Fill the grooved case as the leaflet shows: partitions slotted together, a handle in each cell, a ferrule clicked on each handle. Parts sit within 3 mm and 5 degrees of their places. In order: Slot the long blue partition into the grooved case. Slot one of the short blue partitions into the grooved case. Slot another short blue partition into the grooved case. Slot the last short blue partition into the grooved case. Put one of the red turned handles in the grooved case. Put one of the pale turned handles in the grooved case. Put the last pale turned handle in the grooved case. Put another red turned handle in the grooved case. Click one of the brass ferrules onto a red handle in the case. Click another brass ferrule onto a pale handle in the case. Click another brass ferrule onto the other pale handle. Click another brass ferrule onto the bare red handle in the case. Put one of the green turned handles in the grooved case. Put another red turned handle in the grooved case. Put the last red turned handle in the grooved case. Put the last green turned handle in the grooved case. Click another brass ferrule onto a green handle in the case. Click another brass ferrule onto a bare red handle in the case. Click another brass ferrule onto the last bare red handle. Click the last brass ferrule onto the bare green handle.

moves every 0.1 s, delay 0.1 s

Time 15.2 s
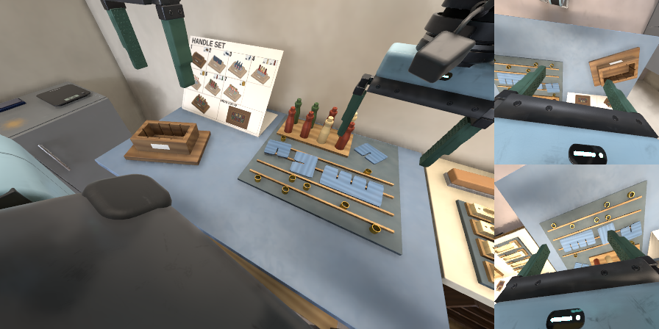C548 R551549303500600500420500560110e589527245 L463528321500600500420500560110e390492303 E537548

hold
R500497500 L500497500e500495497
R500489500e499489499 L499490499e500485492
R499480499e497481498 L499481499e500476489
R499475499501500499500e497476498 L500475499501500499500e501472489
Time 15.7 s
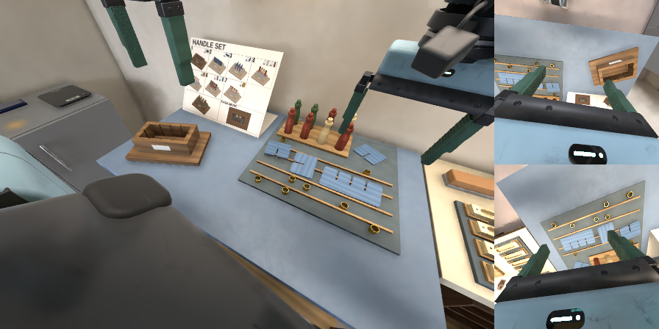C548 R551548303500600500420500561110e589528245 L463527321500600500420500560110e391491302 E537548

R500475500e497476497 L500475500e501472491
R501478500500500500500e497477497 L500477500500500500500e501473493
R501483501e498480497 L500482501e502475495
R501492501499500501500e499486498 L501491501e501480498
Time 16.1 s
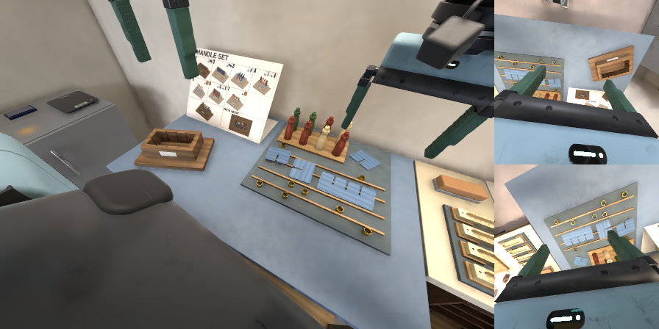C548 R553547305500600501420500560110e589527246 L465526323501600501420500560110e393489300 E537548

L501499501500500501500
R500502500
hold
hold
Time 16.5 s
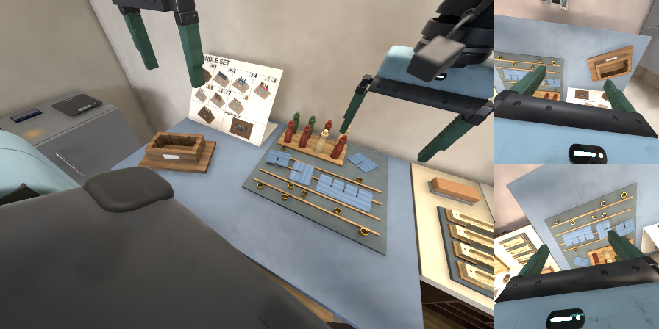C548 R554551306500600500420500560110e590528246 L466529325500600501420500560110e394487301 E537548

hold
R500499500 B500501501
B502504504
B504508508
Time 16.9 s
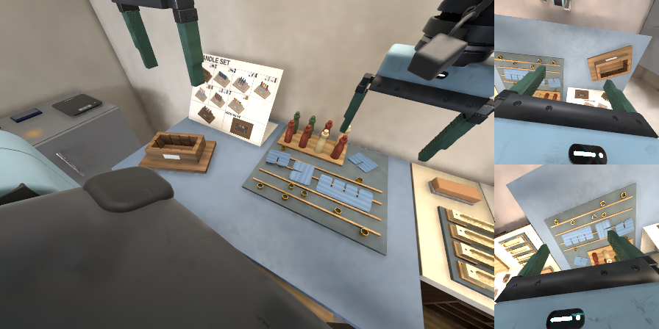C548 R554550306500600500420500560110e590527246 L466529325500600501420500560110e394487301 E537548

B506512512
B509516515
B511520519
B512523523
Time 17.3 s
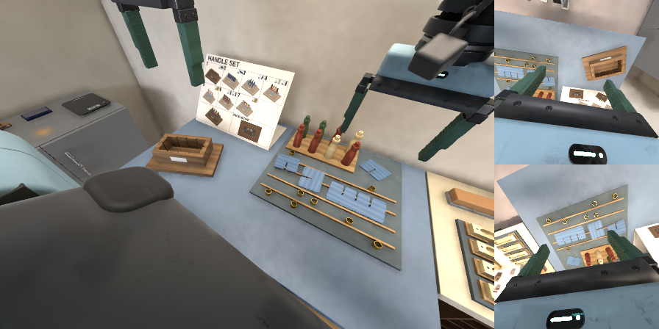C548 R554550306500600500420500560110e590527245 L466528325500600501420499560110e395488301 E537548

B513527527
B514530529
B516532531
B517534533
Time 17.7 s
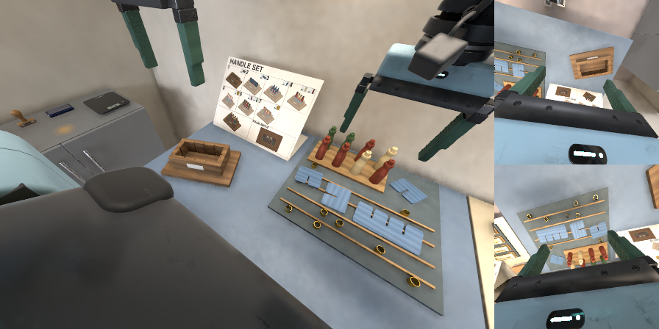C548 R554550306500600500420500560110e591527243 L466529325500600501420500560110e396487300 E537548

B518536535
B518537537
B518538538
B519539538
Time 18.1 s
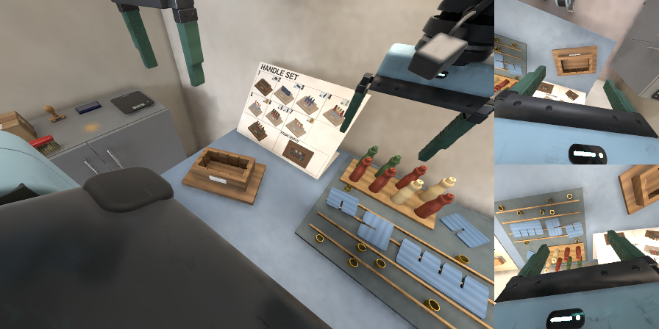C548 R554550306500600500420500560110e591527243 L466529325500600501420500560110e396487300 E537548

B519539538
B519538537
B518537536
B517536535
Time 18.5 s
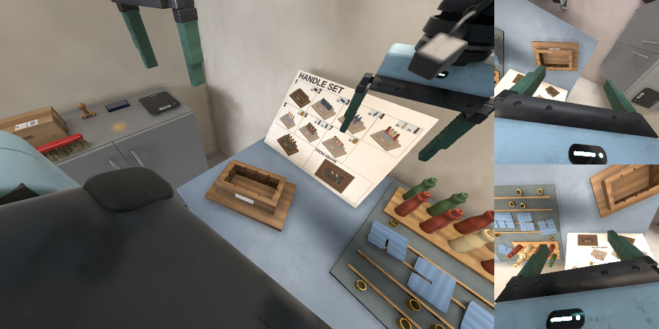C548 R554550306500600500420500560110e591527243 L466529325500600501420500560110e396487300 E537548

B516534534
B516531531
B515529528
B513526525
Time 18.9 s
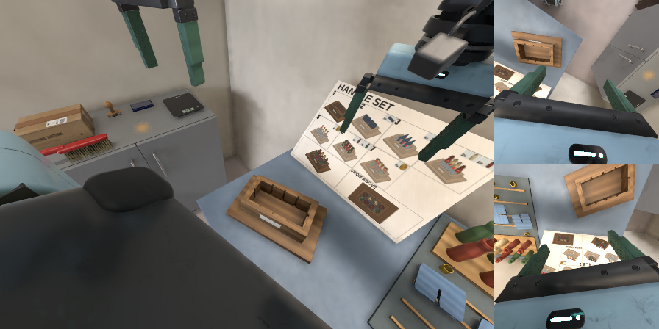C548 R554550306500600500420500560110e591527243 L466529325500600501420500560110e396487300 E537548

B511523522
B509519519
B508515515
B506511511
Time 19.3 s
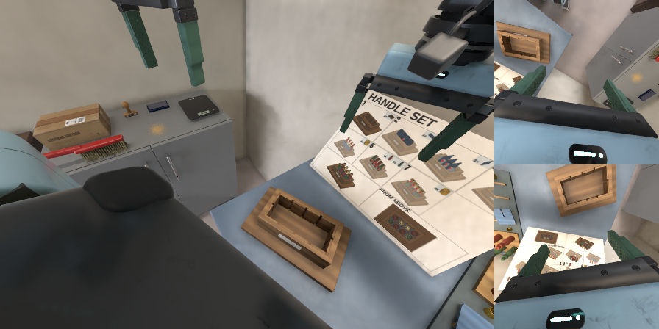C548 R554550306500600500420500560110e590527245 L466529325500600501420500560110e395487300 E537548

B504507507
hold
hold
hold
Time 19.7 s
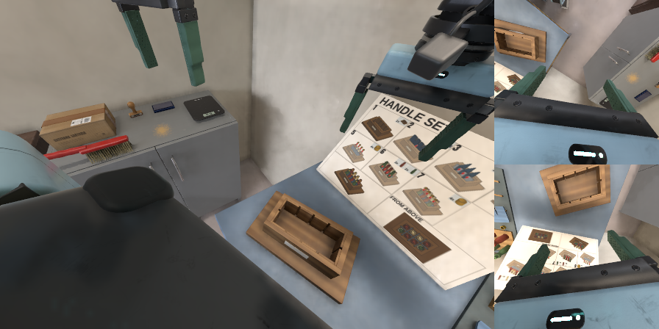C548 R554550306500600500420500560110e590527246 L466529325500600501420500560110e394487301 E537548

hold
hold
E499500
E486500
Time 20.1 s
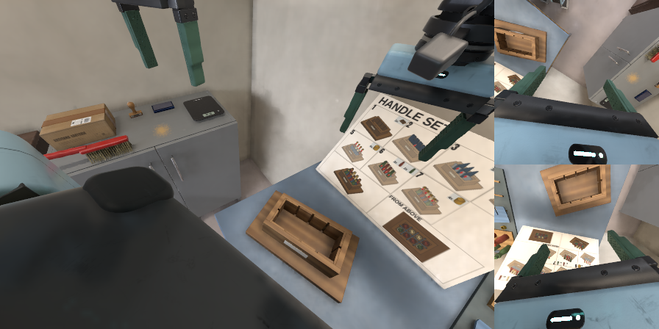C548 R554550306500600500420500560110e590527246 L466529325500600501420500560110e394487301 E537548

E461501
E429502
E397503
E371504
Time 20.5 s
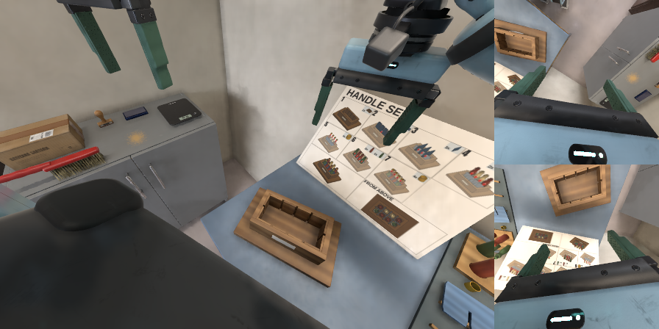C548 R539550316500600500410500544110e585527264 L449528318500600501410500544110e383487281 E526548

E355504
E350504
E358504
E378503
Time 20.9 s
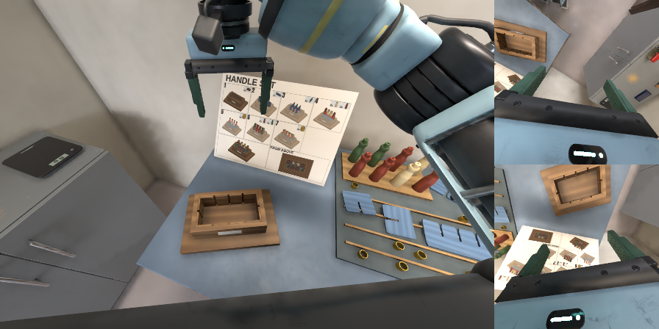C549 R482550325500600500401500484110e550527309 L408528275500600501401500484110e375487206 E491549

E406503
E441502
hold
hold
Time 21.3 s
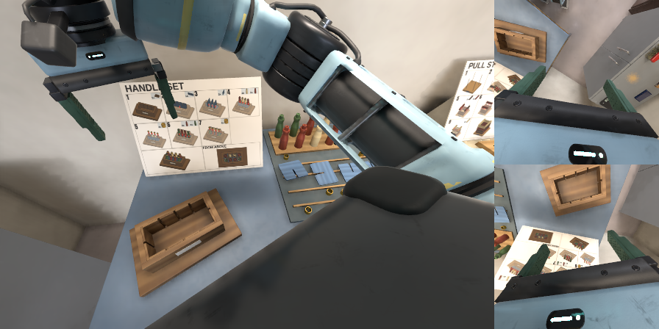C550 R447550313500600500415500448110e516527324 L398528238499600500415500447110e394487162 E468550

hold
hold
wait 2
R510502502500503500500e512497506
R522504505500507500500e525492512
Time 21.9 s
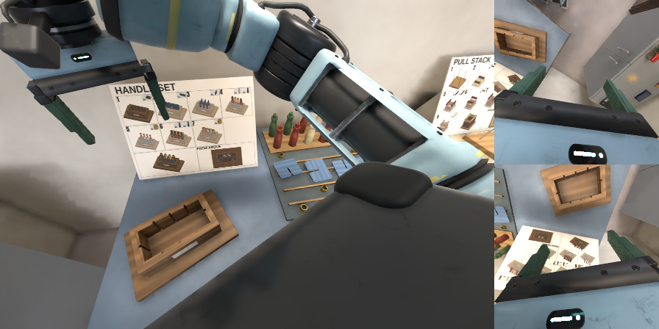C550 R445550312500600500416500446110e514527325 L398528236499600500416500446110e396487160 E467550

R534506509500510500500e539488516
R542507510500512500500e551483516
R549509511500515500500e556480513
R551509511500516500500e560481509
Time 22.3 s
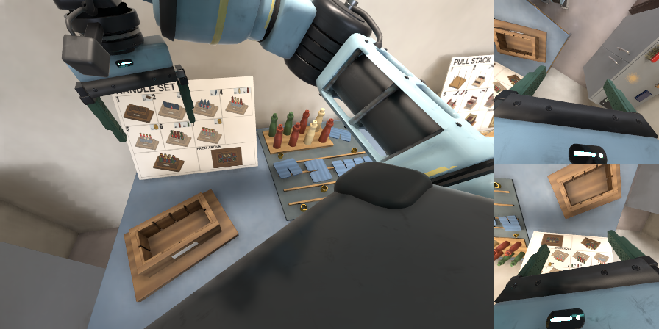C550 R459552315500600500409500458110e530522331 L398528235499600500416500446110e396487160 E467550

R551509511499516500500e556490506
R551509511499515500497e554501505
R551509511499515499500
R551509511500516499496
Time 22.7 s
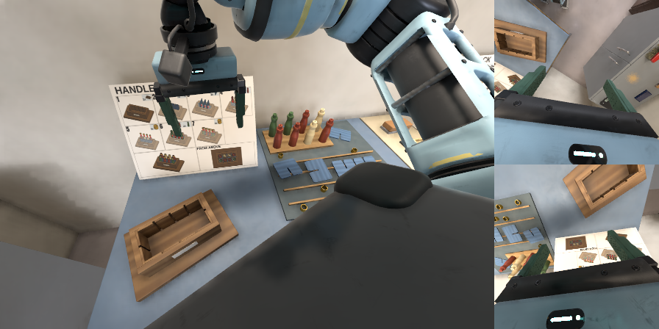C550 R481556319499600500402499480109e555517334 L398528235499600500416500446110e396487160 E467550

R552510511500516499500
R552509510500515500500
R551509510500515500500e553512488
R551509510500515499500e551511484
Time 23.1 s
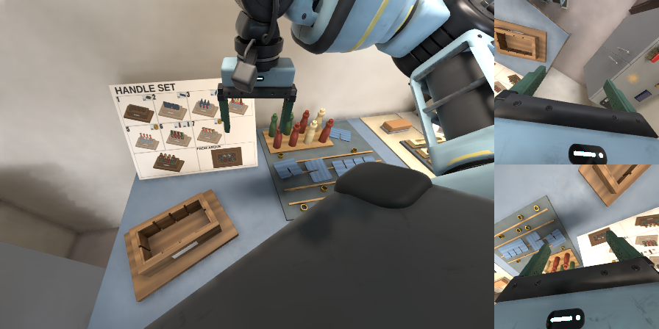C550 R504561324499600500400499504105e578523333 L398528236499600501416500446110e396487160 E467550

R551509510499515499500
R551509510499515500497
R551510509500516500507
R551509509500516499500
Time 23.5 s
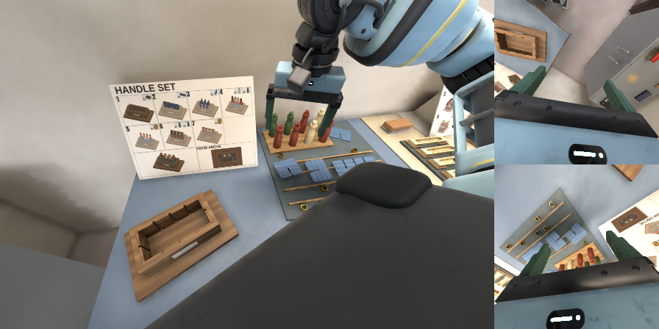C550 R526564328499600499404500527102e600530324 L398528235499600501416500446110e396487160 E467550

R551509509500515499500
R551509509500515500497
R552510508500515499500
R552510508500515499500
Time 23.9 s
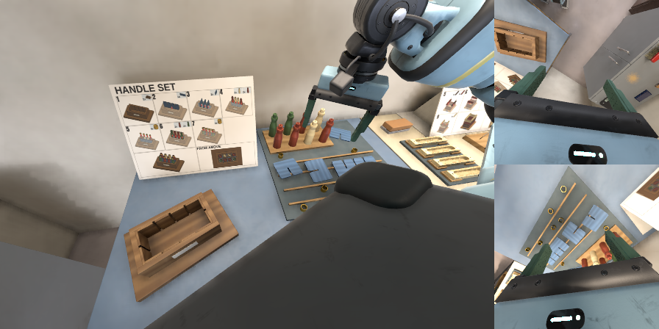C550 R549569332499600499413500549099e618539310 L398528235499600501416500446110e396487160 E467550

R551509509500516500500
R551509509501516500500e521518465 Le500500499
R552510508500515499500e518516466
R551510507500515499497e517506465
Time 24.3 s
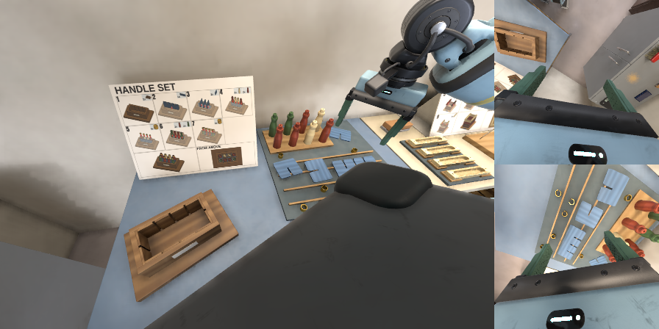C550 R571573335499600500427500568099e630547294 L398528235499600501416500446110e396487160 E467550

R551511507500516499500e515495464 Le500499500
R551511507500516500500e512488465
R551514507500515500500e510484467
R549517507501515500500e507481471
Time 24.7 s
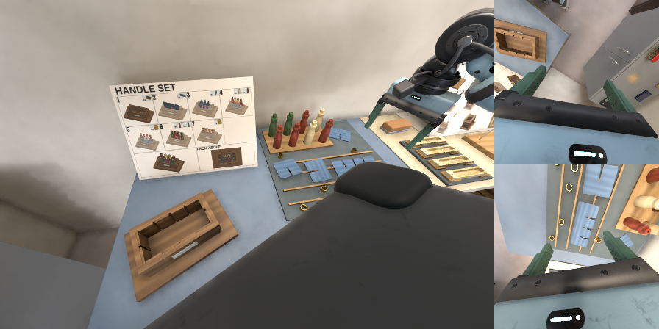C550 R594578338499600499445500583096e636546279 L398528236499600500416500446110e396487160 E467550

R546523507501515499500e505485476
R543529506500516499503e503495484
R536536505500516500500e502502489
R527542504501515500496e501503494
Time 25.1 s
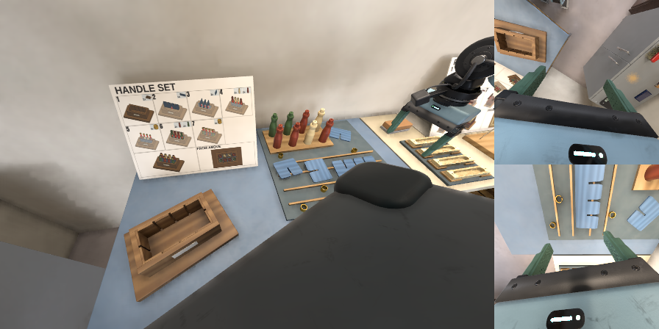C550 R614587341500600499466501594099e638541269 L398528235499600501416500446110e396487160 E467550

R516544502500511499500e501504496
R507541501500508499500
R502531501
R500520500501501500500
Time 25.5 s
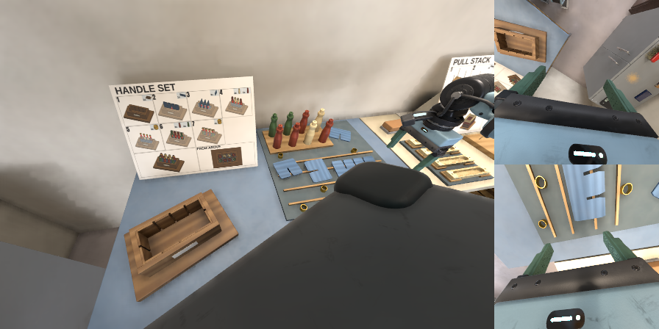C550 R622606342500600499483501599095e638542268 L398528236499600501416500446110e396487160 E467550

R499509499
R500503499
hold
hold
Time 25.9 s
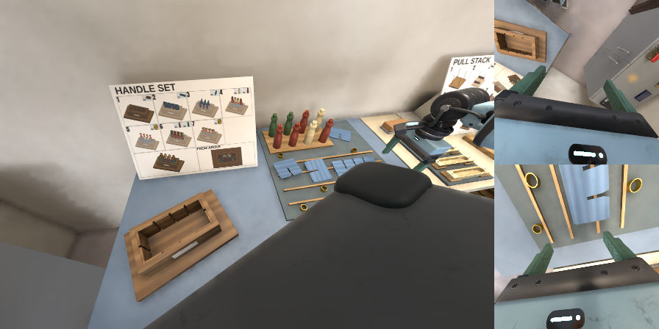C550 R622611342500600500484500599095e639542268 L398528236499600500416500446110e396487160 E467550

hold
hold
L499500499501500500500
L498500498502499499500
L496500497503498498500
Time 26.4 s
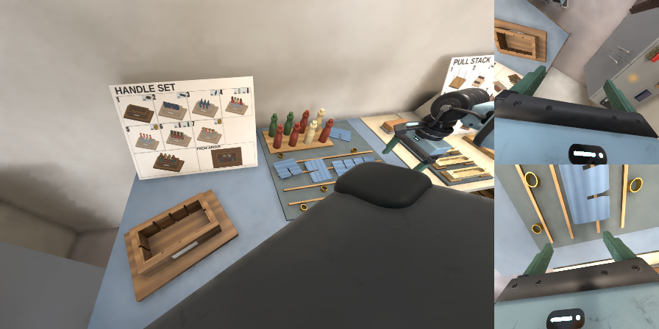C550 R622611342500600500484500599095e638542268 L398528235499600501416500445110e395487159 E467550

L494500496504498498500
L493500495505498498500e497511487
L492500494507498497500e497513484
L491501493508498496500e495517482
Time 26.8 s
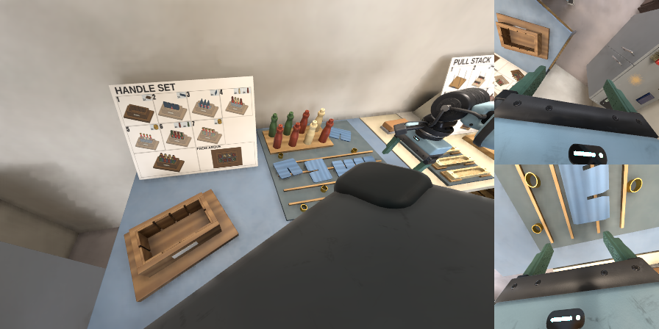C550 R623611342500600500484500599095e639542268 L395528233503600508418507443110e394491155 E467550

L490502493509498495500e494521481
L490504494510497494500e492526481
L491504495511498494500e491529482
L492505497511499493500e490532484
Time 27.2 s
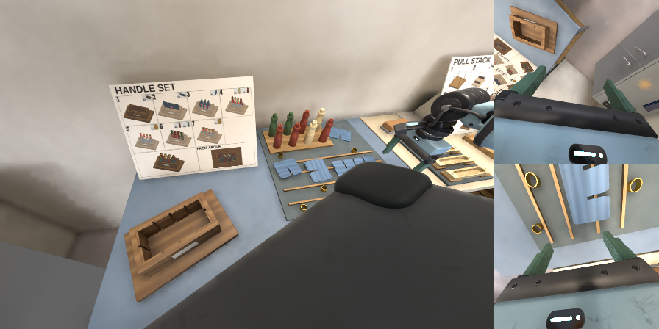C550 R622611342500600500484500599095e639542268 L391529231510597523421522442110e391500147 E467550

L492507499512500493500e489535487
L494508502513500492500e488539489
L496508506513501492500e486541494
L499508510513503492500e485542500
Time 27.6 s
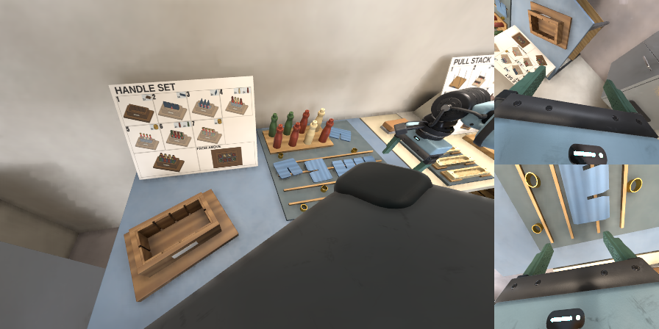C550 R623611342500600500484500599095e639542268 L388532231521589541425541448110e386516141 E467550

L503507514514505491500e485543505
L507506518514507492500e484543511
L511503523513508493500e483541518
L515502527513509493500e482539526
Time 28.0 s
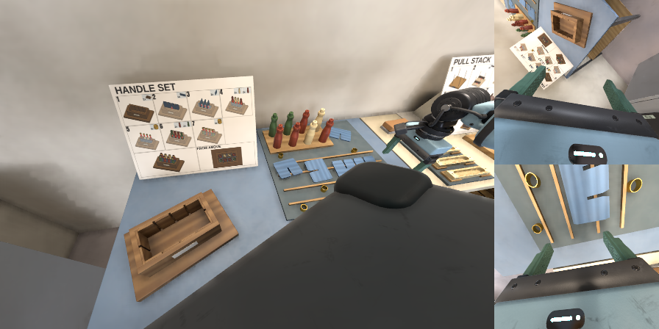C550 R622611342500600500484500599095e639542268 L390534238536575555428560466110e380534143 E467550

L518501529512511493500e483535533
L522499530509512493500e484529538
L523500529506512494500e487520539
L522503528502512495500e489513539
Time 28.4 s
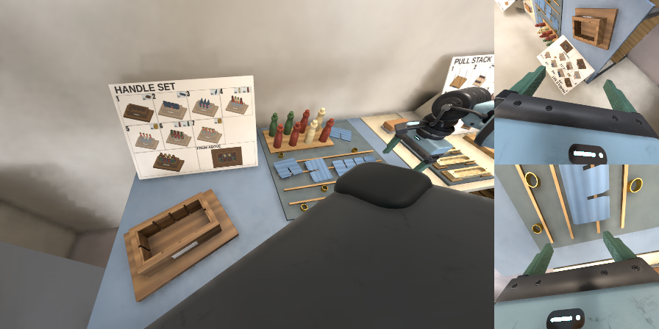C550 R623611341500600500484500599095e639542268 L398534250553562558431571487110e372549157 E467550

L521507526498512496500e491506537
L522508524496511498500e492502538
L523506523495511499500e494497538
L524507522494511501500e496493539
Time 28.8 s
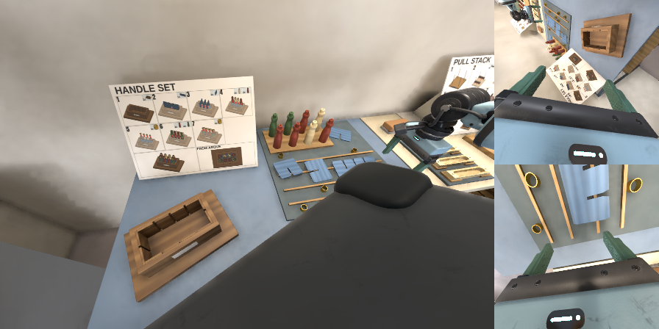C550 R623611341500600500484500599095e639542268 L408537261565561546433574497110e368553174 E467550

L525506521494511503500e498489538
L525507519494510504500e499486535
L524507517494509505500e501482533
L524507515494509506500e503481533
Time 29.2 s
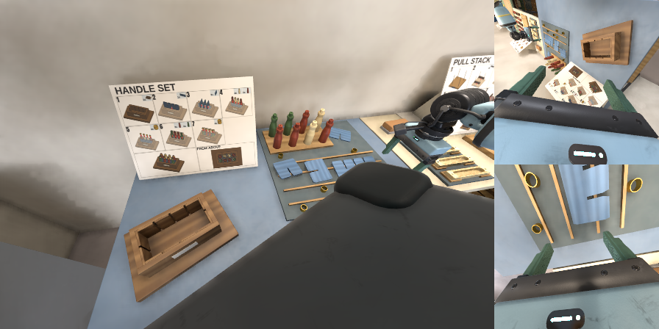C550 R623611341500600500484500599095e639542268 L419540270568568529429571501110e367548191 E467550

L522506513494508508500e504479529
L519507511494507508500e505477525
L517506510494506508500e506478523
L515507508494505509500e507480522
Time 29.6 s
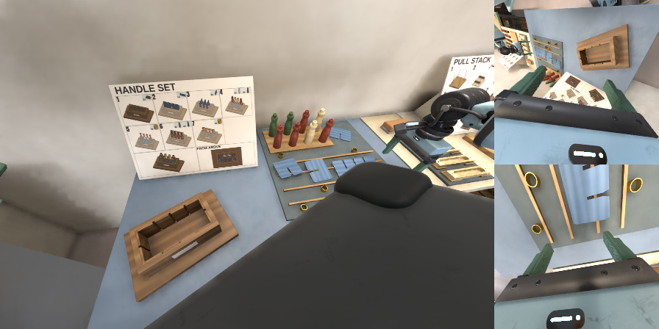C550 R623611342500600500484500599095e639542268 L428543275562577514422562504110e369540203 E467550

L512507507495504509500e507479519
L510506506495504508500e509479516
L508505505496503508500e508481514
L506504504497502507500e507484511
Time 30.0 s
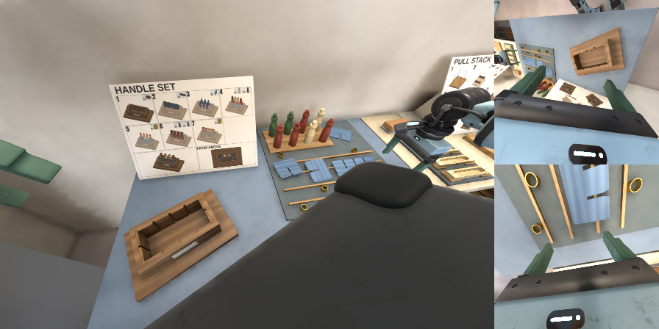C550 R622611342500600500484500599095e639542268 L433546278552585504415552505110e372530212 E467550

L504504503497502506500e506488509
L503503503497501505500e506488508
L502502502498501504500
L501501501499501503500
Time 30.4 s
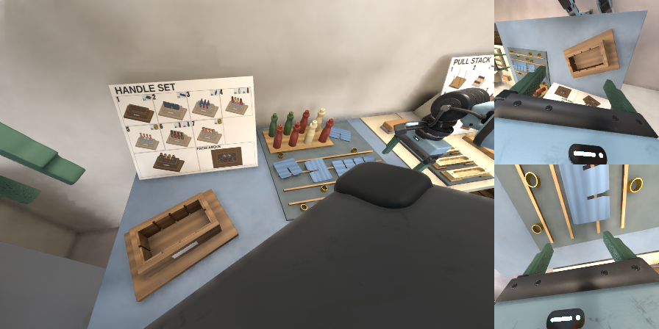C550 R622611342500600500484500599095e639542268 L435548280544590499411545504110e375525217 E467550

hold
L500501500500500501500
L500500500
hold
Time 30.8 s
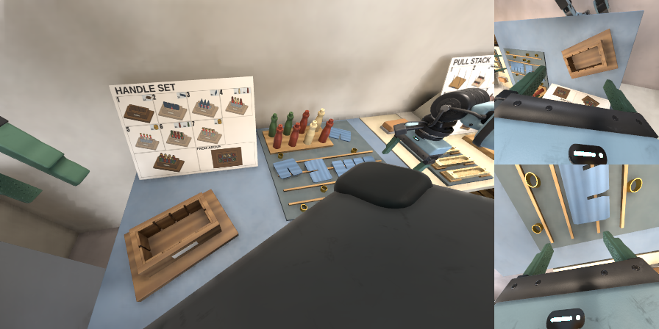C550 R622611342500600500484500599095e639542268 L435548280542591498410542505110e376523218 E467550

hold
R497507502
R495513504
R495517504
R497517503e499506506
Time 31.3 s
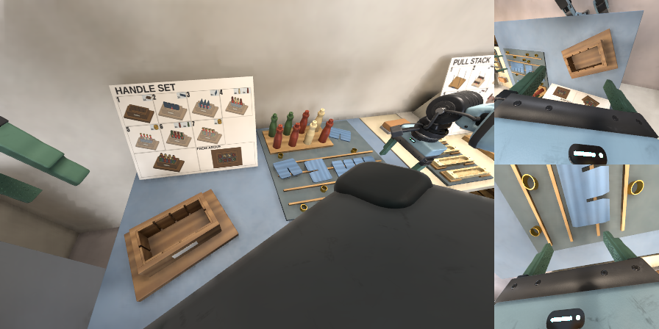C550 R621614342500600500484500599095e638542269 L435548280542591498410542505110e376523218 E467550

R499513501
R500508500
R497504501 L500500500
R494502502
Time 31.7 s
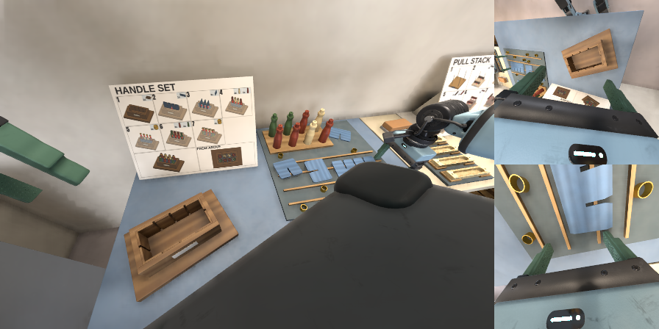C550 R621620343500600500484500599095e638544271 L435548280542591498410542505110e376523218 E467550

R493501502
R493500503
R493499504
R493500504
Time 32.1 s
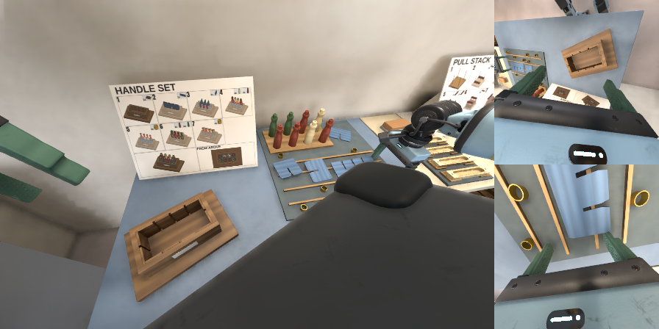C550 R618620344500600500484500599095e638544273 L435548280542591498410542505110e376523218 E467550

R493500504
R495499504
R498491503
R499483503501499500496
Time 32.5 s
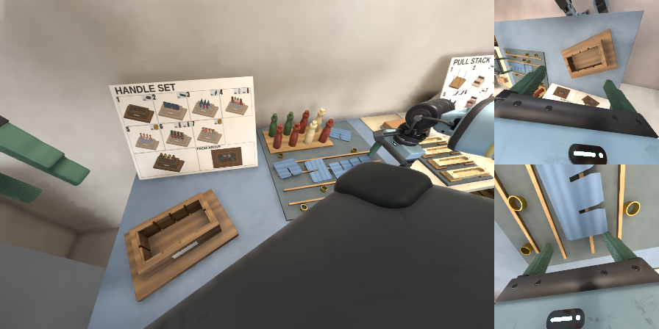C550 R615620346500600500484500599095e637544275 L435548280542591498410542505110e376523218 E467550

R494481507506495500500
R487485511510492501497
R485490512510492501500e501505495
R487495510508494501500 Le501497500
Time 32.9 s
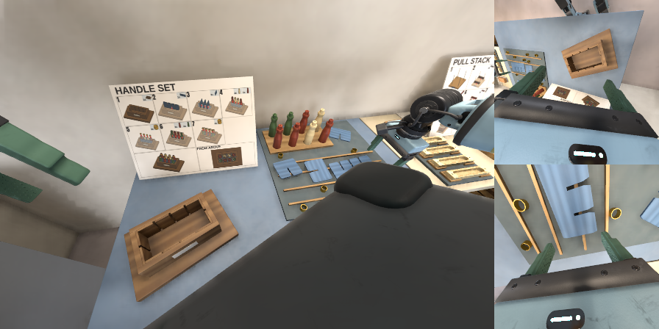C550 R612613349499600508477492597088e637543274 L435548280542591498410542505110e376523218 E467550

R493498506504496501500
hold
R500501501500500500500
hold
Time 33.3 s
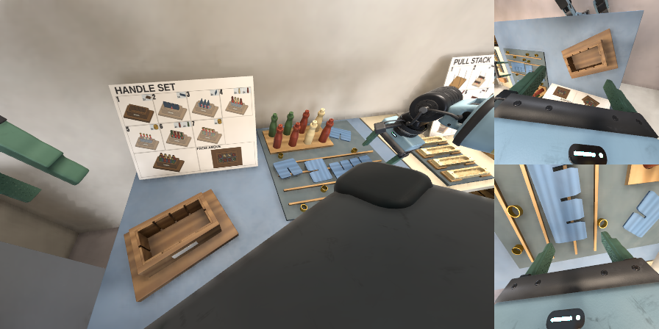C550 R609611352498599515471485595088e638544273 L435548280542591498410542505110e376522217 E467550

R500500500
hold
hold
R501507498500502500492
R503513496500503500500
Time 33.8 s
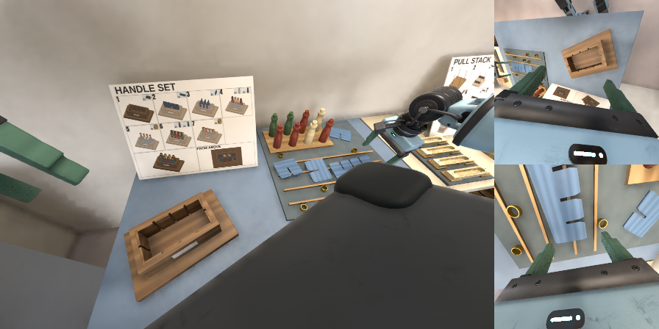C550 R609612352498599515472485595088e638544273 L435548280542591498410542505110e376523217 E467550

R504513496499503501500
R504510497
R502506499500501500500
hold
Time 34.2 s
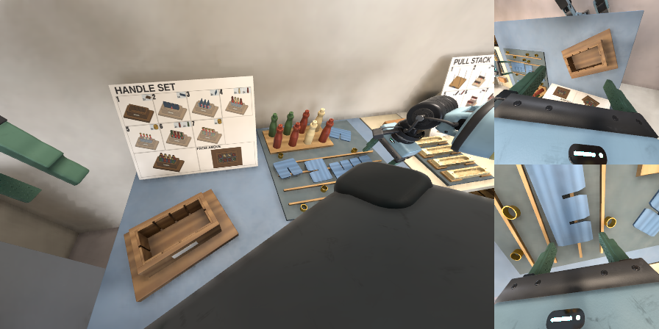C550 R610617350498599514475485596080e638544273 L435548280542591498410542505110e376522217 E467550

hold
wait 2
R500501500
R500503500
R500504500500499500500
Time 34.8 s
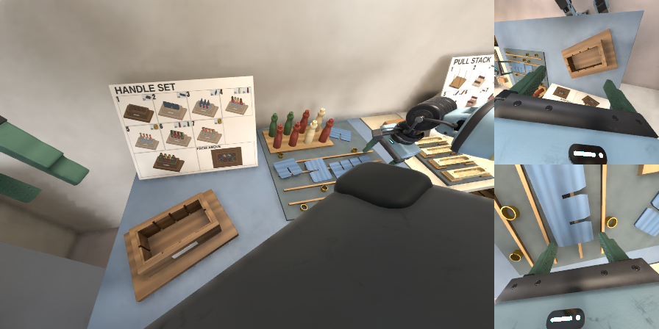C550 R610617350498599515476485596080e638544273 L435548280542591498410542505110e376523217 E467550

R500505500
R500505501
R500506501
R500505501
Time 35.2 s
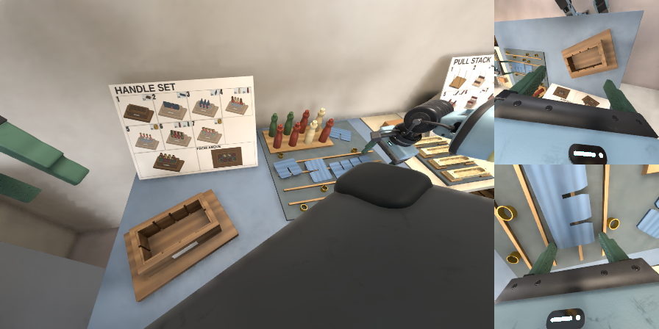C550 R611619351498599515475485596080e638544273 L435548280542591498410542505110e376522217 E467550

hold
hold
R500500500500500500479
hold
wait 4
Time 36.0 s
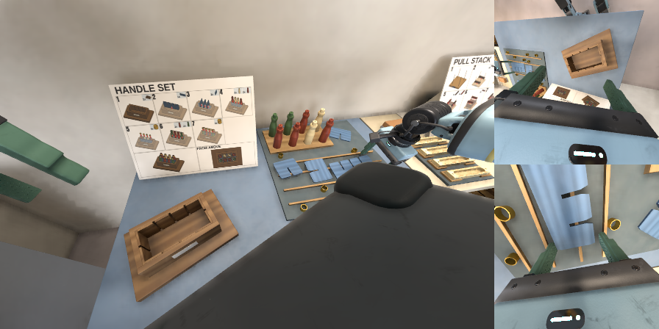C550 R611620351498599514475486596073e637544274 L435548280542591498410542505110e376522217 E467550

hold
hold
R500489500e501503496 L506502507500500499500
R500476500e502502492 L513504516500500497500
R499462500502496502500e502500489 L520507525500500495500
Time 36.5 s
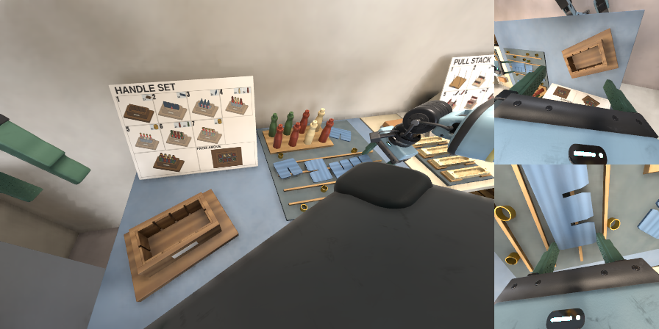C550 R611619351498599515475485596071e638544273 L436548281543590498410543505110e376523219 E467550

R498453501503492504500e503500486 L524509531500500494480
R497447501504489505500e502501489 L528510536500500493500
R494446501504488506500e501501493 L530510538500499492465
R482451499504488507500e500503498 L531513538499499492500
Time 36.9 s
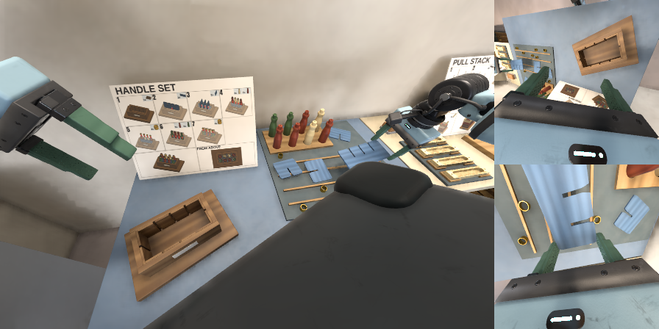C550 R610600351492598519466480592071e638545268 L446552294551586497414551505092e382525231 E467550

R468456498505488507500 L530510538500500492479
R456467498505487506500 L528508535501500493500
R448478497504487506500 L523508530500499494493
R443485496504488507500e497503516 L517506522500499495500
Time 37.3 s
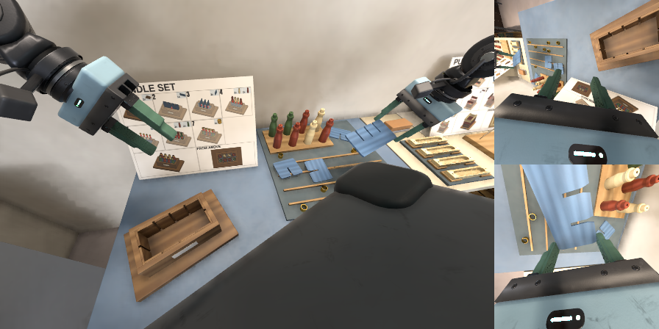C550 R597580350479595523452470582071e638545269 L459556310560580496420560504056e392531245 E467550

R442491495505488507500e496504517 L511504514
R442494495505487507500e496502518 L505501506501500499500
R442495495504487507500e494502523 L501500502
R442496495504488507500 L500500501
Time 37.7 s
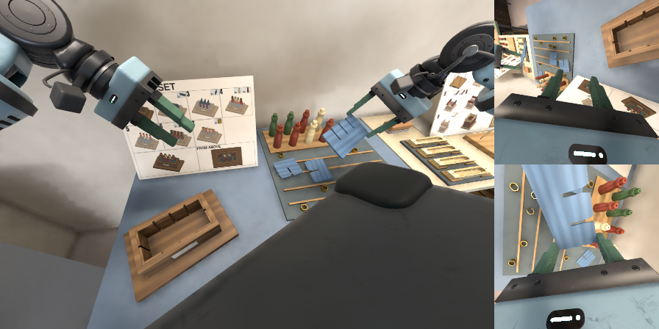C550 R572576348466591524441459570071e637545277 L465558317564577496423564504050e398533250 E467550

R442496495505488507500
R443496495505487507500
R443496495505488507500
R443496495505488506500
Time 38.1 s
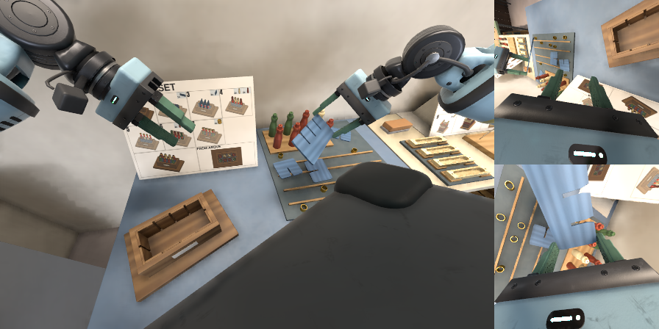C550 R547574347453585522434449555071e632545289 L465558317564577497423564504050e398533250 E467550

R442495495505487506500
R443495494505488507500
R443496494505488507500
R443496494504488507500
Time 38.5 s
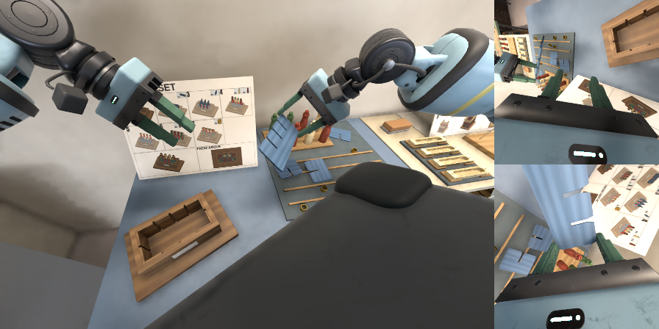C550 R522572344441579519430439538071e624543304 L465558317564577497423564504050e398533250 E467550

R443495495504488507500e467497535
R443495495505487507500e464495533
R444495494505488506500
R448496494505489506500
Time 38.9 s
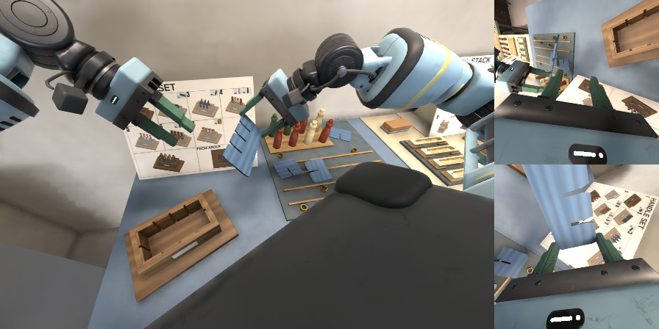C550 R497570342431571511431430520071e609541319 L465558317564577497423564504050e398533250 E467550

R454496495504490506500
R466497497503493504500
R478498499502495503500
R490499500
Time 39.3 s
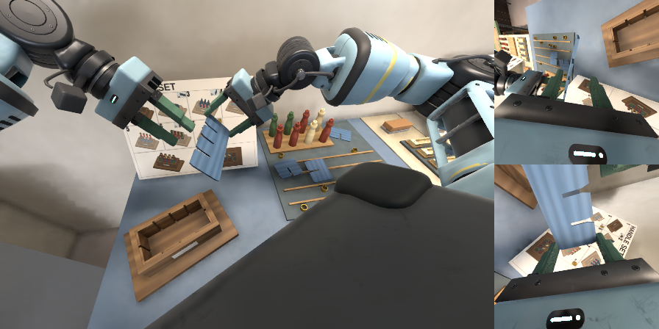C550 R477569340425566505434425506071e594541329 L465558317564577497423564504050e398533250 E467550

R497500499
hold
R500500500
hold
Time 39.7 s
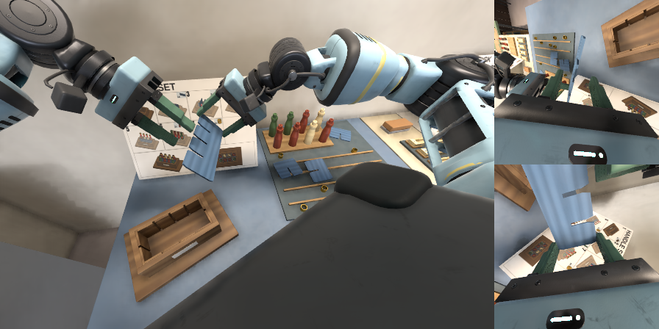C550 R474568340424565504436424504071e592541330 L465558317564577497423564504050e398533250 E467550

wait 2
L507507499501500499485
L514515498501499499462e499504500
L516517497
L513513498
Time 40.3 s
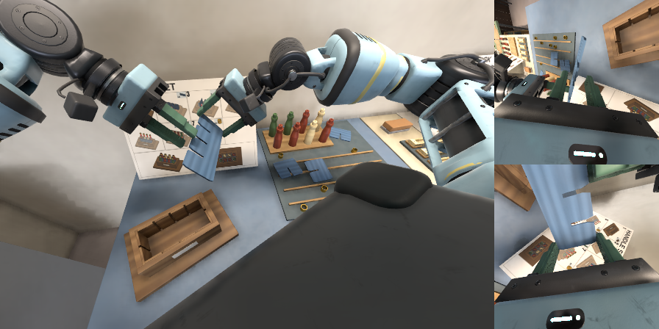C550 R474569340424565504436424504071e592541330 L468561317565576498424565504026e398534250 E467550

L508508499
hold
hold
L500500500500500500488
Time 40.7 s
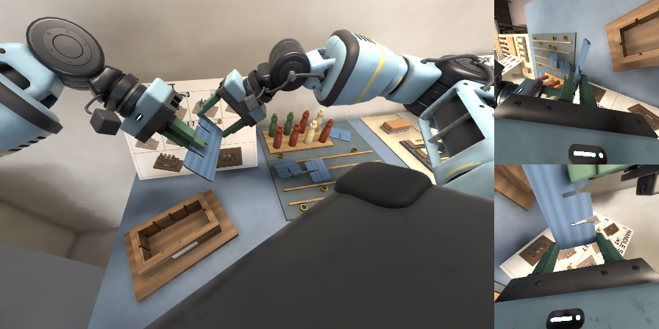C550 R474569340424565504436424504071e592541330 L471565316565576498424565504012e398536251 E467550

hold
L500500500
hold
R500500500500500500515
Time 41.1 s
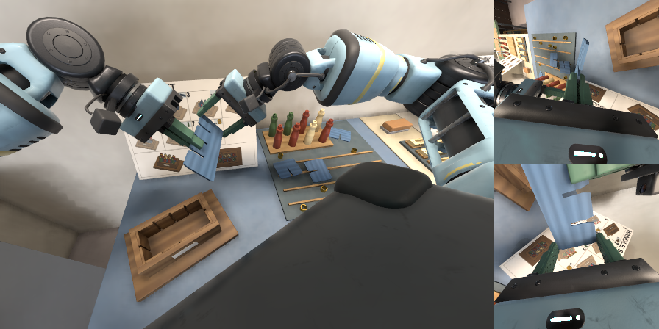C550 R474569340424565504435424504071e592541330 L471565316565576498424565504003e398536251 E467550

hold
hold
hold
R501499500
R509493499
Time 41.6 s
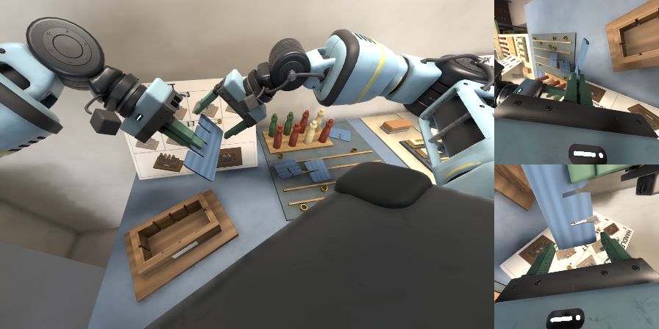C550 R474569340424565504435424504086e592541330 L471565316565576498424565504003e398536251 E467550

R519487499500499499500 L499501498501501501500
R532490500501497494500 L495504492502506503500
R543497502502495488500 L491507486502511505500
R549507503502494484500 L488509482503515506500
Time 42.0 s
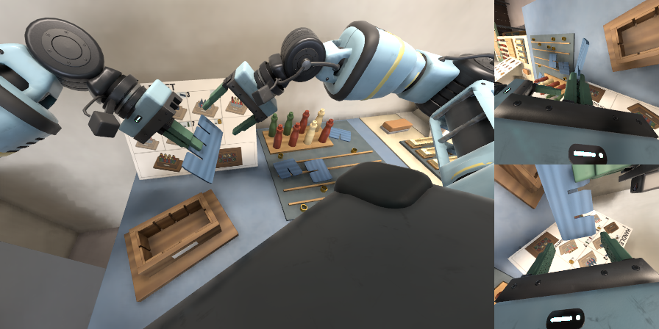C550 R482565340426567503433426502086e598540327 L470566315563578497423563508003e397536250 E467550

R550515504502493483505 L487510480503516507500
R549521504502493482500 L486510480503516507500
R548524504503493481506 L487510480503516507500
R547526504503493481500 L486510480504516507500e493496493
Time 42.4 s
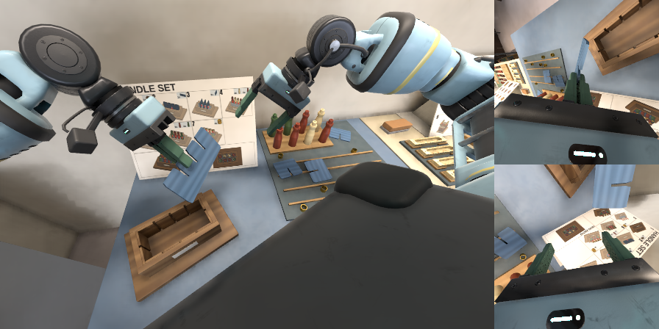C550 R503570341444583499417444493091e606540321 L465570306553584487421554528003e395536249 E467550

R545529504502493481504 L486510480504516507500
R542533504502493481500 L486510480503516507500
R539536504503493482503 L486511481503516507500
R533540503503493482500e501501500 L487512482503516507500
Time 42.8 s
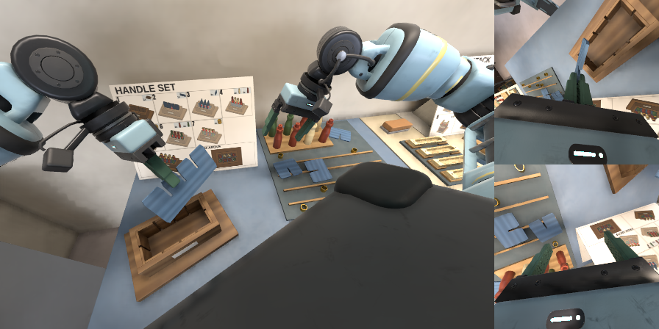C550 R523583342469595498407469482098e611542318 L459574298540590481425544550003e392535246 E467550

R527543503502494482500 L487513483503516507500
R518544502502495484500 L487514483504516507500
R510543501502496488500 L488515484504516507500
R503532500501497494500 L490518487503514506500e496501496
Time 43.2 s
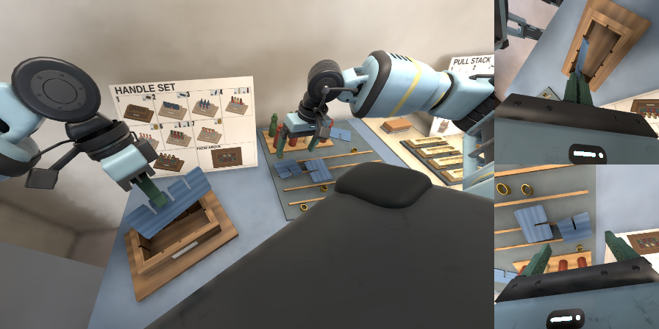C550 R535601343494600499404494473101e610544318 L453580290525594478436533569003e390536243 E467550

R501521500 L492520490502511505500e497502497
R500511500 L495518495501507503500
L499514498
L500510500
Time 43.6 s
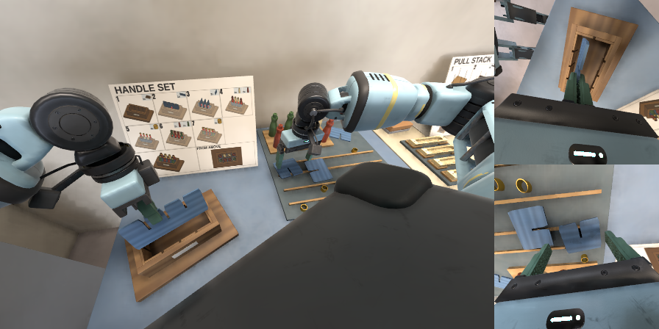C550 R536611343500600500405500470101e608546320 L449588286515597478446526580003e388537242 E467550

R500500500 L500504500
hold
hold
hold
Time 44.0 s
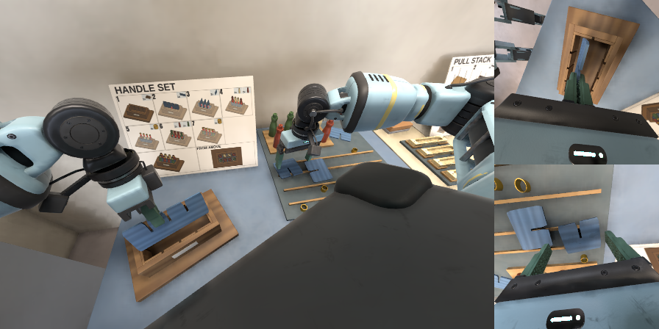C550 R536611343500600500405500470101e608546320 L449590286515596478447526580003e388539242 E467550

L496500503501500500500
L493500505
L493500506
L495500505
L497500502
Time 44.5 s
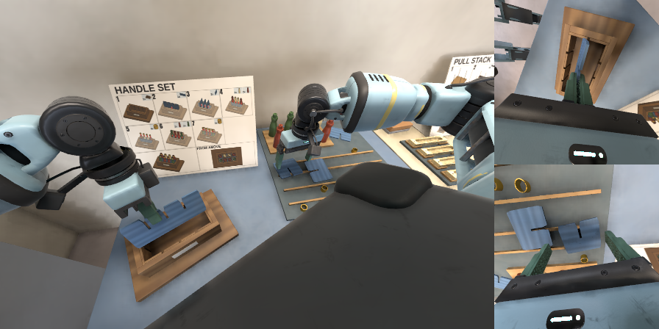C550 R536611343500600500405500470101e608546320 L447590287515597479446526580003e388539241 E467550

L499500501
hold
L500500500
hold
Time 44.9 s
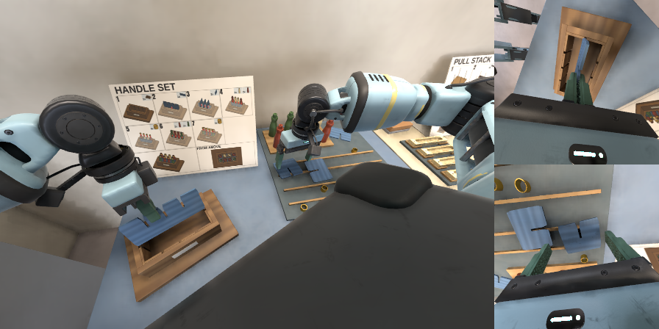C550 R536611343500600500405500470101e608546320 L447590288515597479447526581003e388539241 E467550

hold
L500501500
L500503500
L500505500
L500506500
L500506500
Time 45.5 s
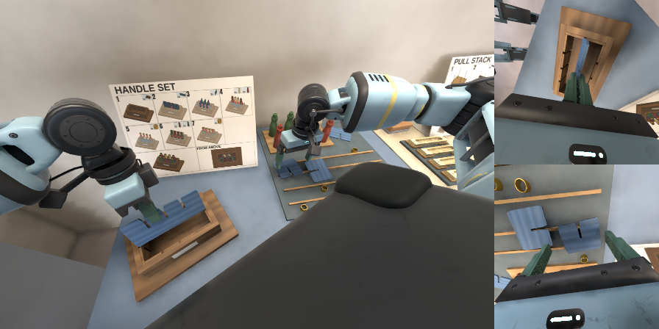C550 R536611343500600500405500470101e608546320 L446592288515597479447526581003e388540241 E467550

L500505500
L500505500501500500500
L500500500500500500500
L500500500500500500500
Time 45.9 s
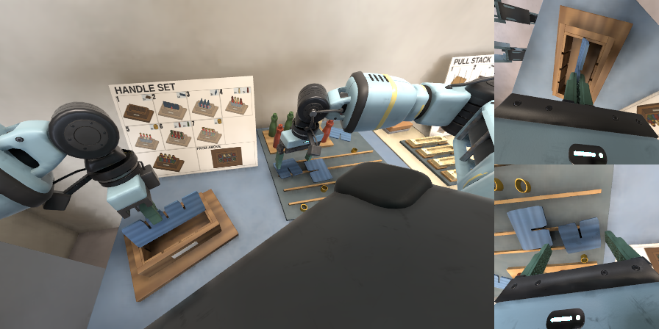C550 R536611343500600500405500470101e608546320 L446593288514597479447525581003e388541242 E467550

hold
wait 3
L500500501
L499501502
L499501502
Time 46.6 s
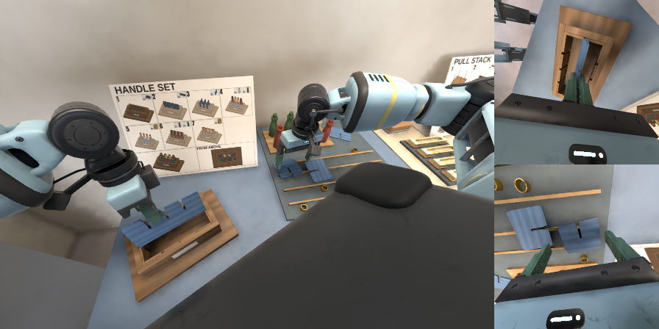C550 R536611343500600500405500470101e608546320 L446593288514597479447525581003e388541242 E467550

L499501502501500500500
L499501502503500502500
L500501501505500503500
L501501499509500506500
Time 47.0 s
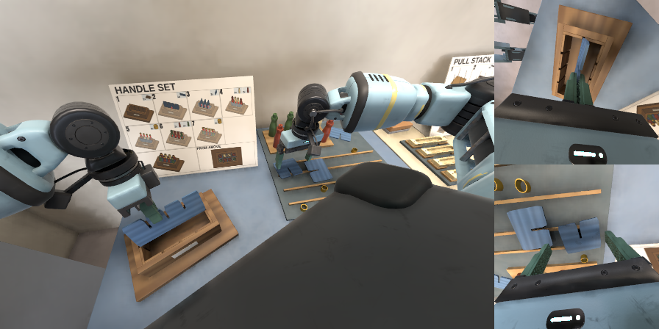C550 R536611343500600500405500470101e608546320 L446593289514597479447525581003e388541242 E467550

L502502496513500508500
L503503495514500508500
L504503495512500507500
L503502497507500505500
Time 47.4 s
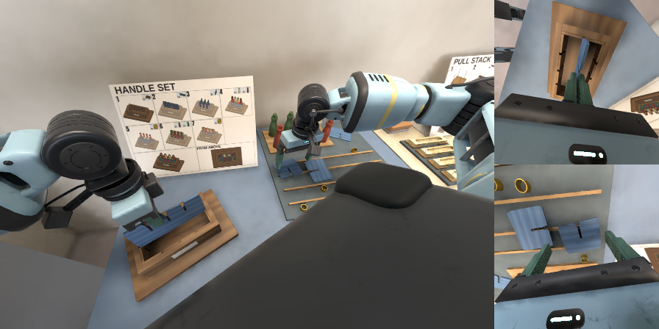C550 R536611343500600500405500470101e608546320 L448594287504600495445507583003e386538240 E467550

hold
L501501500500500500500
hold
hold
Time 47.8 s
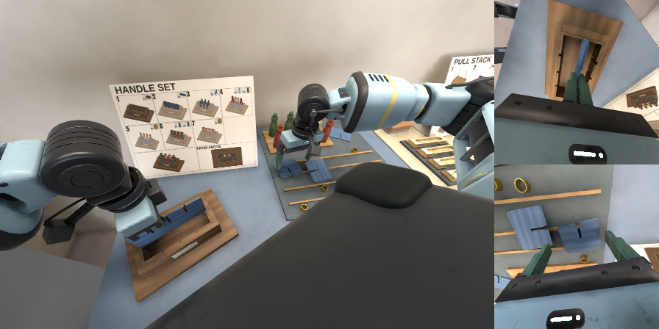C550 R536611343500600500405500470101e608546320 L448594286500600501445499583003e386537239 E467550

L501503500
L501505500
L501507500
L500506501
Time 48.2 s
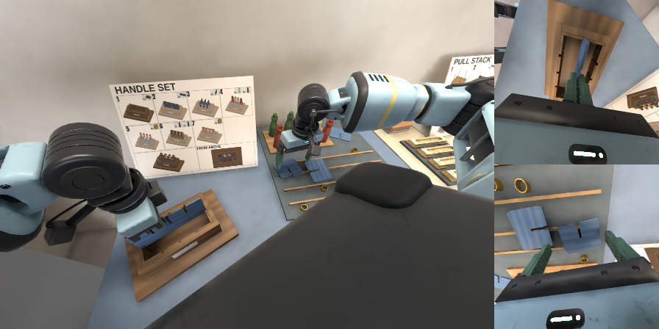C550 R536611343500600500405500470101e608546320 L448595286500600501445499583003e386538239 E467550

L500506501500500500500
L501506500
L501506500
L500505500
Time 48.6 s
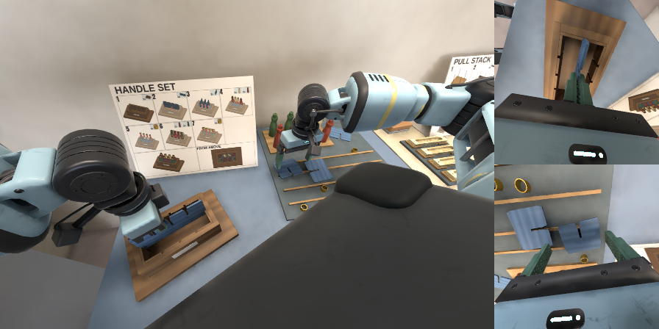C550 R536611343500600500405500470101e608546320 L448598286500600501445499583003e386539240 E467550

L500505501e500499500
L500506500
L501506500
L501506500
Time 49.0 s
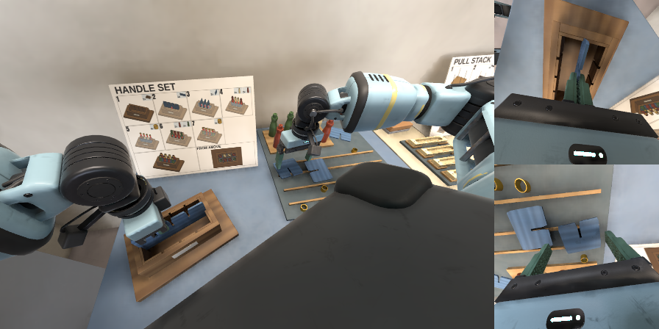C550 R536611343500600500405500470101e608546320 L448600286500600501445499583003e386540240 E467550

L500506501
L500499500
hold
hold
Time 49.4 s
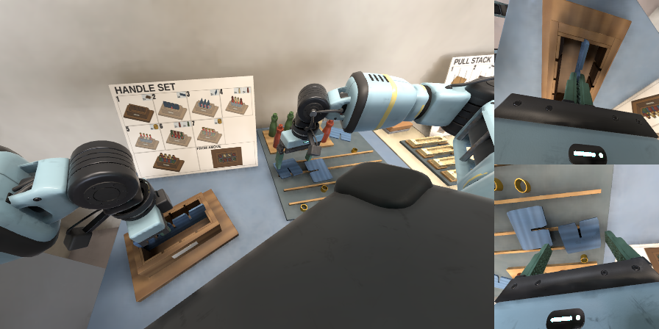C550 R536611343500600500405500470101e608546320 L448602286500600501445499583003e386541240 E467550

hold
hold
hold
L501490500497500498500
L501481500494500496500
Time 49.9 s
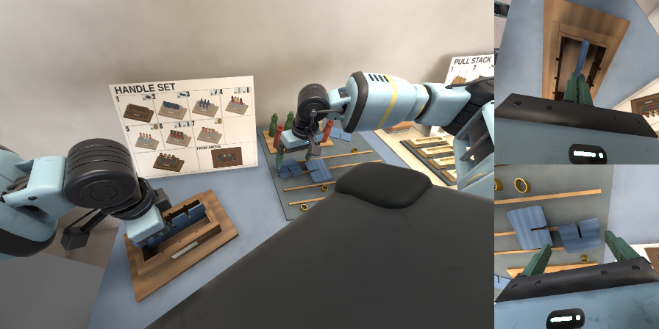C550 R536611343500600500405500470101e608546320 L448601286500600500445500583003e386540240 E467550

L501475500490500493500
L500476500487500491500
L498483503488500492500
L496491506491500494500
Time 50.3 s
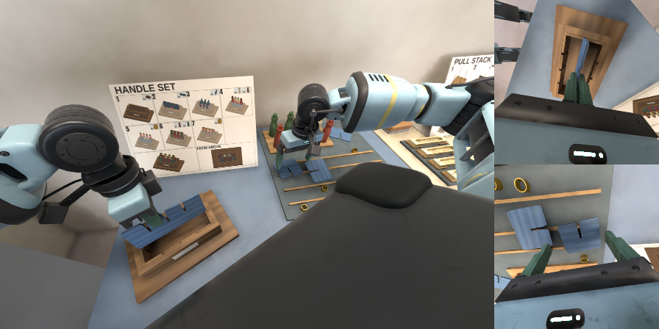C550 R536611343500600500405500470101e608546320 L448591286510598485446518582003e387538240 E467550

L496497505495500497500
L498499502
hold
hold
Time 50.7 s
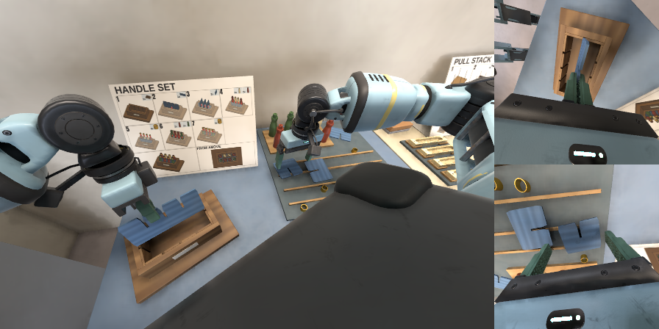C550 R536611343500600500405500470101e608546320 L446590288514597479447525581003e388539241 E467550

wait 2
L500502499500500499500
L501504498
L501505498500499500500
L500506499
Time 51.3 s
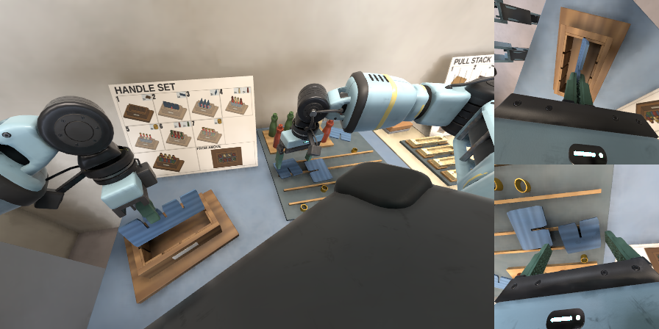C550 R536611343500600500405500470101e608546320 L447591287515597479447525581003e387540241 E467550

L500506500
L500506500
L500506500
L500500500
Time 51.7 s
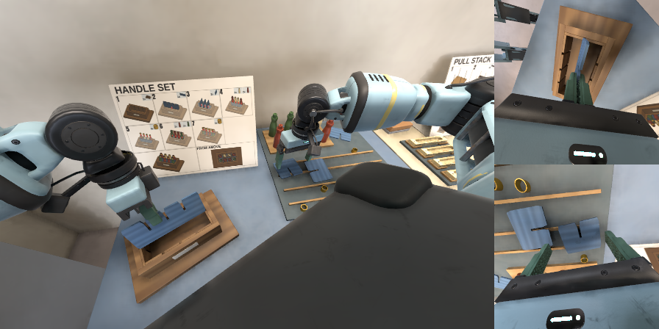C550 R536611343500600500405500470101e608546320 L447593287514597479446525580003e387541241 E467550

hold
hold
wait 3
L499500501
L499501502
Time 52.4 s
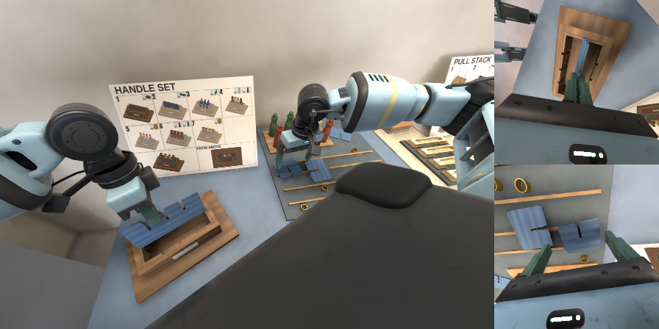C550 R536611343500600500405500470101e608546320 L447593287514597479446525580003e387541241 E467550

L498501502
L498501502
L499501502502500501500
L499501501505500503500
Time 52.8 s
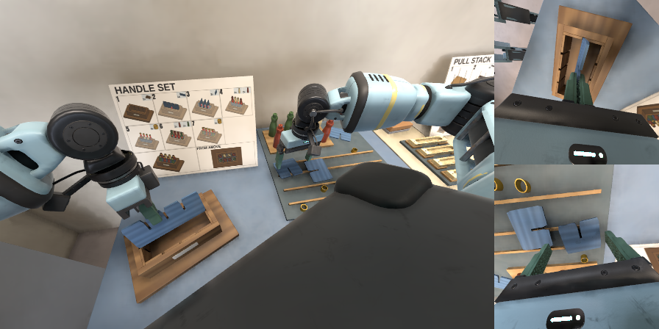C550 R536611343500600500405500470101e608546320 L446593288515597479446526580003e387542241 E467550

L501501498509500506500
L502502496513500508500
L503503495513500509500
L504503495512500508500
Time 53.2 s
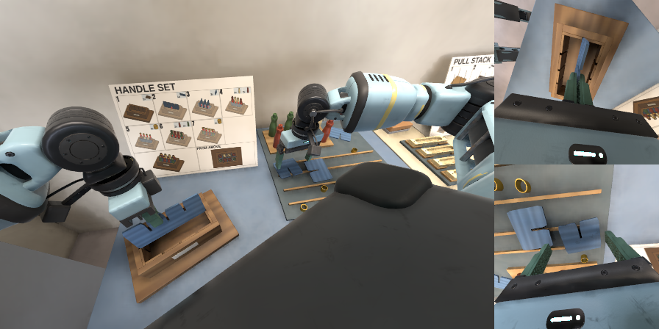C550 R536611343500600500405500470101e608546320 L447593287508599490445513583003e386540240 E467550

L503502497507500505500
hold
L500500500500500500500
hold
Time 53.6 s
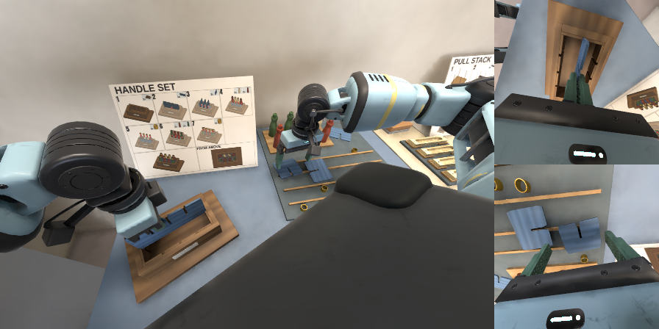C550 R536611343500600500405500470101e608546320 L448594285500600501444499583003e386538239 E467550

hold
L500502499
L500505499
L500506500
L500506500
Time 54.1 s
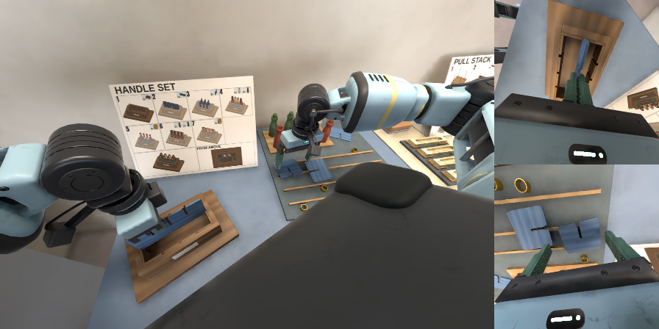C550 R536611343500600500405500470101e608546320 L448595285500600501444499583003e386539239 E467550

L500506500
L500505500
L500505500
L500506500
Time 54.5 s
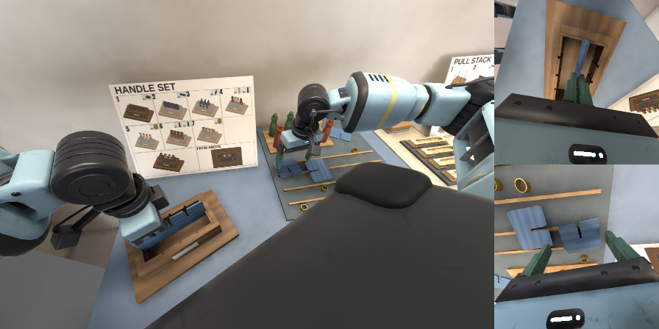C550 R536611343500600500405500470101e608546320 L448598285500600501444499583003e386540239 E467550

L500506500
L500505500e500499500
L500505500
L500506500
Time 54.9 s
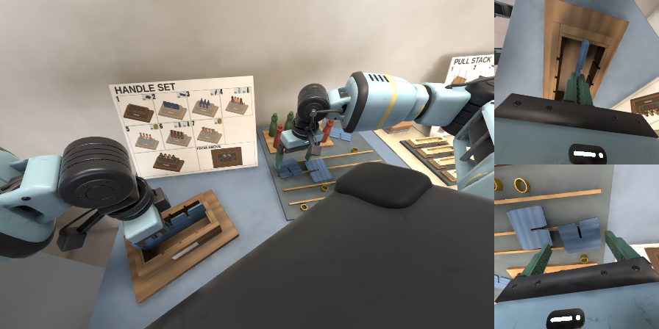C550 R536611343500600500405500470101e608546320 L448600285500600501444499583003e386541239 E467550

L500506500
L500505500
L500505500
L500506500
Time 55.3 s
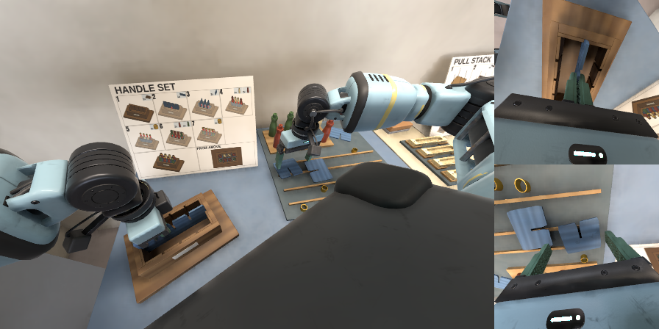C550 R536611343500600500405500470101e608546320 L448603285500600501444499583003e386542239 E467550

L500506500
L500506500
L500506500
L500505500
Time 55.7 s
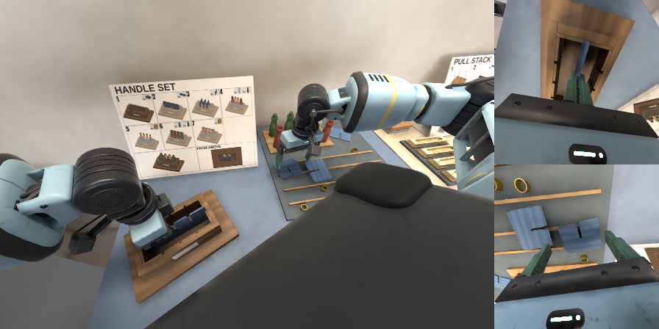C550 R536611343500600500405500470101e608546320 L448605285500600501444499583003e386544239 E467550

L500500500
hold
hold
hold
hold
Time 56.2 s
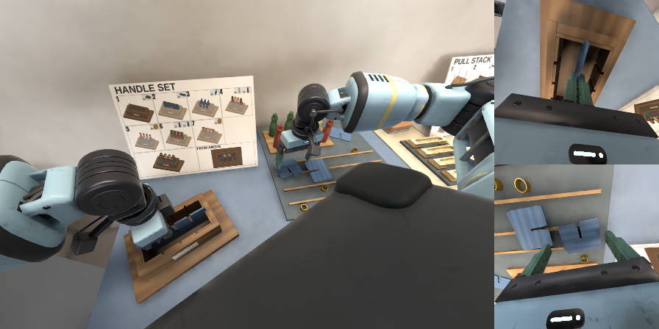C550 R536611343500600500405500470101e608546320 L448606285500600501444499583003e386544239 E467550

hold
R496507500500500500496
R494513499500499500495
R495517499
R498518500
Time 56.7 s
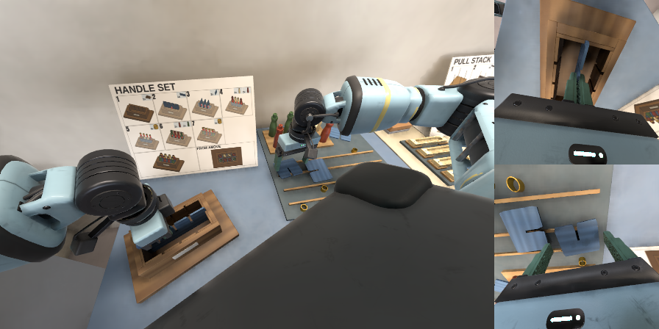C550 R534615343500600500405500469096e607547321 L448606285500600501444499583003e386544239 E467550

R499514500
R500509500
R500504500
hold
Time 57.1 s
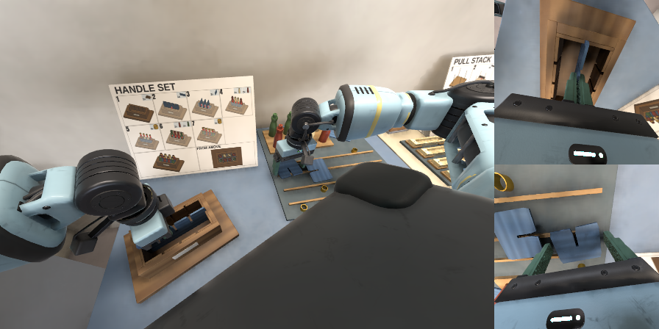C550 R534620343500600500405500469096e606548322 L448606285500600501444499583003e386544239 E467550

hold
R500500500500500500476 L500500500500500500515
L500500500500500500512
hold
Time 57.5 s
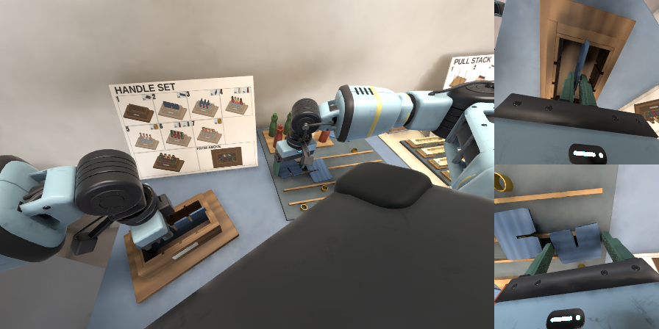C550 R534620343500600500405500469085e606548322 L448606285500600501444499583017e386544239 E467550

hold
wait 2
R500490500 L500490500
R500478500 L500480501500499499500
R500465501502497502500 L500474501498497497500
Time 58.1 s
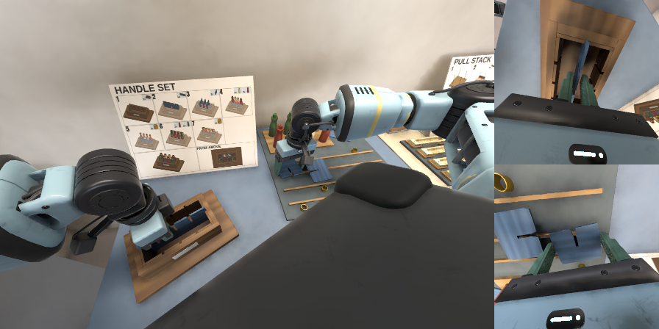C550 R534619343500600500405500469084e606548322 L448604285500600501444499583015e386543239 E467550

R499457501504493503500 L499474502495495494500
R498452501505490504500 L499476505492493490500
R496450500505489505500 L498478508490492488506
R489451496506488506500 L496479510490491488500
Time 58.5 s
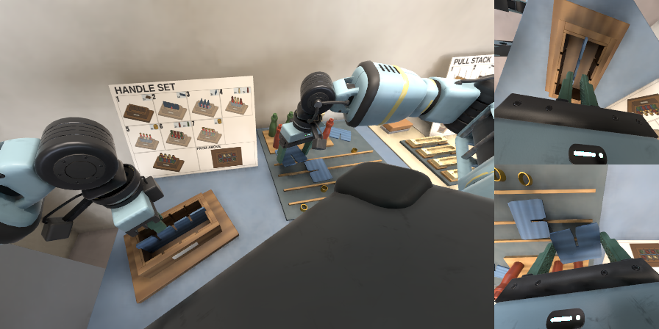C550 R533601343495600505408498461084e609544319 L448593286509599494439510579015e385540238 E467550

R480455491506488506500e496488504 L496480511490491488506
R468464486506489505500e485488512 L496481512491491488500
R459472483506489506500e478489517 L495481513491491488505
R455482480506488506500e473490519 L495480513490491488500
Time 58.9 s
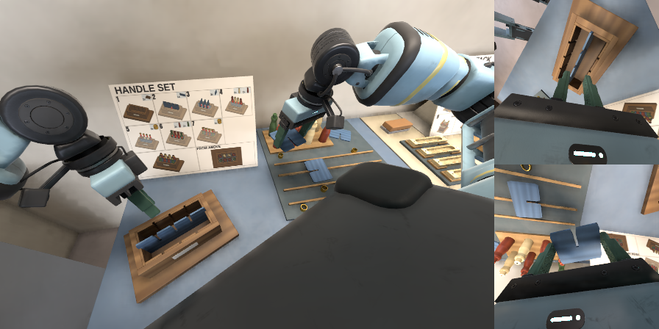C550 R525582340485598513417494445084e608540320 L446584291529594482433533567026e385541239 E467550

R453487478506488506500e468491519 L495480513490491488505
R452492477505488506500e465491518 L495480514491491488500
R452494477505489506500 L495481514490491488505
R452494478506489507500 L495480514490491488500
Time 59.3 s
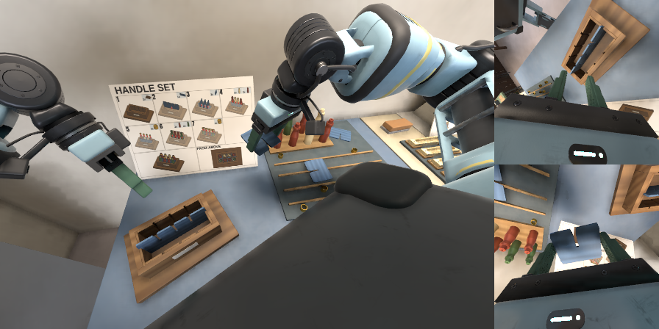C550 R504576331474595517429493430084e594536329 L444575297548584474433554551036e387542241 E467550

R452495477506488507500 L494480514490491488506
R452495477506488506500e457494513 L495479514491491488500
R451495477506488506500e455491509 L495480514491491488503
R451494477506488506500 L496483512492492490500
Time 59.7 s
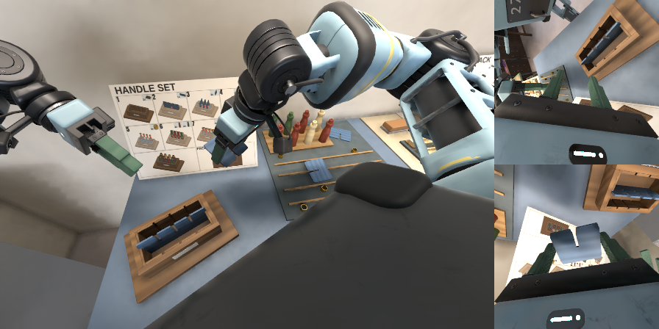C550 R483573321463591520442494419084e576533335 L442566303566569471439572533047e391543245 E467550

R453494477506489506500 L496487510494494493500
R457495478506490506500 L498493506497497496500
R462495481505491506500 L500497502499499498500
R472496487503493504500
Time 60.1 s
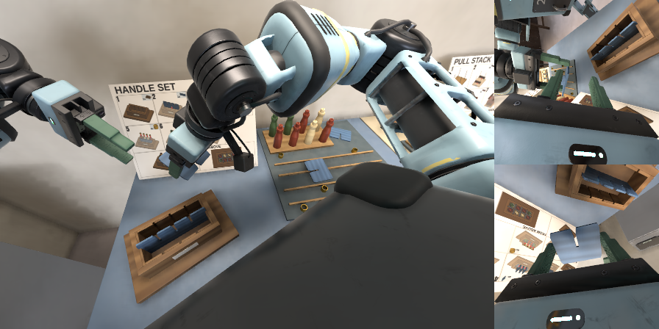C550 R463571311452585521457498410084e556531337 L440560307576558471446581521050e394543247 E467550

R482498492502495502500 L500500500
R492499496
R498500498
R500500499500500501500
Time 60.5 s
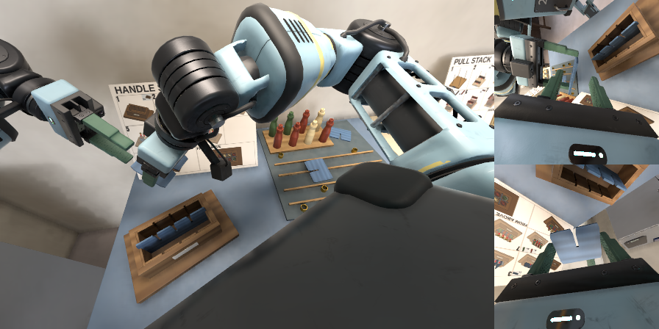C550 R454570307447582520464500407084e548530337 L440560307576558471446582521050e394543247 E467550

R500500500
hold
hold
hold
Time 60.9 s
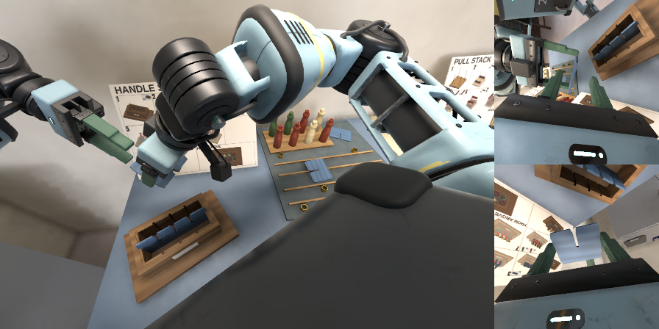C550 R454569307446582520464500407084e548531337 L440560307576558471446582521050e393543247 E467550

L509505496500500500485e496500496
L517510493500499499462
L518511492
L515509493
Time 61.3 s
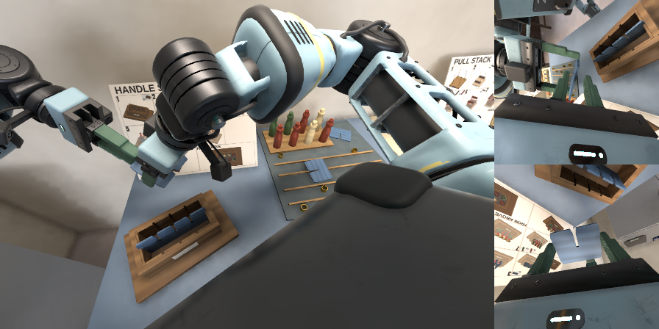C550 R454570307446582520464500407084e548531337 L445563305577557471447582520020e392544246 E467550

L509505496
hold
hold
L499500500501500500488
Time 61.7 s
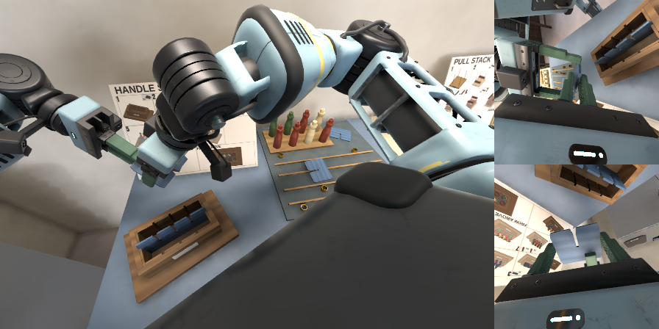C550 R454570307446582520464500407084e548531337 L448565304577557472447582520012e391546244 E467550

hold
L500500500
hold
R500500500500500500515
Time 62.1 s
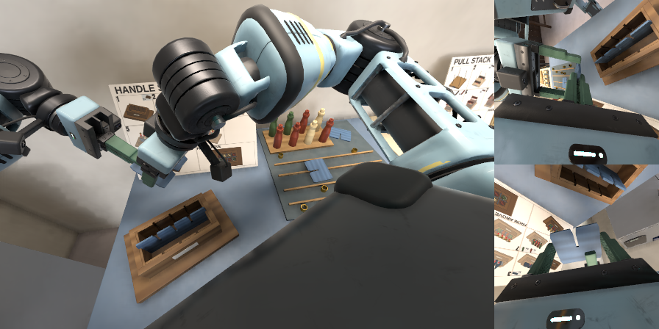C550 R454570307446582520464500407084e548531337 L448565304577557472447582521003e390546244 E467550

hold
hold
hold
R501499500
R506491498
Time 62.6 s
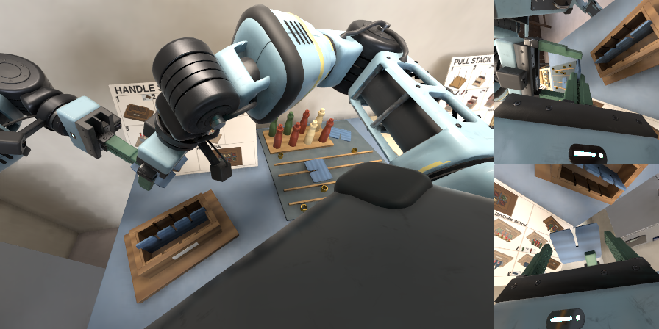C550 R454570307446582520464500407099e548531337 L448565304577557472447582521003e390546244 E467550

R513484497 L500500499
R526482503499504499500e523488499 L500502494499495504500
R538485512497509498500e537489499 L500505489499489509500
R544493520495512498500 L500506486499486511500
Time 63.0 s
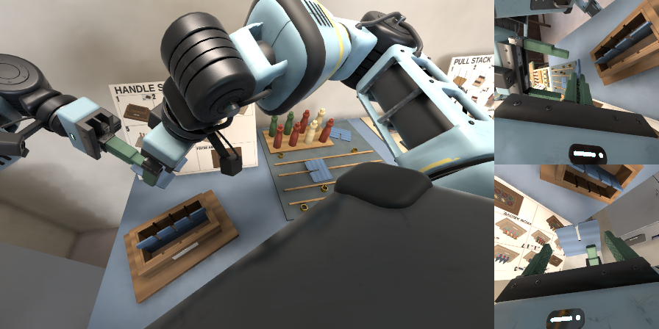C550 R460564307447582521462499408099e553527337 L448565303577559474444581519003e389546243 E467550

R546502526494513498500 L499506485498486511500
R547507530494513497500 L498506485498486510500
R546507530494513497500 L498506485499486510500
R546507530495514497500e548509487 L498506485499486511500e488484479
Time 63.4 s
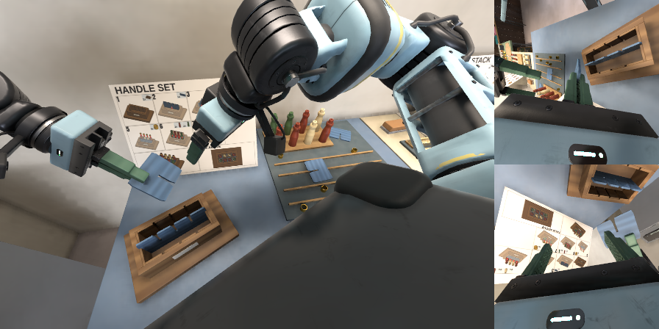C550 R480564317454586523445494417099e574530335 L448568296570571488429571504003e381543232 E467550

R546507530495514497500e546509484 L498506485499487511500
R546507529495514497500e544510482 L498506485498487511500
R546508530495514497500e542511480 L498507485498486511500
R546508530494513497500e537509478 L498507485499486511500
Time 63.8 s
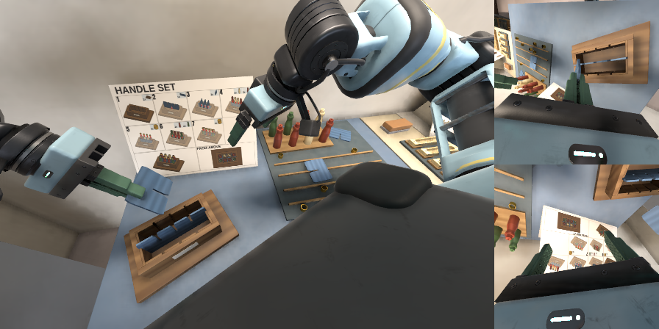C550 R500567330462589525429490430099e595534328 L447571290558581500420558487003e376536223 E467550

R546507529494513497500 L498507484499486511500
R546507529495514497500 L497508485498486511500
R546507529495514497500 L497509485498486511500
R546507529495514498500 L497510486499486511500
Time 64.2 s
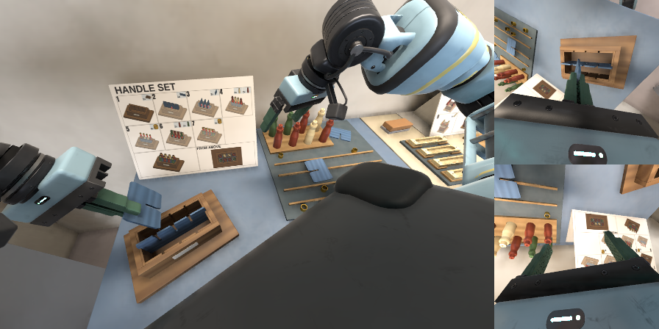C550 R520570343471593524416487447099e610538318 L446575283543590510416544468003e374530218 E467550

R546507529495514498504 L497511487499487511500
R546508529495513497500 L498514489498488509500
R545507529495513497497 L498516491498490507500e503492502
R545507529495514497500 L499516495499495505500
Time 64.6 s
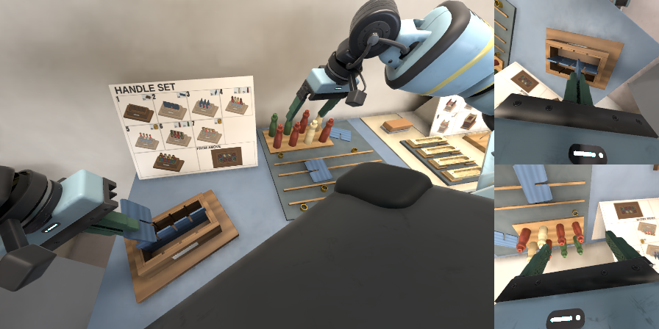C550 R541573355479595521407487466103e618541310 L445580278526595515419530450003e375525216 E467550

R546507529495514497500 L500514498
R546507529495513497500 L500509499500500500500
R546507529495514497500
R545507528495514497500 L500501500
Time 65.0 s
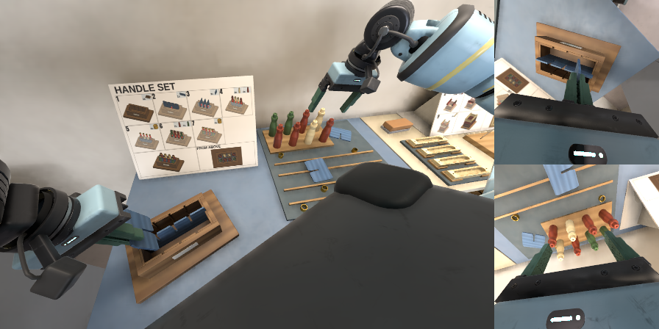C550 R561576368486598517402488487100e622542307 L444585276521597516420526446003e375525217 E467550

R545509528495514497500
R544512528495513497500
R543516527495513497500
R541523526495514497500
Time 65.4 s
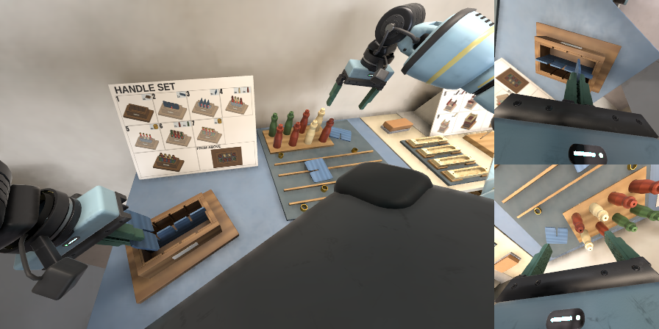C550 R581580380493599511401492509100e620542308 L444586276521596516420526446003e375525217 E467550

R537529524495514497500e490500512
R530537519495513497500e489501513
R522544514495513498500e488504513
R512546508496511498500e489507510
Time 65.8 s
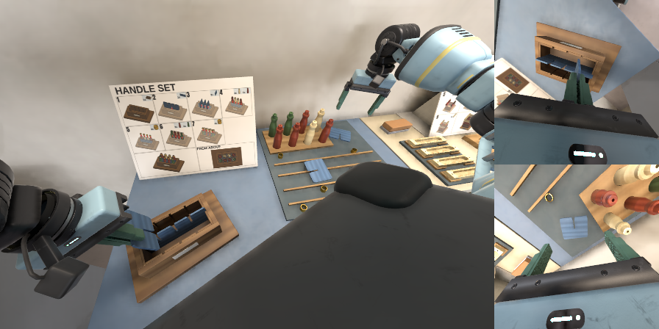C550 R597593390498600503404497529100e616544313 L444586276521596516420526446003e375525217 E467550

R505542504498507498500
R501533501499504499500
R500521500
R499510500
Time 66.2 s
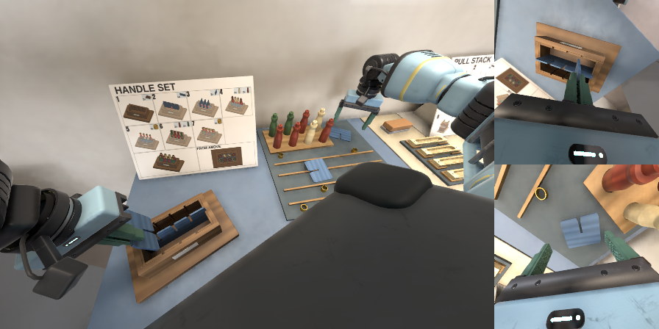C550 R601610392500600498409501541100e612546317 L444586276521596516420526446003e375525217 E467550

hold
hold
R500500500
hold
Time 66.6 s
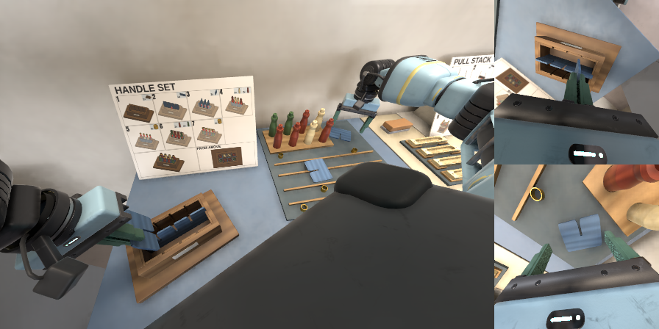C550 R601613392500600499409501541100e612547317 L444586276521596516420526446003e375525217 E467550

hold
L499501500
L499503501
L500505501
L500506501
L500506500
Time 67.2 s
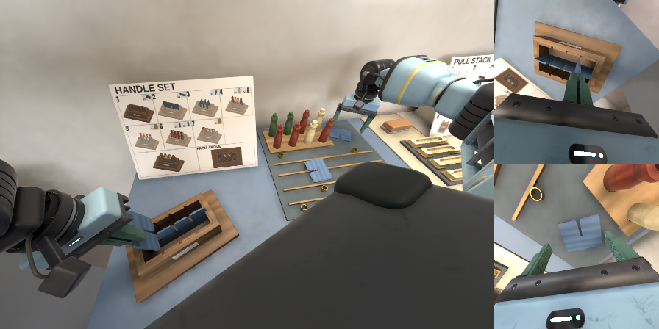C550 R601613392500600499409501541100e612547317 L444587276521596515420526446003e375526217 E467550

L500506500
L500506500
L500506500
L500505500
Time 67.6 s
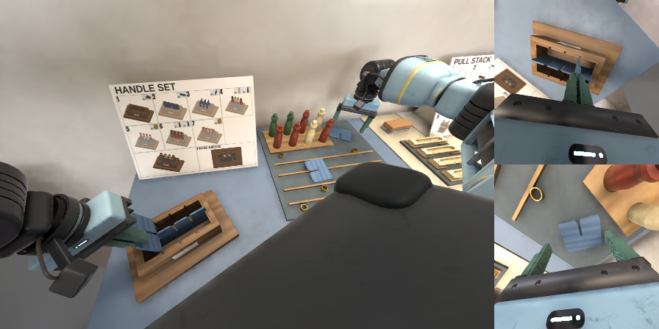C550 R601613392500600499409501541100e612547317 L444590276521596516420526446003e375527218 E467550

L500505500
L500506500
L500506500
L500505500
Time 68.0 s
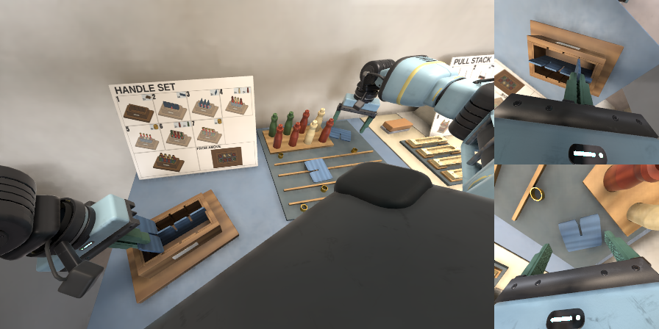C550 R601613392500600499409501541100e612547317 L444593276521596516420526446003e375529218 E467550

L500500500
hold
hold
hold
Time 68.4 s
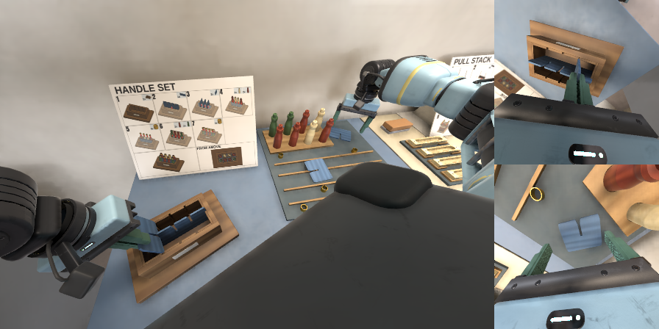C550 R601613392500600499409501541100e612547317 L444593276521596516420526446003e375529218 E467550

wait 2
L499501499
L498501499
L497501498
L497501498499499501500
L498502498498499503500
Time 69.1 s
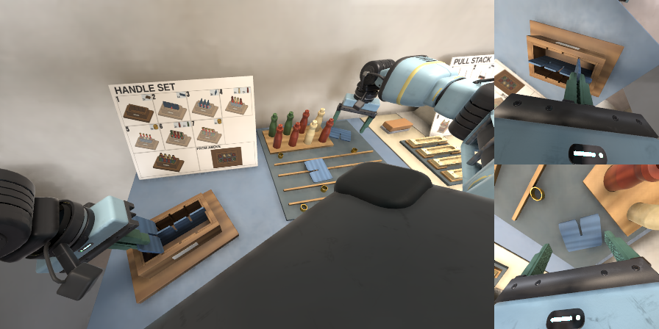C550 R601613392500600499409500541100e612547317 L444593276522596516420527447003e374529217 E467550

L498502499496499506500
L501502501493499509500
L503503502491499512500
L505505503490500514500
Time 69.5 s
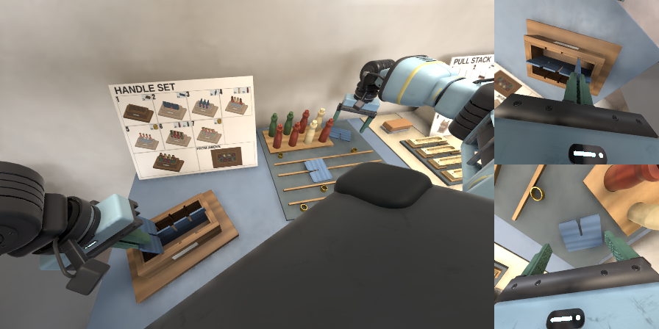C550 R601613392500600499409501541100e612547317 L444593277516598512419520445003e376527222 E467550

L505506504491500513500
hold
L501500501499500502500
hold
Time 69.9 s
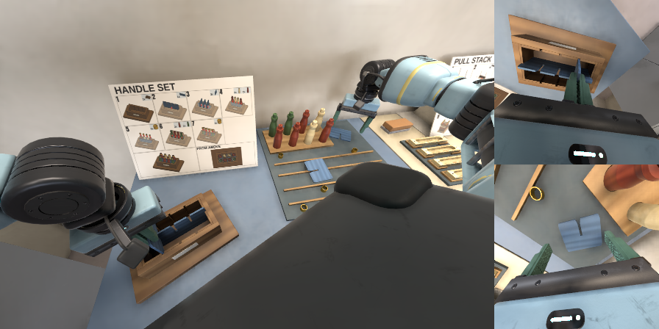C550 R601613391500600498409501541100e611547317 L446594278500600501417500444003e385523234 E467550

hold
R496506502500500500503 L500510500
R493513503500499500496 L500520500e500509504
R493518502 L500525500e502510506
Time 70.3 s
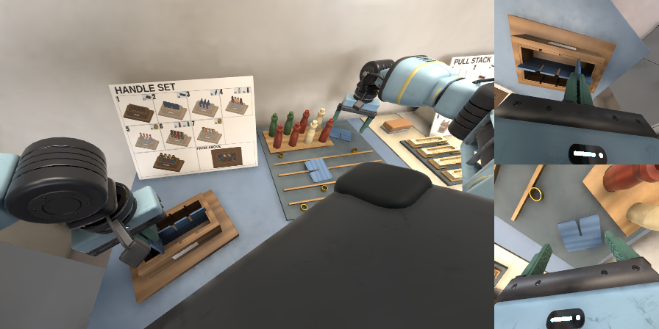C550 R600614392500600499409500541103e611547318 L447596278499600501417500444003e385524235 E467550

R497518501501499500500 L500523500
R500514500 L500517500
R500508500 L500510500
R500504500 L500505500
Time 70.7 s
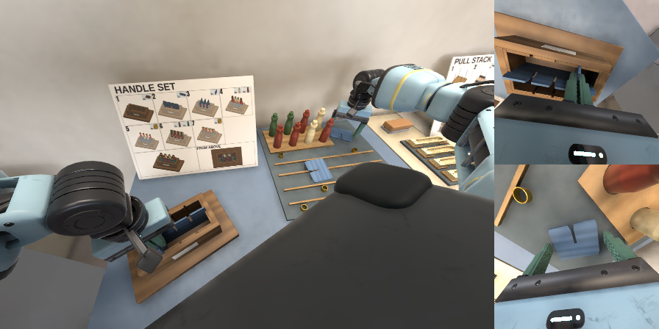C550 R598621392500600499408500539096e610549319 L447605278499600501417500444003e385528236 E467550

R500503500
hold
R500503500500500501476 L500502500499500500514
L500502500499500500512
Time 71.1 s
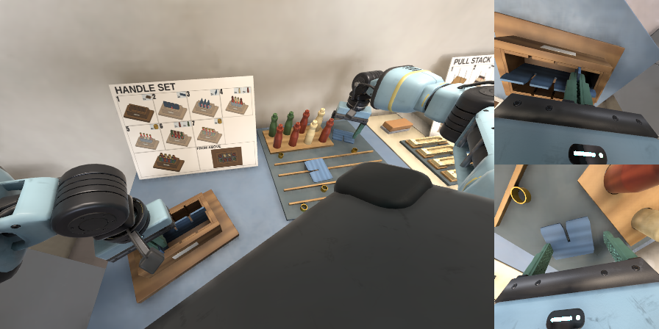C550 R598621393501600500408501539096e610549319 L447606278499600501417500444003e386529237 E467550

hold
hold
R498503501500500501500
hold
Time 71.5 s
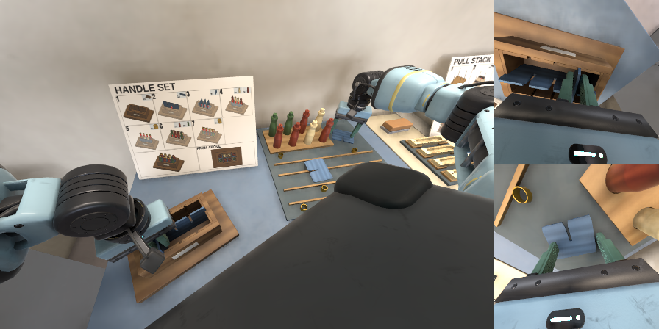C550 R599621392501600499408501540072e610549319 L447606278499600501417500444015e386529237 E467550

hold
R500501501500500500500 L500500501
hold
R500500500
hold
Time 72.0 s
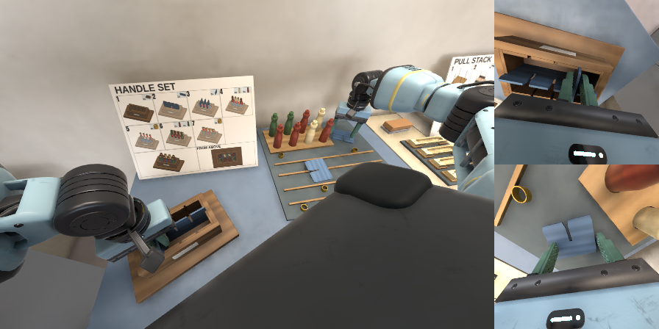C550 R599621392501600499408502540072e609549319 L447606278499600500417500444015e386529237 E467550

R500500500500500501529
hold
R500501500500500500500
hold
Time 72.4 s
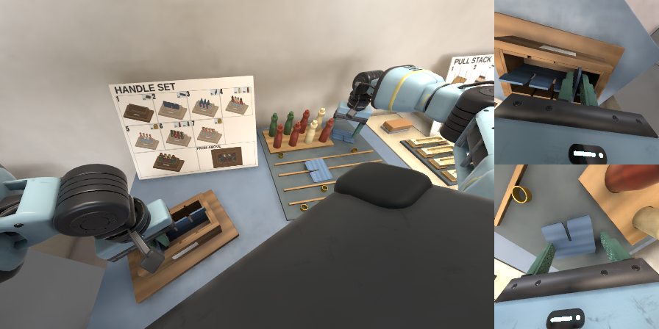C550 R599621392501600499408501540093e610549319 L447606278499600500417500444015e386529237 E467550

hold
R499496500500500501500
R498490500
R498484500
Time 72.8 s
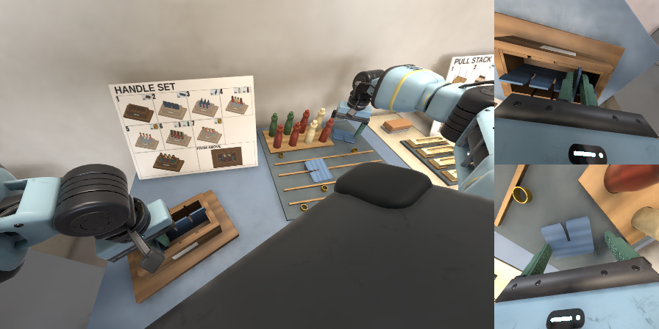C550 R599620392500600499408501540101e610549319 L447606278499600500417500444015e386529237 E467550

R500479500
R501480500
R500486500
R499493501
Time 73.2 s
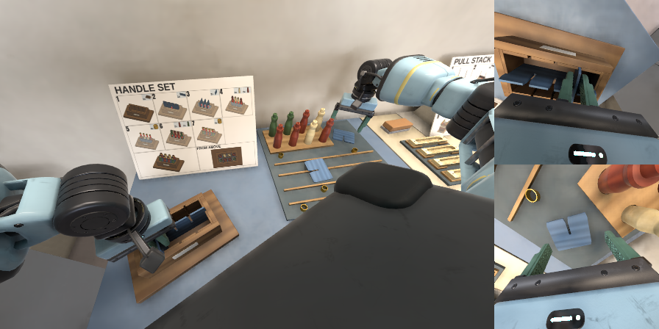C550 R598612392500600499408500540101e611547318 L447606278499600500417500444015e386529237 E467550

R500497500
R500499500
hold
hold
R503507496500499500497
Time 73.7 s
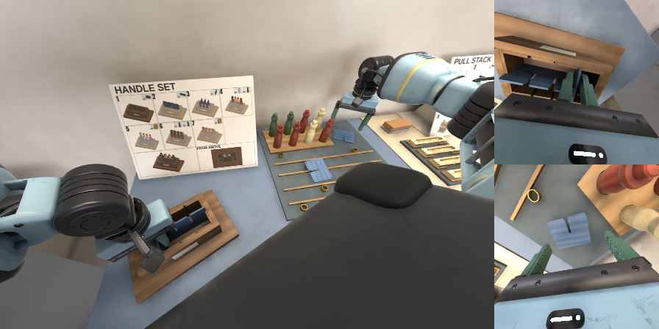C550 R598611392500600499408500540101e611547318 L447606278499600500417500444015e386529237 E467550

R507515491500499500495
R507521491
R504523495
R502519498500499500500
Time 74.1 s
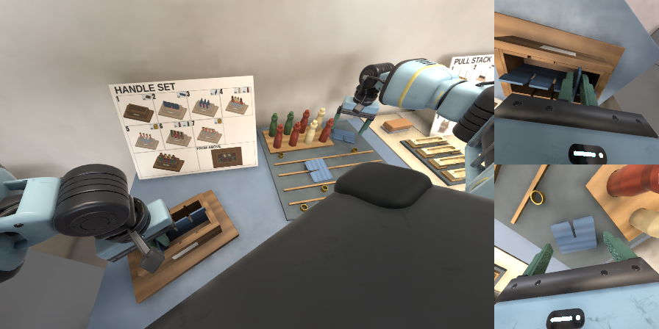C550 R600616390500600499408500539096e613547316 L447606278499600501417500444015e386529237 E467550

R501512500
R500506500
hold
hold
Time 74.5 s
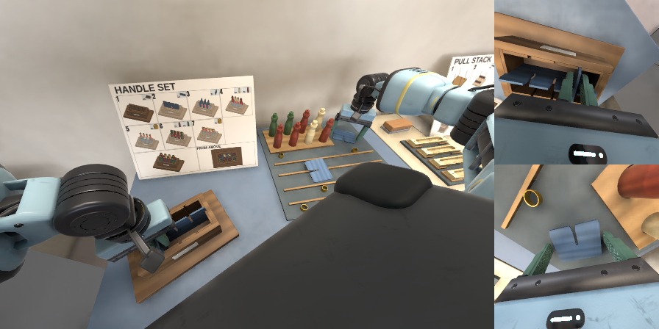C550 R601622389500600499408500538096e613549316 L447606278499600500417500444015e386529237 E467550

R500500500500500500476
hold
hold
hold
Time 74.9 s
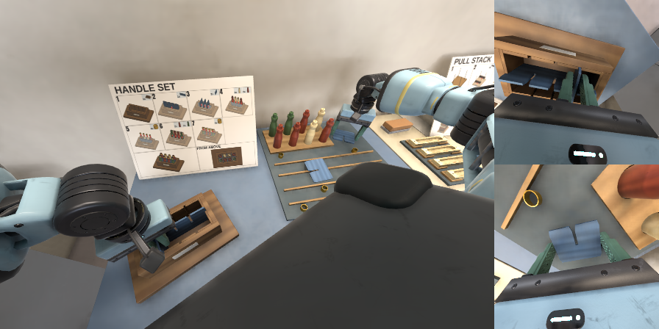C550 R601622389500600499408500538084e613549316 L447606278499600500417500444015e386529237 E467550

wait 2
R500489500 L500490500
R499476500 L500479501
R499461501503495502500 L500468507501504497500
R499452501506490504500 L499462515502508494503
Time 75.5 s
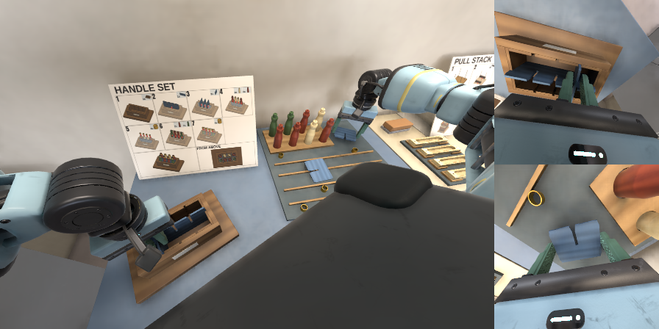C550 R601617389500600500408500538084e614548315 L447602278499600501417500444015e386527236 E467550

R498447501508488506500 L498462525502511492500
R494446500509486506500 L499465534502514491508
R483450496510485506500 L498466539502515490500e505498506
R471457491509485506500 L498468540503514490508
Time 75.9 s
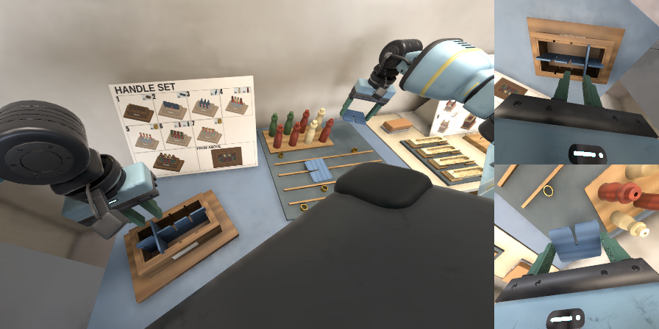C550 R599595390492599511403490521084e620544309 L446585289511599503410511458026e385524234 E467550

R459467485509485507500 L497468540503514490500
R452478482509485507500 L497468540503515490508
R448487481509485507500 L497468540503515490500
R446492480509485507500 L498468539503514491506
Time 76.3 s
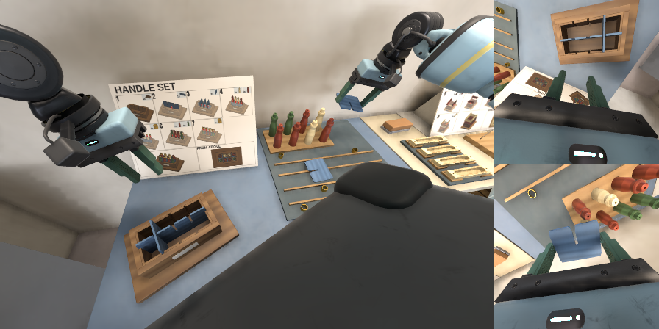C550 R583580384479595522402480496084e624543303 L445571306526596502406526479042e389525240 E467550

R446495479509485507500 L498471536503513492500
R446496479510485507500 L498475532502511493500
R446497479510486507500 L498482523502508495500
R445497479509486507500 L499488514502505497500
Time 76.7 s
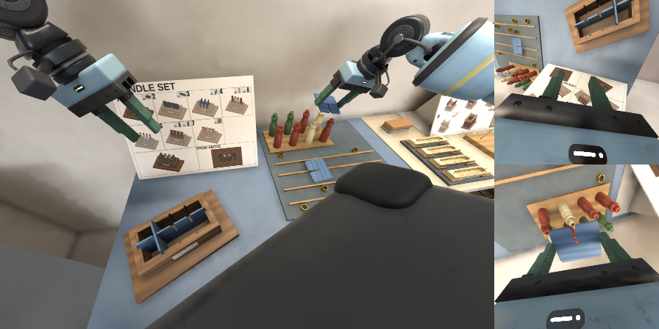C550 R560577375465589529408473471084e626542300 L444558321539592498408539499048e400525250 E467550

R445497479509485507500 L499494507501502498500
R445496479509485507500 L499498503500501499505
R445496478510485507500 L499500501500500500500e501497500
R446496478510485507500 L500500500500499501497e499496497
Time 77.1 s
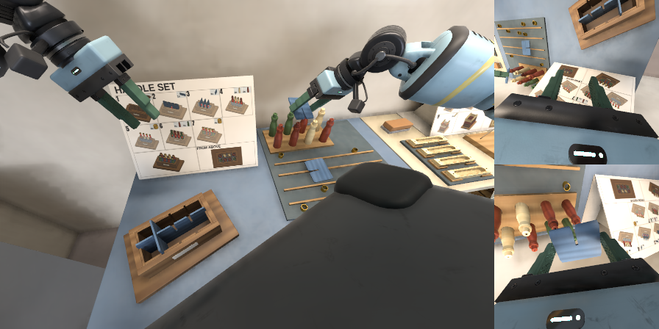C550 R536575366450581532420471448084e624542303 L444554325542591497410542505053e405525254 E467550

R446496478510485507500
R446496477509485506500e483500520 L499501500500500500500e501500500
R447496477509485506500e481498522
R447495478510485507500e477498523
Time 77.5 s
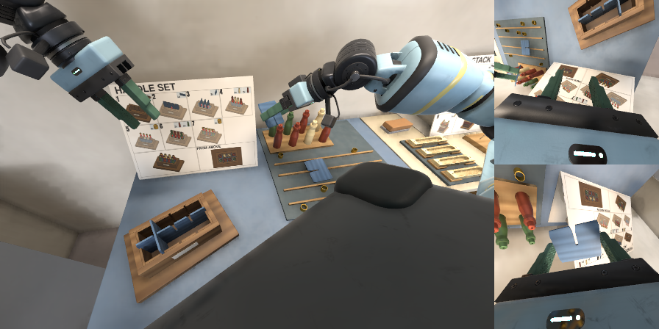C550 R512574357436571530437473427084e618544311 L444555325542591498409542504050e405524254 E467550

R447496477510485507500e473499524
R447495477510485507500
R447495476509485506500
R447496476509485506500
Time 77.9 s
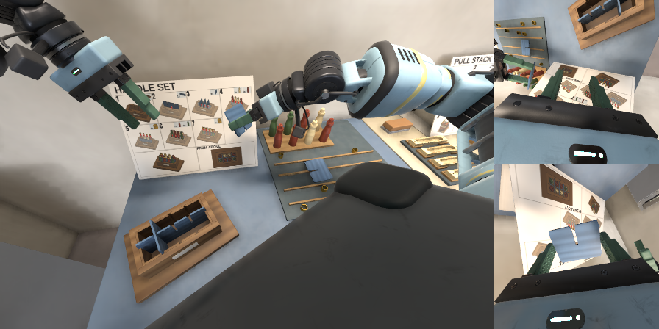C550 R489571347423560524457480412084e607543321 L444555325542591498409542504050e405524253 E467550

R447495477510486507500
R448495477510486507500
R452496478509486506500e460503517
R457497480508488505500e464502514
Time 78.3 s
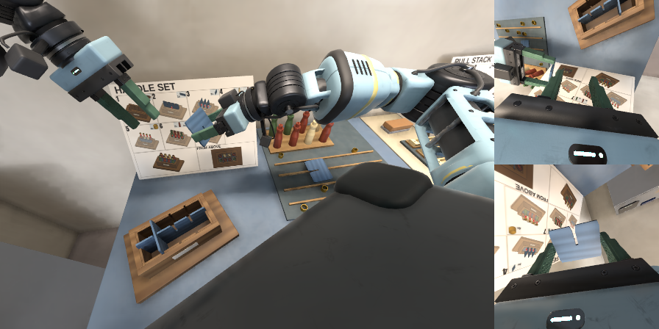C550 R466569337414549513479491403084e590545331 L444555325542591498409542504050e405524253 E467550

R469497486506491504500e474502509
R480498491504494503500e484502505
R491498495 L501499500
R497500499
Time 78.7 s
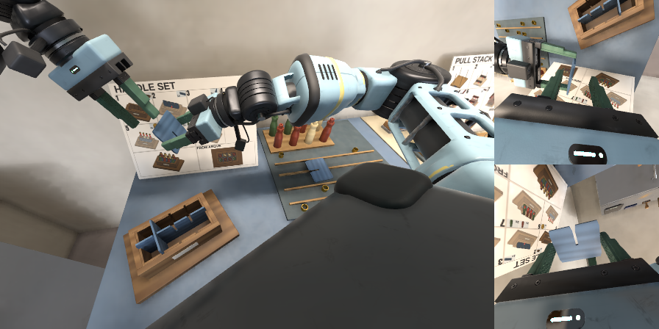C550 R451568330410543505494499400084e577545336 L444554325542591498409542504050e405524253 E467550

hold
hold
hold
L505509500501500500485
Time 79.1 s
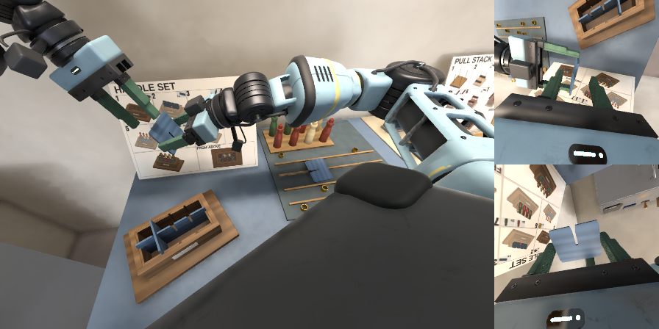C550 R450568330410543505495500400084e576545336 L444554325542591498409542504050e405524253 E467550

L511518499501500500462
L511520499e496507499
L509516499
L506509499
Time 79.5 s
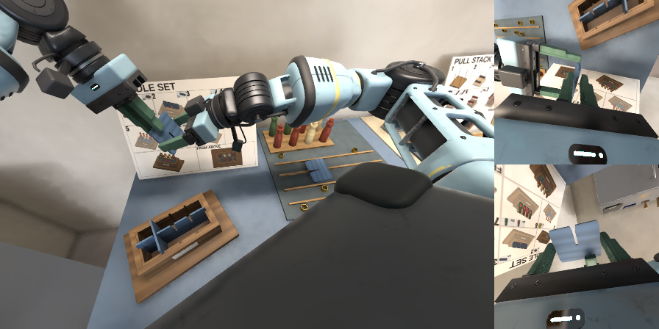C550 R450568330410543505495500400084e576546336 L448561325542591498409542504012e404527253 E467550

L502504500
hold
L500500500500500500488
hold
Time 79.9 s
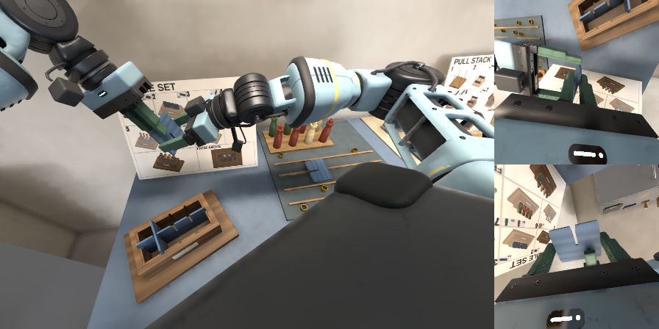C550 R450568330410543505495500400084e576546336 L449563325542591498409542504012e403528253 E467550

hold
hold
R500500500500500500515
hold
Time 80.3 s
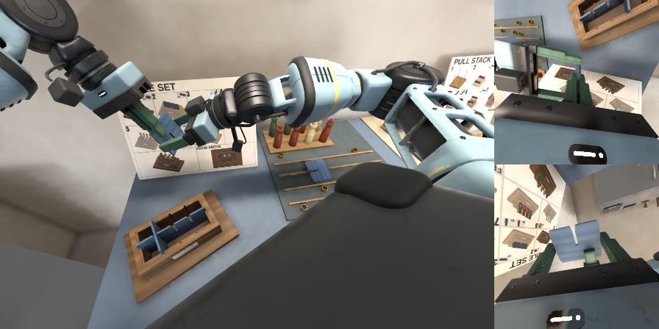C550 R450568330410543505495499400084e576546336 L449563325542591498409542504003e403528253 E467550

hold
hold
R501500500
R509496499
R520492499 L500500499500499500500
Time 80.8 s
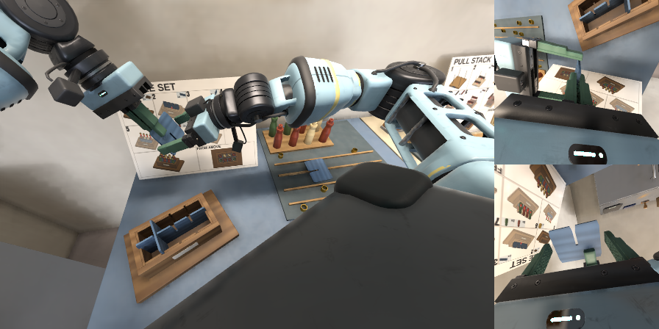C550 R451568330410543504495499400099e576545336 L449563325542591498409542504003e403528253 E467550

R532492502498504497500 L501502491500496501500
R541496505495509494500 L502505482500493502500
R544500507493512492500 L502508473499489503500
R545504509493513491500 L503510465498485503500
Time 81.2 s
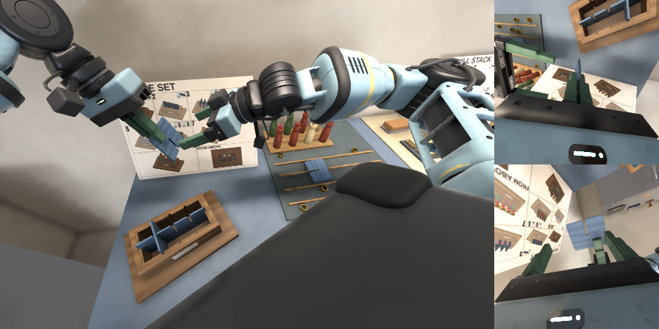C550 R466566331413548510486495401099e588543332 L449565320540592502408540497003e399528250 E467550

R546507510493514490500 L504511461498484504500e474491470
R546509510492514490503 L504511460499484504500
R546510510492514490500e528496481 L504512460498484504500
R546509511492514490496e527496480 L504512460498484504500
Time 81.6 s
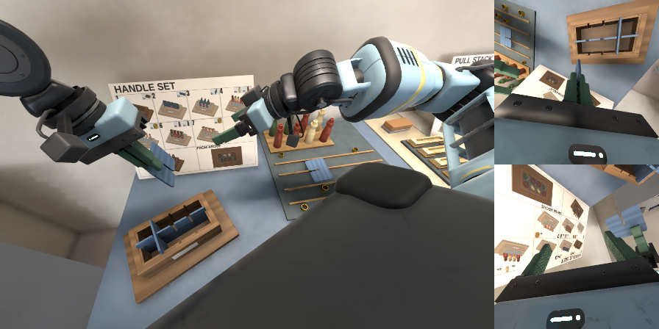C550 R486568335424561521465488407102e602542324 L451569303533594509410534474003e388525238 E467550

R547509510492514490500e526499479 L504514461498484504500
R547510510492514490495e524501479 L503518463498484504500
R547509510493514490500 L502522470499486504500
R547509510493514490500 L502525477499489503500
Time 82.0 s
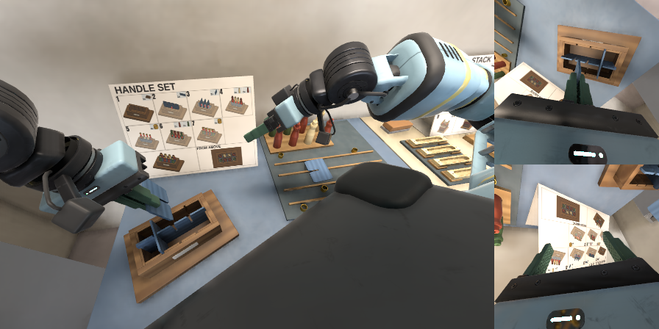C550 R506572339439574527444484418095e614541315 L452577286524596514417528453003e382521228 E467550

R547509510492515490500 L501522487499493501500
R547509510492515490496 L500516496
R547511509492514490500 L500509500
R547513508493514490500
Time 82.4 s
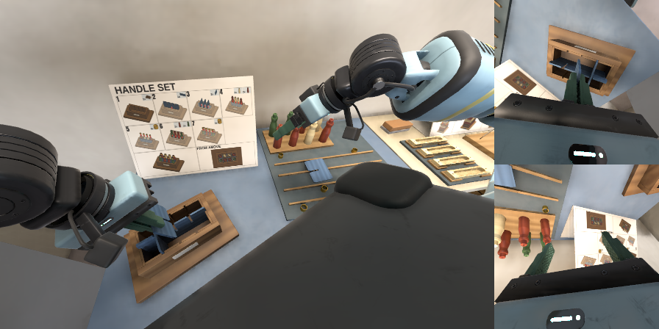C550 R527576343456585530426485434091e622543306 L453586282521596515420526445003e380523226 E467550

R545515508493514490500
R544518508492514491497 L500500500
R541523507492514491500e507504489
R538528506493514490500e505504493
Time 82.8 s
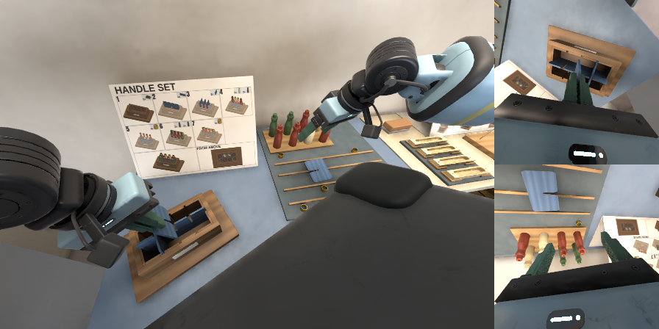C550 R546584346475593527412489453088e628543298 L453586282521596515420526445003e380524227 E467550

R532533505493514490500e502502498
R525538503493513491500e498500503
R515541501494511492500e495501508
R507539500496508494500
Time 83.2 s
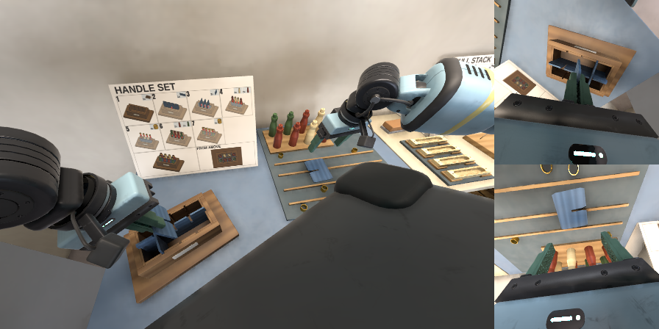C550 R559599348492598519404498472088e629544296 L453586282521596515420526445003e380524227 E467550

R503530500498504497500
R501519500499501499500
R500509499 L500500500
R500503500
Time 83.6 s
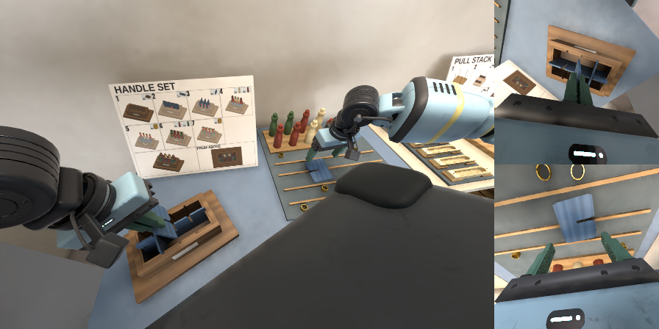C550 R560610347498599516403501478088e627545299 L453585282521596515420526445003e380524227 E467550

R500501500
hold
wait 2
L500502500
L500505500
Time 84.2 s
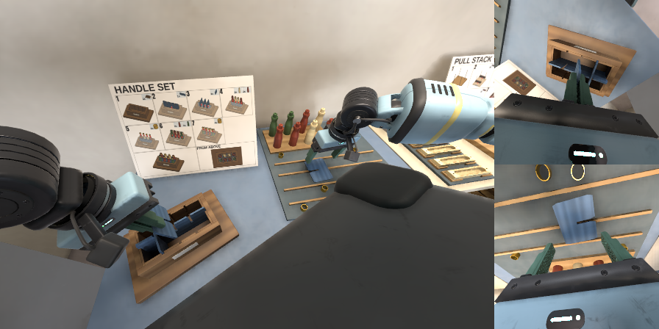C550 R560610347498599517403501478088e627545299 L453586282521596515420526445003e380524227 E467550

L500506500
L500506500
L500505500
L500505500
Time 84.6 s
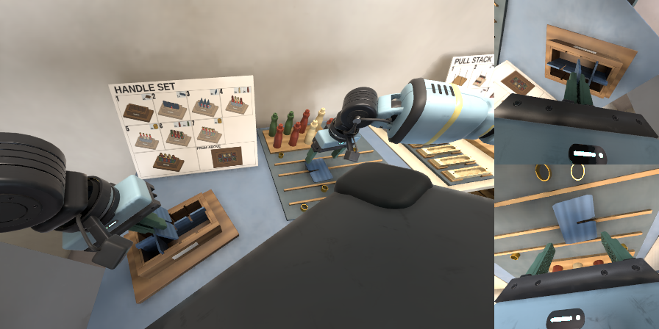C550 R560610347498599517403501477088e627545299 L453588282521596515420526445003e380525227 E467550

L500506499
L500506499
L500506500
L500506500
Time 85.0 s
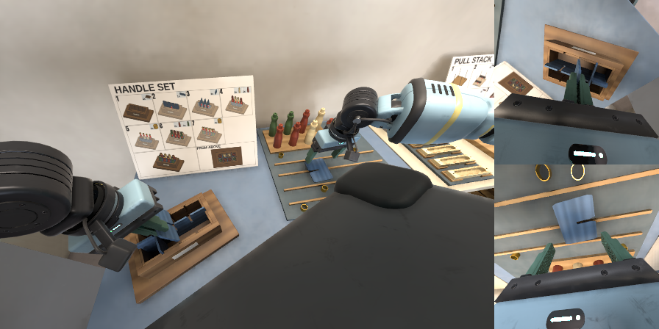C550 R560610347498599517403501477088e627545299 L453590282521596515420526446003e380526227 E467550

L500506500
L500505500
L500505500
L500506500
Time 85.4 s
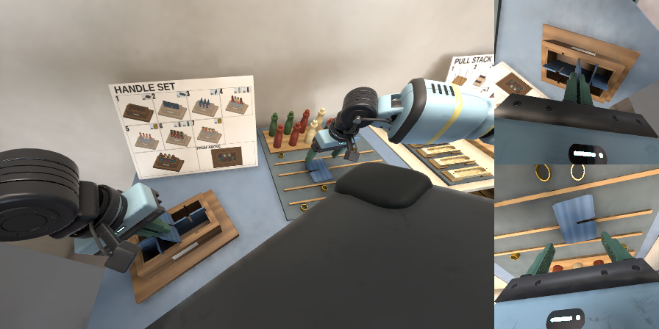C550 R560610347498599517403501478088e627545299 L453593282521596515420526446003e380528228 E467550

L500500500
hold
hold
hold
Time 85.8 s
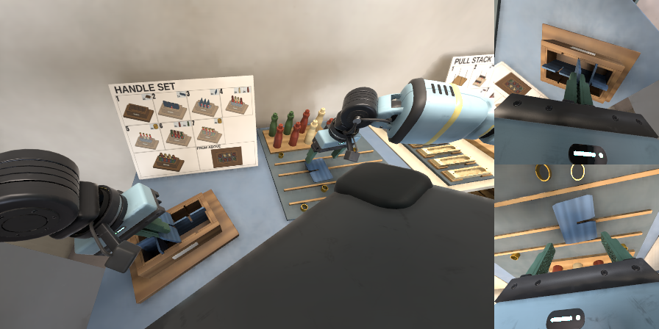C550 R560610347498599517403501478088e627545299 L453593282521596515420526445003e380528228 E467550

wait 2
L499501499
hold
L498501498
L497501498499501501500
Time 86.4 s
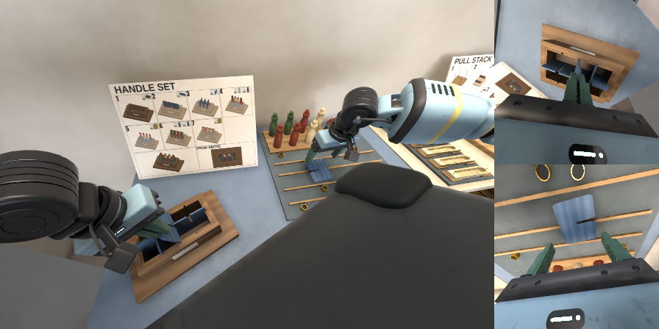C550 R560610347498599517403501477088e627545299 L452593282522596516420527446003e380528227 E467550

L498501499498500503500
L499502500496499505500
L501502501494499509500
L503503502491500512500
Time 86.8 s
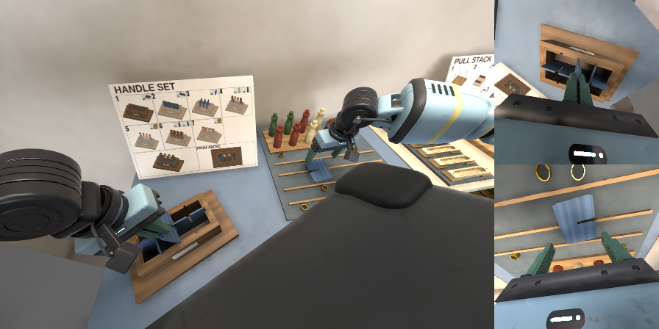C550 R560610347498599517403501477088e627545299 L452593282519597514419524446003e380527229 E467550

L505504504490500514500
L505504504491499513500
L503502502
L501500500499500502500
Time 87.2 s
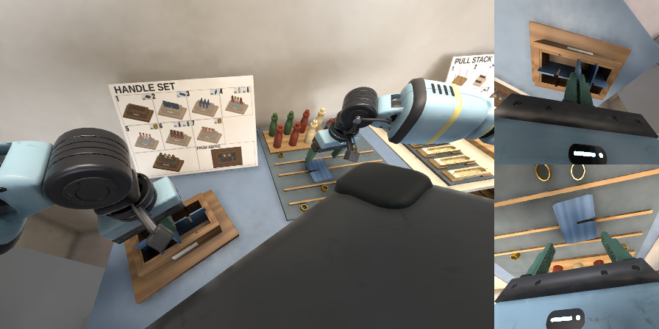C550 R560610347498599517403501478088e627545299 L455594283502600502417502444003e391523241 E467550

hold
hold
R497507502500499501497 L500510500
R494513503499499502505 L500519501e503506505
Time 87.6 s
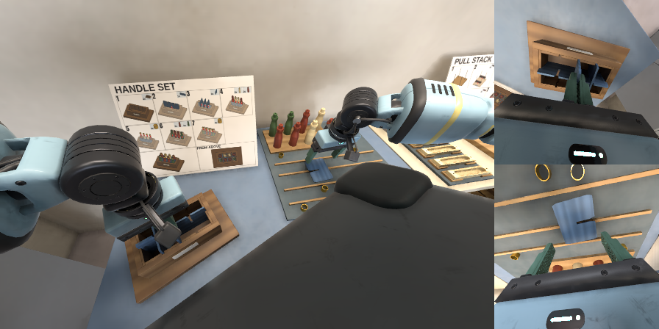C550 R560610347498599517403501477088e627545299 L455594283500600501417500444003e392523242 E467550

R494517502 L500524500e503510506
R497517501500499501500 L500523500
R499514500 L500517500
R500509500 L500510500
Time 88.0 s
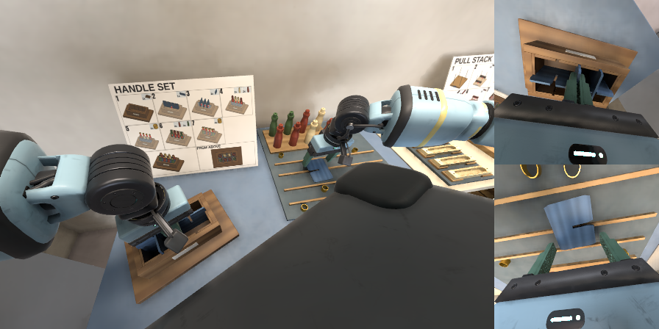C550 R558617348495599516403499476083e625545302 L455604283500600500417500444003e393527244 E467550

L500505500
hold
hold
R500500500500500500476 L500502500500500500514
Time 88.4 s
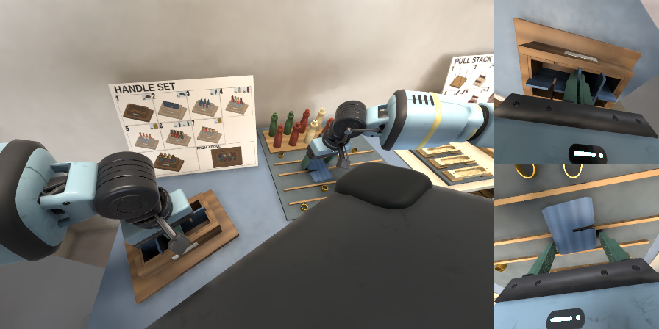C550 R558619348495599516403499476083e625546302 L455606284500600501417500444003e393528244 E467550

L500502500500500500512
hold
R500500500
hold
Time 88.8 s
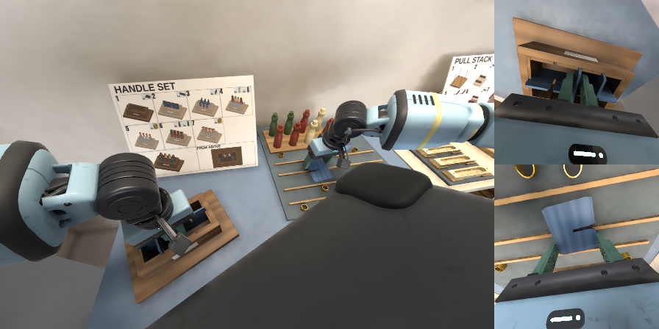C550 R558619348495599516403499476071e625545302 L455606283500600501417500444015e393529244 E467550

hold
R500490500 L500490500
R500479500500501500500 L500480500500501501500
R500471499498506499500 L499479501501503502500
R501469499496511498500 L499483501502507503500
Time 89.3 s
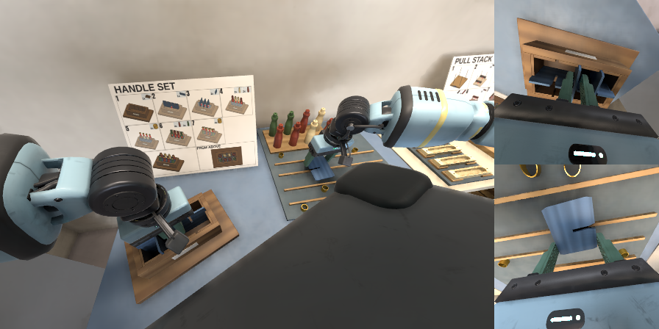C550 R558615348495599516403499476071e626545301 L455602283499600501417500444015e393526244 E467550

R501469499495514498500 L499486503503511504500
R501470499494516497500 L500489504505515506500e508486502
R501470499494517497500 L500490505506516507500
R501470499494517497500 L500490506505516507500
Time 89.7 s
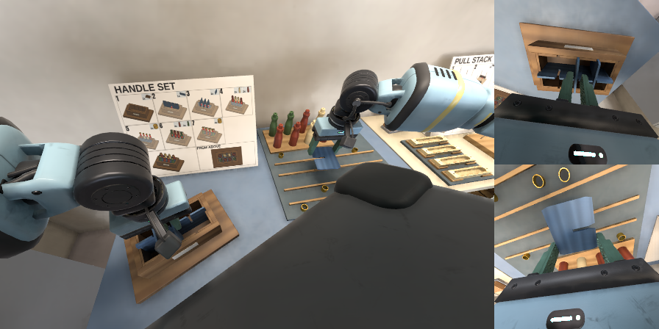C550 R559601348501600509400501496071e624544303 L455596285493600507409497458015e394521243 E467550

R498470498494517497500 L500489507505516507500
R494470496494517497500 L500490507505516507503
R489473494494517497500 L500490507506516507500
R484476493494517497500 L501490508506517507500
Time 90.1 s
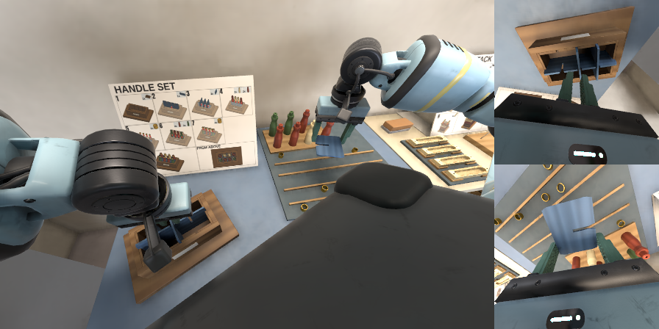C550 R558588347506600500403506522071e620543308 L455591287486597517403489480018e397517244 E467550

R480480492494517497500 L501490508506516507500
R476483491495517497500e479492519 L501490508505516507505e505489499
R474487490494517497500 L501490508505516507500e505488498
R473489489494517497500 L502490508506516507500
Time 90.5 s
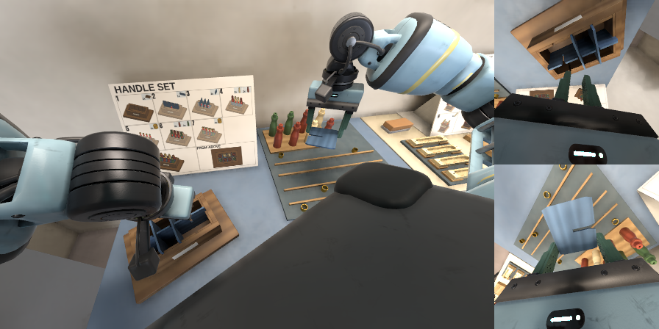C550 R549579343509599489412513546071e612541317 L455587291481594529402479504023e399513244 E467550

R472492488494517497500 L502491508506516507500
R471492489495518497500 L502490509505516507504
R471494489494518497500 L502491508505517507500
R471496489494517498500 L503491508506517507500
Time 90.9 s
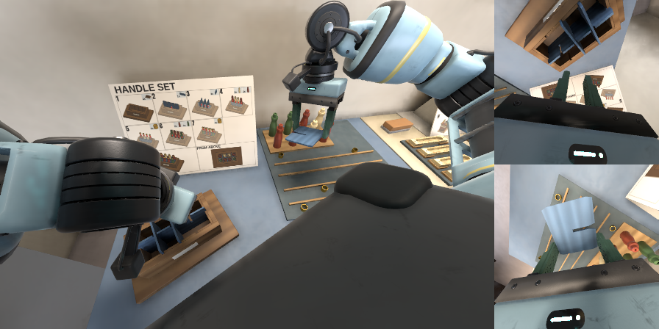C550 R537575338510597478428522565071e602539325 L456583294480589542409468525027e400509243 E467550

R470497489495517498500e480495511 L502490509506516507500
R470497489495517498500e480494510 L502490509505516506505
R470496489494517497500e481495509 L503490508505516506500
R470497489494518497500 L503491508506516507500
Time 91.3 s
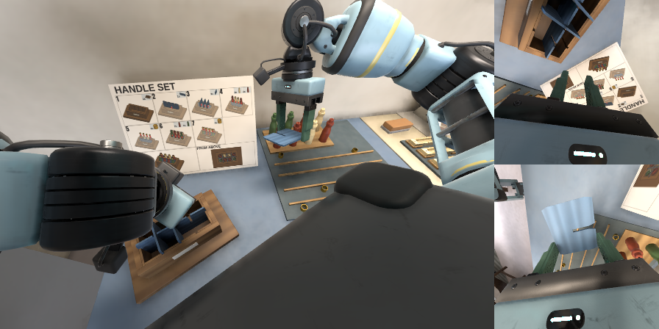C550 R524573334506595468447530579071e592537330 L457578298483583554421456543032e399507241 E467550

R470497489494518498500 L503490508506516507500
R470497489494517498500 L503490508505516507504e497494493
R470496489494517498500 L503490508506516507500e497493492
R470497489495517497500 L503491508506516507503
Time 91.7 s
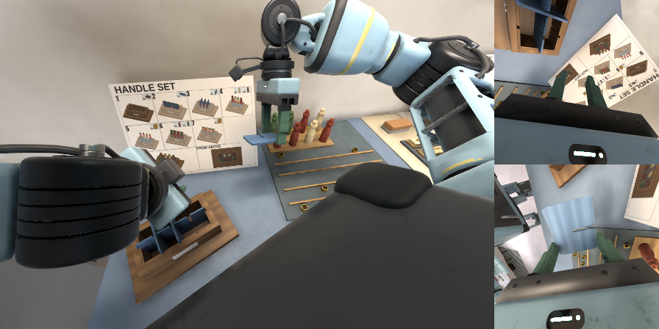C550 R511572329500591458471540587071e584536333 L459574302489576564439444556036e398505238 E467550

R469497490495517497500 L504490508506517507500
R469496490494517498500 L504490508505517507500
R470497490494518498500 L504491507505516506500
R470497489494518497500 L504490507506516506504
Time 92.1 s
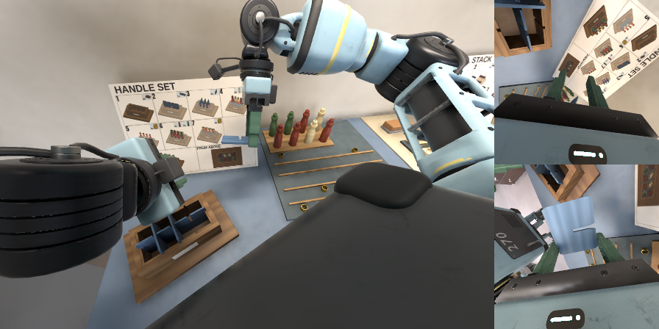C550 R497570325493587452496548588071e576536336 L460570305498570572461434564039e396504235 E467550

R469497489494517497500e483496503 L504490507506516507500
R470496490495516498500e485495502 L504491507505516507503e496496492
R476496493496514498500e489497501 L504491507505517507500e496496492
R482497495497510499500e492498501 L504489507506516507500e494497491
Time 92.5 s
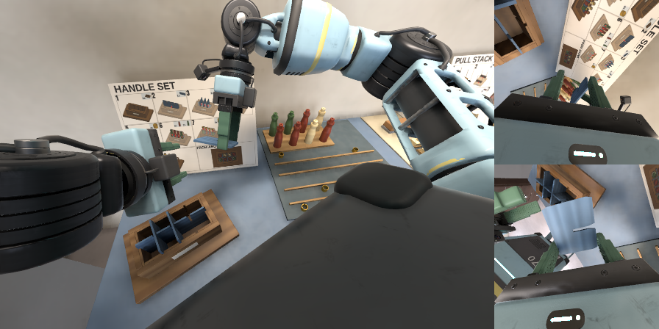C550 R484569320483583447521555581071e568534337 L462566308509564576484426565046e394503232 E467550

R490500497498506500500 L504491507506516506500e496498492
L504491507506516506504e497496492
L504491506505516507500e497497493
L504492505504514506500e495502495
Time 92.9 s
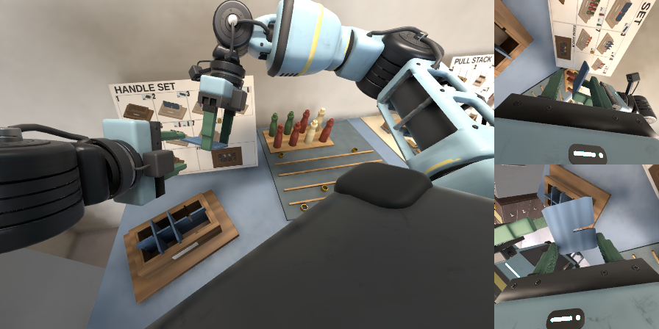C550 R479568319479582447529557577071e566534337 L464562311522559578507419559050e392502228 E467550

L502495504503508503500e495506498
L501498501501503501500e495507500
R500500500 L500500500e497504500
hold
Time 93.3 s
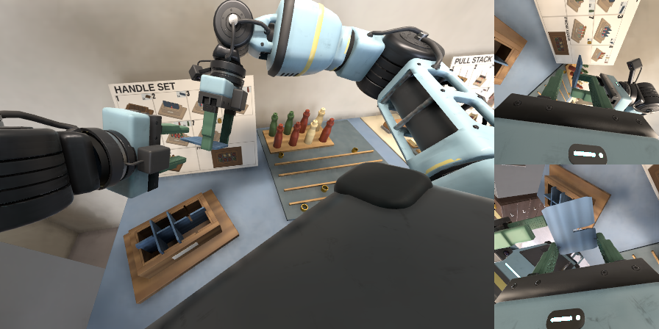C550 R479568319479582447529557577071e566534337 L465559313529557577520418554050e390503227 E467550

hold
hold
L503505508500500501485
L506510516499500501462
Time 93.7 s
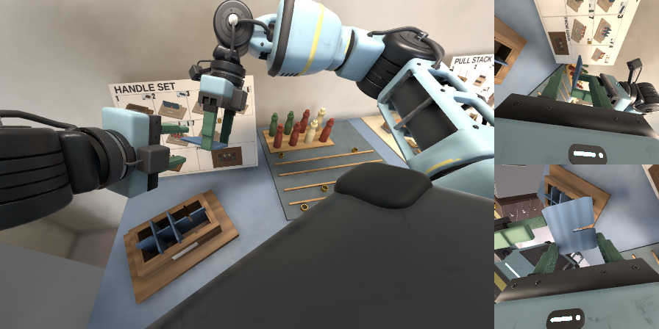C550 R479568319479582447529557577071e566534337 L465559313529557577520418554050e390503227 E467550

L506511519499500501500
L505509516
L502505508
hold
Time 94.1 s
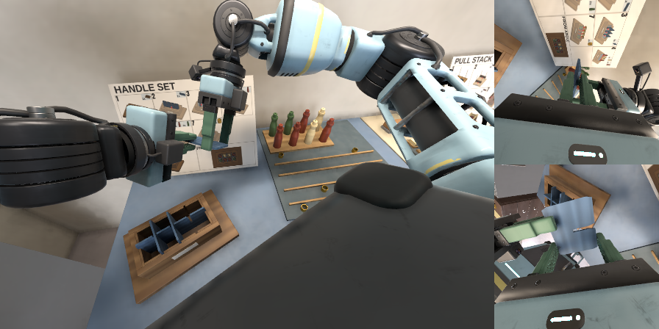C550 R479568319479582447529557577071e566534337 L467563320529558576521419554012e394506234 E467550

hold
L500500500500499500488
hold
hold
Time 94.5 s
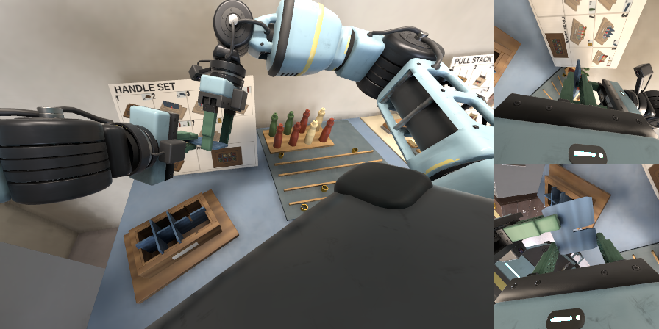C550 R479568319479582447529557577071e566534337 L467564320528558576521419554009e394506235 E467550

hold
R499500500500500500515
hold
R500500500
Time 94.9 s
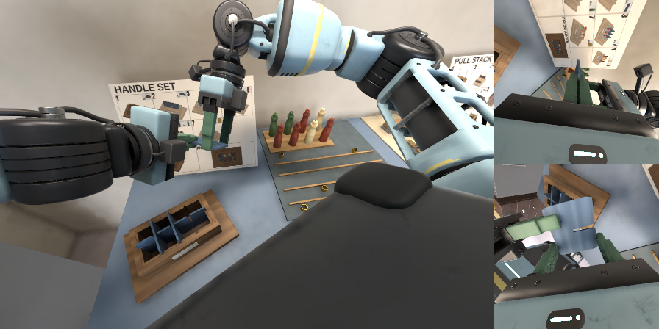C550 R479568319479582447529557577072e566534337 L467564320528558576521419554003e394506235 E467550

hold
R501499501
R502491505
R504484511 L500501499500501501500
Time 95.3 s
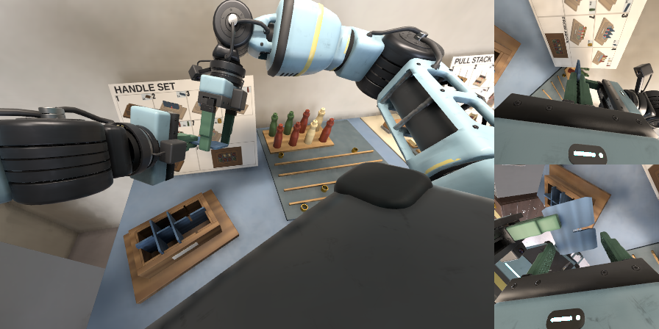C550 R479568319479582447529557577086e566534337 L467564320528558576521419554003e394506235 E467550

R507485513501496501500 L497504493496505503500
R509489513502491502500 L494507486491509506500e505480489
R511493513503486503500 L492508483489511508500e504481488
R511497513503483504500 L491509482489511508500e501489490
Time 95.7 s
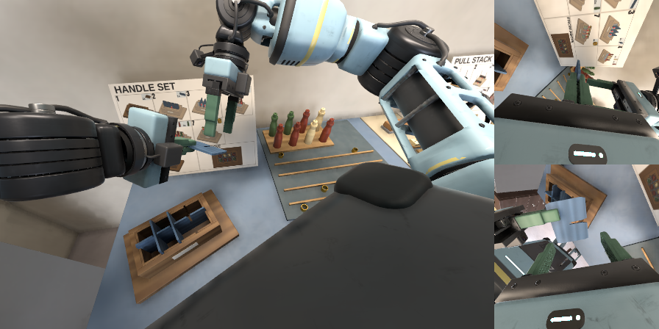C550 R482562324481582447523557579086e566532337 L466566317530564570529423558003e395502232 E467550

R512501513503482504500 L491510483489512508500e495500493
R512501513504482504500 L492509483489512509500e490510497
R513502513504482505500 L492510482489512509500e488516500
R513503513504482505500 L492511481489512508500
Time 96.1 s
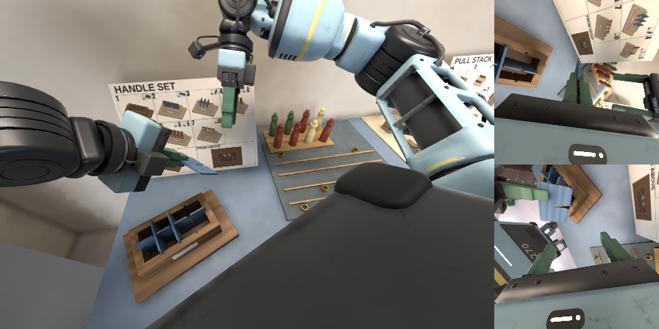C550 R487561330489584447498553585086e565532337 L462569310531578554548438562003e393501229 E467550

R513504513504483504500 L492512483489512508500
R512505513504483504496 L492512484489512509500
R513505513504482504500e500497500 L492513484489512509500
R513505513503482504491e503492499 L492513484489512508500
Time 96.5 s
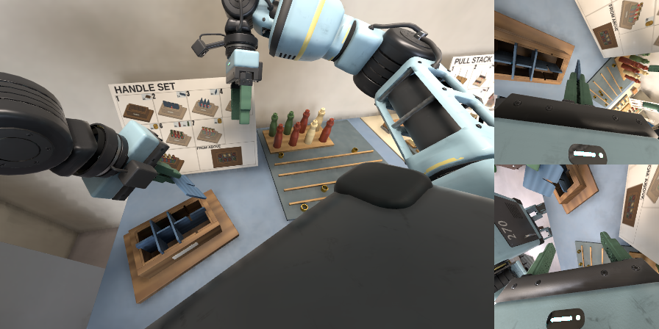C550 R493563335497587450472547584086e565534337 L459574302529589534566456561003e390506230 E467550

R513504513503483504500e504492499 L493516486490510507500
R512505513504482505495e504491498 L494518490492508506500e502503506
R512505513504482505500e505490498 L497517494496505504500e503507508
R512505513504483504496e505491498 L500515498e500507505
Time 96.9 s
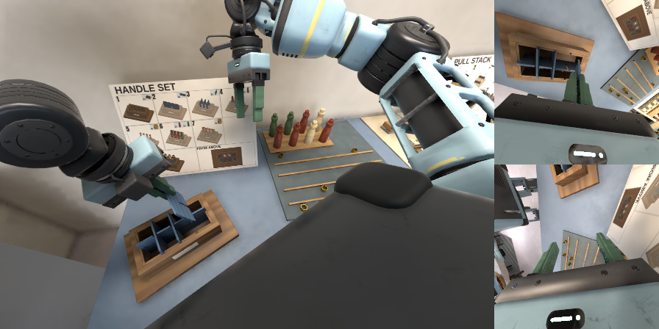C550 R498565341504589455447540575072e566530337 L455581296523596517579472555003e391509233 E467550

R512504513504482504500e505490497 L500509500
R512504512504482505495e507491497
R511504511503485504500e506495498
R508503509503488503500
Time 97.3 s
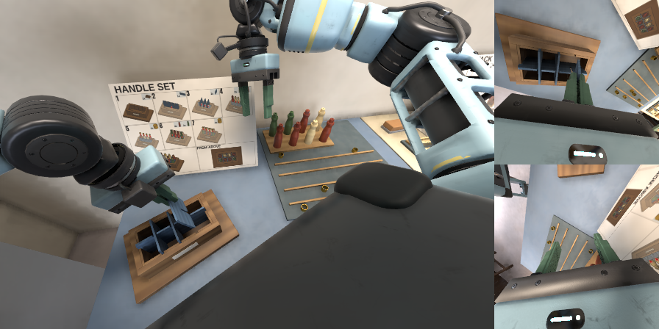C550 R504567346509592462426531559063e569526335 L455585296522596516580473554003e392510235 E467550

R506503507502491502500
R504502505501493501500
R503501503501496501500
hold
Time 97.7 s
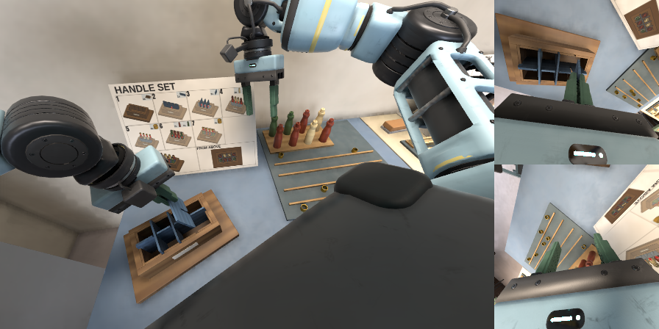C550 R507569350511593466417527549063e570526335 L455586296522596516580473554003e391510235 E467550

hold
hold
L500502500499500500500
L500504500
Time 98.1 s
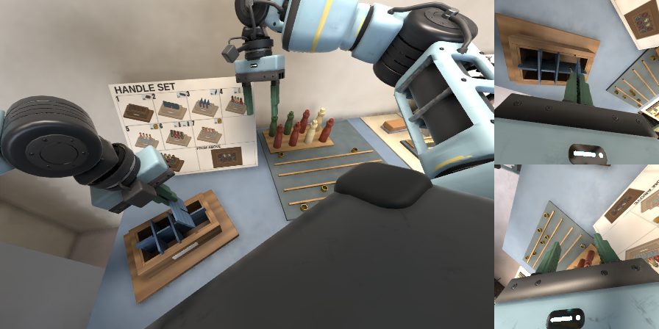C550 R507569350510594467416526548063e570527335 L455586296522596516580473554003e391510235 E467550

L500505500
L500506500500500499500
L500506500
L500506500
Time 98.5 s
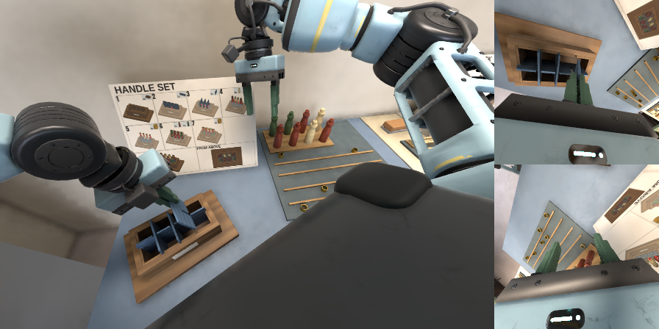C550 R507569350510594467416526548063e570526335 L455588296522596515580473554003e391512236 E467550

L500505500
L501505500
L501506500
L500506500
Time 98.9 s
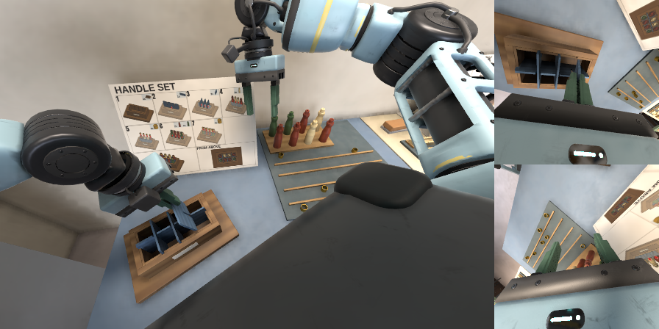C550 R507569350510594467416526548063e570526335 L455590296522596515580473554003e391513236 E467550

L500506500
L500505500
L500506500e502500502
L500500500
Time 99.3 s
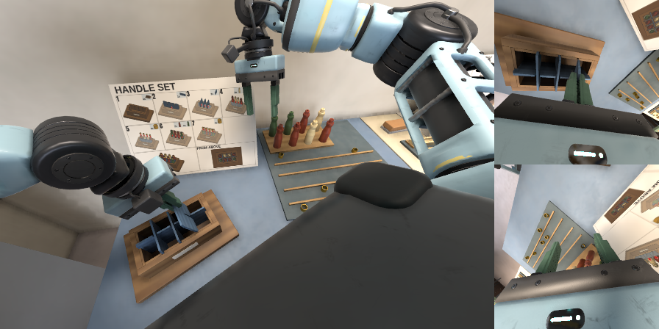C550 R507569350510594467416526548063e570527335 L455592296522596515580473554003e391515237 E467550

hold
hold
hold
hold
hold
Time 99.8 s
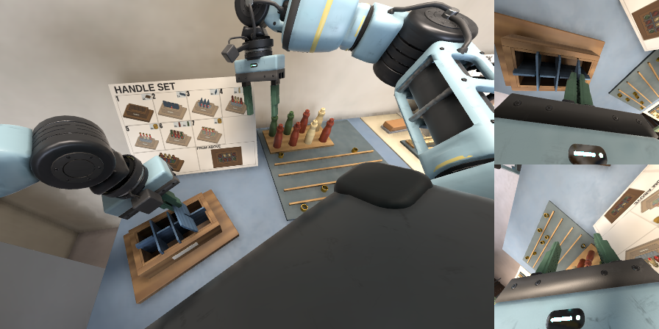C550 R507568350510594467416526548063e570526335 L456592296522596515580473554003e391514237 E467550

L499501500
L498501499
L497501498
L497501498
L499501499498500502500
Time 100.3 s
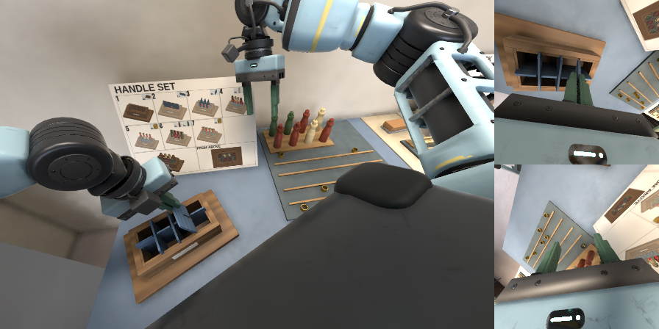C550 R507568350510594467416526548063e570526335 L455592295523596515580473554003e391514236 E467550

L500501500497500505500
L502502502494500509500
L504503503492500512500
L506503504491500513500
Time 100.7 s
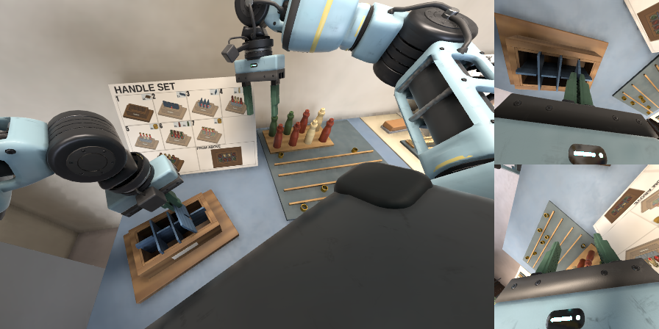C550 R507568350510594467416526548063e570526335 L456593296514598510582483555003e394513239 E467550

L506503504492500512500
L504502503495500507500
hold
hold
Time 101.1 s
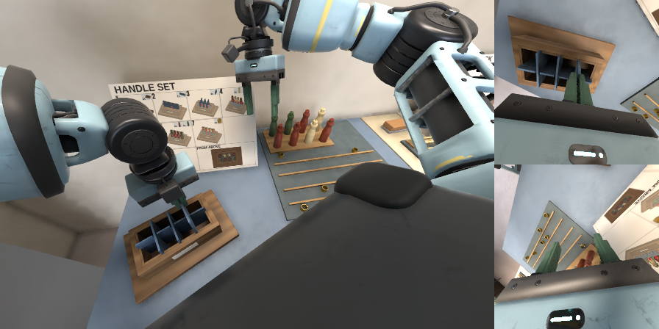C550 R507569350510594467416526548063e570526335 L458594297501600500583500556003e405511248 E467550

L500509500
L500519500
L501524500e502509506
L501523500
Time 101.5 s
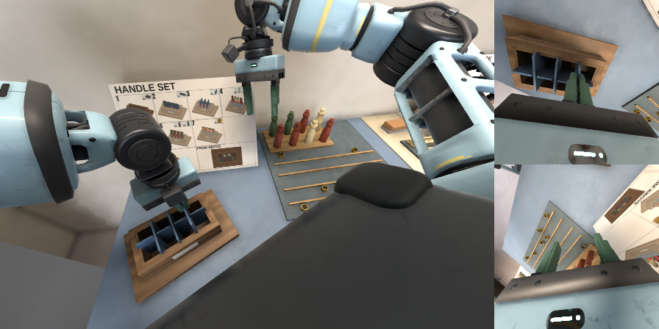C550 R507568350510594467416526548063e570526335 L458599298501600500583499556003e405513249 E467550

L500517500501500500500
L500511499
L500505500
L500502500
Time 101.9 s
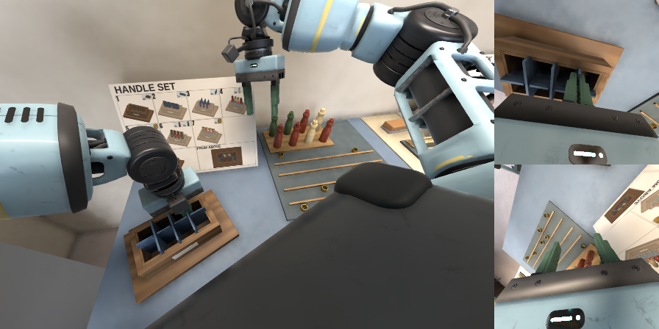C550 R507569350510594467416526548063e570526335 L458605298501600501583499556003e406517251 E467550

hold
hold
L500500500
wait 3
L500500500500500500514
L500500500500500500512
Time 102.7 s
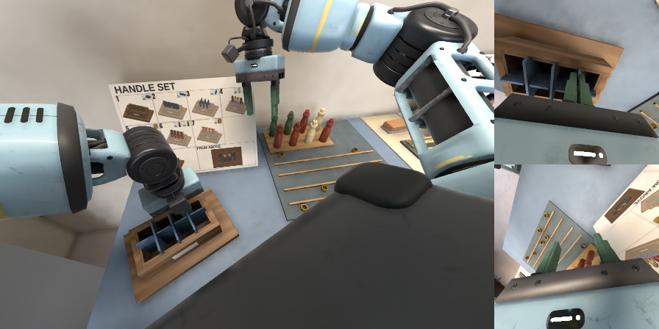C550 R507569350510594467416526548063e570526335 L458605297501600501583499556004e406517251 E467550

hold
hold
R501500501500499500496 L500497500
R503501503501496501500 L500488500
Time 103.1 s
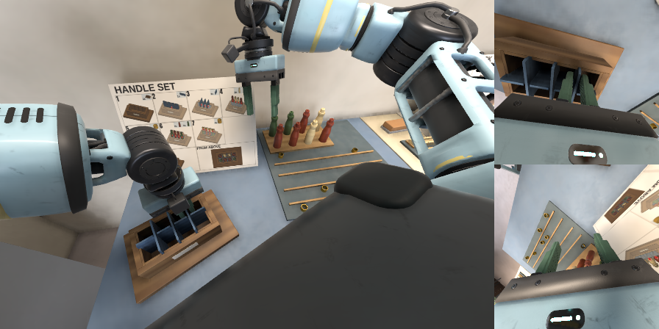C550 R507569350510594467416526548061e570526335 L458605297501600501583499556015e406517251 E467550

R504502505502493502500 L499476499
R506503506502491502500 L495464496e495481487
R508503508502489503495 L487460492e489477479
R510504511503485504500 L475464483e480481471
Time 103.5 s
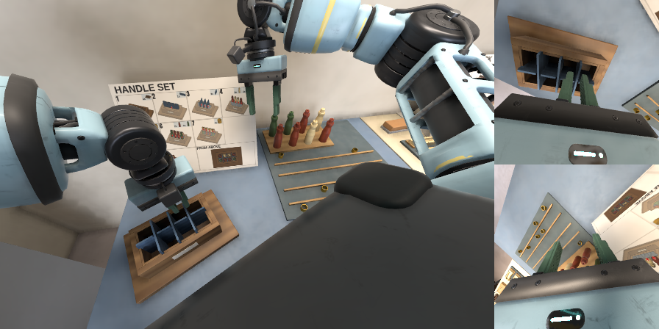C550 R509570352511595471411523539054e571527335 L456593296500600501583499556015e404512248 E467550

R510505513503483504496 L466474476499500500505e472487465
R510505513503482504500 L460486472e469494462
R511506513504482505495 L457495470e468499459
R511507513504483505500 L457499469e470502457
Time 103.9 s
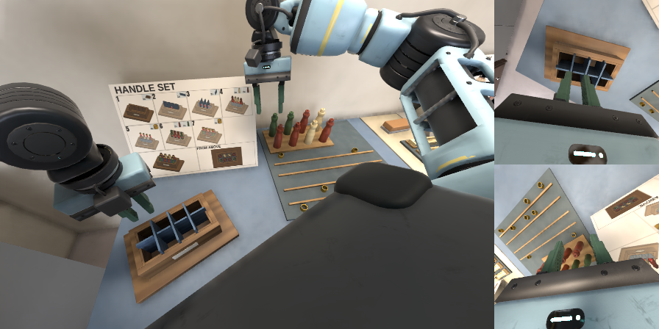C550 R514572358512597478402515515045e574528335 L441584286501600501583499556020e393505233 E467550

R511506513504483505496 L458499469e470509456
R510506513504482504500 L457500469e469519455
R510507512504482504495 L456501470500500500505e474518453
R510508512504483504500 L456501470e478519451
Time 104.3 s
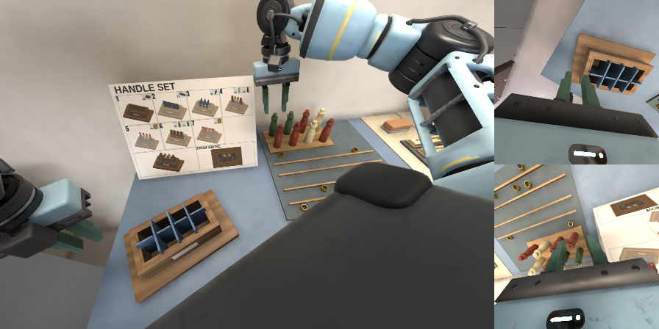C550 R518574363509599487401508489036e579530334 L422583272501600501583499556020e379510213 E467550

R510508512503483505500 L458500469e481524451
R509508512503482505500 L457500469
R509510511504482504500 L458500471499500500504
R508511511504482504500 L462500473
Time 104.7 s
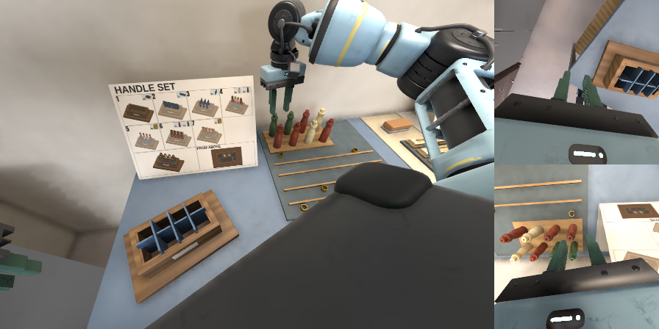C550 R523578369505600494407502463036e585532333 L403584259501600501583498556029e371519191 E467550

R508512510503484504500 L468500477
R508516509503489503500 L477500484
R507518508502493502500 L486500491
R504518505 L494500496
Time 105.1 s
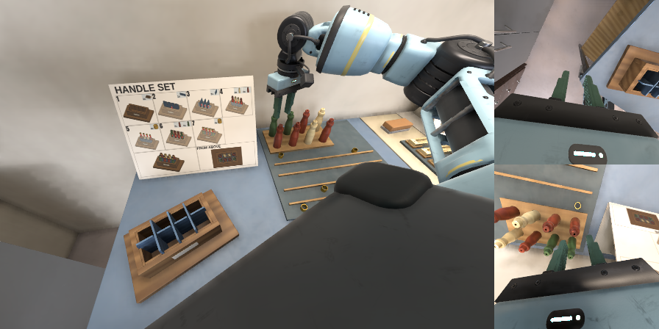C550 R526585373501600499416500445036e589536331 L391584251501600501583498556029e369526176 E467550

R502514503 L498500500500500500504
R501508501 L500500500
R500502500 L500500500500500500497
hold
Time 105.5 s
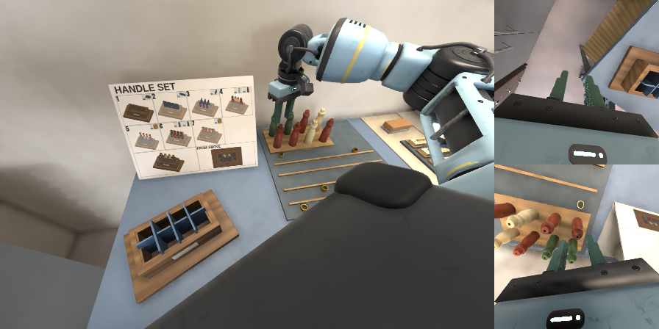C550 R527589374500600499417500444036e590538331 L390584250501600501583499556033e369527175 E467550

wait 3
R500500500
hold
hold
R500509500500500500493
R500518500500500500490
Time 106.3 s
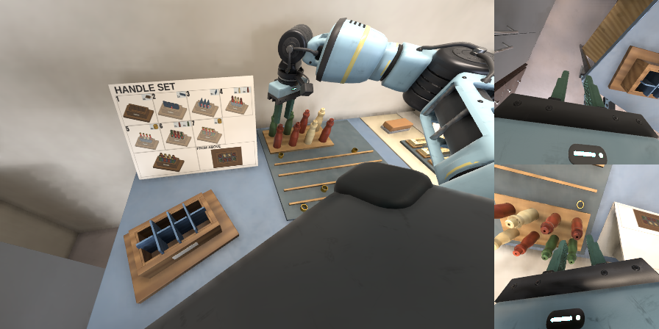C550 R527590374500600499417500444036e590538331 L389584250501600501583499556030e369527175 E467550

R500519499
R500514499
R500508500
hold
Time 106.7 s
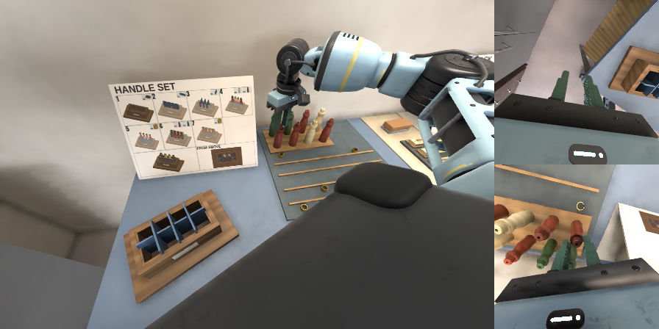C550 R527597373500600499417500444026e590540331 L389584250501600501583499556030e369527175 E467550

hold
R500500500500500500474
hold
hold
hold
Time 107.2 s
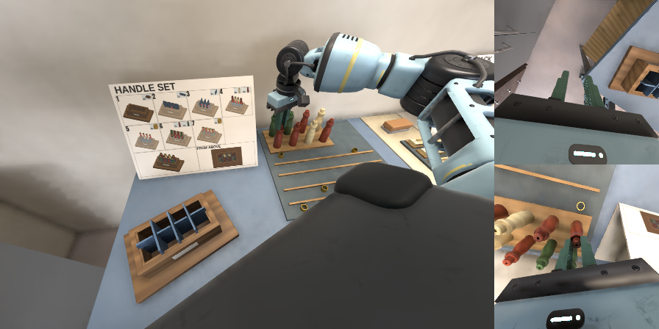C550 R527597373500600499417500444015e590541331 L389584250501600501583499556030e369527175 E467550

hold
hold
R499488500e501493499
R498476497e499489500
R494466488e500488499
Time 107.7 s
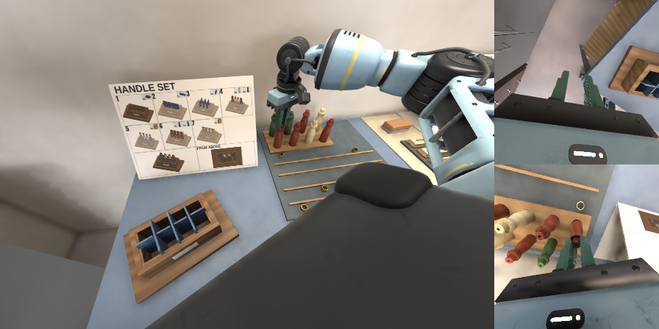C550 R527593373500600500417500444014e590539331 L389583250501600501583499556030e369527175 E467550

R488463477e500488500
R481466466e498488499
R477475459e494489501
R473481455e489489503
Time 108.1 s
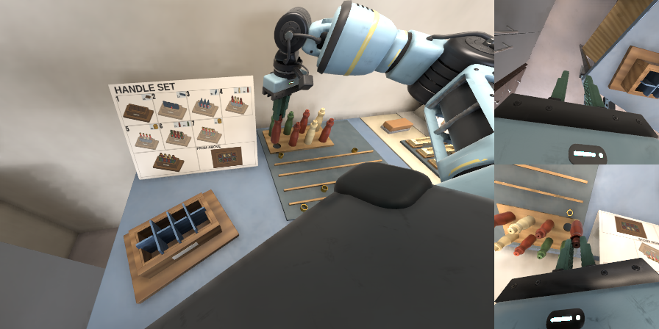C550 R520579362500600500417500444014e590534330 L390584250501600501583499556030e369527175 E467550

R471487454
R469491454
R467494455
R465495456e470489507
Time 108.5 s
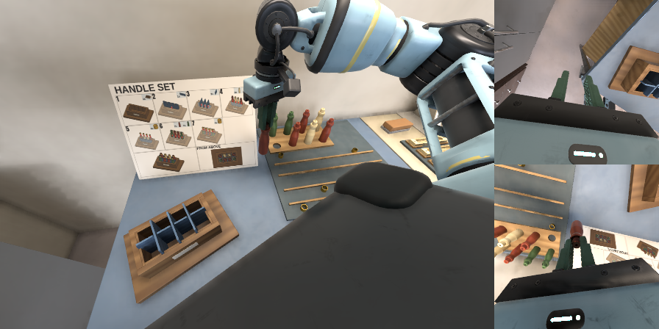C550 R508574342500600500417500444014e584530332 L389584250501600501583499556030e369527175 E467550

R465496456e467488506
R464497458e462488505
R462498458
R460498460
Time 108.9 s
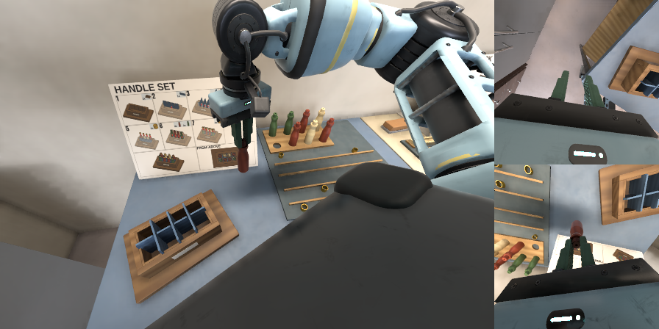C550 R492572324501600500417500444014e569525335 L389583250501600501583499556030e369527175 E467550

R459498461
R459498463e450490495
R458498463e450488491
R457498465
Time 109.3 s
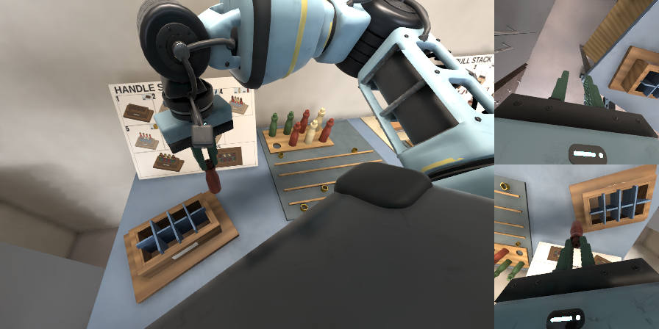C550 R474571307501600499417500444014e548522335 L389584250501600501583499556030e369527175 E467550

R456499466
R454499468
R454499470
R456500472e458495476
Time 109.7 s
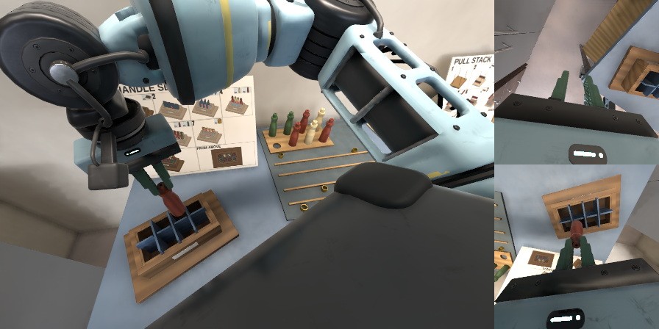C550 R454571292501600499417500444014e525519328 L389584250501600501583499556030e369527175 E467550

R461502476500501501500e462498476
R471503483e473501482
R482503490
R491502497
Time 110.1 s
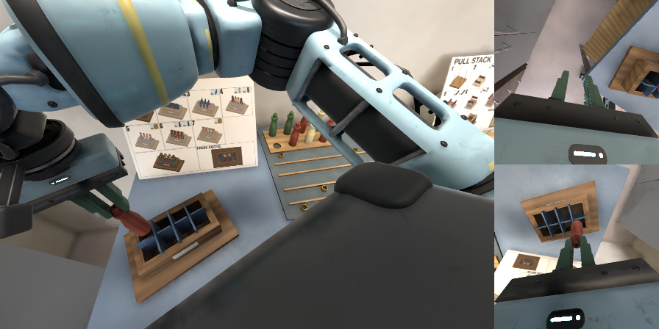C550 R439572283500600499417500445014e509519319 L389584250501600501583499556030e370527175 E467550

hold
R500500500
hold
hold
R500500500
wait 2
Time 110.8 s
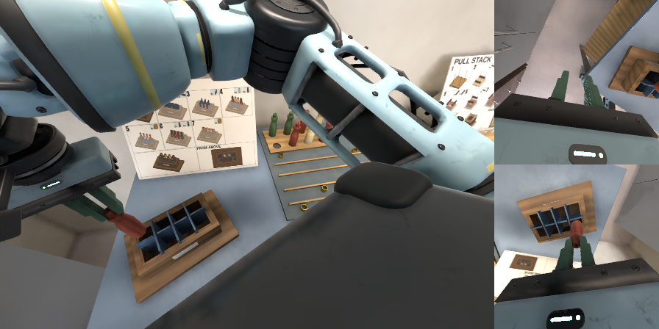C550 R438572283500600499417499445014e506519317 L389584250501600501583499556030e369527175 E467550

R499505502
R499512503
R499518503
R499522502
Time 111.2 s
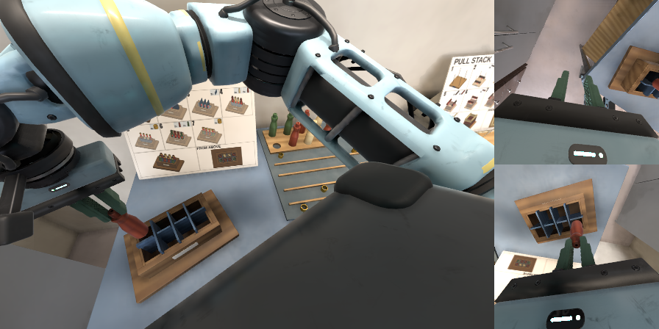C550 R437576283500600499417500445014e506520318 L389584250501600501583499556030e369527175 E467550

R499527501
R500530500
R500528500
R500524500
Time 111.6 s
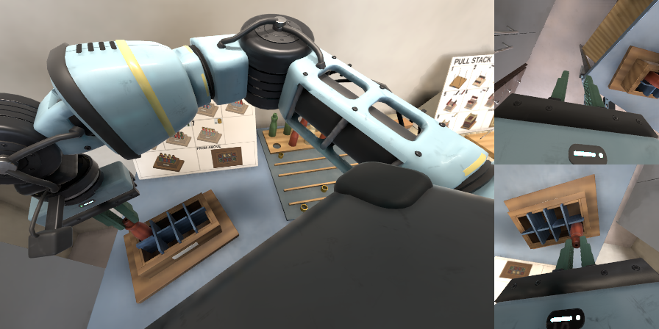C550 R437588284500600499417500445014e505526319 L389584250501600501583499556030e369527175 E467550

R500517500
R500511500500500500514
R500505500500500500512
hold
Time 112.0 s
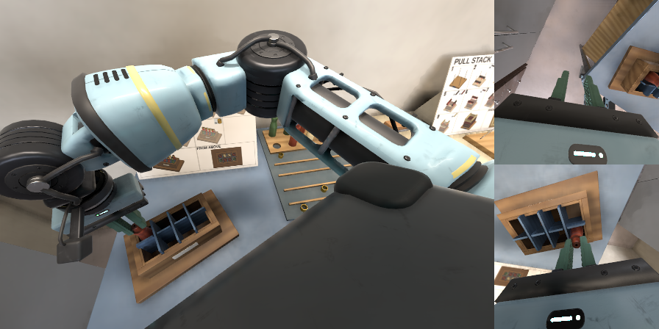C550 R437594284500600499417500445022e505531319 L389584250501600501583499556030e369527175 E467550

hold
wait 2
R500489500
R503477502
R515471509
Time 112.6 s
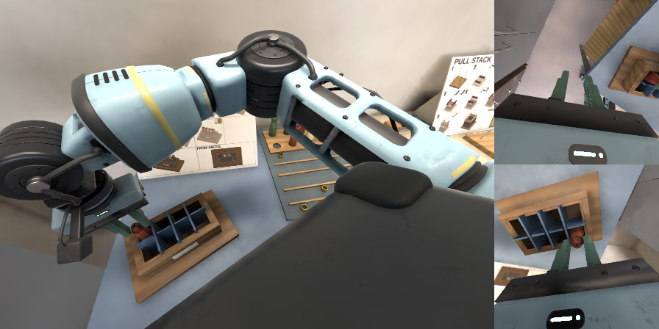C550 R437593284500600499417500445026e505530319 L389584250501600501583499556030e369527175 E467550

R529473517e530481516 L501500500
R539479525
R544487528
R547493530
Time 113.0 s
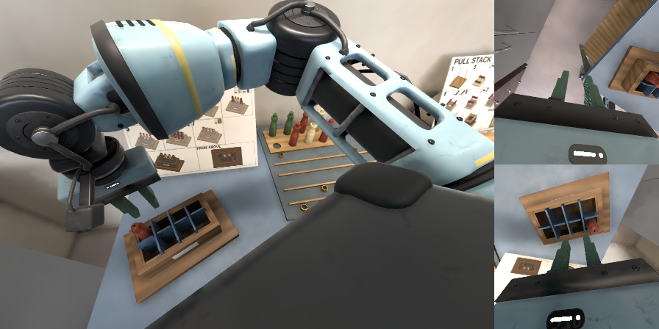C550 R448581290500600499417499445026e517523325 L390584250501600501583499556030e369527175 E467550

R547496531500500499505
R546498531e553502516
R546500531e554502512
R546501532e554503508
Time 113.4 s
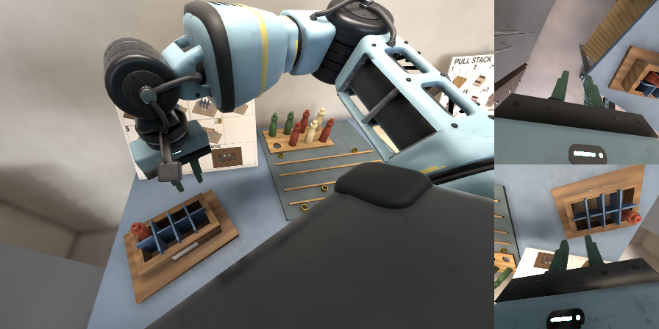C550 R468579303500600499417499445031e539523334 L390584250501600501583499556030e369527175 E467550

R546502533e554507505
R545503533e553508501
R544502533500500500505
R544502534
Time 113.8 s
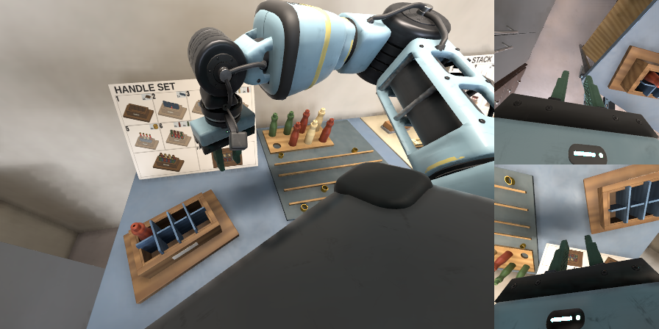C550 R488580317500600499417499445031e563526336 L390583250501600501583499556030e369527175 E467550

R543502534
R543502535e543510489
R543502535e541506486
R543502536
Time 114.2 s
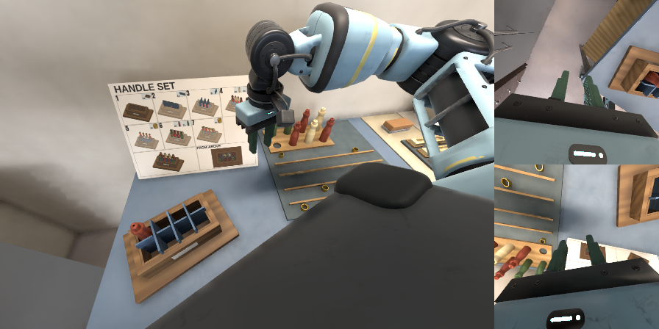C550 R507581332500600499417499445036e584531332 L390583250501600501583499556030e369527175 E467550

R542503536
R541502536
R541503536
R541503537
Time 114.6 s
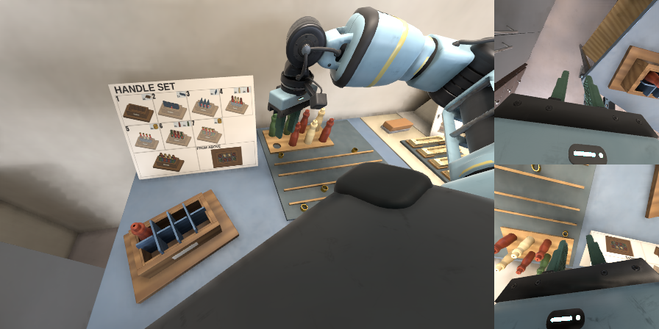C550 R526582348500600499417499445036e599535326 L390583250501600501583499556030e369527175 E467550

R541504538
R540505538
R539507538e508502495
R536509535e505501497
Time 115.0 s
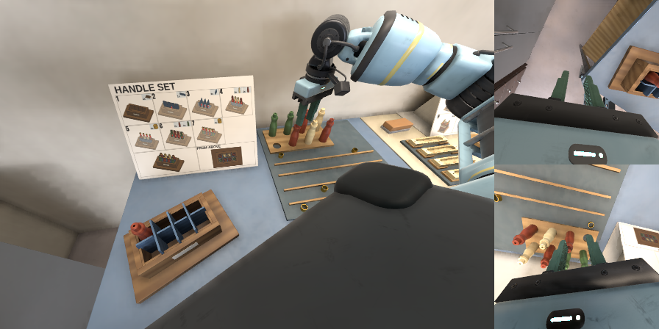C550 R544584364500600499417499445036e607538321 L390583250501600501583499556030e369527175 E467550

R530510531e502502499
R521512522e500503501
R511510513e501501501
R505506506
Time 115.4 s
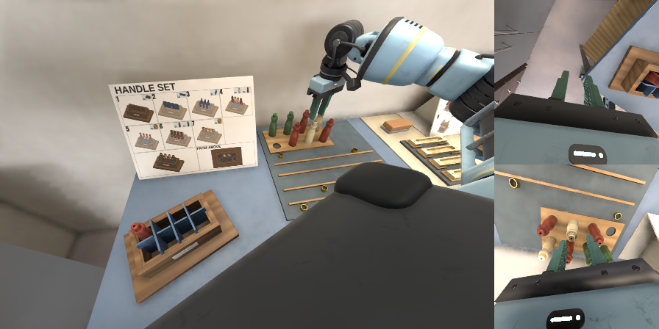C550 R557588377500600499417499445036e608539320 L390584250501600501583499556030e369527175 E467550

R501502502
hold
hold
hold
R500509500500500500492
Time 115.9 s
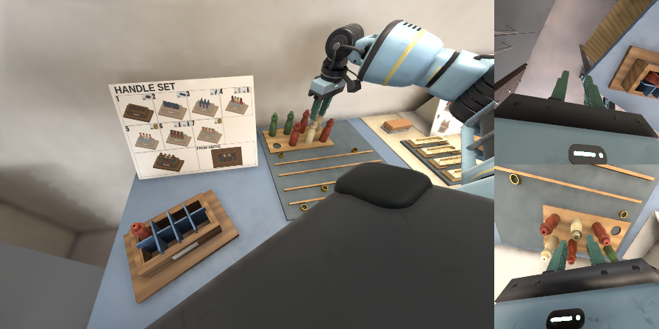C550 R559590379500600499417500445036e608539320 L390584250501600501583499556030e369527175 E467550

R500517501500500500490
R500518501
R500514500
R500507500
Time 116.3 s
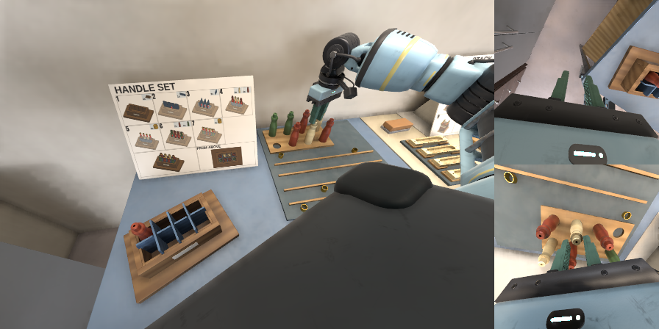C550 R559595379500600499417500445026e608541320 L390584250501600501583499556030e369527175 E467550

hold
hold
R500500500500500500474
hold
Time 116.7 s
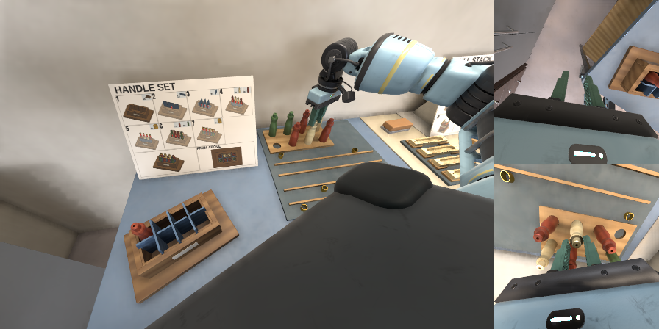C550 R559597379500600499417500445026e608541320 L390584250501600501583499556030e369527175 E467550

hold
hold
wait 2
R500489500
R500476500
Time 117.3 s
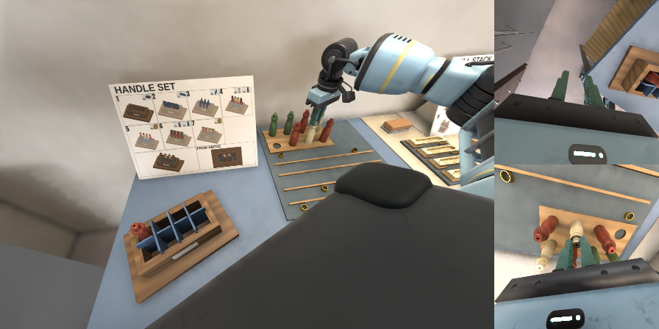C550 R559597379500600499417500445014e608541320 L390584250501600501583499556030e369527175 E467550

R498462499
R496453497
R493448493
R489449487e494484502
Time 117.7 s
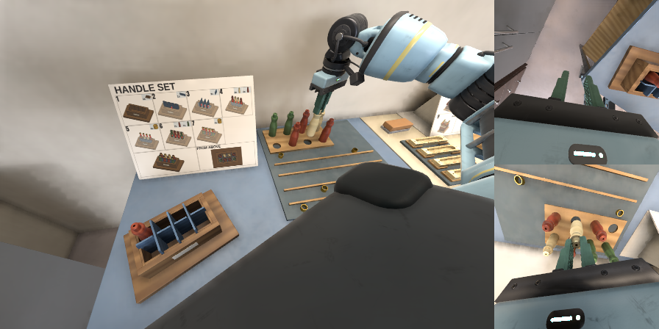C550 R558582378500600500417500445014e607538320 L390584250501600501583499556030e369527175 E467550

R481456479
R473466473
R466480467
R462493463
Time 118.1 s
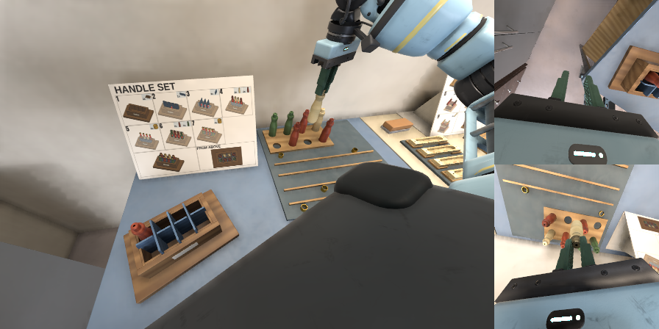C550 R550563370500600500417500445014e605532322 L390584250501600501583499556030e369527175 E467550

R460499462
R459500462e485492508
R459501462e483489508
R458501462
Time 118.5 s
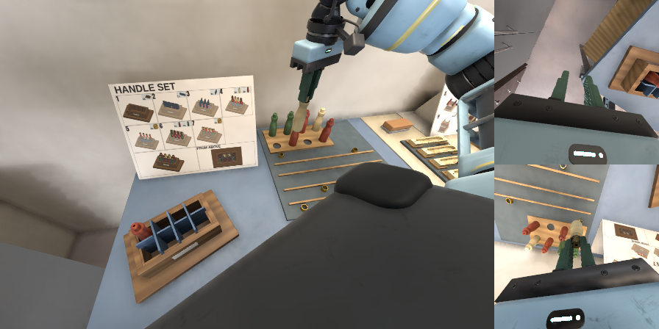C550 R533561354500600500417500445014e600530325 L390584250501600501583499556030e369527175 E467550

R458501463
R457501464
R457500465e465487511
R457500465e462484509
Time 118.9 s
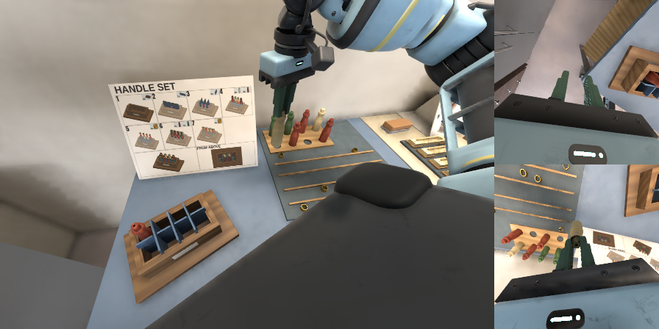C550 R515561338500600500417500445014e588525329 L390584250501600501583499556030e369527175 E467550

R457500465e460486508
R456500466e456486506
R455501467e453488504
R455500467e451489501
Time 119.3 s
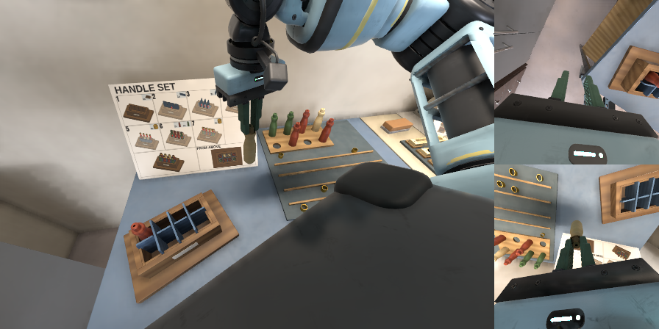C550 R496561323500600500417500445014e571519333 L390584250501600501583499556030e369527175 E467550

R455500467e450489498
R455501468e448490494
R455503469e451493492
R454505469e449495488
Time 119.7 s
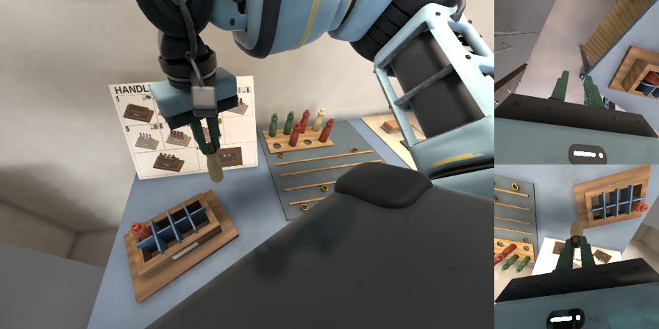C550 R476561309500600500417500445014e548514332 L390584250501600501583499556030e369527175 E467550

R454506470e449497485
R455509471e451500483
R459514475e458504484
R465518479e463508485
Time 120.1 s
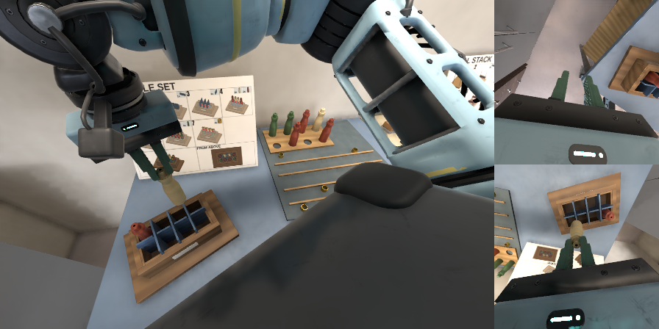C550 R456564296501600499417500445014e526512326 L390583250501600501583499556030e370527175 E467550

R478518487e477508491
R490515494
R497509499
hold
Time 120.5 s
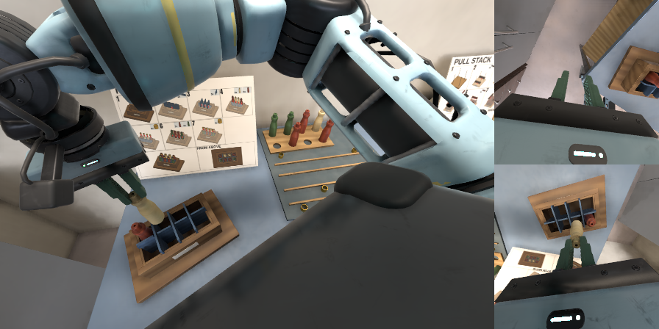C550 R445572289500600499417500445014e515516322 L390584250501600501583499556030e370527175 E467550

R500500501
R500500500
hold
R500500500
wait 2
R500506500
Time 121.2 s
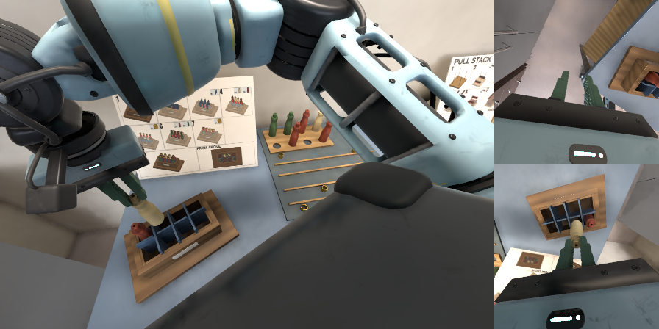C550 R445572289500600499417500444014e515516322 L390584250501600501583499556030e369527175 E467550

R501512500
R501518501
R500522501
R500527500
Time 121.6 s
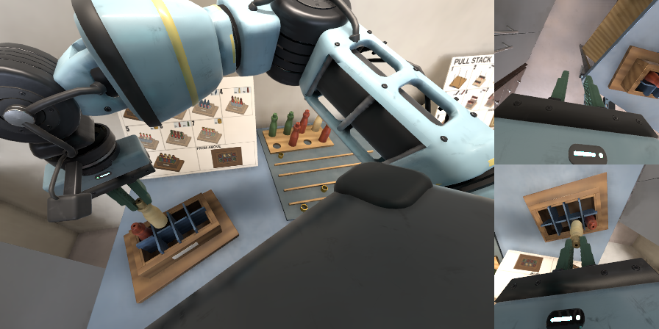C550 R445578289500600499417500445014e515519323 L390584250501600501583499556030e369527175 E467550

R500529500
R500528500
R500524500
R500517500
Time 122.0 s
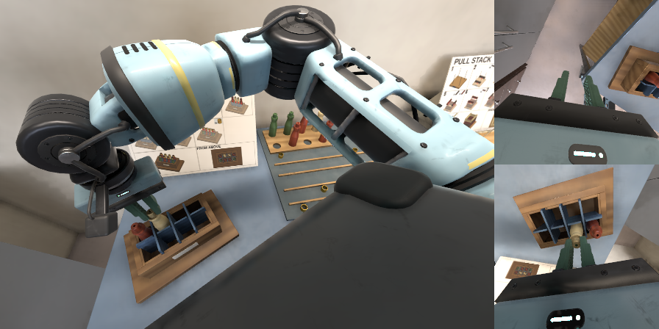C550 R445590289500600499417500445014e513525324 L390584250501600501583499556030e369527175 E467550

R500510500500500500515
R500505500500500500512
hold
hold
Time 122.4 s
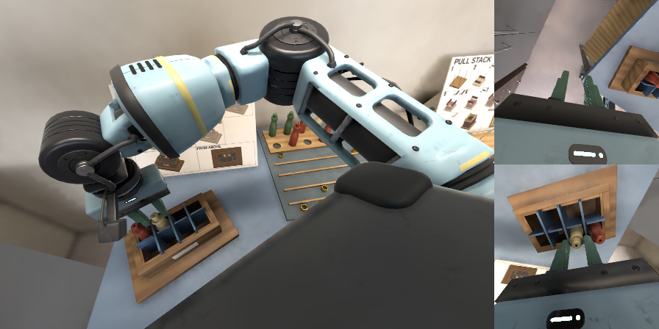C550 R445595289500600499417500444026e513528324 L390584250501600501583499556030e369527175 E467550

hold
hold
R501489500e501490498
R502478501
R510471508500501500500
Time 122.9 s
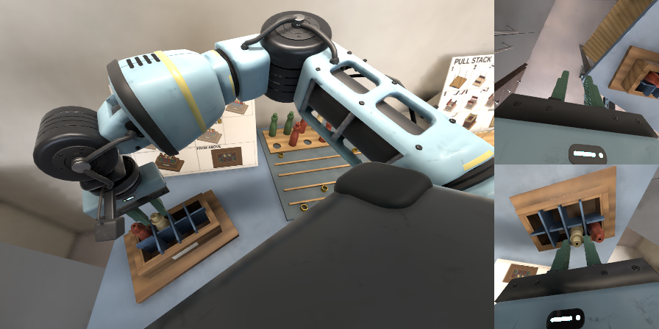C550 R445591289500600499417500445026e513527324 L390584250501600501583499556030e369527175 E467550

R522470515500503500500
R532475523500504500500
R539485528500505500500
R542493530500505500500e548497516
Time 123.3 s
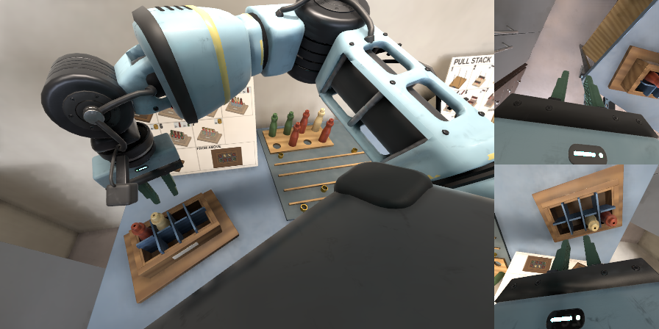C550 R456580297500600499414499448026e524520328 L390584250501600501583499556030e369527175 E467550

R543497531500505499504e549498513
R543499531500504499500e550502511
R542501532500504500500e550505508
R542503533500505500500e549508505
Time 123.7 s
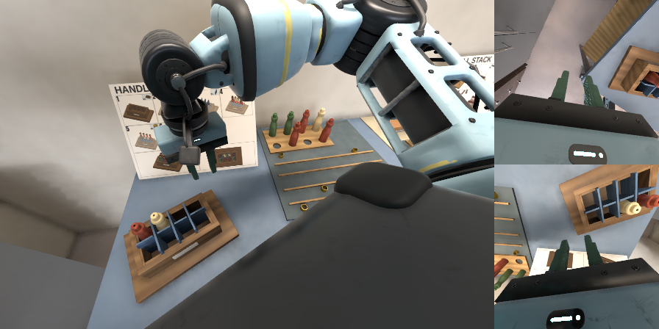C550 R475579310499600499411499454030e545520334 L390584250501600501583498556030e369527175 E467550

R541502532500505499500e548508502
R541501532500504499500e546509499
R541502534500504500500e546510496
R541502534500505500504e543508493
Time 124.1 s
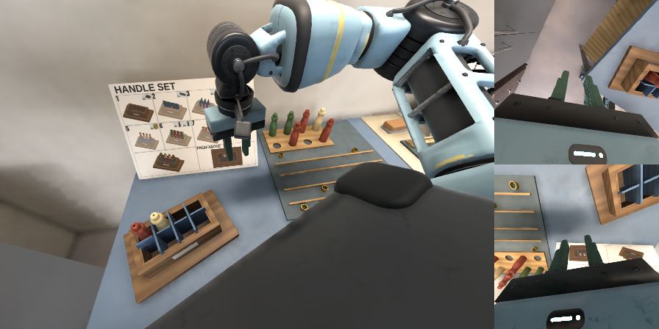C550 R493580324499600499408499461030e567523335 L390583250501600501583498556030e370527175 E467550

R541502534500505499500
R539501534500505499500
R540502535500505500500
R539502535501505500500
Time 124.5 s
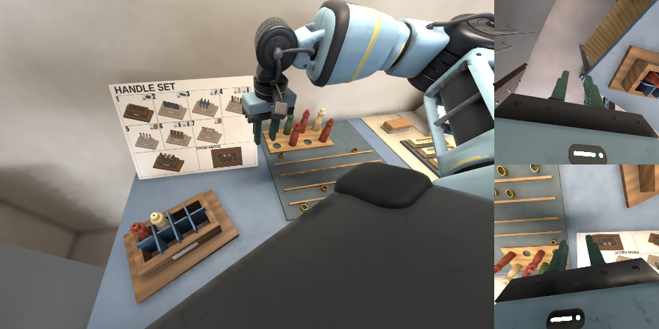C550 R511581339500600499405499468034e585528331 L390584250501600501583499556030e369527175 E467550

R539502535501504499500e527507488
R538502535500504499504e522505489
R538501536500505500500e519506490
R539502537500505500500
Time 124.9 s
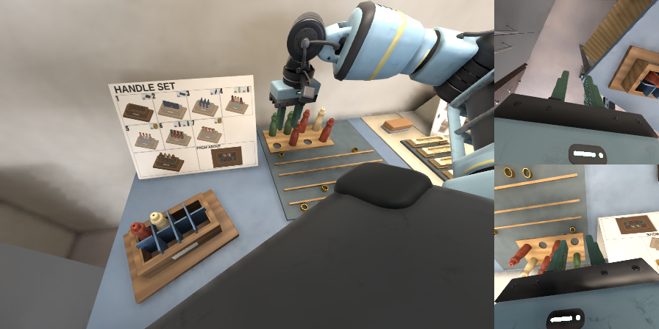C550 R528581355500600499403499474038e598532326 L390583250501600501583499556030e370527175 E467550

R538503537501504500500
R537503537501504500500
R537502537500505499500
R537503537500505499500
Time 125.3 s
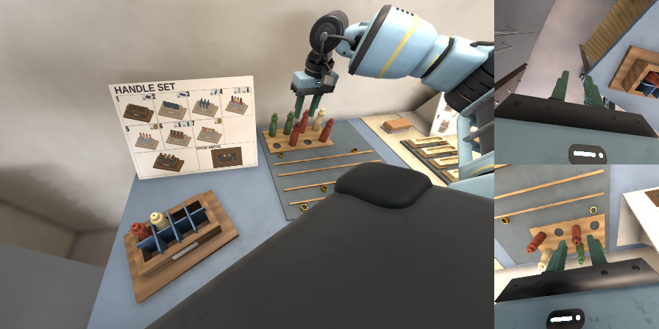C550 R545583371499600499402499481038e604535323 L390584250501600501583499556030e369527175 E467550

R537504538501505500503
R536505538501505500500e496497501
R535506538501504500496
R531507535501504500500
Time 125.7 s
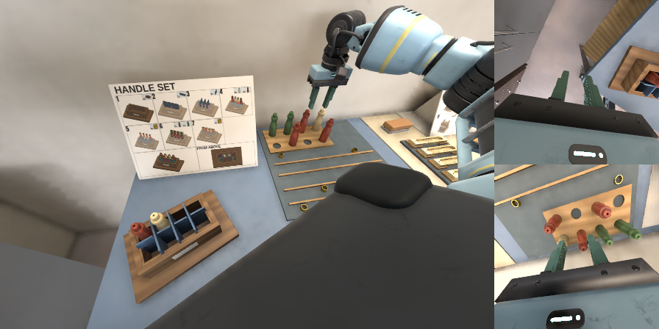C550 R561585387499600499401499488041e604535323 L390584250501600501583499556030e369527175 E467550

R526510530501504499500
R518511521501503499500
R509510512
R503506506
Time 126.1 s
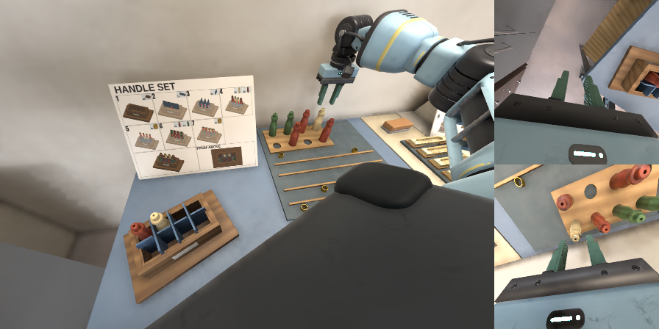C550 R572589398499600499400499493036e599536326 L390583250501600501583499556030e369527175 E467550

hold
hold
hold
hold
R500509500500500500492
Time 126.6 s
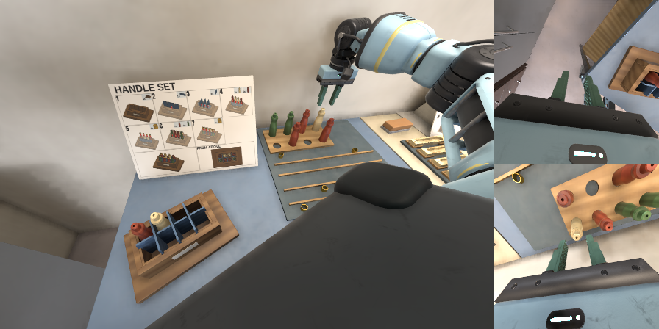C550 R572590399500600500400500493036e598536327 L390584250501600501583499556030e369527175 E467550

R499517500500500500490
R499518500
R500513500
R500507500
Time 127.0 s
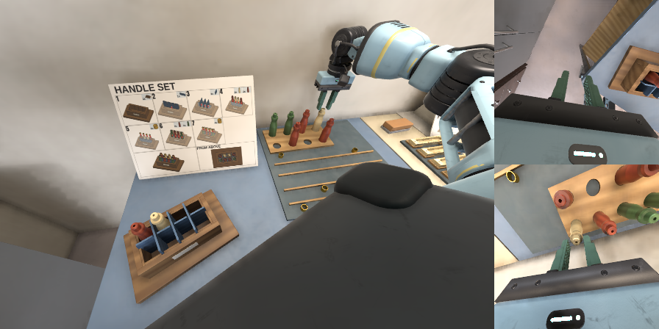C550 R572595399500600500400500493026e598538327 L390584250501600501583499556030e369527175 E467550

hold
hold
R500500501500500500474
hold
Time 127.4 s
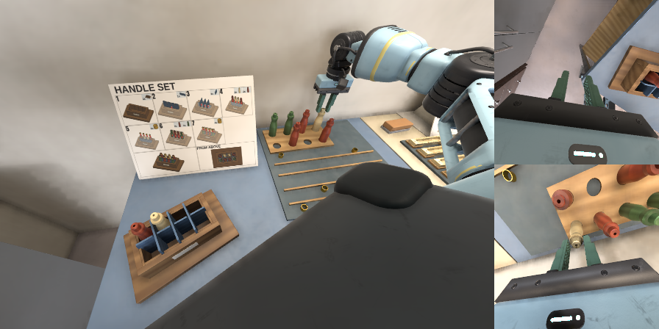C550 R572597399500600500400500493026e598539327 L390584250501600501583499556030e369527175 E467550

R500500500
hold
hold
hold
R500489500
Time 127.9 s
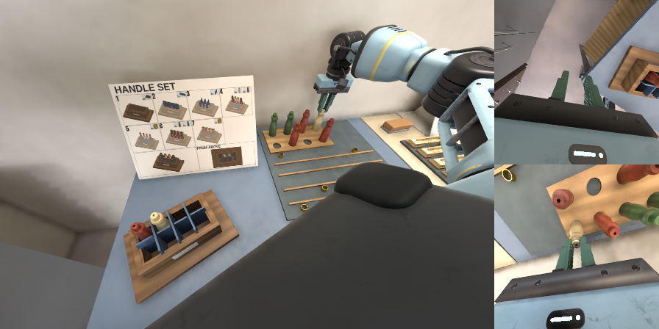C550 R572597399500600500400500493014e598539327 L390584250501600501583499556030e369527175 E467550

R500476500
R499462498500498500500
R497454496500496500500
R494449492500496500500
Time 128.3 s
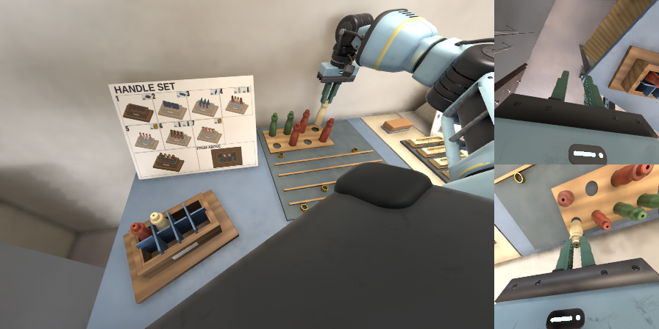C550 R572585398500600500400500491014e598536326 L390583250501600501583499556030e369527175 E467550

R491449486499496500500e500482497
R484457477499496500500e505484494
R477467468500495500500
R472483461500495500500
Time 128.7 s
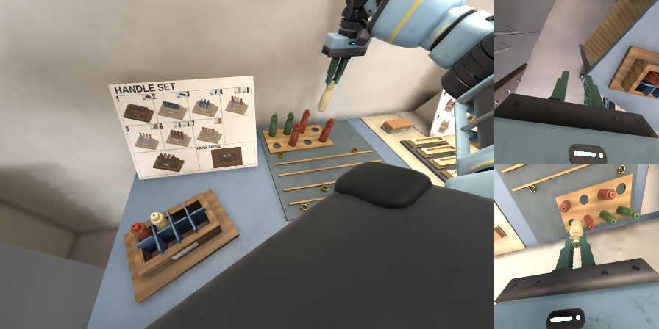C550 R566565391500600500401500485014e599530325 L390584250501600501583499556030e369527175 E467550

R468496457499496500500
R466502457499496500500
R465504458499495500500
R464504457499495500500
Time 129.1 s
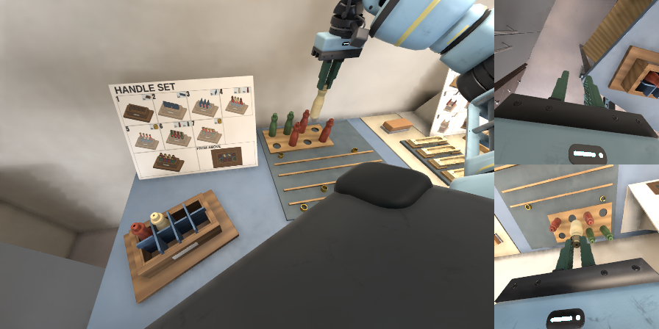C550 R552563373500600500402500478014e604530322 L390584250501600501583499556030e369527175 E467550

R463504458499496501500e497496501
R462504459499496501500e493492503
R461504459499495500500
R460504460499495500500
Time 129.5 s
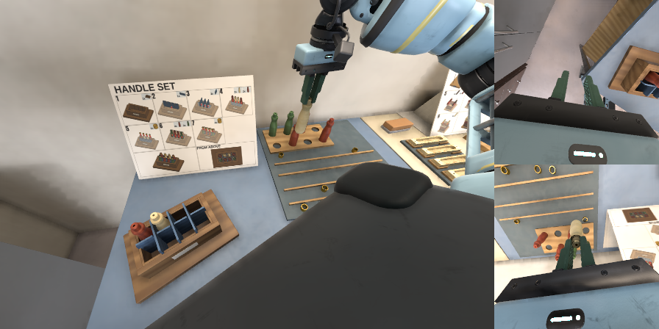C550 R536564355500600500404500471014e603529322 L390583250501600501583499556030e369527175 E467550

R459504461499495501500
R459504462499496501500
R458504463499496501500e472486511
R457504464499495500500
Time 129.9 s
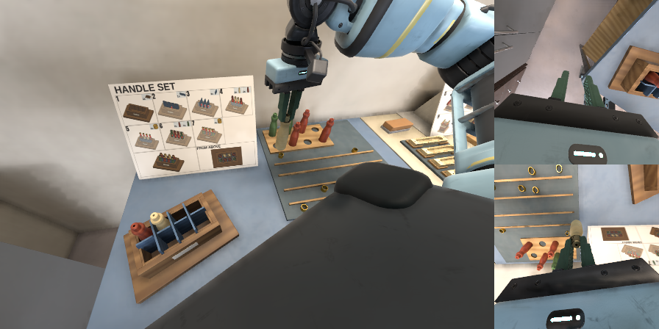C550 R519565339500600500406500465014e595525326 L390584250501600501583499556030e369527175 E467550

R457503464500495500500
R457504465500496500500
R456503467499496501500e456485507
R455503467499495501500
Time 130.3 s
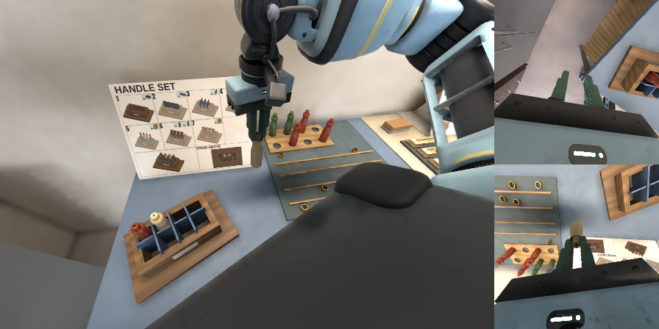C550 R500567323501600500409501458014e578519331 L390584250501600501583499556030e369527175 E467550

R455503468500495501500
R454504469500495500500
R454504470500496500500e448493497
R454504471500496501500e448492492
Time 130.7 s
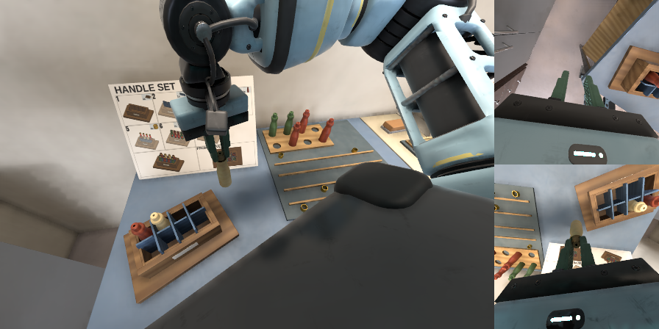C550 R480568310501600499412500452014e556515333 L390584250501600501583499556030e369527175 E467550

R454504472500495501500e448495489
R456505475500495501500e452499488
R461506479500496501500e460501488
R472506485
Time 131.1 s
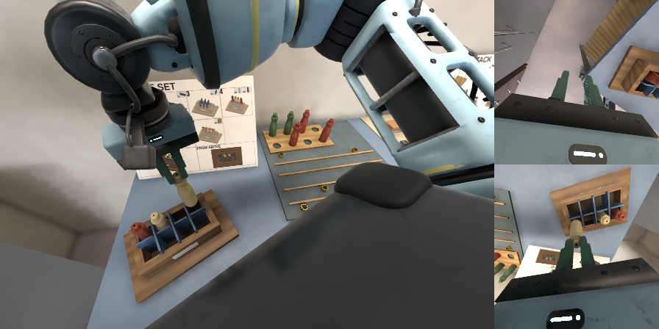C550 R460570298500600499416500446014e534512329 L390584250501600501583499556030e370527175 E467550

R483505491500499500500
R492503496
hold
hold
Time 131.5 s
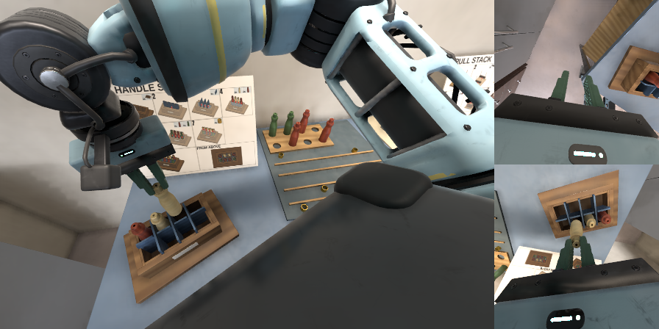C550 R454572295500600499417500445014e524513326 L390584250501600501583499556030e370527175 E467550

hold
hold
R499506500
R499512501
R499518501
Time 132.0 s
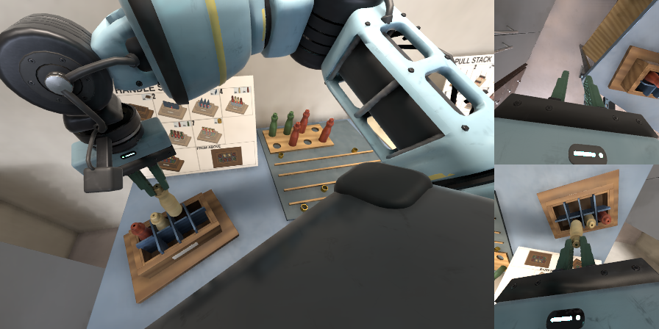C550 R453574295500600499417500445014e524514326 L390584250501600501583499556030e369527175 E467550

R500522501
R500527500
R500529500
R500528500e496512502
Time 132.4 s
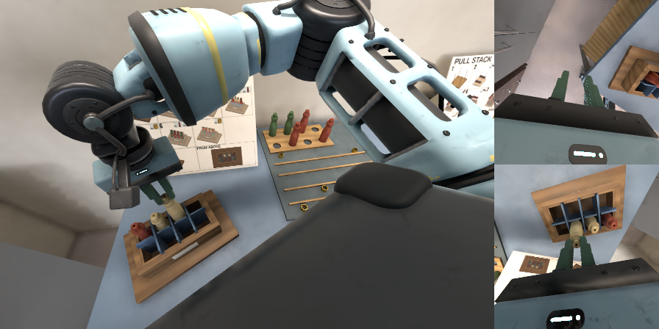C550 R453584295500600499417500445014e523519327 L390584250501600501583499556030e369527175 E467550

R500525500e497508501
R500517499e498507501
R500510500500499500515
R500504500500499500512
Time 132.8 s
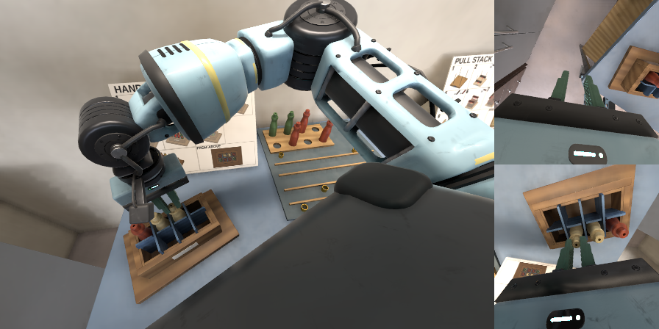C550 R454593295500600499417500445017e521523328 L390583250501600501583499556030e370527175 E467550

R500502500
hold
R500500500
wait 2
R500489500
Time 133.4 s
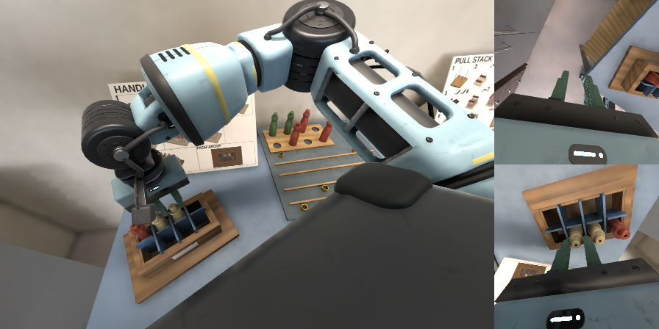C550 R453594295500600499417500444026e521524328 L390583250501600501583499556030e370527175 E467550

R502479501
R512472506
R525471512
R536477519e541488511
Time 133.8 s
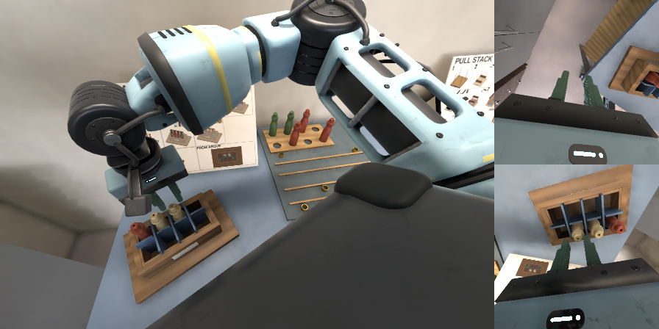C550 R456586296500600499417500444026e525520328 L390583250501600501583499556030e370527175 E467550

R543487523500501500505e548493512
R545495526e552498511
R546500527
R545502529
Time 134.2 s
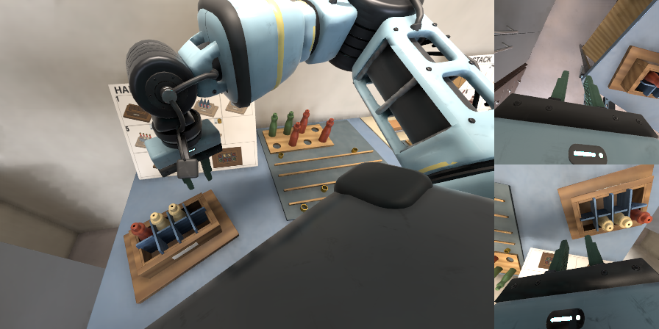C550 R473580305499600500417499445031e544518333 L390584250501600501583499556030e369527175 E467550

R544503530
R542504531e550509499
R541504533e548510496
R540504534500500500505e546511493
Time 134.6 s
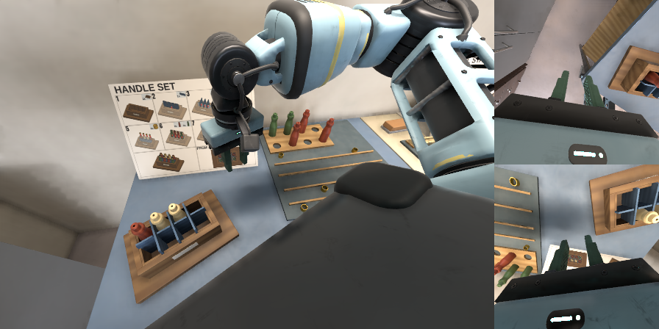C550 R492581318500600499417499445031e567522334 L390583250501600501583499556030e369527175 E467550

R539504534500500500504
R538504537500500499500
R537504538
R536505538
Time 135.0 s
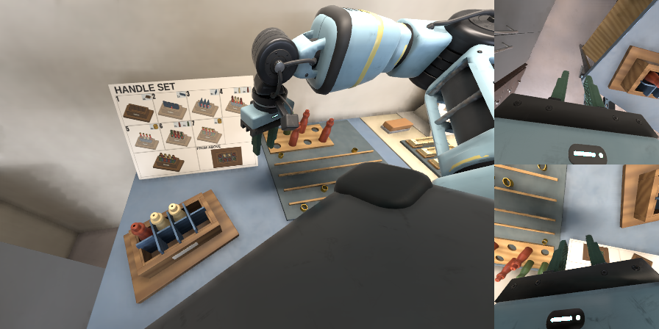C550 R509583333499600499417499445035e587528331 L390584250501600501583499556030e369527175 E467550

R534505539e526509489
R533505541e521506490
R532504542e515504492
R531505543
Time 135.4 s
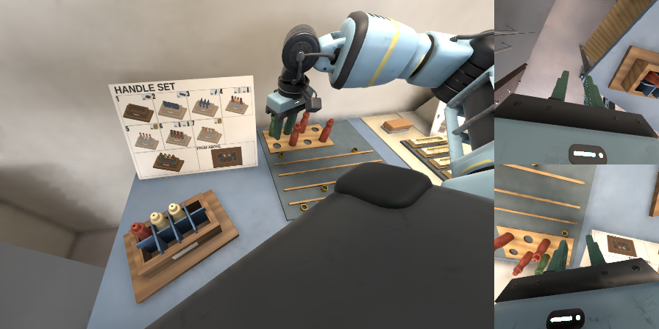C550 R525585350500600499417499445035e598532326 L390584250501600501583499556030e369527175 E467550

R529506543
R525506540
R521506536
R515506526
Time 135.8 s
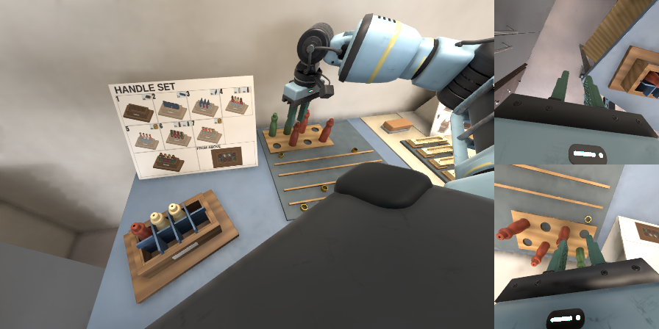C550 R538588368500600499417499445035e601534325 L390584250501600501583499556030e369527175 E467550

R509506516
R504503508
R501501503
hold
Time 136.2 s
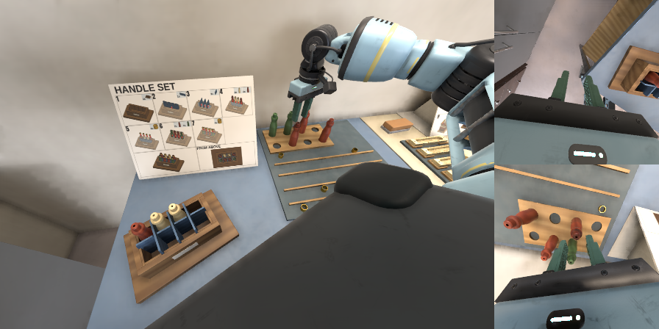C550 R543590376500600499417499445035e600535326 L390584250501600501583499556030e369527175 E467550

R499500500
hold
hold
hold
R500508499500500500493
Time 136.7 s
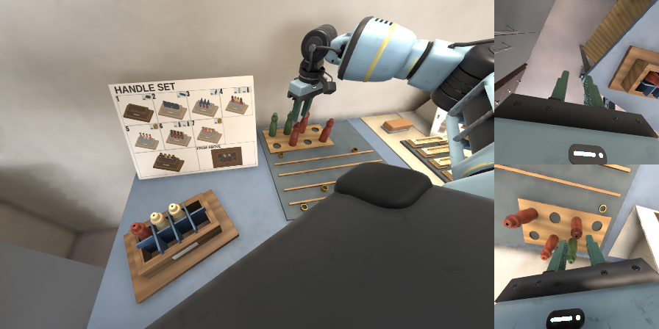C550 R542590377500600499417500445035e599535326 L390584250501600501583499556030e369527175 E467550

R501516498500500500491
R501518498
R500513499
R500507499
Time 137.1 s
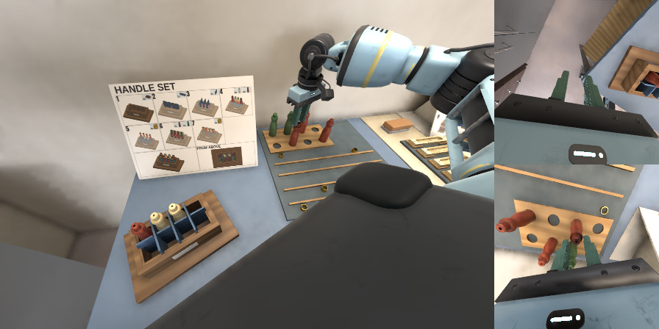C550 R543595376500600499417500445026e600537326 L390584250501600501583499556030e369527175 E467550

R500502500
hold
R500500500500500500474
hold
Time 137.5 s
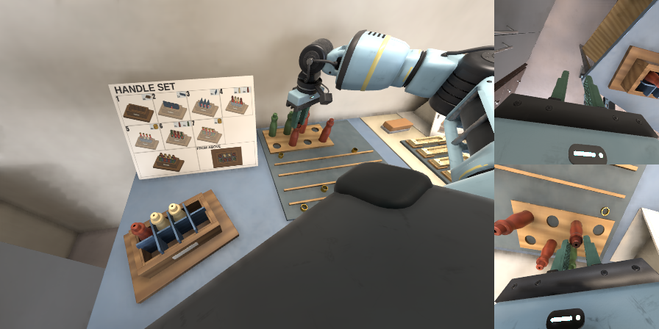C550 R543597376500600499417500445026e600538326 L390584250501600501583499556030e369527175 E467550

hold
hold
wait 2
R500490500
R499478498
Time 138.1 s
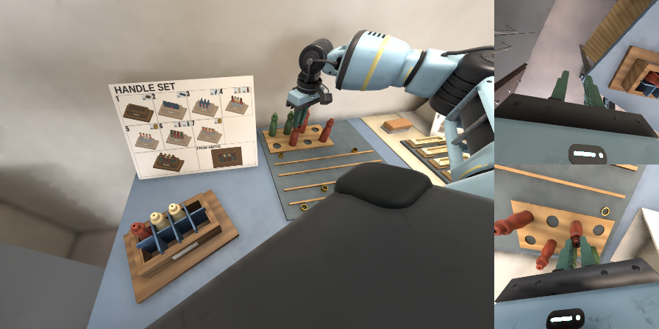C550 R543597376500600499417500445014e600538326 L390584250501600501583499556030e369527175 E467550

R493470487e502489497
R487468475e502488497
R481472465e502489497
R476480459
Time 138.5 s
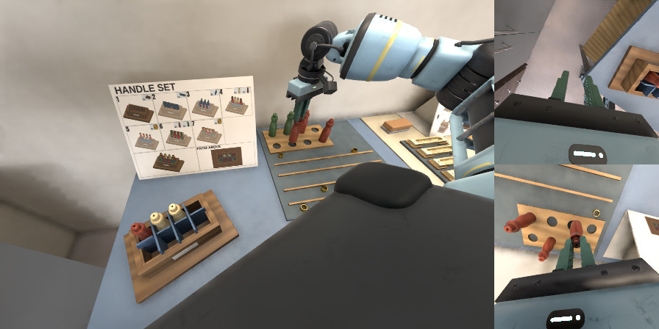C550 R540586371500600500417500445014e601534325 L390584250501600501583499556030e369527175 E467550

R472485457
R470490456
R468492457
R467494458
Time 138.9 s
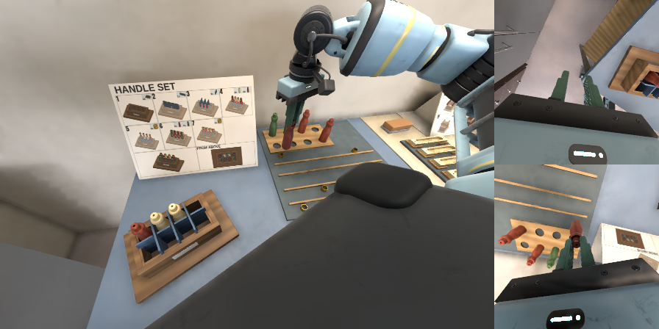C550 R528578352500600500417500445014e599531325 L390584250501600501583499556030e369527175 E467550

R465495459e478486509
R463495461
R462495462
R461495463
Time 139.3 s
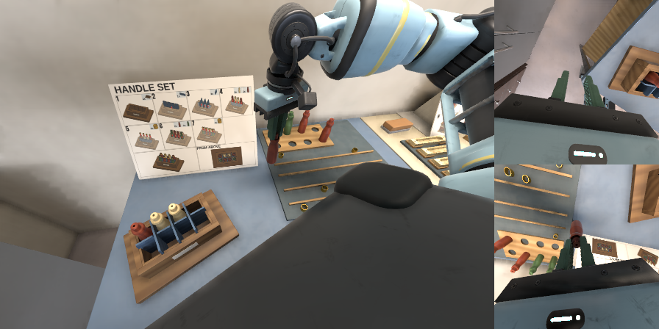C550 R513576335501600500417500445014e589525329 L390584250501600501583499556030e369527175 E467550

R459494465e458483508
R458495467e454483506
R457495469e452484503
R456495470e449486500
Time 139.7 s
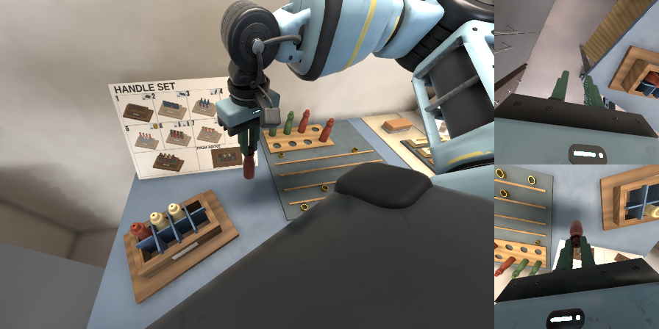C550 R495573319501600500417500445014e571518333 L390583250501600501583499556030e369527175 E467550

R455496471e449490498
R454497473e449490494
R457498477
R461498480
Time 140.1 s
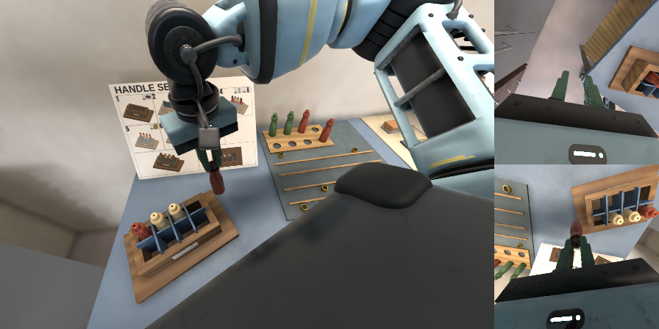C550 R476572307501600499417500445014e548513332 L390584250501600501583499556030e369527175 E467550

R472501486
R483503492
R492502497
R497500499
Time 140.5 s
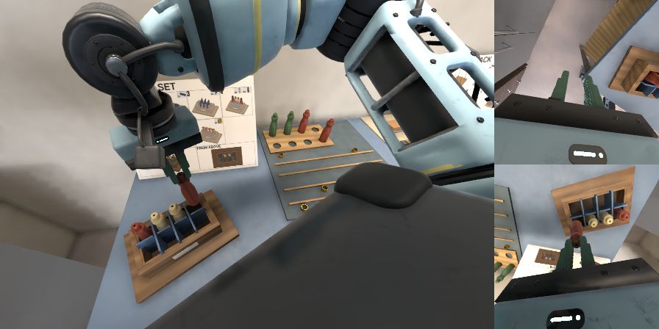C550 R463572301501600499417500445014e534513329 L390584250501600501583499556030e370527175 E467550

hold
R500500500
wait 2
R500506500
R500512500
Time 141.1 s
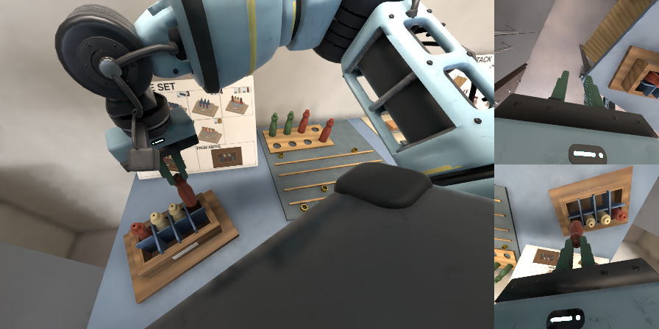C550 R462572300500600499417500445014e533513329 L390584250501600501583499556030e369527175 E467550

R500518500
R500523500e497508502
R500527500
R500529500
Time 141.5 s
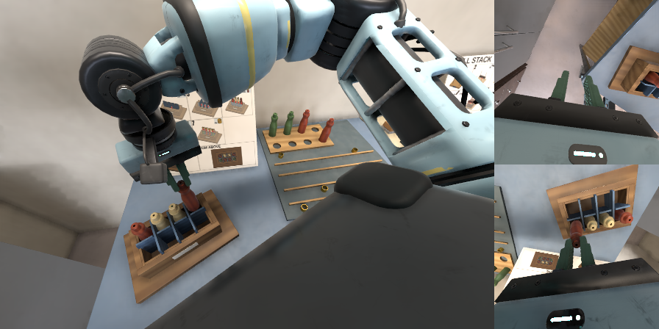C550 R462580300500600499417500444014e532516330 L390584250501600501583499556030e369527175 E467550

R500528500
R500524500
R500517500
R500510500500500500515
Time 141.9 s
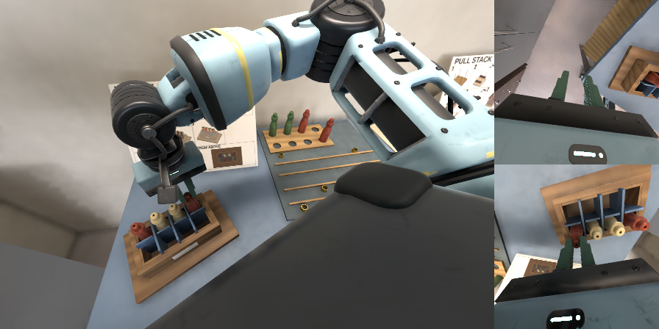C550 R462591300500600499417500444014e531522331 L390583250501600501583499556030e369527175 E467550

R500504500500500500512
hold
hold
R500500500
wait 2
R500490500
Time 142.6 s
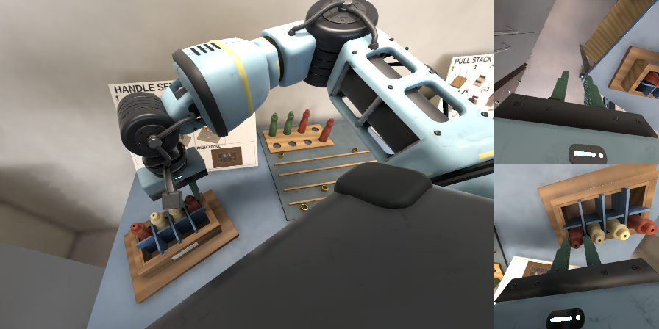C550 R462594300500600499417500444026e530523332 L390583250501600501583499556030e369527175 E467550

R502479501e506486498
R511471504500502500500
R522471508500505500505
R534484514500506500500
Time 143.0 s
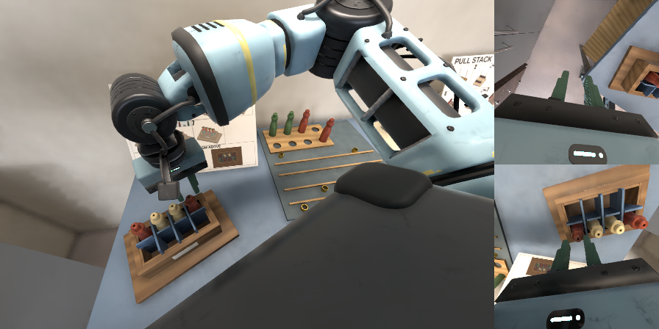C550 R464586301500600499416500445026e534519331 L390583250501600501583499556030e370527175 E467550

R543501518500506500500
R548512519500506500500e551507508
R547516518500506500500e551509505
R546517518500506500500e551512502
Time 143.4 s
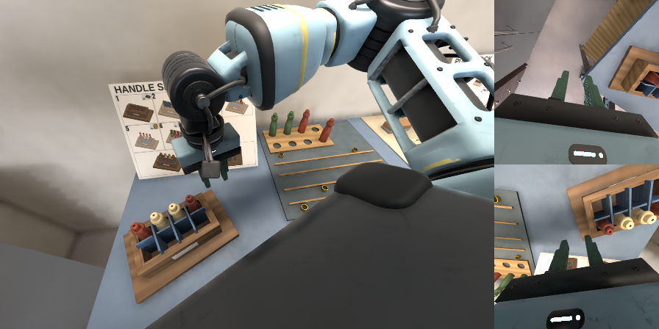C550 R481585308499600499412499453031e553519334 L390583250501600501583499556030e369527175 E467550

R546518518500506499505e550514499
R546518518500506499500e549515495
R546519518500507499503e551518492
R545518518500507500500e551518487
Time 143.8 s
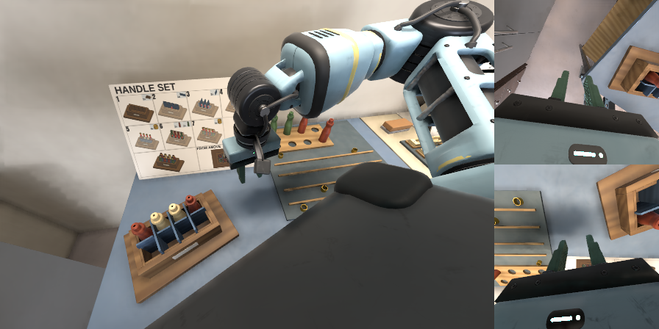C550 R501593315500600499408499462036e575525334 L390584250501600501583499556030e369527175 E467550

R545519518500506500500e551518483
R545520517500506500500
R543520517500506499500
R539522515500505499500
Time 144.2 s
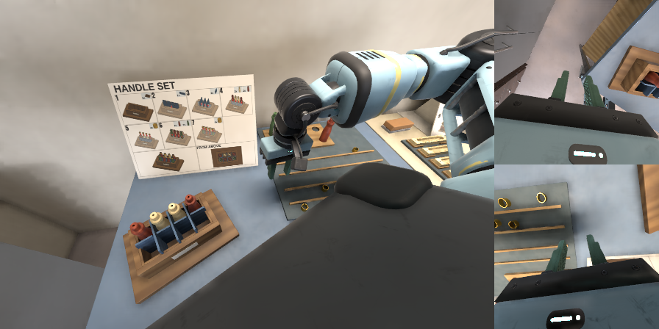C550 R521600323499600499404499471038e598533326 L390583250501600501583498556030e370527175 E467550

R533522513500505499500
R523518509500504500500
R513514505
R505508503501501500500
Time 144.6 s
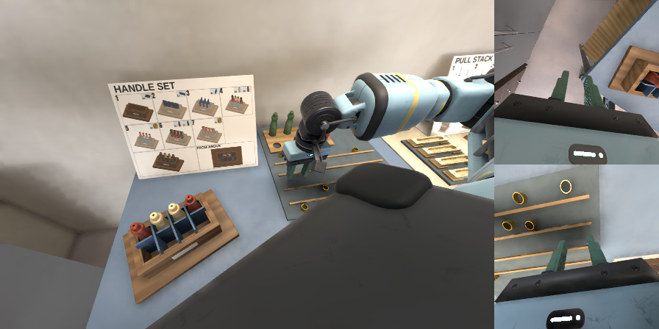C550 R536609328499600499402499478038e611540318 L390583250501600501583499556030e369527175 E467550

hold
hold
hold
B498502499
B491509495
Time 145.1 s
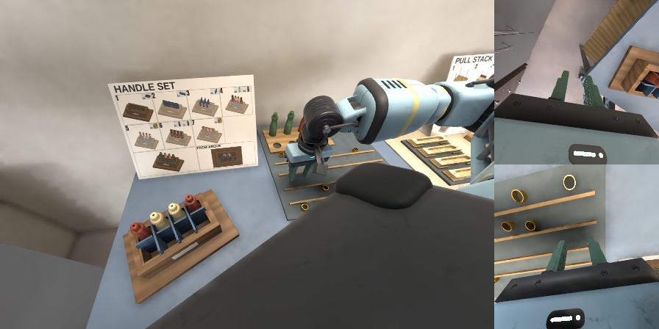C550 R537611329499600500402499479038e612541317 L390583250501600501583499556030e370527175 E467550

B482518491
B474524488
R499498496 B471527487
B474525487
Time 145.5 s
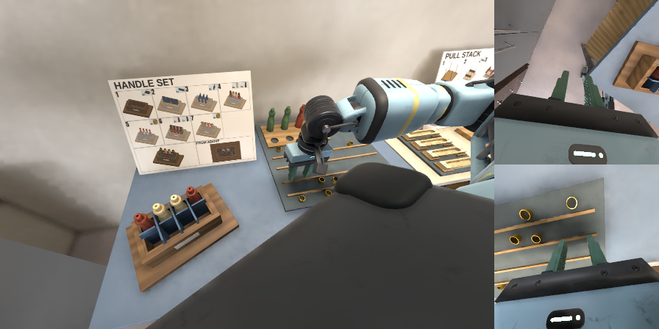C550 R537611329499600499402499479038e612541317 L390583250501600501583499556030e370527174 E467550

B481519490
B490510495
hold
hold
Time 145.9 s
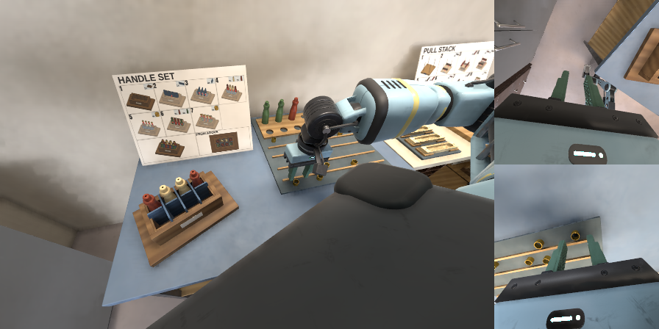C549 R537611329499600500402500479038e612541318 L390583250501600501583498556030e370527176 E467550

hold
hold
hold
hold
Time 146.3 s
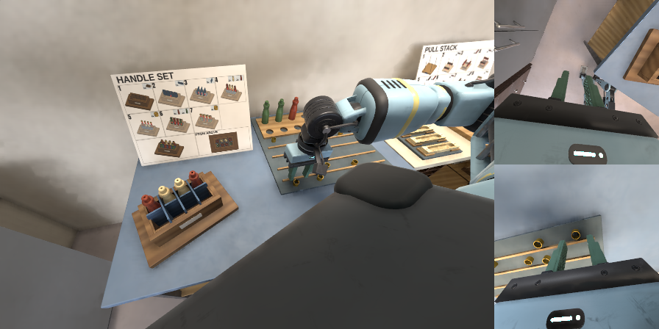C550 R537611329499600500402499479038e612541317 L390583250501600501583499556030e370527175 E467550

hold
R501507500500500500495
R501513499500500500491
R501517499
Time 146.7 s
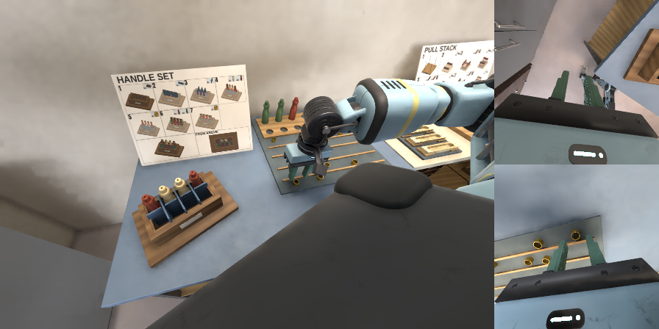C550 R537612329499600500402499479033e612541317 L390583250501600501583499556030e370527175 E467550

R500518499
R500515499
R500510499
R500505500
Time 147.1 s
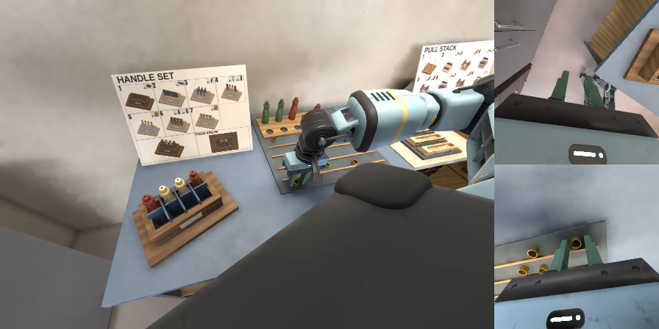C550 R537620328500600500402500479029e610543318 L390583250501600501583499556030e370527175 E467550

hold
hold
R500500500500500500478
hold
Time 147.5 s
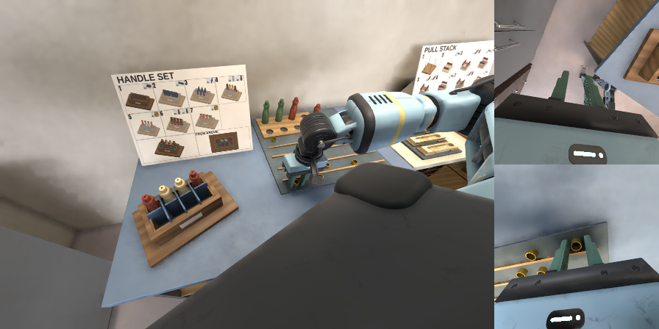C550 R537621328500600500402499479029e610543318 L390583250501600501583499556030e370527175 E467550

hold
hold
hold
hold
R500489500
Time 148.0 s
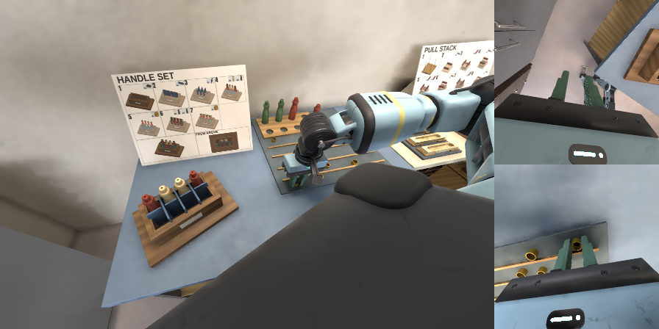C550 R537621328500600500402499479019e610543318 L390583250501600501583499556030e370527175 E467550

R498478499500499500500
R489469497500498499500
R480465495500496499500
R469466492500495500500e474480518 Le500500500
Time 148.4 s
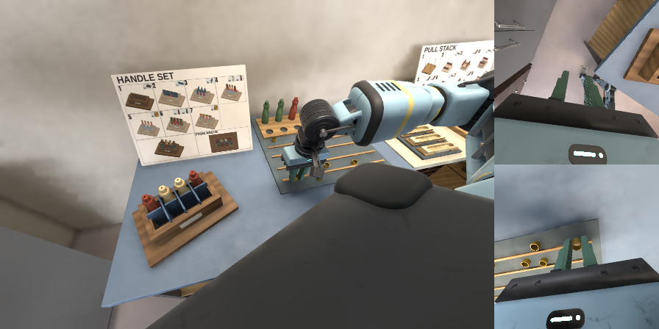C550 R534611328500600500403500477019e610542319 L390583250501600501583499556030e369527175 E467550

R461470489500494500500
R456475488500494500500
R454480488500494500500
R452484487500495500500e449482519
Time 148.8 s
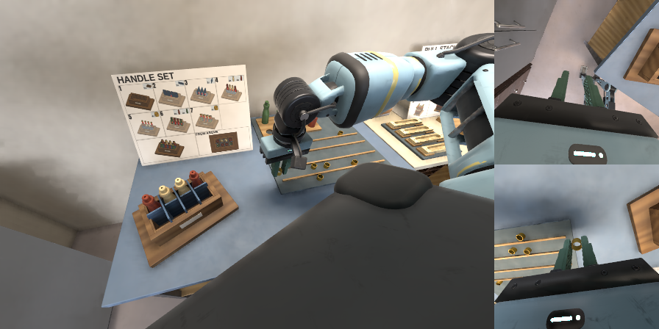C550 R517598323500600500405500468019e595533328 L390583250501600501583499556030e370527175 E467550

R451486487500495501500e447481514
R451487487500494501500
R451489486500494500500
R451490486500494500500
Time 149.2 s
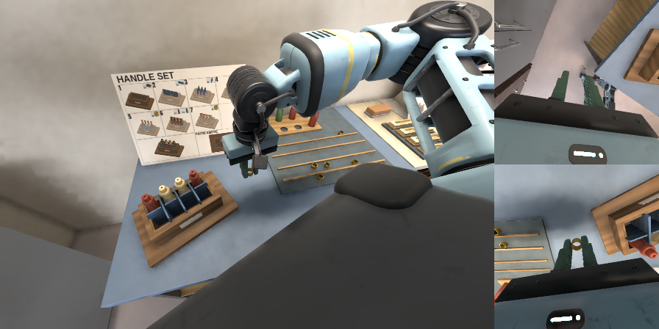C550 R496592317500600500408500460019e572525334 L390583250501600501583499556030e370527175 E467550

R450491487499495501500e449491500
R450491487499495501500
R450492487500494501500
R451493486501494500500
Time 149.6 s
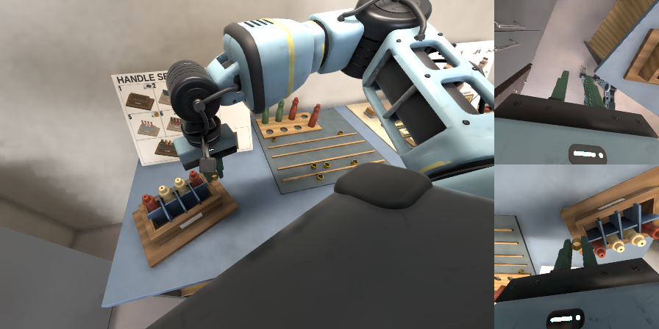C550 R474588312500600499412500453019e549522335 L390583250501600501583499556030e370527175 E467550

R451492487501494500500e452496487
R450492487500494501500e453497484
R451492487500495501500e455500482
R455494487500495501500e459501481
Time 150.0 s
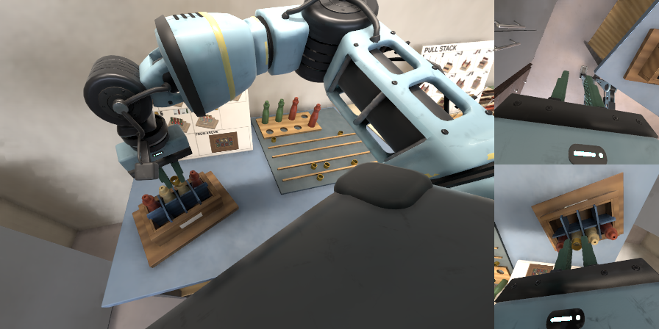C550 R452585306500600500416500445019e527521330 L390583250501600501583499556030e370527175 E467550

R461497489500496501500
R471499493500497501500
R482502496500498500500
R492501498
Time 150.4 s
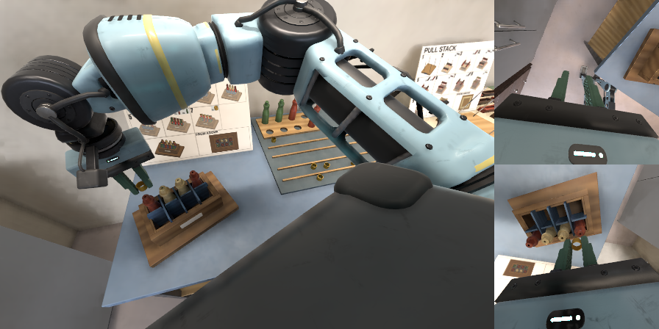C550 R437584302500600499419500441019e512522322 L390583250501600501583499556030e370527175 E467550

hold
hold
R500500501
hold
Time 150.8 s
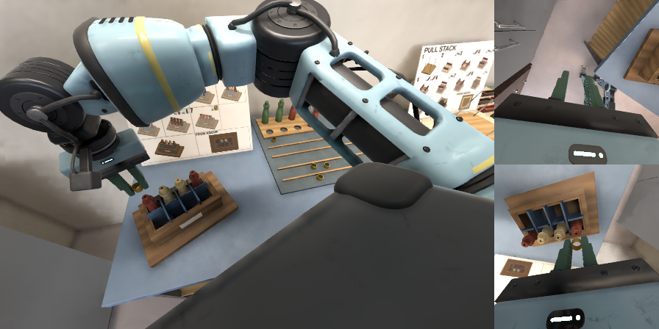C550 R436584302500600500420500440019e510523321 L390583250501600501583499556030e369527175 E467550

hold
hold
R502505497
R503511495
R502514496
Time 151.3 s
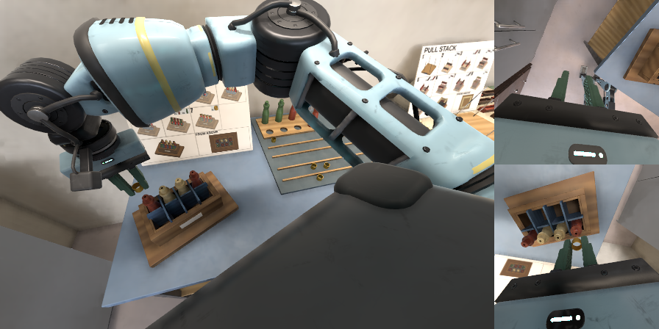C550 R436585301500600500420500441019e510523321 L390583250501600501583499556030e370527175 E467550

R501514498
R501513499
R501513500
R500512500
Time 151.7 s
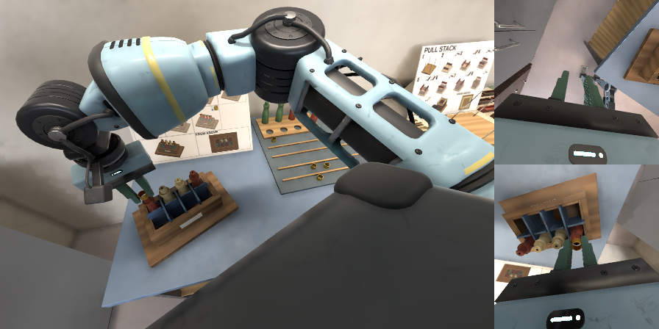C550 R437591300500600500420500441019e510526322 L390583250501600501583499556030e370527175 E467550

R500511500
R500507500
hold
R500506501500499500500
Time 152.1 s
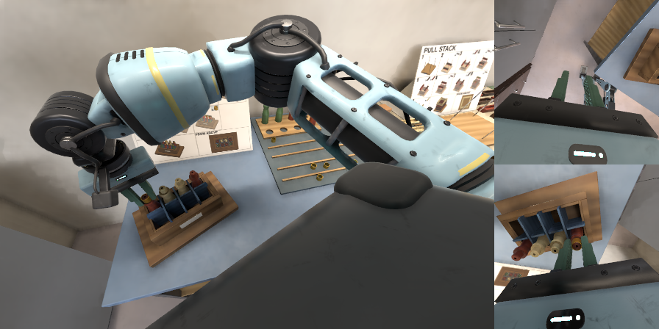C550 R436594300500600500420500441019e509528322 L390583250501600501583499556030e369527175 E467550

hold
hold
R500503500
R500500500500500500514
R500500500500500500509
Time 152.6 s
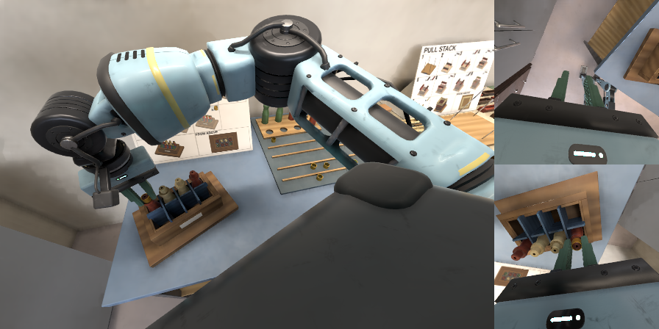C550 R436594300500600500420500440018e509527322 L390583250501600501583499556030e369527175 E467550

hold
hold
R500498500
R500489500
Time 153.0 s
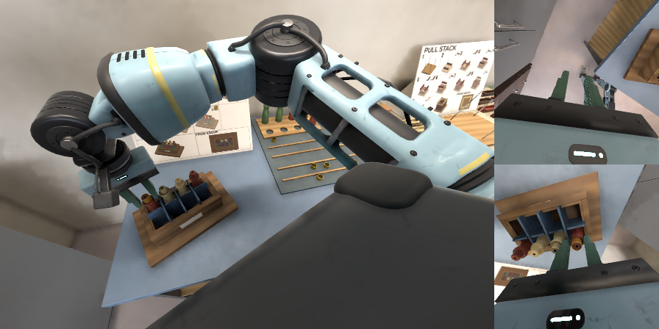C550 R437594300500600500420500440027e510527322 L390583250501600501583499556030e369527175 E467550

R502479502
R512473508500502500500
R523472515500504500500e525482510
R533480524500505500500e535485515
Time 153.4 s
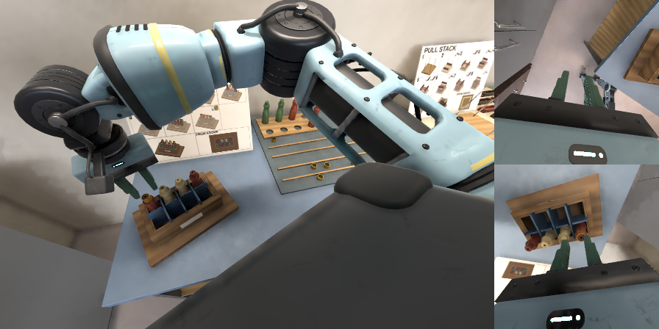C550 R440584303500600500419500442027e513524323 L390583250501600501583499556030e370527175 E467550

R540491529500505499505e542492518
R542499532500505499500e545498518
R542504532500505500503e546501516
R541506532500505500500
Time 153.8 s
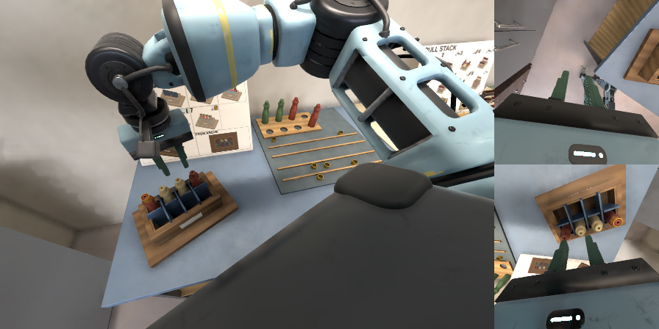C550 R457581315500600500415500448032e530519330 L390583250501600501583499556030e370527175 E467550

R541507533500505499500
R540508534500505499500
R539508534500505500504
R539508535500504500500e540507503
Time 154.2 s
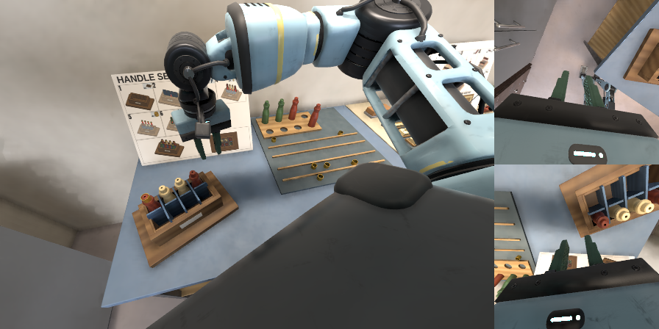C550 R475584329500600500411500455030e549522335 L390583250501600501583499556030e370527175 E467550

R539508535500504499505e538505500
R538508536500505500500
R537508537500505500500
R536507538500505500500
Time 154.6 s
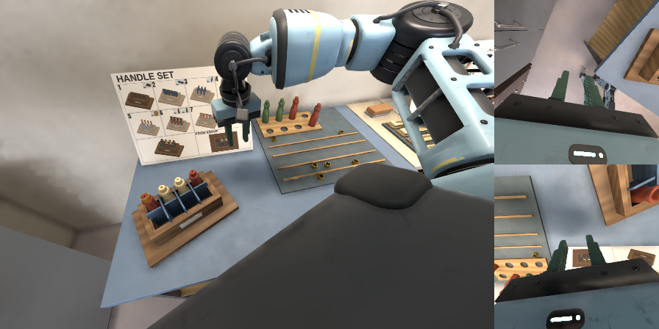C550 R492587344499600500408499461035e567525335 L390582250501600501583498556030e370527174 E467550

R536509538500505499500
R536509538500505499500e522506496
R535508539500505500505e518504496
R534507540501505500500
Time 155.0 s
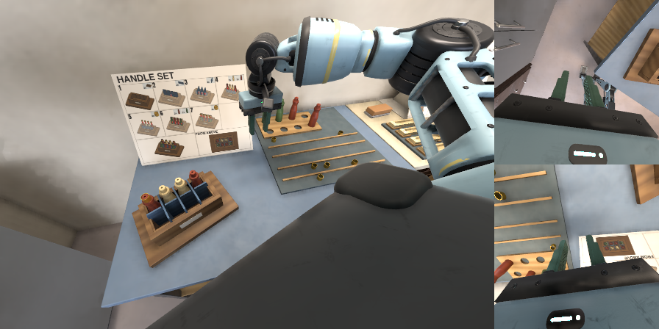C550 R508591361500600499405500468035e578530334 L390583250501600501583499556030e370527175 E467550

R533510539501505499500
R529516536501505500497
R524526530500505500500
R516534521500504500500
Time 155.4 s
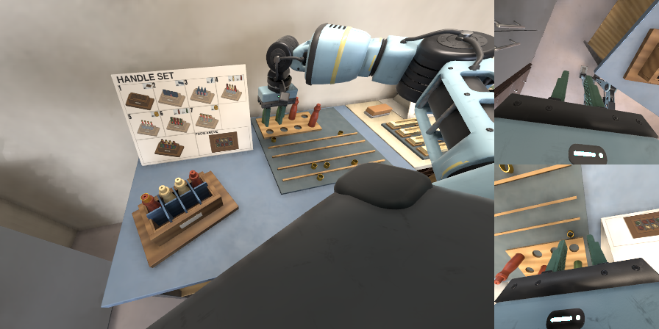C550 R522597377500600500403500475037e584533333 L390583250501600501583499556030e370527175 E467550

R507537511501503500500
R502530504501502500500e498508501
R500519501
R500509500
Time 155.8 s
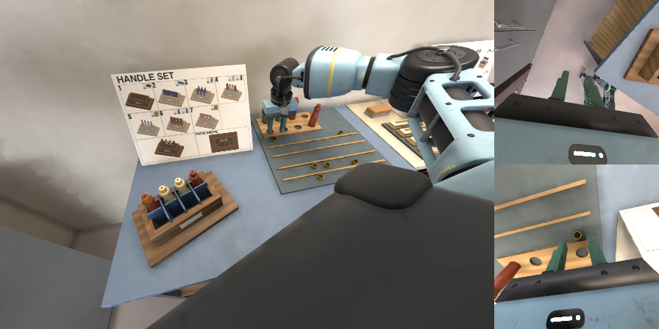C550 R525611382500600500402500479037e583539334 L390583250501600501583499556030e370527175 E467550

R500504499
hold
hold
R500500500
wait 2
R500510501500500500491
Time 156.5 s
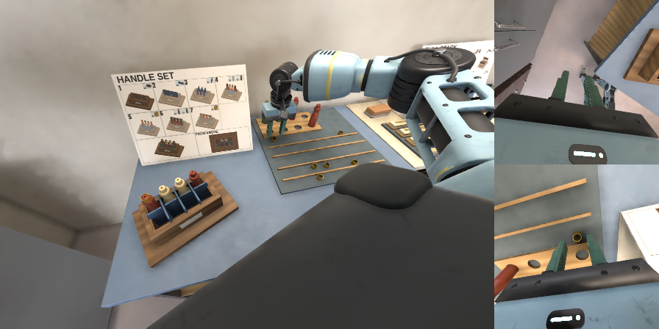C550 R525612382500600500402500479037e583539334 L390583250501600501583499556030e370527175 E467550

R499519502
R499520501
R499515501
R500509500
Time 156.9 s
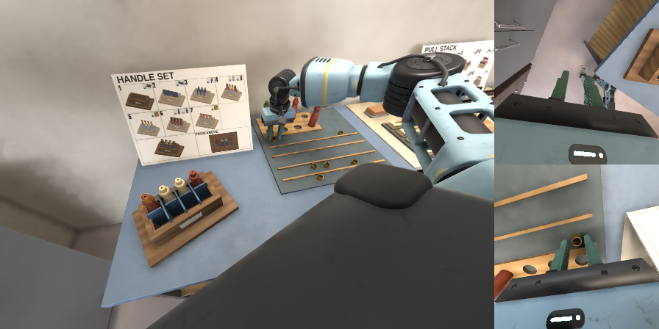C550 R525618382500600500402500479028e581542334 L390583250501600501583499556030e370527175 E467550

hold
hold
R500500500500500500479
hold
hold
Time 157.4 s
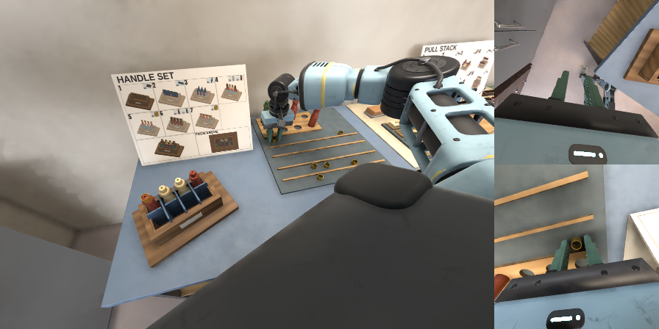C550 R525621382500600500402500479028e581543335 L390583250501600501583499556030e370527175 E467550

hold
hold
hold
R500489499
R500477499
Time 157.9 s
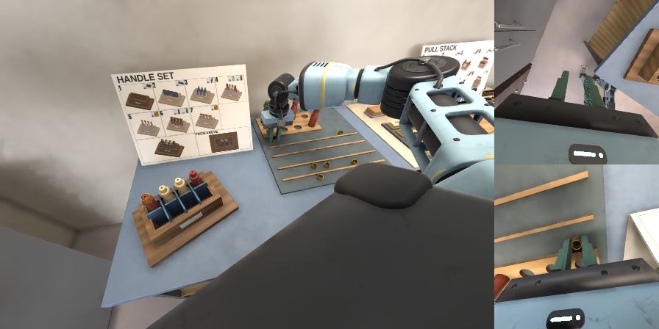C550 R525620382500600500402500479019e581543334 L390583250501600501583499556030e370527175 E467550

R500464499500499500500
R500456498500498500500
R499451494500497500500e506480497
R497453487499496500500e505480496
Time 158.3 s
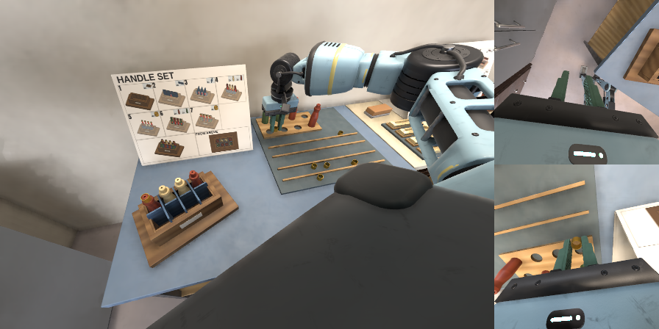C550 R525604381500600501403500477019e584538333 L390583250501600501583499556030e370527175 E467550

R493468472499495500500e509487495
R489484458500495499500e512492494
R486493451500495499500
R482494451499495500500
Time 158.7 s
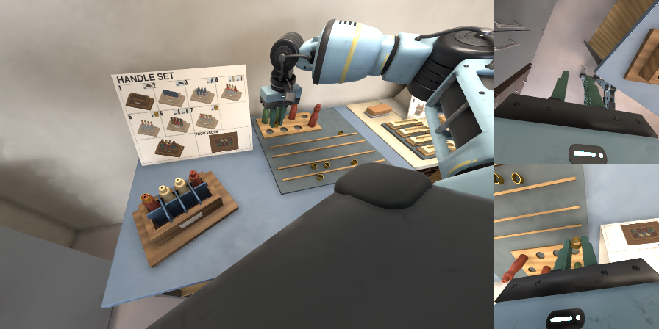C550 R521592367500600501405500470019e588532331 L390583250501600501583499556030e369527175 E467550

R479496451499495500500
R476496452499495500500
R473495454499495500500e485490504
R470495457499495500500
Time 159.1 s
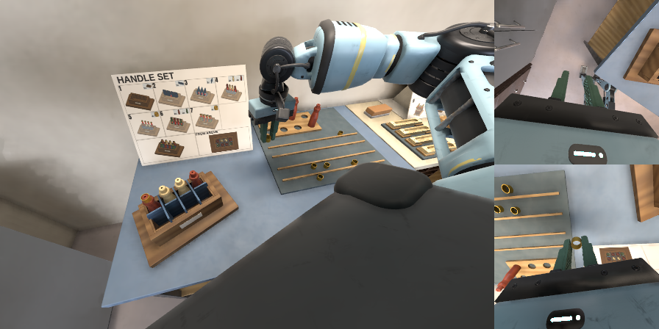C550 R511590347500600500407500463019e587530331 L390583250501600501583499556030e370527175 E467550

R467495459500495500500
R464495461500496501500
R461495464499496501500e460488506
R459495467499495500500
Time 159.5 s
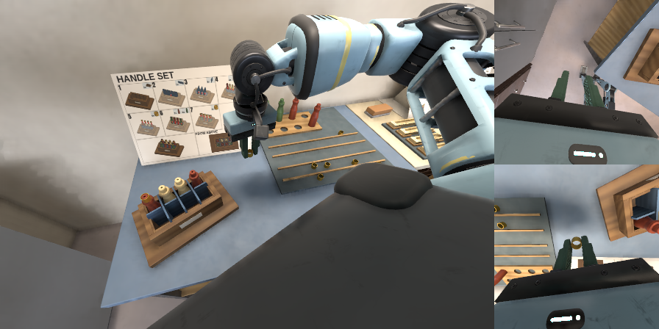C550 R496587329500600500410500457019e575525334 L390582250501600501583499556030e370527175 E467550

R457494470500495500500
R455495473500495500500
R453494477500495501500e451493496
R451495480500495501500e449493492
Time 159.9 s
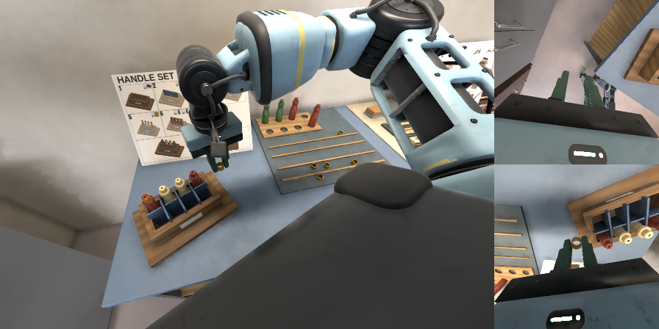C550 R477585317501600500414501450019e554522335 L390583250501600501583499556030e370527175 E467550

R451495483500495500500e451497490
R450496485500495500500e450500487
R453498489500496501500e456502486
R459499492500496501500e462504486
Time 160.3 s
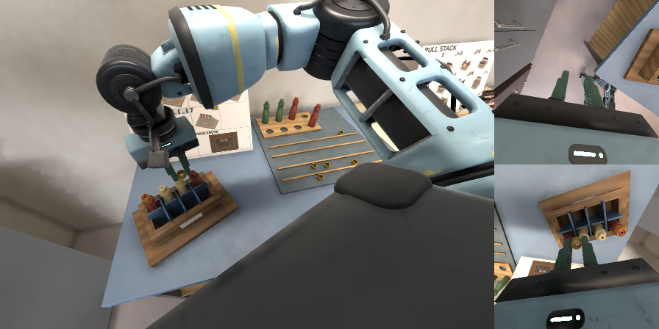C550 R455583310501600500417501444019e531520331 L390583250501600501583499556030e370527175 E467550

R471502495500497501500e473504489
R482504498500498501500
R492503500
R497501500
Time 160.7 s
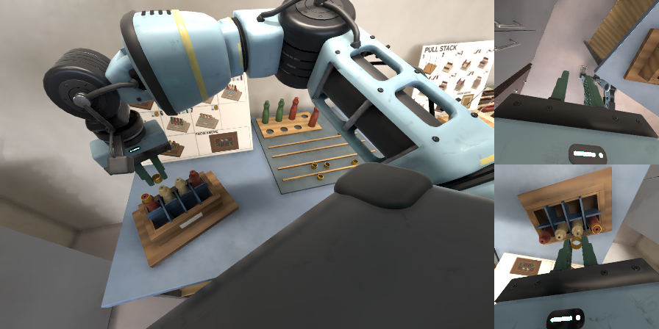C550 R444584308500600500420500441019e519521326 L390583250501600501583499556030e370527175 E467550

hold
hold
hold
R501505498
R502510497
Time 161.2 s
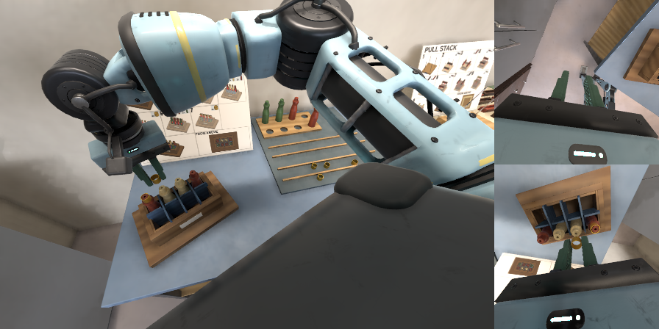C550 R444584308500600500420500441019e518522326 L390583250501600501583499556030e370527175 E467550

R502513497
R501513499
R500513500
R500513500
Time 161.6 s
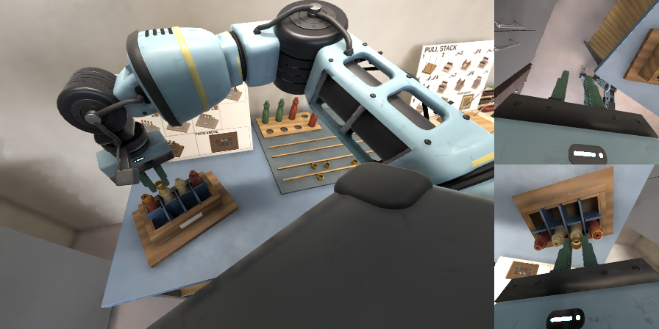C550 R444589307500600500420500441019e518524326 L390583250501600501583499556030e370527175 E467550

R500512500
R500511500
hold
R500506500
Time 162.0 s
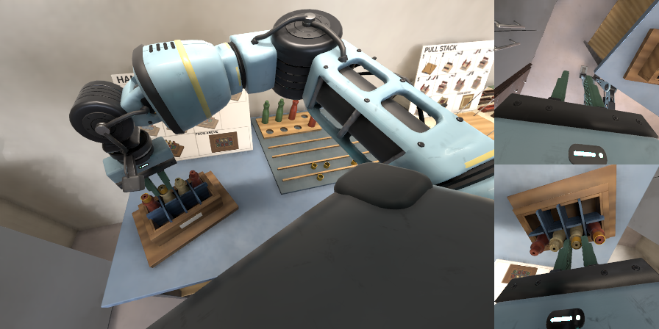C550 R444593307500600500420500441019e518527327 L390583250501600501583499556030e369527175 E467550

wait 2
R500503500
R500501500500500500514
R500500500500500500509
hold
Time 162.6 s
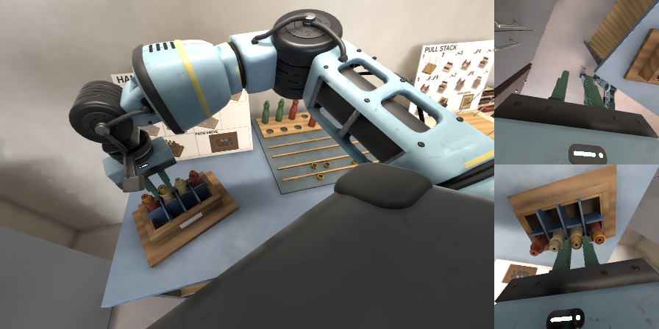C550 R444593306500600500420500441028e518527327 L390583250501600501583499556030e370527175 E467550

hold
R500498500
R500490500
R502480501
R514474503500502500500
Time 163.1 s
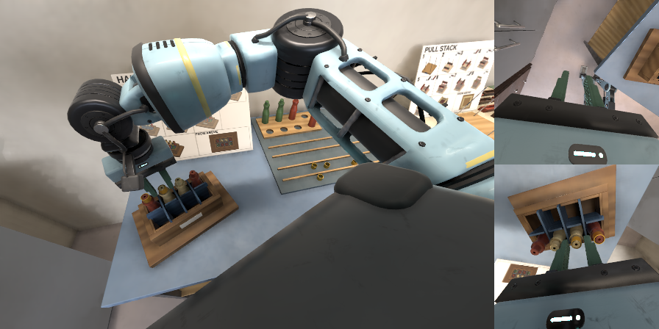C550 R444591306500600500420500441028e518526327 L390583250501600501583499556030e370527175 E467550

R528474506500504500500e527480507
R540484510500504500500
R548496512500505500505
R551505513500505499500
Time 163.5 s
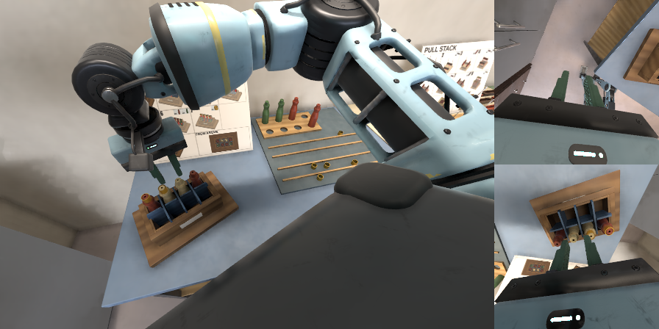C550 R455582309499600500417499444028e529519330 L390583250501600501583499556030e370527175 E467550

R550509513500505499500
R549512512500505499500
R550513512499505499500e550506505
R550513512499505500500e550507501
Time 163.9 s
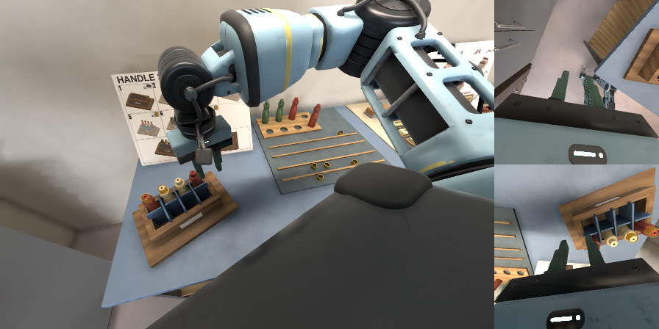C550 R477585314500600500413500451033e551521335 L390583250501600501583498556030e370527175 E467550

R550513512500506500500e551509498
R549513512500506499505
R549513512500505499504
R550514512500505500500
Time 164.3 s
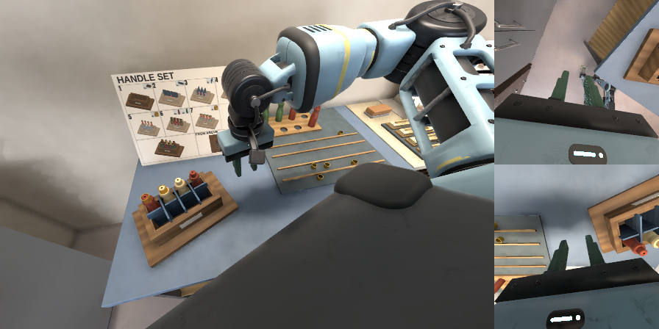C550 R498591319499600500409500458038e573525334 L390583250501600501583498556030e370527175 E467550

R550513513500505500500
R549513512500505499500e549515479
R549514512500505499500e547516475
R548514512500505500500e547518470
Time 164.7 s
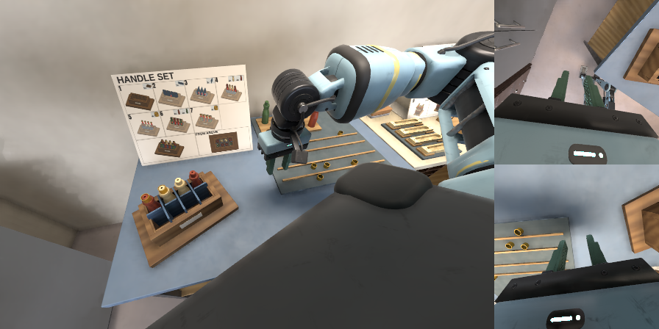C550 R520597325500600500406500465037e597533327 L390583250501600501583499556030e369527175 E467550

R549516512500505500500
R548517512500505499500
R547517512500505499500
R542518511500505500500
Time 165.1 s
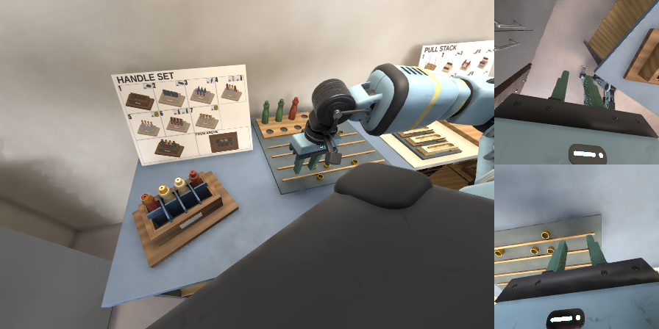C550 R542603330500600500404500472037e616542313 L390583250501600501583499556030e369527175 E467550

R536518509500504500500
R524516506500503499500
R513513503500502499500
R506507502
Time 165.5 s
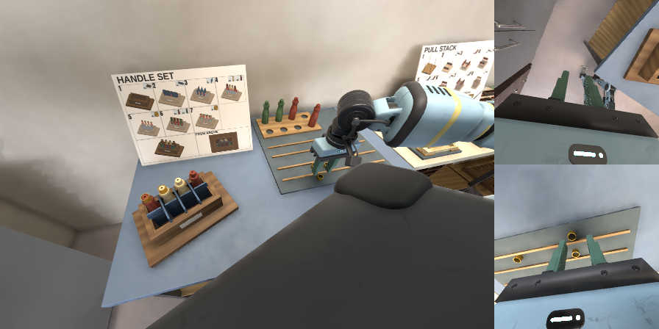C550 R557611333500600499402499478037e626547301 L390583250501600501583499556030e369527175 E467550

hold
R500500500
hold
hold
R501510501500500500492
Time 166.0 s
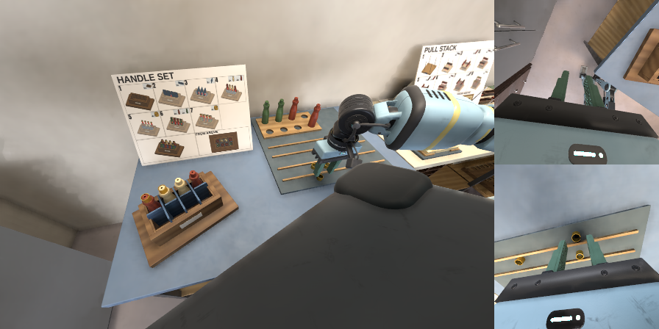C550 R558613334500600500402500479037e626548300 L390583250501600501583499556030e370527175 E467550

R501518501
R501518501
R500514500
R500508500
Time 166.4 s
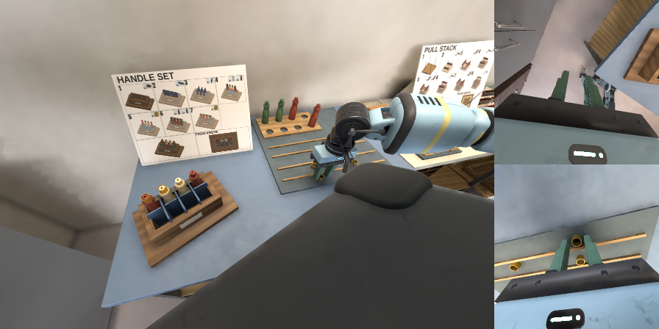C550 R559619334500600499402500479029e626547301 L390583250501600501583499556030e370527175 E467550

hold
hold
R500500500501500500478
hold
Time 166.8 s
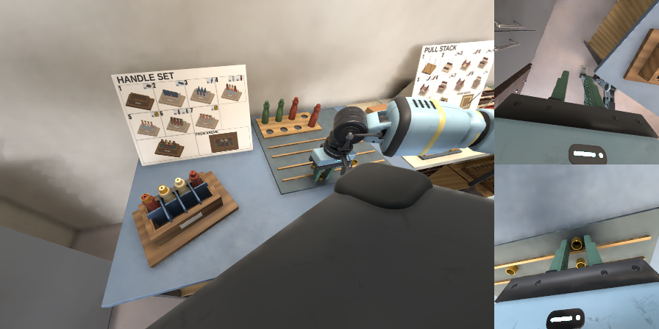C550 R559621334500600500402500479029e626547301 L390583250501600501583499556030e370527175 E467550

hold
hold
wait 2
R500489500
R497477499
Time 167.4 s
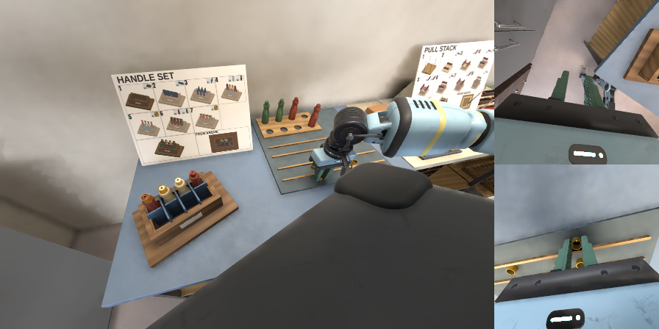C550 R559620334500600500402500479019e626547301 L390583250501600501583499556030e370527175 E467550

R488468497499498500500
R478464496499495500500
R467466494500494500500
R458471492500494500500
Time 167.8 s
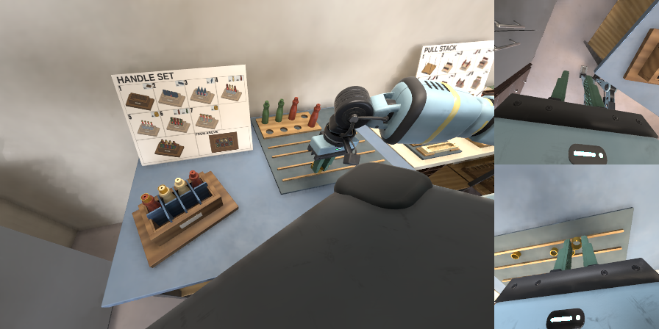C550 R552606333500600500403500474019e624546303 L390583250501600501583499556030e369527175 E467550

R453476491500495500500e466479537 Le500501500
R451480490500495500500e460475536
R450483490500494500500e456476534
R449487489499494500500e453478531
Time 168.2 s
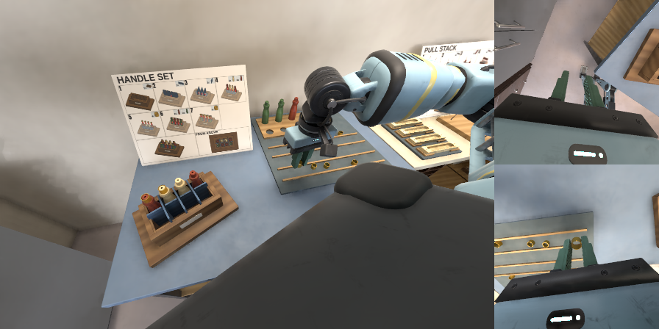C550 R532596329500600501406501466019e610537318 L390583250501600501583499556030e369527175 E467550

R449489490499495501500e450479526
R448490490500495501500
R448490489500494500500
R448491489500494500500
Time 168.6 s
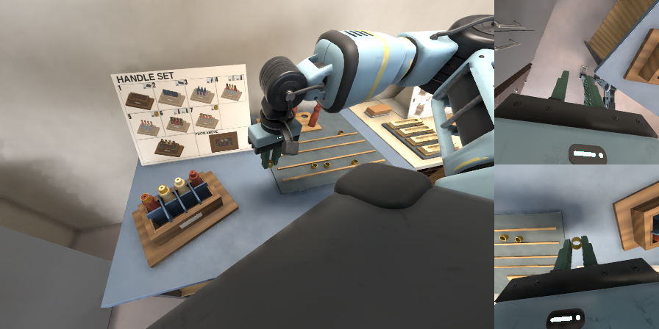C550 R509591324500600500409500459019e588528330 L390583250501600501583499556030e369527175 E467550

R448492490500495501500
R448492490500495501500e446487505
R448492490500494501500
R448491489500494501500
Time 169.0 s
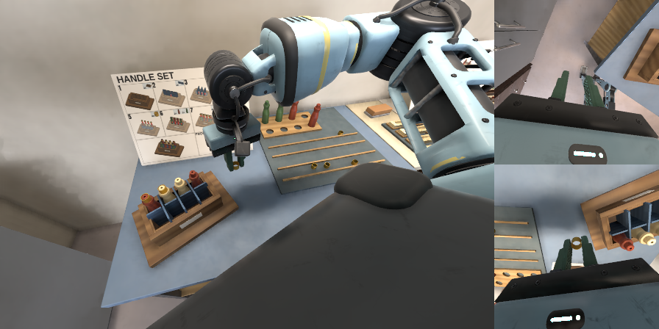C550 R486587320500600500413500451019e564523335 L390583250501600501583499556030e369527175 E467550

R448493489500494500500
R449493490500494500500
R453495491500495501500e454498490
R458496492501496501500e460496488
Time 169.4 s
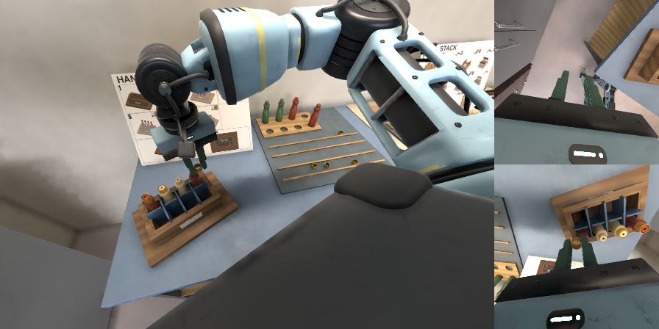C550 R464584316501600499417500444019e541521333 L390583250501600501583499556030e370527175 E467550

R470499494501497501500
R481501496500498501500
R491501499
R497501500
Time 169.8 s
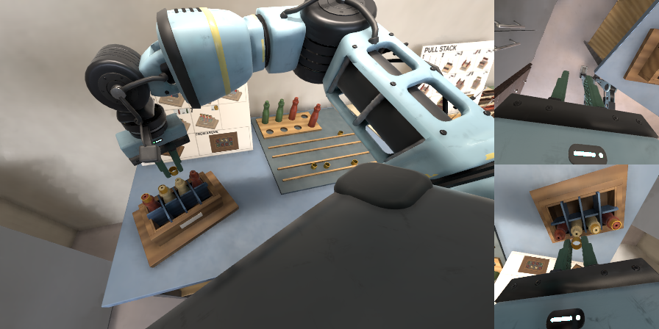C550 R452584313500600500420500441019e527521330 L390583250501600501583499556030e370527175 E467550

hold
hold
hold
R502505498
R504510496
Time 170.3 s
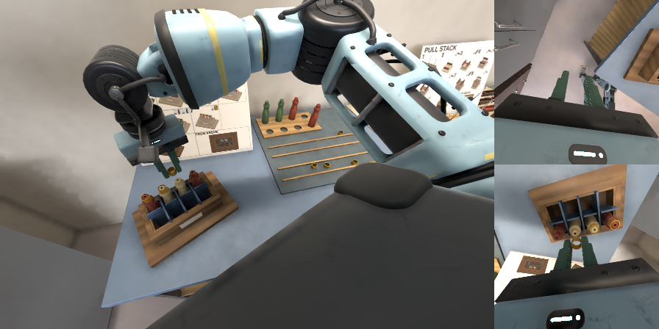C550 R451584313499600500420499441019e527521329 L390583250501600501583499556030e369527175 E467550

R504513497
R501513499
R500513500
R500512500
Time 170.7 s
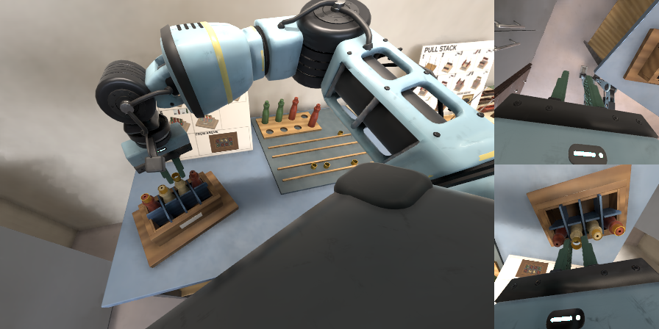C550 R453589312500600500420500441019e527524330 L390583250501600501583499556030e369527175 E467550

R500512500
R500511500
R500507500
hold
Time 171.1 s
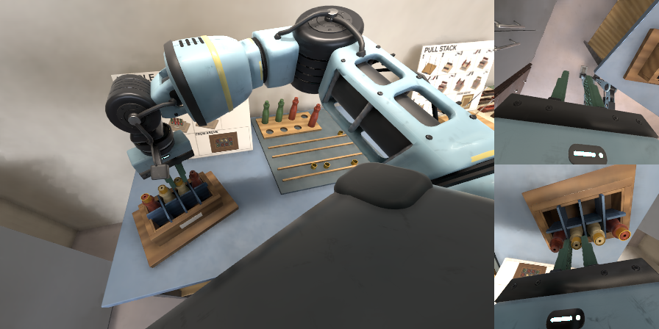C550 R453593312500600500420500441019e526526331 L390583250501600501583499556030e369527175 E467550

hold
R500503500
R500500500500500499515
R500500500500500499509
hold
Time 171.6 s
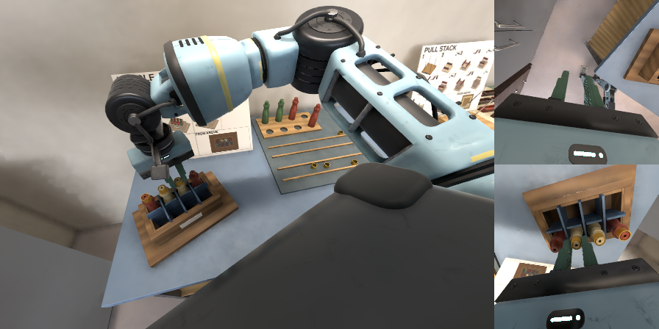C550 R453593312500600500420500441026e526526331 L390583250501600501583499556030e369527175 E467550

hold
R500498500
R500489500
R503479501
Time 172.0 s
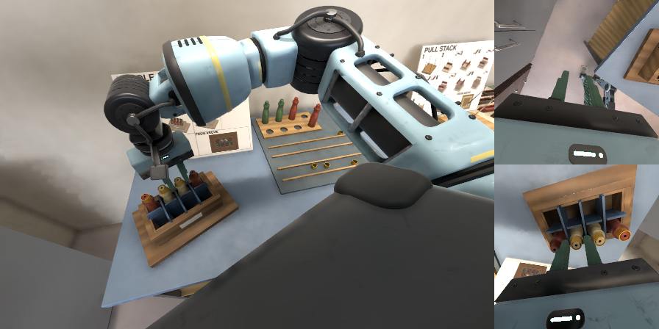C550 R453593312500600500420500440028e526526331 L390583250501600501583499556030e369527175 E467550

R515476504500501500500
R528480508500502500500e530486506
R541492513500503500500e540492509
R548505515500503500505e548501511
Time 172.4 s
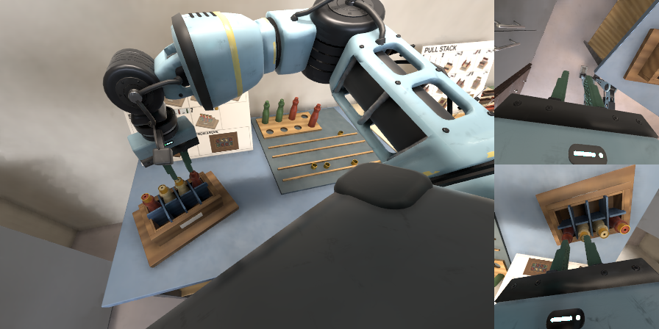C550 R459584314500600500419500442028e533521332 L390583250501600501583499556030e370527175 E467550

R550511516500503500500e552507510
R550511516500503500503e551507506
R550511515499503500500e552507502
R550511515499503500500
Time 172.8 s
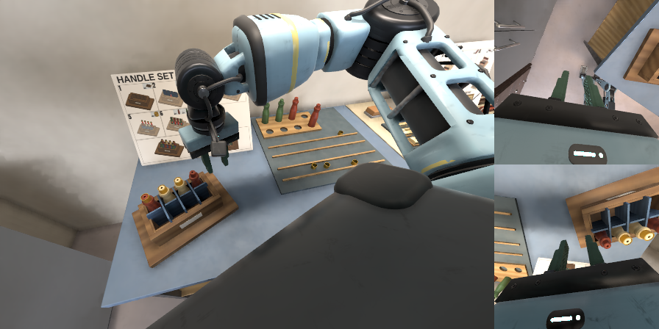C550 R480587320500600500416500446032e555523335 L390583250501600501583499556030e369527175 E467550

R550511516500503499500
R550510516500503499503
R550511515500503499500
R550511515500503499500e551512484
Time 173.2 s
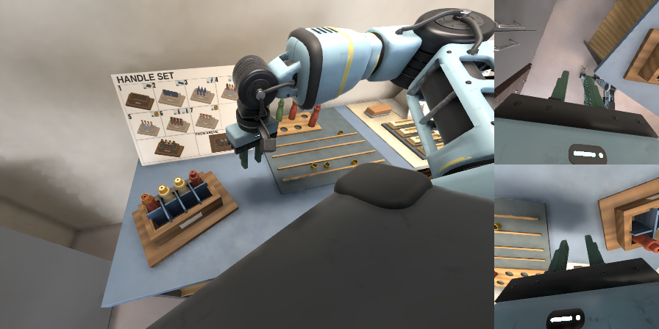C550 R502592327499600500414499449035e579528333 L390583250501600501583498556030e370527175 E467550

R550511516500503500500e548513480
R550511516500503500503e549515476
R551512515500503499500
R550511515500503499500
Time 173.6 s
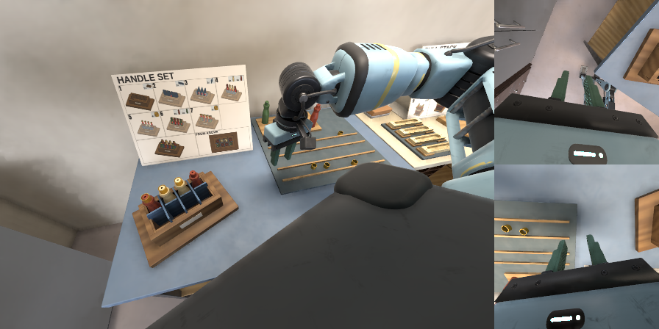C550 R524597334499600500412499453038e601534325 L390583250501600501583499556030e369527175 E467550

R550512516500503499500
R550513516500503500500
R550514515500503500500
R548515515501503499500
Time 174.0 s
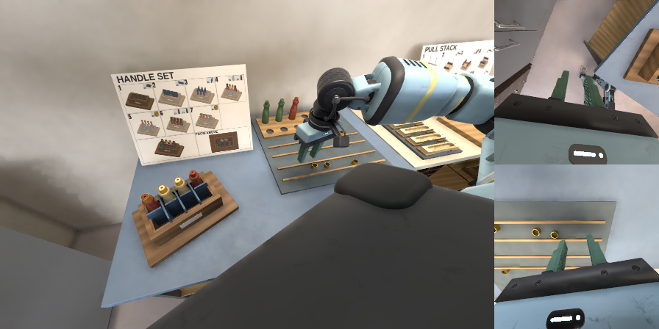C550 R546602340499600499410499457038e618542311 L390583250501600501583498556030e370527175 E467550

R543517514501503499500
R537517512500503500500
R526515508
R514512504500501500500
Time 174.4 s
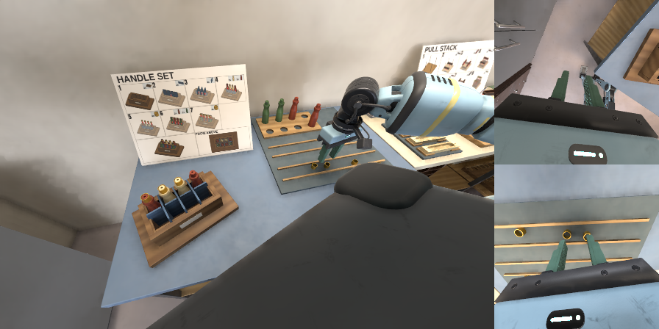C550 R565609346500600500408499461038e626547300 L390583250501600501583499556030e369527175 E467550

R506507502
R501503501
hold
hold
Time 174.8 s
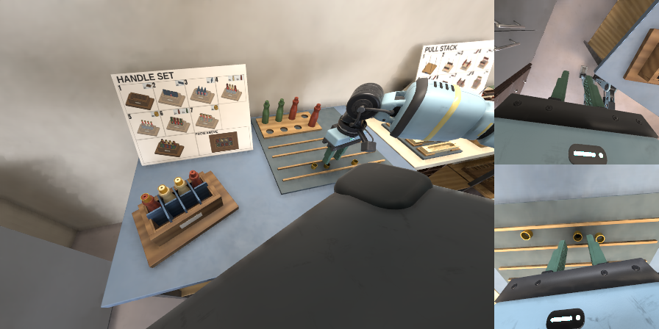C550 R569612347499600500407499462038e628548298 L390583250501600501583499556030e370527175 E467550

hold
R499509500500500500491
R498518500
R499519500
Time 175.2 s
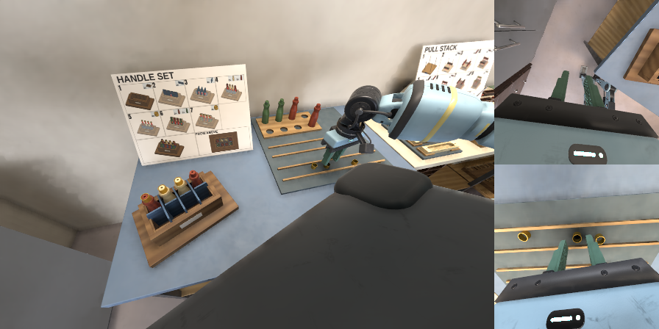C550 R569615347500600499407499462029e627548298 L390583250501600501583499556030e370527175 E467550

R500514501
R500508500
hold
hold
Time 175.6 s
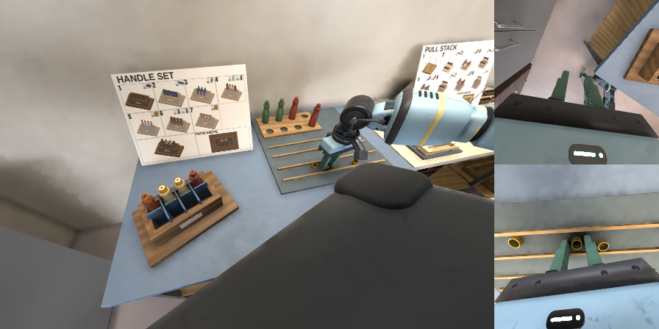C550 R569620347500600500407499462029e626547300 L390583250501600501583499556030e370527175 E467550

R500500500500500500479
hold
hold
hold
hold
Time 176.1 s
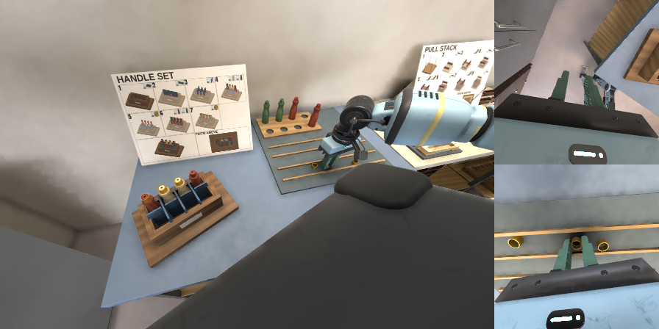C550 R569620347500600500407499462019e626547300 L390583250501600501583499556030e370527175 E467550

hold
R500489500
R497477499
R487467497500499500500
R477463494500497499500
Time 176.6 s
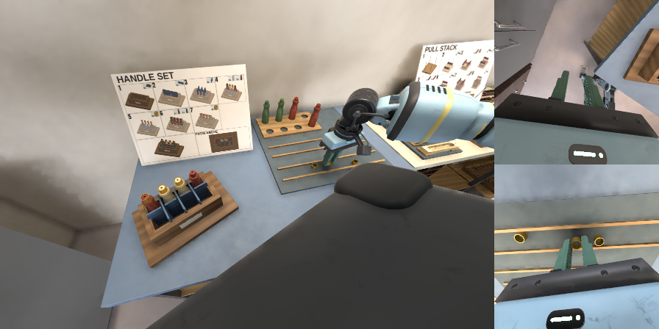C550 R567614347499600500407499462019e627547299 L390583250501600501583499556030e369527175 E467550

R466465491500496499500
R457470489500497500500
R453477488500497500500e475485531
R451481487500497500500e470480531 Le501497500
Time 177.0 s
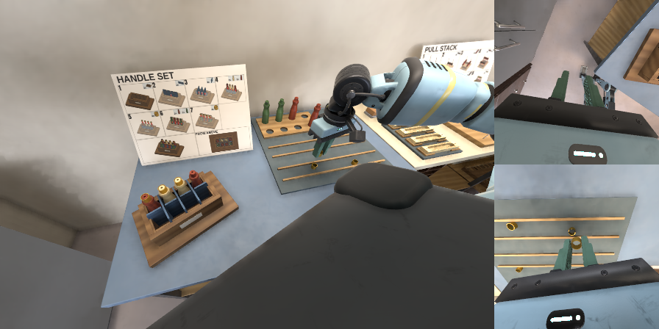C550 R552600343500600500409500458019e622544307 L390583250501600501583499556030e369527175 E467550

R449485486500497501500
R448487486500497501500
R448489486499496500500
R448490487499496500500e454481527
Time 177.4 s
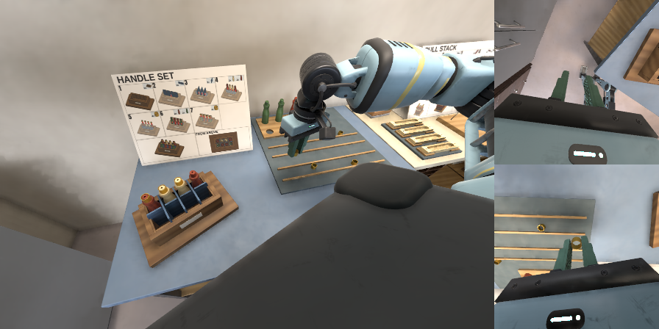C550 R529593337500600500412500453019e607536320 L390583250501600501583499556030e370526175 E467550

R447491487500497501500e452480523
R448491486500497501500
R448491486500497501500
R448492486500497500500
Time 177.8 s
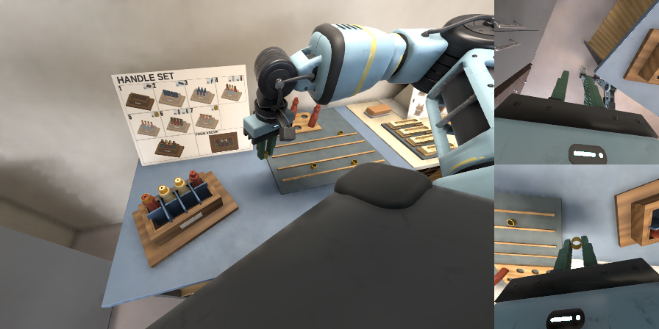C550 R506589331500600500414500449019e586528331 L390583250501600501583499556030e370526175 E467550

R447492486500496500500e445486508
R447492486500496500500
R448492487500497501500
R449494486500497501500
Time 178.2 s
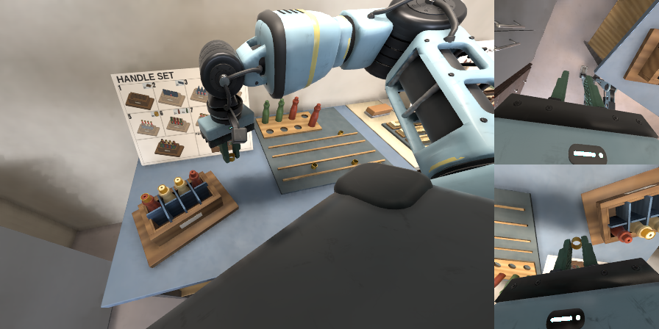C550 R483585325501600500417501444019e562522335 L390583250501600501583499556030e370526175 E467550

R452495487500497501500
R457496489500497501500e458496493
R469499492
R481501495501499500500
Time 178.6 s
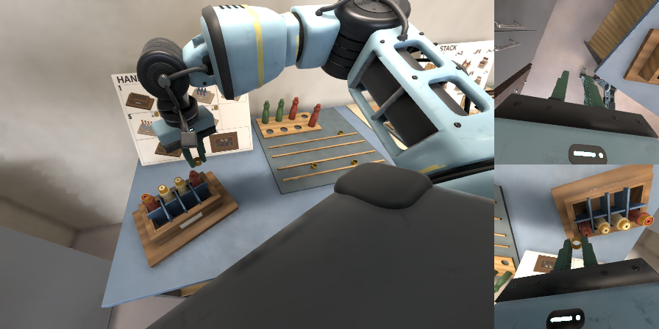C550 R463584320500600500419500441019e541522334 L390583250501600501583499556030e370527175 E467550

R491502498500499500500
hold
hold
R500500500
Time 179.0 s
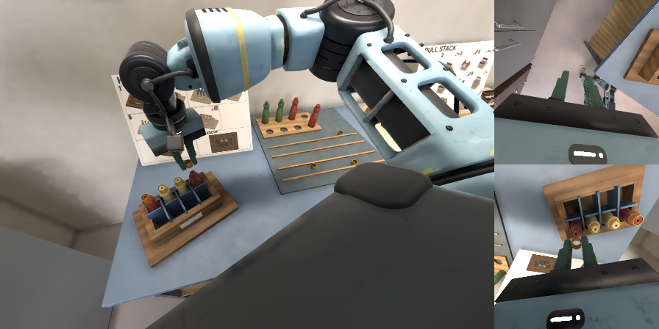C550 R460584320500600499420500440019e535522332 L390583250501600501583499556030e370526175 E467550

hold
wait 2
R502505498
R503510496
R503512497
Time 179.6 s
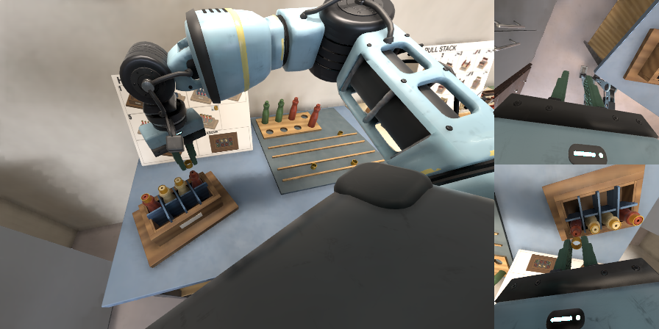C550 R460585319500600500420500440019e535522333 L390583250501600501583499556030e370527175 E467550

R501512499
R500513499
R500513500
R500512500
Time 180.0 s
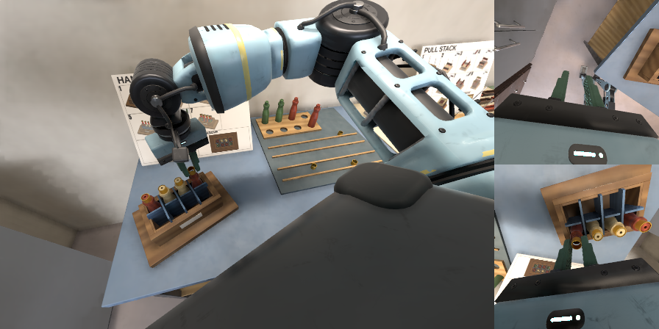C550 R461591318500600500420500440019e535525333 L390583250501600501583499556030e370527175 E467550

R500510500
R500506500
hold
R501505500500500500500
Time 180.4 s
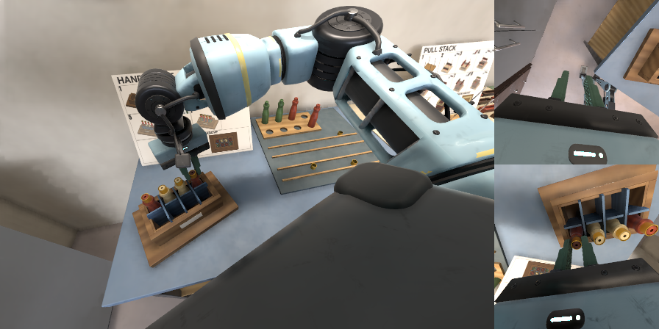C550 R460594318500600500420500440019e535526334 L390583250501600501583499556030e369527175 E467550

hold
hold
R500503500
R500500500500500499514
R500500500500500500509
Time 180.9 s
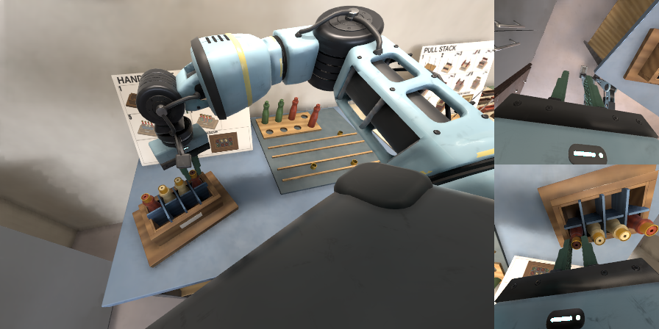C550 R461593318500600500420500440019e535526334 L390583250501600501583499556030e369527175 E467550

R500500500500500500500
hold
hold
hold
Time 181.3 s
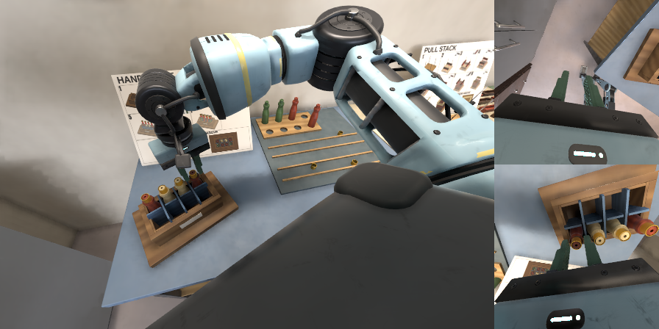C550 R461593318500600500420500440028e535526334 L390583250501600501583499556030e370527175 E467550

R500498500
R500489500
R502479502e505487498
R512472508500502500500e514483499
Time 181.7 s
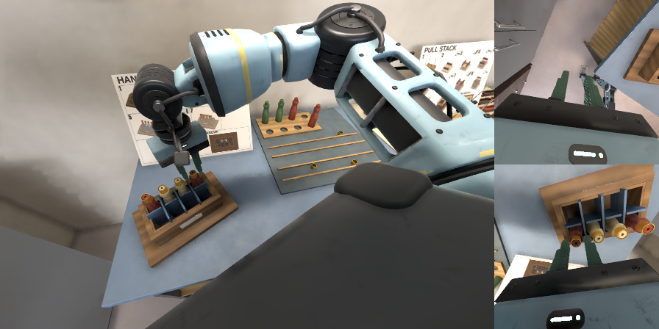C550 R461590318500600500420500440028e535525333 L390583250501600501583499556030e370526175 E467550

R523470516500505500500
R532477524500506500500
R539487530500507500505
R541495532500507500500
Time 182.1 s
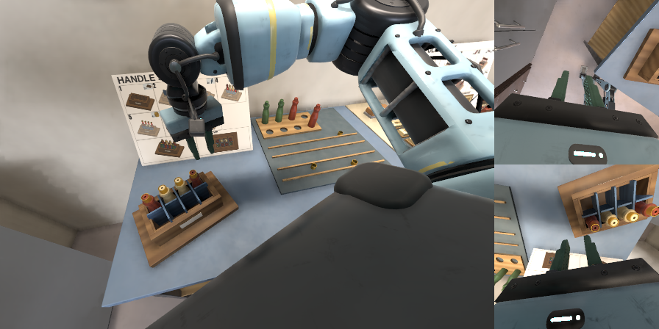C550 R472580326500600500416500446028e546520334 L390583250501600501583499556030e370527175 E467550

R541499533500506500500e542503501
R541502534500506499500e539504499
R540503535500507499500e537507498
R539504536500507500500e534508497
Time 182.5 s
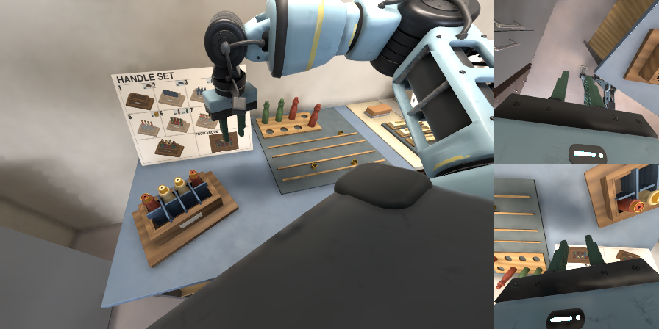C550 R490579341500600500411500455033e565521335 L390583250501600501583499556030e370526175 E467550

R539504537500507500504e531508496
R538504536500507499500e528507495
R537504537500506499500
R537504539500506500500
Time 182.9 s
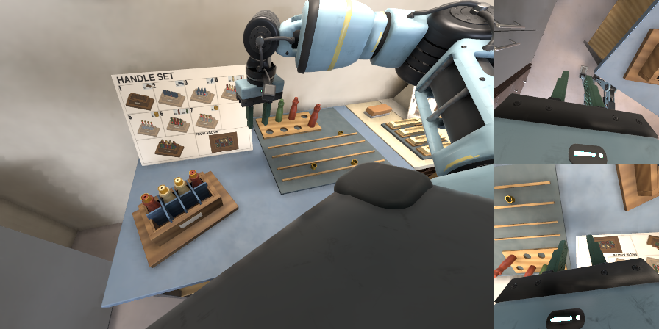C550 R507581356500600500407500464037e578525333 L390583250501600501583499556030e370527175 E467550

R536504539500507500500
R535504540501507500500
R534505541501507500503
R533505541500507499500e502501499
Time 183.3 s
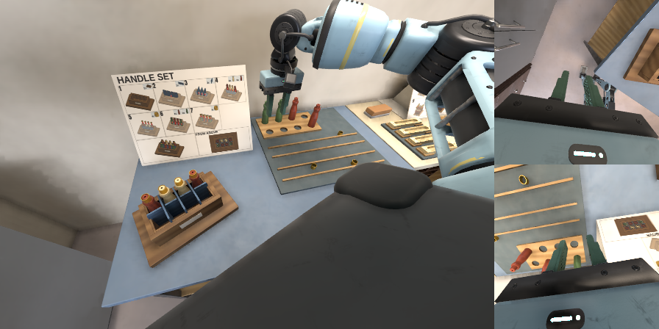C550 R522583374499600500403499474037e586529331 L390583250501600501583499556030e370527175 E467550

R532505541500506499497
R529505538501505500500
R525506533501505500500
R517506525501504500500
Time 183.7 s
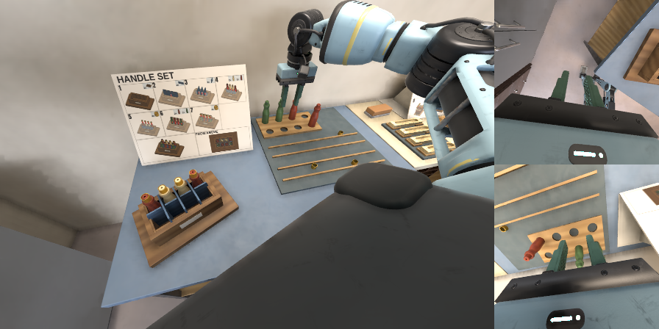C550 R536585390500600500402500483036e586530331 L390583250501600501583499556030e370526175 E467550

R510506516500503500500
R504503507
R501501502
hold
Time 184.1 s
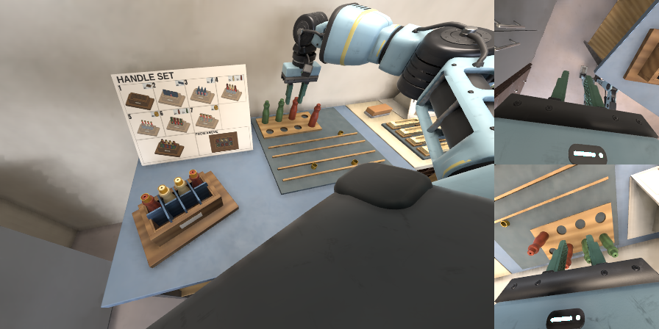C550 R540587396500600499401500486036e583532333 L390583250501600501583499556030e370526175 E467550

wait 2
B500495505
B499487514
B498479524
R502501501500500500500 B497474530
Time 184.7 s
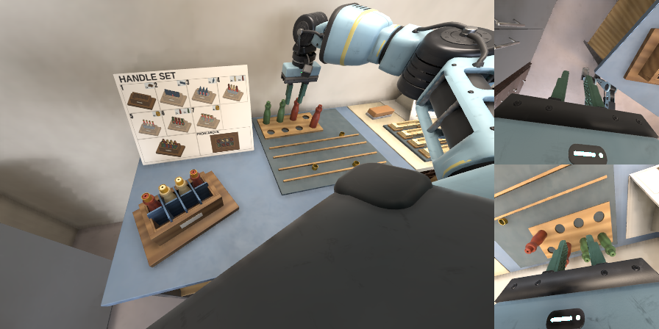C550 R541586397500600500401500486036e584532333 L390583250501600501583498556030e370526175 E467550

B497471532
R500500500 B498472531
B498476527
B498483519
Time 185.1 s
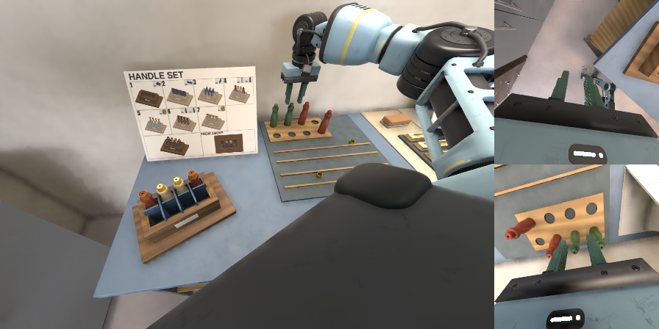C550 R540587396500600500401500486036e583532333 L390583250501600501583499556030e369526175 E467550

B499492509
hold
hold
hold
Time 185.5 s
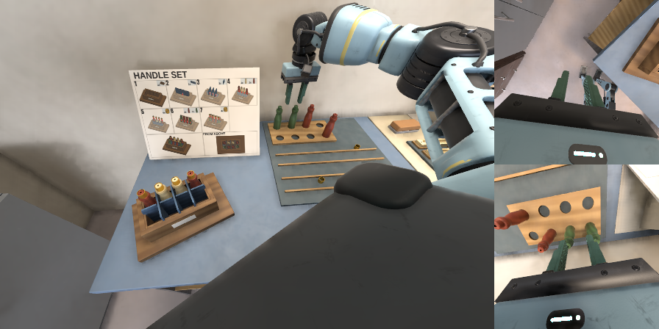C550 R540587396500600500401500486036e583532333 L390583250501600501583499556030e369526175 E467550

hold
hold
hold
hold
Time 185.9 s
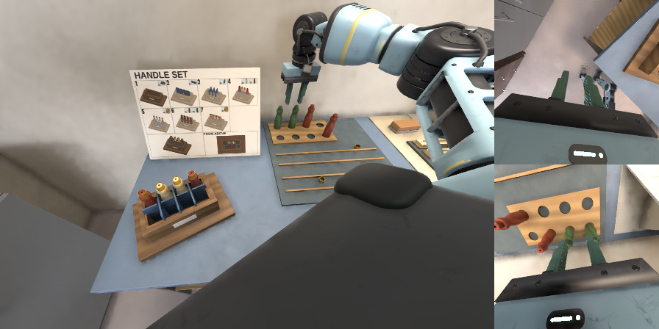C550 R540587396500600500401500486036e583532333 L390583250501600501583499556030e369526175 E467550

R495496503
R490493506
R483497510
R480505512
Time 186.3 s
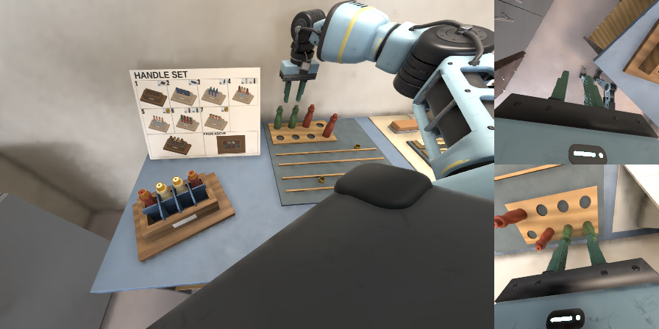C550 R538585398500600500401500486036e580531334 L390583250501600501583499556030e370526175 E467550

R484509509
R492509505
R498506503
R499503501
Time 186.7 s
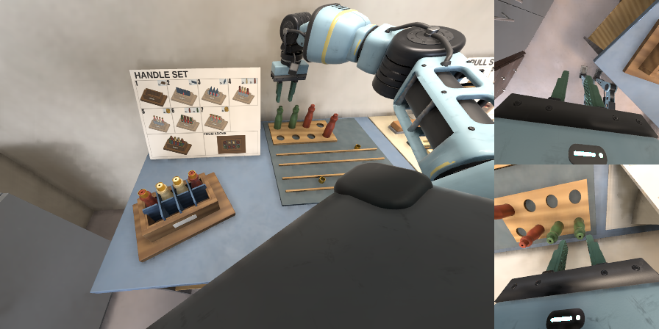C550 R532588401500600499401500486036e572532336 L390583250501600501583499556030e370526175 E467550

hold
hold
hold
hold
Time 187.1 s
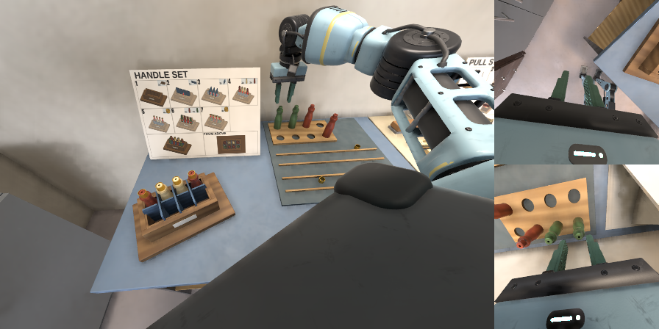C550 R532589402500600500401500486036e571533336 L390583250501600501583499556030e370526175 E467550

R498508500500500500492
R495516499500500500490
R496518499
R498514500
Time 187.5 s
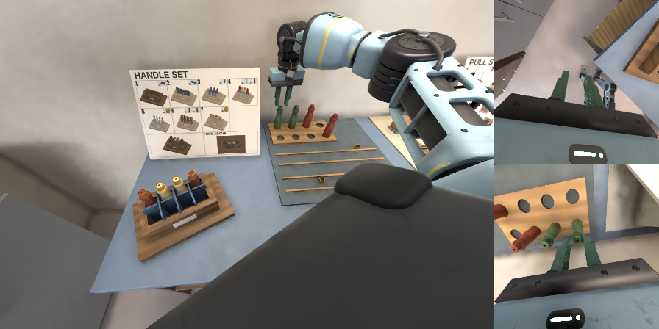C550 R530593402500600500401500486026e571534336 L390583250501600501583499556030e370526175 E467550

R499508500
hold
hold
R500500500500500500474
hold
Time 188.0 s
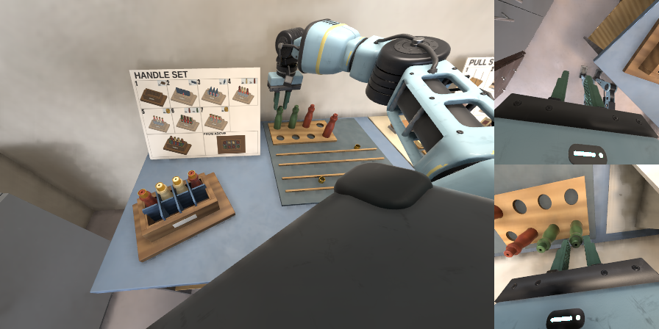C550 R530596402500600500401500486026e571536337 L390583250501600501583499556030e370526175 E467550

hold
hold
hold
hold
R500489500
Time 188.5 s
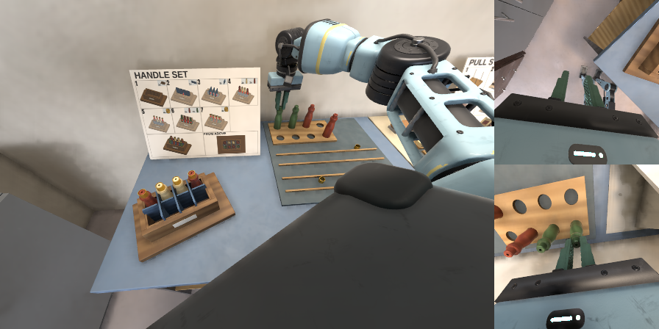C550 R530596402500600500401500486014e571536337 L390583250501600501583499556030e370526175 E467550

R500475500
R500461499500499500500
R500452498500498500500
R500446497500498500500
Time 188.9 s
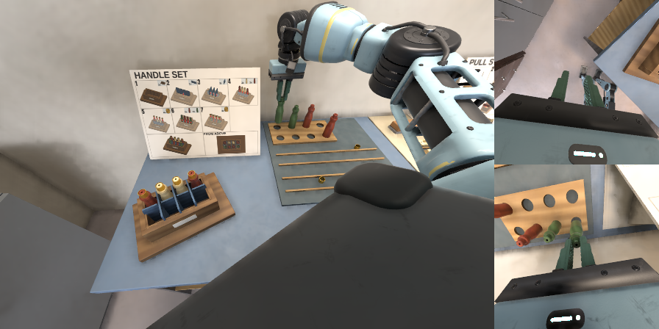C550 R530584401500600500401500485014e571532336 L390583250501600501583499556030e370526175 E467550

R500446493500497500500e496473496
R499456482500497499500e509477492
R498467469500497499500
R496483458500497500500
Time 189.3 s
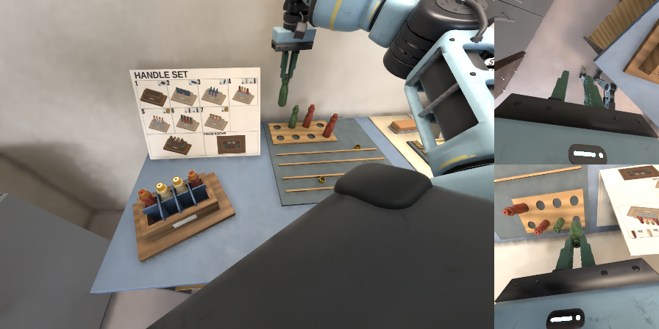C550 R530563396501600500402501481014e572522334 L390583250501600501583499556030e370526175 E467550

R494494452499497501500
R492500448499497500500
R489501446499497500500
R486501445499497500500
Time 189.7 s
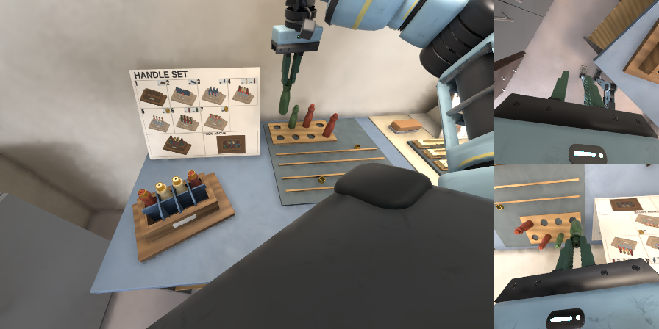C550 R527560375500600501403501477014e585521329 L390582250501600501583499556030e370526174 E467550

R483501445499497500500e511496494
R480500447499497500500
R477500448499497500500
R474501449499497500500
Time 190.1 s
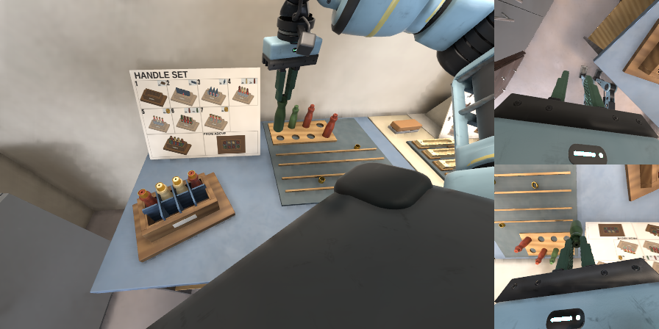C550 R519560352501600501404501472014e590520327 L390583250501600501583499556030e370526175 E467550

R470501451499497501500
R467501453499497501500e477486504
R464501454499497500500e470483504
R461500457499497500500e463483504
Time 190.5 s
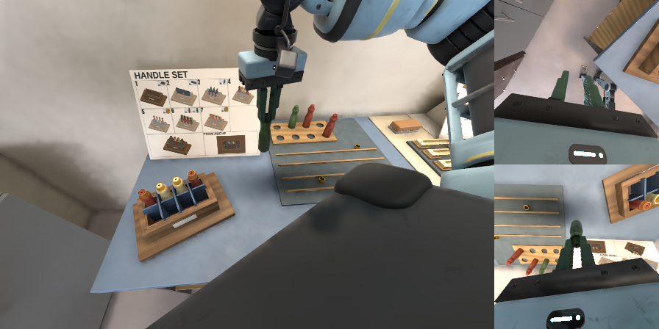C550 R506560331500600501405501468014e583516328 L390583250501600501583499556030e370526175 E467550

R459500460499497500500e458485504
R456500464500497501500e453486502
R454501466500496501500e450487499
R453501469499497500500e448489496
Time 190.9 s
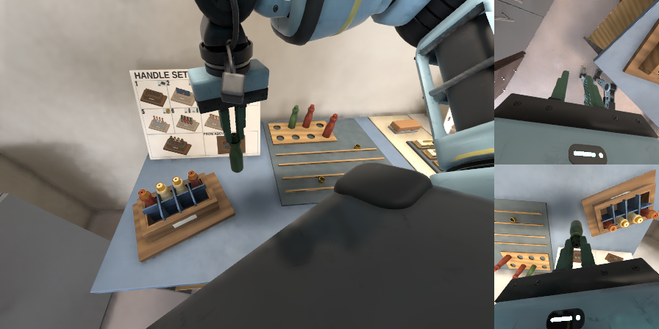C550 R488560315500600501407501463014e565509330 L390583250501600501583499556030e370526175 E467550

R451500472499497500500e447489492
R449501475500497501500
R449503477500497501500
R448506480500497501500
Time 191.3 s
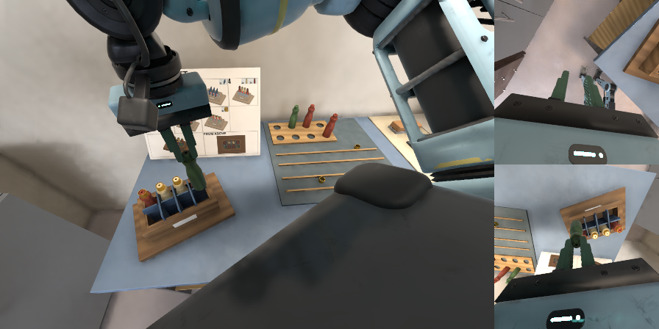C550 R466560303501600500409501459014e542504327 L390583250501600501583499556030e370526175 E467550

R447508483500497501500e449504482
R452513486500497501500
R458518489500497501500
R472520494
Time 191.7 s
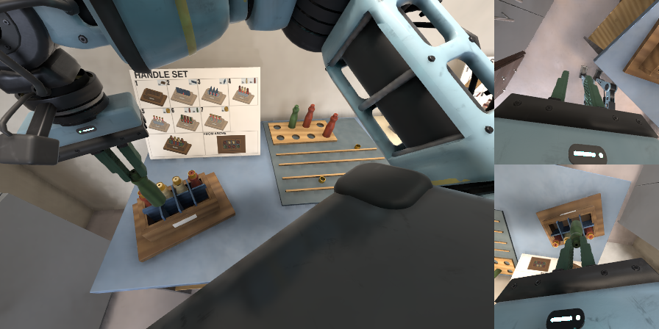C550 R445564296500600500411500455014e520506320 L390583250501600501583499556030e370526175 E467550

R486518498501498500500
R495511501
hold
R500501501
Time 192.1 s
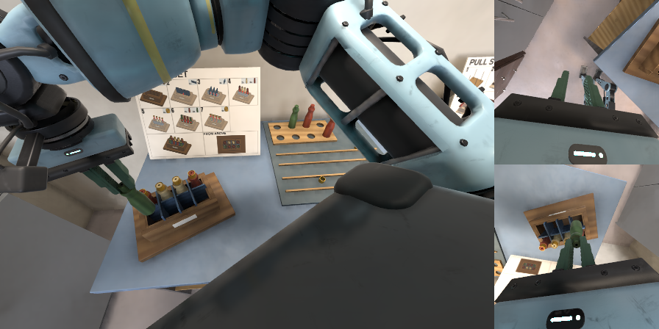C550 R439571294500600500412501453014e512511317 L390582250501600501583499556030e370526175 E467550

hold
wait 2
R500506500501500502500
R500512500503500504500
R500518500
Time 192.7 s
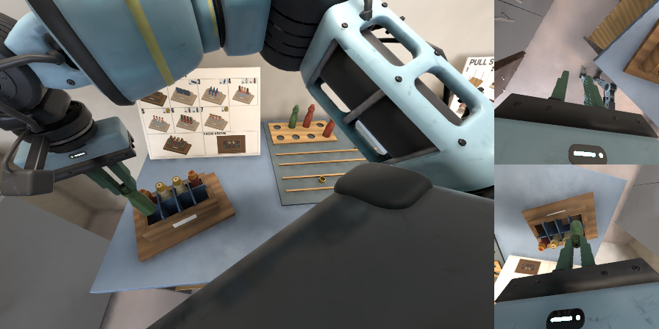C550 R439573295498600502412499453014e512511318 L390583250501600501583499556030e370526175 E467550

R500522500
R500527500e497508502
R500529500e496510502
R500527500e497512503
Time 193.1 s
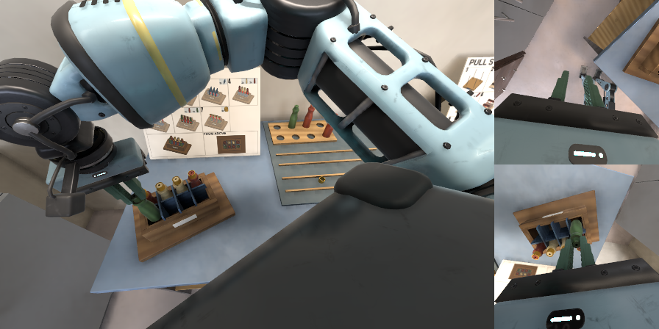C550 R439583295497600503412499453014e512515319 L390583250501600501583499556030e370527175 E467550

R500524500
R500517500
R500510500500500500514
R500504500500500500512
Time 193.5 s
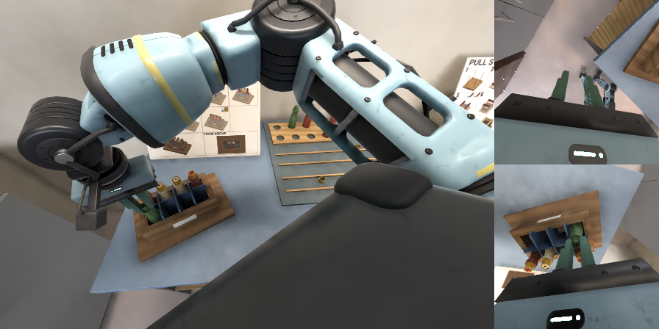C550 R439592295497600503412499453014e510520320 L390583250501600501583499556030e370526175 E467550

hold
hold
hold
hold
R500501500
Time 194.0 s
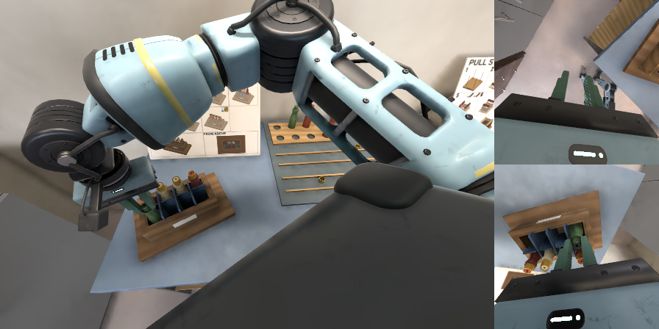C550 R439593295497600503412499453025e510520320 L390583250501600501583499556030e370526175 E467550

hold
hold
hold
R500489500
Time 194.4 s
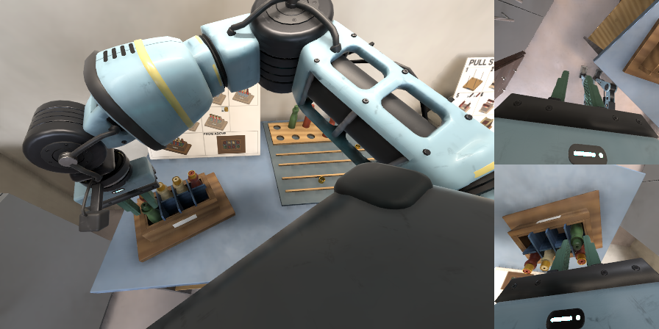C550 R439593295497600503412499453026e510520320 L390583250501600501583499556030e370526175 E467550

R503478502
R516473509500502500500
R531476517500504500500
R541485524500505500500e543487518
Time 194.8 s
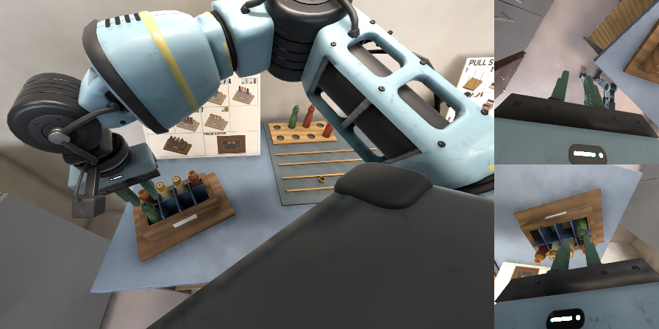C550 R443584297497600503411499455026e514516321 L390583250501600501583498556030e370526175 E467550

R546494527499505499500e547492518
R547499528499505499500e549497517
R547500529499505499505e550501515
R546500530500504499500e551502512
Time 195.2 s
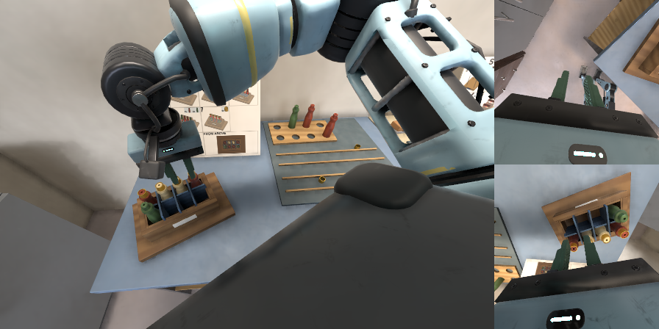C550 R463581309497600503408498462026e534513329 L390583250501600501583498556030e370526175 E467550

R546501532500504499500e552504509
R545501532500505499500e551506506
R545500533500505500500e550507502
R544500534499505499500e549510500
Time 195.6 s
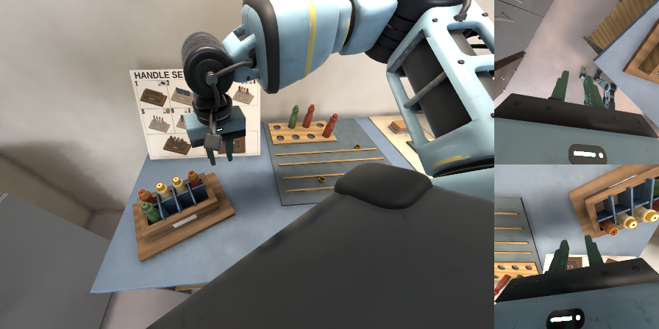C550 R483582322498600503405499468031e556515333 L390583250501600501583499556030e370526175 E467550

R544500534499505499500e546511497
R543501535500505499500e543512495
R542501536500505499505e540512493
R541501536500505500500e536511491
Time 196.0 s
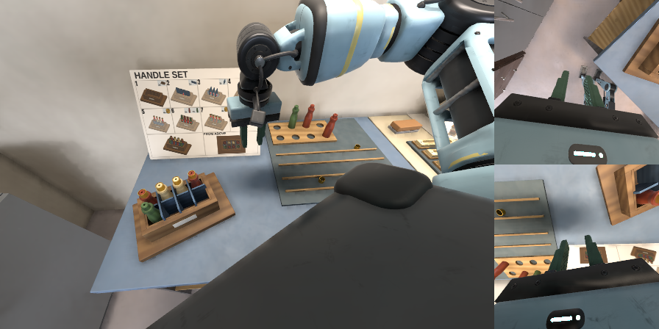C550 R502582337498600502403499475031e577519332 L390583250501600501583499556030e370526175 E467550

R540500537500505500500e531511491
R540500538500505499500e527510491
R540501539500505499500
R538501539500505499500
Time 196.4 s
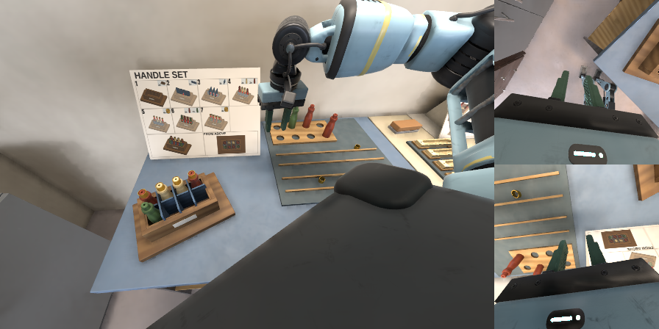C550 R520582354499600501402499483036e592524328 L390583250501600501583499556030e370526175 E467550

R537500539500505499500
R537500541500505500500
R536501541500505500500e506503497
R536502542500505499500e500500500
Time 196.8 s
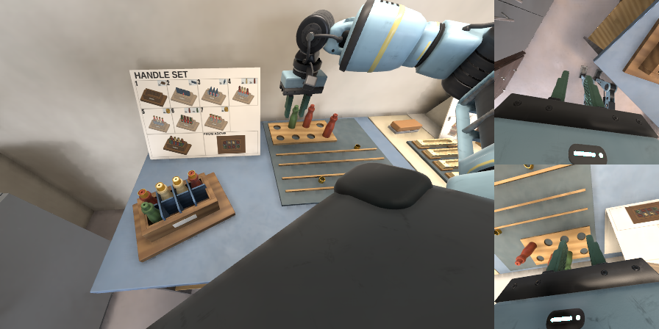C550 R537582371499600500400499490036e599529325 L390583250501600501583499556030e370526175 E467550

R535502543500505499500e496500502
R534503543500504499500
R532505543501504499500
R529507540501505500500
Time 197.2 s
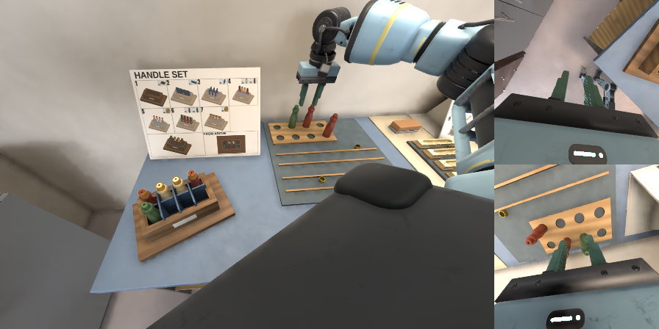C550 R552584389500600499400500497036e597529326 L390583250501600501583499556030e370526175 E467550

R525509535500504500500
R517510526500503499500
R508510515501502499500
R502507507
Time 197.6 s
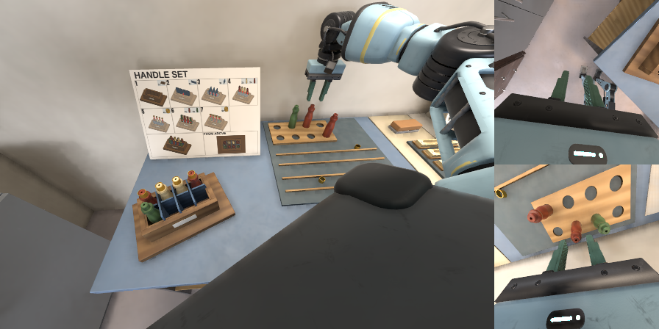C550 R562588402500600499400500503036e589531330 L390583250501600501583499556030e370526174 E467550

hold
hold
hold
hold
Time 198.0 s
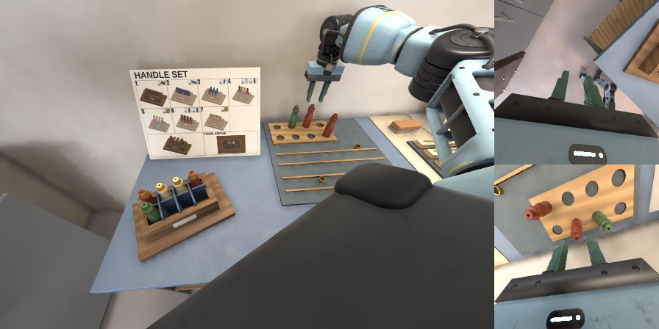C550 R563589403500600500400500503036e588532331 L390583250501600501583499556030e370526175 E467550

R500509501500500500492
R501516502500500500490
R500517502
R500513501
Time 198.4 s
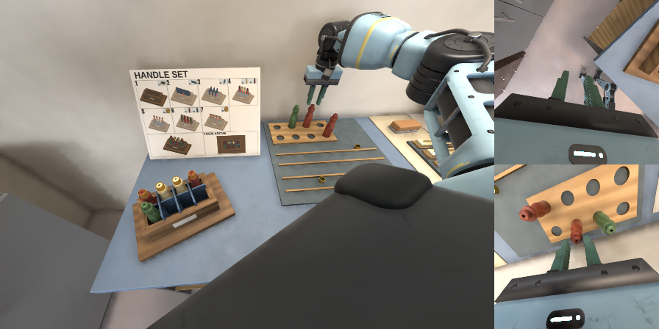C550 R563593404500600500400500503026e588533331 L390583250501600501583499556030e370526175 E467550

R500507500
hold
hold
R500500500500500500474
hold
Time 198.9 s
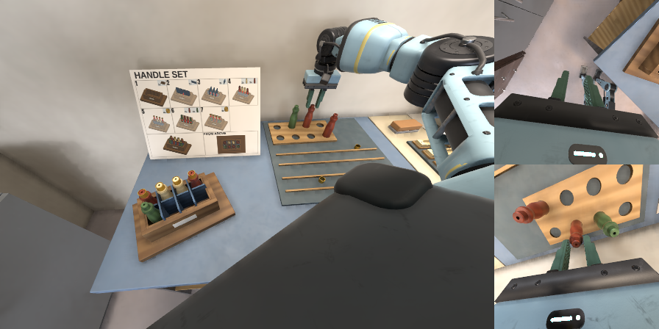C550 R563596404500600500400500503026e588535332 L390583250501600501583499556030e370526175 E467550

hold
hold
hold
hold
R500490500
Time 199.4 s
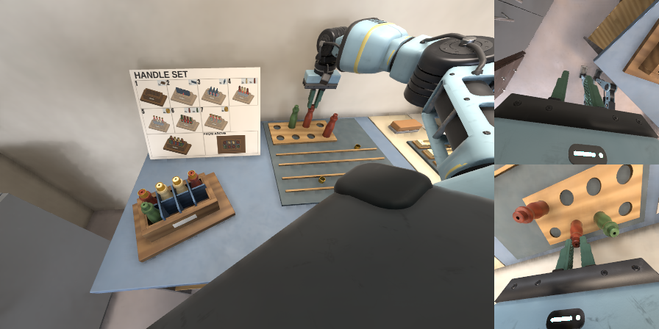C550 R563596404500600500400500503014e588535332 L390583250501600501583499556030e370526175 E467550

R500477500
R499463499500498500500e498483498
R498454496500496500500
R495450492500496500500
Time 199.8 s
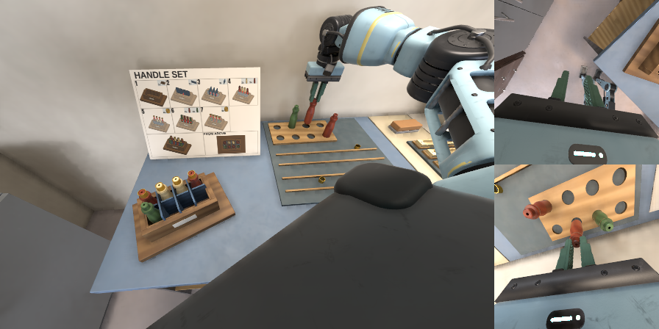C550 R563587404500600500400500502014e587531331 L390583250501600501583499556030e370526175 E467550

R491454485500496500500
R482469473500495500500
R474485462499495500500
R469495457499496500500e518497490
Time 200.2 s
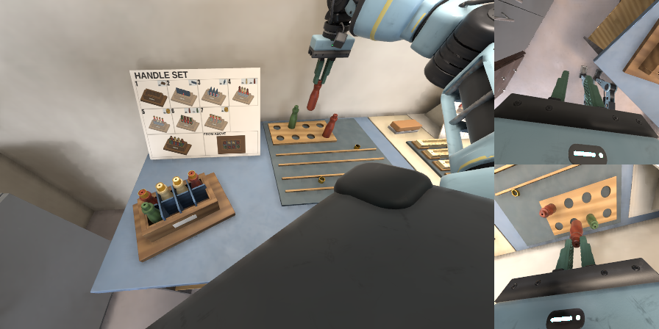C550 R558569397500600501400500495014e591524328 L390583250501600501583499556030e370526175 E467550

R468499457499496500500e514497491
R467500457499495500500
R466500457499495501500
R464500458499496501500
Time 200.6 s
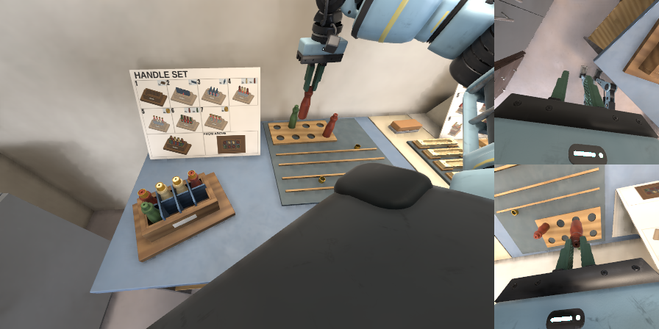C550 R544567379501600501401501488014e597523324 L390583250501600501583499556030e370526175 E467550

R464500459499496500500
R463500459499495500500e490491503
R462500459499495501500e487487503
R462500461499496501500
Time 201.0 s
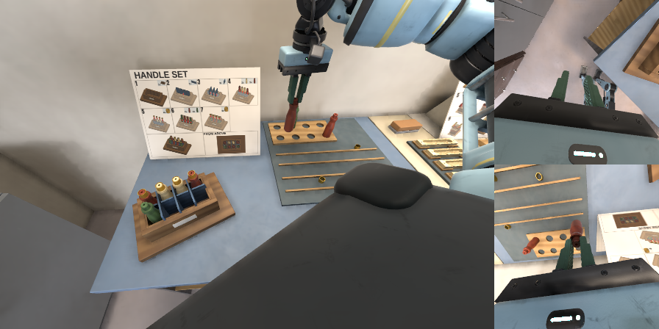C550 R529566361501600500402501481014e596521325 L390583250501600501583499556030e370526175 E467550

R461500462500496500500
R459500462500495500500
R459499463499495500500
R459499464499495501500e467484505
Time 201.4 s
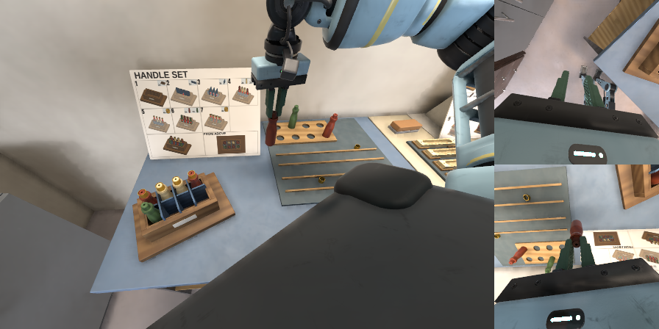C550 R512566344501600501403501475014e586516327 L390583250501600501583499556030e370526175 E467550

R459500465500495501500
R458499466500496500500
R458500467499496500500e457488502
R457499468500495500500e456487499
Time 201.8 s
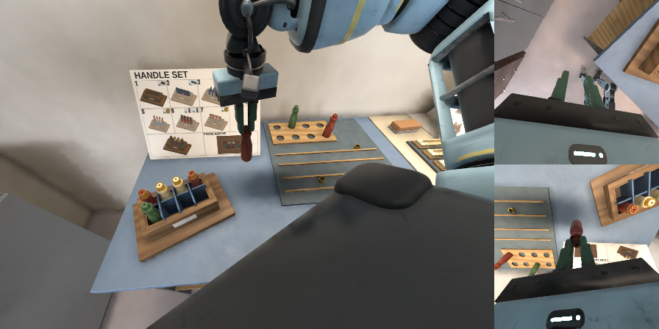C550 R494566329501600500405501468014e570510330 L390583250501600501583499556030e370526175 E467550

R456500469500495501500e454490497
R455501469500495501500e453493495
R455501470500496500500e452495492
R454502471500496500500e451496489
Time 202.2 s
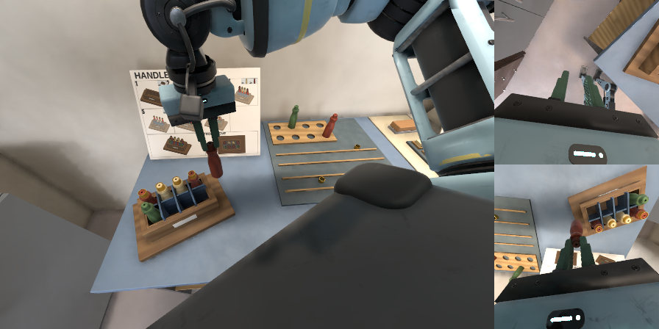C550 R474566315500600500408500461014e550506329 L390583250501600501583499556030e370526175 E467550

R455504472500495501500e453498487
R458506475500496501500
R464508479500496500500
R475509486
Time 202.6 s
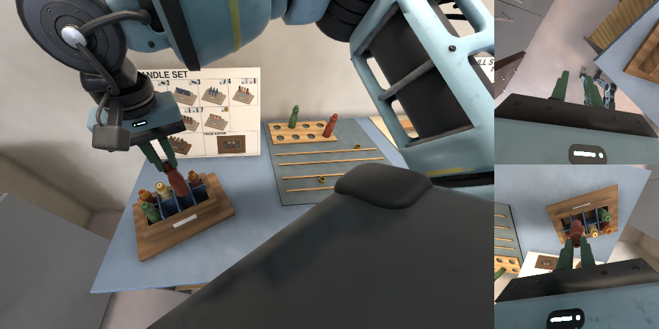C550 R455568303501600500410501456014e529505323 L390583250501600501583499556030e370526175 E467550

R486509493500498501500
R494506497
R498503499
hold
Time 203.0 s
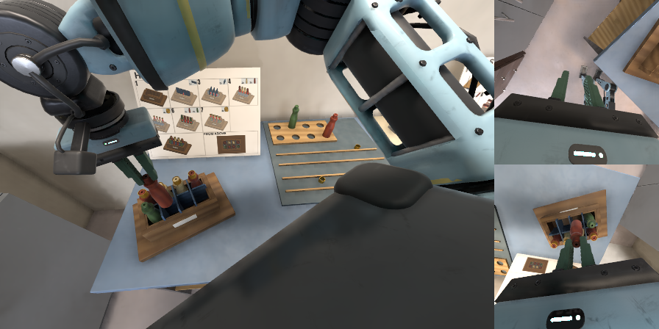C550 R447571299500600500412500453014e521507321 L390583250501600501583499556030e370526175 E467550

hold
hold
R500505501
R499512501
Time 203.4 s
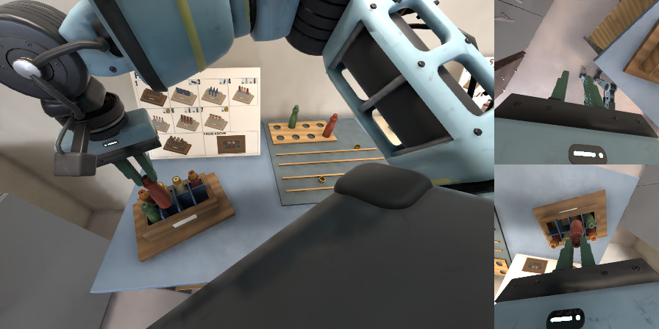C550 R447571299500600500412500453014e520508321 L390583250501600501583499556030e370526175 E467550

R499518500
R500522500e497507502
R500527500e496509502
R500530500e495512503
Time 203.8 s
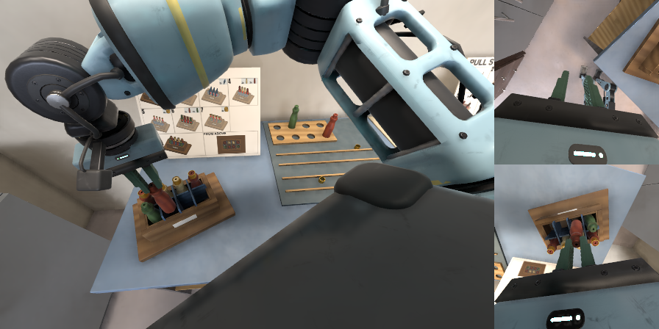C550 R447580299500600500412500453014e519511322 L390583250501600501583499556030e370526175 E467550

R500528500
R500524500
R500518500
R500510500500500500515
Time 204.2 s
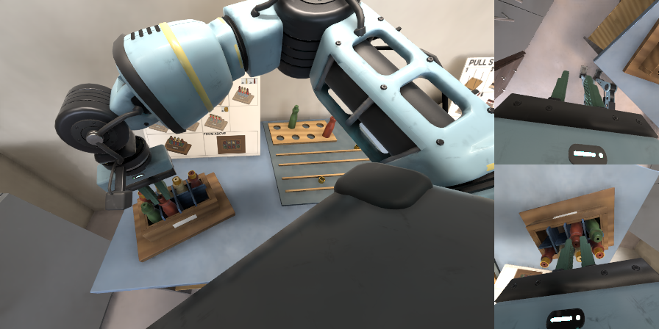C550 R447592299500600500412500453014e517516323 L390583250501600501583499556030e370526175 E467550

R500504500500500500512
hold
hold
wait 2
R500489500
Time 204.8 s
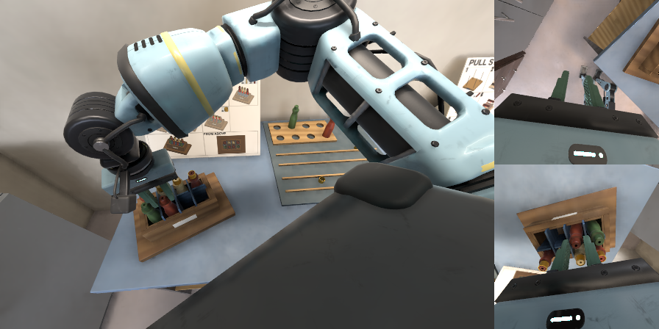C550 R447594299500600500412500453026e517518323 L390583250501600501583499556030e370526175 E467550

R502478501
R512471508500501500500
R523470515500503500500
R533477523500503500500e538485510
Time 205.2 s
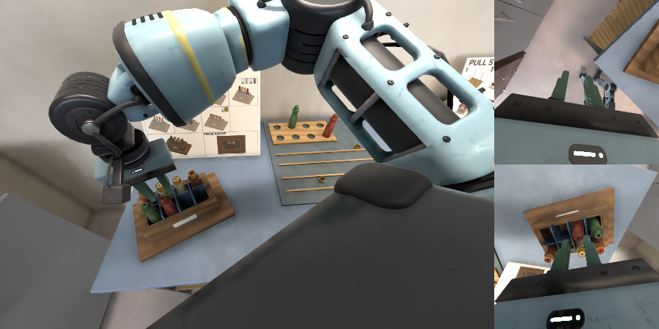C550 R449586301500600500412500453026e521514324 L390583250501600501583499556030e370526175 E467550

R541486527500503500500e545490512
R544494530500503499500e548497513
R545498530500504499505e548502512
R545502530500504500500e549504509
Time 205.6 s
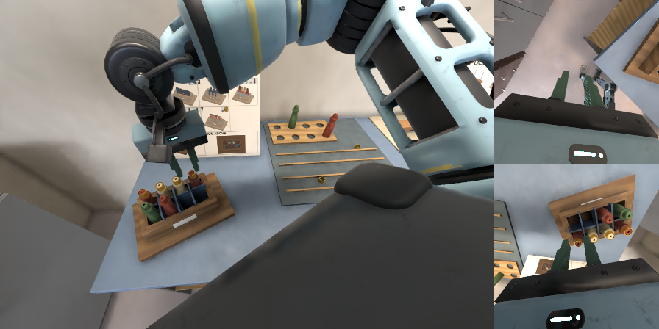C550 R465578312500600500410500457026e539510329 L390583250501600501583499556030e370526175 E467550

R544503530500503500500e549505506
R544503530500503499500
R544502530500503499500
R545504530500503499500
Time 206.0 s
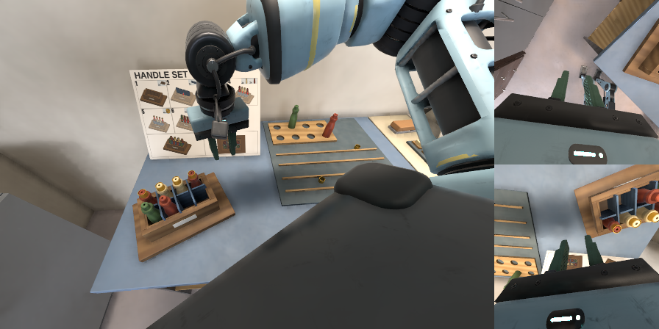C550 R485579325500600500407500462031e561512332 L390583250501600501583499556030e370526175 E467550

R544504530500503500500e545510495
R544503529500504500504
R544503530500504500500
R544504530500503499500
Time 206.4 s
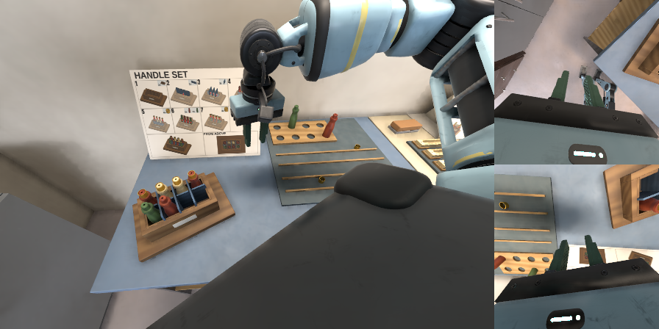C550 R504581337499600500406499467032e581518330 L390583250501600501583499556030e370526175 E467550

R544504530500503499500
R544503530500503499500
R544503530500503500500
R544503530500504500500
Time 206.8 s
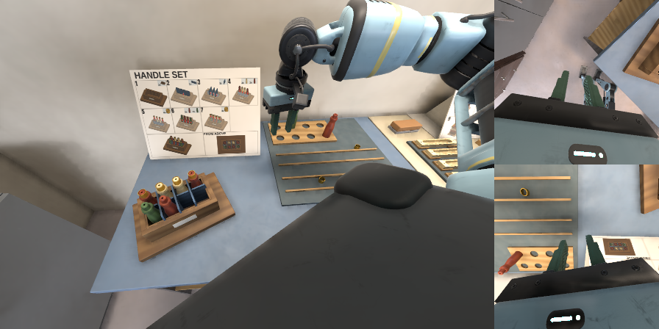C550 R524582350500600500404500471035e596525325 L390583250501600501583499556030e370526175 E467550

R544503530501504499500
R545503530501503499500
R544503530500503500500
R544504530500503500500
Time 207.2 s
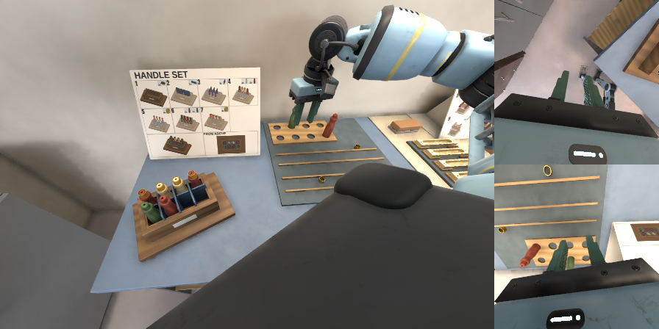C550 R543584363500600500403500476035e607532320 L390583250501600501583499556030e370526175 E467550

R544504530500504499500
R544504530500504499500
R543504529501503500500
R540506527501503500500e502500497
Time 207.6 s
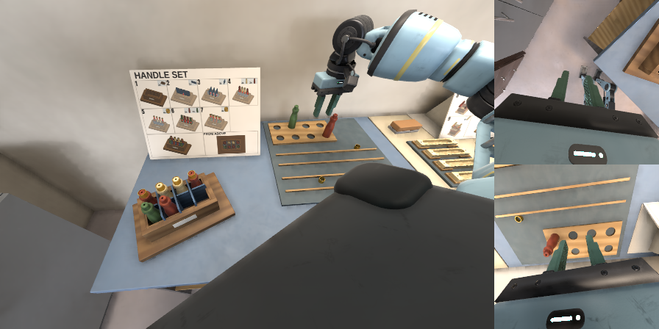C550 R563586376500600499402500481035e611536317 L390583250501600501583499556030e370526175 E467550

R535506524
R525505518501502499500
R514505511
R506503505
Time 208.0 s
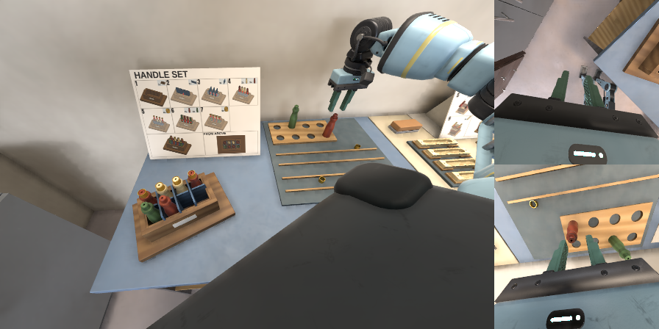C550 R578588386500600500401500485035e611536317 L390583250501600501583499556030e370526175 E467550

R502501502500500500500
hold
R500500500
hold
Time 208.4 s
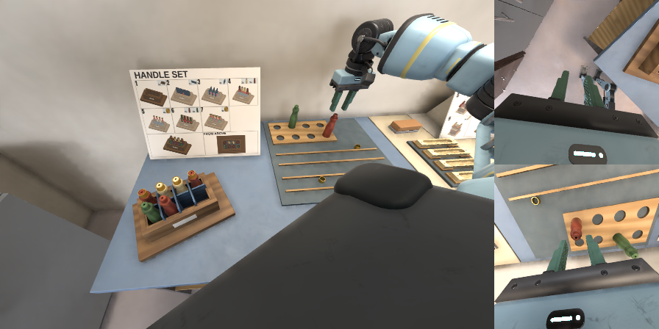C550 R580589388500600500401500485035e611536317 L390583250501600501583499556030e370526175 E467550

hold
R500508500500500500493
R501516500500500500491
R501518500
R500513500
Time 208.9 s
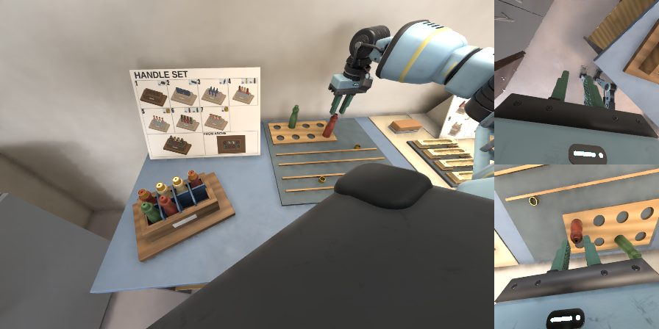C550 R580593388500600500401500485026e611537317 L390583250501600501583499556030e370526175 E467550

R500507500
R500502500
hold
R500500500500500500474
hold
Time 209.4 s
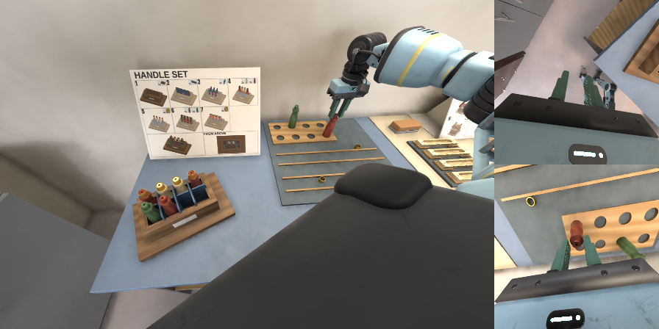C550 R580596388500600500401500485026e611538317 L390583250501600501583499556030e370526175 E467550

hold
hold
hold
hold
R499489500
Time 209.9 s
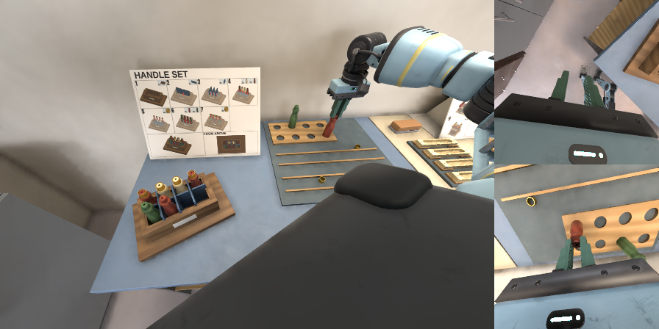C550 R580596388500600500401500485014e611538317 L390583250501600501583499556030e370526175 E467550

R497477498
R486470490500499500500
R474469482500497500500
R464473476500496500500
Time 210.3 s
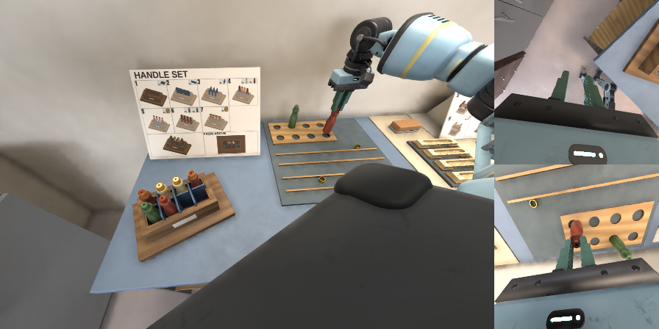C550 R576586385500600500401500484014e611536317 L390583250501600501583499556030e370526175 E467550

R459479472500497500500e497490501
R457484470499497500500
R455486469499496500500
R455490469499496500500
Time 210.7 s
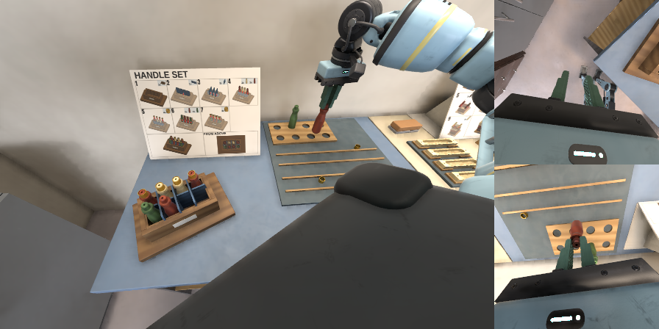C550 R558577373500600500402500479014e611533317 L390583250501600501583499556030e370526175 E467550

R455491469500497501500
R454492469500497501500
R454492469499496500500e480485511
R454493468499496500500e478483511
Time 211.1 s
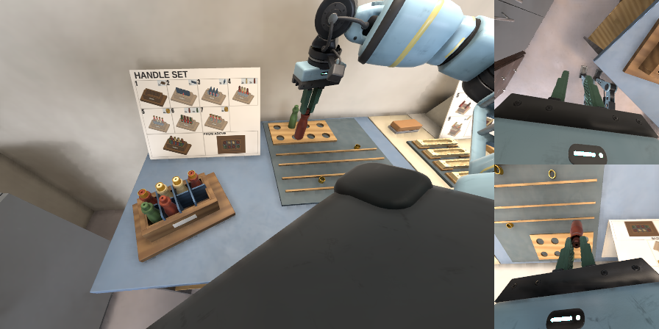C550 R538573359500600501403500474014e605529321 L390583250501600501583499556030e370526175 E467550

R454493469500497500500e475482511
R455493469500497501500e472483511
R455492469499496501500e468483511
R454493469499496500500e463483511
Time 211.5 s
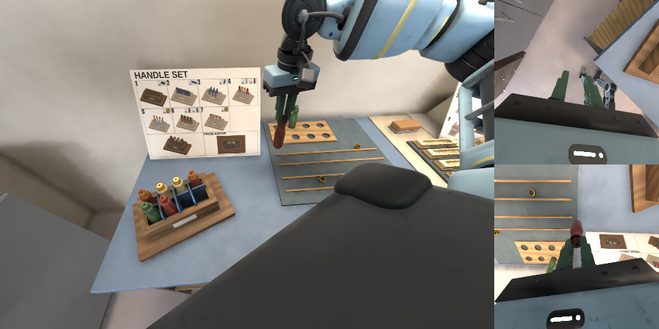C550 R518570346500600500405500469014e594522326 L390583250501600501583499556030e370526175 E467550

R454493469500496500500e460482509
R455493469500497500500e461484507
R455492469500497501500e458485505
R455493469500496501500e456484502
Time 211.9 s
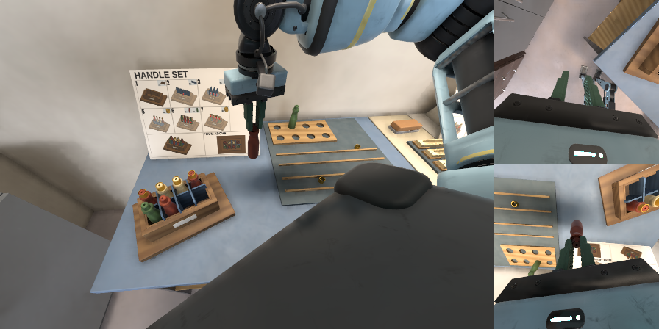C550 R498567333501600500407501464014e577514330 L390583250501600501583499556030e370526175 E467550

R454493469500496501500e454484499
R454493469500497500500e453487497
R455494469500497500500e452490495
R455497469499496501500e452492492
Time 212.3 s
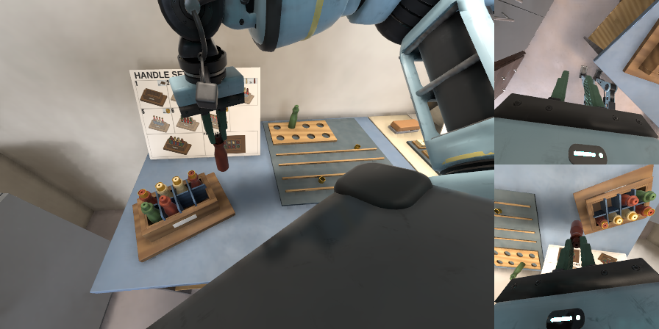C550 R478564319501600500409501459014e557507330 L390583250501600501583499556030e370526175 E467550

R455501470500496501500e452493489
R460509473500497500500
R466515477500497500500
R479518486
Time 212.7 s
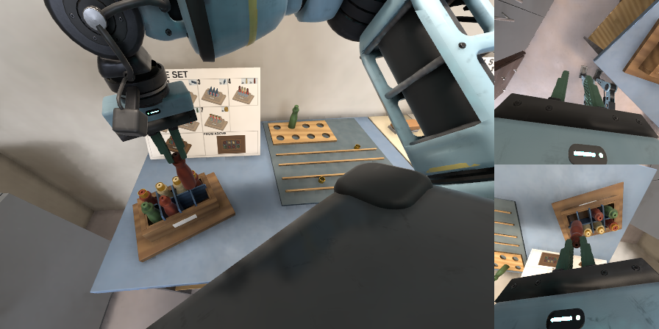C550 R460566307501600500411501454014e536505326 L390583250501600501583499556030e370526175 E467550

R491515494500499501500
R498509499
hold
hold
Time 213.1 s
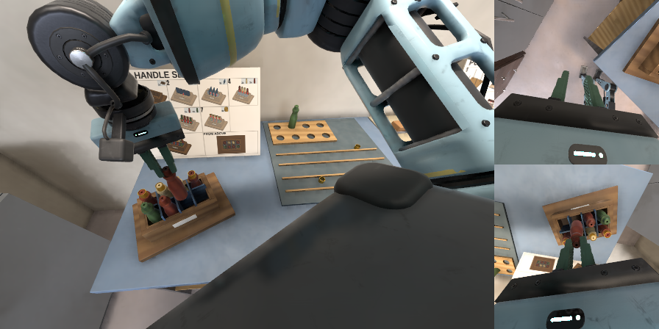C550 R456571304500600500412500453014e529508325 L390583250501600501583499556030e370526175 E467550

R500500500
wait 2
R501506500
R501512499
R501518500
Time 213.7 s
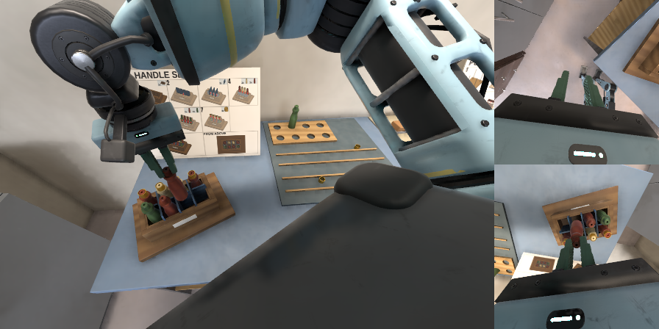C550 R456572304500600500412500453014e529508325 L390583250501600501583499556030e370526175 E467550

R500522501e497507502
R500527500e497509503
R500529500e495511503
R500528500
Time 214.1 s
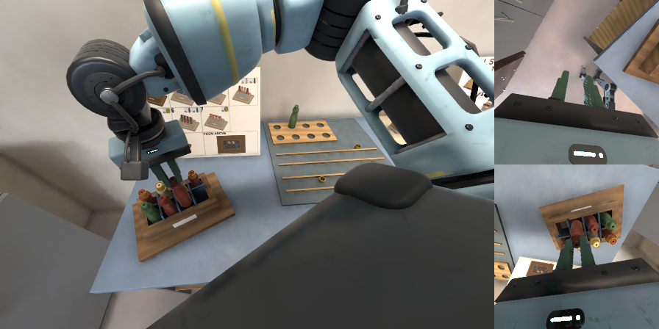C550 R456582304500600500412500453014e528512326 L390583250501600501583499556030e370526175 E467550

R500524500
R500516500
R500510500500500500514
R500505500500499500512
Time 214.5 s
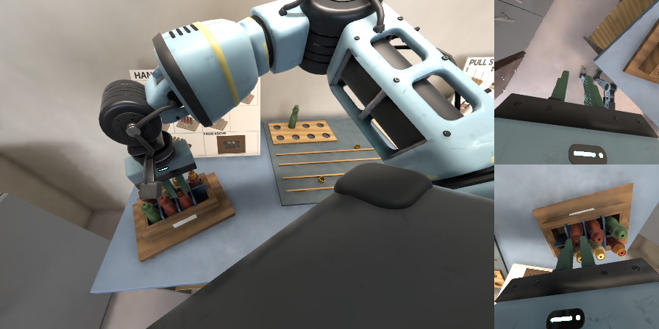C550 R456592304500600500412500453014e526517328 L390583250501600501583499556030e370526175 E467550

hold
R500500500500500500500
hold
hold
R500489500
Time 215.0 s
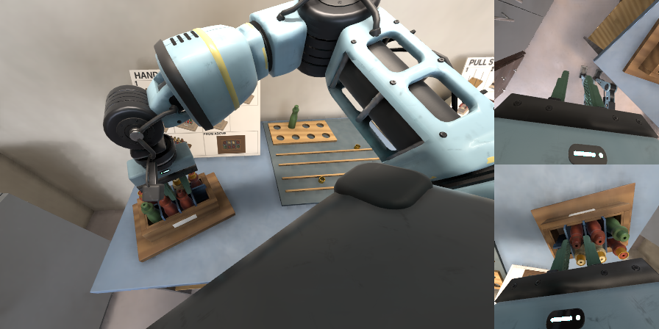C550 R456593304500600500412500452026e526518328 L390583250501600501583499556030e370526175 E467550

R502477501
R513467504500502500500
R526466508500503500500
R538475514500504500500e543485506
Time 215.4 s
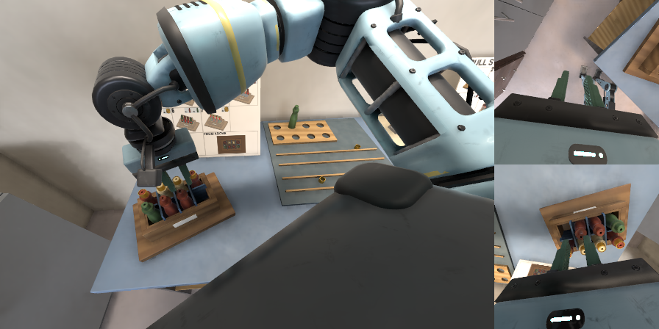C550 R460583305500600500411500454026e530514328 L390583250501600501583499556030e370526175 E467550

R547489519500504500504e549492507
R550498522499504500500e554501508
R551502525499504499500e556507507
R549504527500504499500e554508503
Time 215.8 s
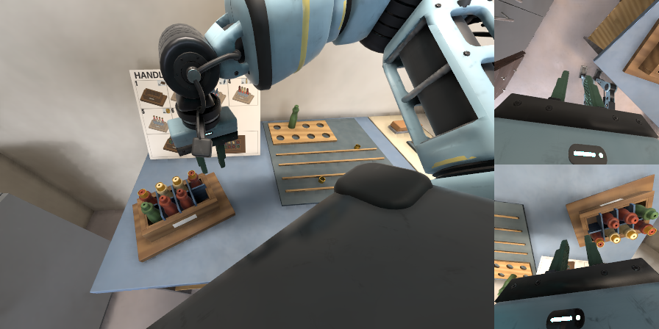C550 R480578313499600500409499459030e551510331 L390583250501600501583499556030e370526175 E467550

R548504529500503499500
R546504531500503499500
R544504533500504500505
R543504536500504500500e544514491
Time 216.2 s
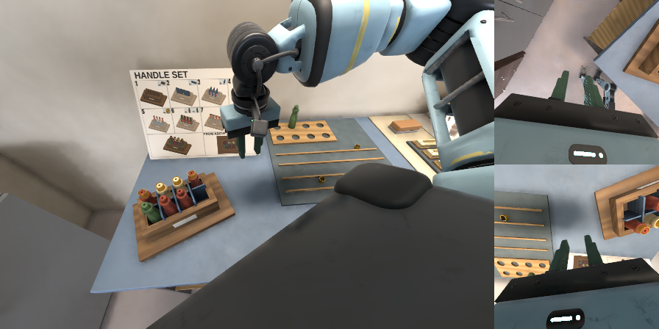C550 R500580326500600500407500464030e574516331 L390583250501600501583499556030e370526175 E467550

R541504538500504499500
R538503540501504499500
R537504542501504499500
R534504544500504500500
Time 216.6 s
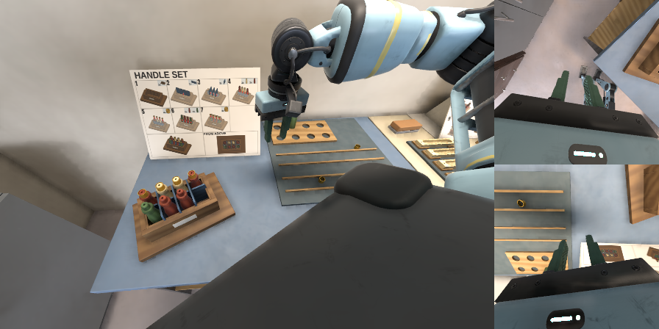C550 R518582343500600500405500470035e592523327 L390583250501600501583499556030e370526175 E467550

R531504545500504500500e514507494
R529504547501504499500
R527504549501504499500
R525505550500504500500
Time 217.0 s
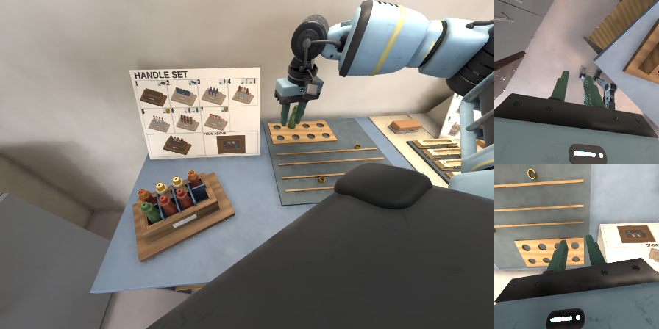C550 R532583363500600500403500476035e599527325 L390583250501600501583499556030e370526175 E467550

R522504551501503500500
R518505553501503500500e481498510
R516505553501504500500
R513505550501504500500
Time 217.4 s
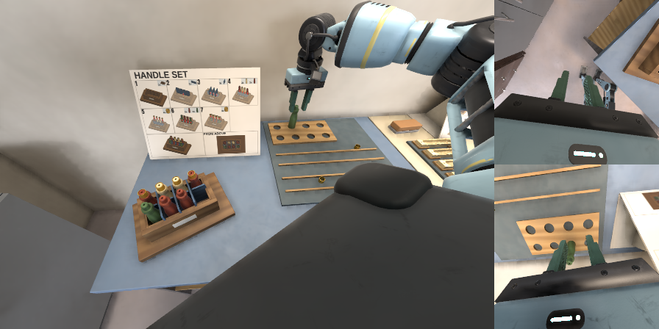C550 R542586385500600499402500481035e594528327 L390583250501600501583499556030e370526175 E467550

R510506545501503500500
R506506533501502500500
R502505521
R499502511501501499500
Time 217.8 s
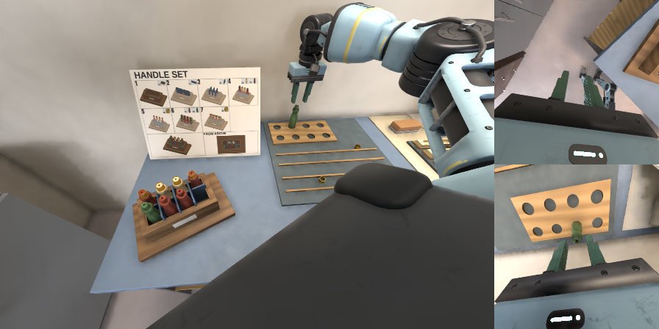C550 R547588401500600499401499485035e582530333 L390583250501600501583499556030e370526174 E467550

R499501504
R499500501501500500500
hold
hold
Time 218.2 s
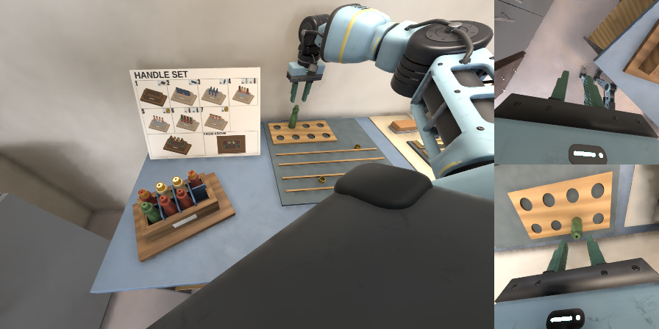C550 R547589403500600500401500486035e579530334 L390583250501600501583499556030e370526175 E467550

R499509499500500500493
R499517499500500500491
R500518500
R500513500
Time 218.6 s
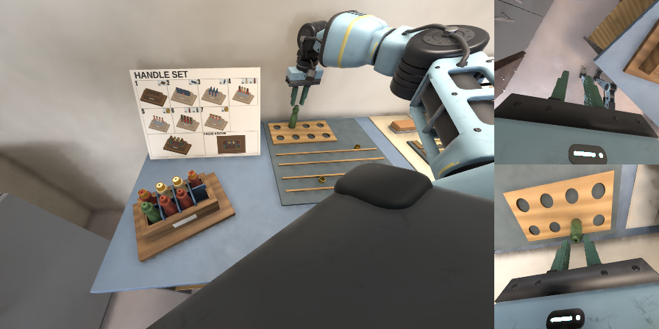C550 R546593403500600500401500486026e580532334 L390583250501600501583499556030e370526175 E467550

R500507500
hold
hold
R499500500500500500474
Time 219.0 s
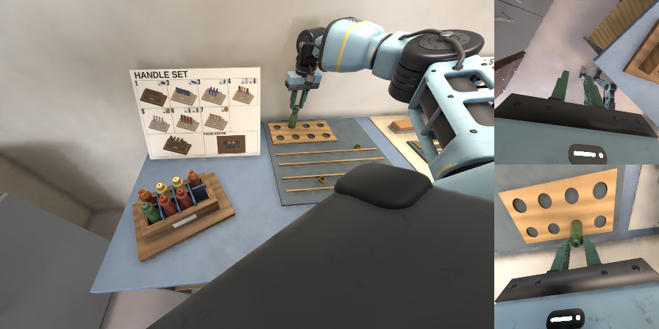C550 R546596403500600500401500486026e580533334 L390583250501600501583499556030e370526175 E467550

hold
hold
hold
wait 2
R500489499
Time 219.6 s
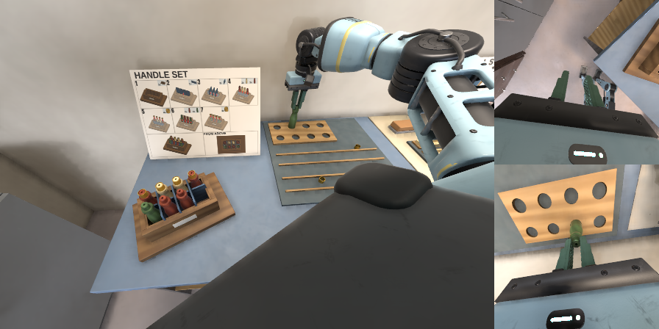C550 R546596403500600500401500486014e580533334 L390583250501600501583499556030e370526175 E467550

R499478496
R495471483500499500500
R491471468500498500500e524483489
R487475457500497500500e528484486
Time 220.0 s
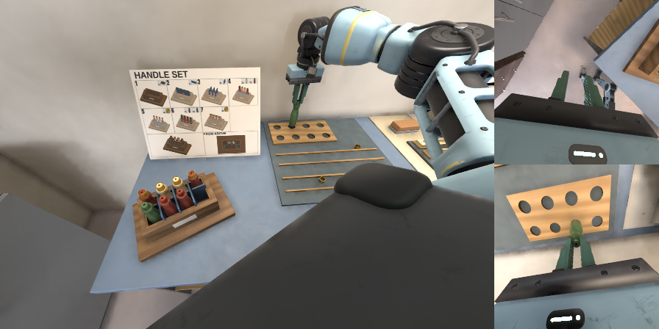C550 R545588400500600500401500485014e583530333 L390583250501600501583499556030e370526174 E467550

R484481452499496500500
R481486450499496500500
R478489450499496500500
R476491450499496500500
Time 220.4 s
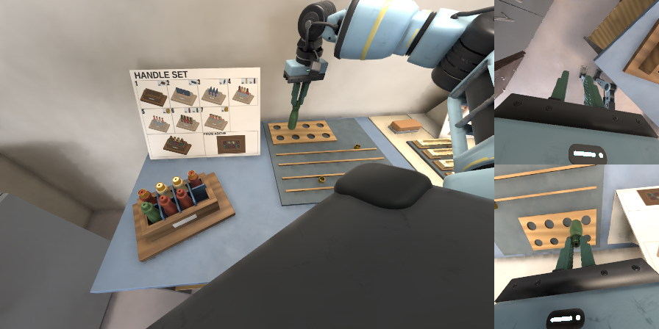C550 R538579381500600501402500480014e594526327 L390583250501600501583499556030e370526175 E467550

R474493451499495500500
R472494453499495500500
R469495454499496500500
R467495455499496500500
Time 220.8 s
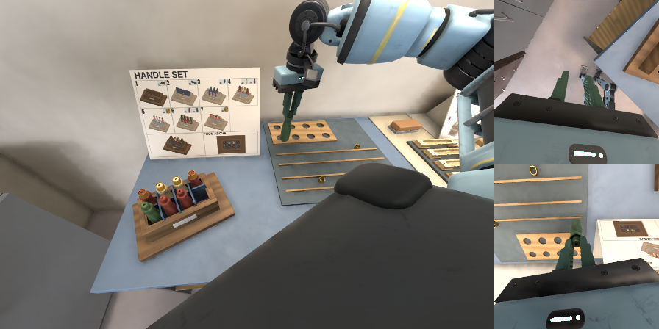C550 R527576360500600501404501473014e596524326 L390583250501600501583499556030e370526175 E467550

R465495456499496500500
R463495458499496500500
R461496460499495501500
R460496462499495501500e465484507
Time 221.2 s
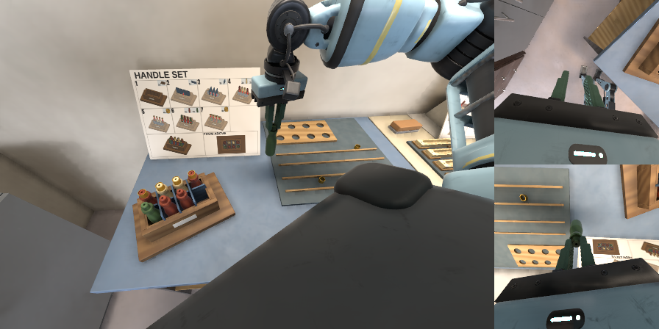C550 R512573341501600501405501468014e587520328 L390583250501600501583499556030e370526175 E467550

R459495464500496500500e460483506
R457495466500496500500e456483504
R455496467499496500500e453485502
R454496471500496501500e451489500
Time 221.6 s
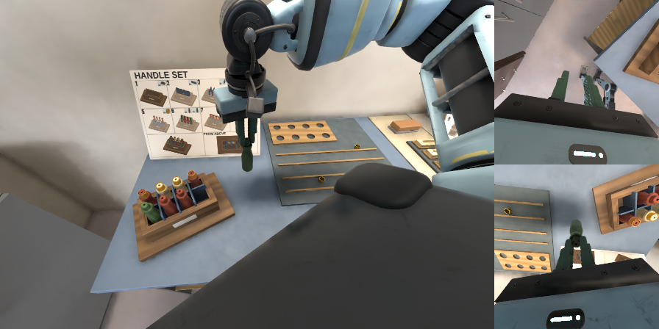C550 R494572325501600500408501461014e570514331 L390583250501600501583499556030e370526175 E467550

R454497472500495501500e450491497
R456498475500496500500e452493495
R461500479500497500500e457497494
R471502486500497501500e470498494
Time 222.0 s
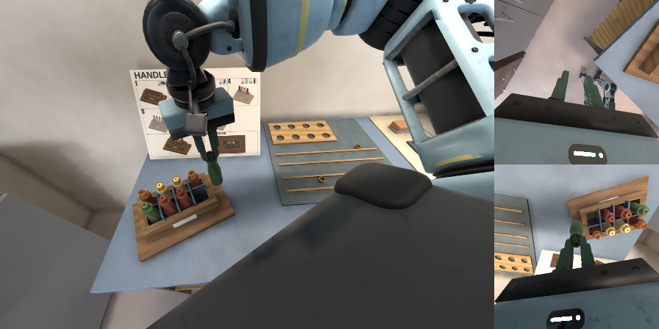C550 R474570313501600500410501455014e548509330 L390583250501600501583499556030e370526175 E467550

R481503492
R491501496
hold
R500500500
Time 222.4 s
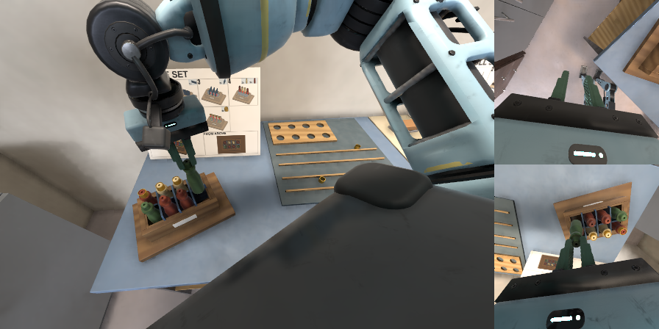C550 R465571309500600500412500453014e539509328 L390583250501600501583499556030e370526175 E467550

hold
hold
R500506501
R500512501
R500518501
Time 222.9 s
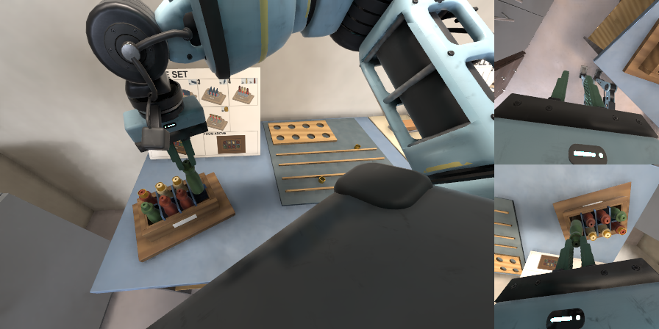C550 R465572309500600500412500453014e538509329 L390583250501600501583499556030e370526175 E467550

R500522500
R500527500
R500529500
R500528500e495511503
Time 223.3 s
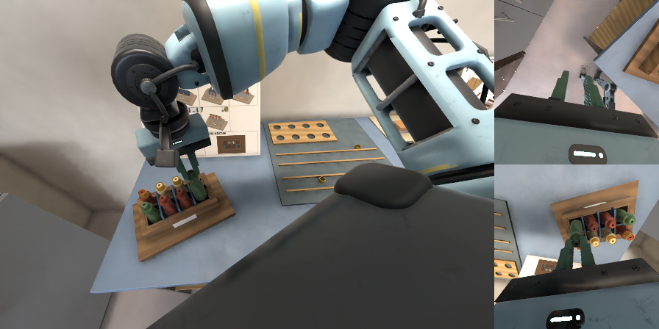C550 R465581309500600500412500453014e537514330 L390583250501600501583499556030e370526175 E467550

R500524500e496508502
R500517500
R500511500500499500515
R500505500500499500512
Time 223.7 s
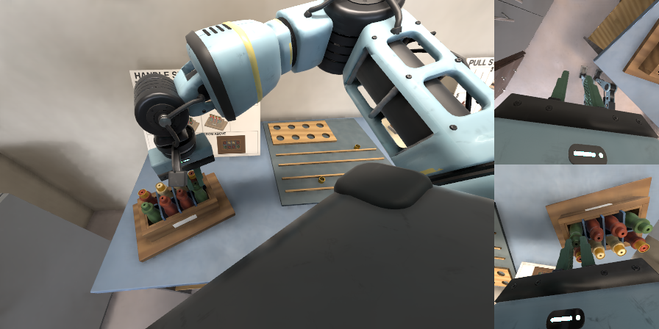C550 R465592309500600500412500453014e536518331 L390583250501600501583499556030e370526175 E467550

R500501500
hold
hold
hold
R500489500
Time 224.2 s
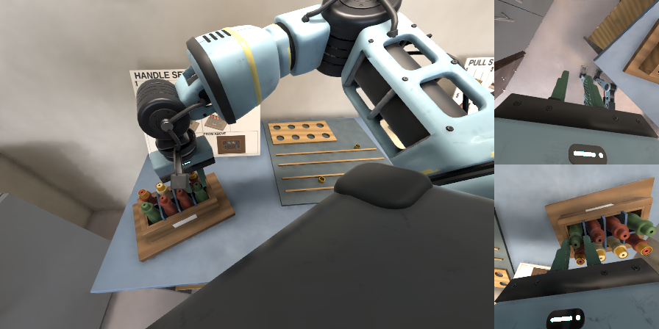C550 R465593309500600500412500452026e535519332 L390583250501600501583499556030e370526175 E467550

R502478501500501500500
R512470505500503500500
R524470510500505500504
R538485515500506500500e541492503
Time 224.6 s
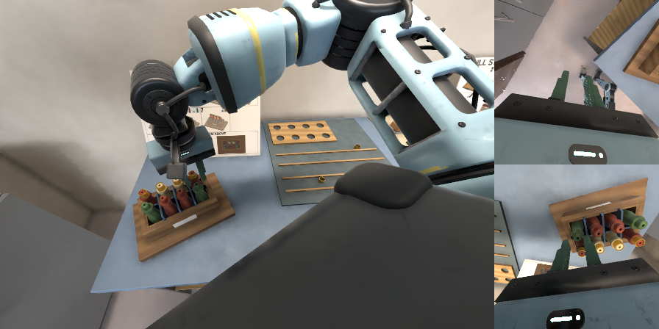C550 R467585310500600500411500454026e539516331 L390583250501600501583499556030e370526175 E467550

R547502517500506500500e550501505
R550512518500506500500e550508504
R549515517500506499500e551510502
R549516516500506499500
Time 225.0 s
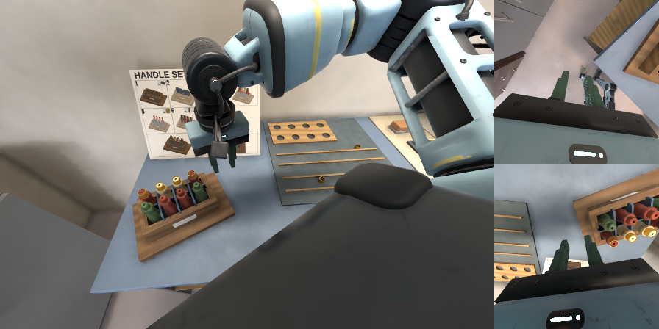C550 R485583317499600500407500462030e560515333 L390583250501600501583498556030e370526175 E467550

R549516515500507500505
R550517514500507500500
R550517513500506499500
R551517512499506499500e553519482
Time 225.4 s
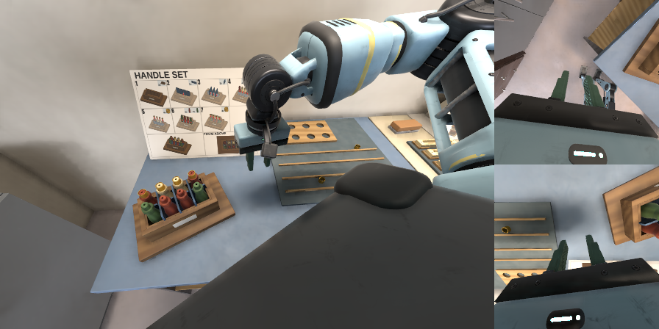C550 R507591323499600500404499472035e583523331 L390583250501600501583499556030e370526175 E467550

R550516511500506500503
R550517510500506500500
R550519509500506499500
R550520508500506499500
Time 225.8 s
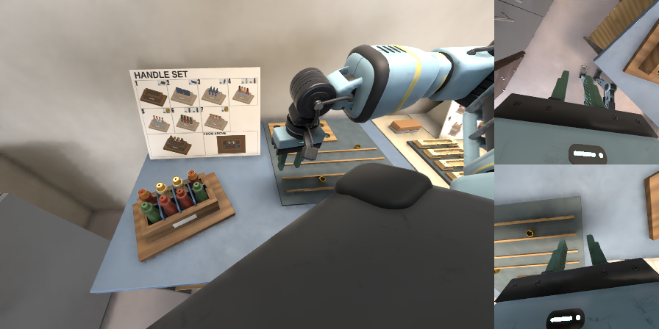C550 R529598328499600500402499481038e605533321 L390583250501600501583498556030e370526175 E467550

R549520507500506499500
R545521506500506499500
R538521505500506500500
R526518503500504500500
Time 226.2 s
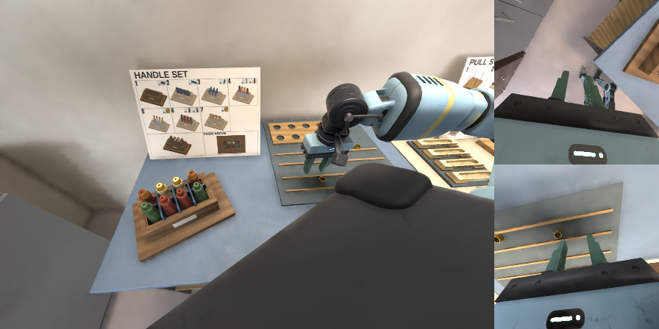C550 R550607331500600500401500490038e622545306 L390583250501600501583499556030e370526175 E467550

R514513501
R506507501501501499500
R502503501
hold
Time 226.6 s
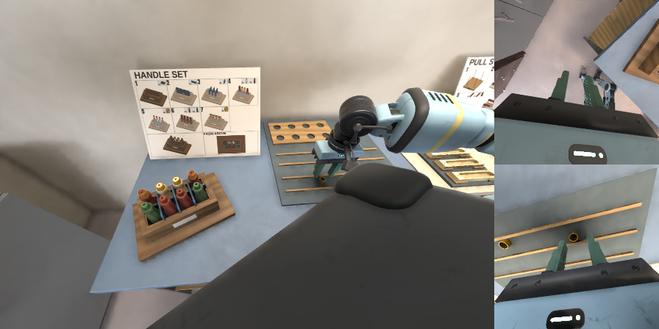C550 R558613332500600500400500494038e627549299 L390583250501600501583499556030e370526175 E467550

hold
hold
R503509499500500500491
R505517499
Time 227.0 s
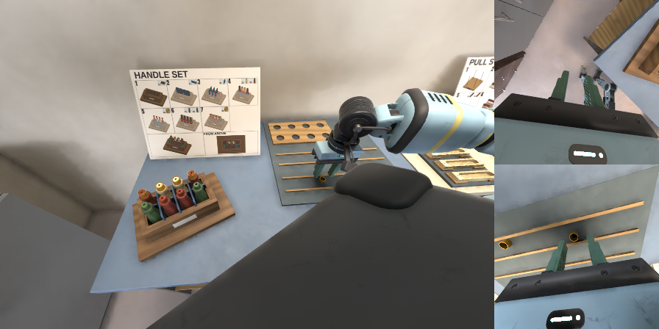C550 R558613332500600500400500494038e627549299 L390583250501600501583499556030e370526175 E467550

R504518499
R501514499
R500507500
hold
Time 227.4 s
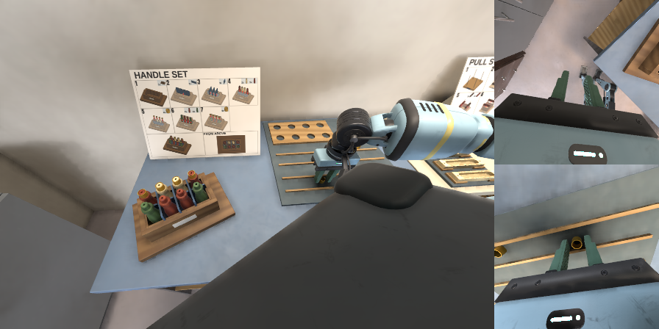C550 R559620331500600500400500494029e627549298 L390583250501600501583499556030e370526175 E467550

R500500500
R500500500500500500478
hold
hold
hold
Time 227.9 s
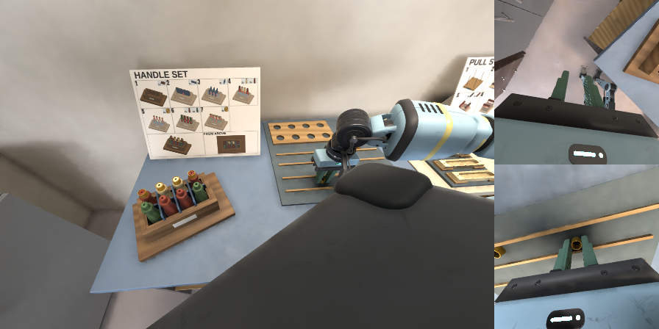C550 R559620331500600500400500494019e627549299 L390583250501600501583499556030e370526175 E467550

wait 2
R499489500
R496477500500499500500
R486467499500497500500
R474462498499496500500
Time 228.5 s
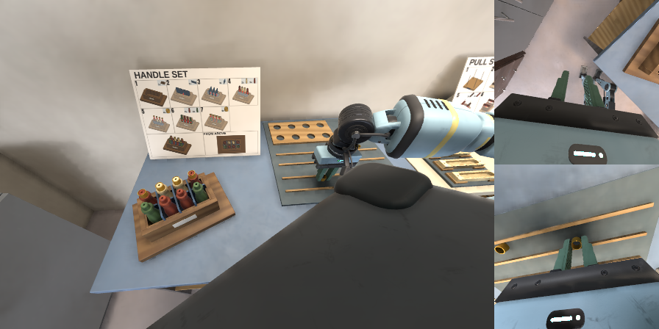C550 R559615331500600500400500493019e627549298 L390583250501600501583499556030e370526175 E467550

R462465497499495500500
R454471496500495500500
R450478494500495500500
R448482493500495500500e456474538
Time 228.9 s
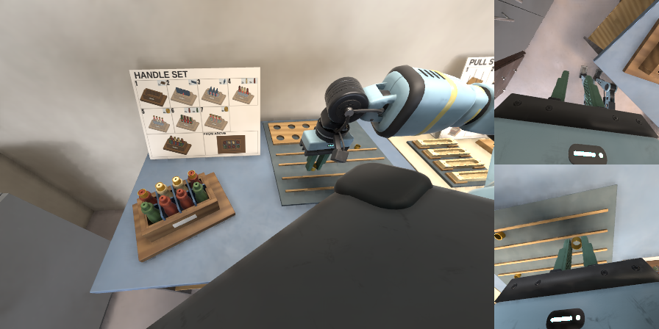C550 R544601330500600500401500487019e618542311 L390583250501600501583499556030e370526175 E467550

R447485491500495501500e451473534
R446488490500495501500e448476530
R446490489500495501500e446478525
R446491488500495500500
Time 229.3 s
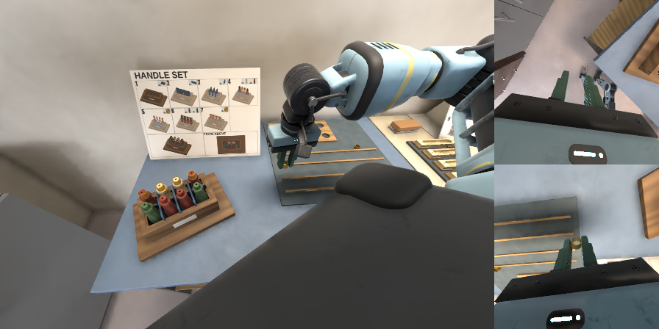C550 R520594327500600500402500479019e597531327 L390583250501600501583499556030e370526175 E467550

R447491486500495500500
R447492485499495501500
R447492484500495501500e444488507
R448492483500495500500e443489503
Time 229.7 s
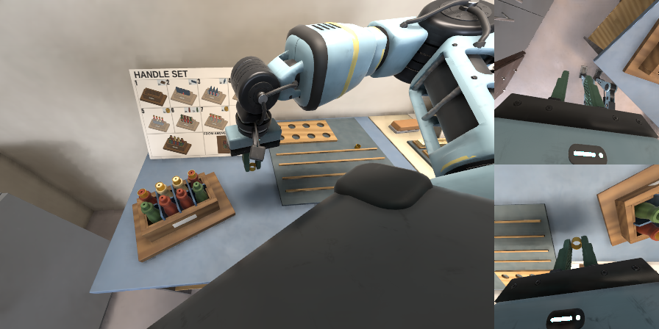C550 R497590321500600500404500472019e572523334 L390582250501600501583499556030e370526175 E467550

R448492482500495500500e445491499
R449493481500495501500e447493495
R449493479500494501500e447494491
R449493478500494501500
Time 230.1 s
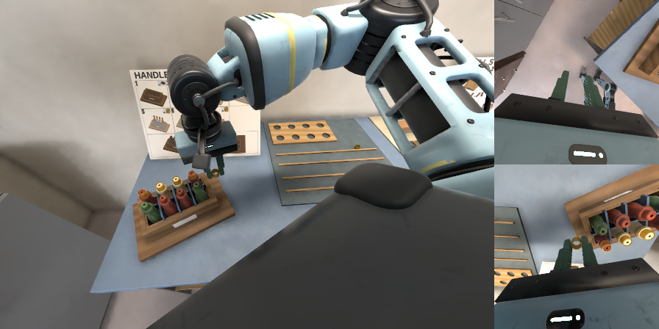C550 R474587313501600500406501465019e547520334 L390583250501600501583499556030e370526175 E467550

R449494477500495501500
R451494477500495500500
R454495477500495500500
R459497478500496501500e462498479
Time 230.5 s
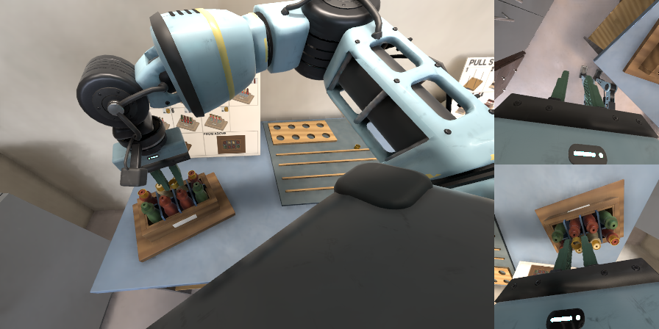C550 R452584303501600500410501457019e524519328 L390583250501600501583499556030e370526175 E467550

R471499484501497501500e473498483
R482501490
R492502496
R497500499
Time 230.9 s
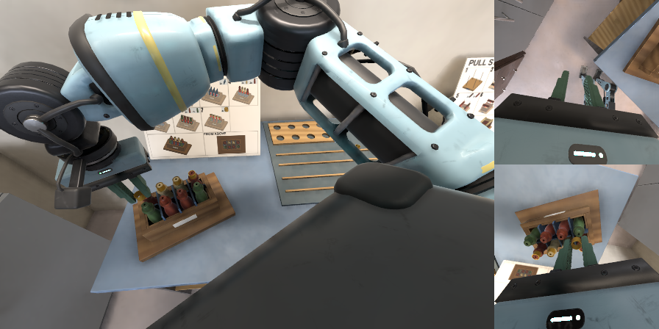C550 R439584296500600500412501453019e511520321 L390583250501600501583499556030e370526175 E467550

hold
R500500500
hold
hold
R501505499
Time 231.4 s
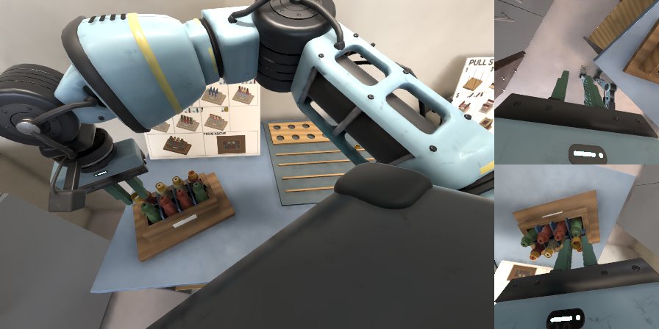C550 R438584296500600500412500453019e510520320 L390583250501600501583499556030e370526175 E467550

R502511498
R501514498
R500513500
R500513500
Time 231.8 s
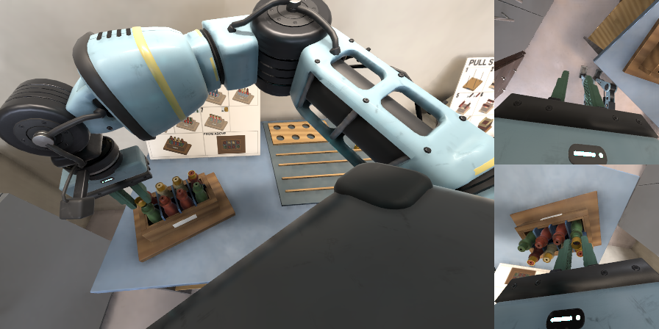C550 R438588295500600500412500453019e510522320 L390583250501600501583499556030e370526175 E467550

R500513500
R500512500
R500511500
hold
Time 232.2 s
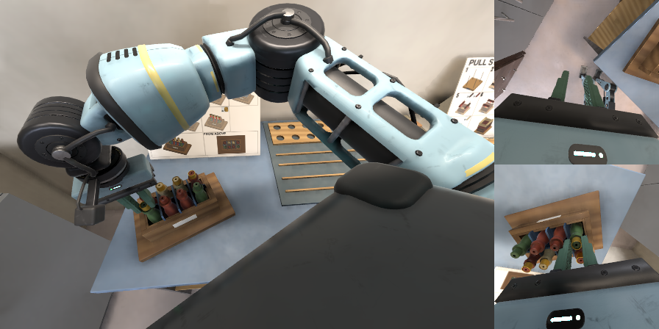C550 R438593295500600500412500453019e509525321 L390583250501600501583499556030e370526175 E467550

R500506500
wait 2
R501503500
R501500500
R501500498
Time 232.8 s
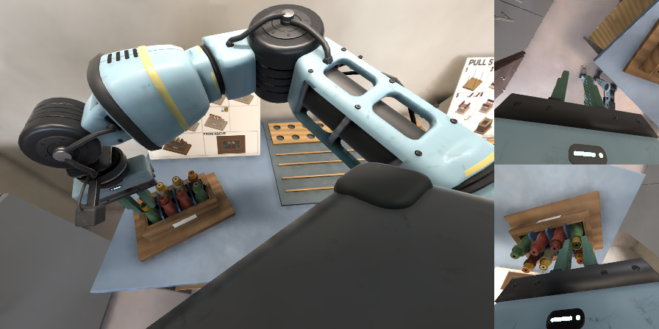C550 R438593295500600501412500453019e509525321 L390583250501600501583499556030e370526175 E467550

R502499497499499500515
R501499497499499500509
hold
R500500500
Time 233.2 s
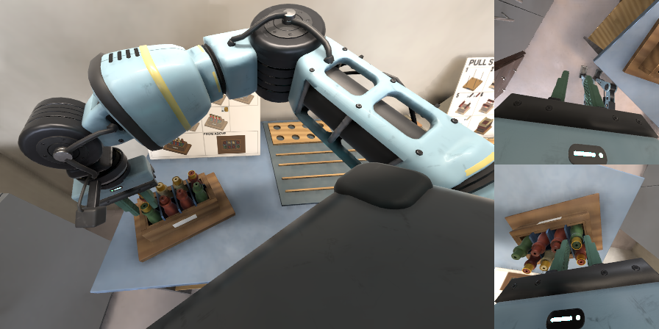C550 R438593294500600500412500452028e509525321 L390583250501600501583499556030e370526175 E467550

R500498501
R501489501
R503479502500501500500
R516475509500502500500
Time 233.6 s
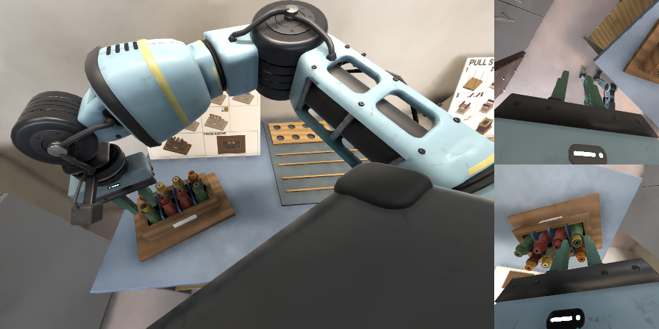C550 R439590294500600500412500452028e510524321 L390583250501600501583499556030e370526175 E467550

R531478519500503500500e532483514
R541487525500504500500
R546496527500504500500
R549502526500504499500
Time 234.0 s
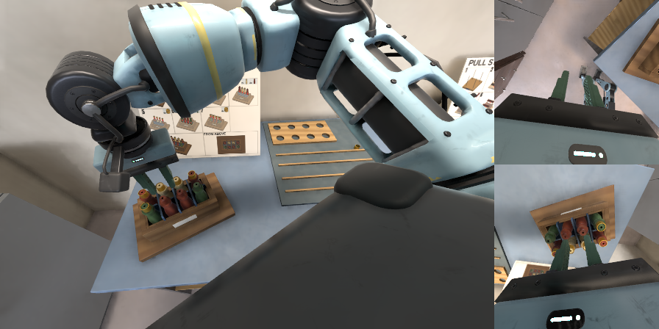C550 R453582303499600500410499457028e522518327 L390583250501600501583499556030e370526175 E467550

R550505525500504499505e551501515
R550508524500504499500e552503512
R550509522500504500500e553506509
R551510521500504500500e555509506
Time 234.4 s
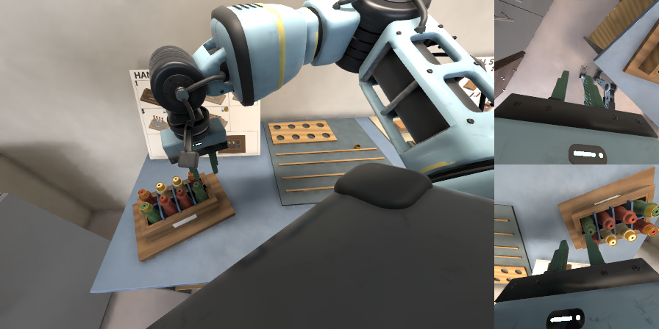C550 R475584313500600500407500462033e545519334 L390583250501600501583498556030e370527175 E467550

R551511520500504499500e554510502
R551512519500504499500e554511498
R551511517500504499500e555512494
R552511515500504499504e555514490
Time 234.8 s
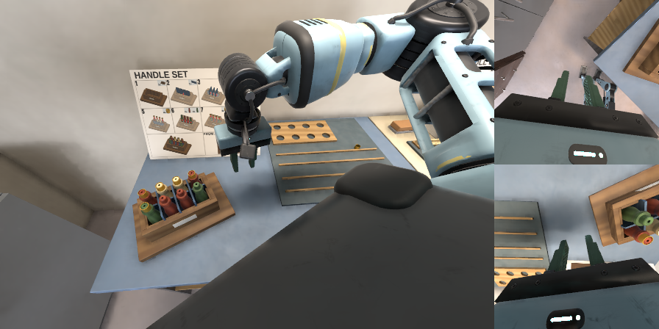C550 R497589322500600500405500468033e569523334 L390583250501600501583498556030e370526175 E467550

R553511514500504499500e557515485
R553511513500504500500e554517480
R553512511500504500500
R554511510500504499500
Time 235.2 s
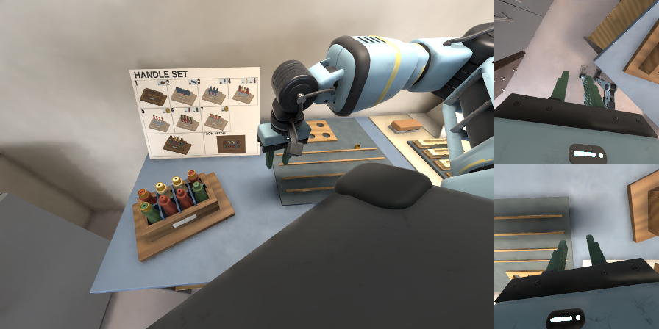C550 R520594327499600500403499474037e594530328 L390583250501600501583498556030e370527175 E467550

R554512508500504499500
R554512507500504500500
R554512506500504500500
R554511504500504499500
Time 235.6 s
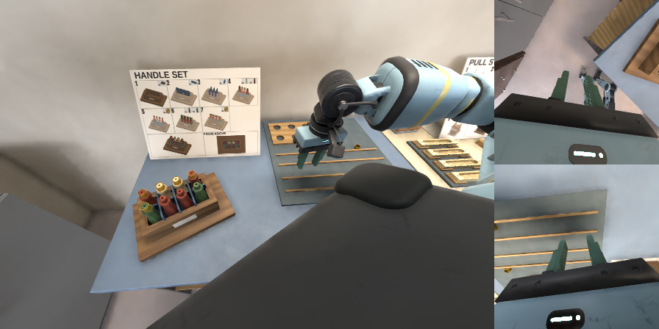C550 R544599331499600500402499480037e616541313 L390583250501600501583498556030e370526175 E467550

R554511503500504499500
R554512501500504499500e527525451
R555512500500505499500e523524450
R554512499500504500500e517522451
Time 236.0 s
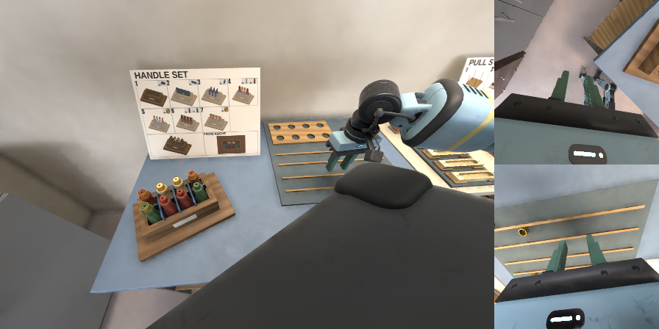C550 R568605331500600500401500486037e631551292 L390583250501600501583499556030e370526175 E467550

R553512498500504500500
R549512497501504500500
R544513496500504499500e506508465
R532511497e503505477
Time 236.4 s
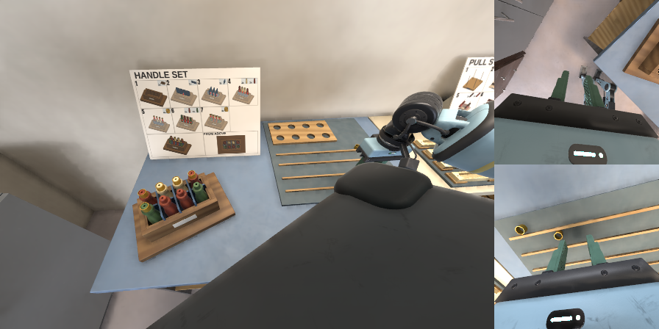C550 R590610330499600500400499492037e637558271 L390583250501600501583499556030e370526175 E467550

R519508498500501499500e501504487
R509504499
R503502500500501500500
hold
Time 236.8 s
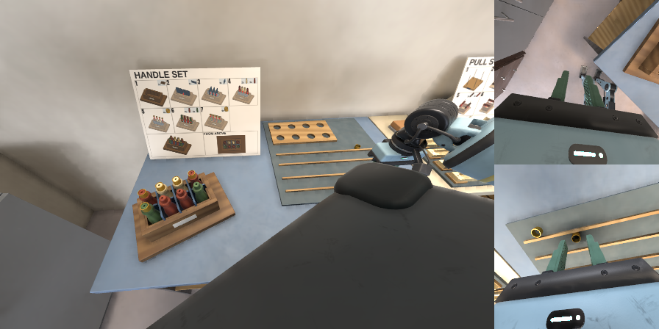C550 R598612329500600500400500494037e638560264 L390583250501600501583499556030e370526175 E467550

R500500500
hold
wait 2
R500509502500500500492
R500517505
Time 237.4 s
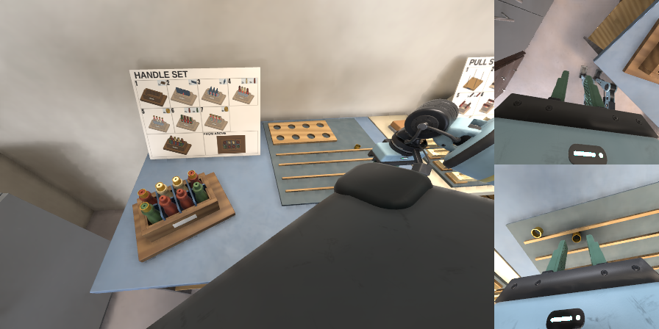C550 R598613329500600500400500494037e638560264 L390583250501600501583499556030e370526175 E467550

R500518504
R500514501
R500508500e499504500
hold
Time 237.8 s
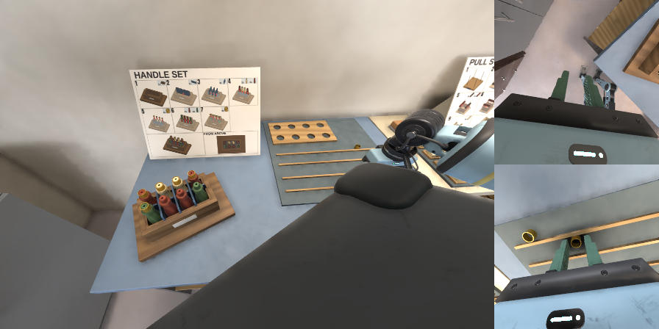C550 R598620330500600500400500494029e638559265 L390583250501600501583499556030e370526175 E467550

R500500500
R500500500500500500478
hold
hold
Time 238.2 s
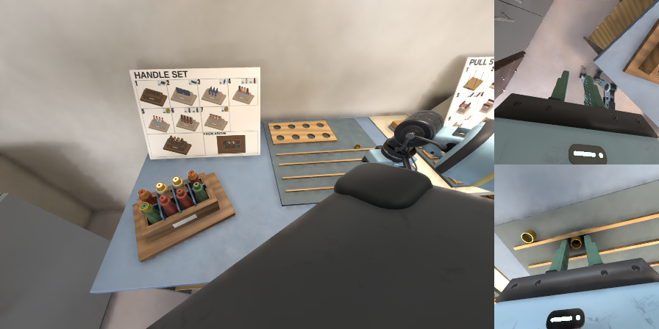C550 R598620330500600500400500494022e637561265 L390583250501600501583499556030e370526175 E467550

hold
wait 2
R499489500
R497478500500499500500
R488469501500498500500e499497509
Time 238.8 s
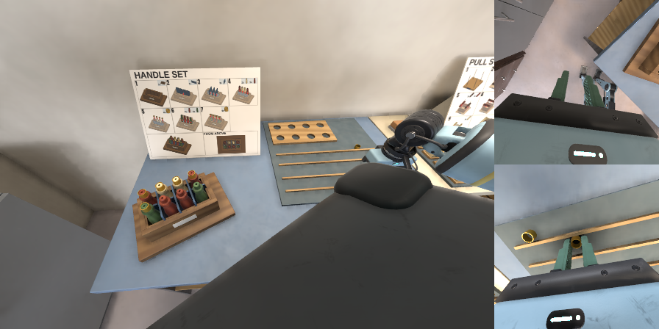C550 R598618330500600500400500494019e637560265 L390583250501600501583499556030e370526175 E467550

R476466501500497500500e498497517
R464471502500496500500e496492528
R454479502500496500500e493490537
R449486502500496500500e489488543
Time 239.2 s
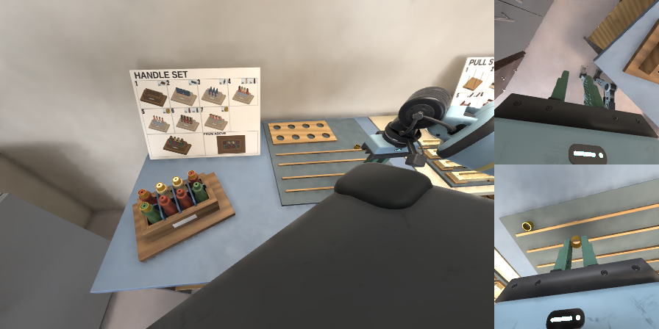C550 R588605331500600500401500490019e637558272 L390583250501600501583499556030e370526175 E467550

R447491501499496500500e487483546
R447492499499496500500e483479547
R448492498500496501500e477480546
R448491497500496501500
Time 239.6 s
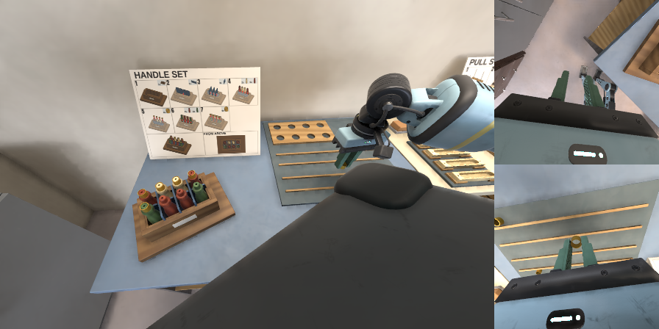C550 R565600331501600500401501484019e631551292 L390583250501600501583499556030e370526175 E467550

R447492496500496501500
R447492495500496500500
R448492494500496500500
R448492493500496501500e456476536
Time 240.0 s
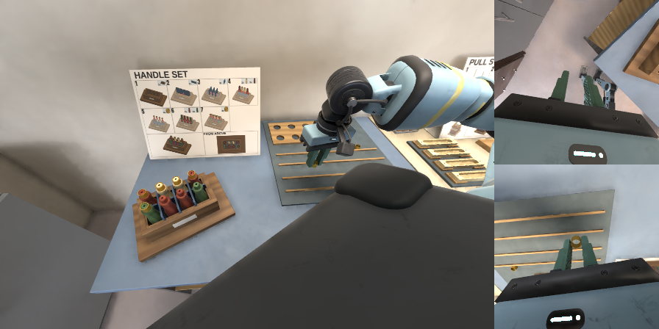C550 R543597330501600500402501478019e617541312 L390583250501600501583499556030e370526175 E467550

R448492492500496501500e453474532
R449491491500496501500
R449492489500496501500
R449492489500496500500
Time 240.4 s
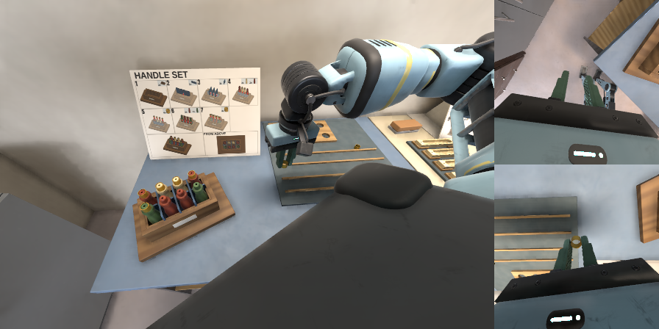C550 R520593327500600500404500472019e596531327 L390583250501600501583499556030e370526175 E467550

R449492487500495500500e445485516
R449492486500495501500e447485511
R449491485500496501500e448487507
R450491484500496501500e446490503
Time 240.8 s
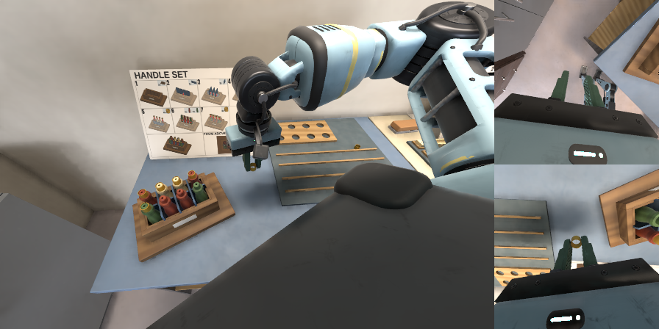C550 R498590321501600500406501466019e572524334 L390583250501600501583499556030e370526175 E467550

R450493483500496500500e448491500
R451493482500496500500e447493496
R451493481500496500500e448495493
R451493479500496501500e450497490
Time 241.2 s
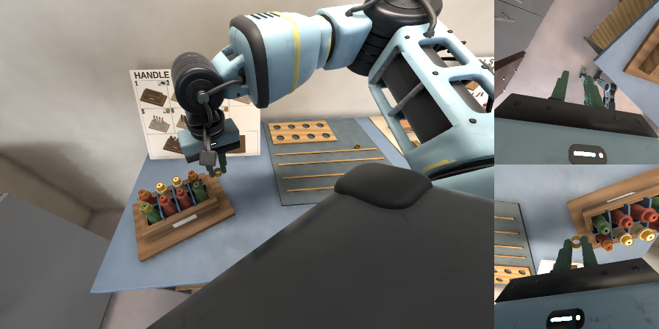C550 R476586314501600500408501460019e548520334 L390583250501600501583499556030e370526175 E467550

R452493479500496501500e453497487
R456495480500496501500e456498485
R462497482500497501500
R473499487500498501500
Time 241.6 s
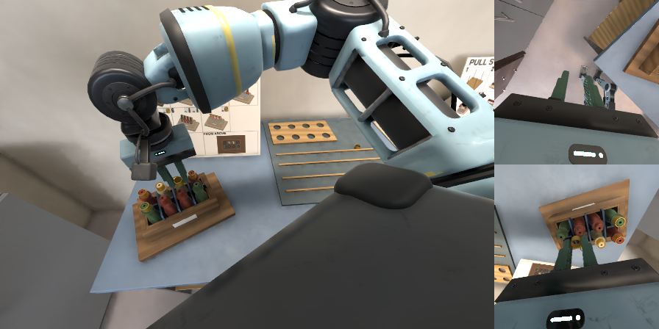C550 R455584305501600500411500455019e527519329 L390583250501600501583499556030e370526175 E467550

R483502492500498500500
R492501496
hold
R500500500
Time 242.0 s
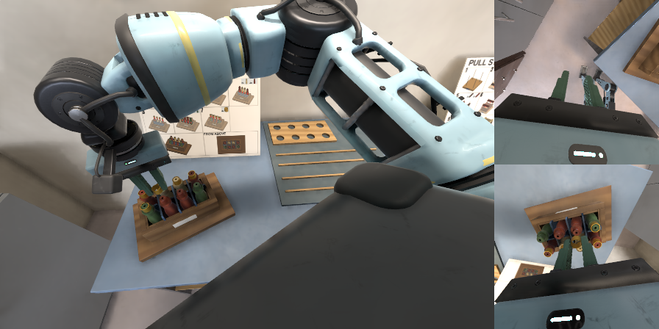C550 R446584301501600500412500452019e518520325 L390583250501600501583499556030e370526175 E467550

hold
hold
R501505498
R501510497
R501513498
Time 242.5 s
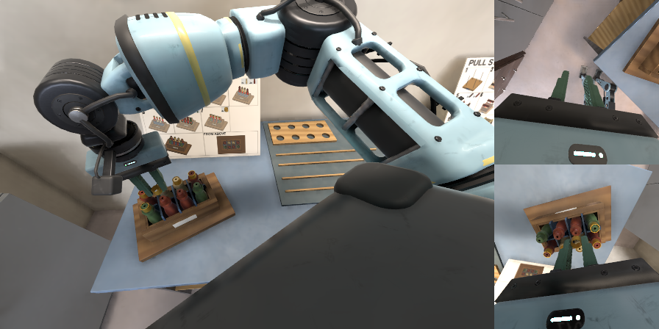C550 R446585301500600500412500452019e518520325 L390583250501600501583499556030e370526175 E467550

R501514499
R501513499
R500512500
R500512500
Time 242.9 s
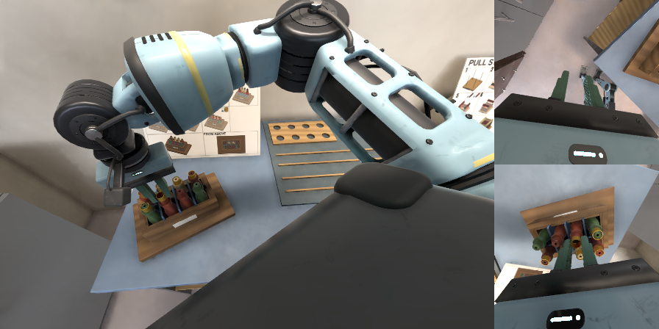C550 R447590300500600500412500453019e518523326 L390583250501600501583499556030e370526175 E467550

R500511500
R500507500
hold
hold
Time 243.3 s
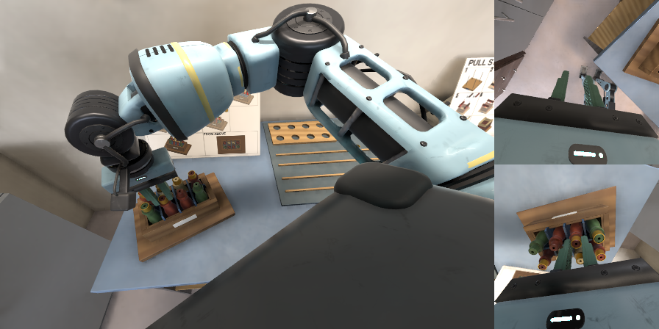C550 R446593300500600500412500453019e517525327 L390583250501600501583499556030e369527175 E467550

R500503500500500500500
R500500500500500500514
R500500500500500500509
hold
hold
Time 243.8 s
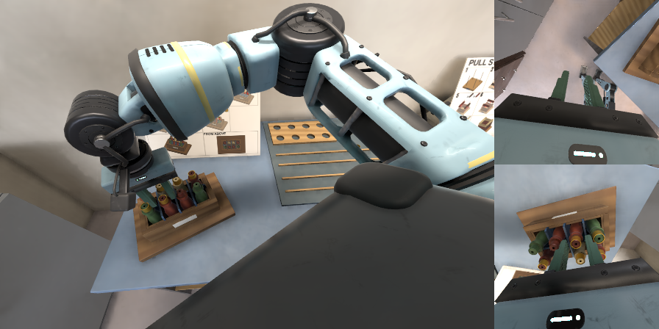C550 R447593300500600500412500453033e518525326 L390583250501600501583499556030e370526175 E467550

hold
hold
R500498501
R500488500
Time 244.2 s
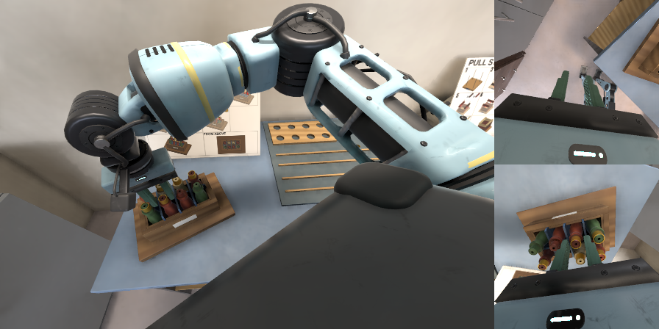C550 R447593300500600500412500452028e518525326 L390583250501600501583499556030e370526175 E467550

R502478501e504486498
R512470505500502500500e515479501
R524467510500503500500e526481506
R537479516500503500500e540489513
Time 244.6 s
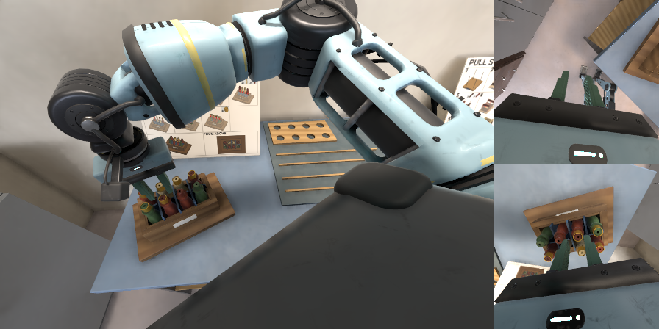C550 R449585301500600500411500454028e521519326 L390583250501600501583499556030e370526175 E467550

R546495521500504500500e547498516
R550504523500504499500e551502515
R550508522500504499505e551505512
R549509522500504500500e554507509
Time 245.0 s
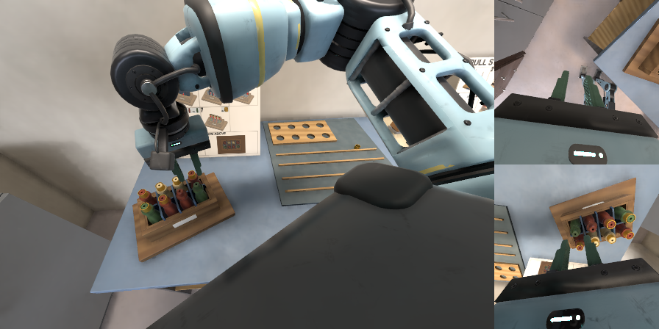C550 R467580309500600500409500458028e540517332 L390583250501600501583499556030e370526174 E467550

R550509522500504500500e554508505
R550510522500503499500e555510502
R550510522500503499500e553513498
R550510522500504499500e554513494
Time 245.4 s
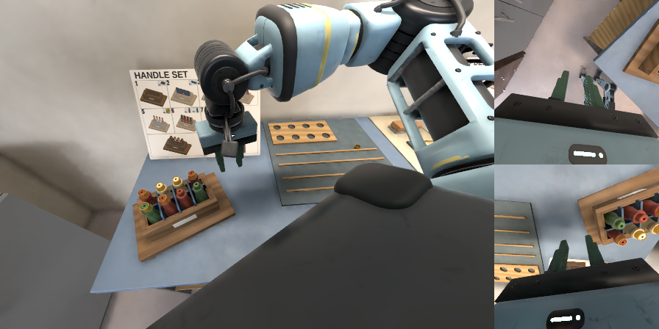C550 R489584318499600500407499464033e564521335 L390583250501600501583499556030e370526175 E467550

R549509522500504499500e553513490
R549509522500504500500e551516486
R550510522500504500505e551517482
R550509522500504499500
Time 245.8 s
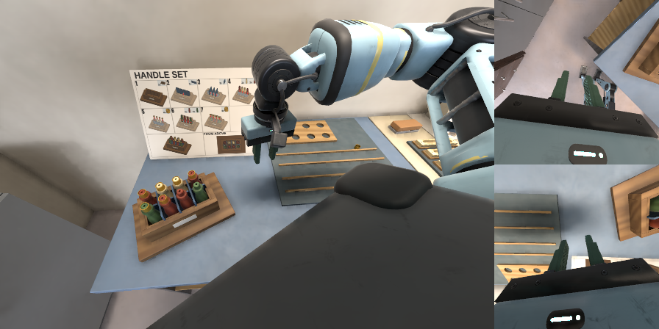C550 R511588328499600500405500469033e588527330 L390583250501600501583498556030e370526175 E467550

R550509522500504499500
R550509522500504499500
R550509522500504500500
R549509523500504500500
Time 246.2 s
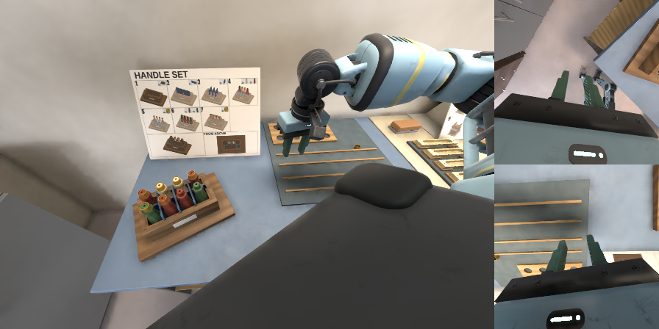C550 R533592337500600500403500475038e608536320 L390583250501600501583498556030e370526175 E467550

R549510523500504499500
R550510522500503499500
R549509522501503500500
R550509522500504500500
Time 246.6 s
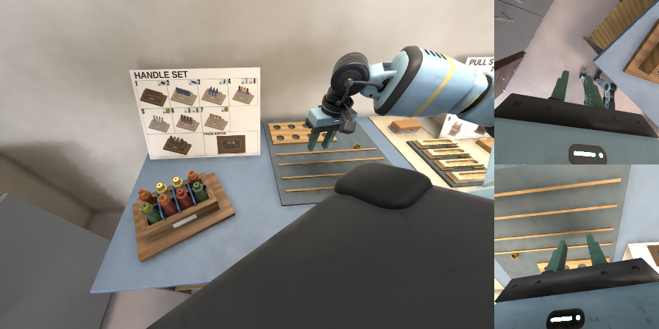C550 R555596347500600500402500480038e621543308 L390583250501600501583499556030e370526175 E467550

R550510522500504499500
R549511522500504499500e510510483
R549511522501504500500e508510485
R549512522501504500500e506507489
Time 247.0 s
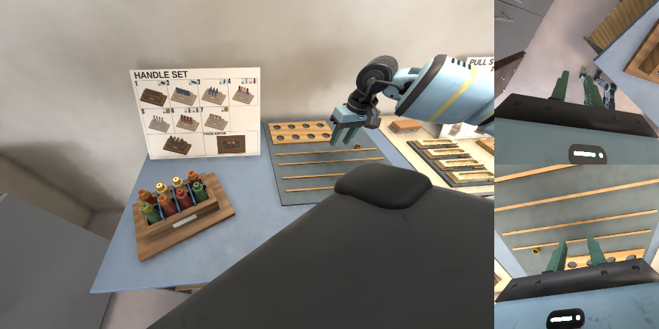C550 R577601356500600499401500486038e627547299 L390582250501600501583499556030e370526174 E467550

R547513522501504499500e503503494
R544516520500504499500
R538516518500503500500
R526515512
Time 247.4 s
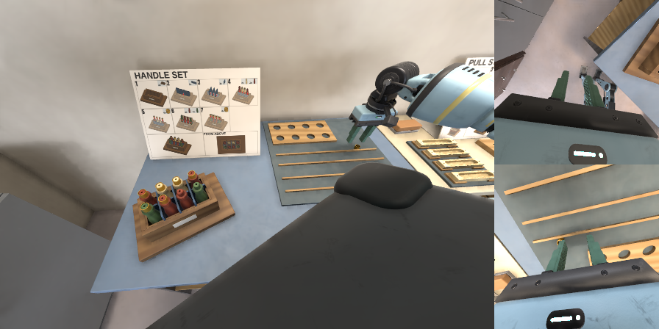C550 R597607365500600500400500492038e629550296 L390583250501600501583499556030e370526175 E467550

R514512507501501499500
R505507503501501499500
hold
R500500500
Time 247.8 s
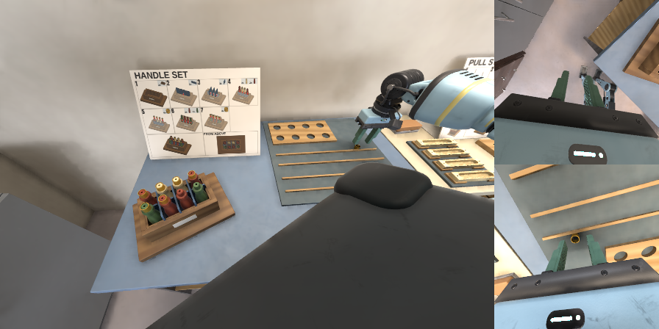C550 R605612369500600500400500494038e628549296 L390583250501600501583499556030e370526175 E467550

R500500500
hold
hold
R502509504500500500491
R503518508
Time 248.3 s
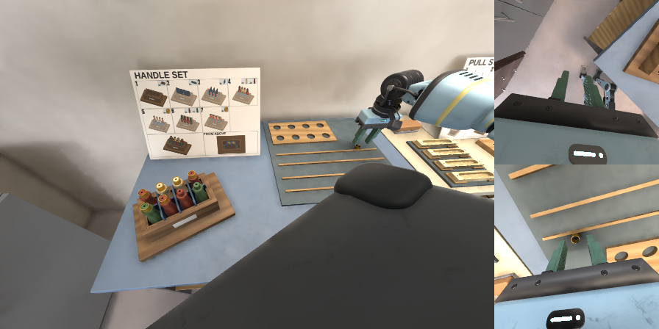C550 R605613369500600500400500494038e628549296 L390583250501600501583499556030e370526175 E467550

R502520507
R501516502
R500509500
hold
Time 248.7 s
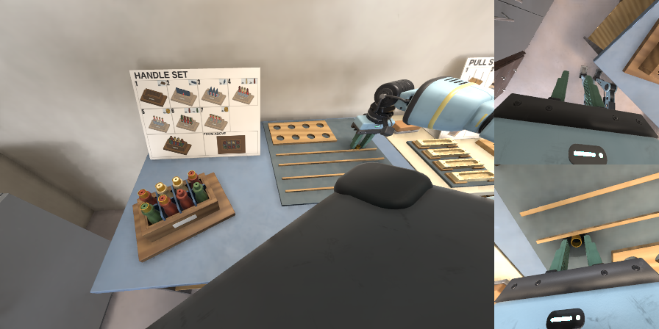C550 R606620371500600500400500494029e627548299 L390583250501600501583499556030e370526175 E467550

hold
R500500500500500500479
hold
hold
hold
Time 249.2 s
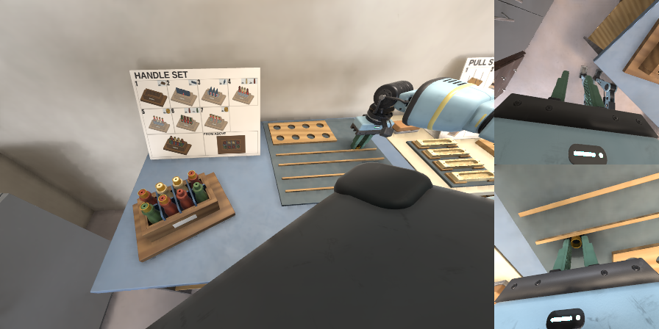C550 R606621371500600500400500494019e627548299 L390583250501600501583499556030e370526175 E467550

hold
hold
R500489500
R497477498
R487467494500498500500
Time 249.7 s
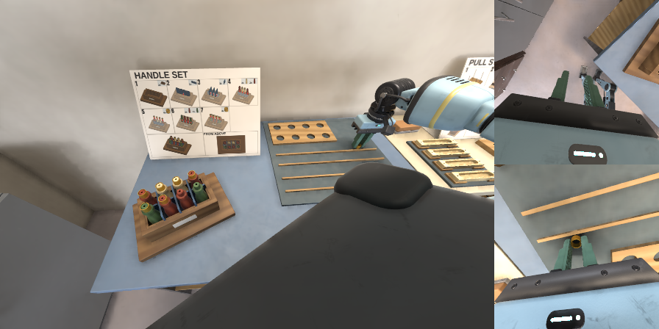C550 R606617371500600500400500494018e627548299 L390583250501600501583499556030e370526175 E467550

R476464489500497500500e502503496
R464471485500496500500e501503498
R456481481499496500500e499500502
R450487478499496500500
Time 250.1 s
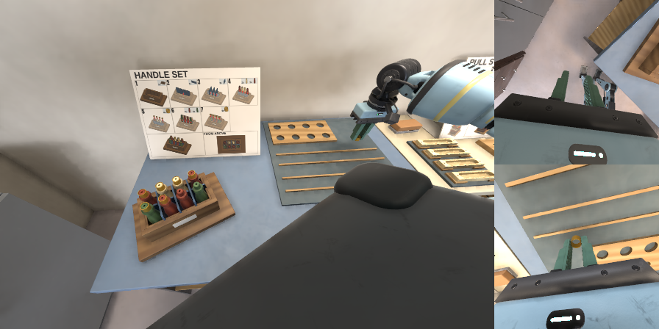C550 R594604366500600501401501489018e628549297 L390583250501600501583499556030e370526175 E467550

R449491477499496501500
R449492477499496501500
R449492478500496500500
R450493478500496500500
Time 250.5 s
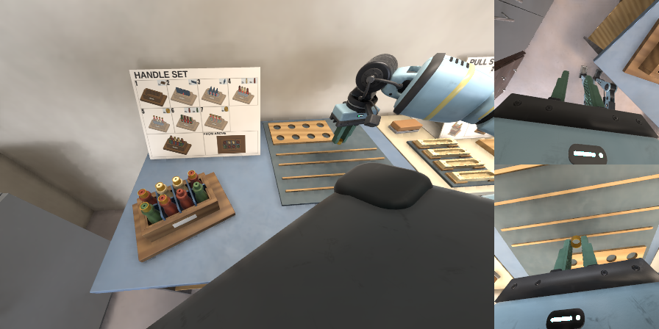C550 R572599356500600500401500483018e626547300 L390582250501600501583499556030e370526175 E467550

R450493478499496501500
R450492478499496501500
R449492477500495500500e476484526 Le500501500
R449492477500495500500e472481527
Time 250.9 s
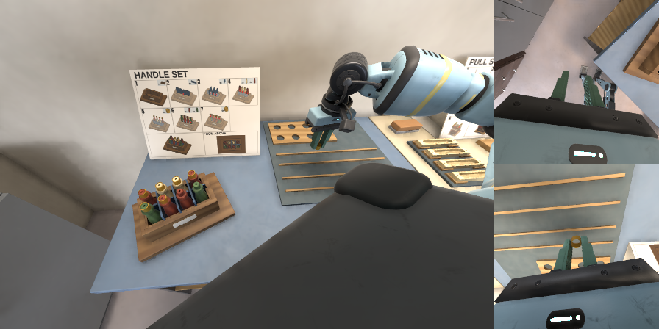C550 R550596347500600500403500477018e619543310 L390582250501600501583499556030e370526175 E467550

R449491478500496501500e468482527
R450492478499496501500e465482526
R450492478499496500500e460481526
R450492478500496500500e456481524
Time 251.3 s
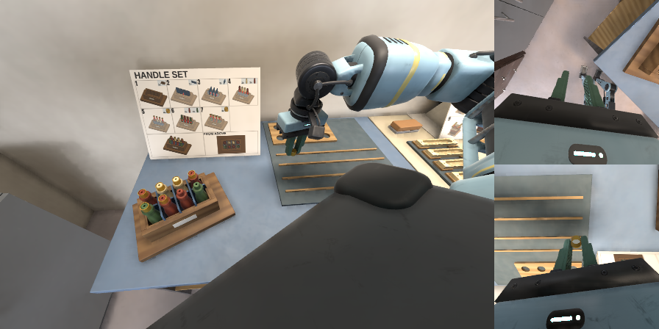C550 R528593337500600500404500471018e605534322 L390583250501600501583499556030e370527175 E467550

R450492478500496501500e452484521
R450492478500496501500e451485518
R449492478500496501500e449485515
R449492478500496501500e447486511
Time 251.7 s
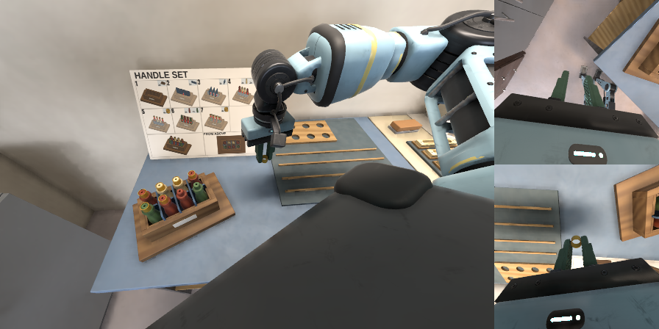C550 R505589328500600500406501465018e584527331 L390583250501600501583499556030e369527175 E467550

R450492478500496500500e446487507
R450492478500496500500e444488503
R450492478500496500500e446491500
R449493478500496501500e446493496
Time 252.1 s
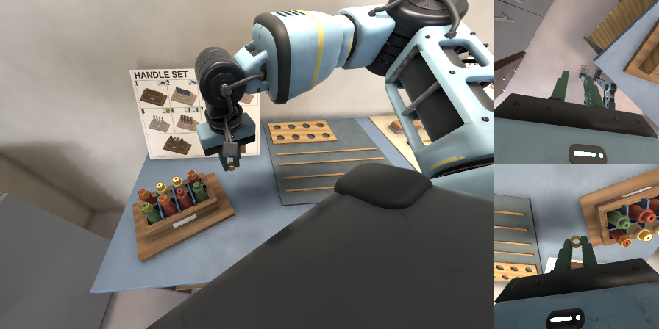C550 R483586318501600500408501460018e560521335 L390583250501600501583499556030e369527175 E467550

R450494478500496501500e448496493
R453495479500496501500e452496490
R459497481500497500500
R470499486500497500500
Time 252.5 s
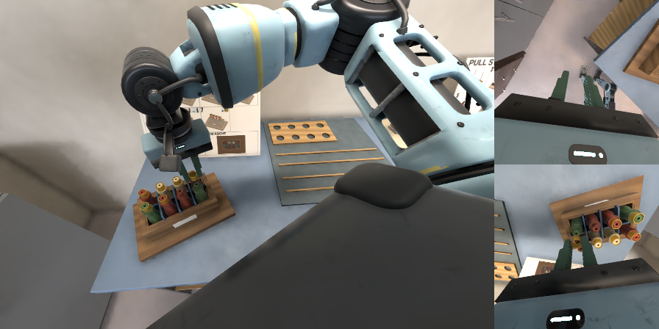C550 R462583309501600500411501454018e537519332 L390583250501600501583499556030e370527175 E467550

R481501492
R491501497
R497501499
hold
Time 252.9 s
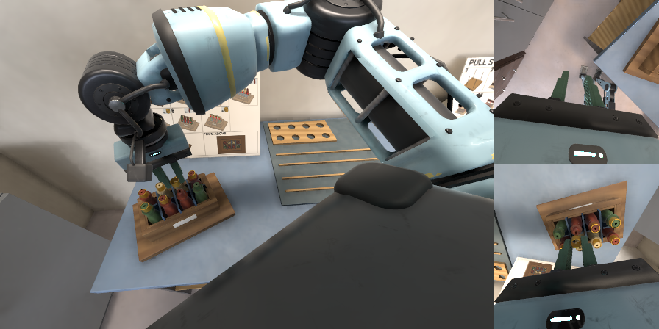C550 R455584306501600500412501453018e527519329 L390583250501600501583499556030e370527175 E467550

hold
hold
R501505498
R502510497
R501513497
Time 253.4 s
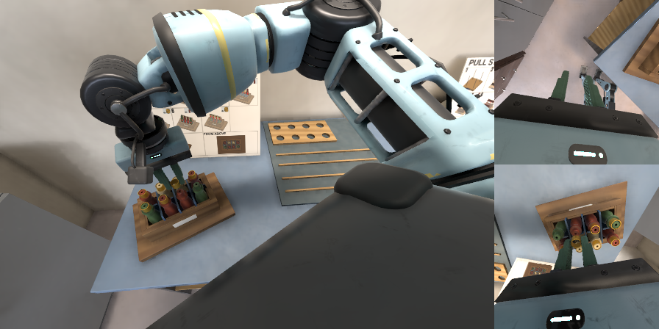C550 R455585305500600500412501453018e527519329 L390583250501600501583499556030e370527175 E467550

R501514498
R501513499
R500513500
R500512501
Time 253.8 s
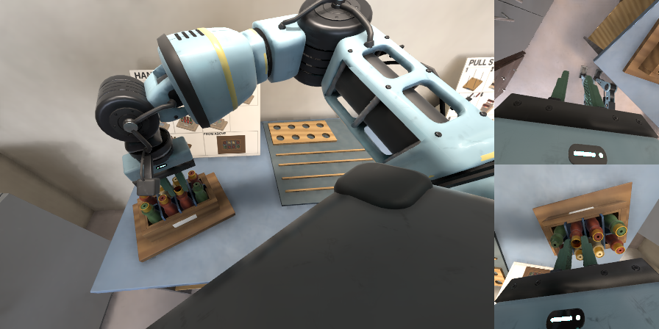C550 R456591304500600500412501453018e527522330 L390583250501600501583499556030e370527175 E467550

R500511500
R500507500
hold
hold
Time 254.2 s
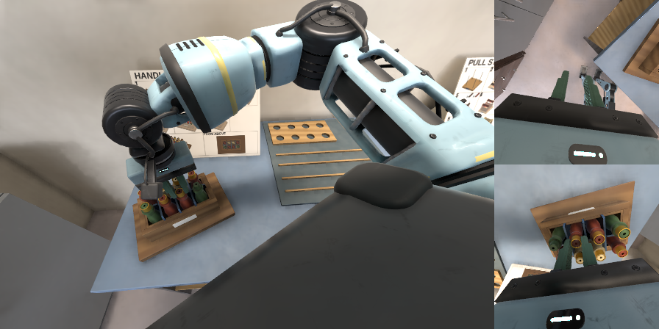C550 R455593305500600500412500453018e526524330 L390583250501600501583499556030e369527175 E467550

R500503500
R500501500500500500515
R500500500500500500510
hold
hold
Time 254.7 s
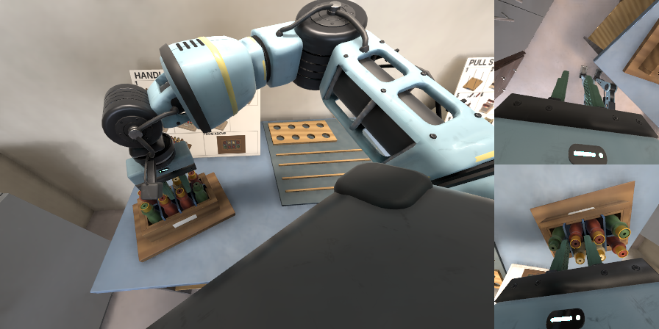C550 R455593305500600500412501453028e526524330 L390583250501600501583499556030e370527175 E467550

R500497500e501495499
R501488500e504491499
R503479502e506489499
R517475509500502500500e522487504
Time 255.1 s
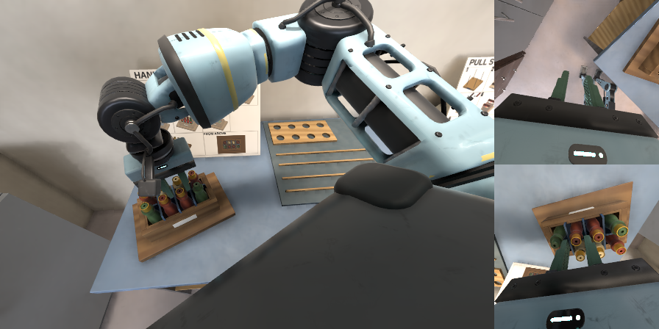C550 R456589305500600500412500453028e527522330 L390583250501600501583499556030e370527175 E467550

R532477517500504500500e538487508
R544486522500506500500e548493510
R549495523499506500500e554500510
R551500523499506500500e555503507
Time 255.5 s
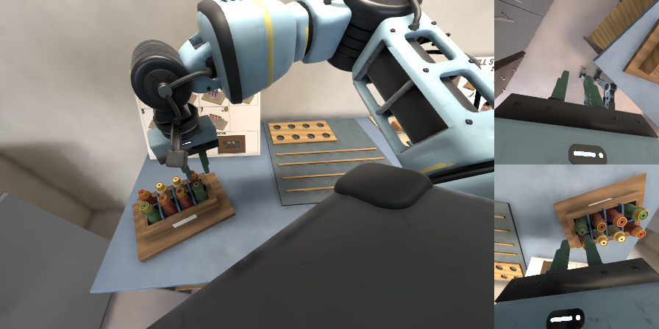C550 R471582312500600500409500459028e541517332 L390583250501600501583499556030e370527175 E467550

R552504521500506499504
R552507519500505499500
R552508519500505500500
R553509517500506500500e556511491
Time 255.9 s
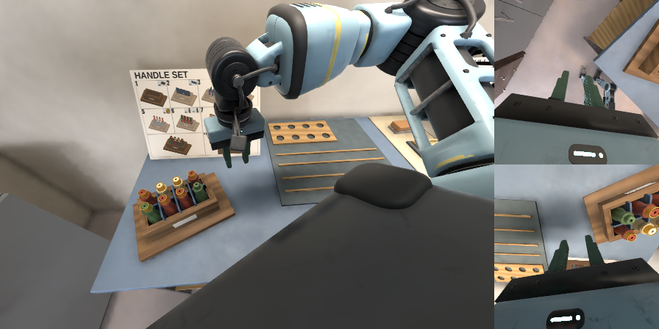C550 R493584321500600500406500466032e566521334 L390583250501600501583498556030e370527175 E467550

R553510515500506499500
R553509513500506499500
R553510512500506499500
R554511511500505500505
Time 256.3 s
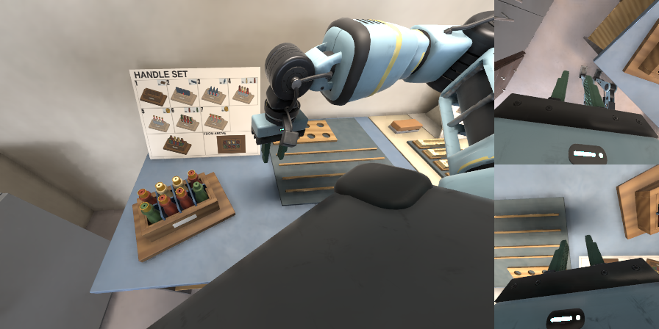C550 R517587327500600500403500475032e591527329 L390582250501600501583498556030e370527174 E467550

R554510510500505500503
R554510507500506499500
R554510505500506499500
R555510504500506499500
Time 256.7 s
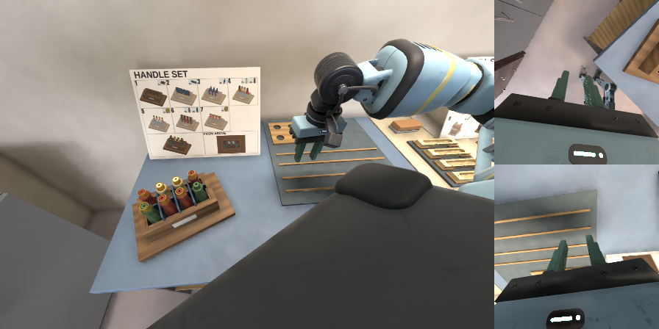C550 R540592330500600500401500483035e613538316 L390582250501600501583498556030e370527174 E467550

R555510503500506499500
R555510501500505500500e529526452
R555510500500505500505e526527450
R554511498500506499500e520526451
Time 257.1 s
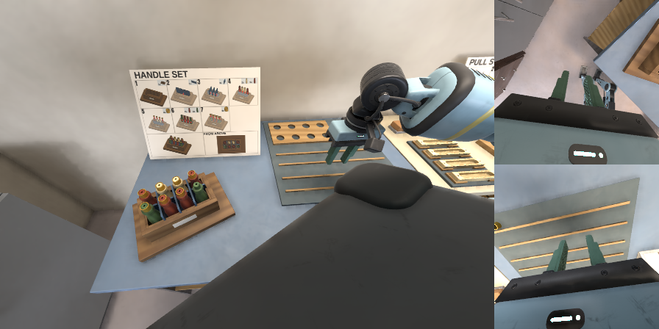C550 R564597331499600500400499491038e629550295 L390583250501600501583499556030e370527175 E467550

R555512496500506499497e516517451
R554511495501506500500e513507451
R554512494500506499500
R554513492500506499500e508498455
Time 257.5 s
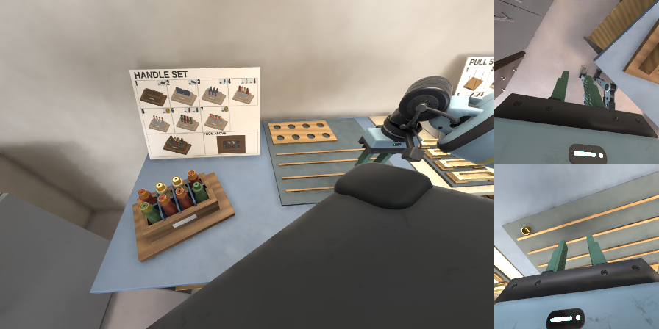C550 R588602329499600500400499501037e637557273 L390583250501600501583499556030e370527175 E467550

R552514491500505500500
R548515491500505500500
R541516492500505499500
R529515493500504499500
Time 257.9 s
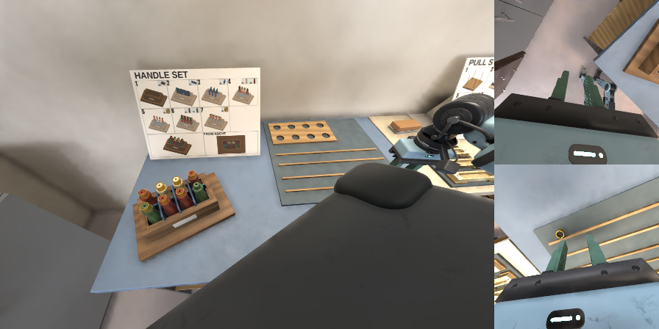C550 R610608325499600500400499508037e639557256 L390583250501600501583499556030e369527175 E467550

R516512496e499505489
R507508499
R502503500500501500500
hold
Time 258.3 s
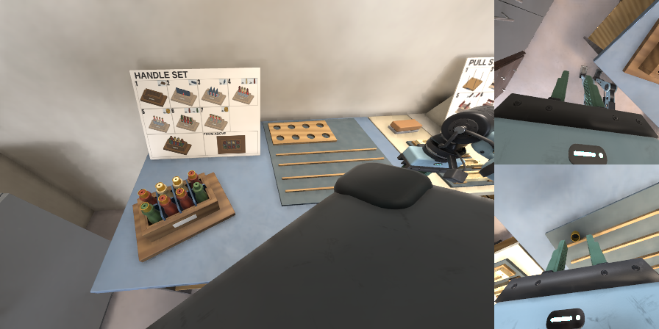C550 R617613324500600500401500511037e638558250 L390583250501600501583499556030e369527175 E467550

hold
hold
R501505499500493500496
R502510499500488500491
R502513499500488500500
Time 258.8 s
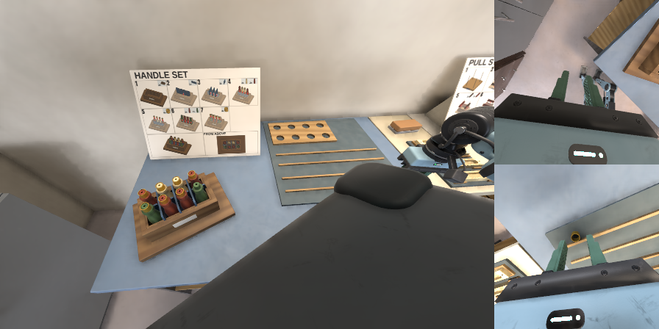C550 R617613323500600500400500508035e638558250 L390583250501600501583499556030e370527175 E467550

R502513499500491500500e499504499
R501512499501495500500
R500511500
hold
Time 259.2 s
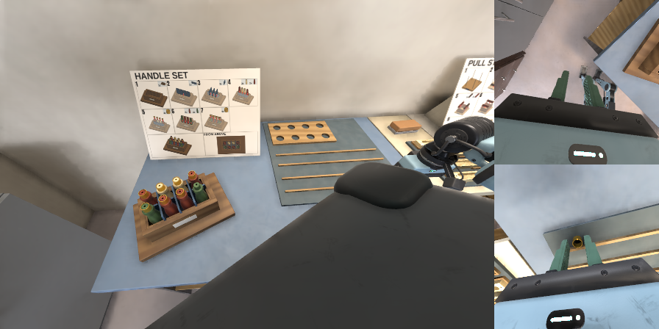C550 R617619323500600500400500494028e638559249 L390583250501600501583499556030e369527175 E467550

hold
R500500500
R500500500500500500479
hold
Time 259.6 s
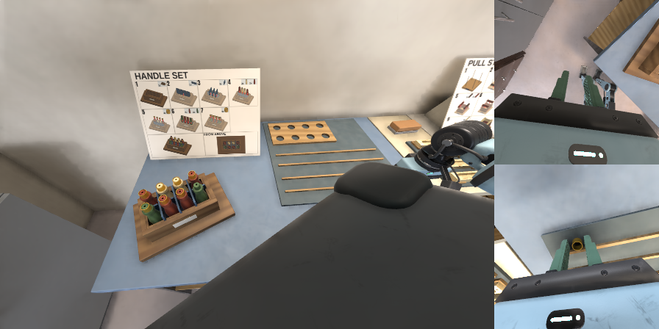C550 R617621323500600500400500494028e638559249 L390583250501600501583499556030e369527175 E467550

R500500500
hold
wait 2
R499490500
R497478501
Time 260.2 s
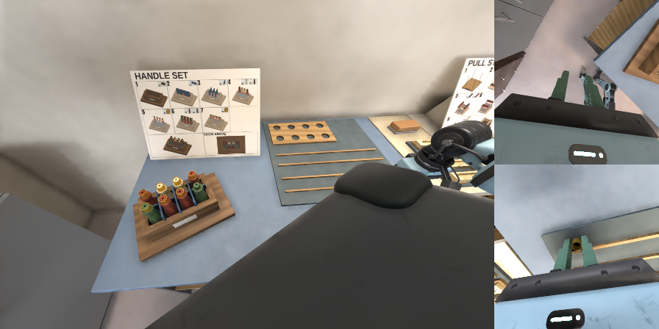C550 R617621323500600500400500494019e638559249 L390583250501600501583499556030e369527175 E467550

R488469503499498500500e501496509
R477466506499496500500e501498517
R464471509500496500500
R455479510500496500500
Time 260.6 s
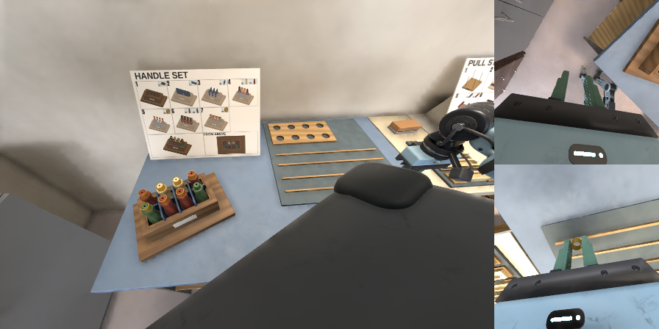C550 R612608325500600500400500491019e639557253 L390583250501600501583499556030e369527175 E467550

R450486510500496500500
R448491510500496500500e496495541
R448492509500496500500e493495544
R447492507500496501500e489493546
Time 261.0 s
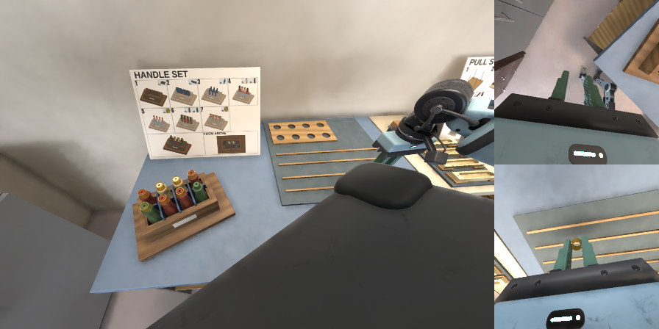C550 R591601329501600500401501485019e638554268 L390583250501600501583499556030e370527175 E467550

R447492504499496501500
R447491504500496500500
R448492502500496500500
R447492501500496501500
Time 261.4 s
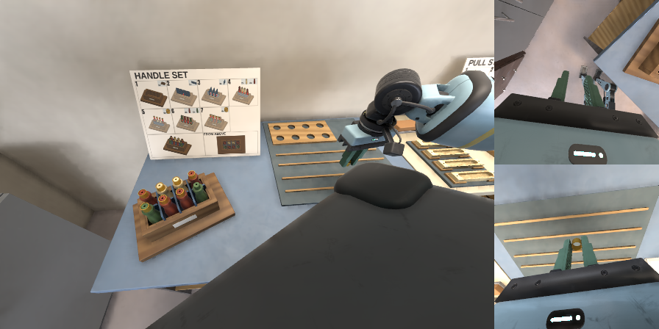C550 R568598332501600500402501479019e632549290 L390583250501600501583499556030e369527175 E467550

R447492499500496501500
R448492498500496500500
R447492496500496500500
R447491495500496501500
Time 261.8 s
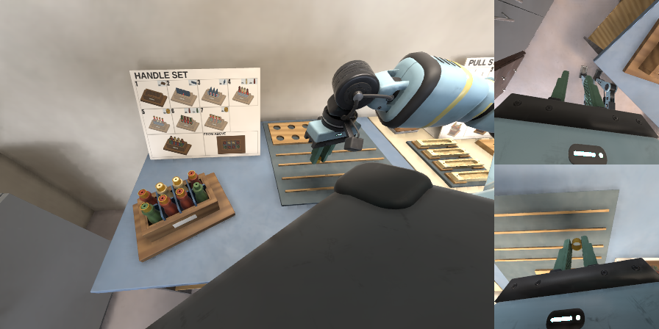C550 R545595331501600500404501474019e618542310 L390583250501600501583499556030e369527175 E467550

R448491493500496501500e455483534 Le500501500
R449492492500496500500e453483531
R448491490500496500500e450482527
R448492488500495501500
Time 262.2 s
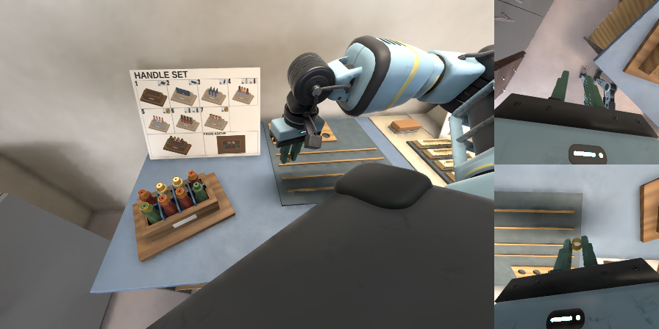C550 R522591329501600500405501468019e599535326 L390583250501600501583499556030e369527175 E467550

R449492487500495501500
R449492486500496501500
R449492485500496500500e445487510
R450493483500496500500
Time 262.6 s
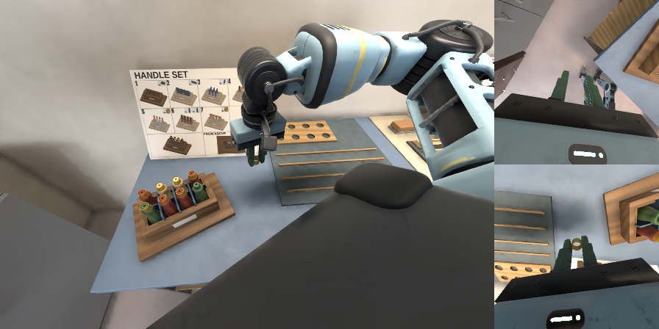C550 R500587323500600500408500462019e575530335 L390583250501600501583499556030e369527175 E467550

R450493481500496501500
R452494480500496501500
R456495481500496501500
R461497483500497500500e459495494
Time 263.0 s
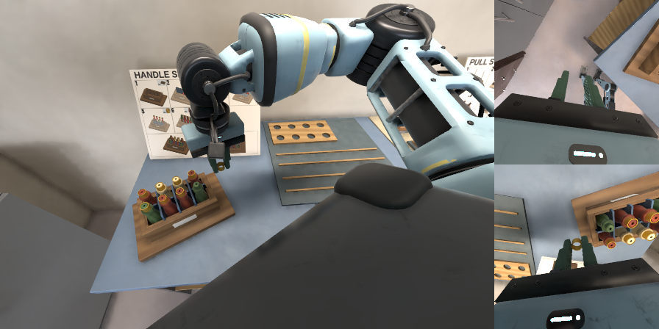C550 R478584315501600500410500456019e552526336 L390582250501600501583499556030e370527175 E467550

R472500487500498500500e470496494
R483502492e482499496
R492502496500499501500e491501498
hold
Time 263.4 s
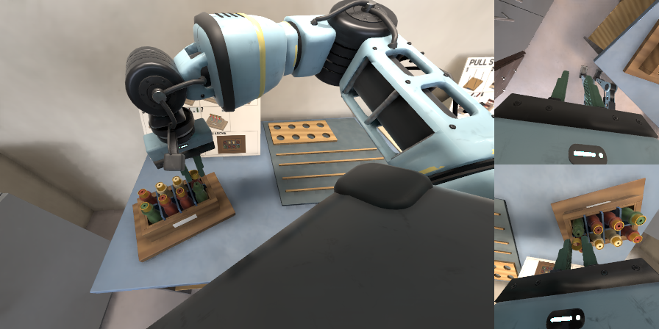C550 R465584310501600500412501453019e538524334 L390583250501600501583499556030e370527175 E467550

R500500500
hold
hold
R502505498
R503510496
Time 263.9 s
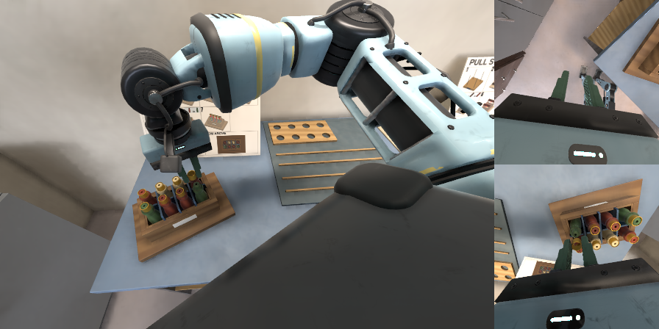C550 R464584309500600500412500452019e537524334 L390582250501600501583499556030e370527175 E467550

R503512497
R501512499
R500513500
R500513499
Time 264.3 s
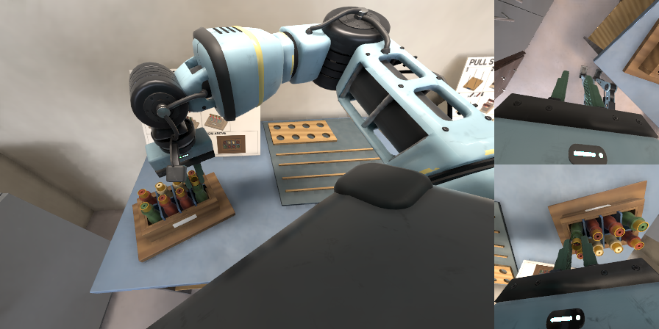C550 R465588308500600500412500453019e537527334 L390582250501600501583499556030e370527175 E467550

R500512500
R500511500
R500507500
hold
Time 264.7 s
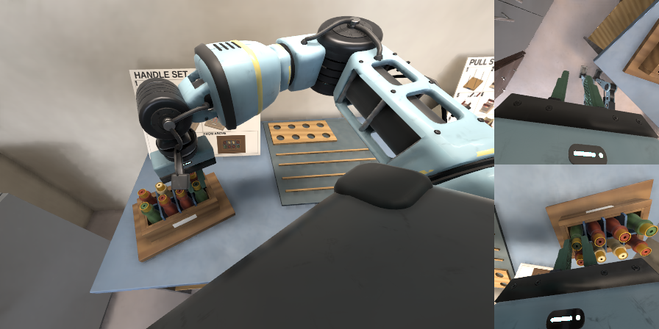C550 R465593308500600500412500452019e537529335 L390582250501600501583499556030e369527175 E467550

hold
R501503500
R501500500500500500515
R500500500500500500509
R500499500
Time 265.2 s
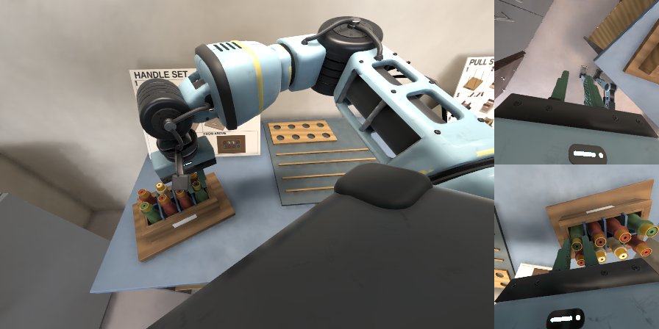C550 R465593308500600500412500452029e537529335 L390583250501600501583499556030e370527175 E467550

hold
R500498500
R500490500
R501480501
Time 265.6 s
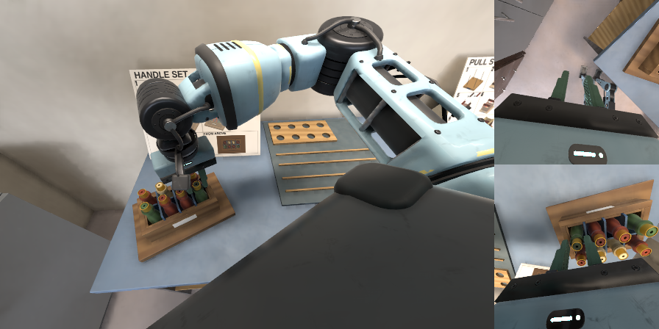C550 R465592308500600500412500452028e537529335 L390582250501600501583499556030e370527175 E467550

R510471504e513483499
R522468507500500499508e525482501
R533471510e535486502
R540478513500500500514e543491502
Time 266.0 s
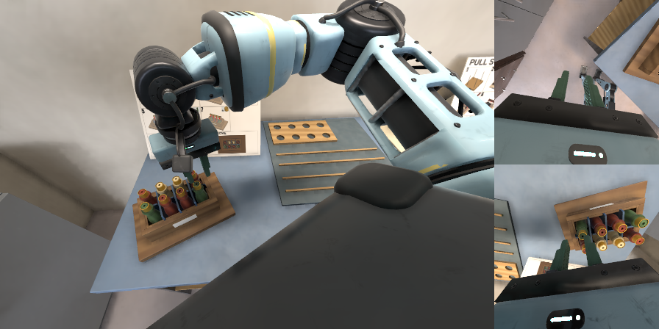C550 R470581310500600500412500453028e543523335 L390583250501600501583499556030e370527175 E467550

R541484513
R535488511499500500503
R525496508
R515502505500500499500
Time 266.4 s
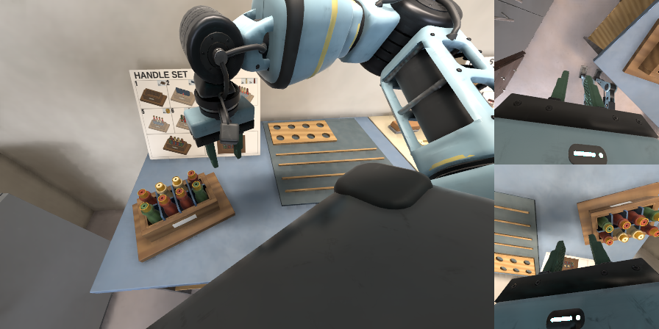C550 R487574315499600500412499452045e561521335 L390583250501600501583499556030e369527175 E467550

R507503503
hold
R500501500
hold
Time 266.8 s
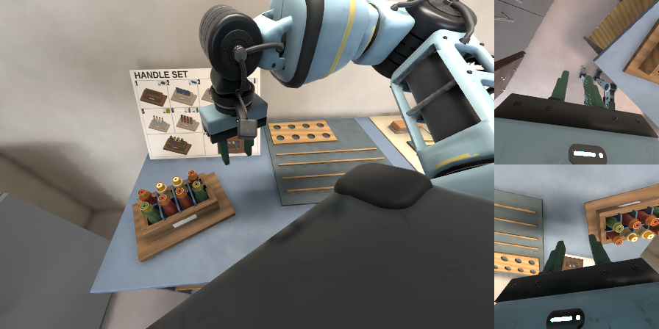C550 R491574316500600500412500452045e565522335 L390583250501600501583499556030e370527175 E467550

hold
hold
hold
hold
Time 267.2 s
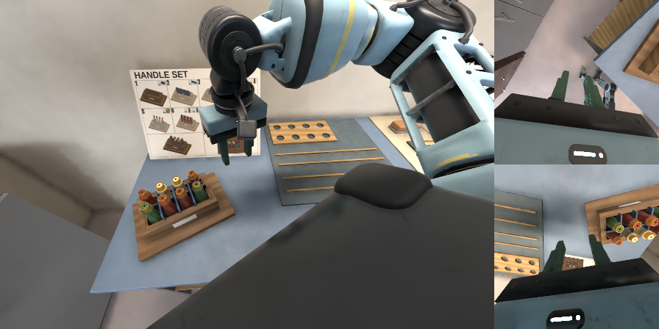C550 R491574316500600500412500452045e565523335 L390583250501600501583499556030e370527175 E467550

hold
hold
hold
hold
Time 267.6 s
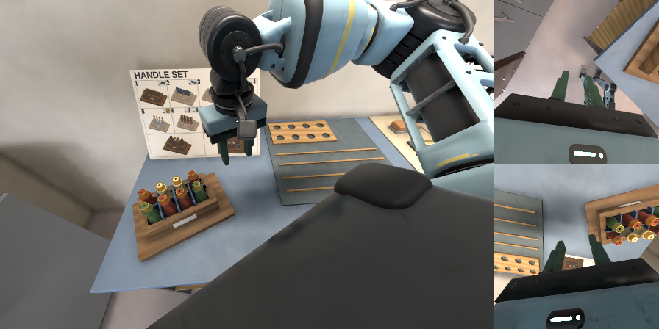C550 R491574316500600500412500452045e565523335 L390583250501600501583499556030e370527175 E467550

done
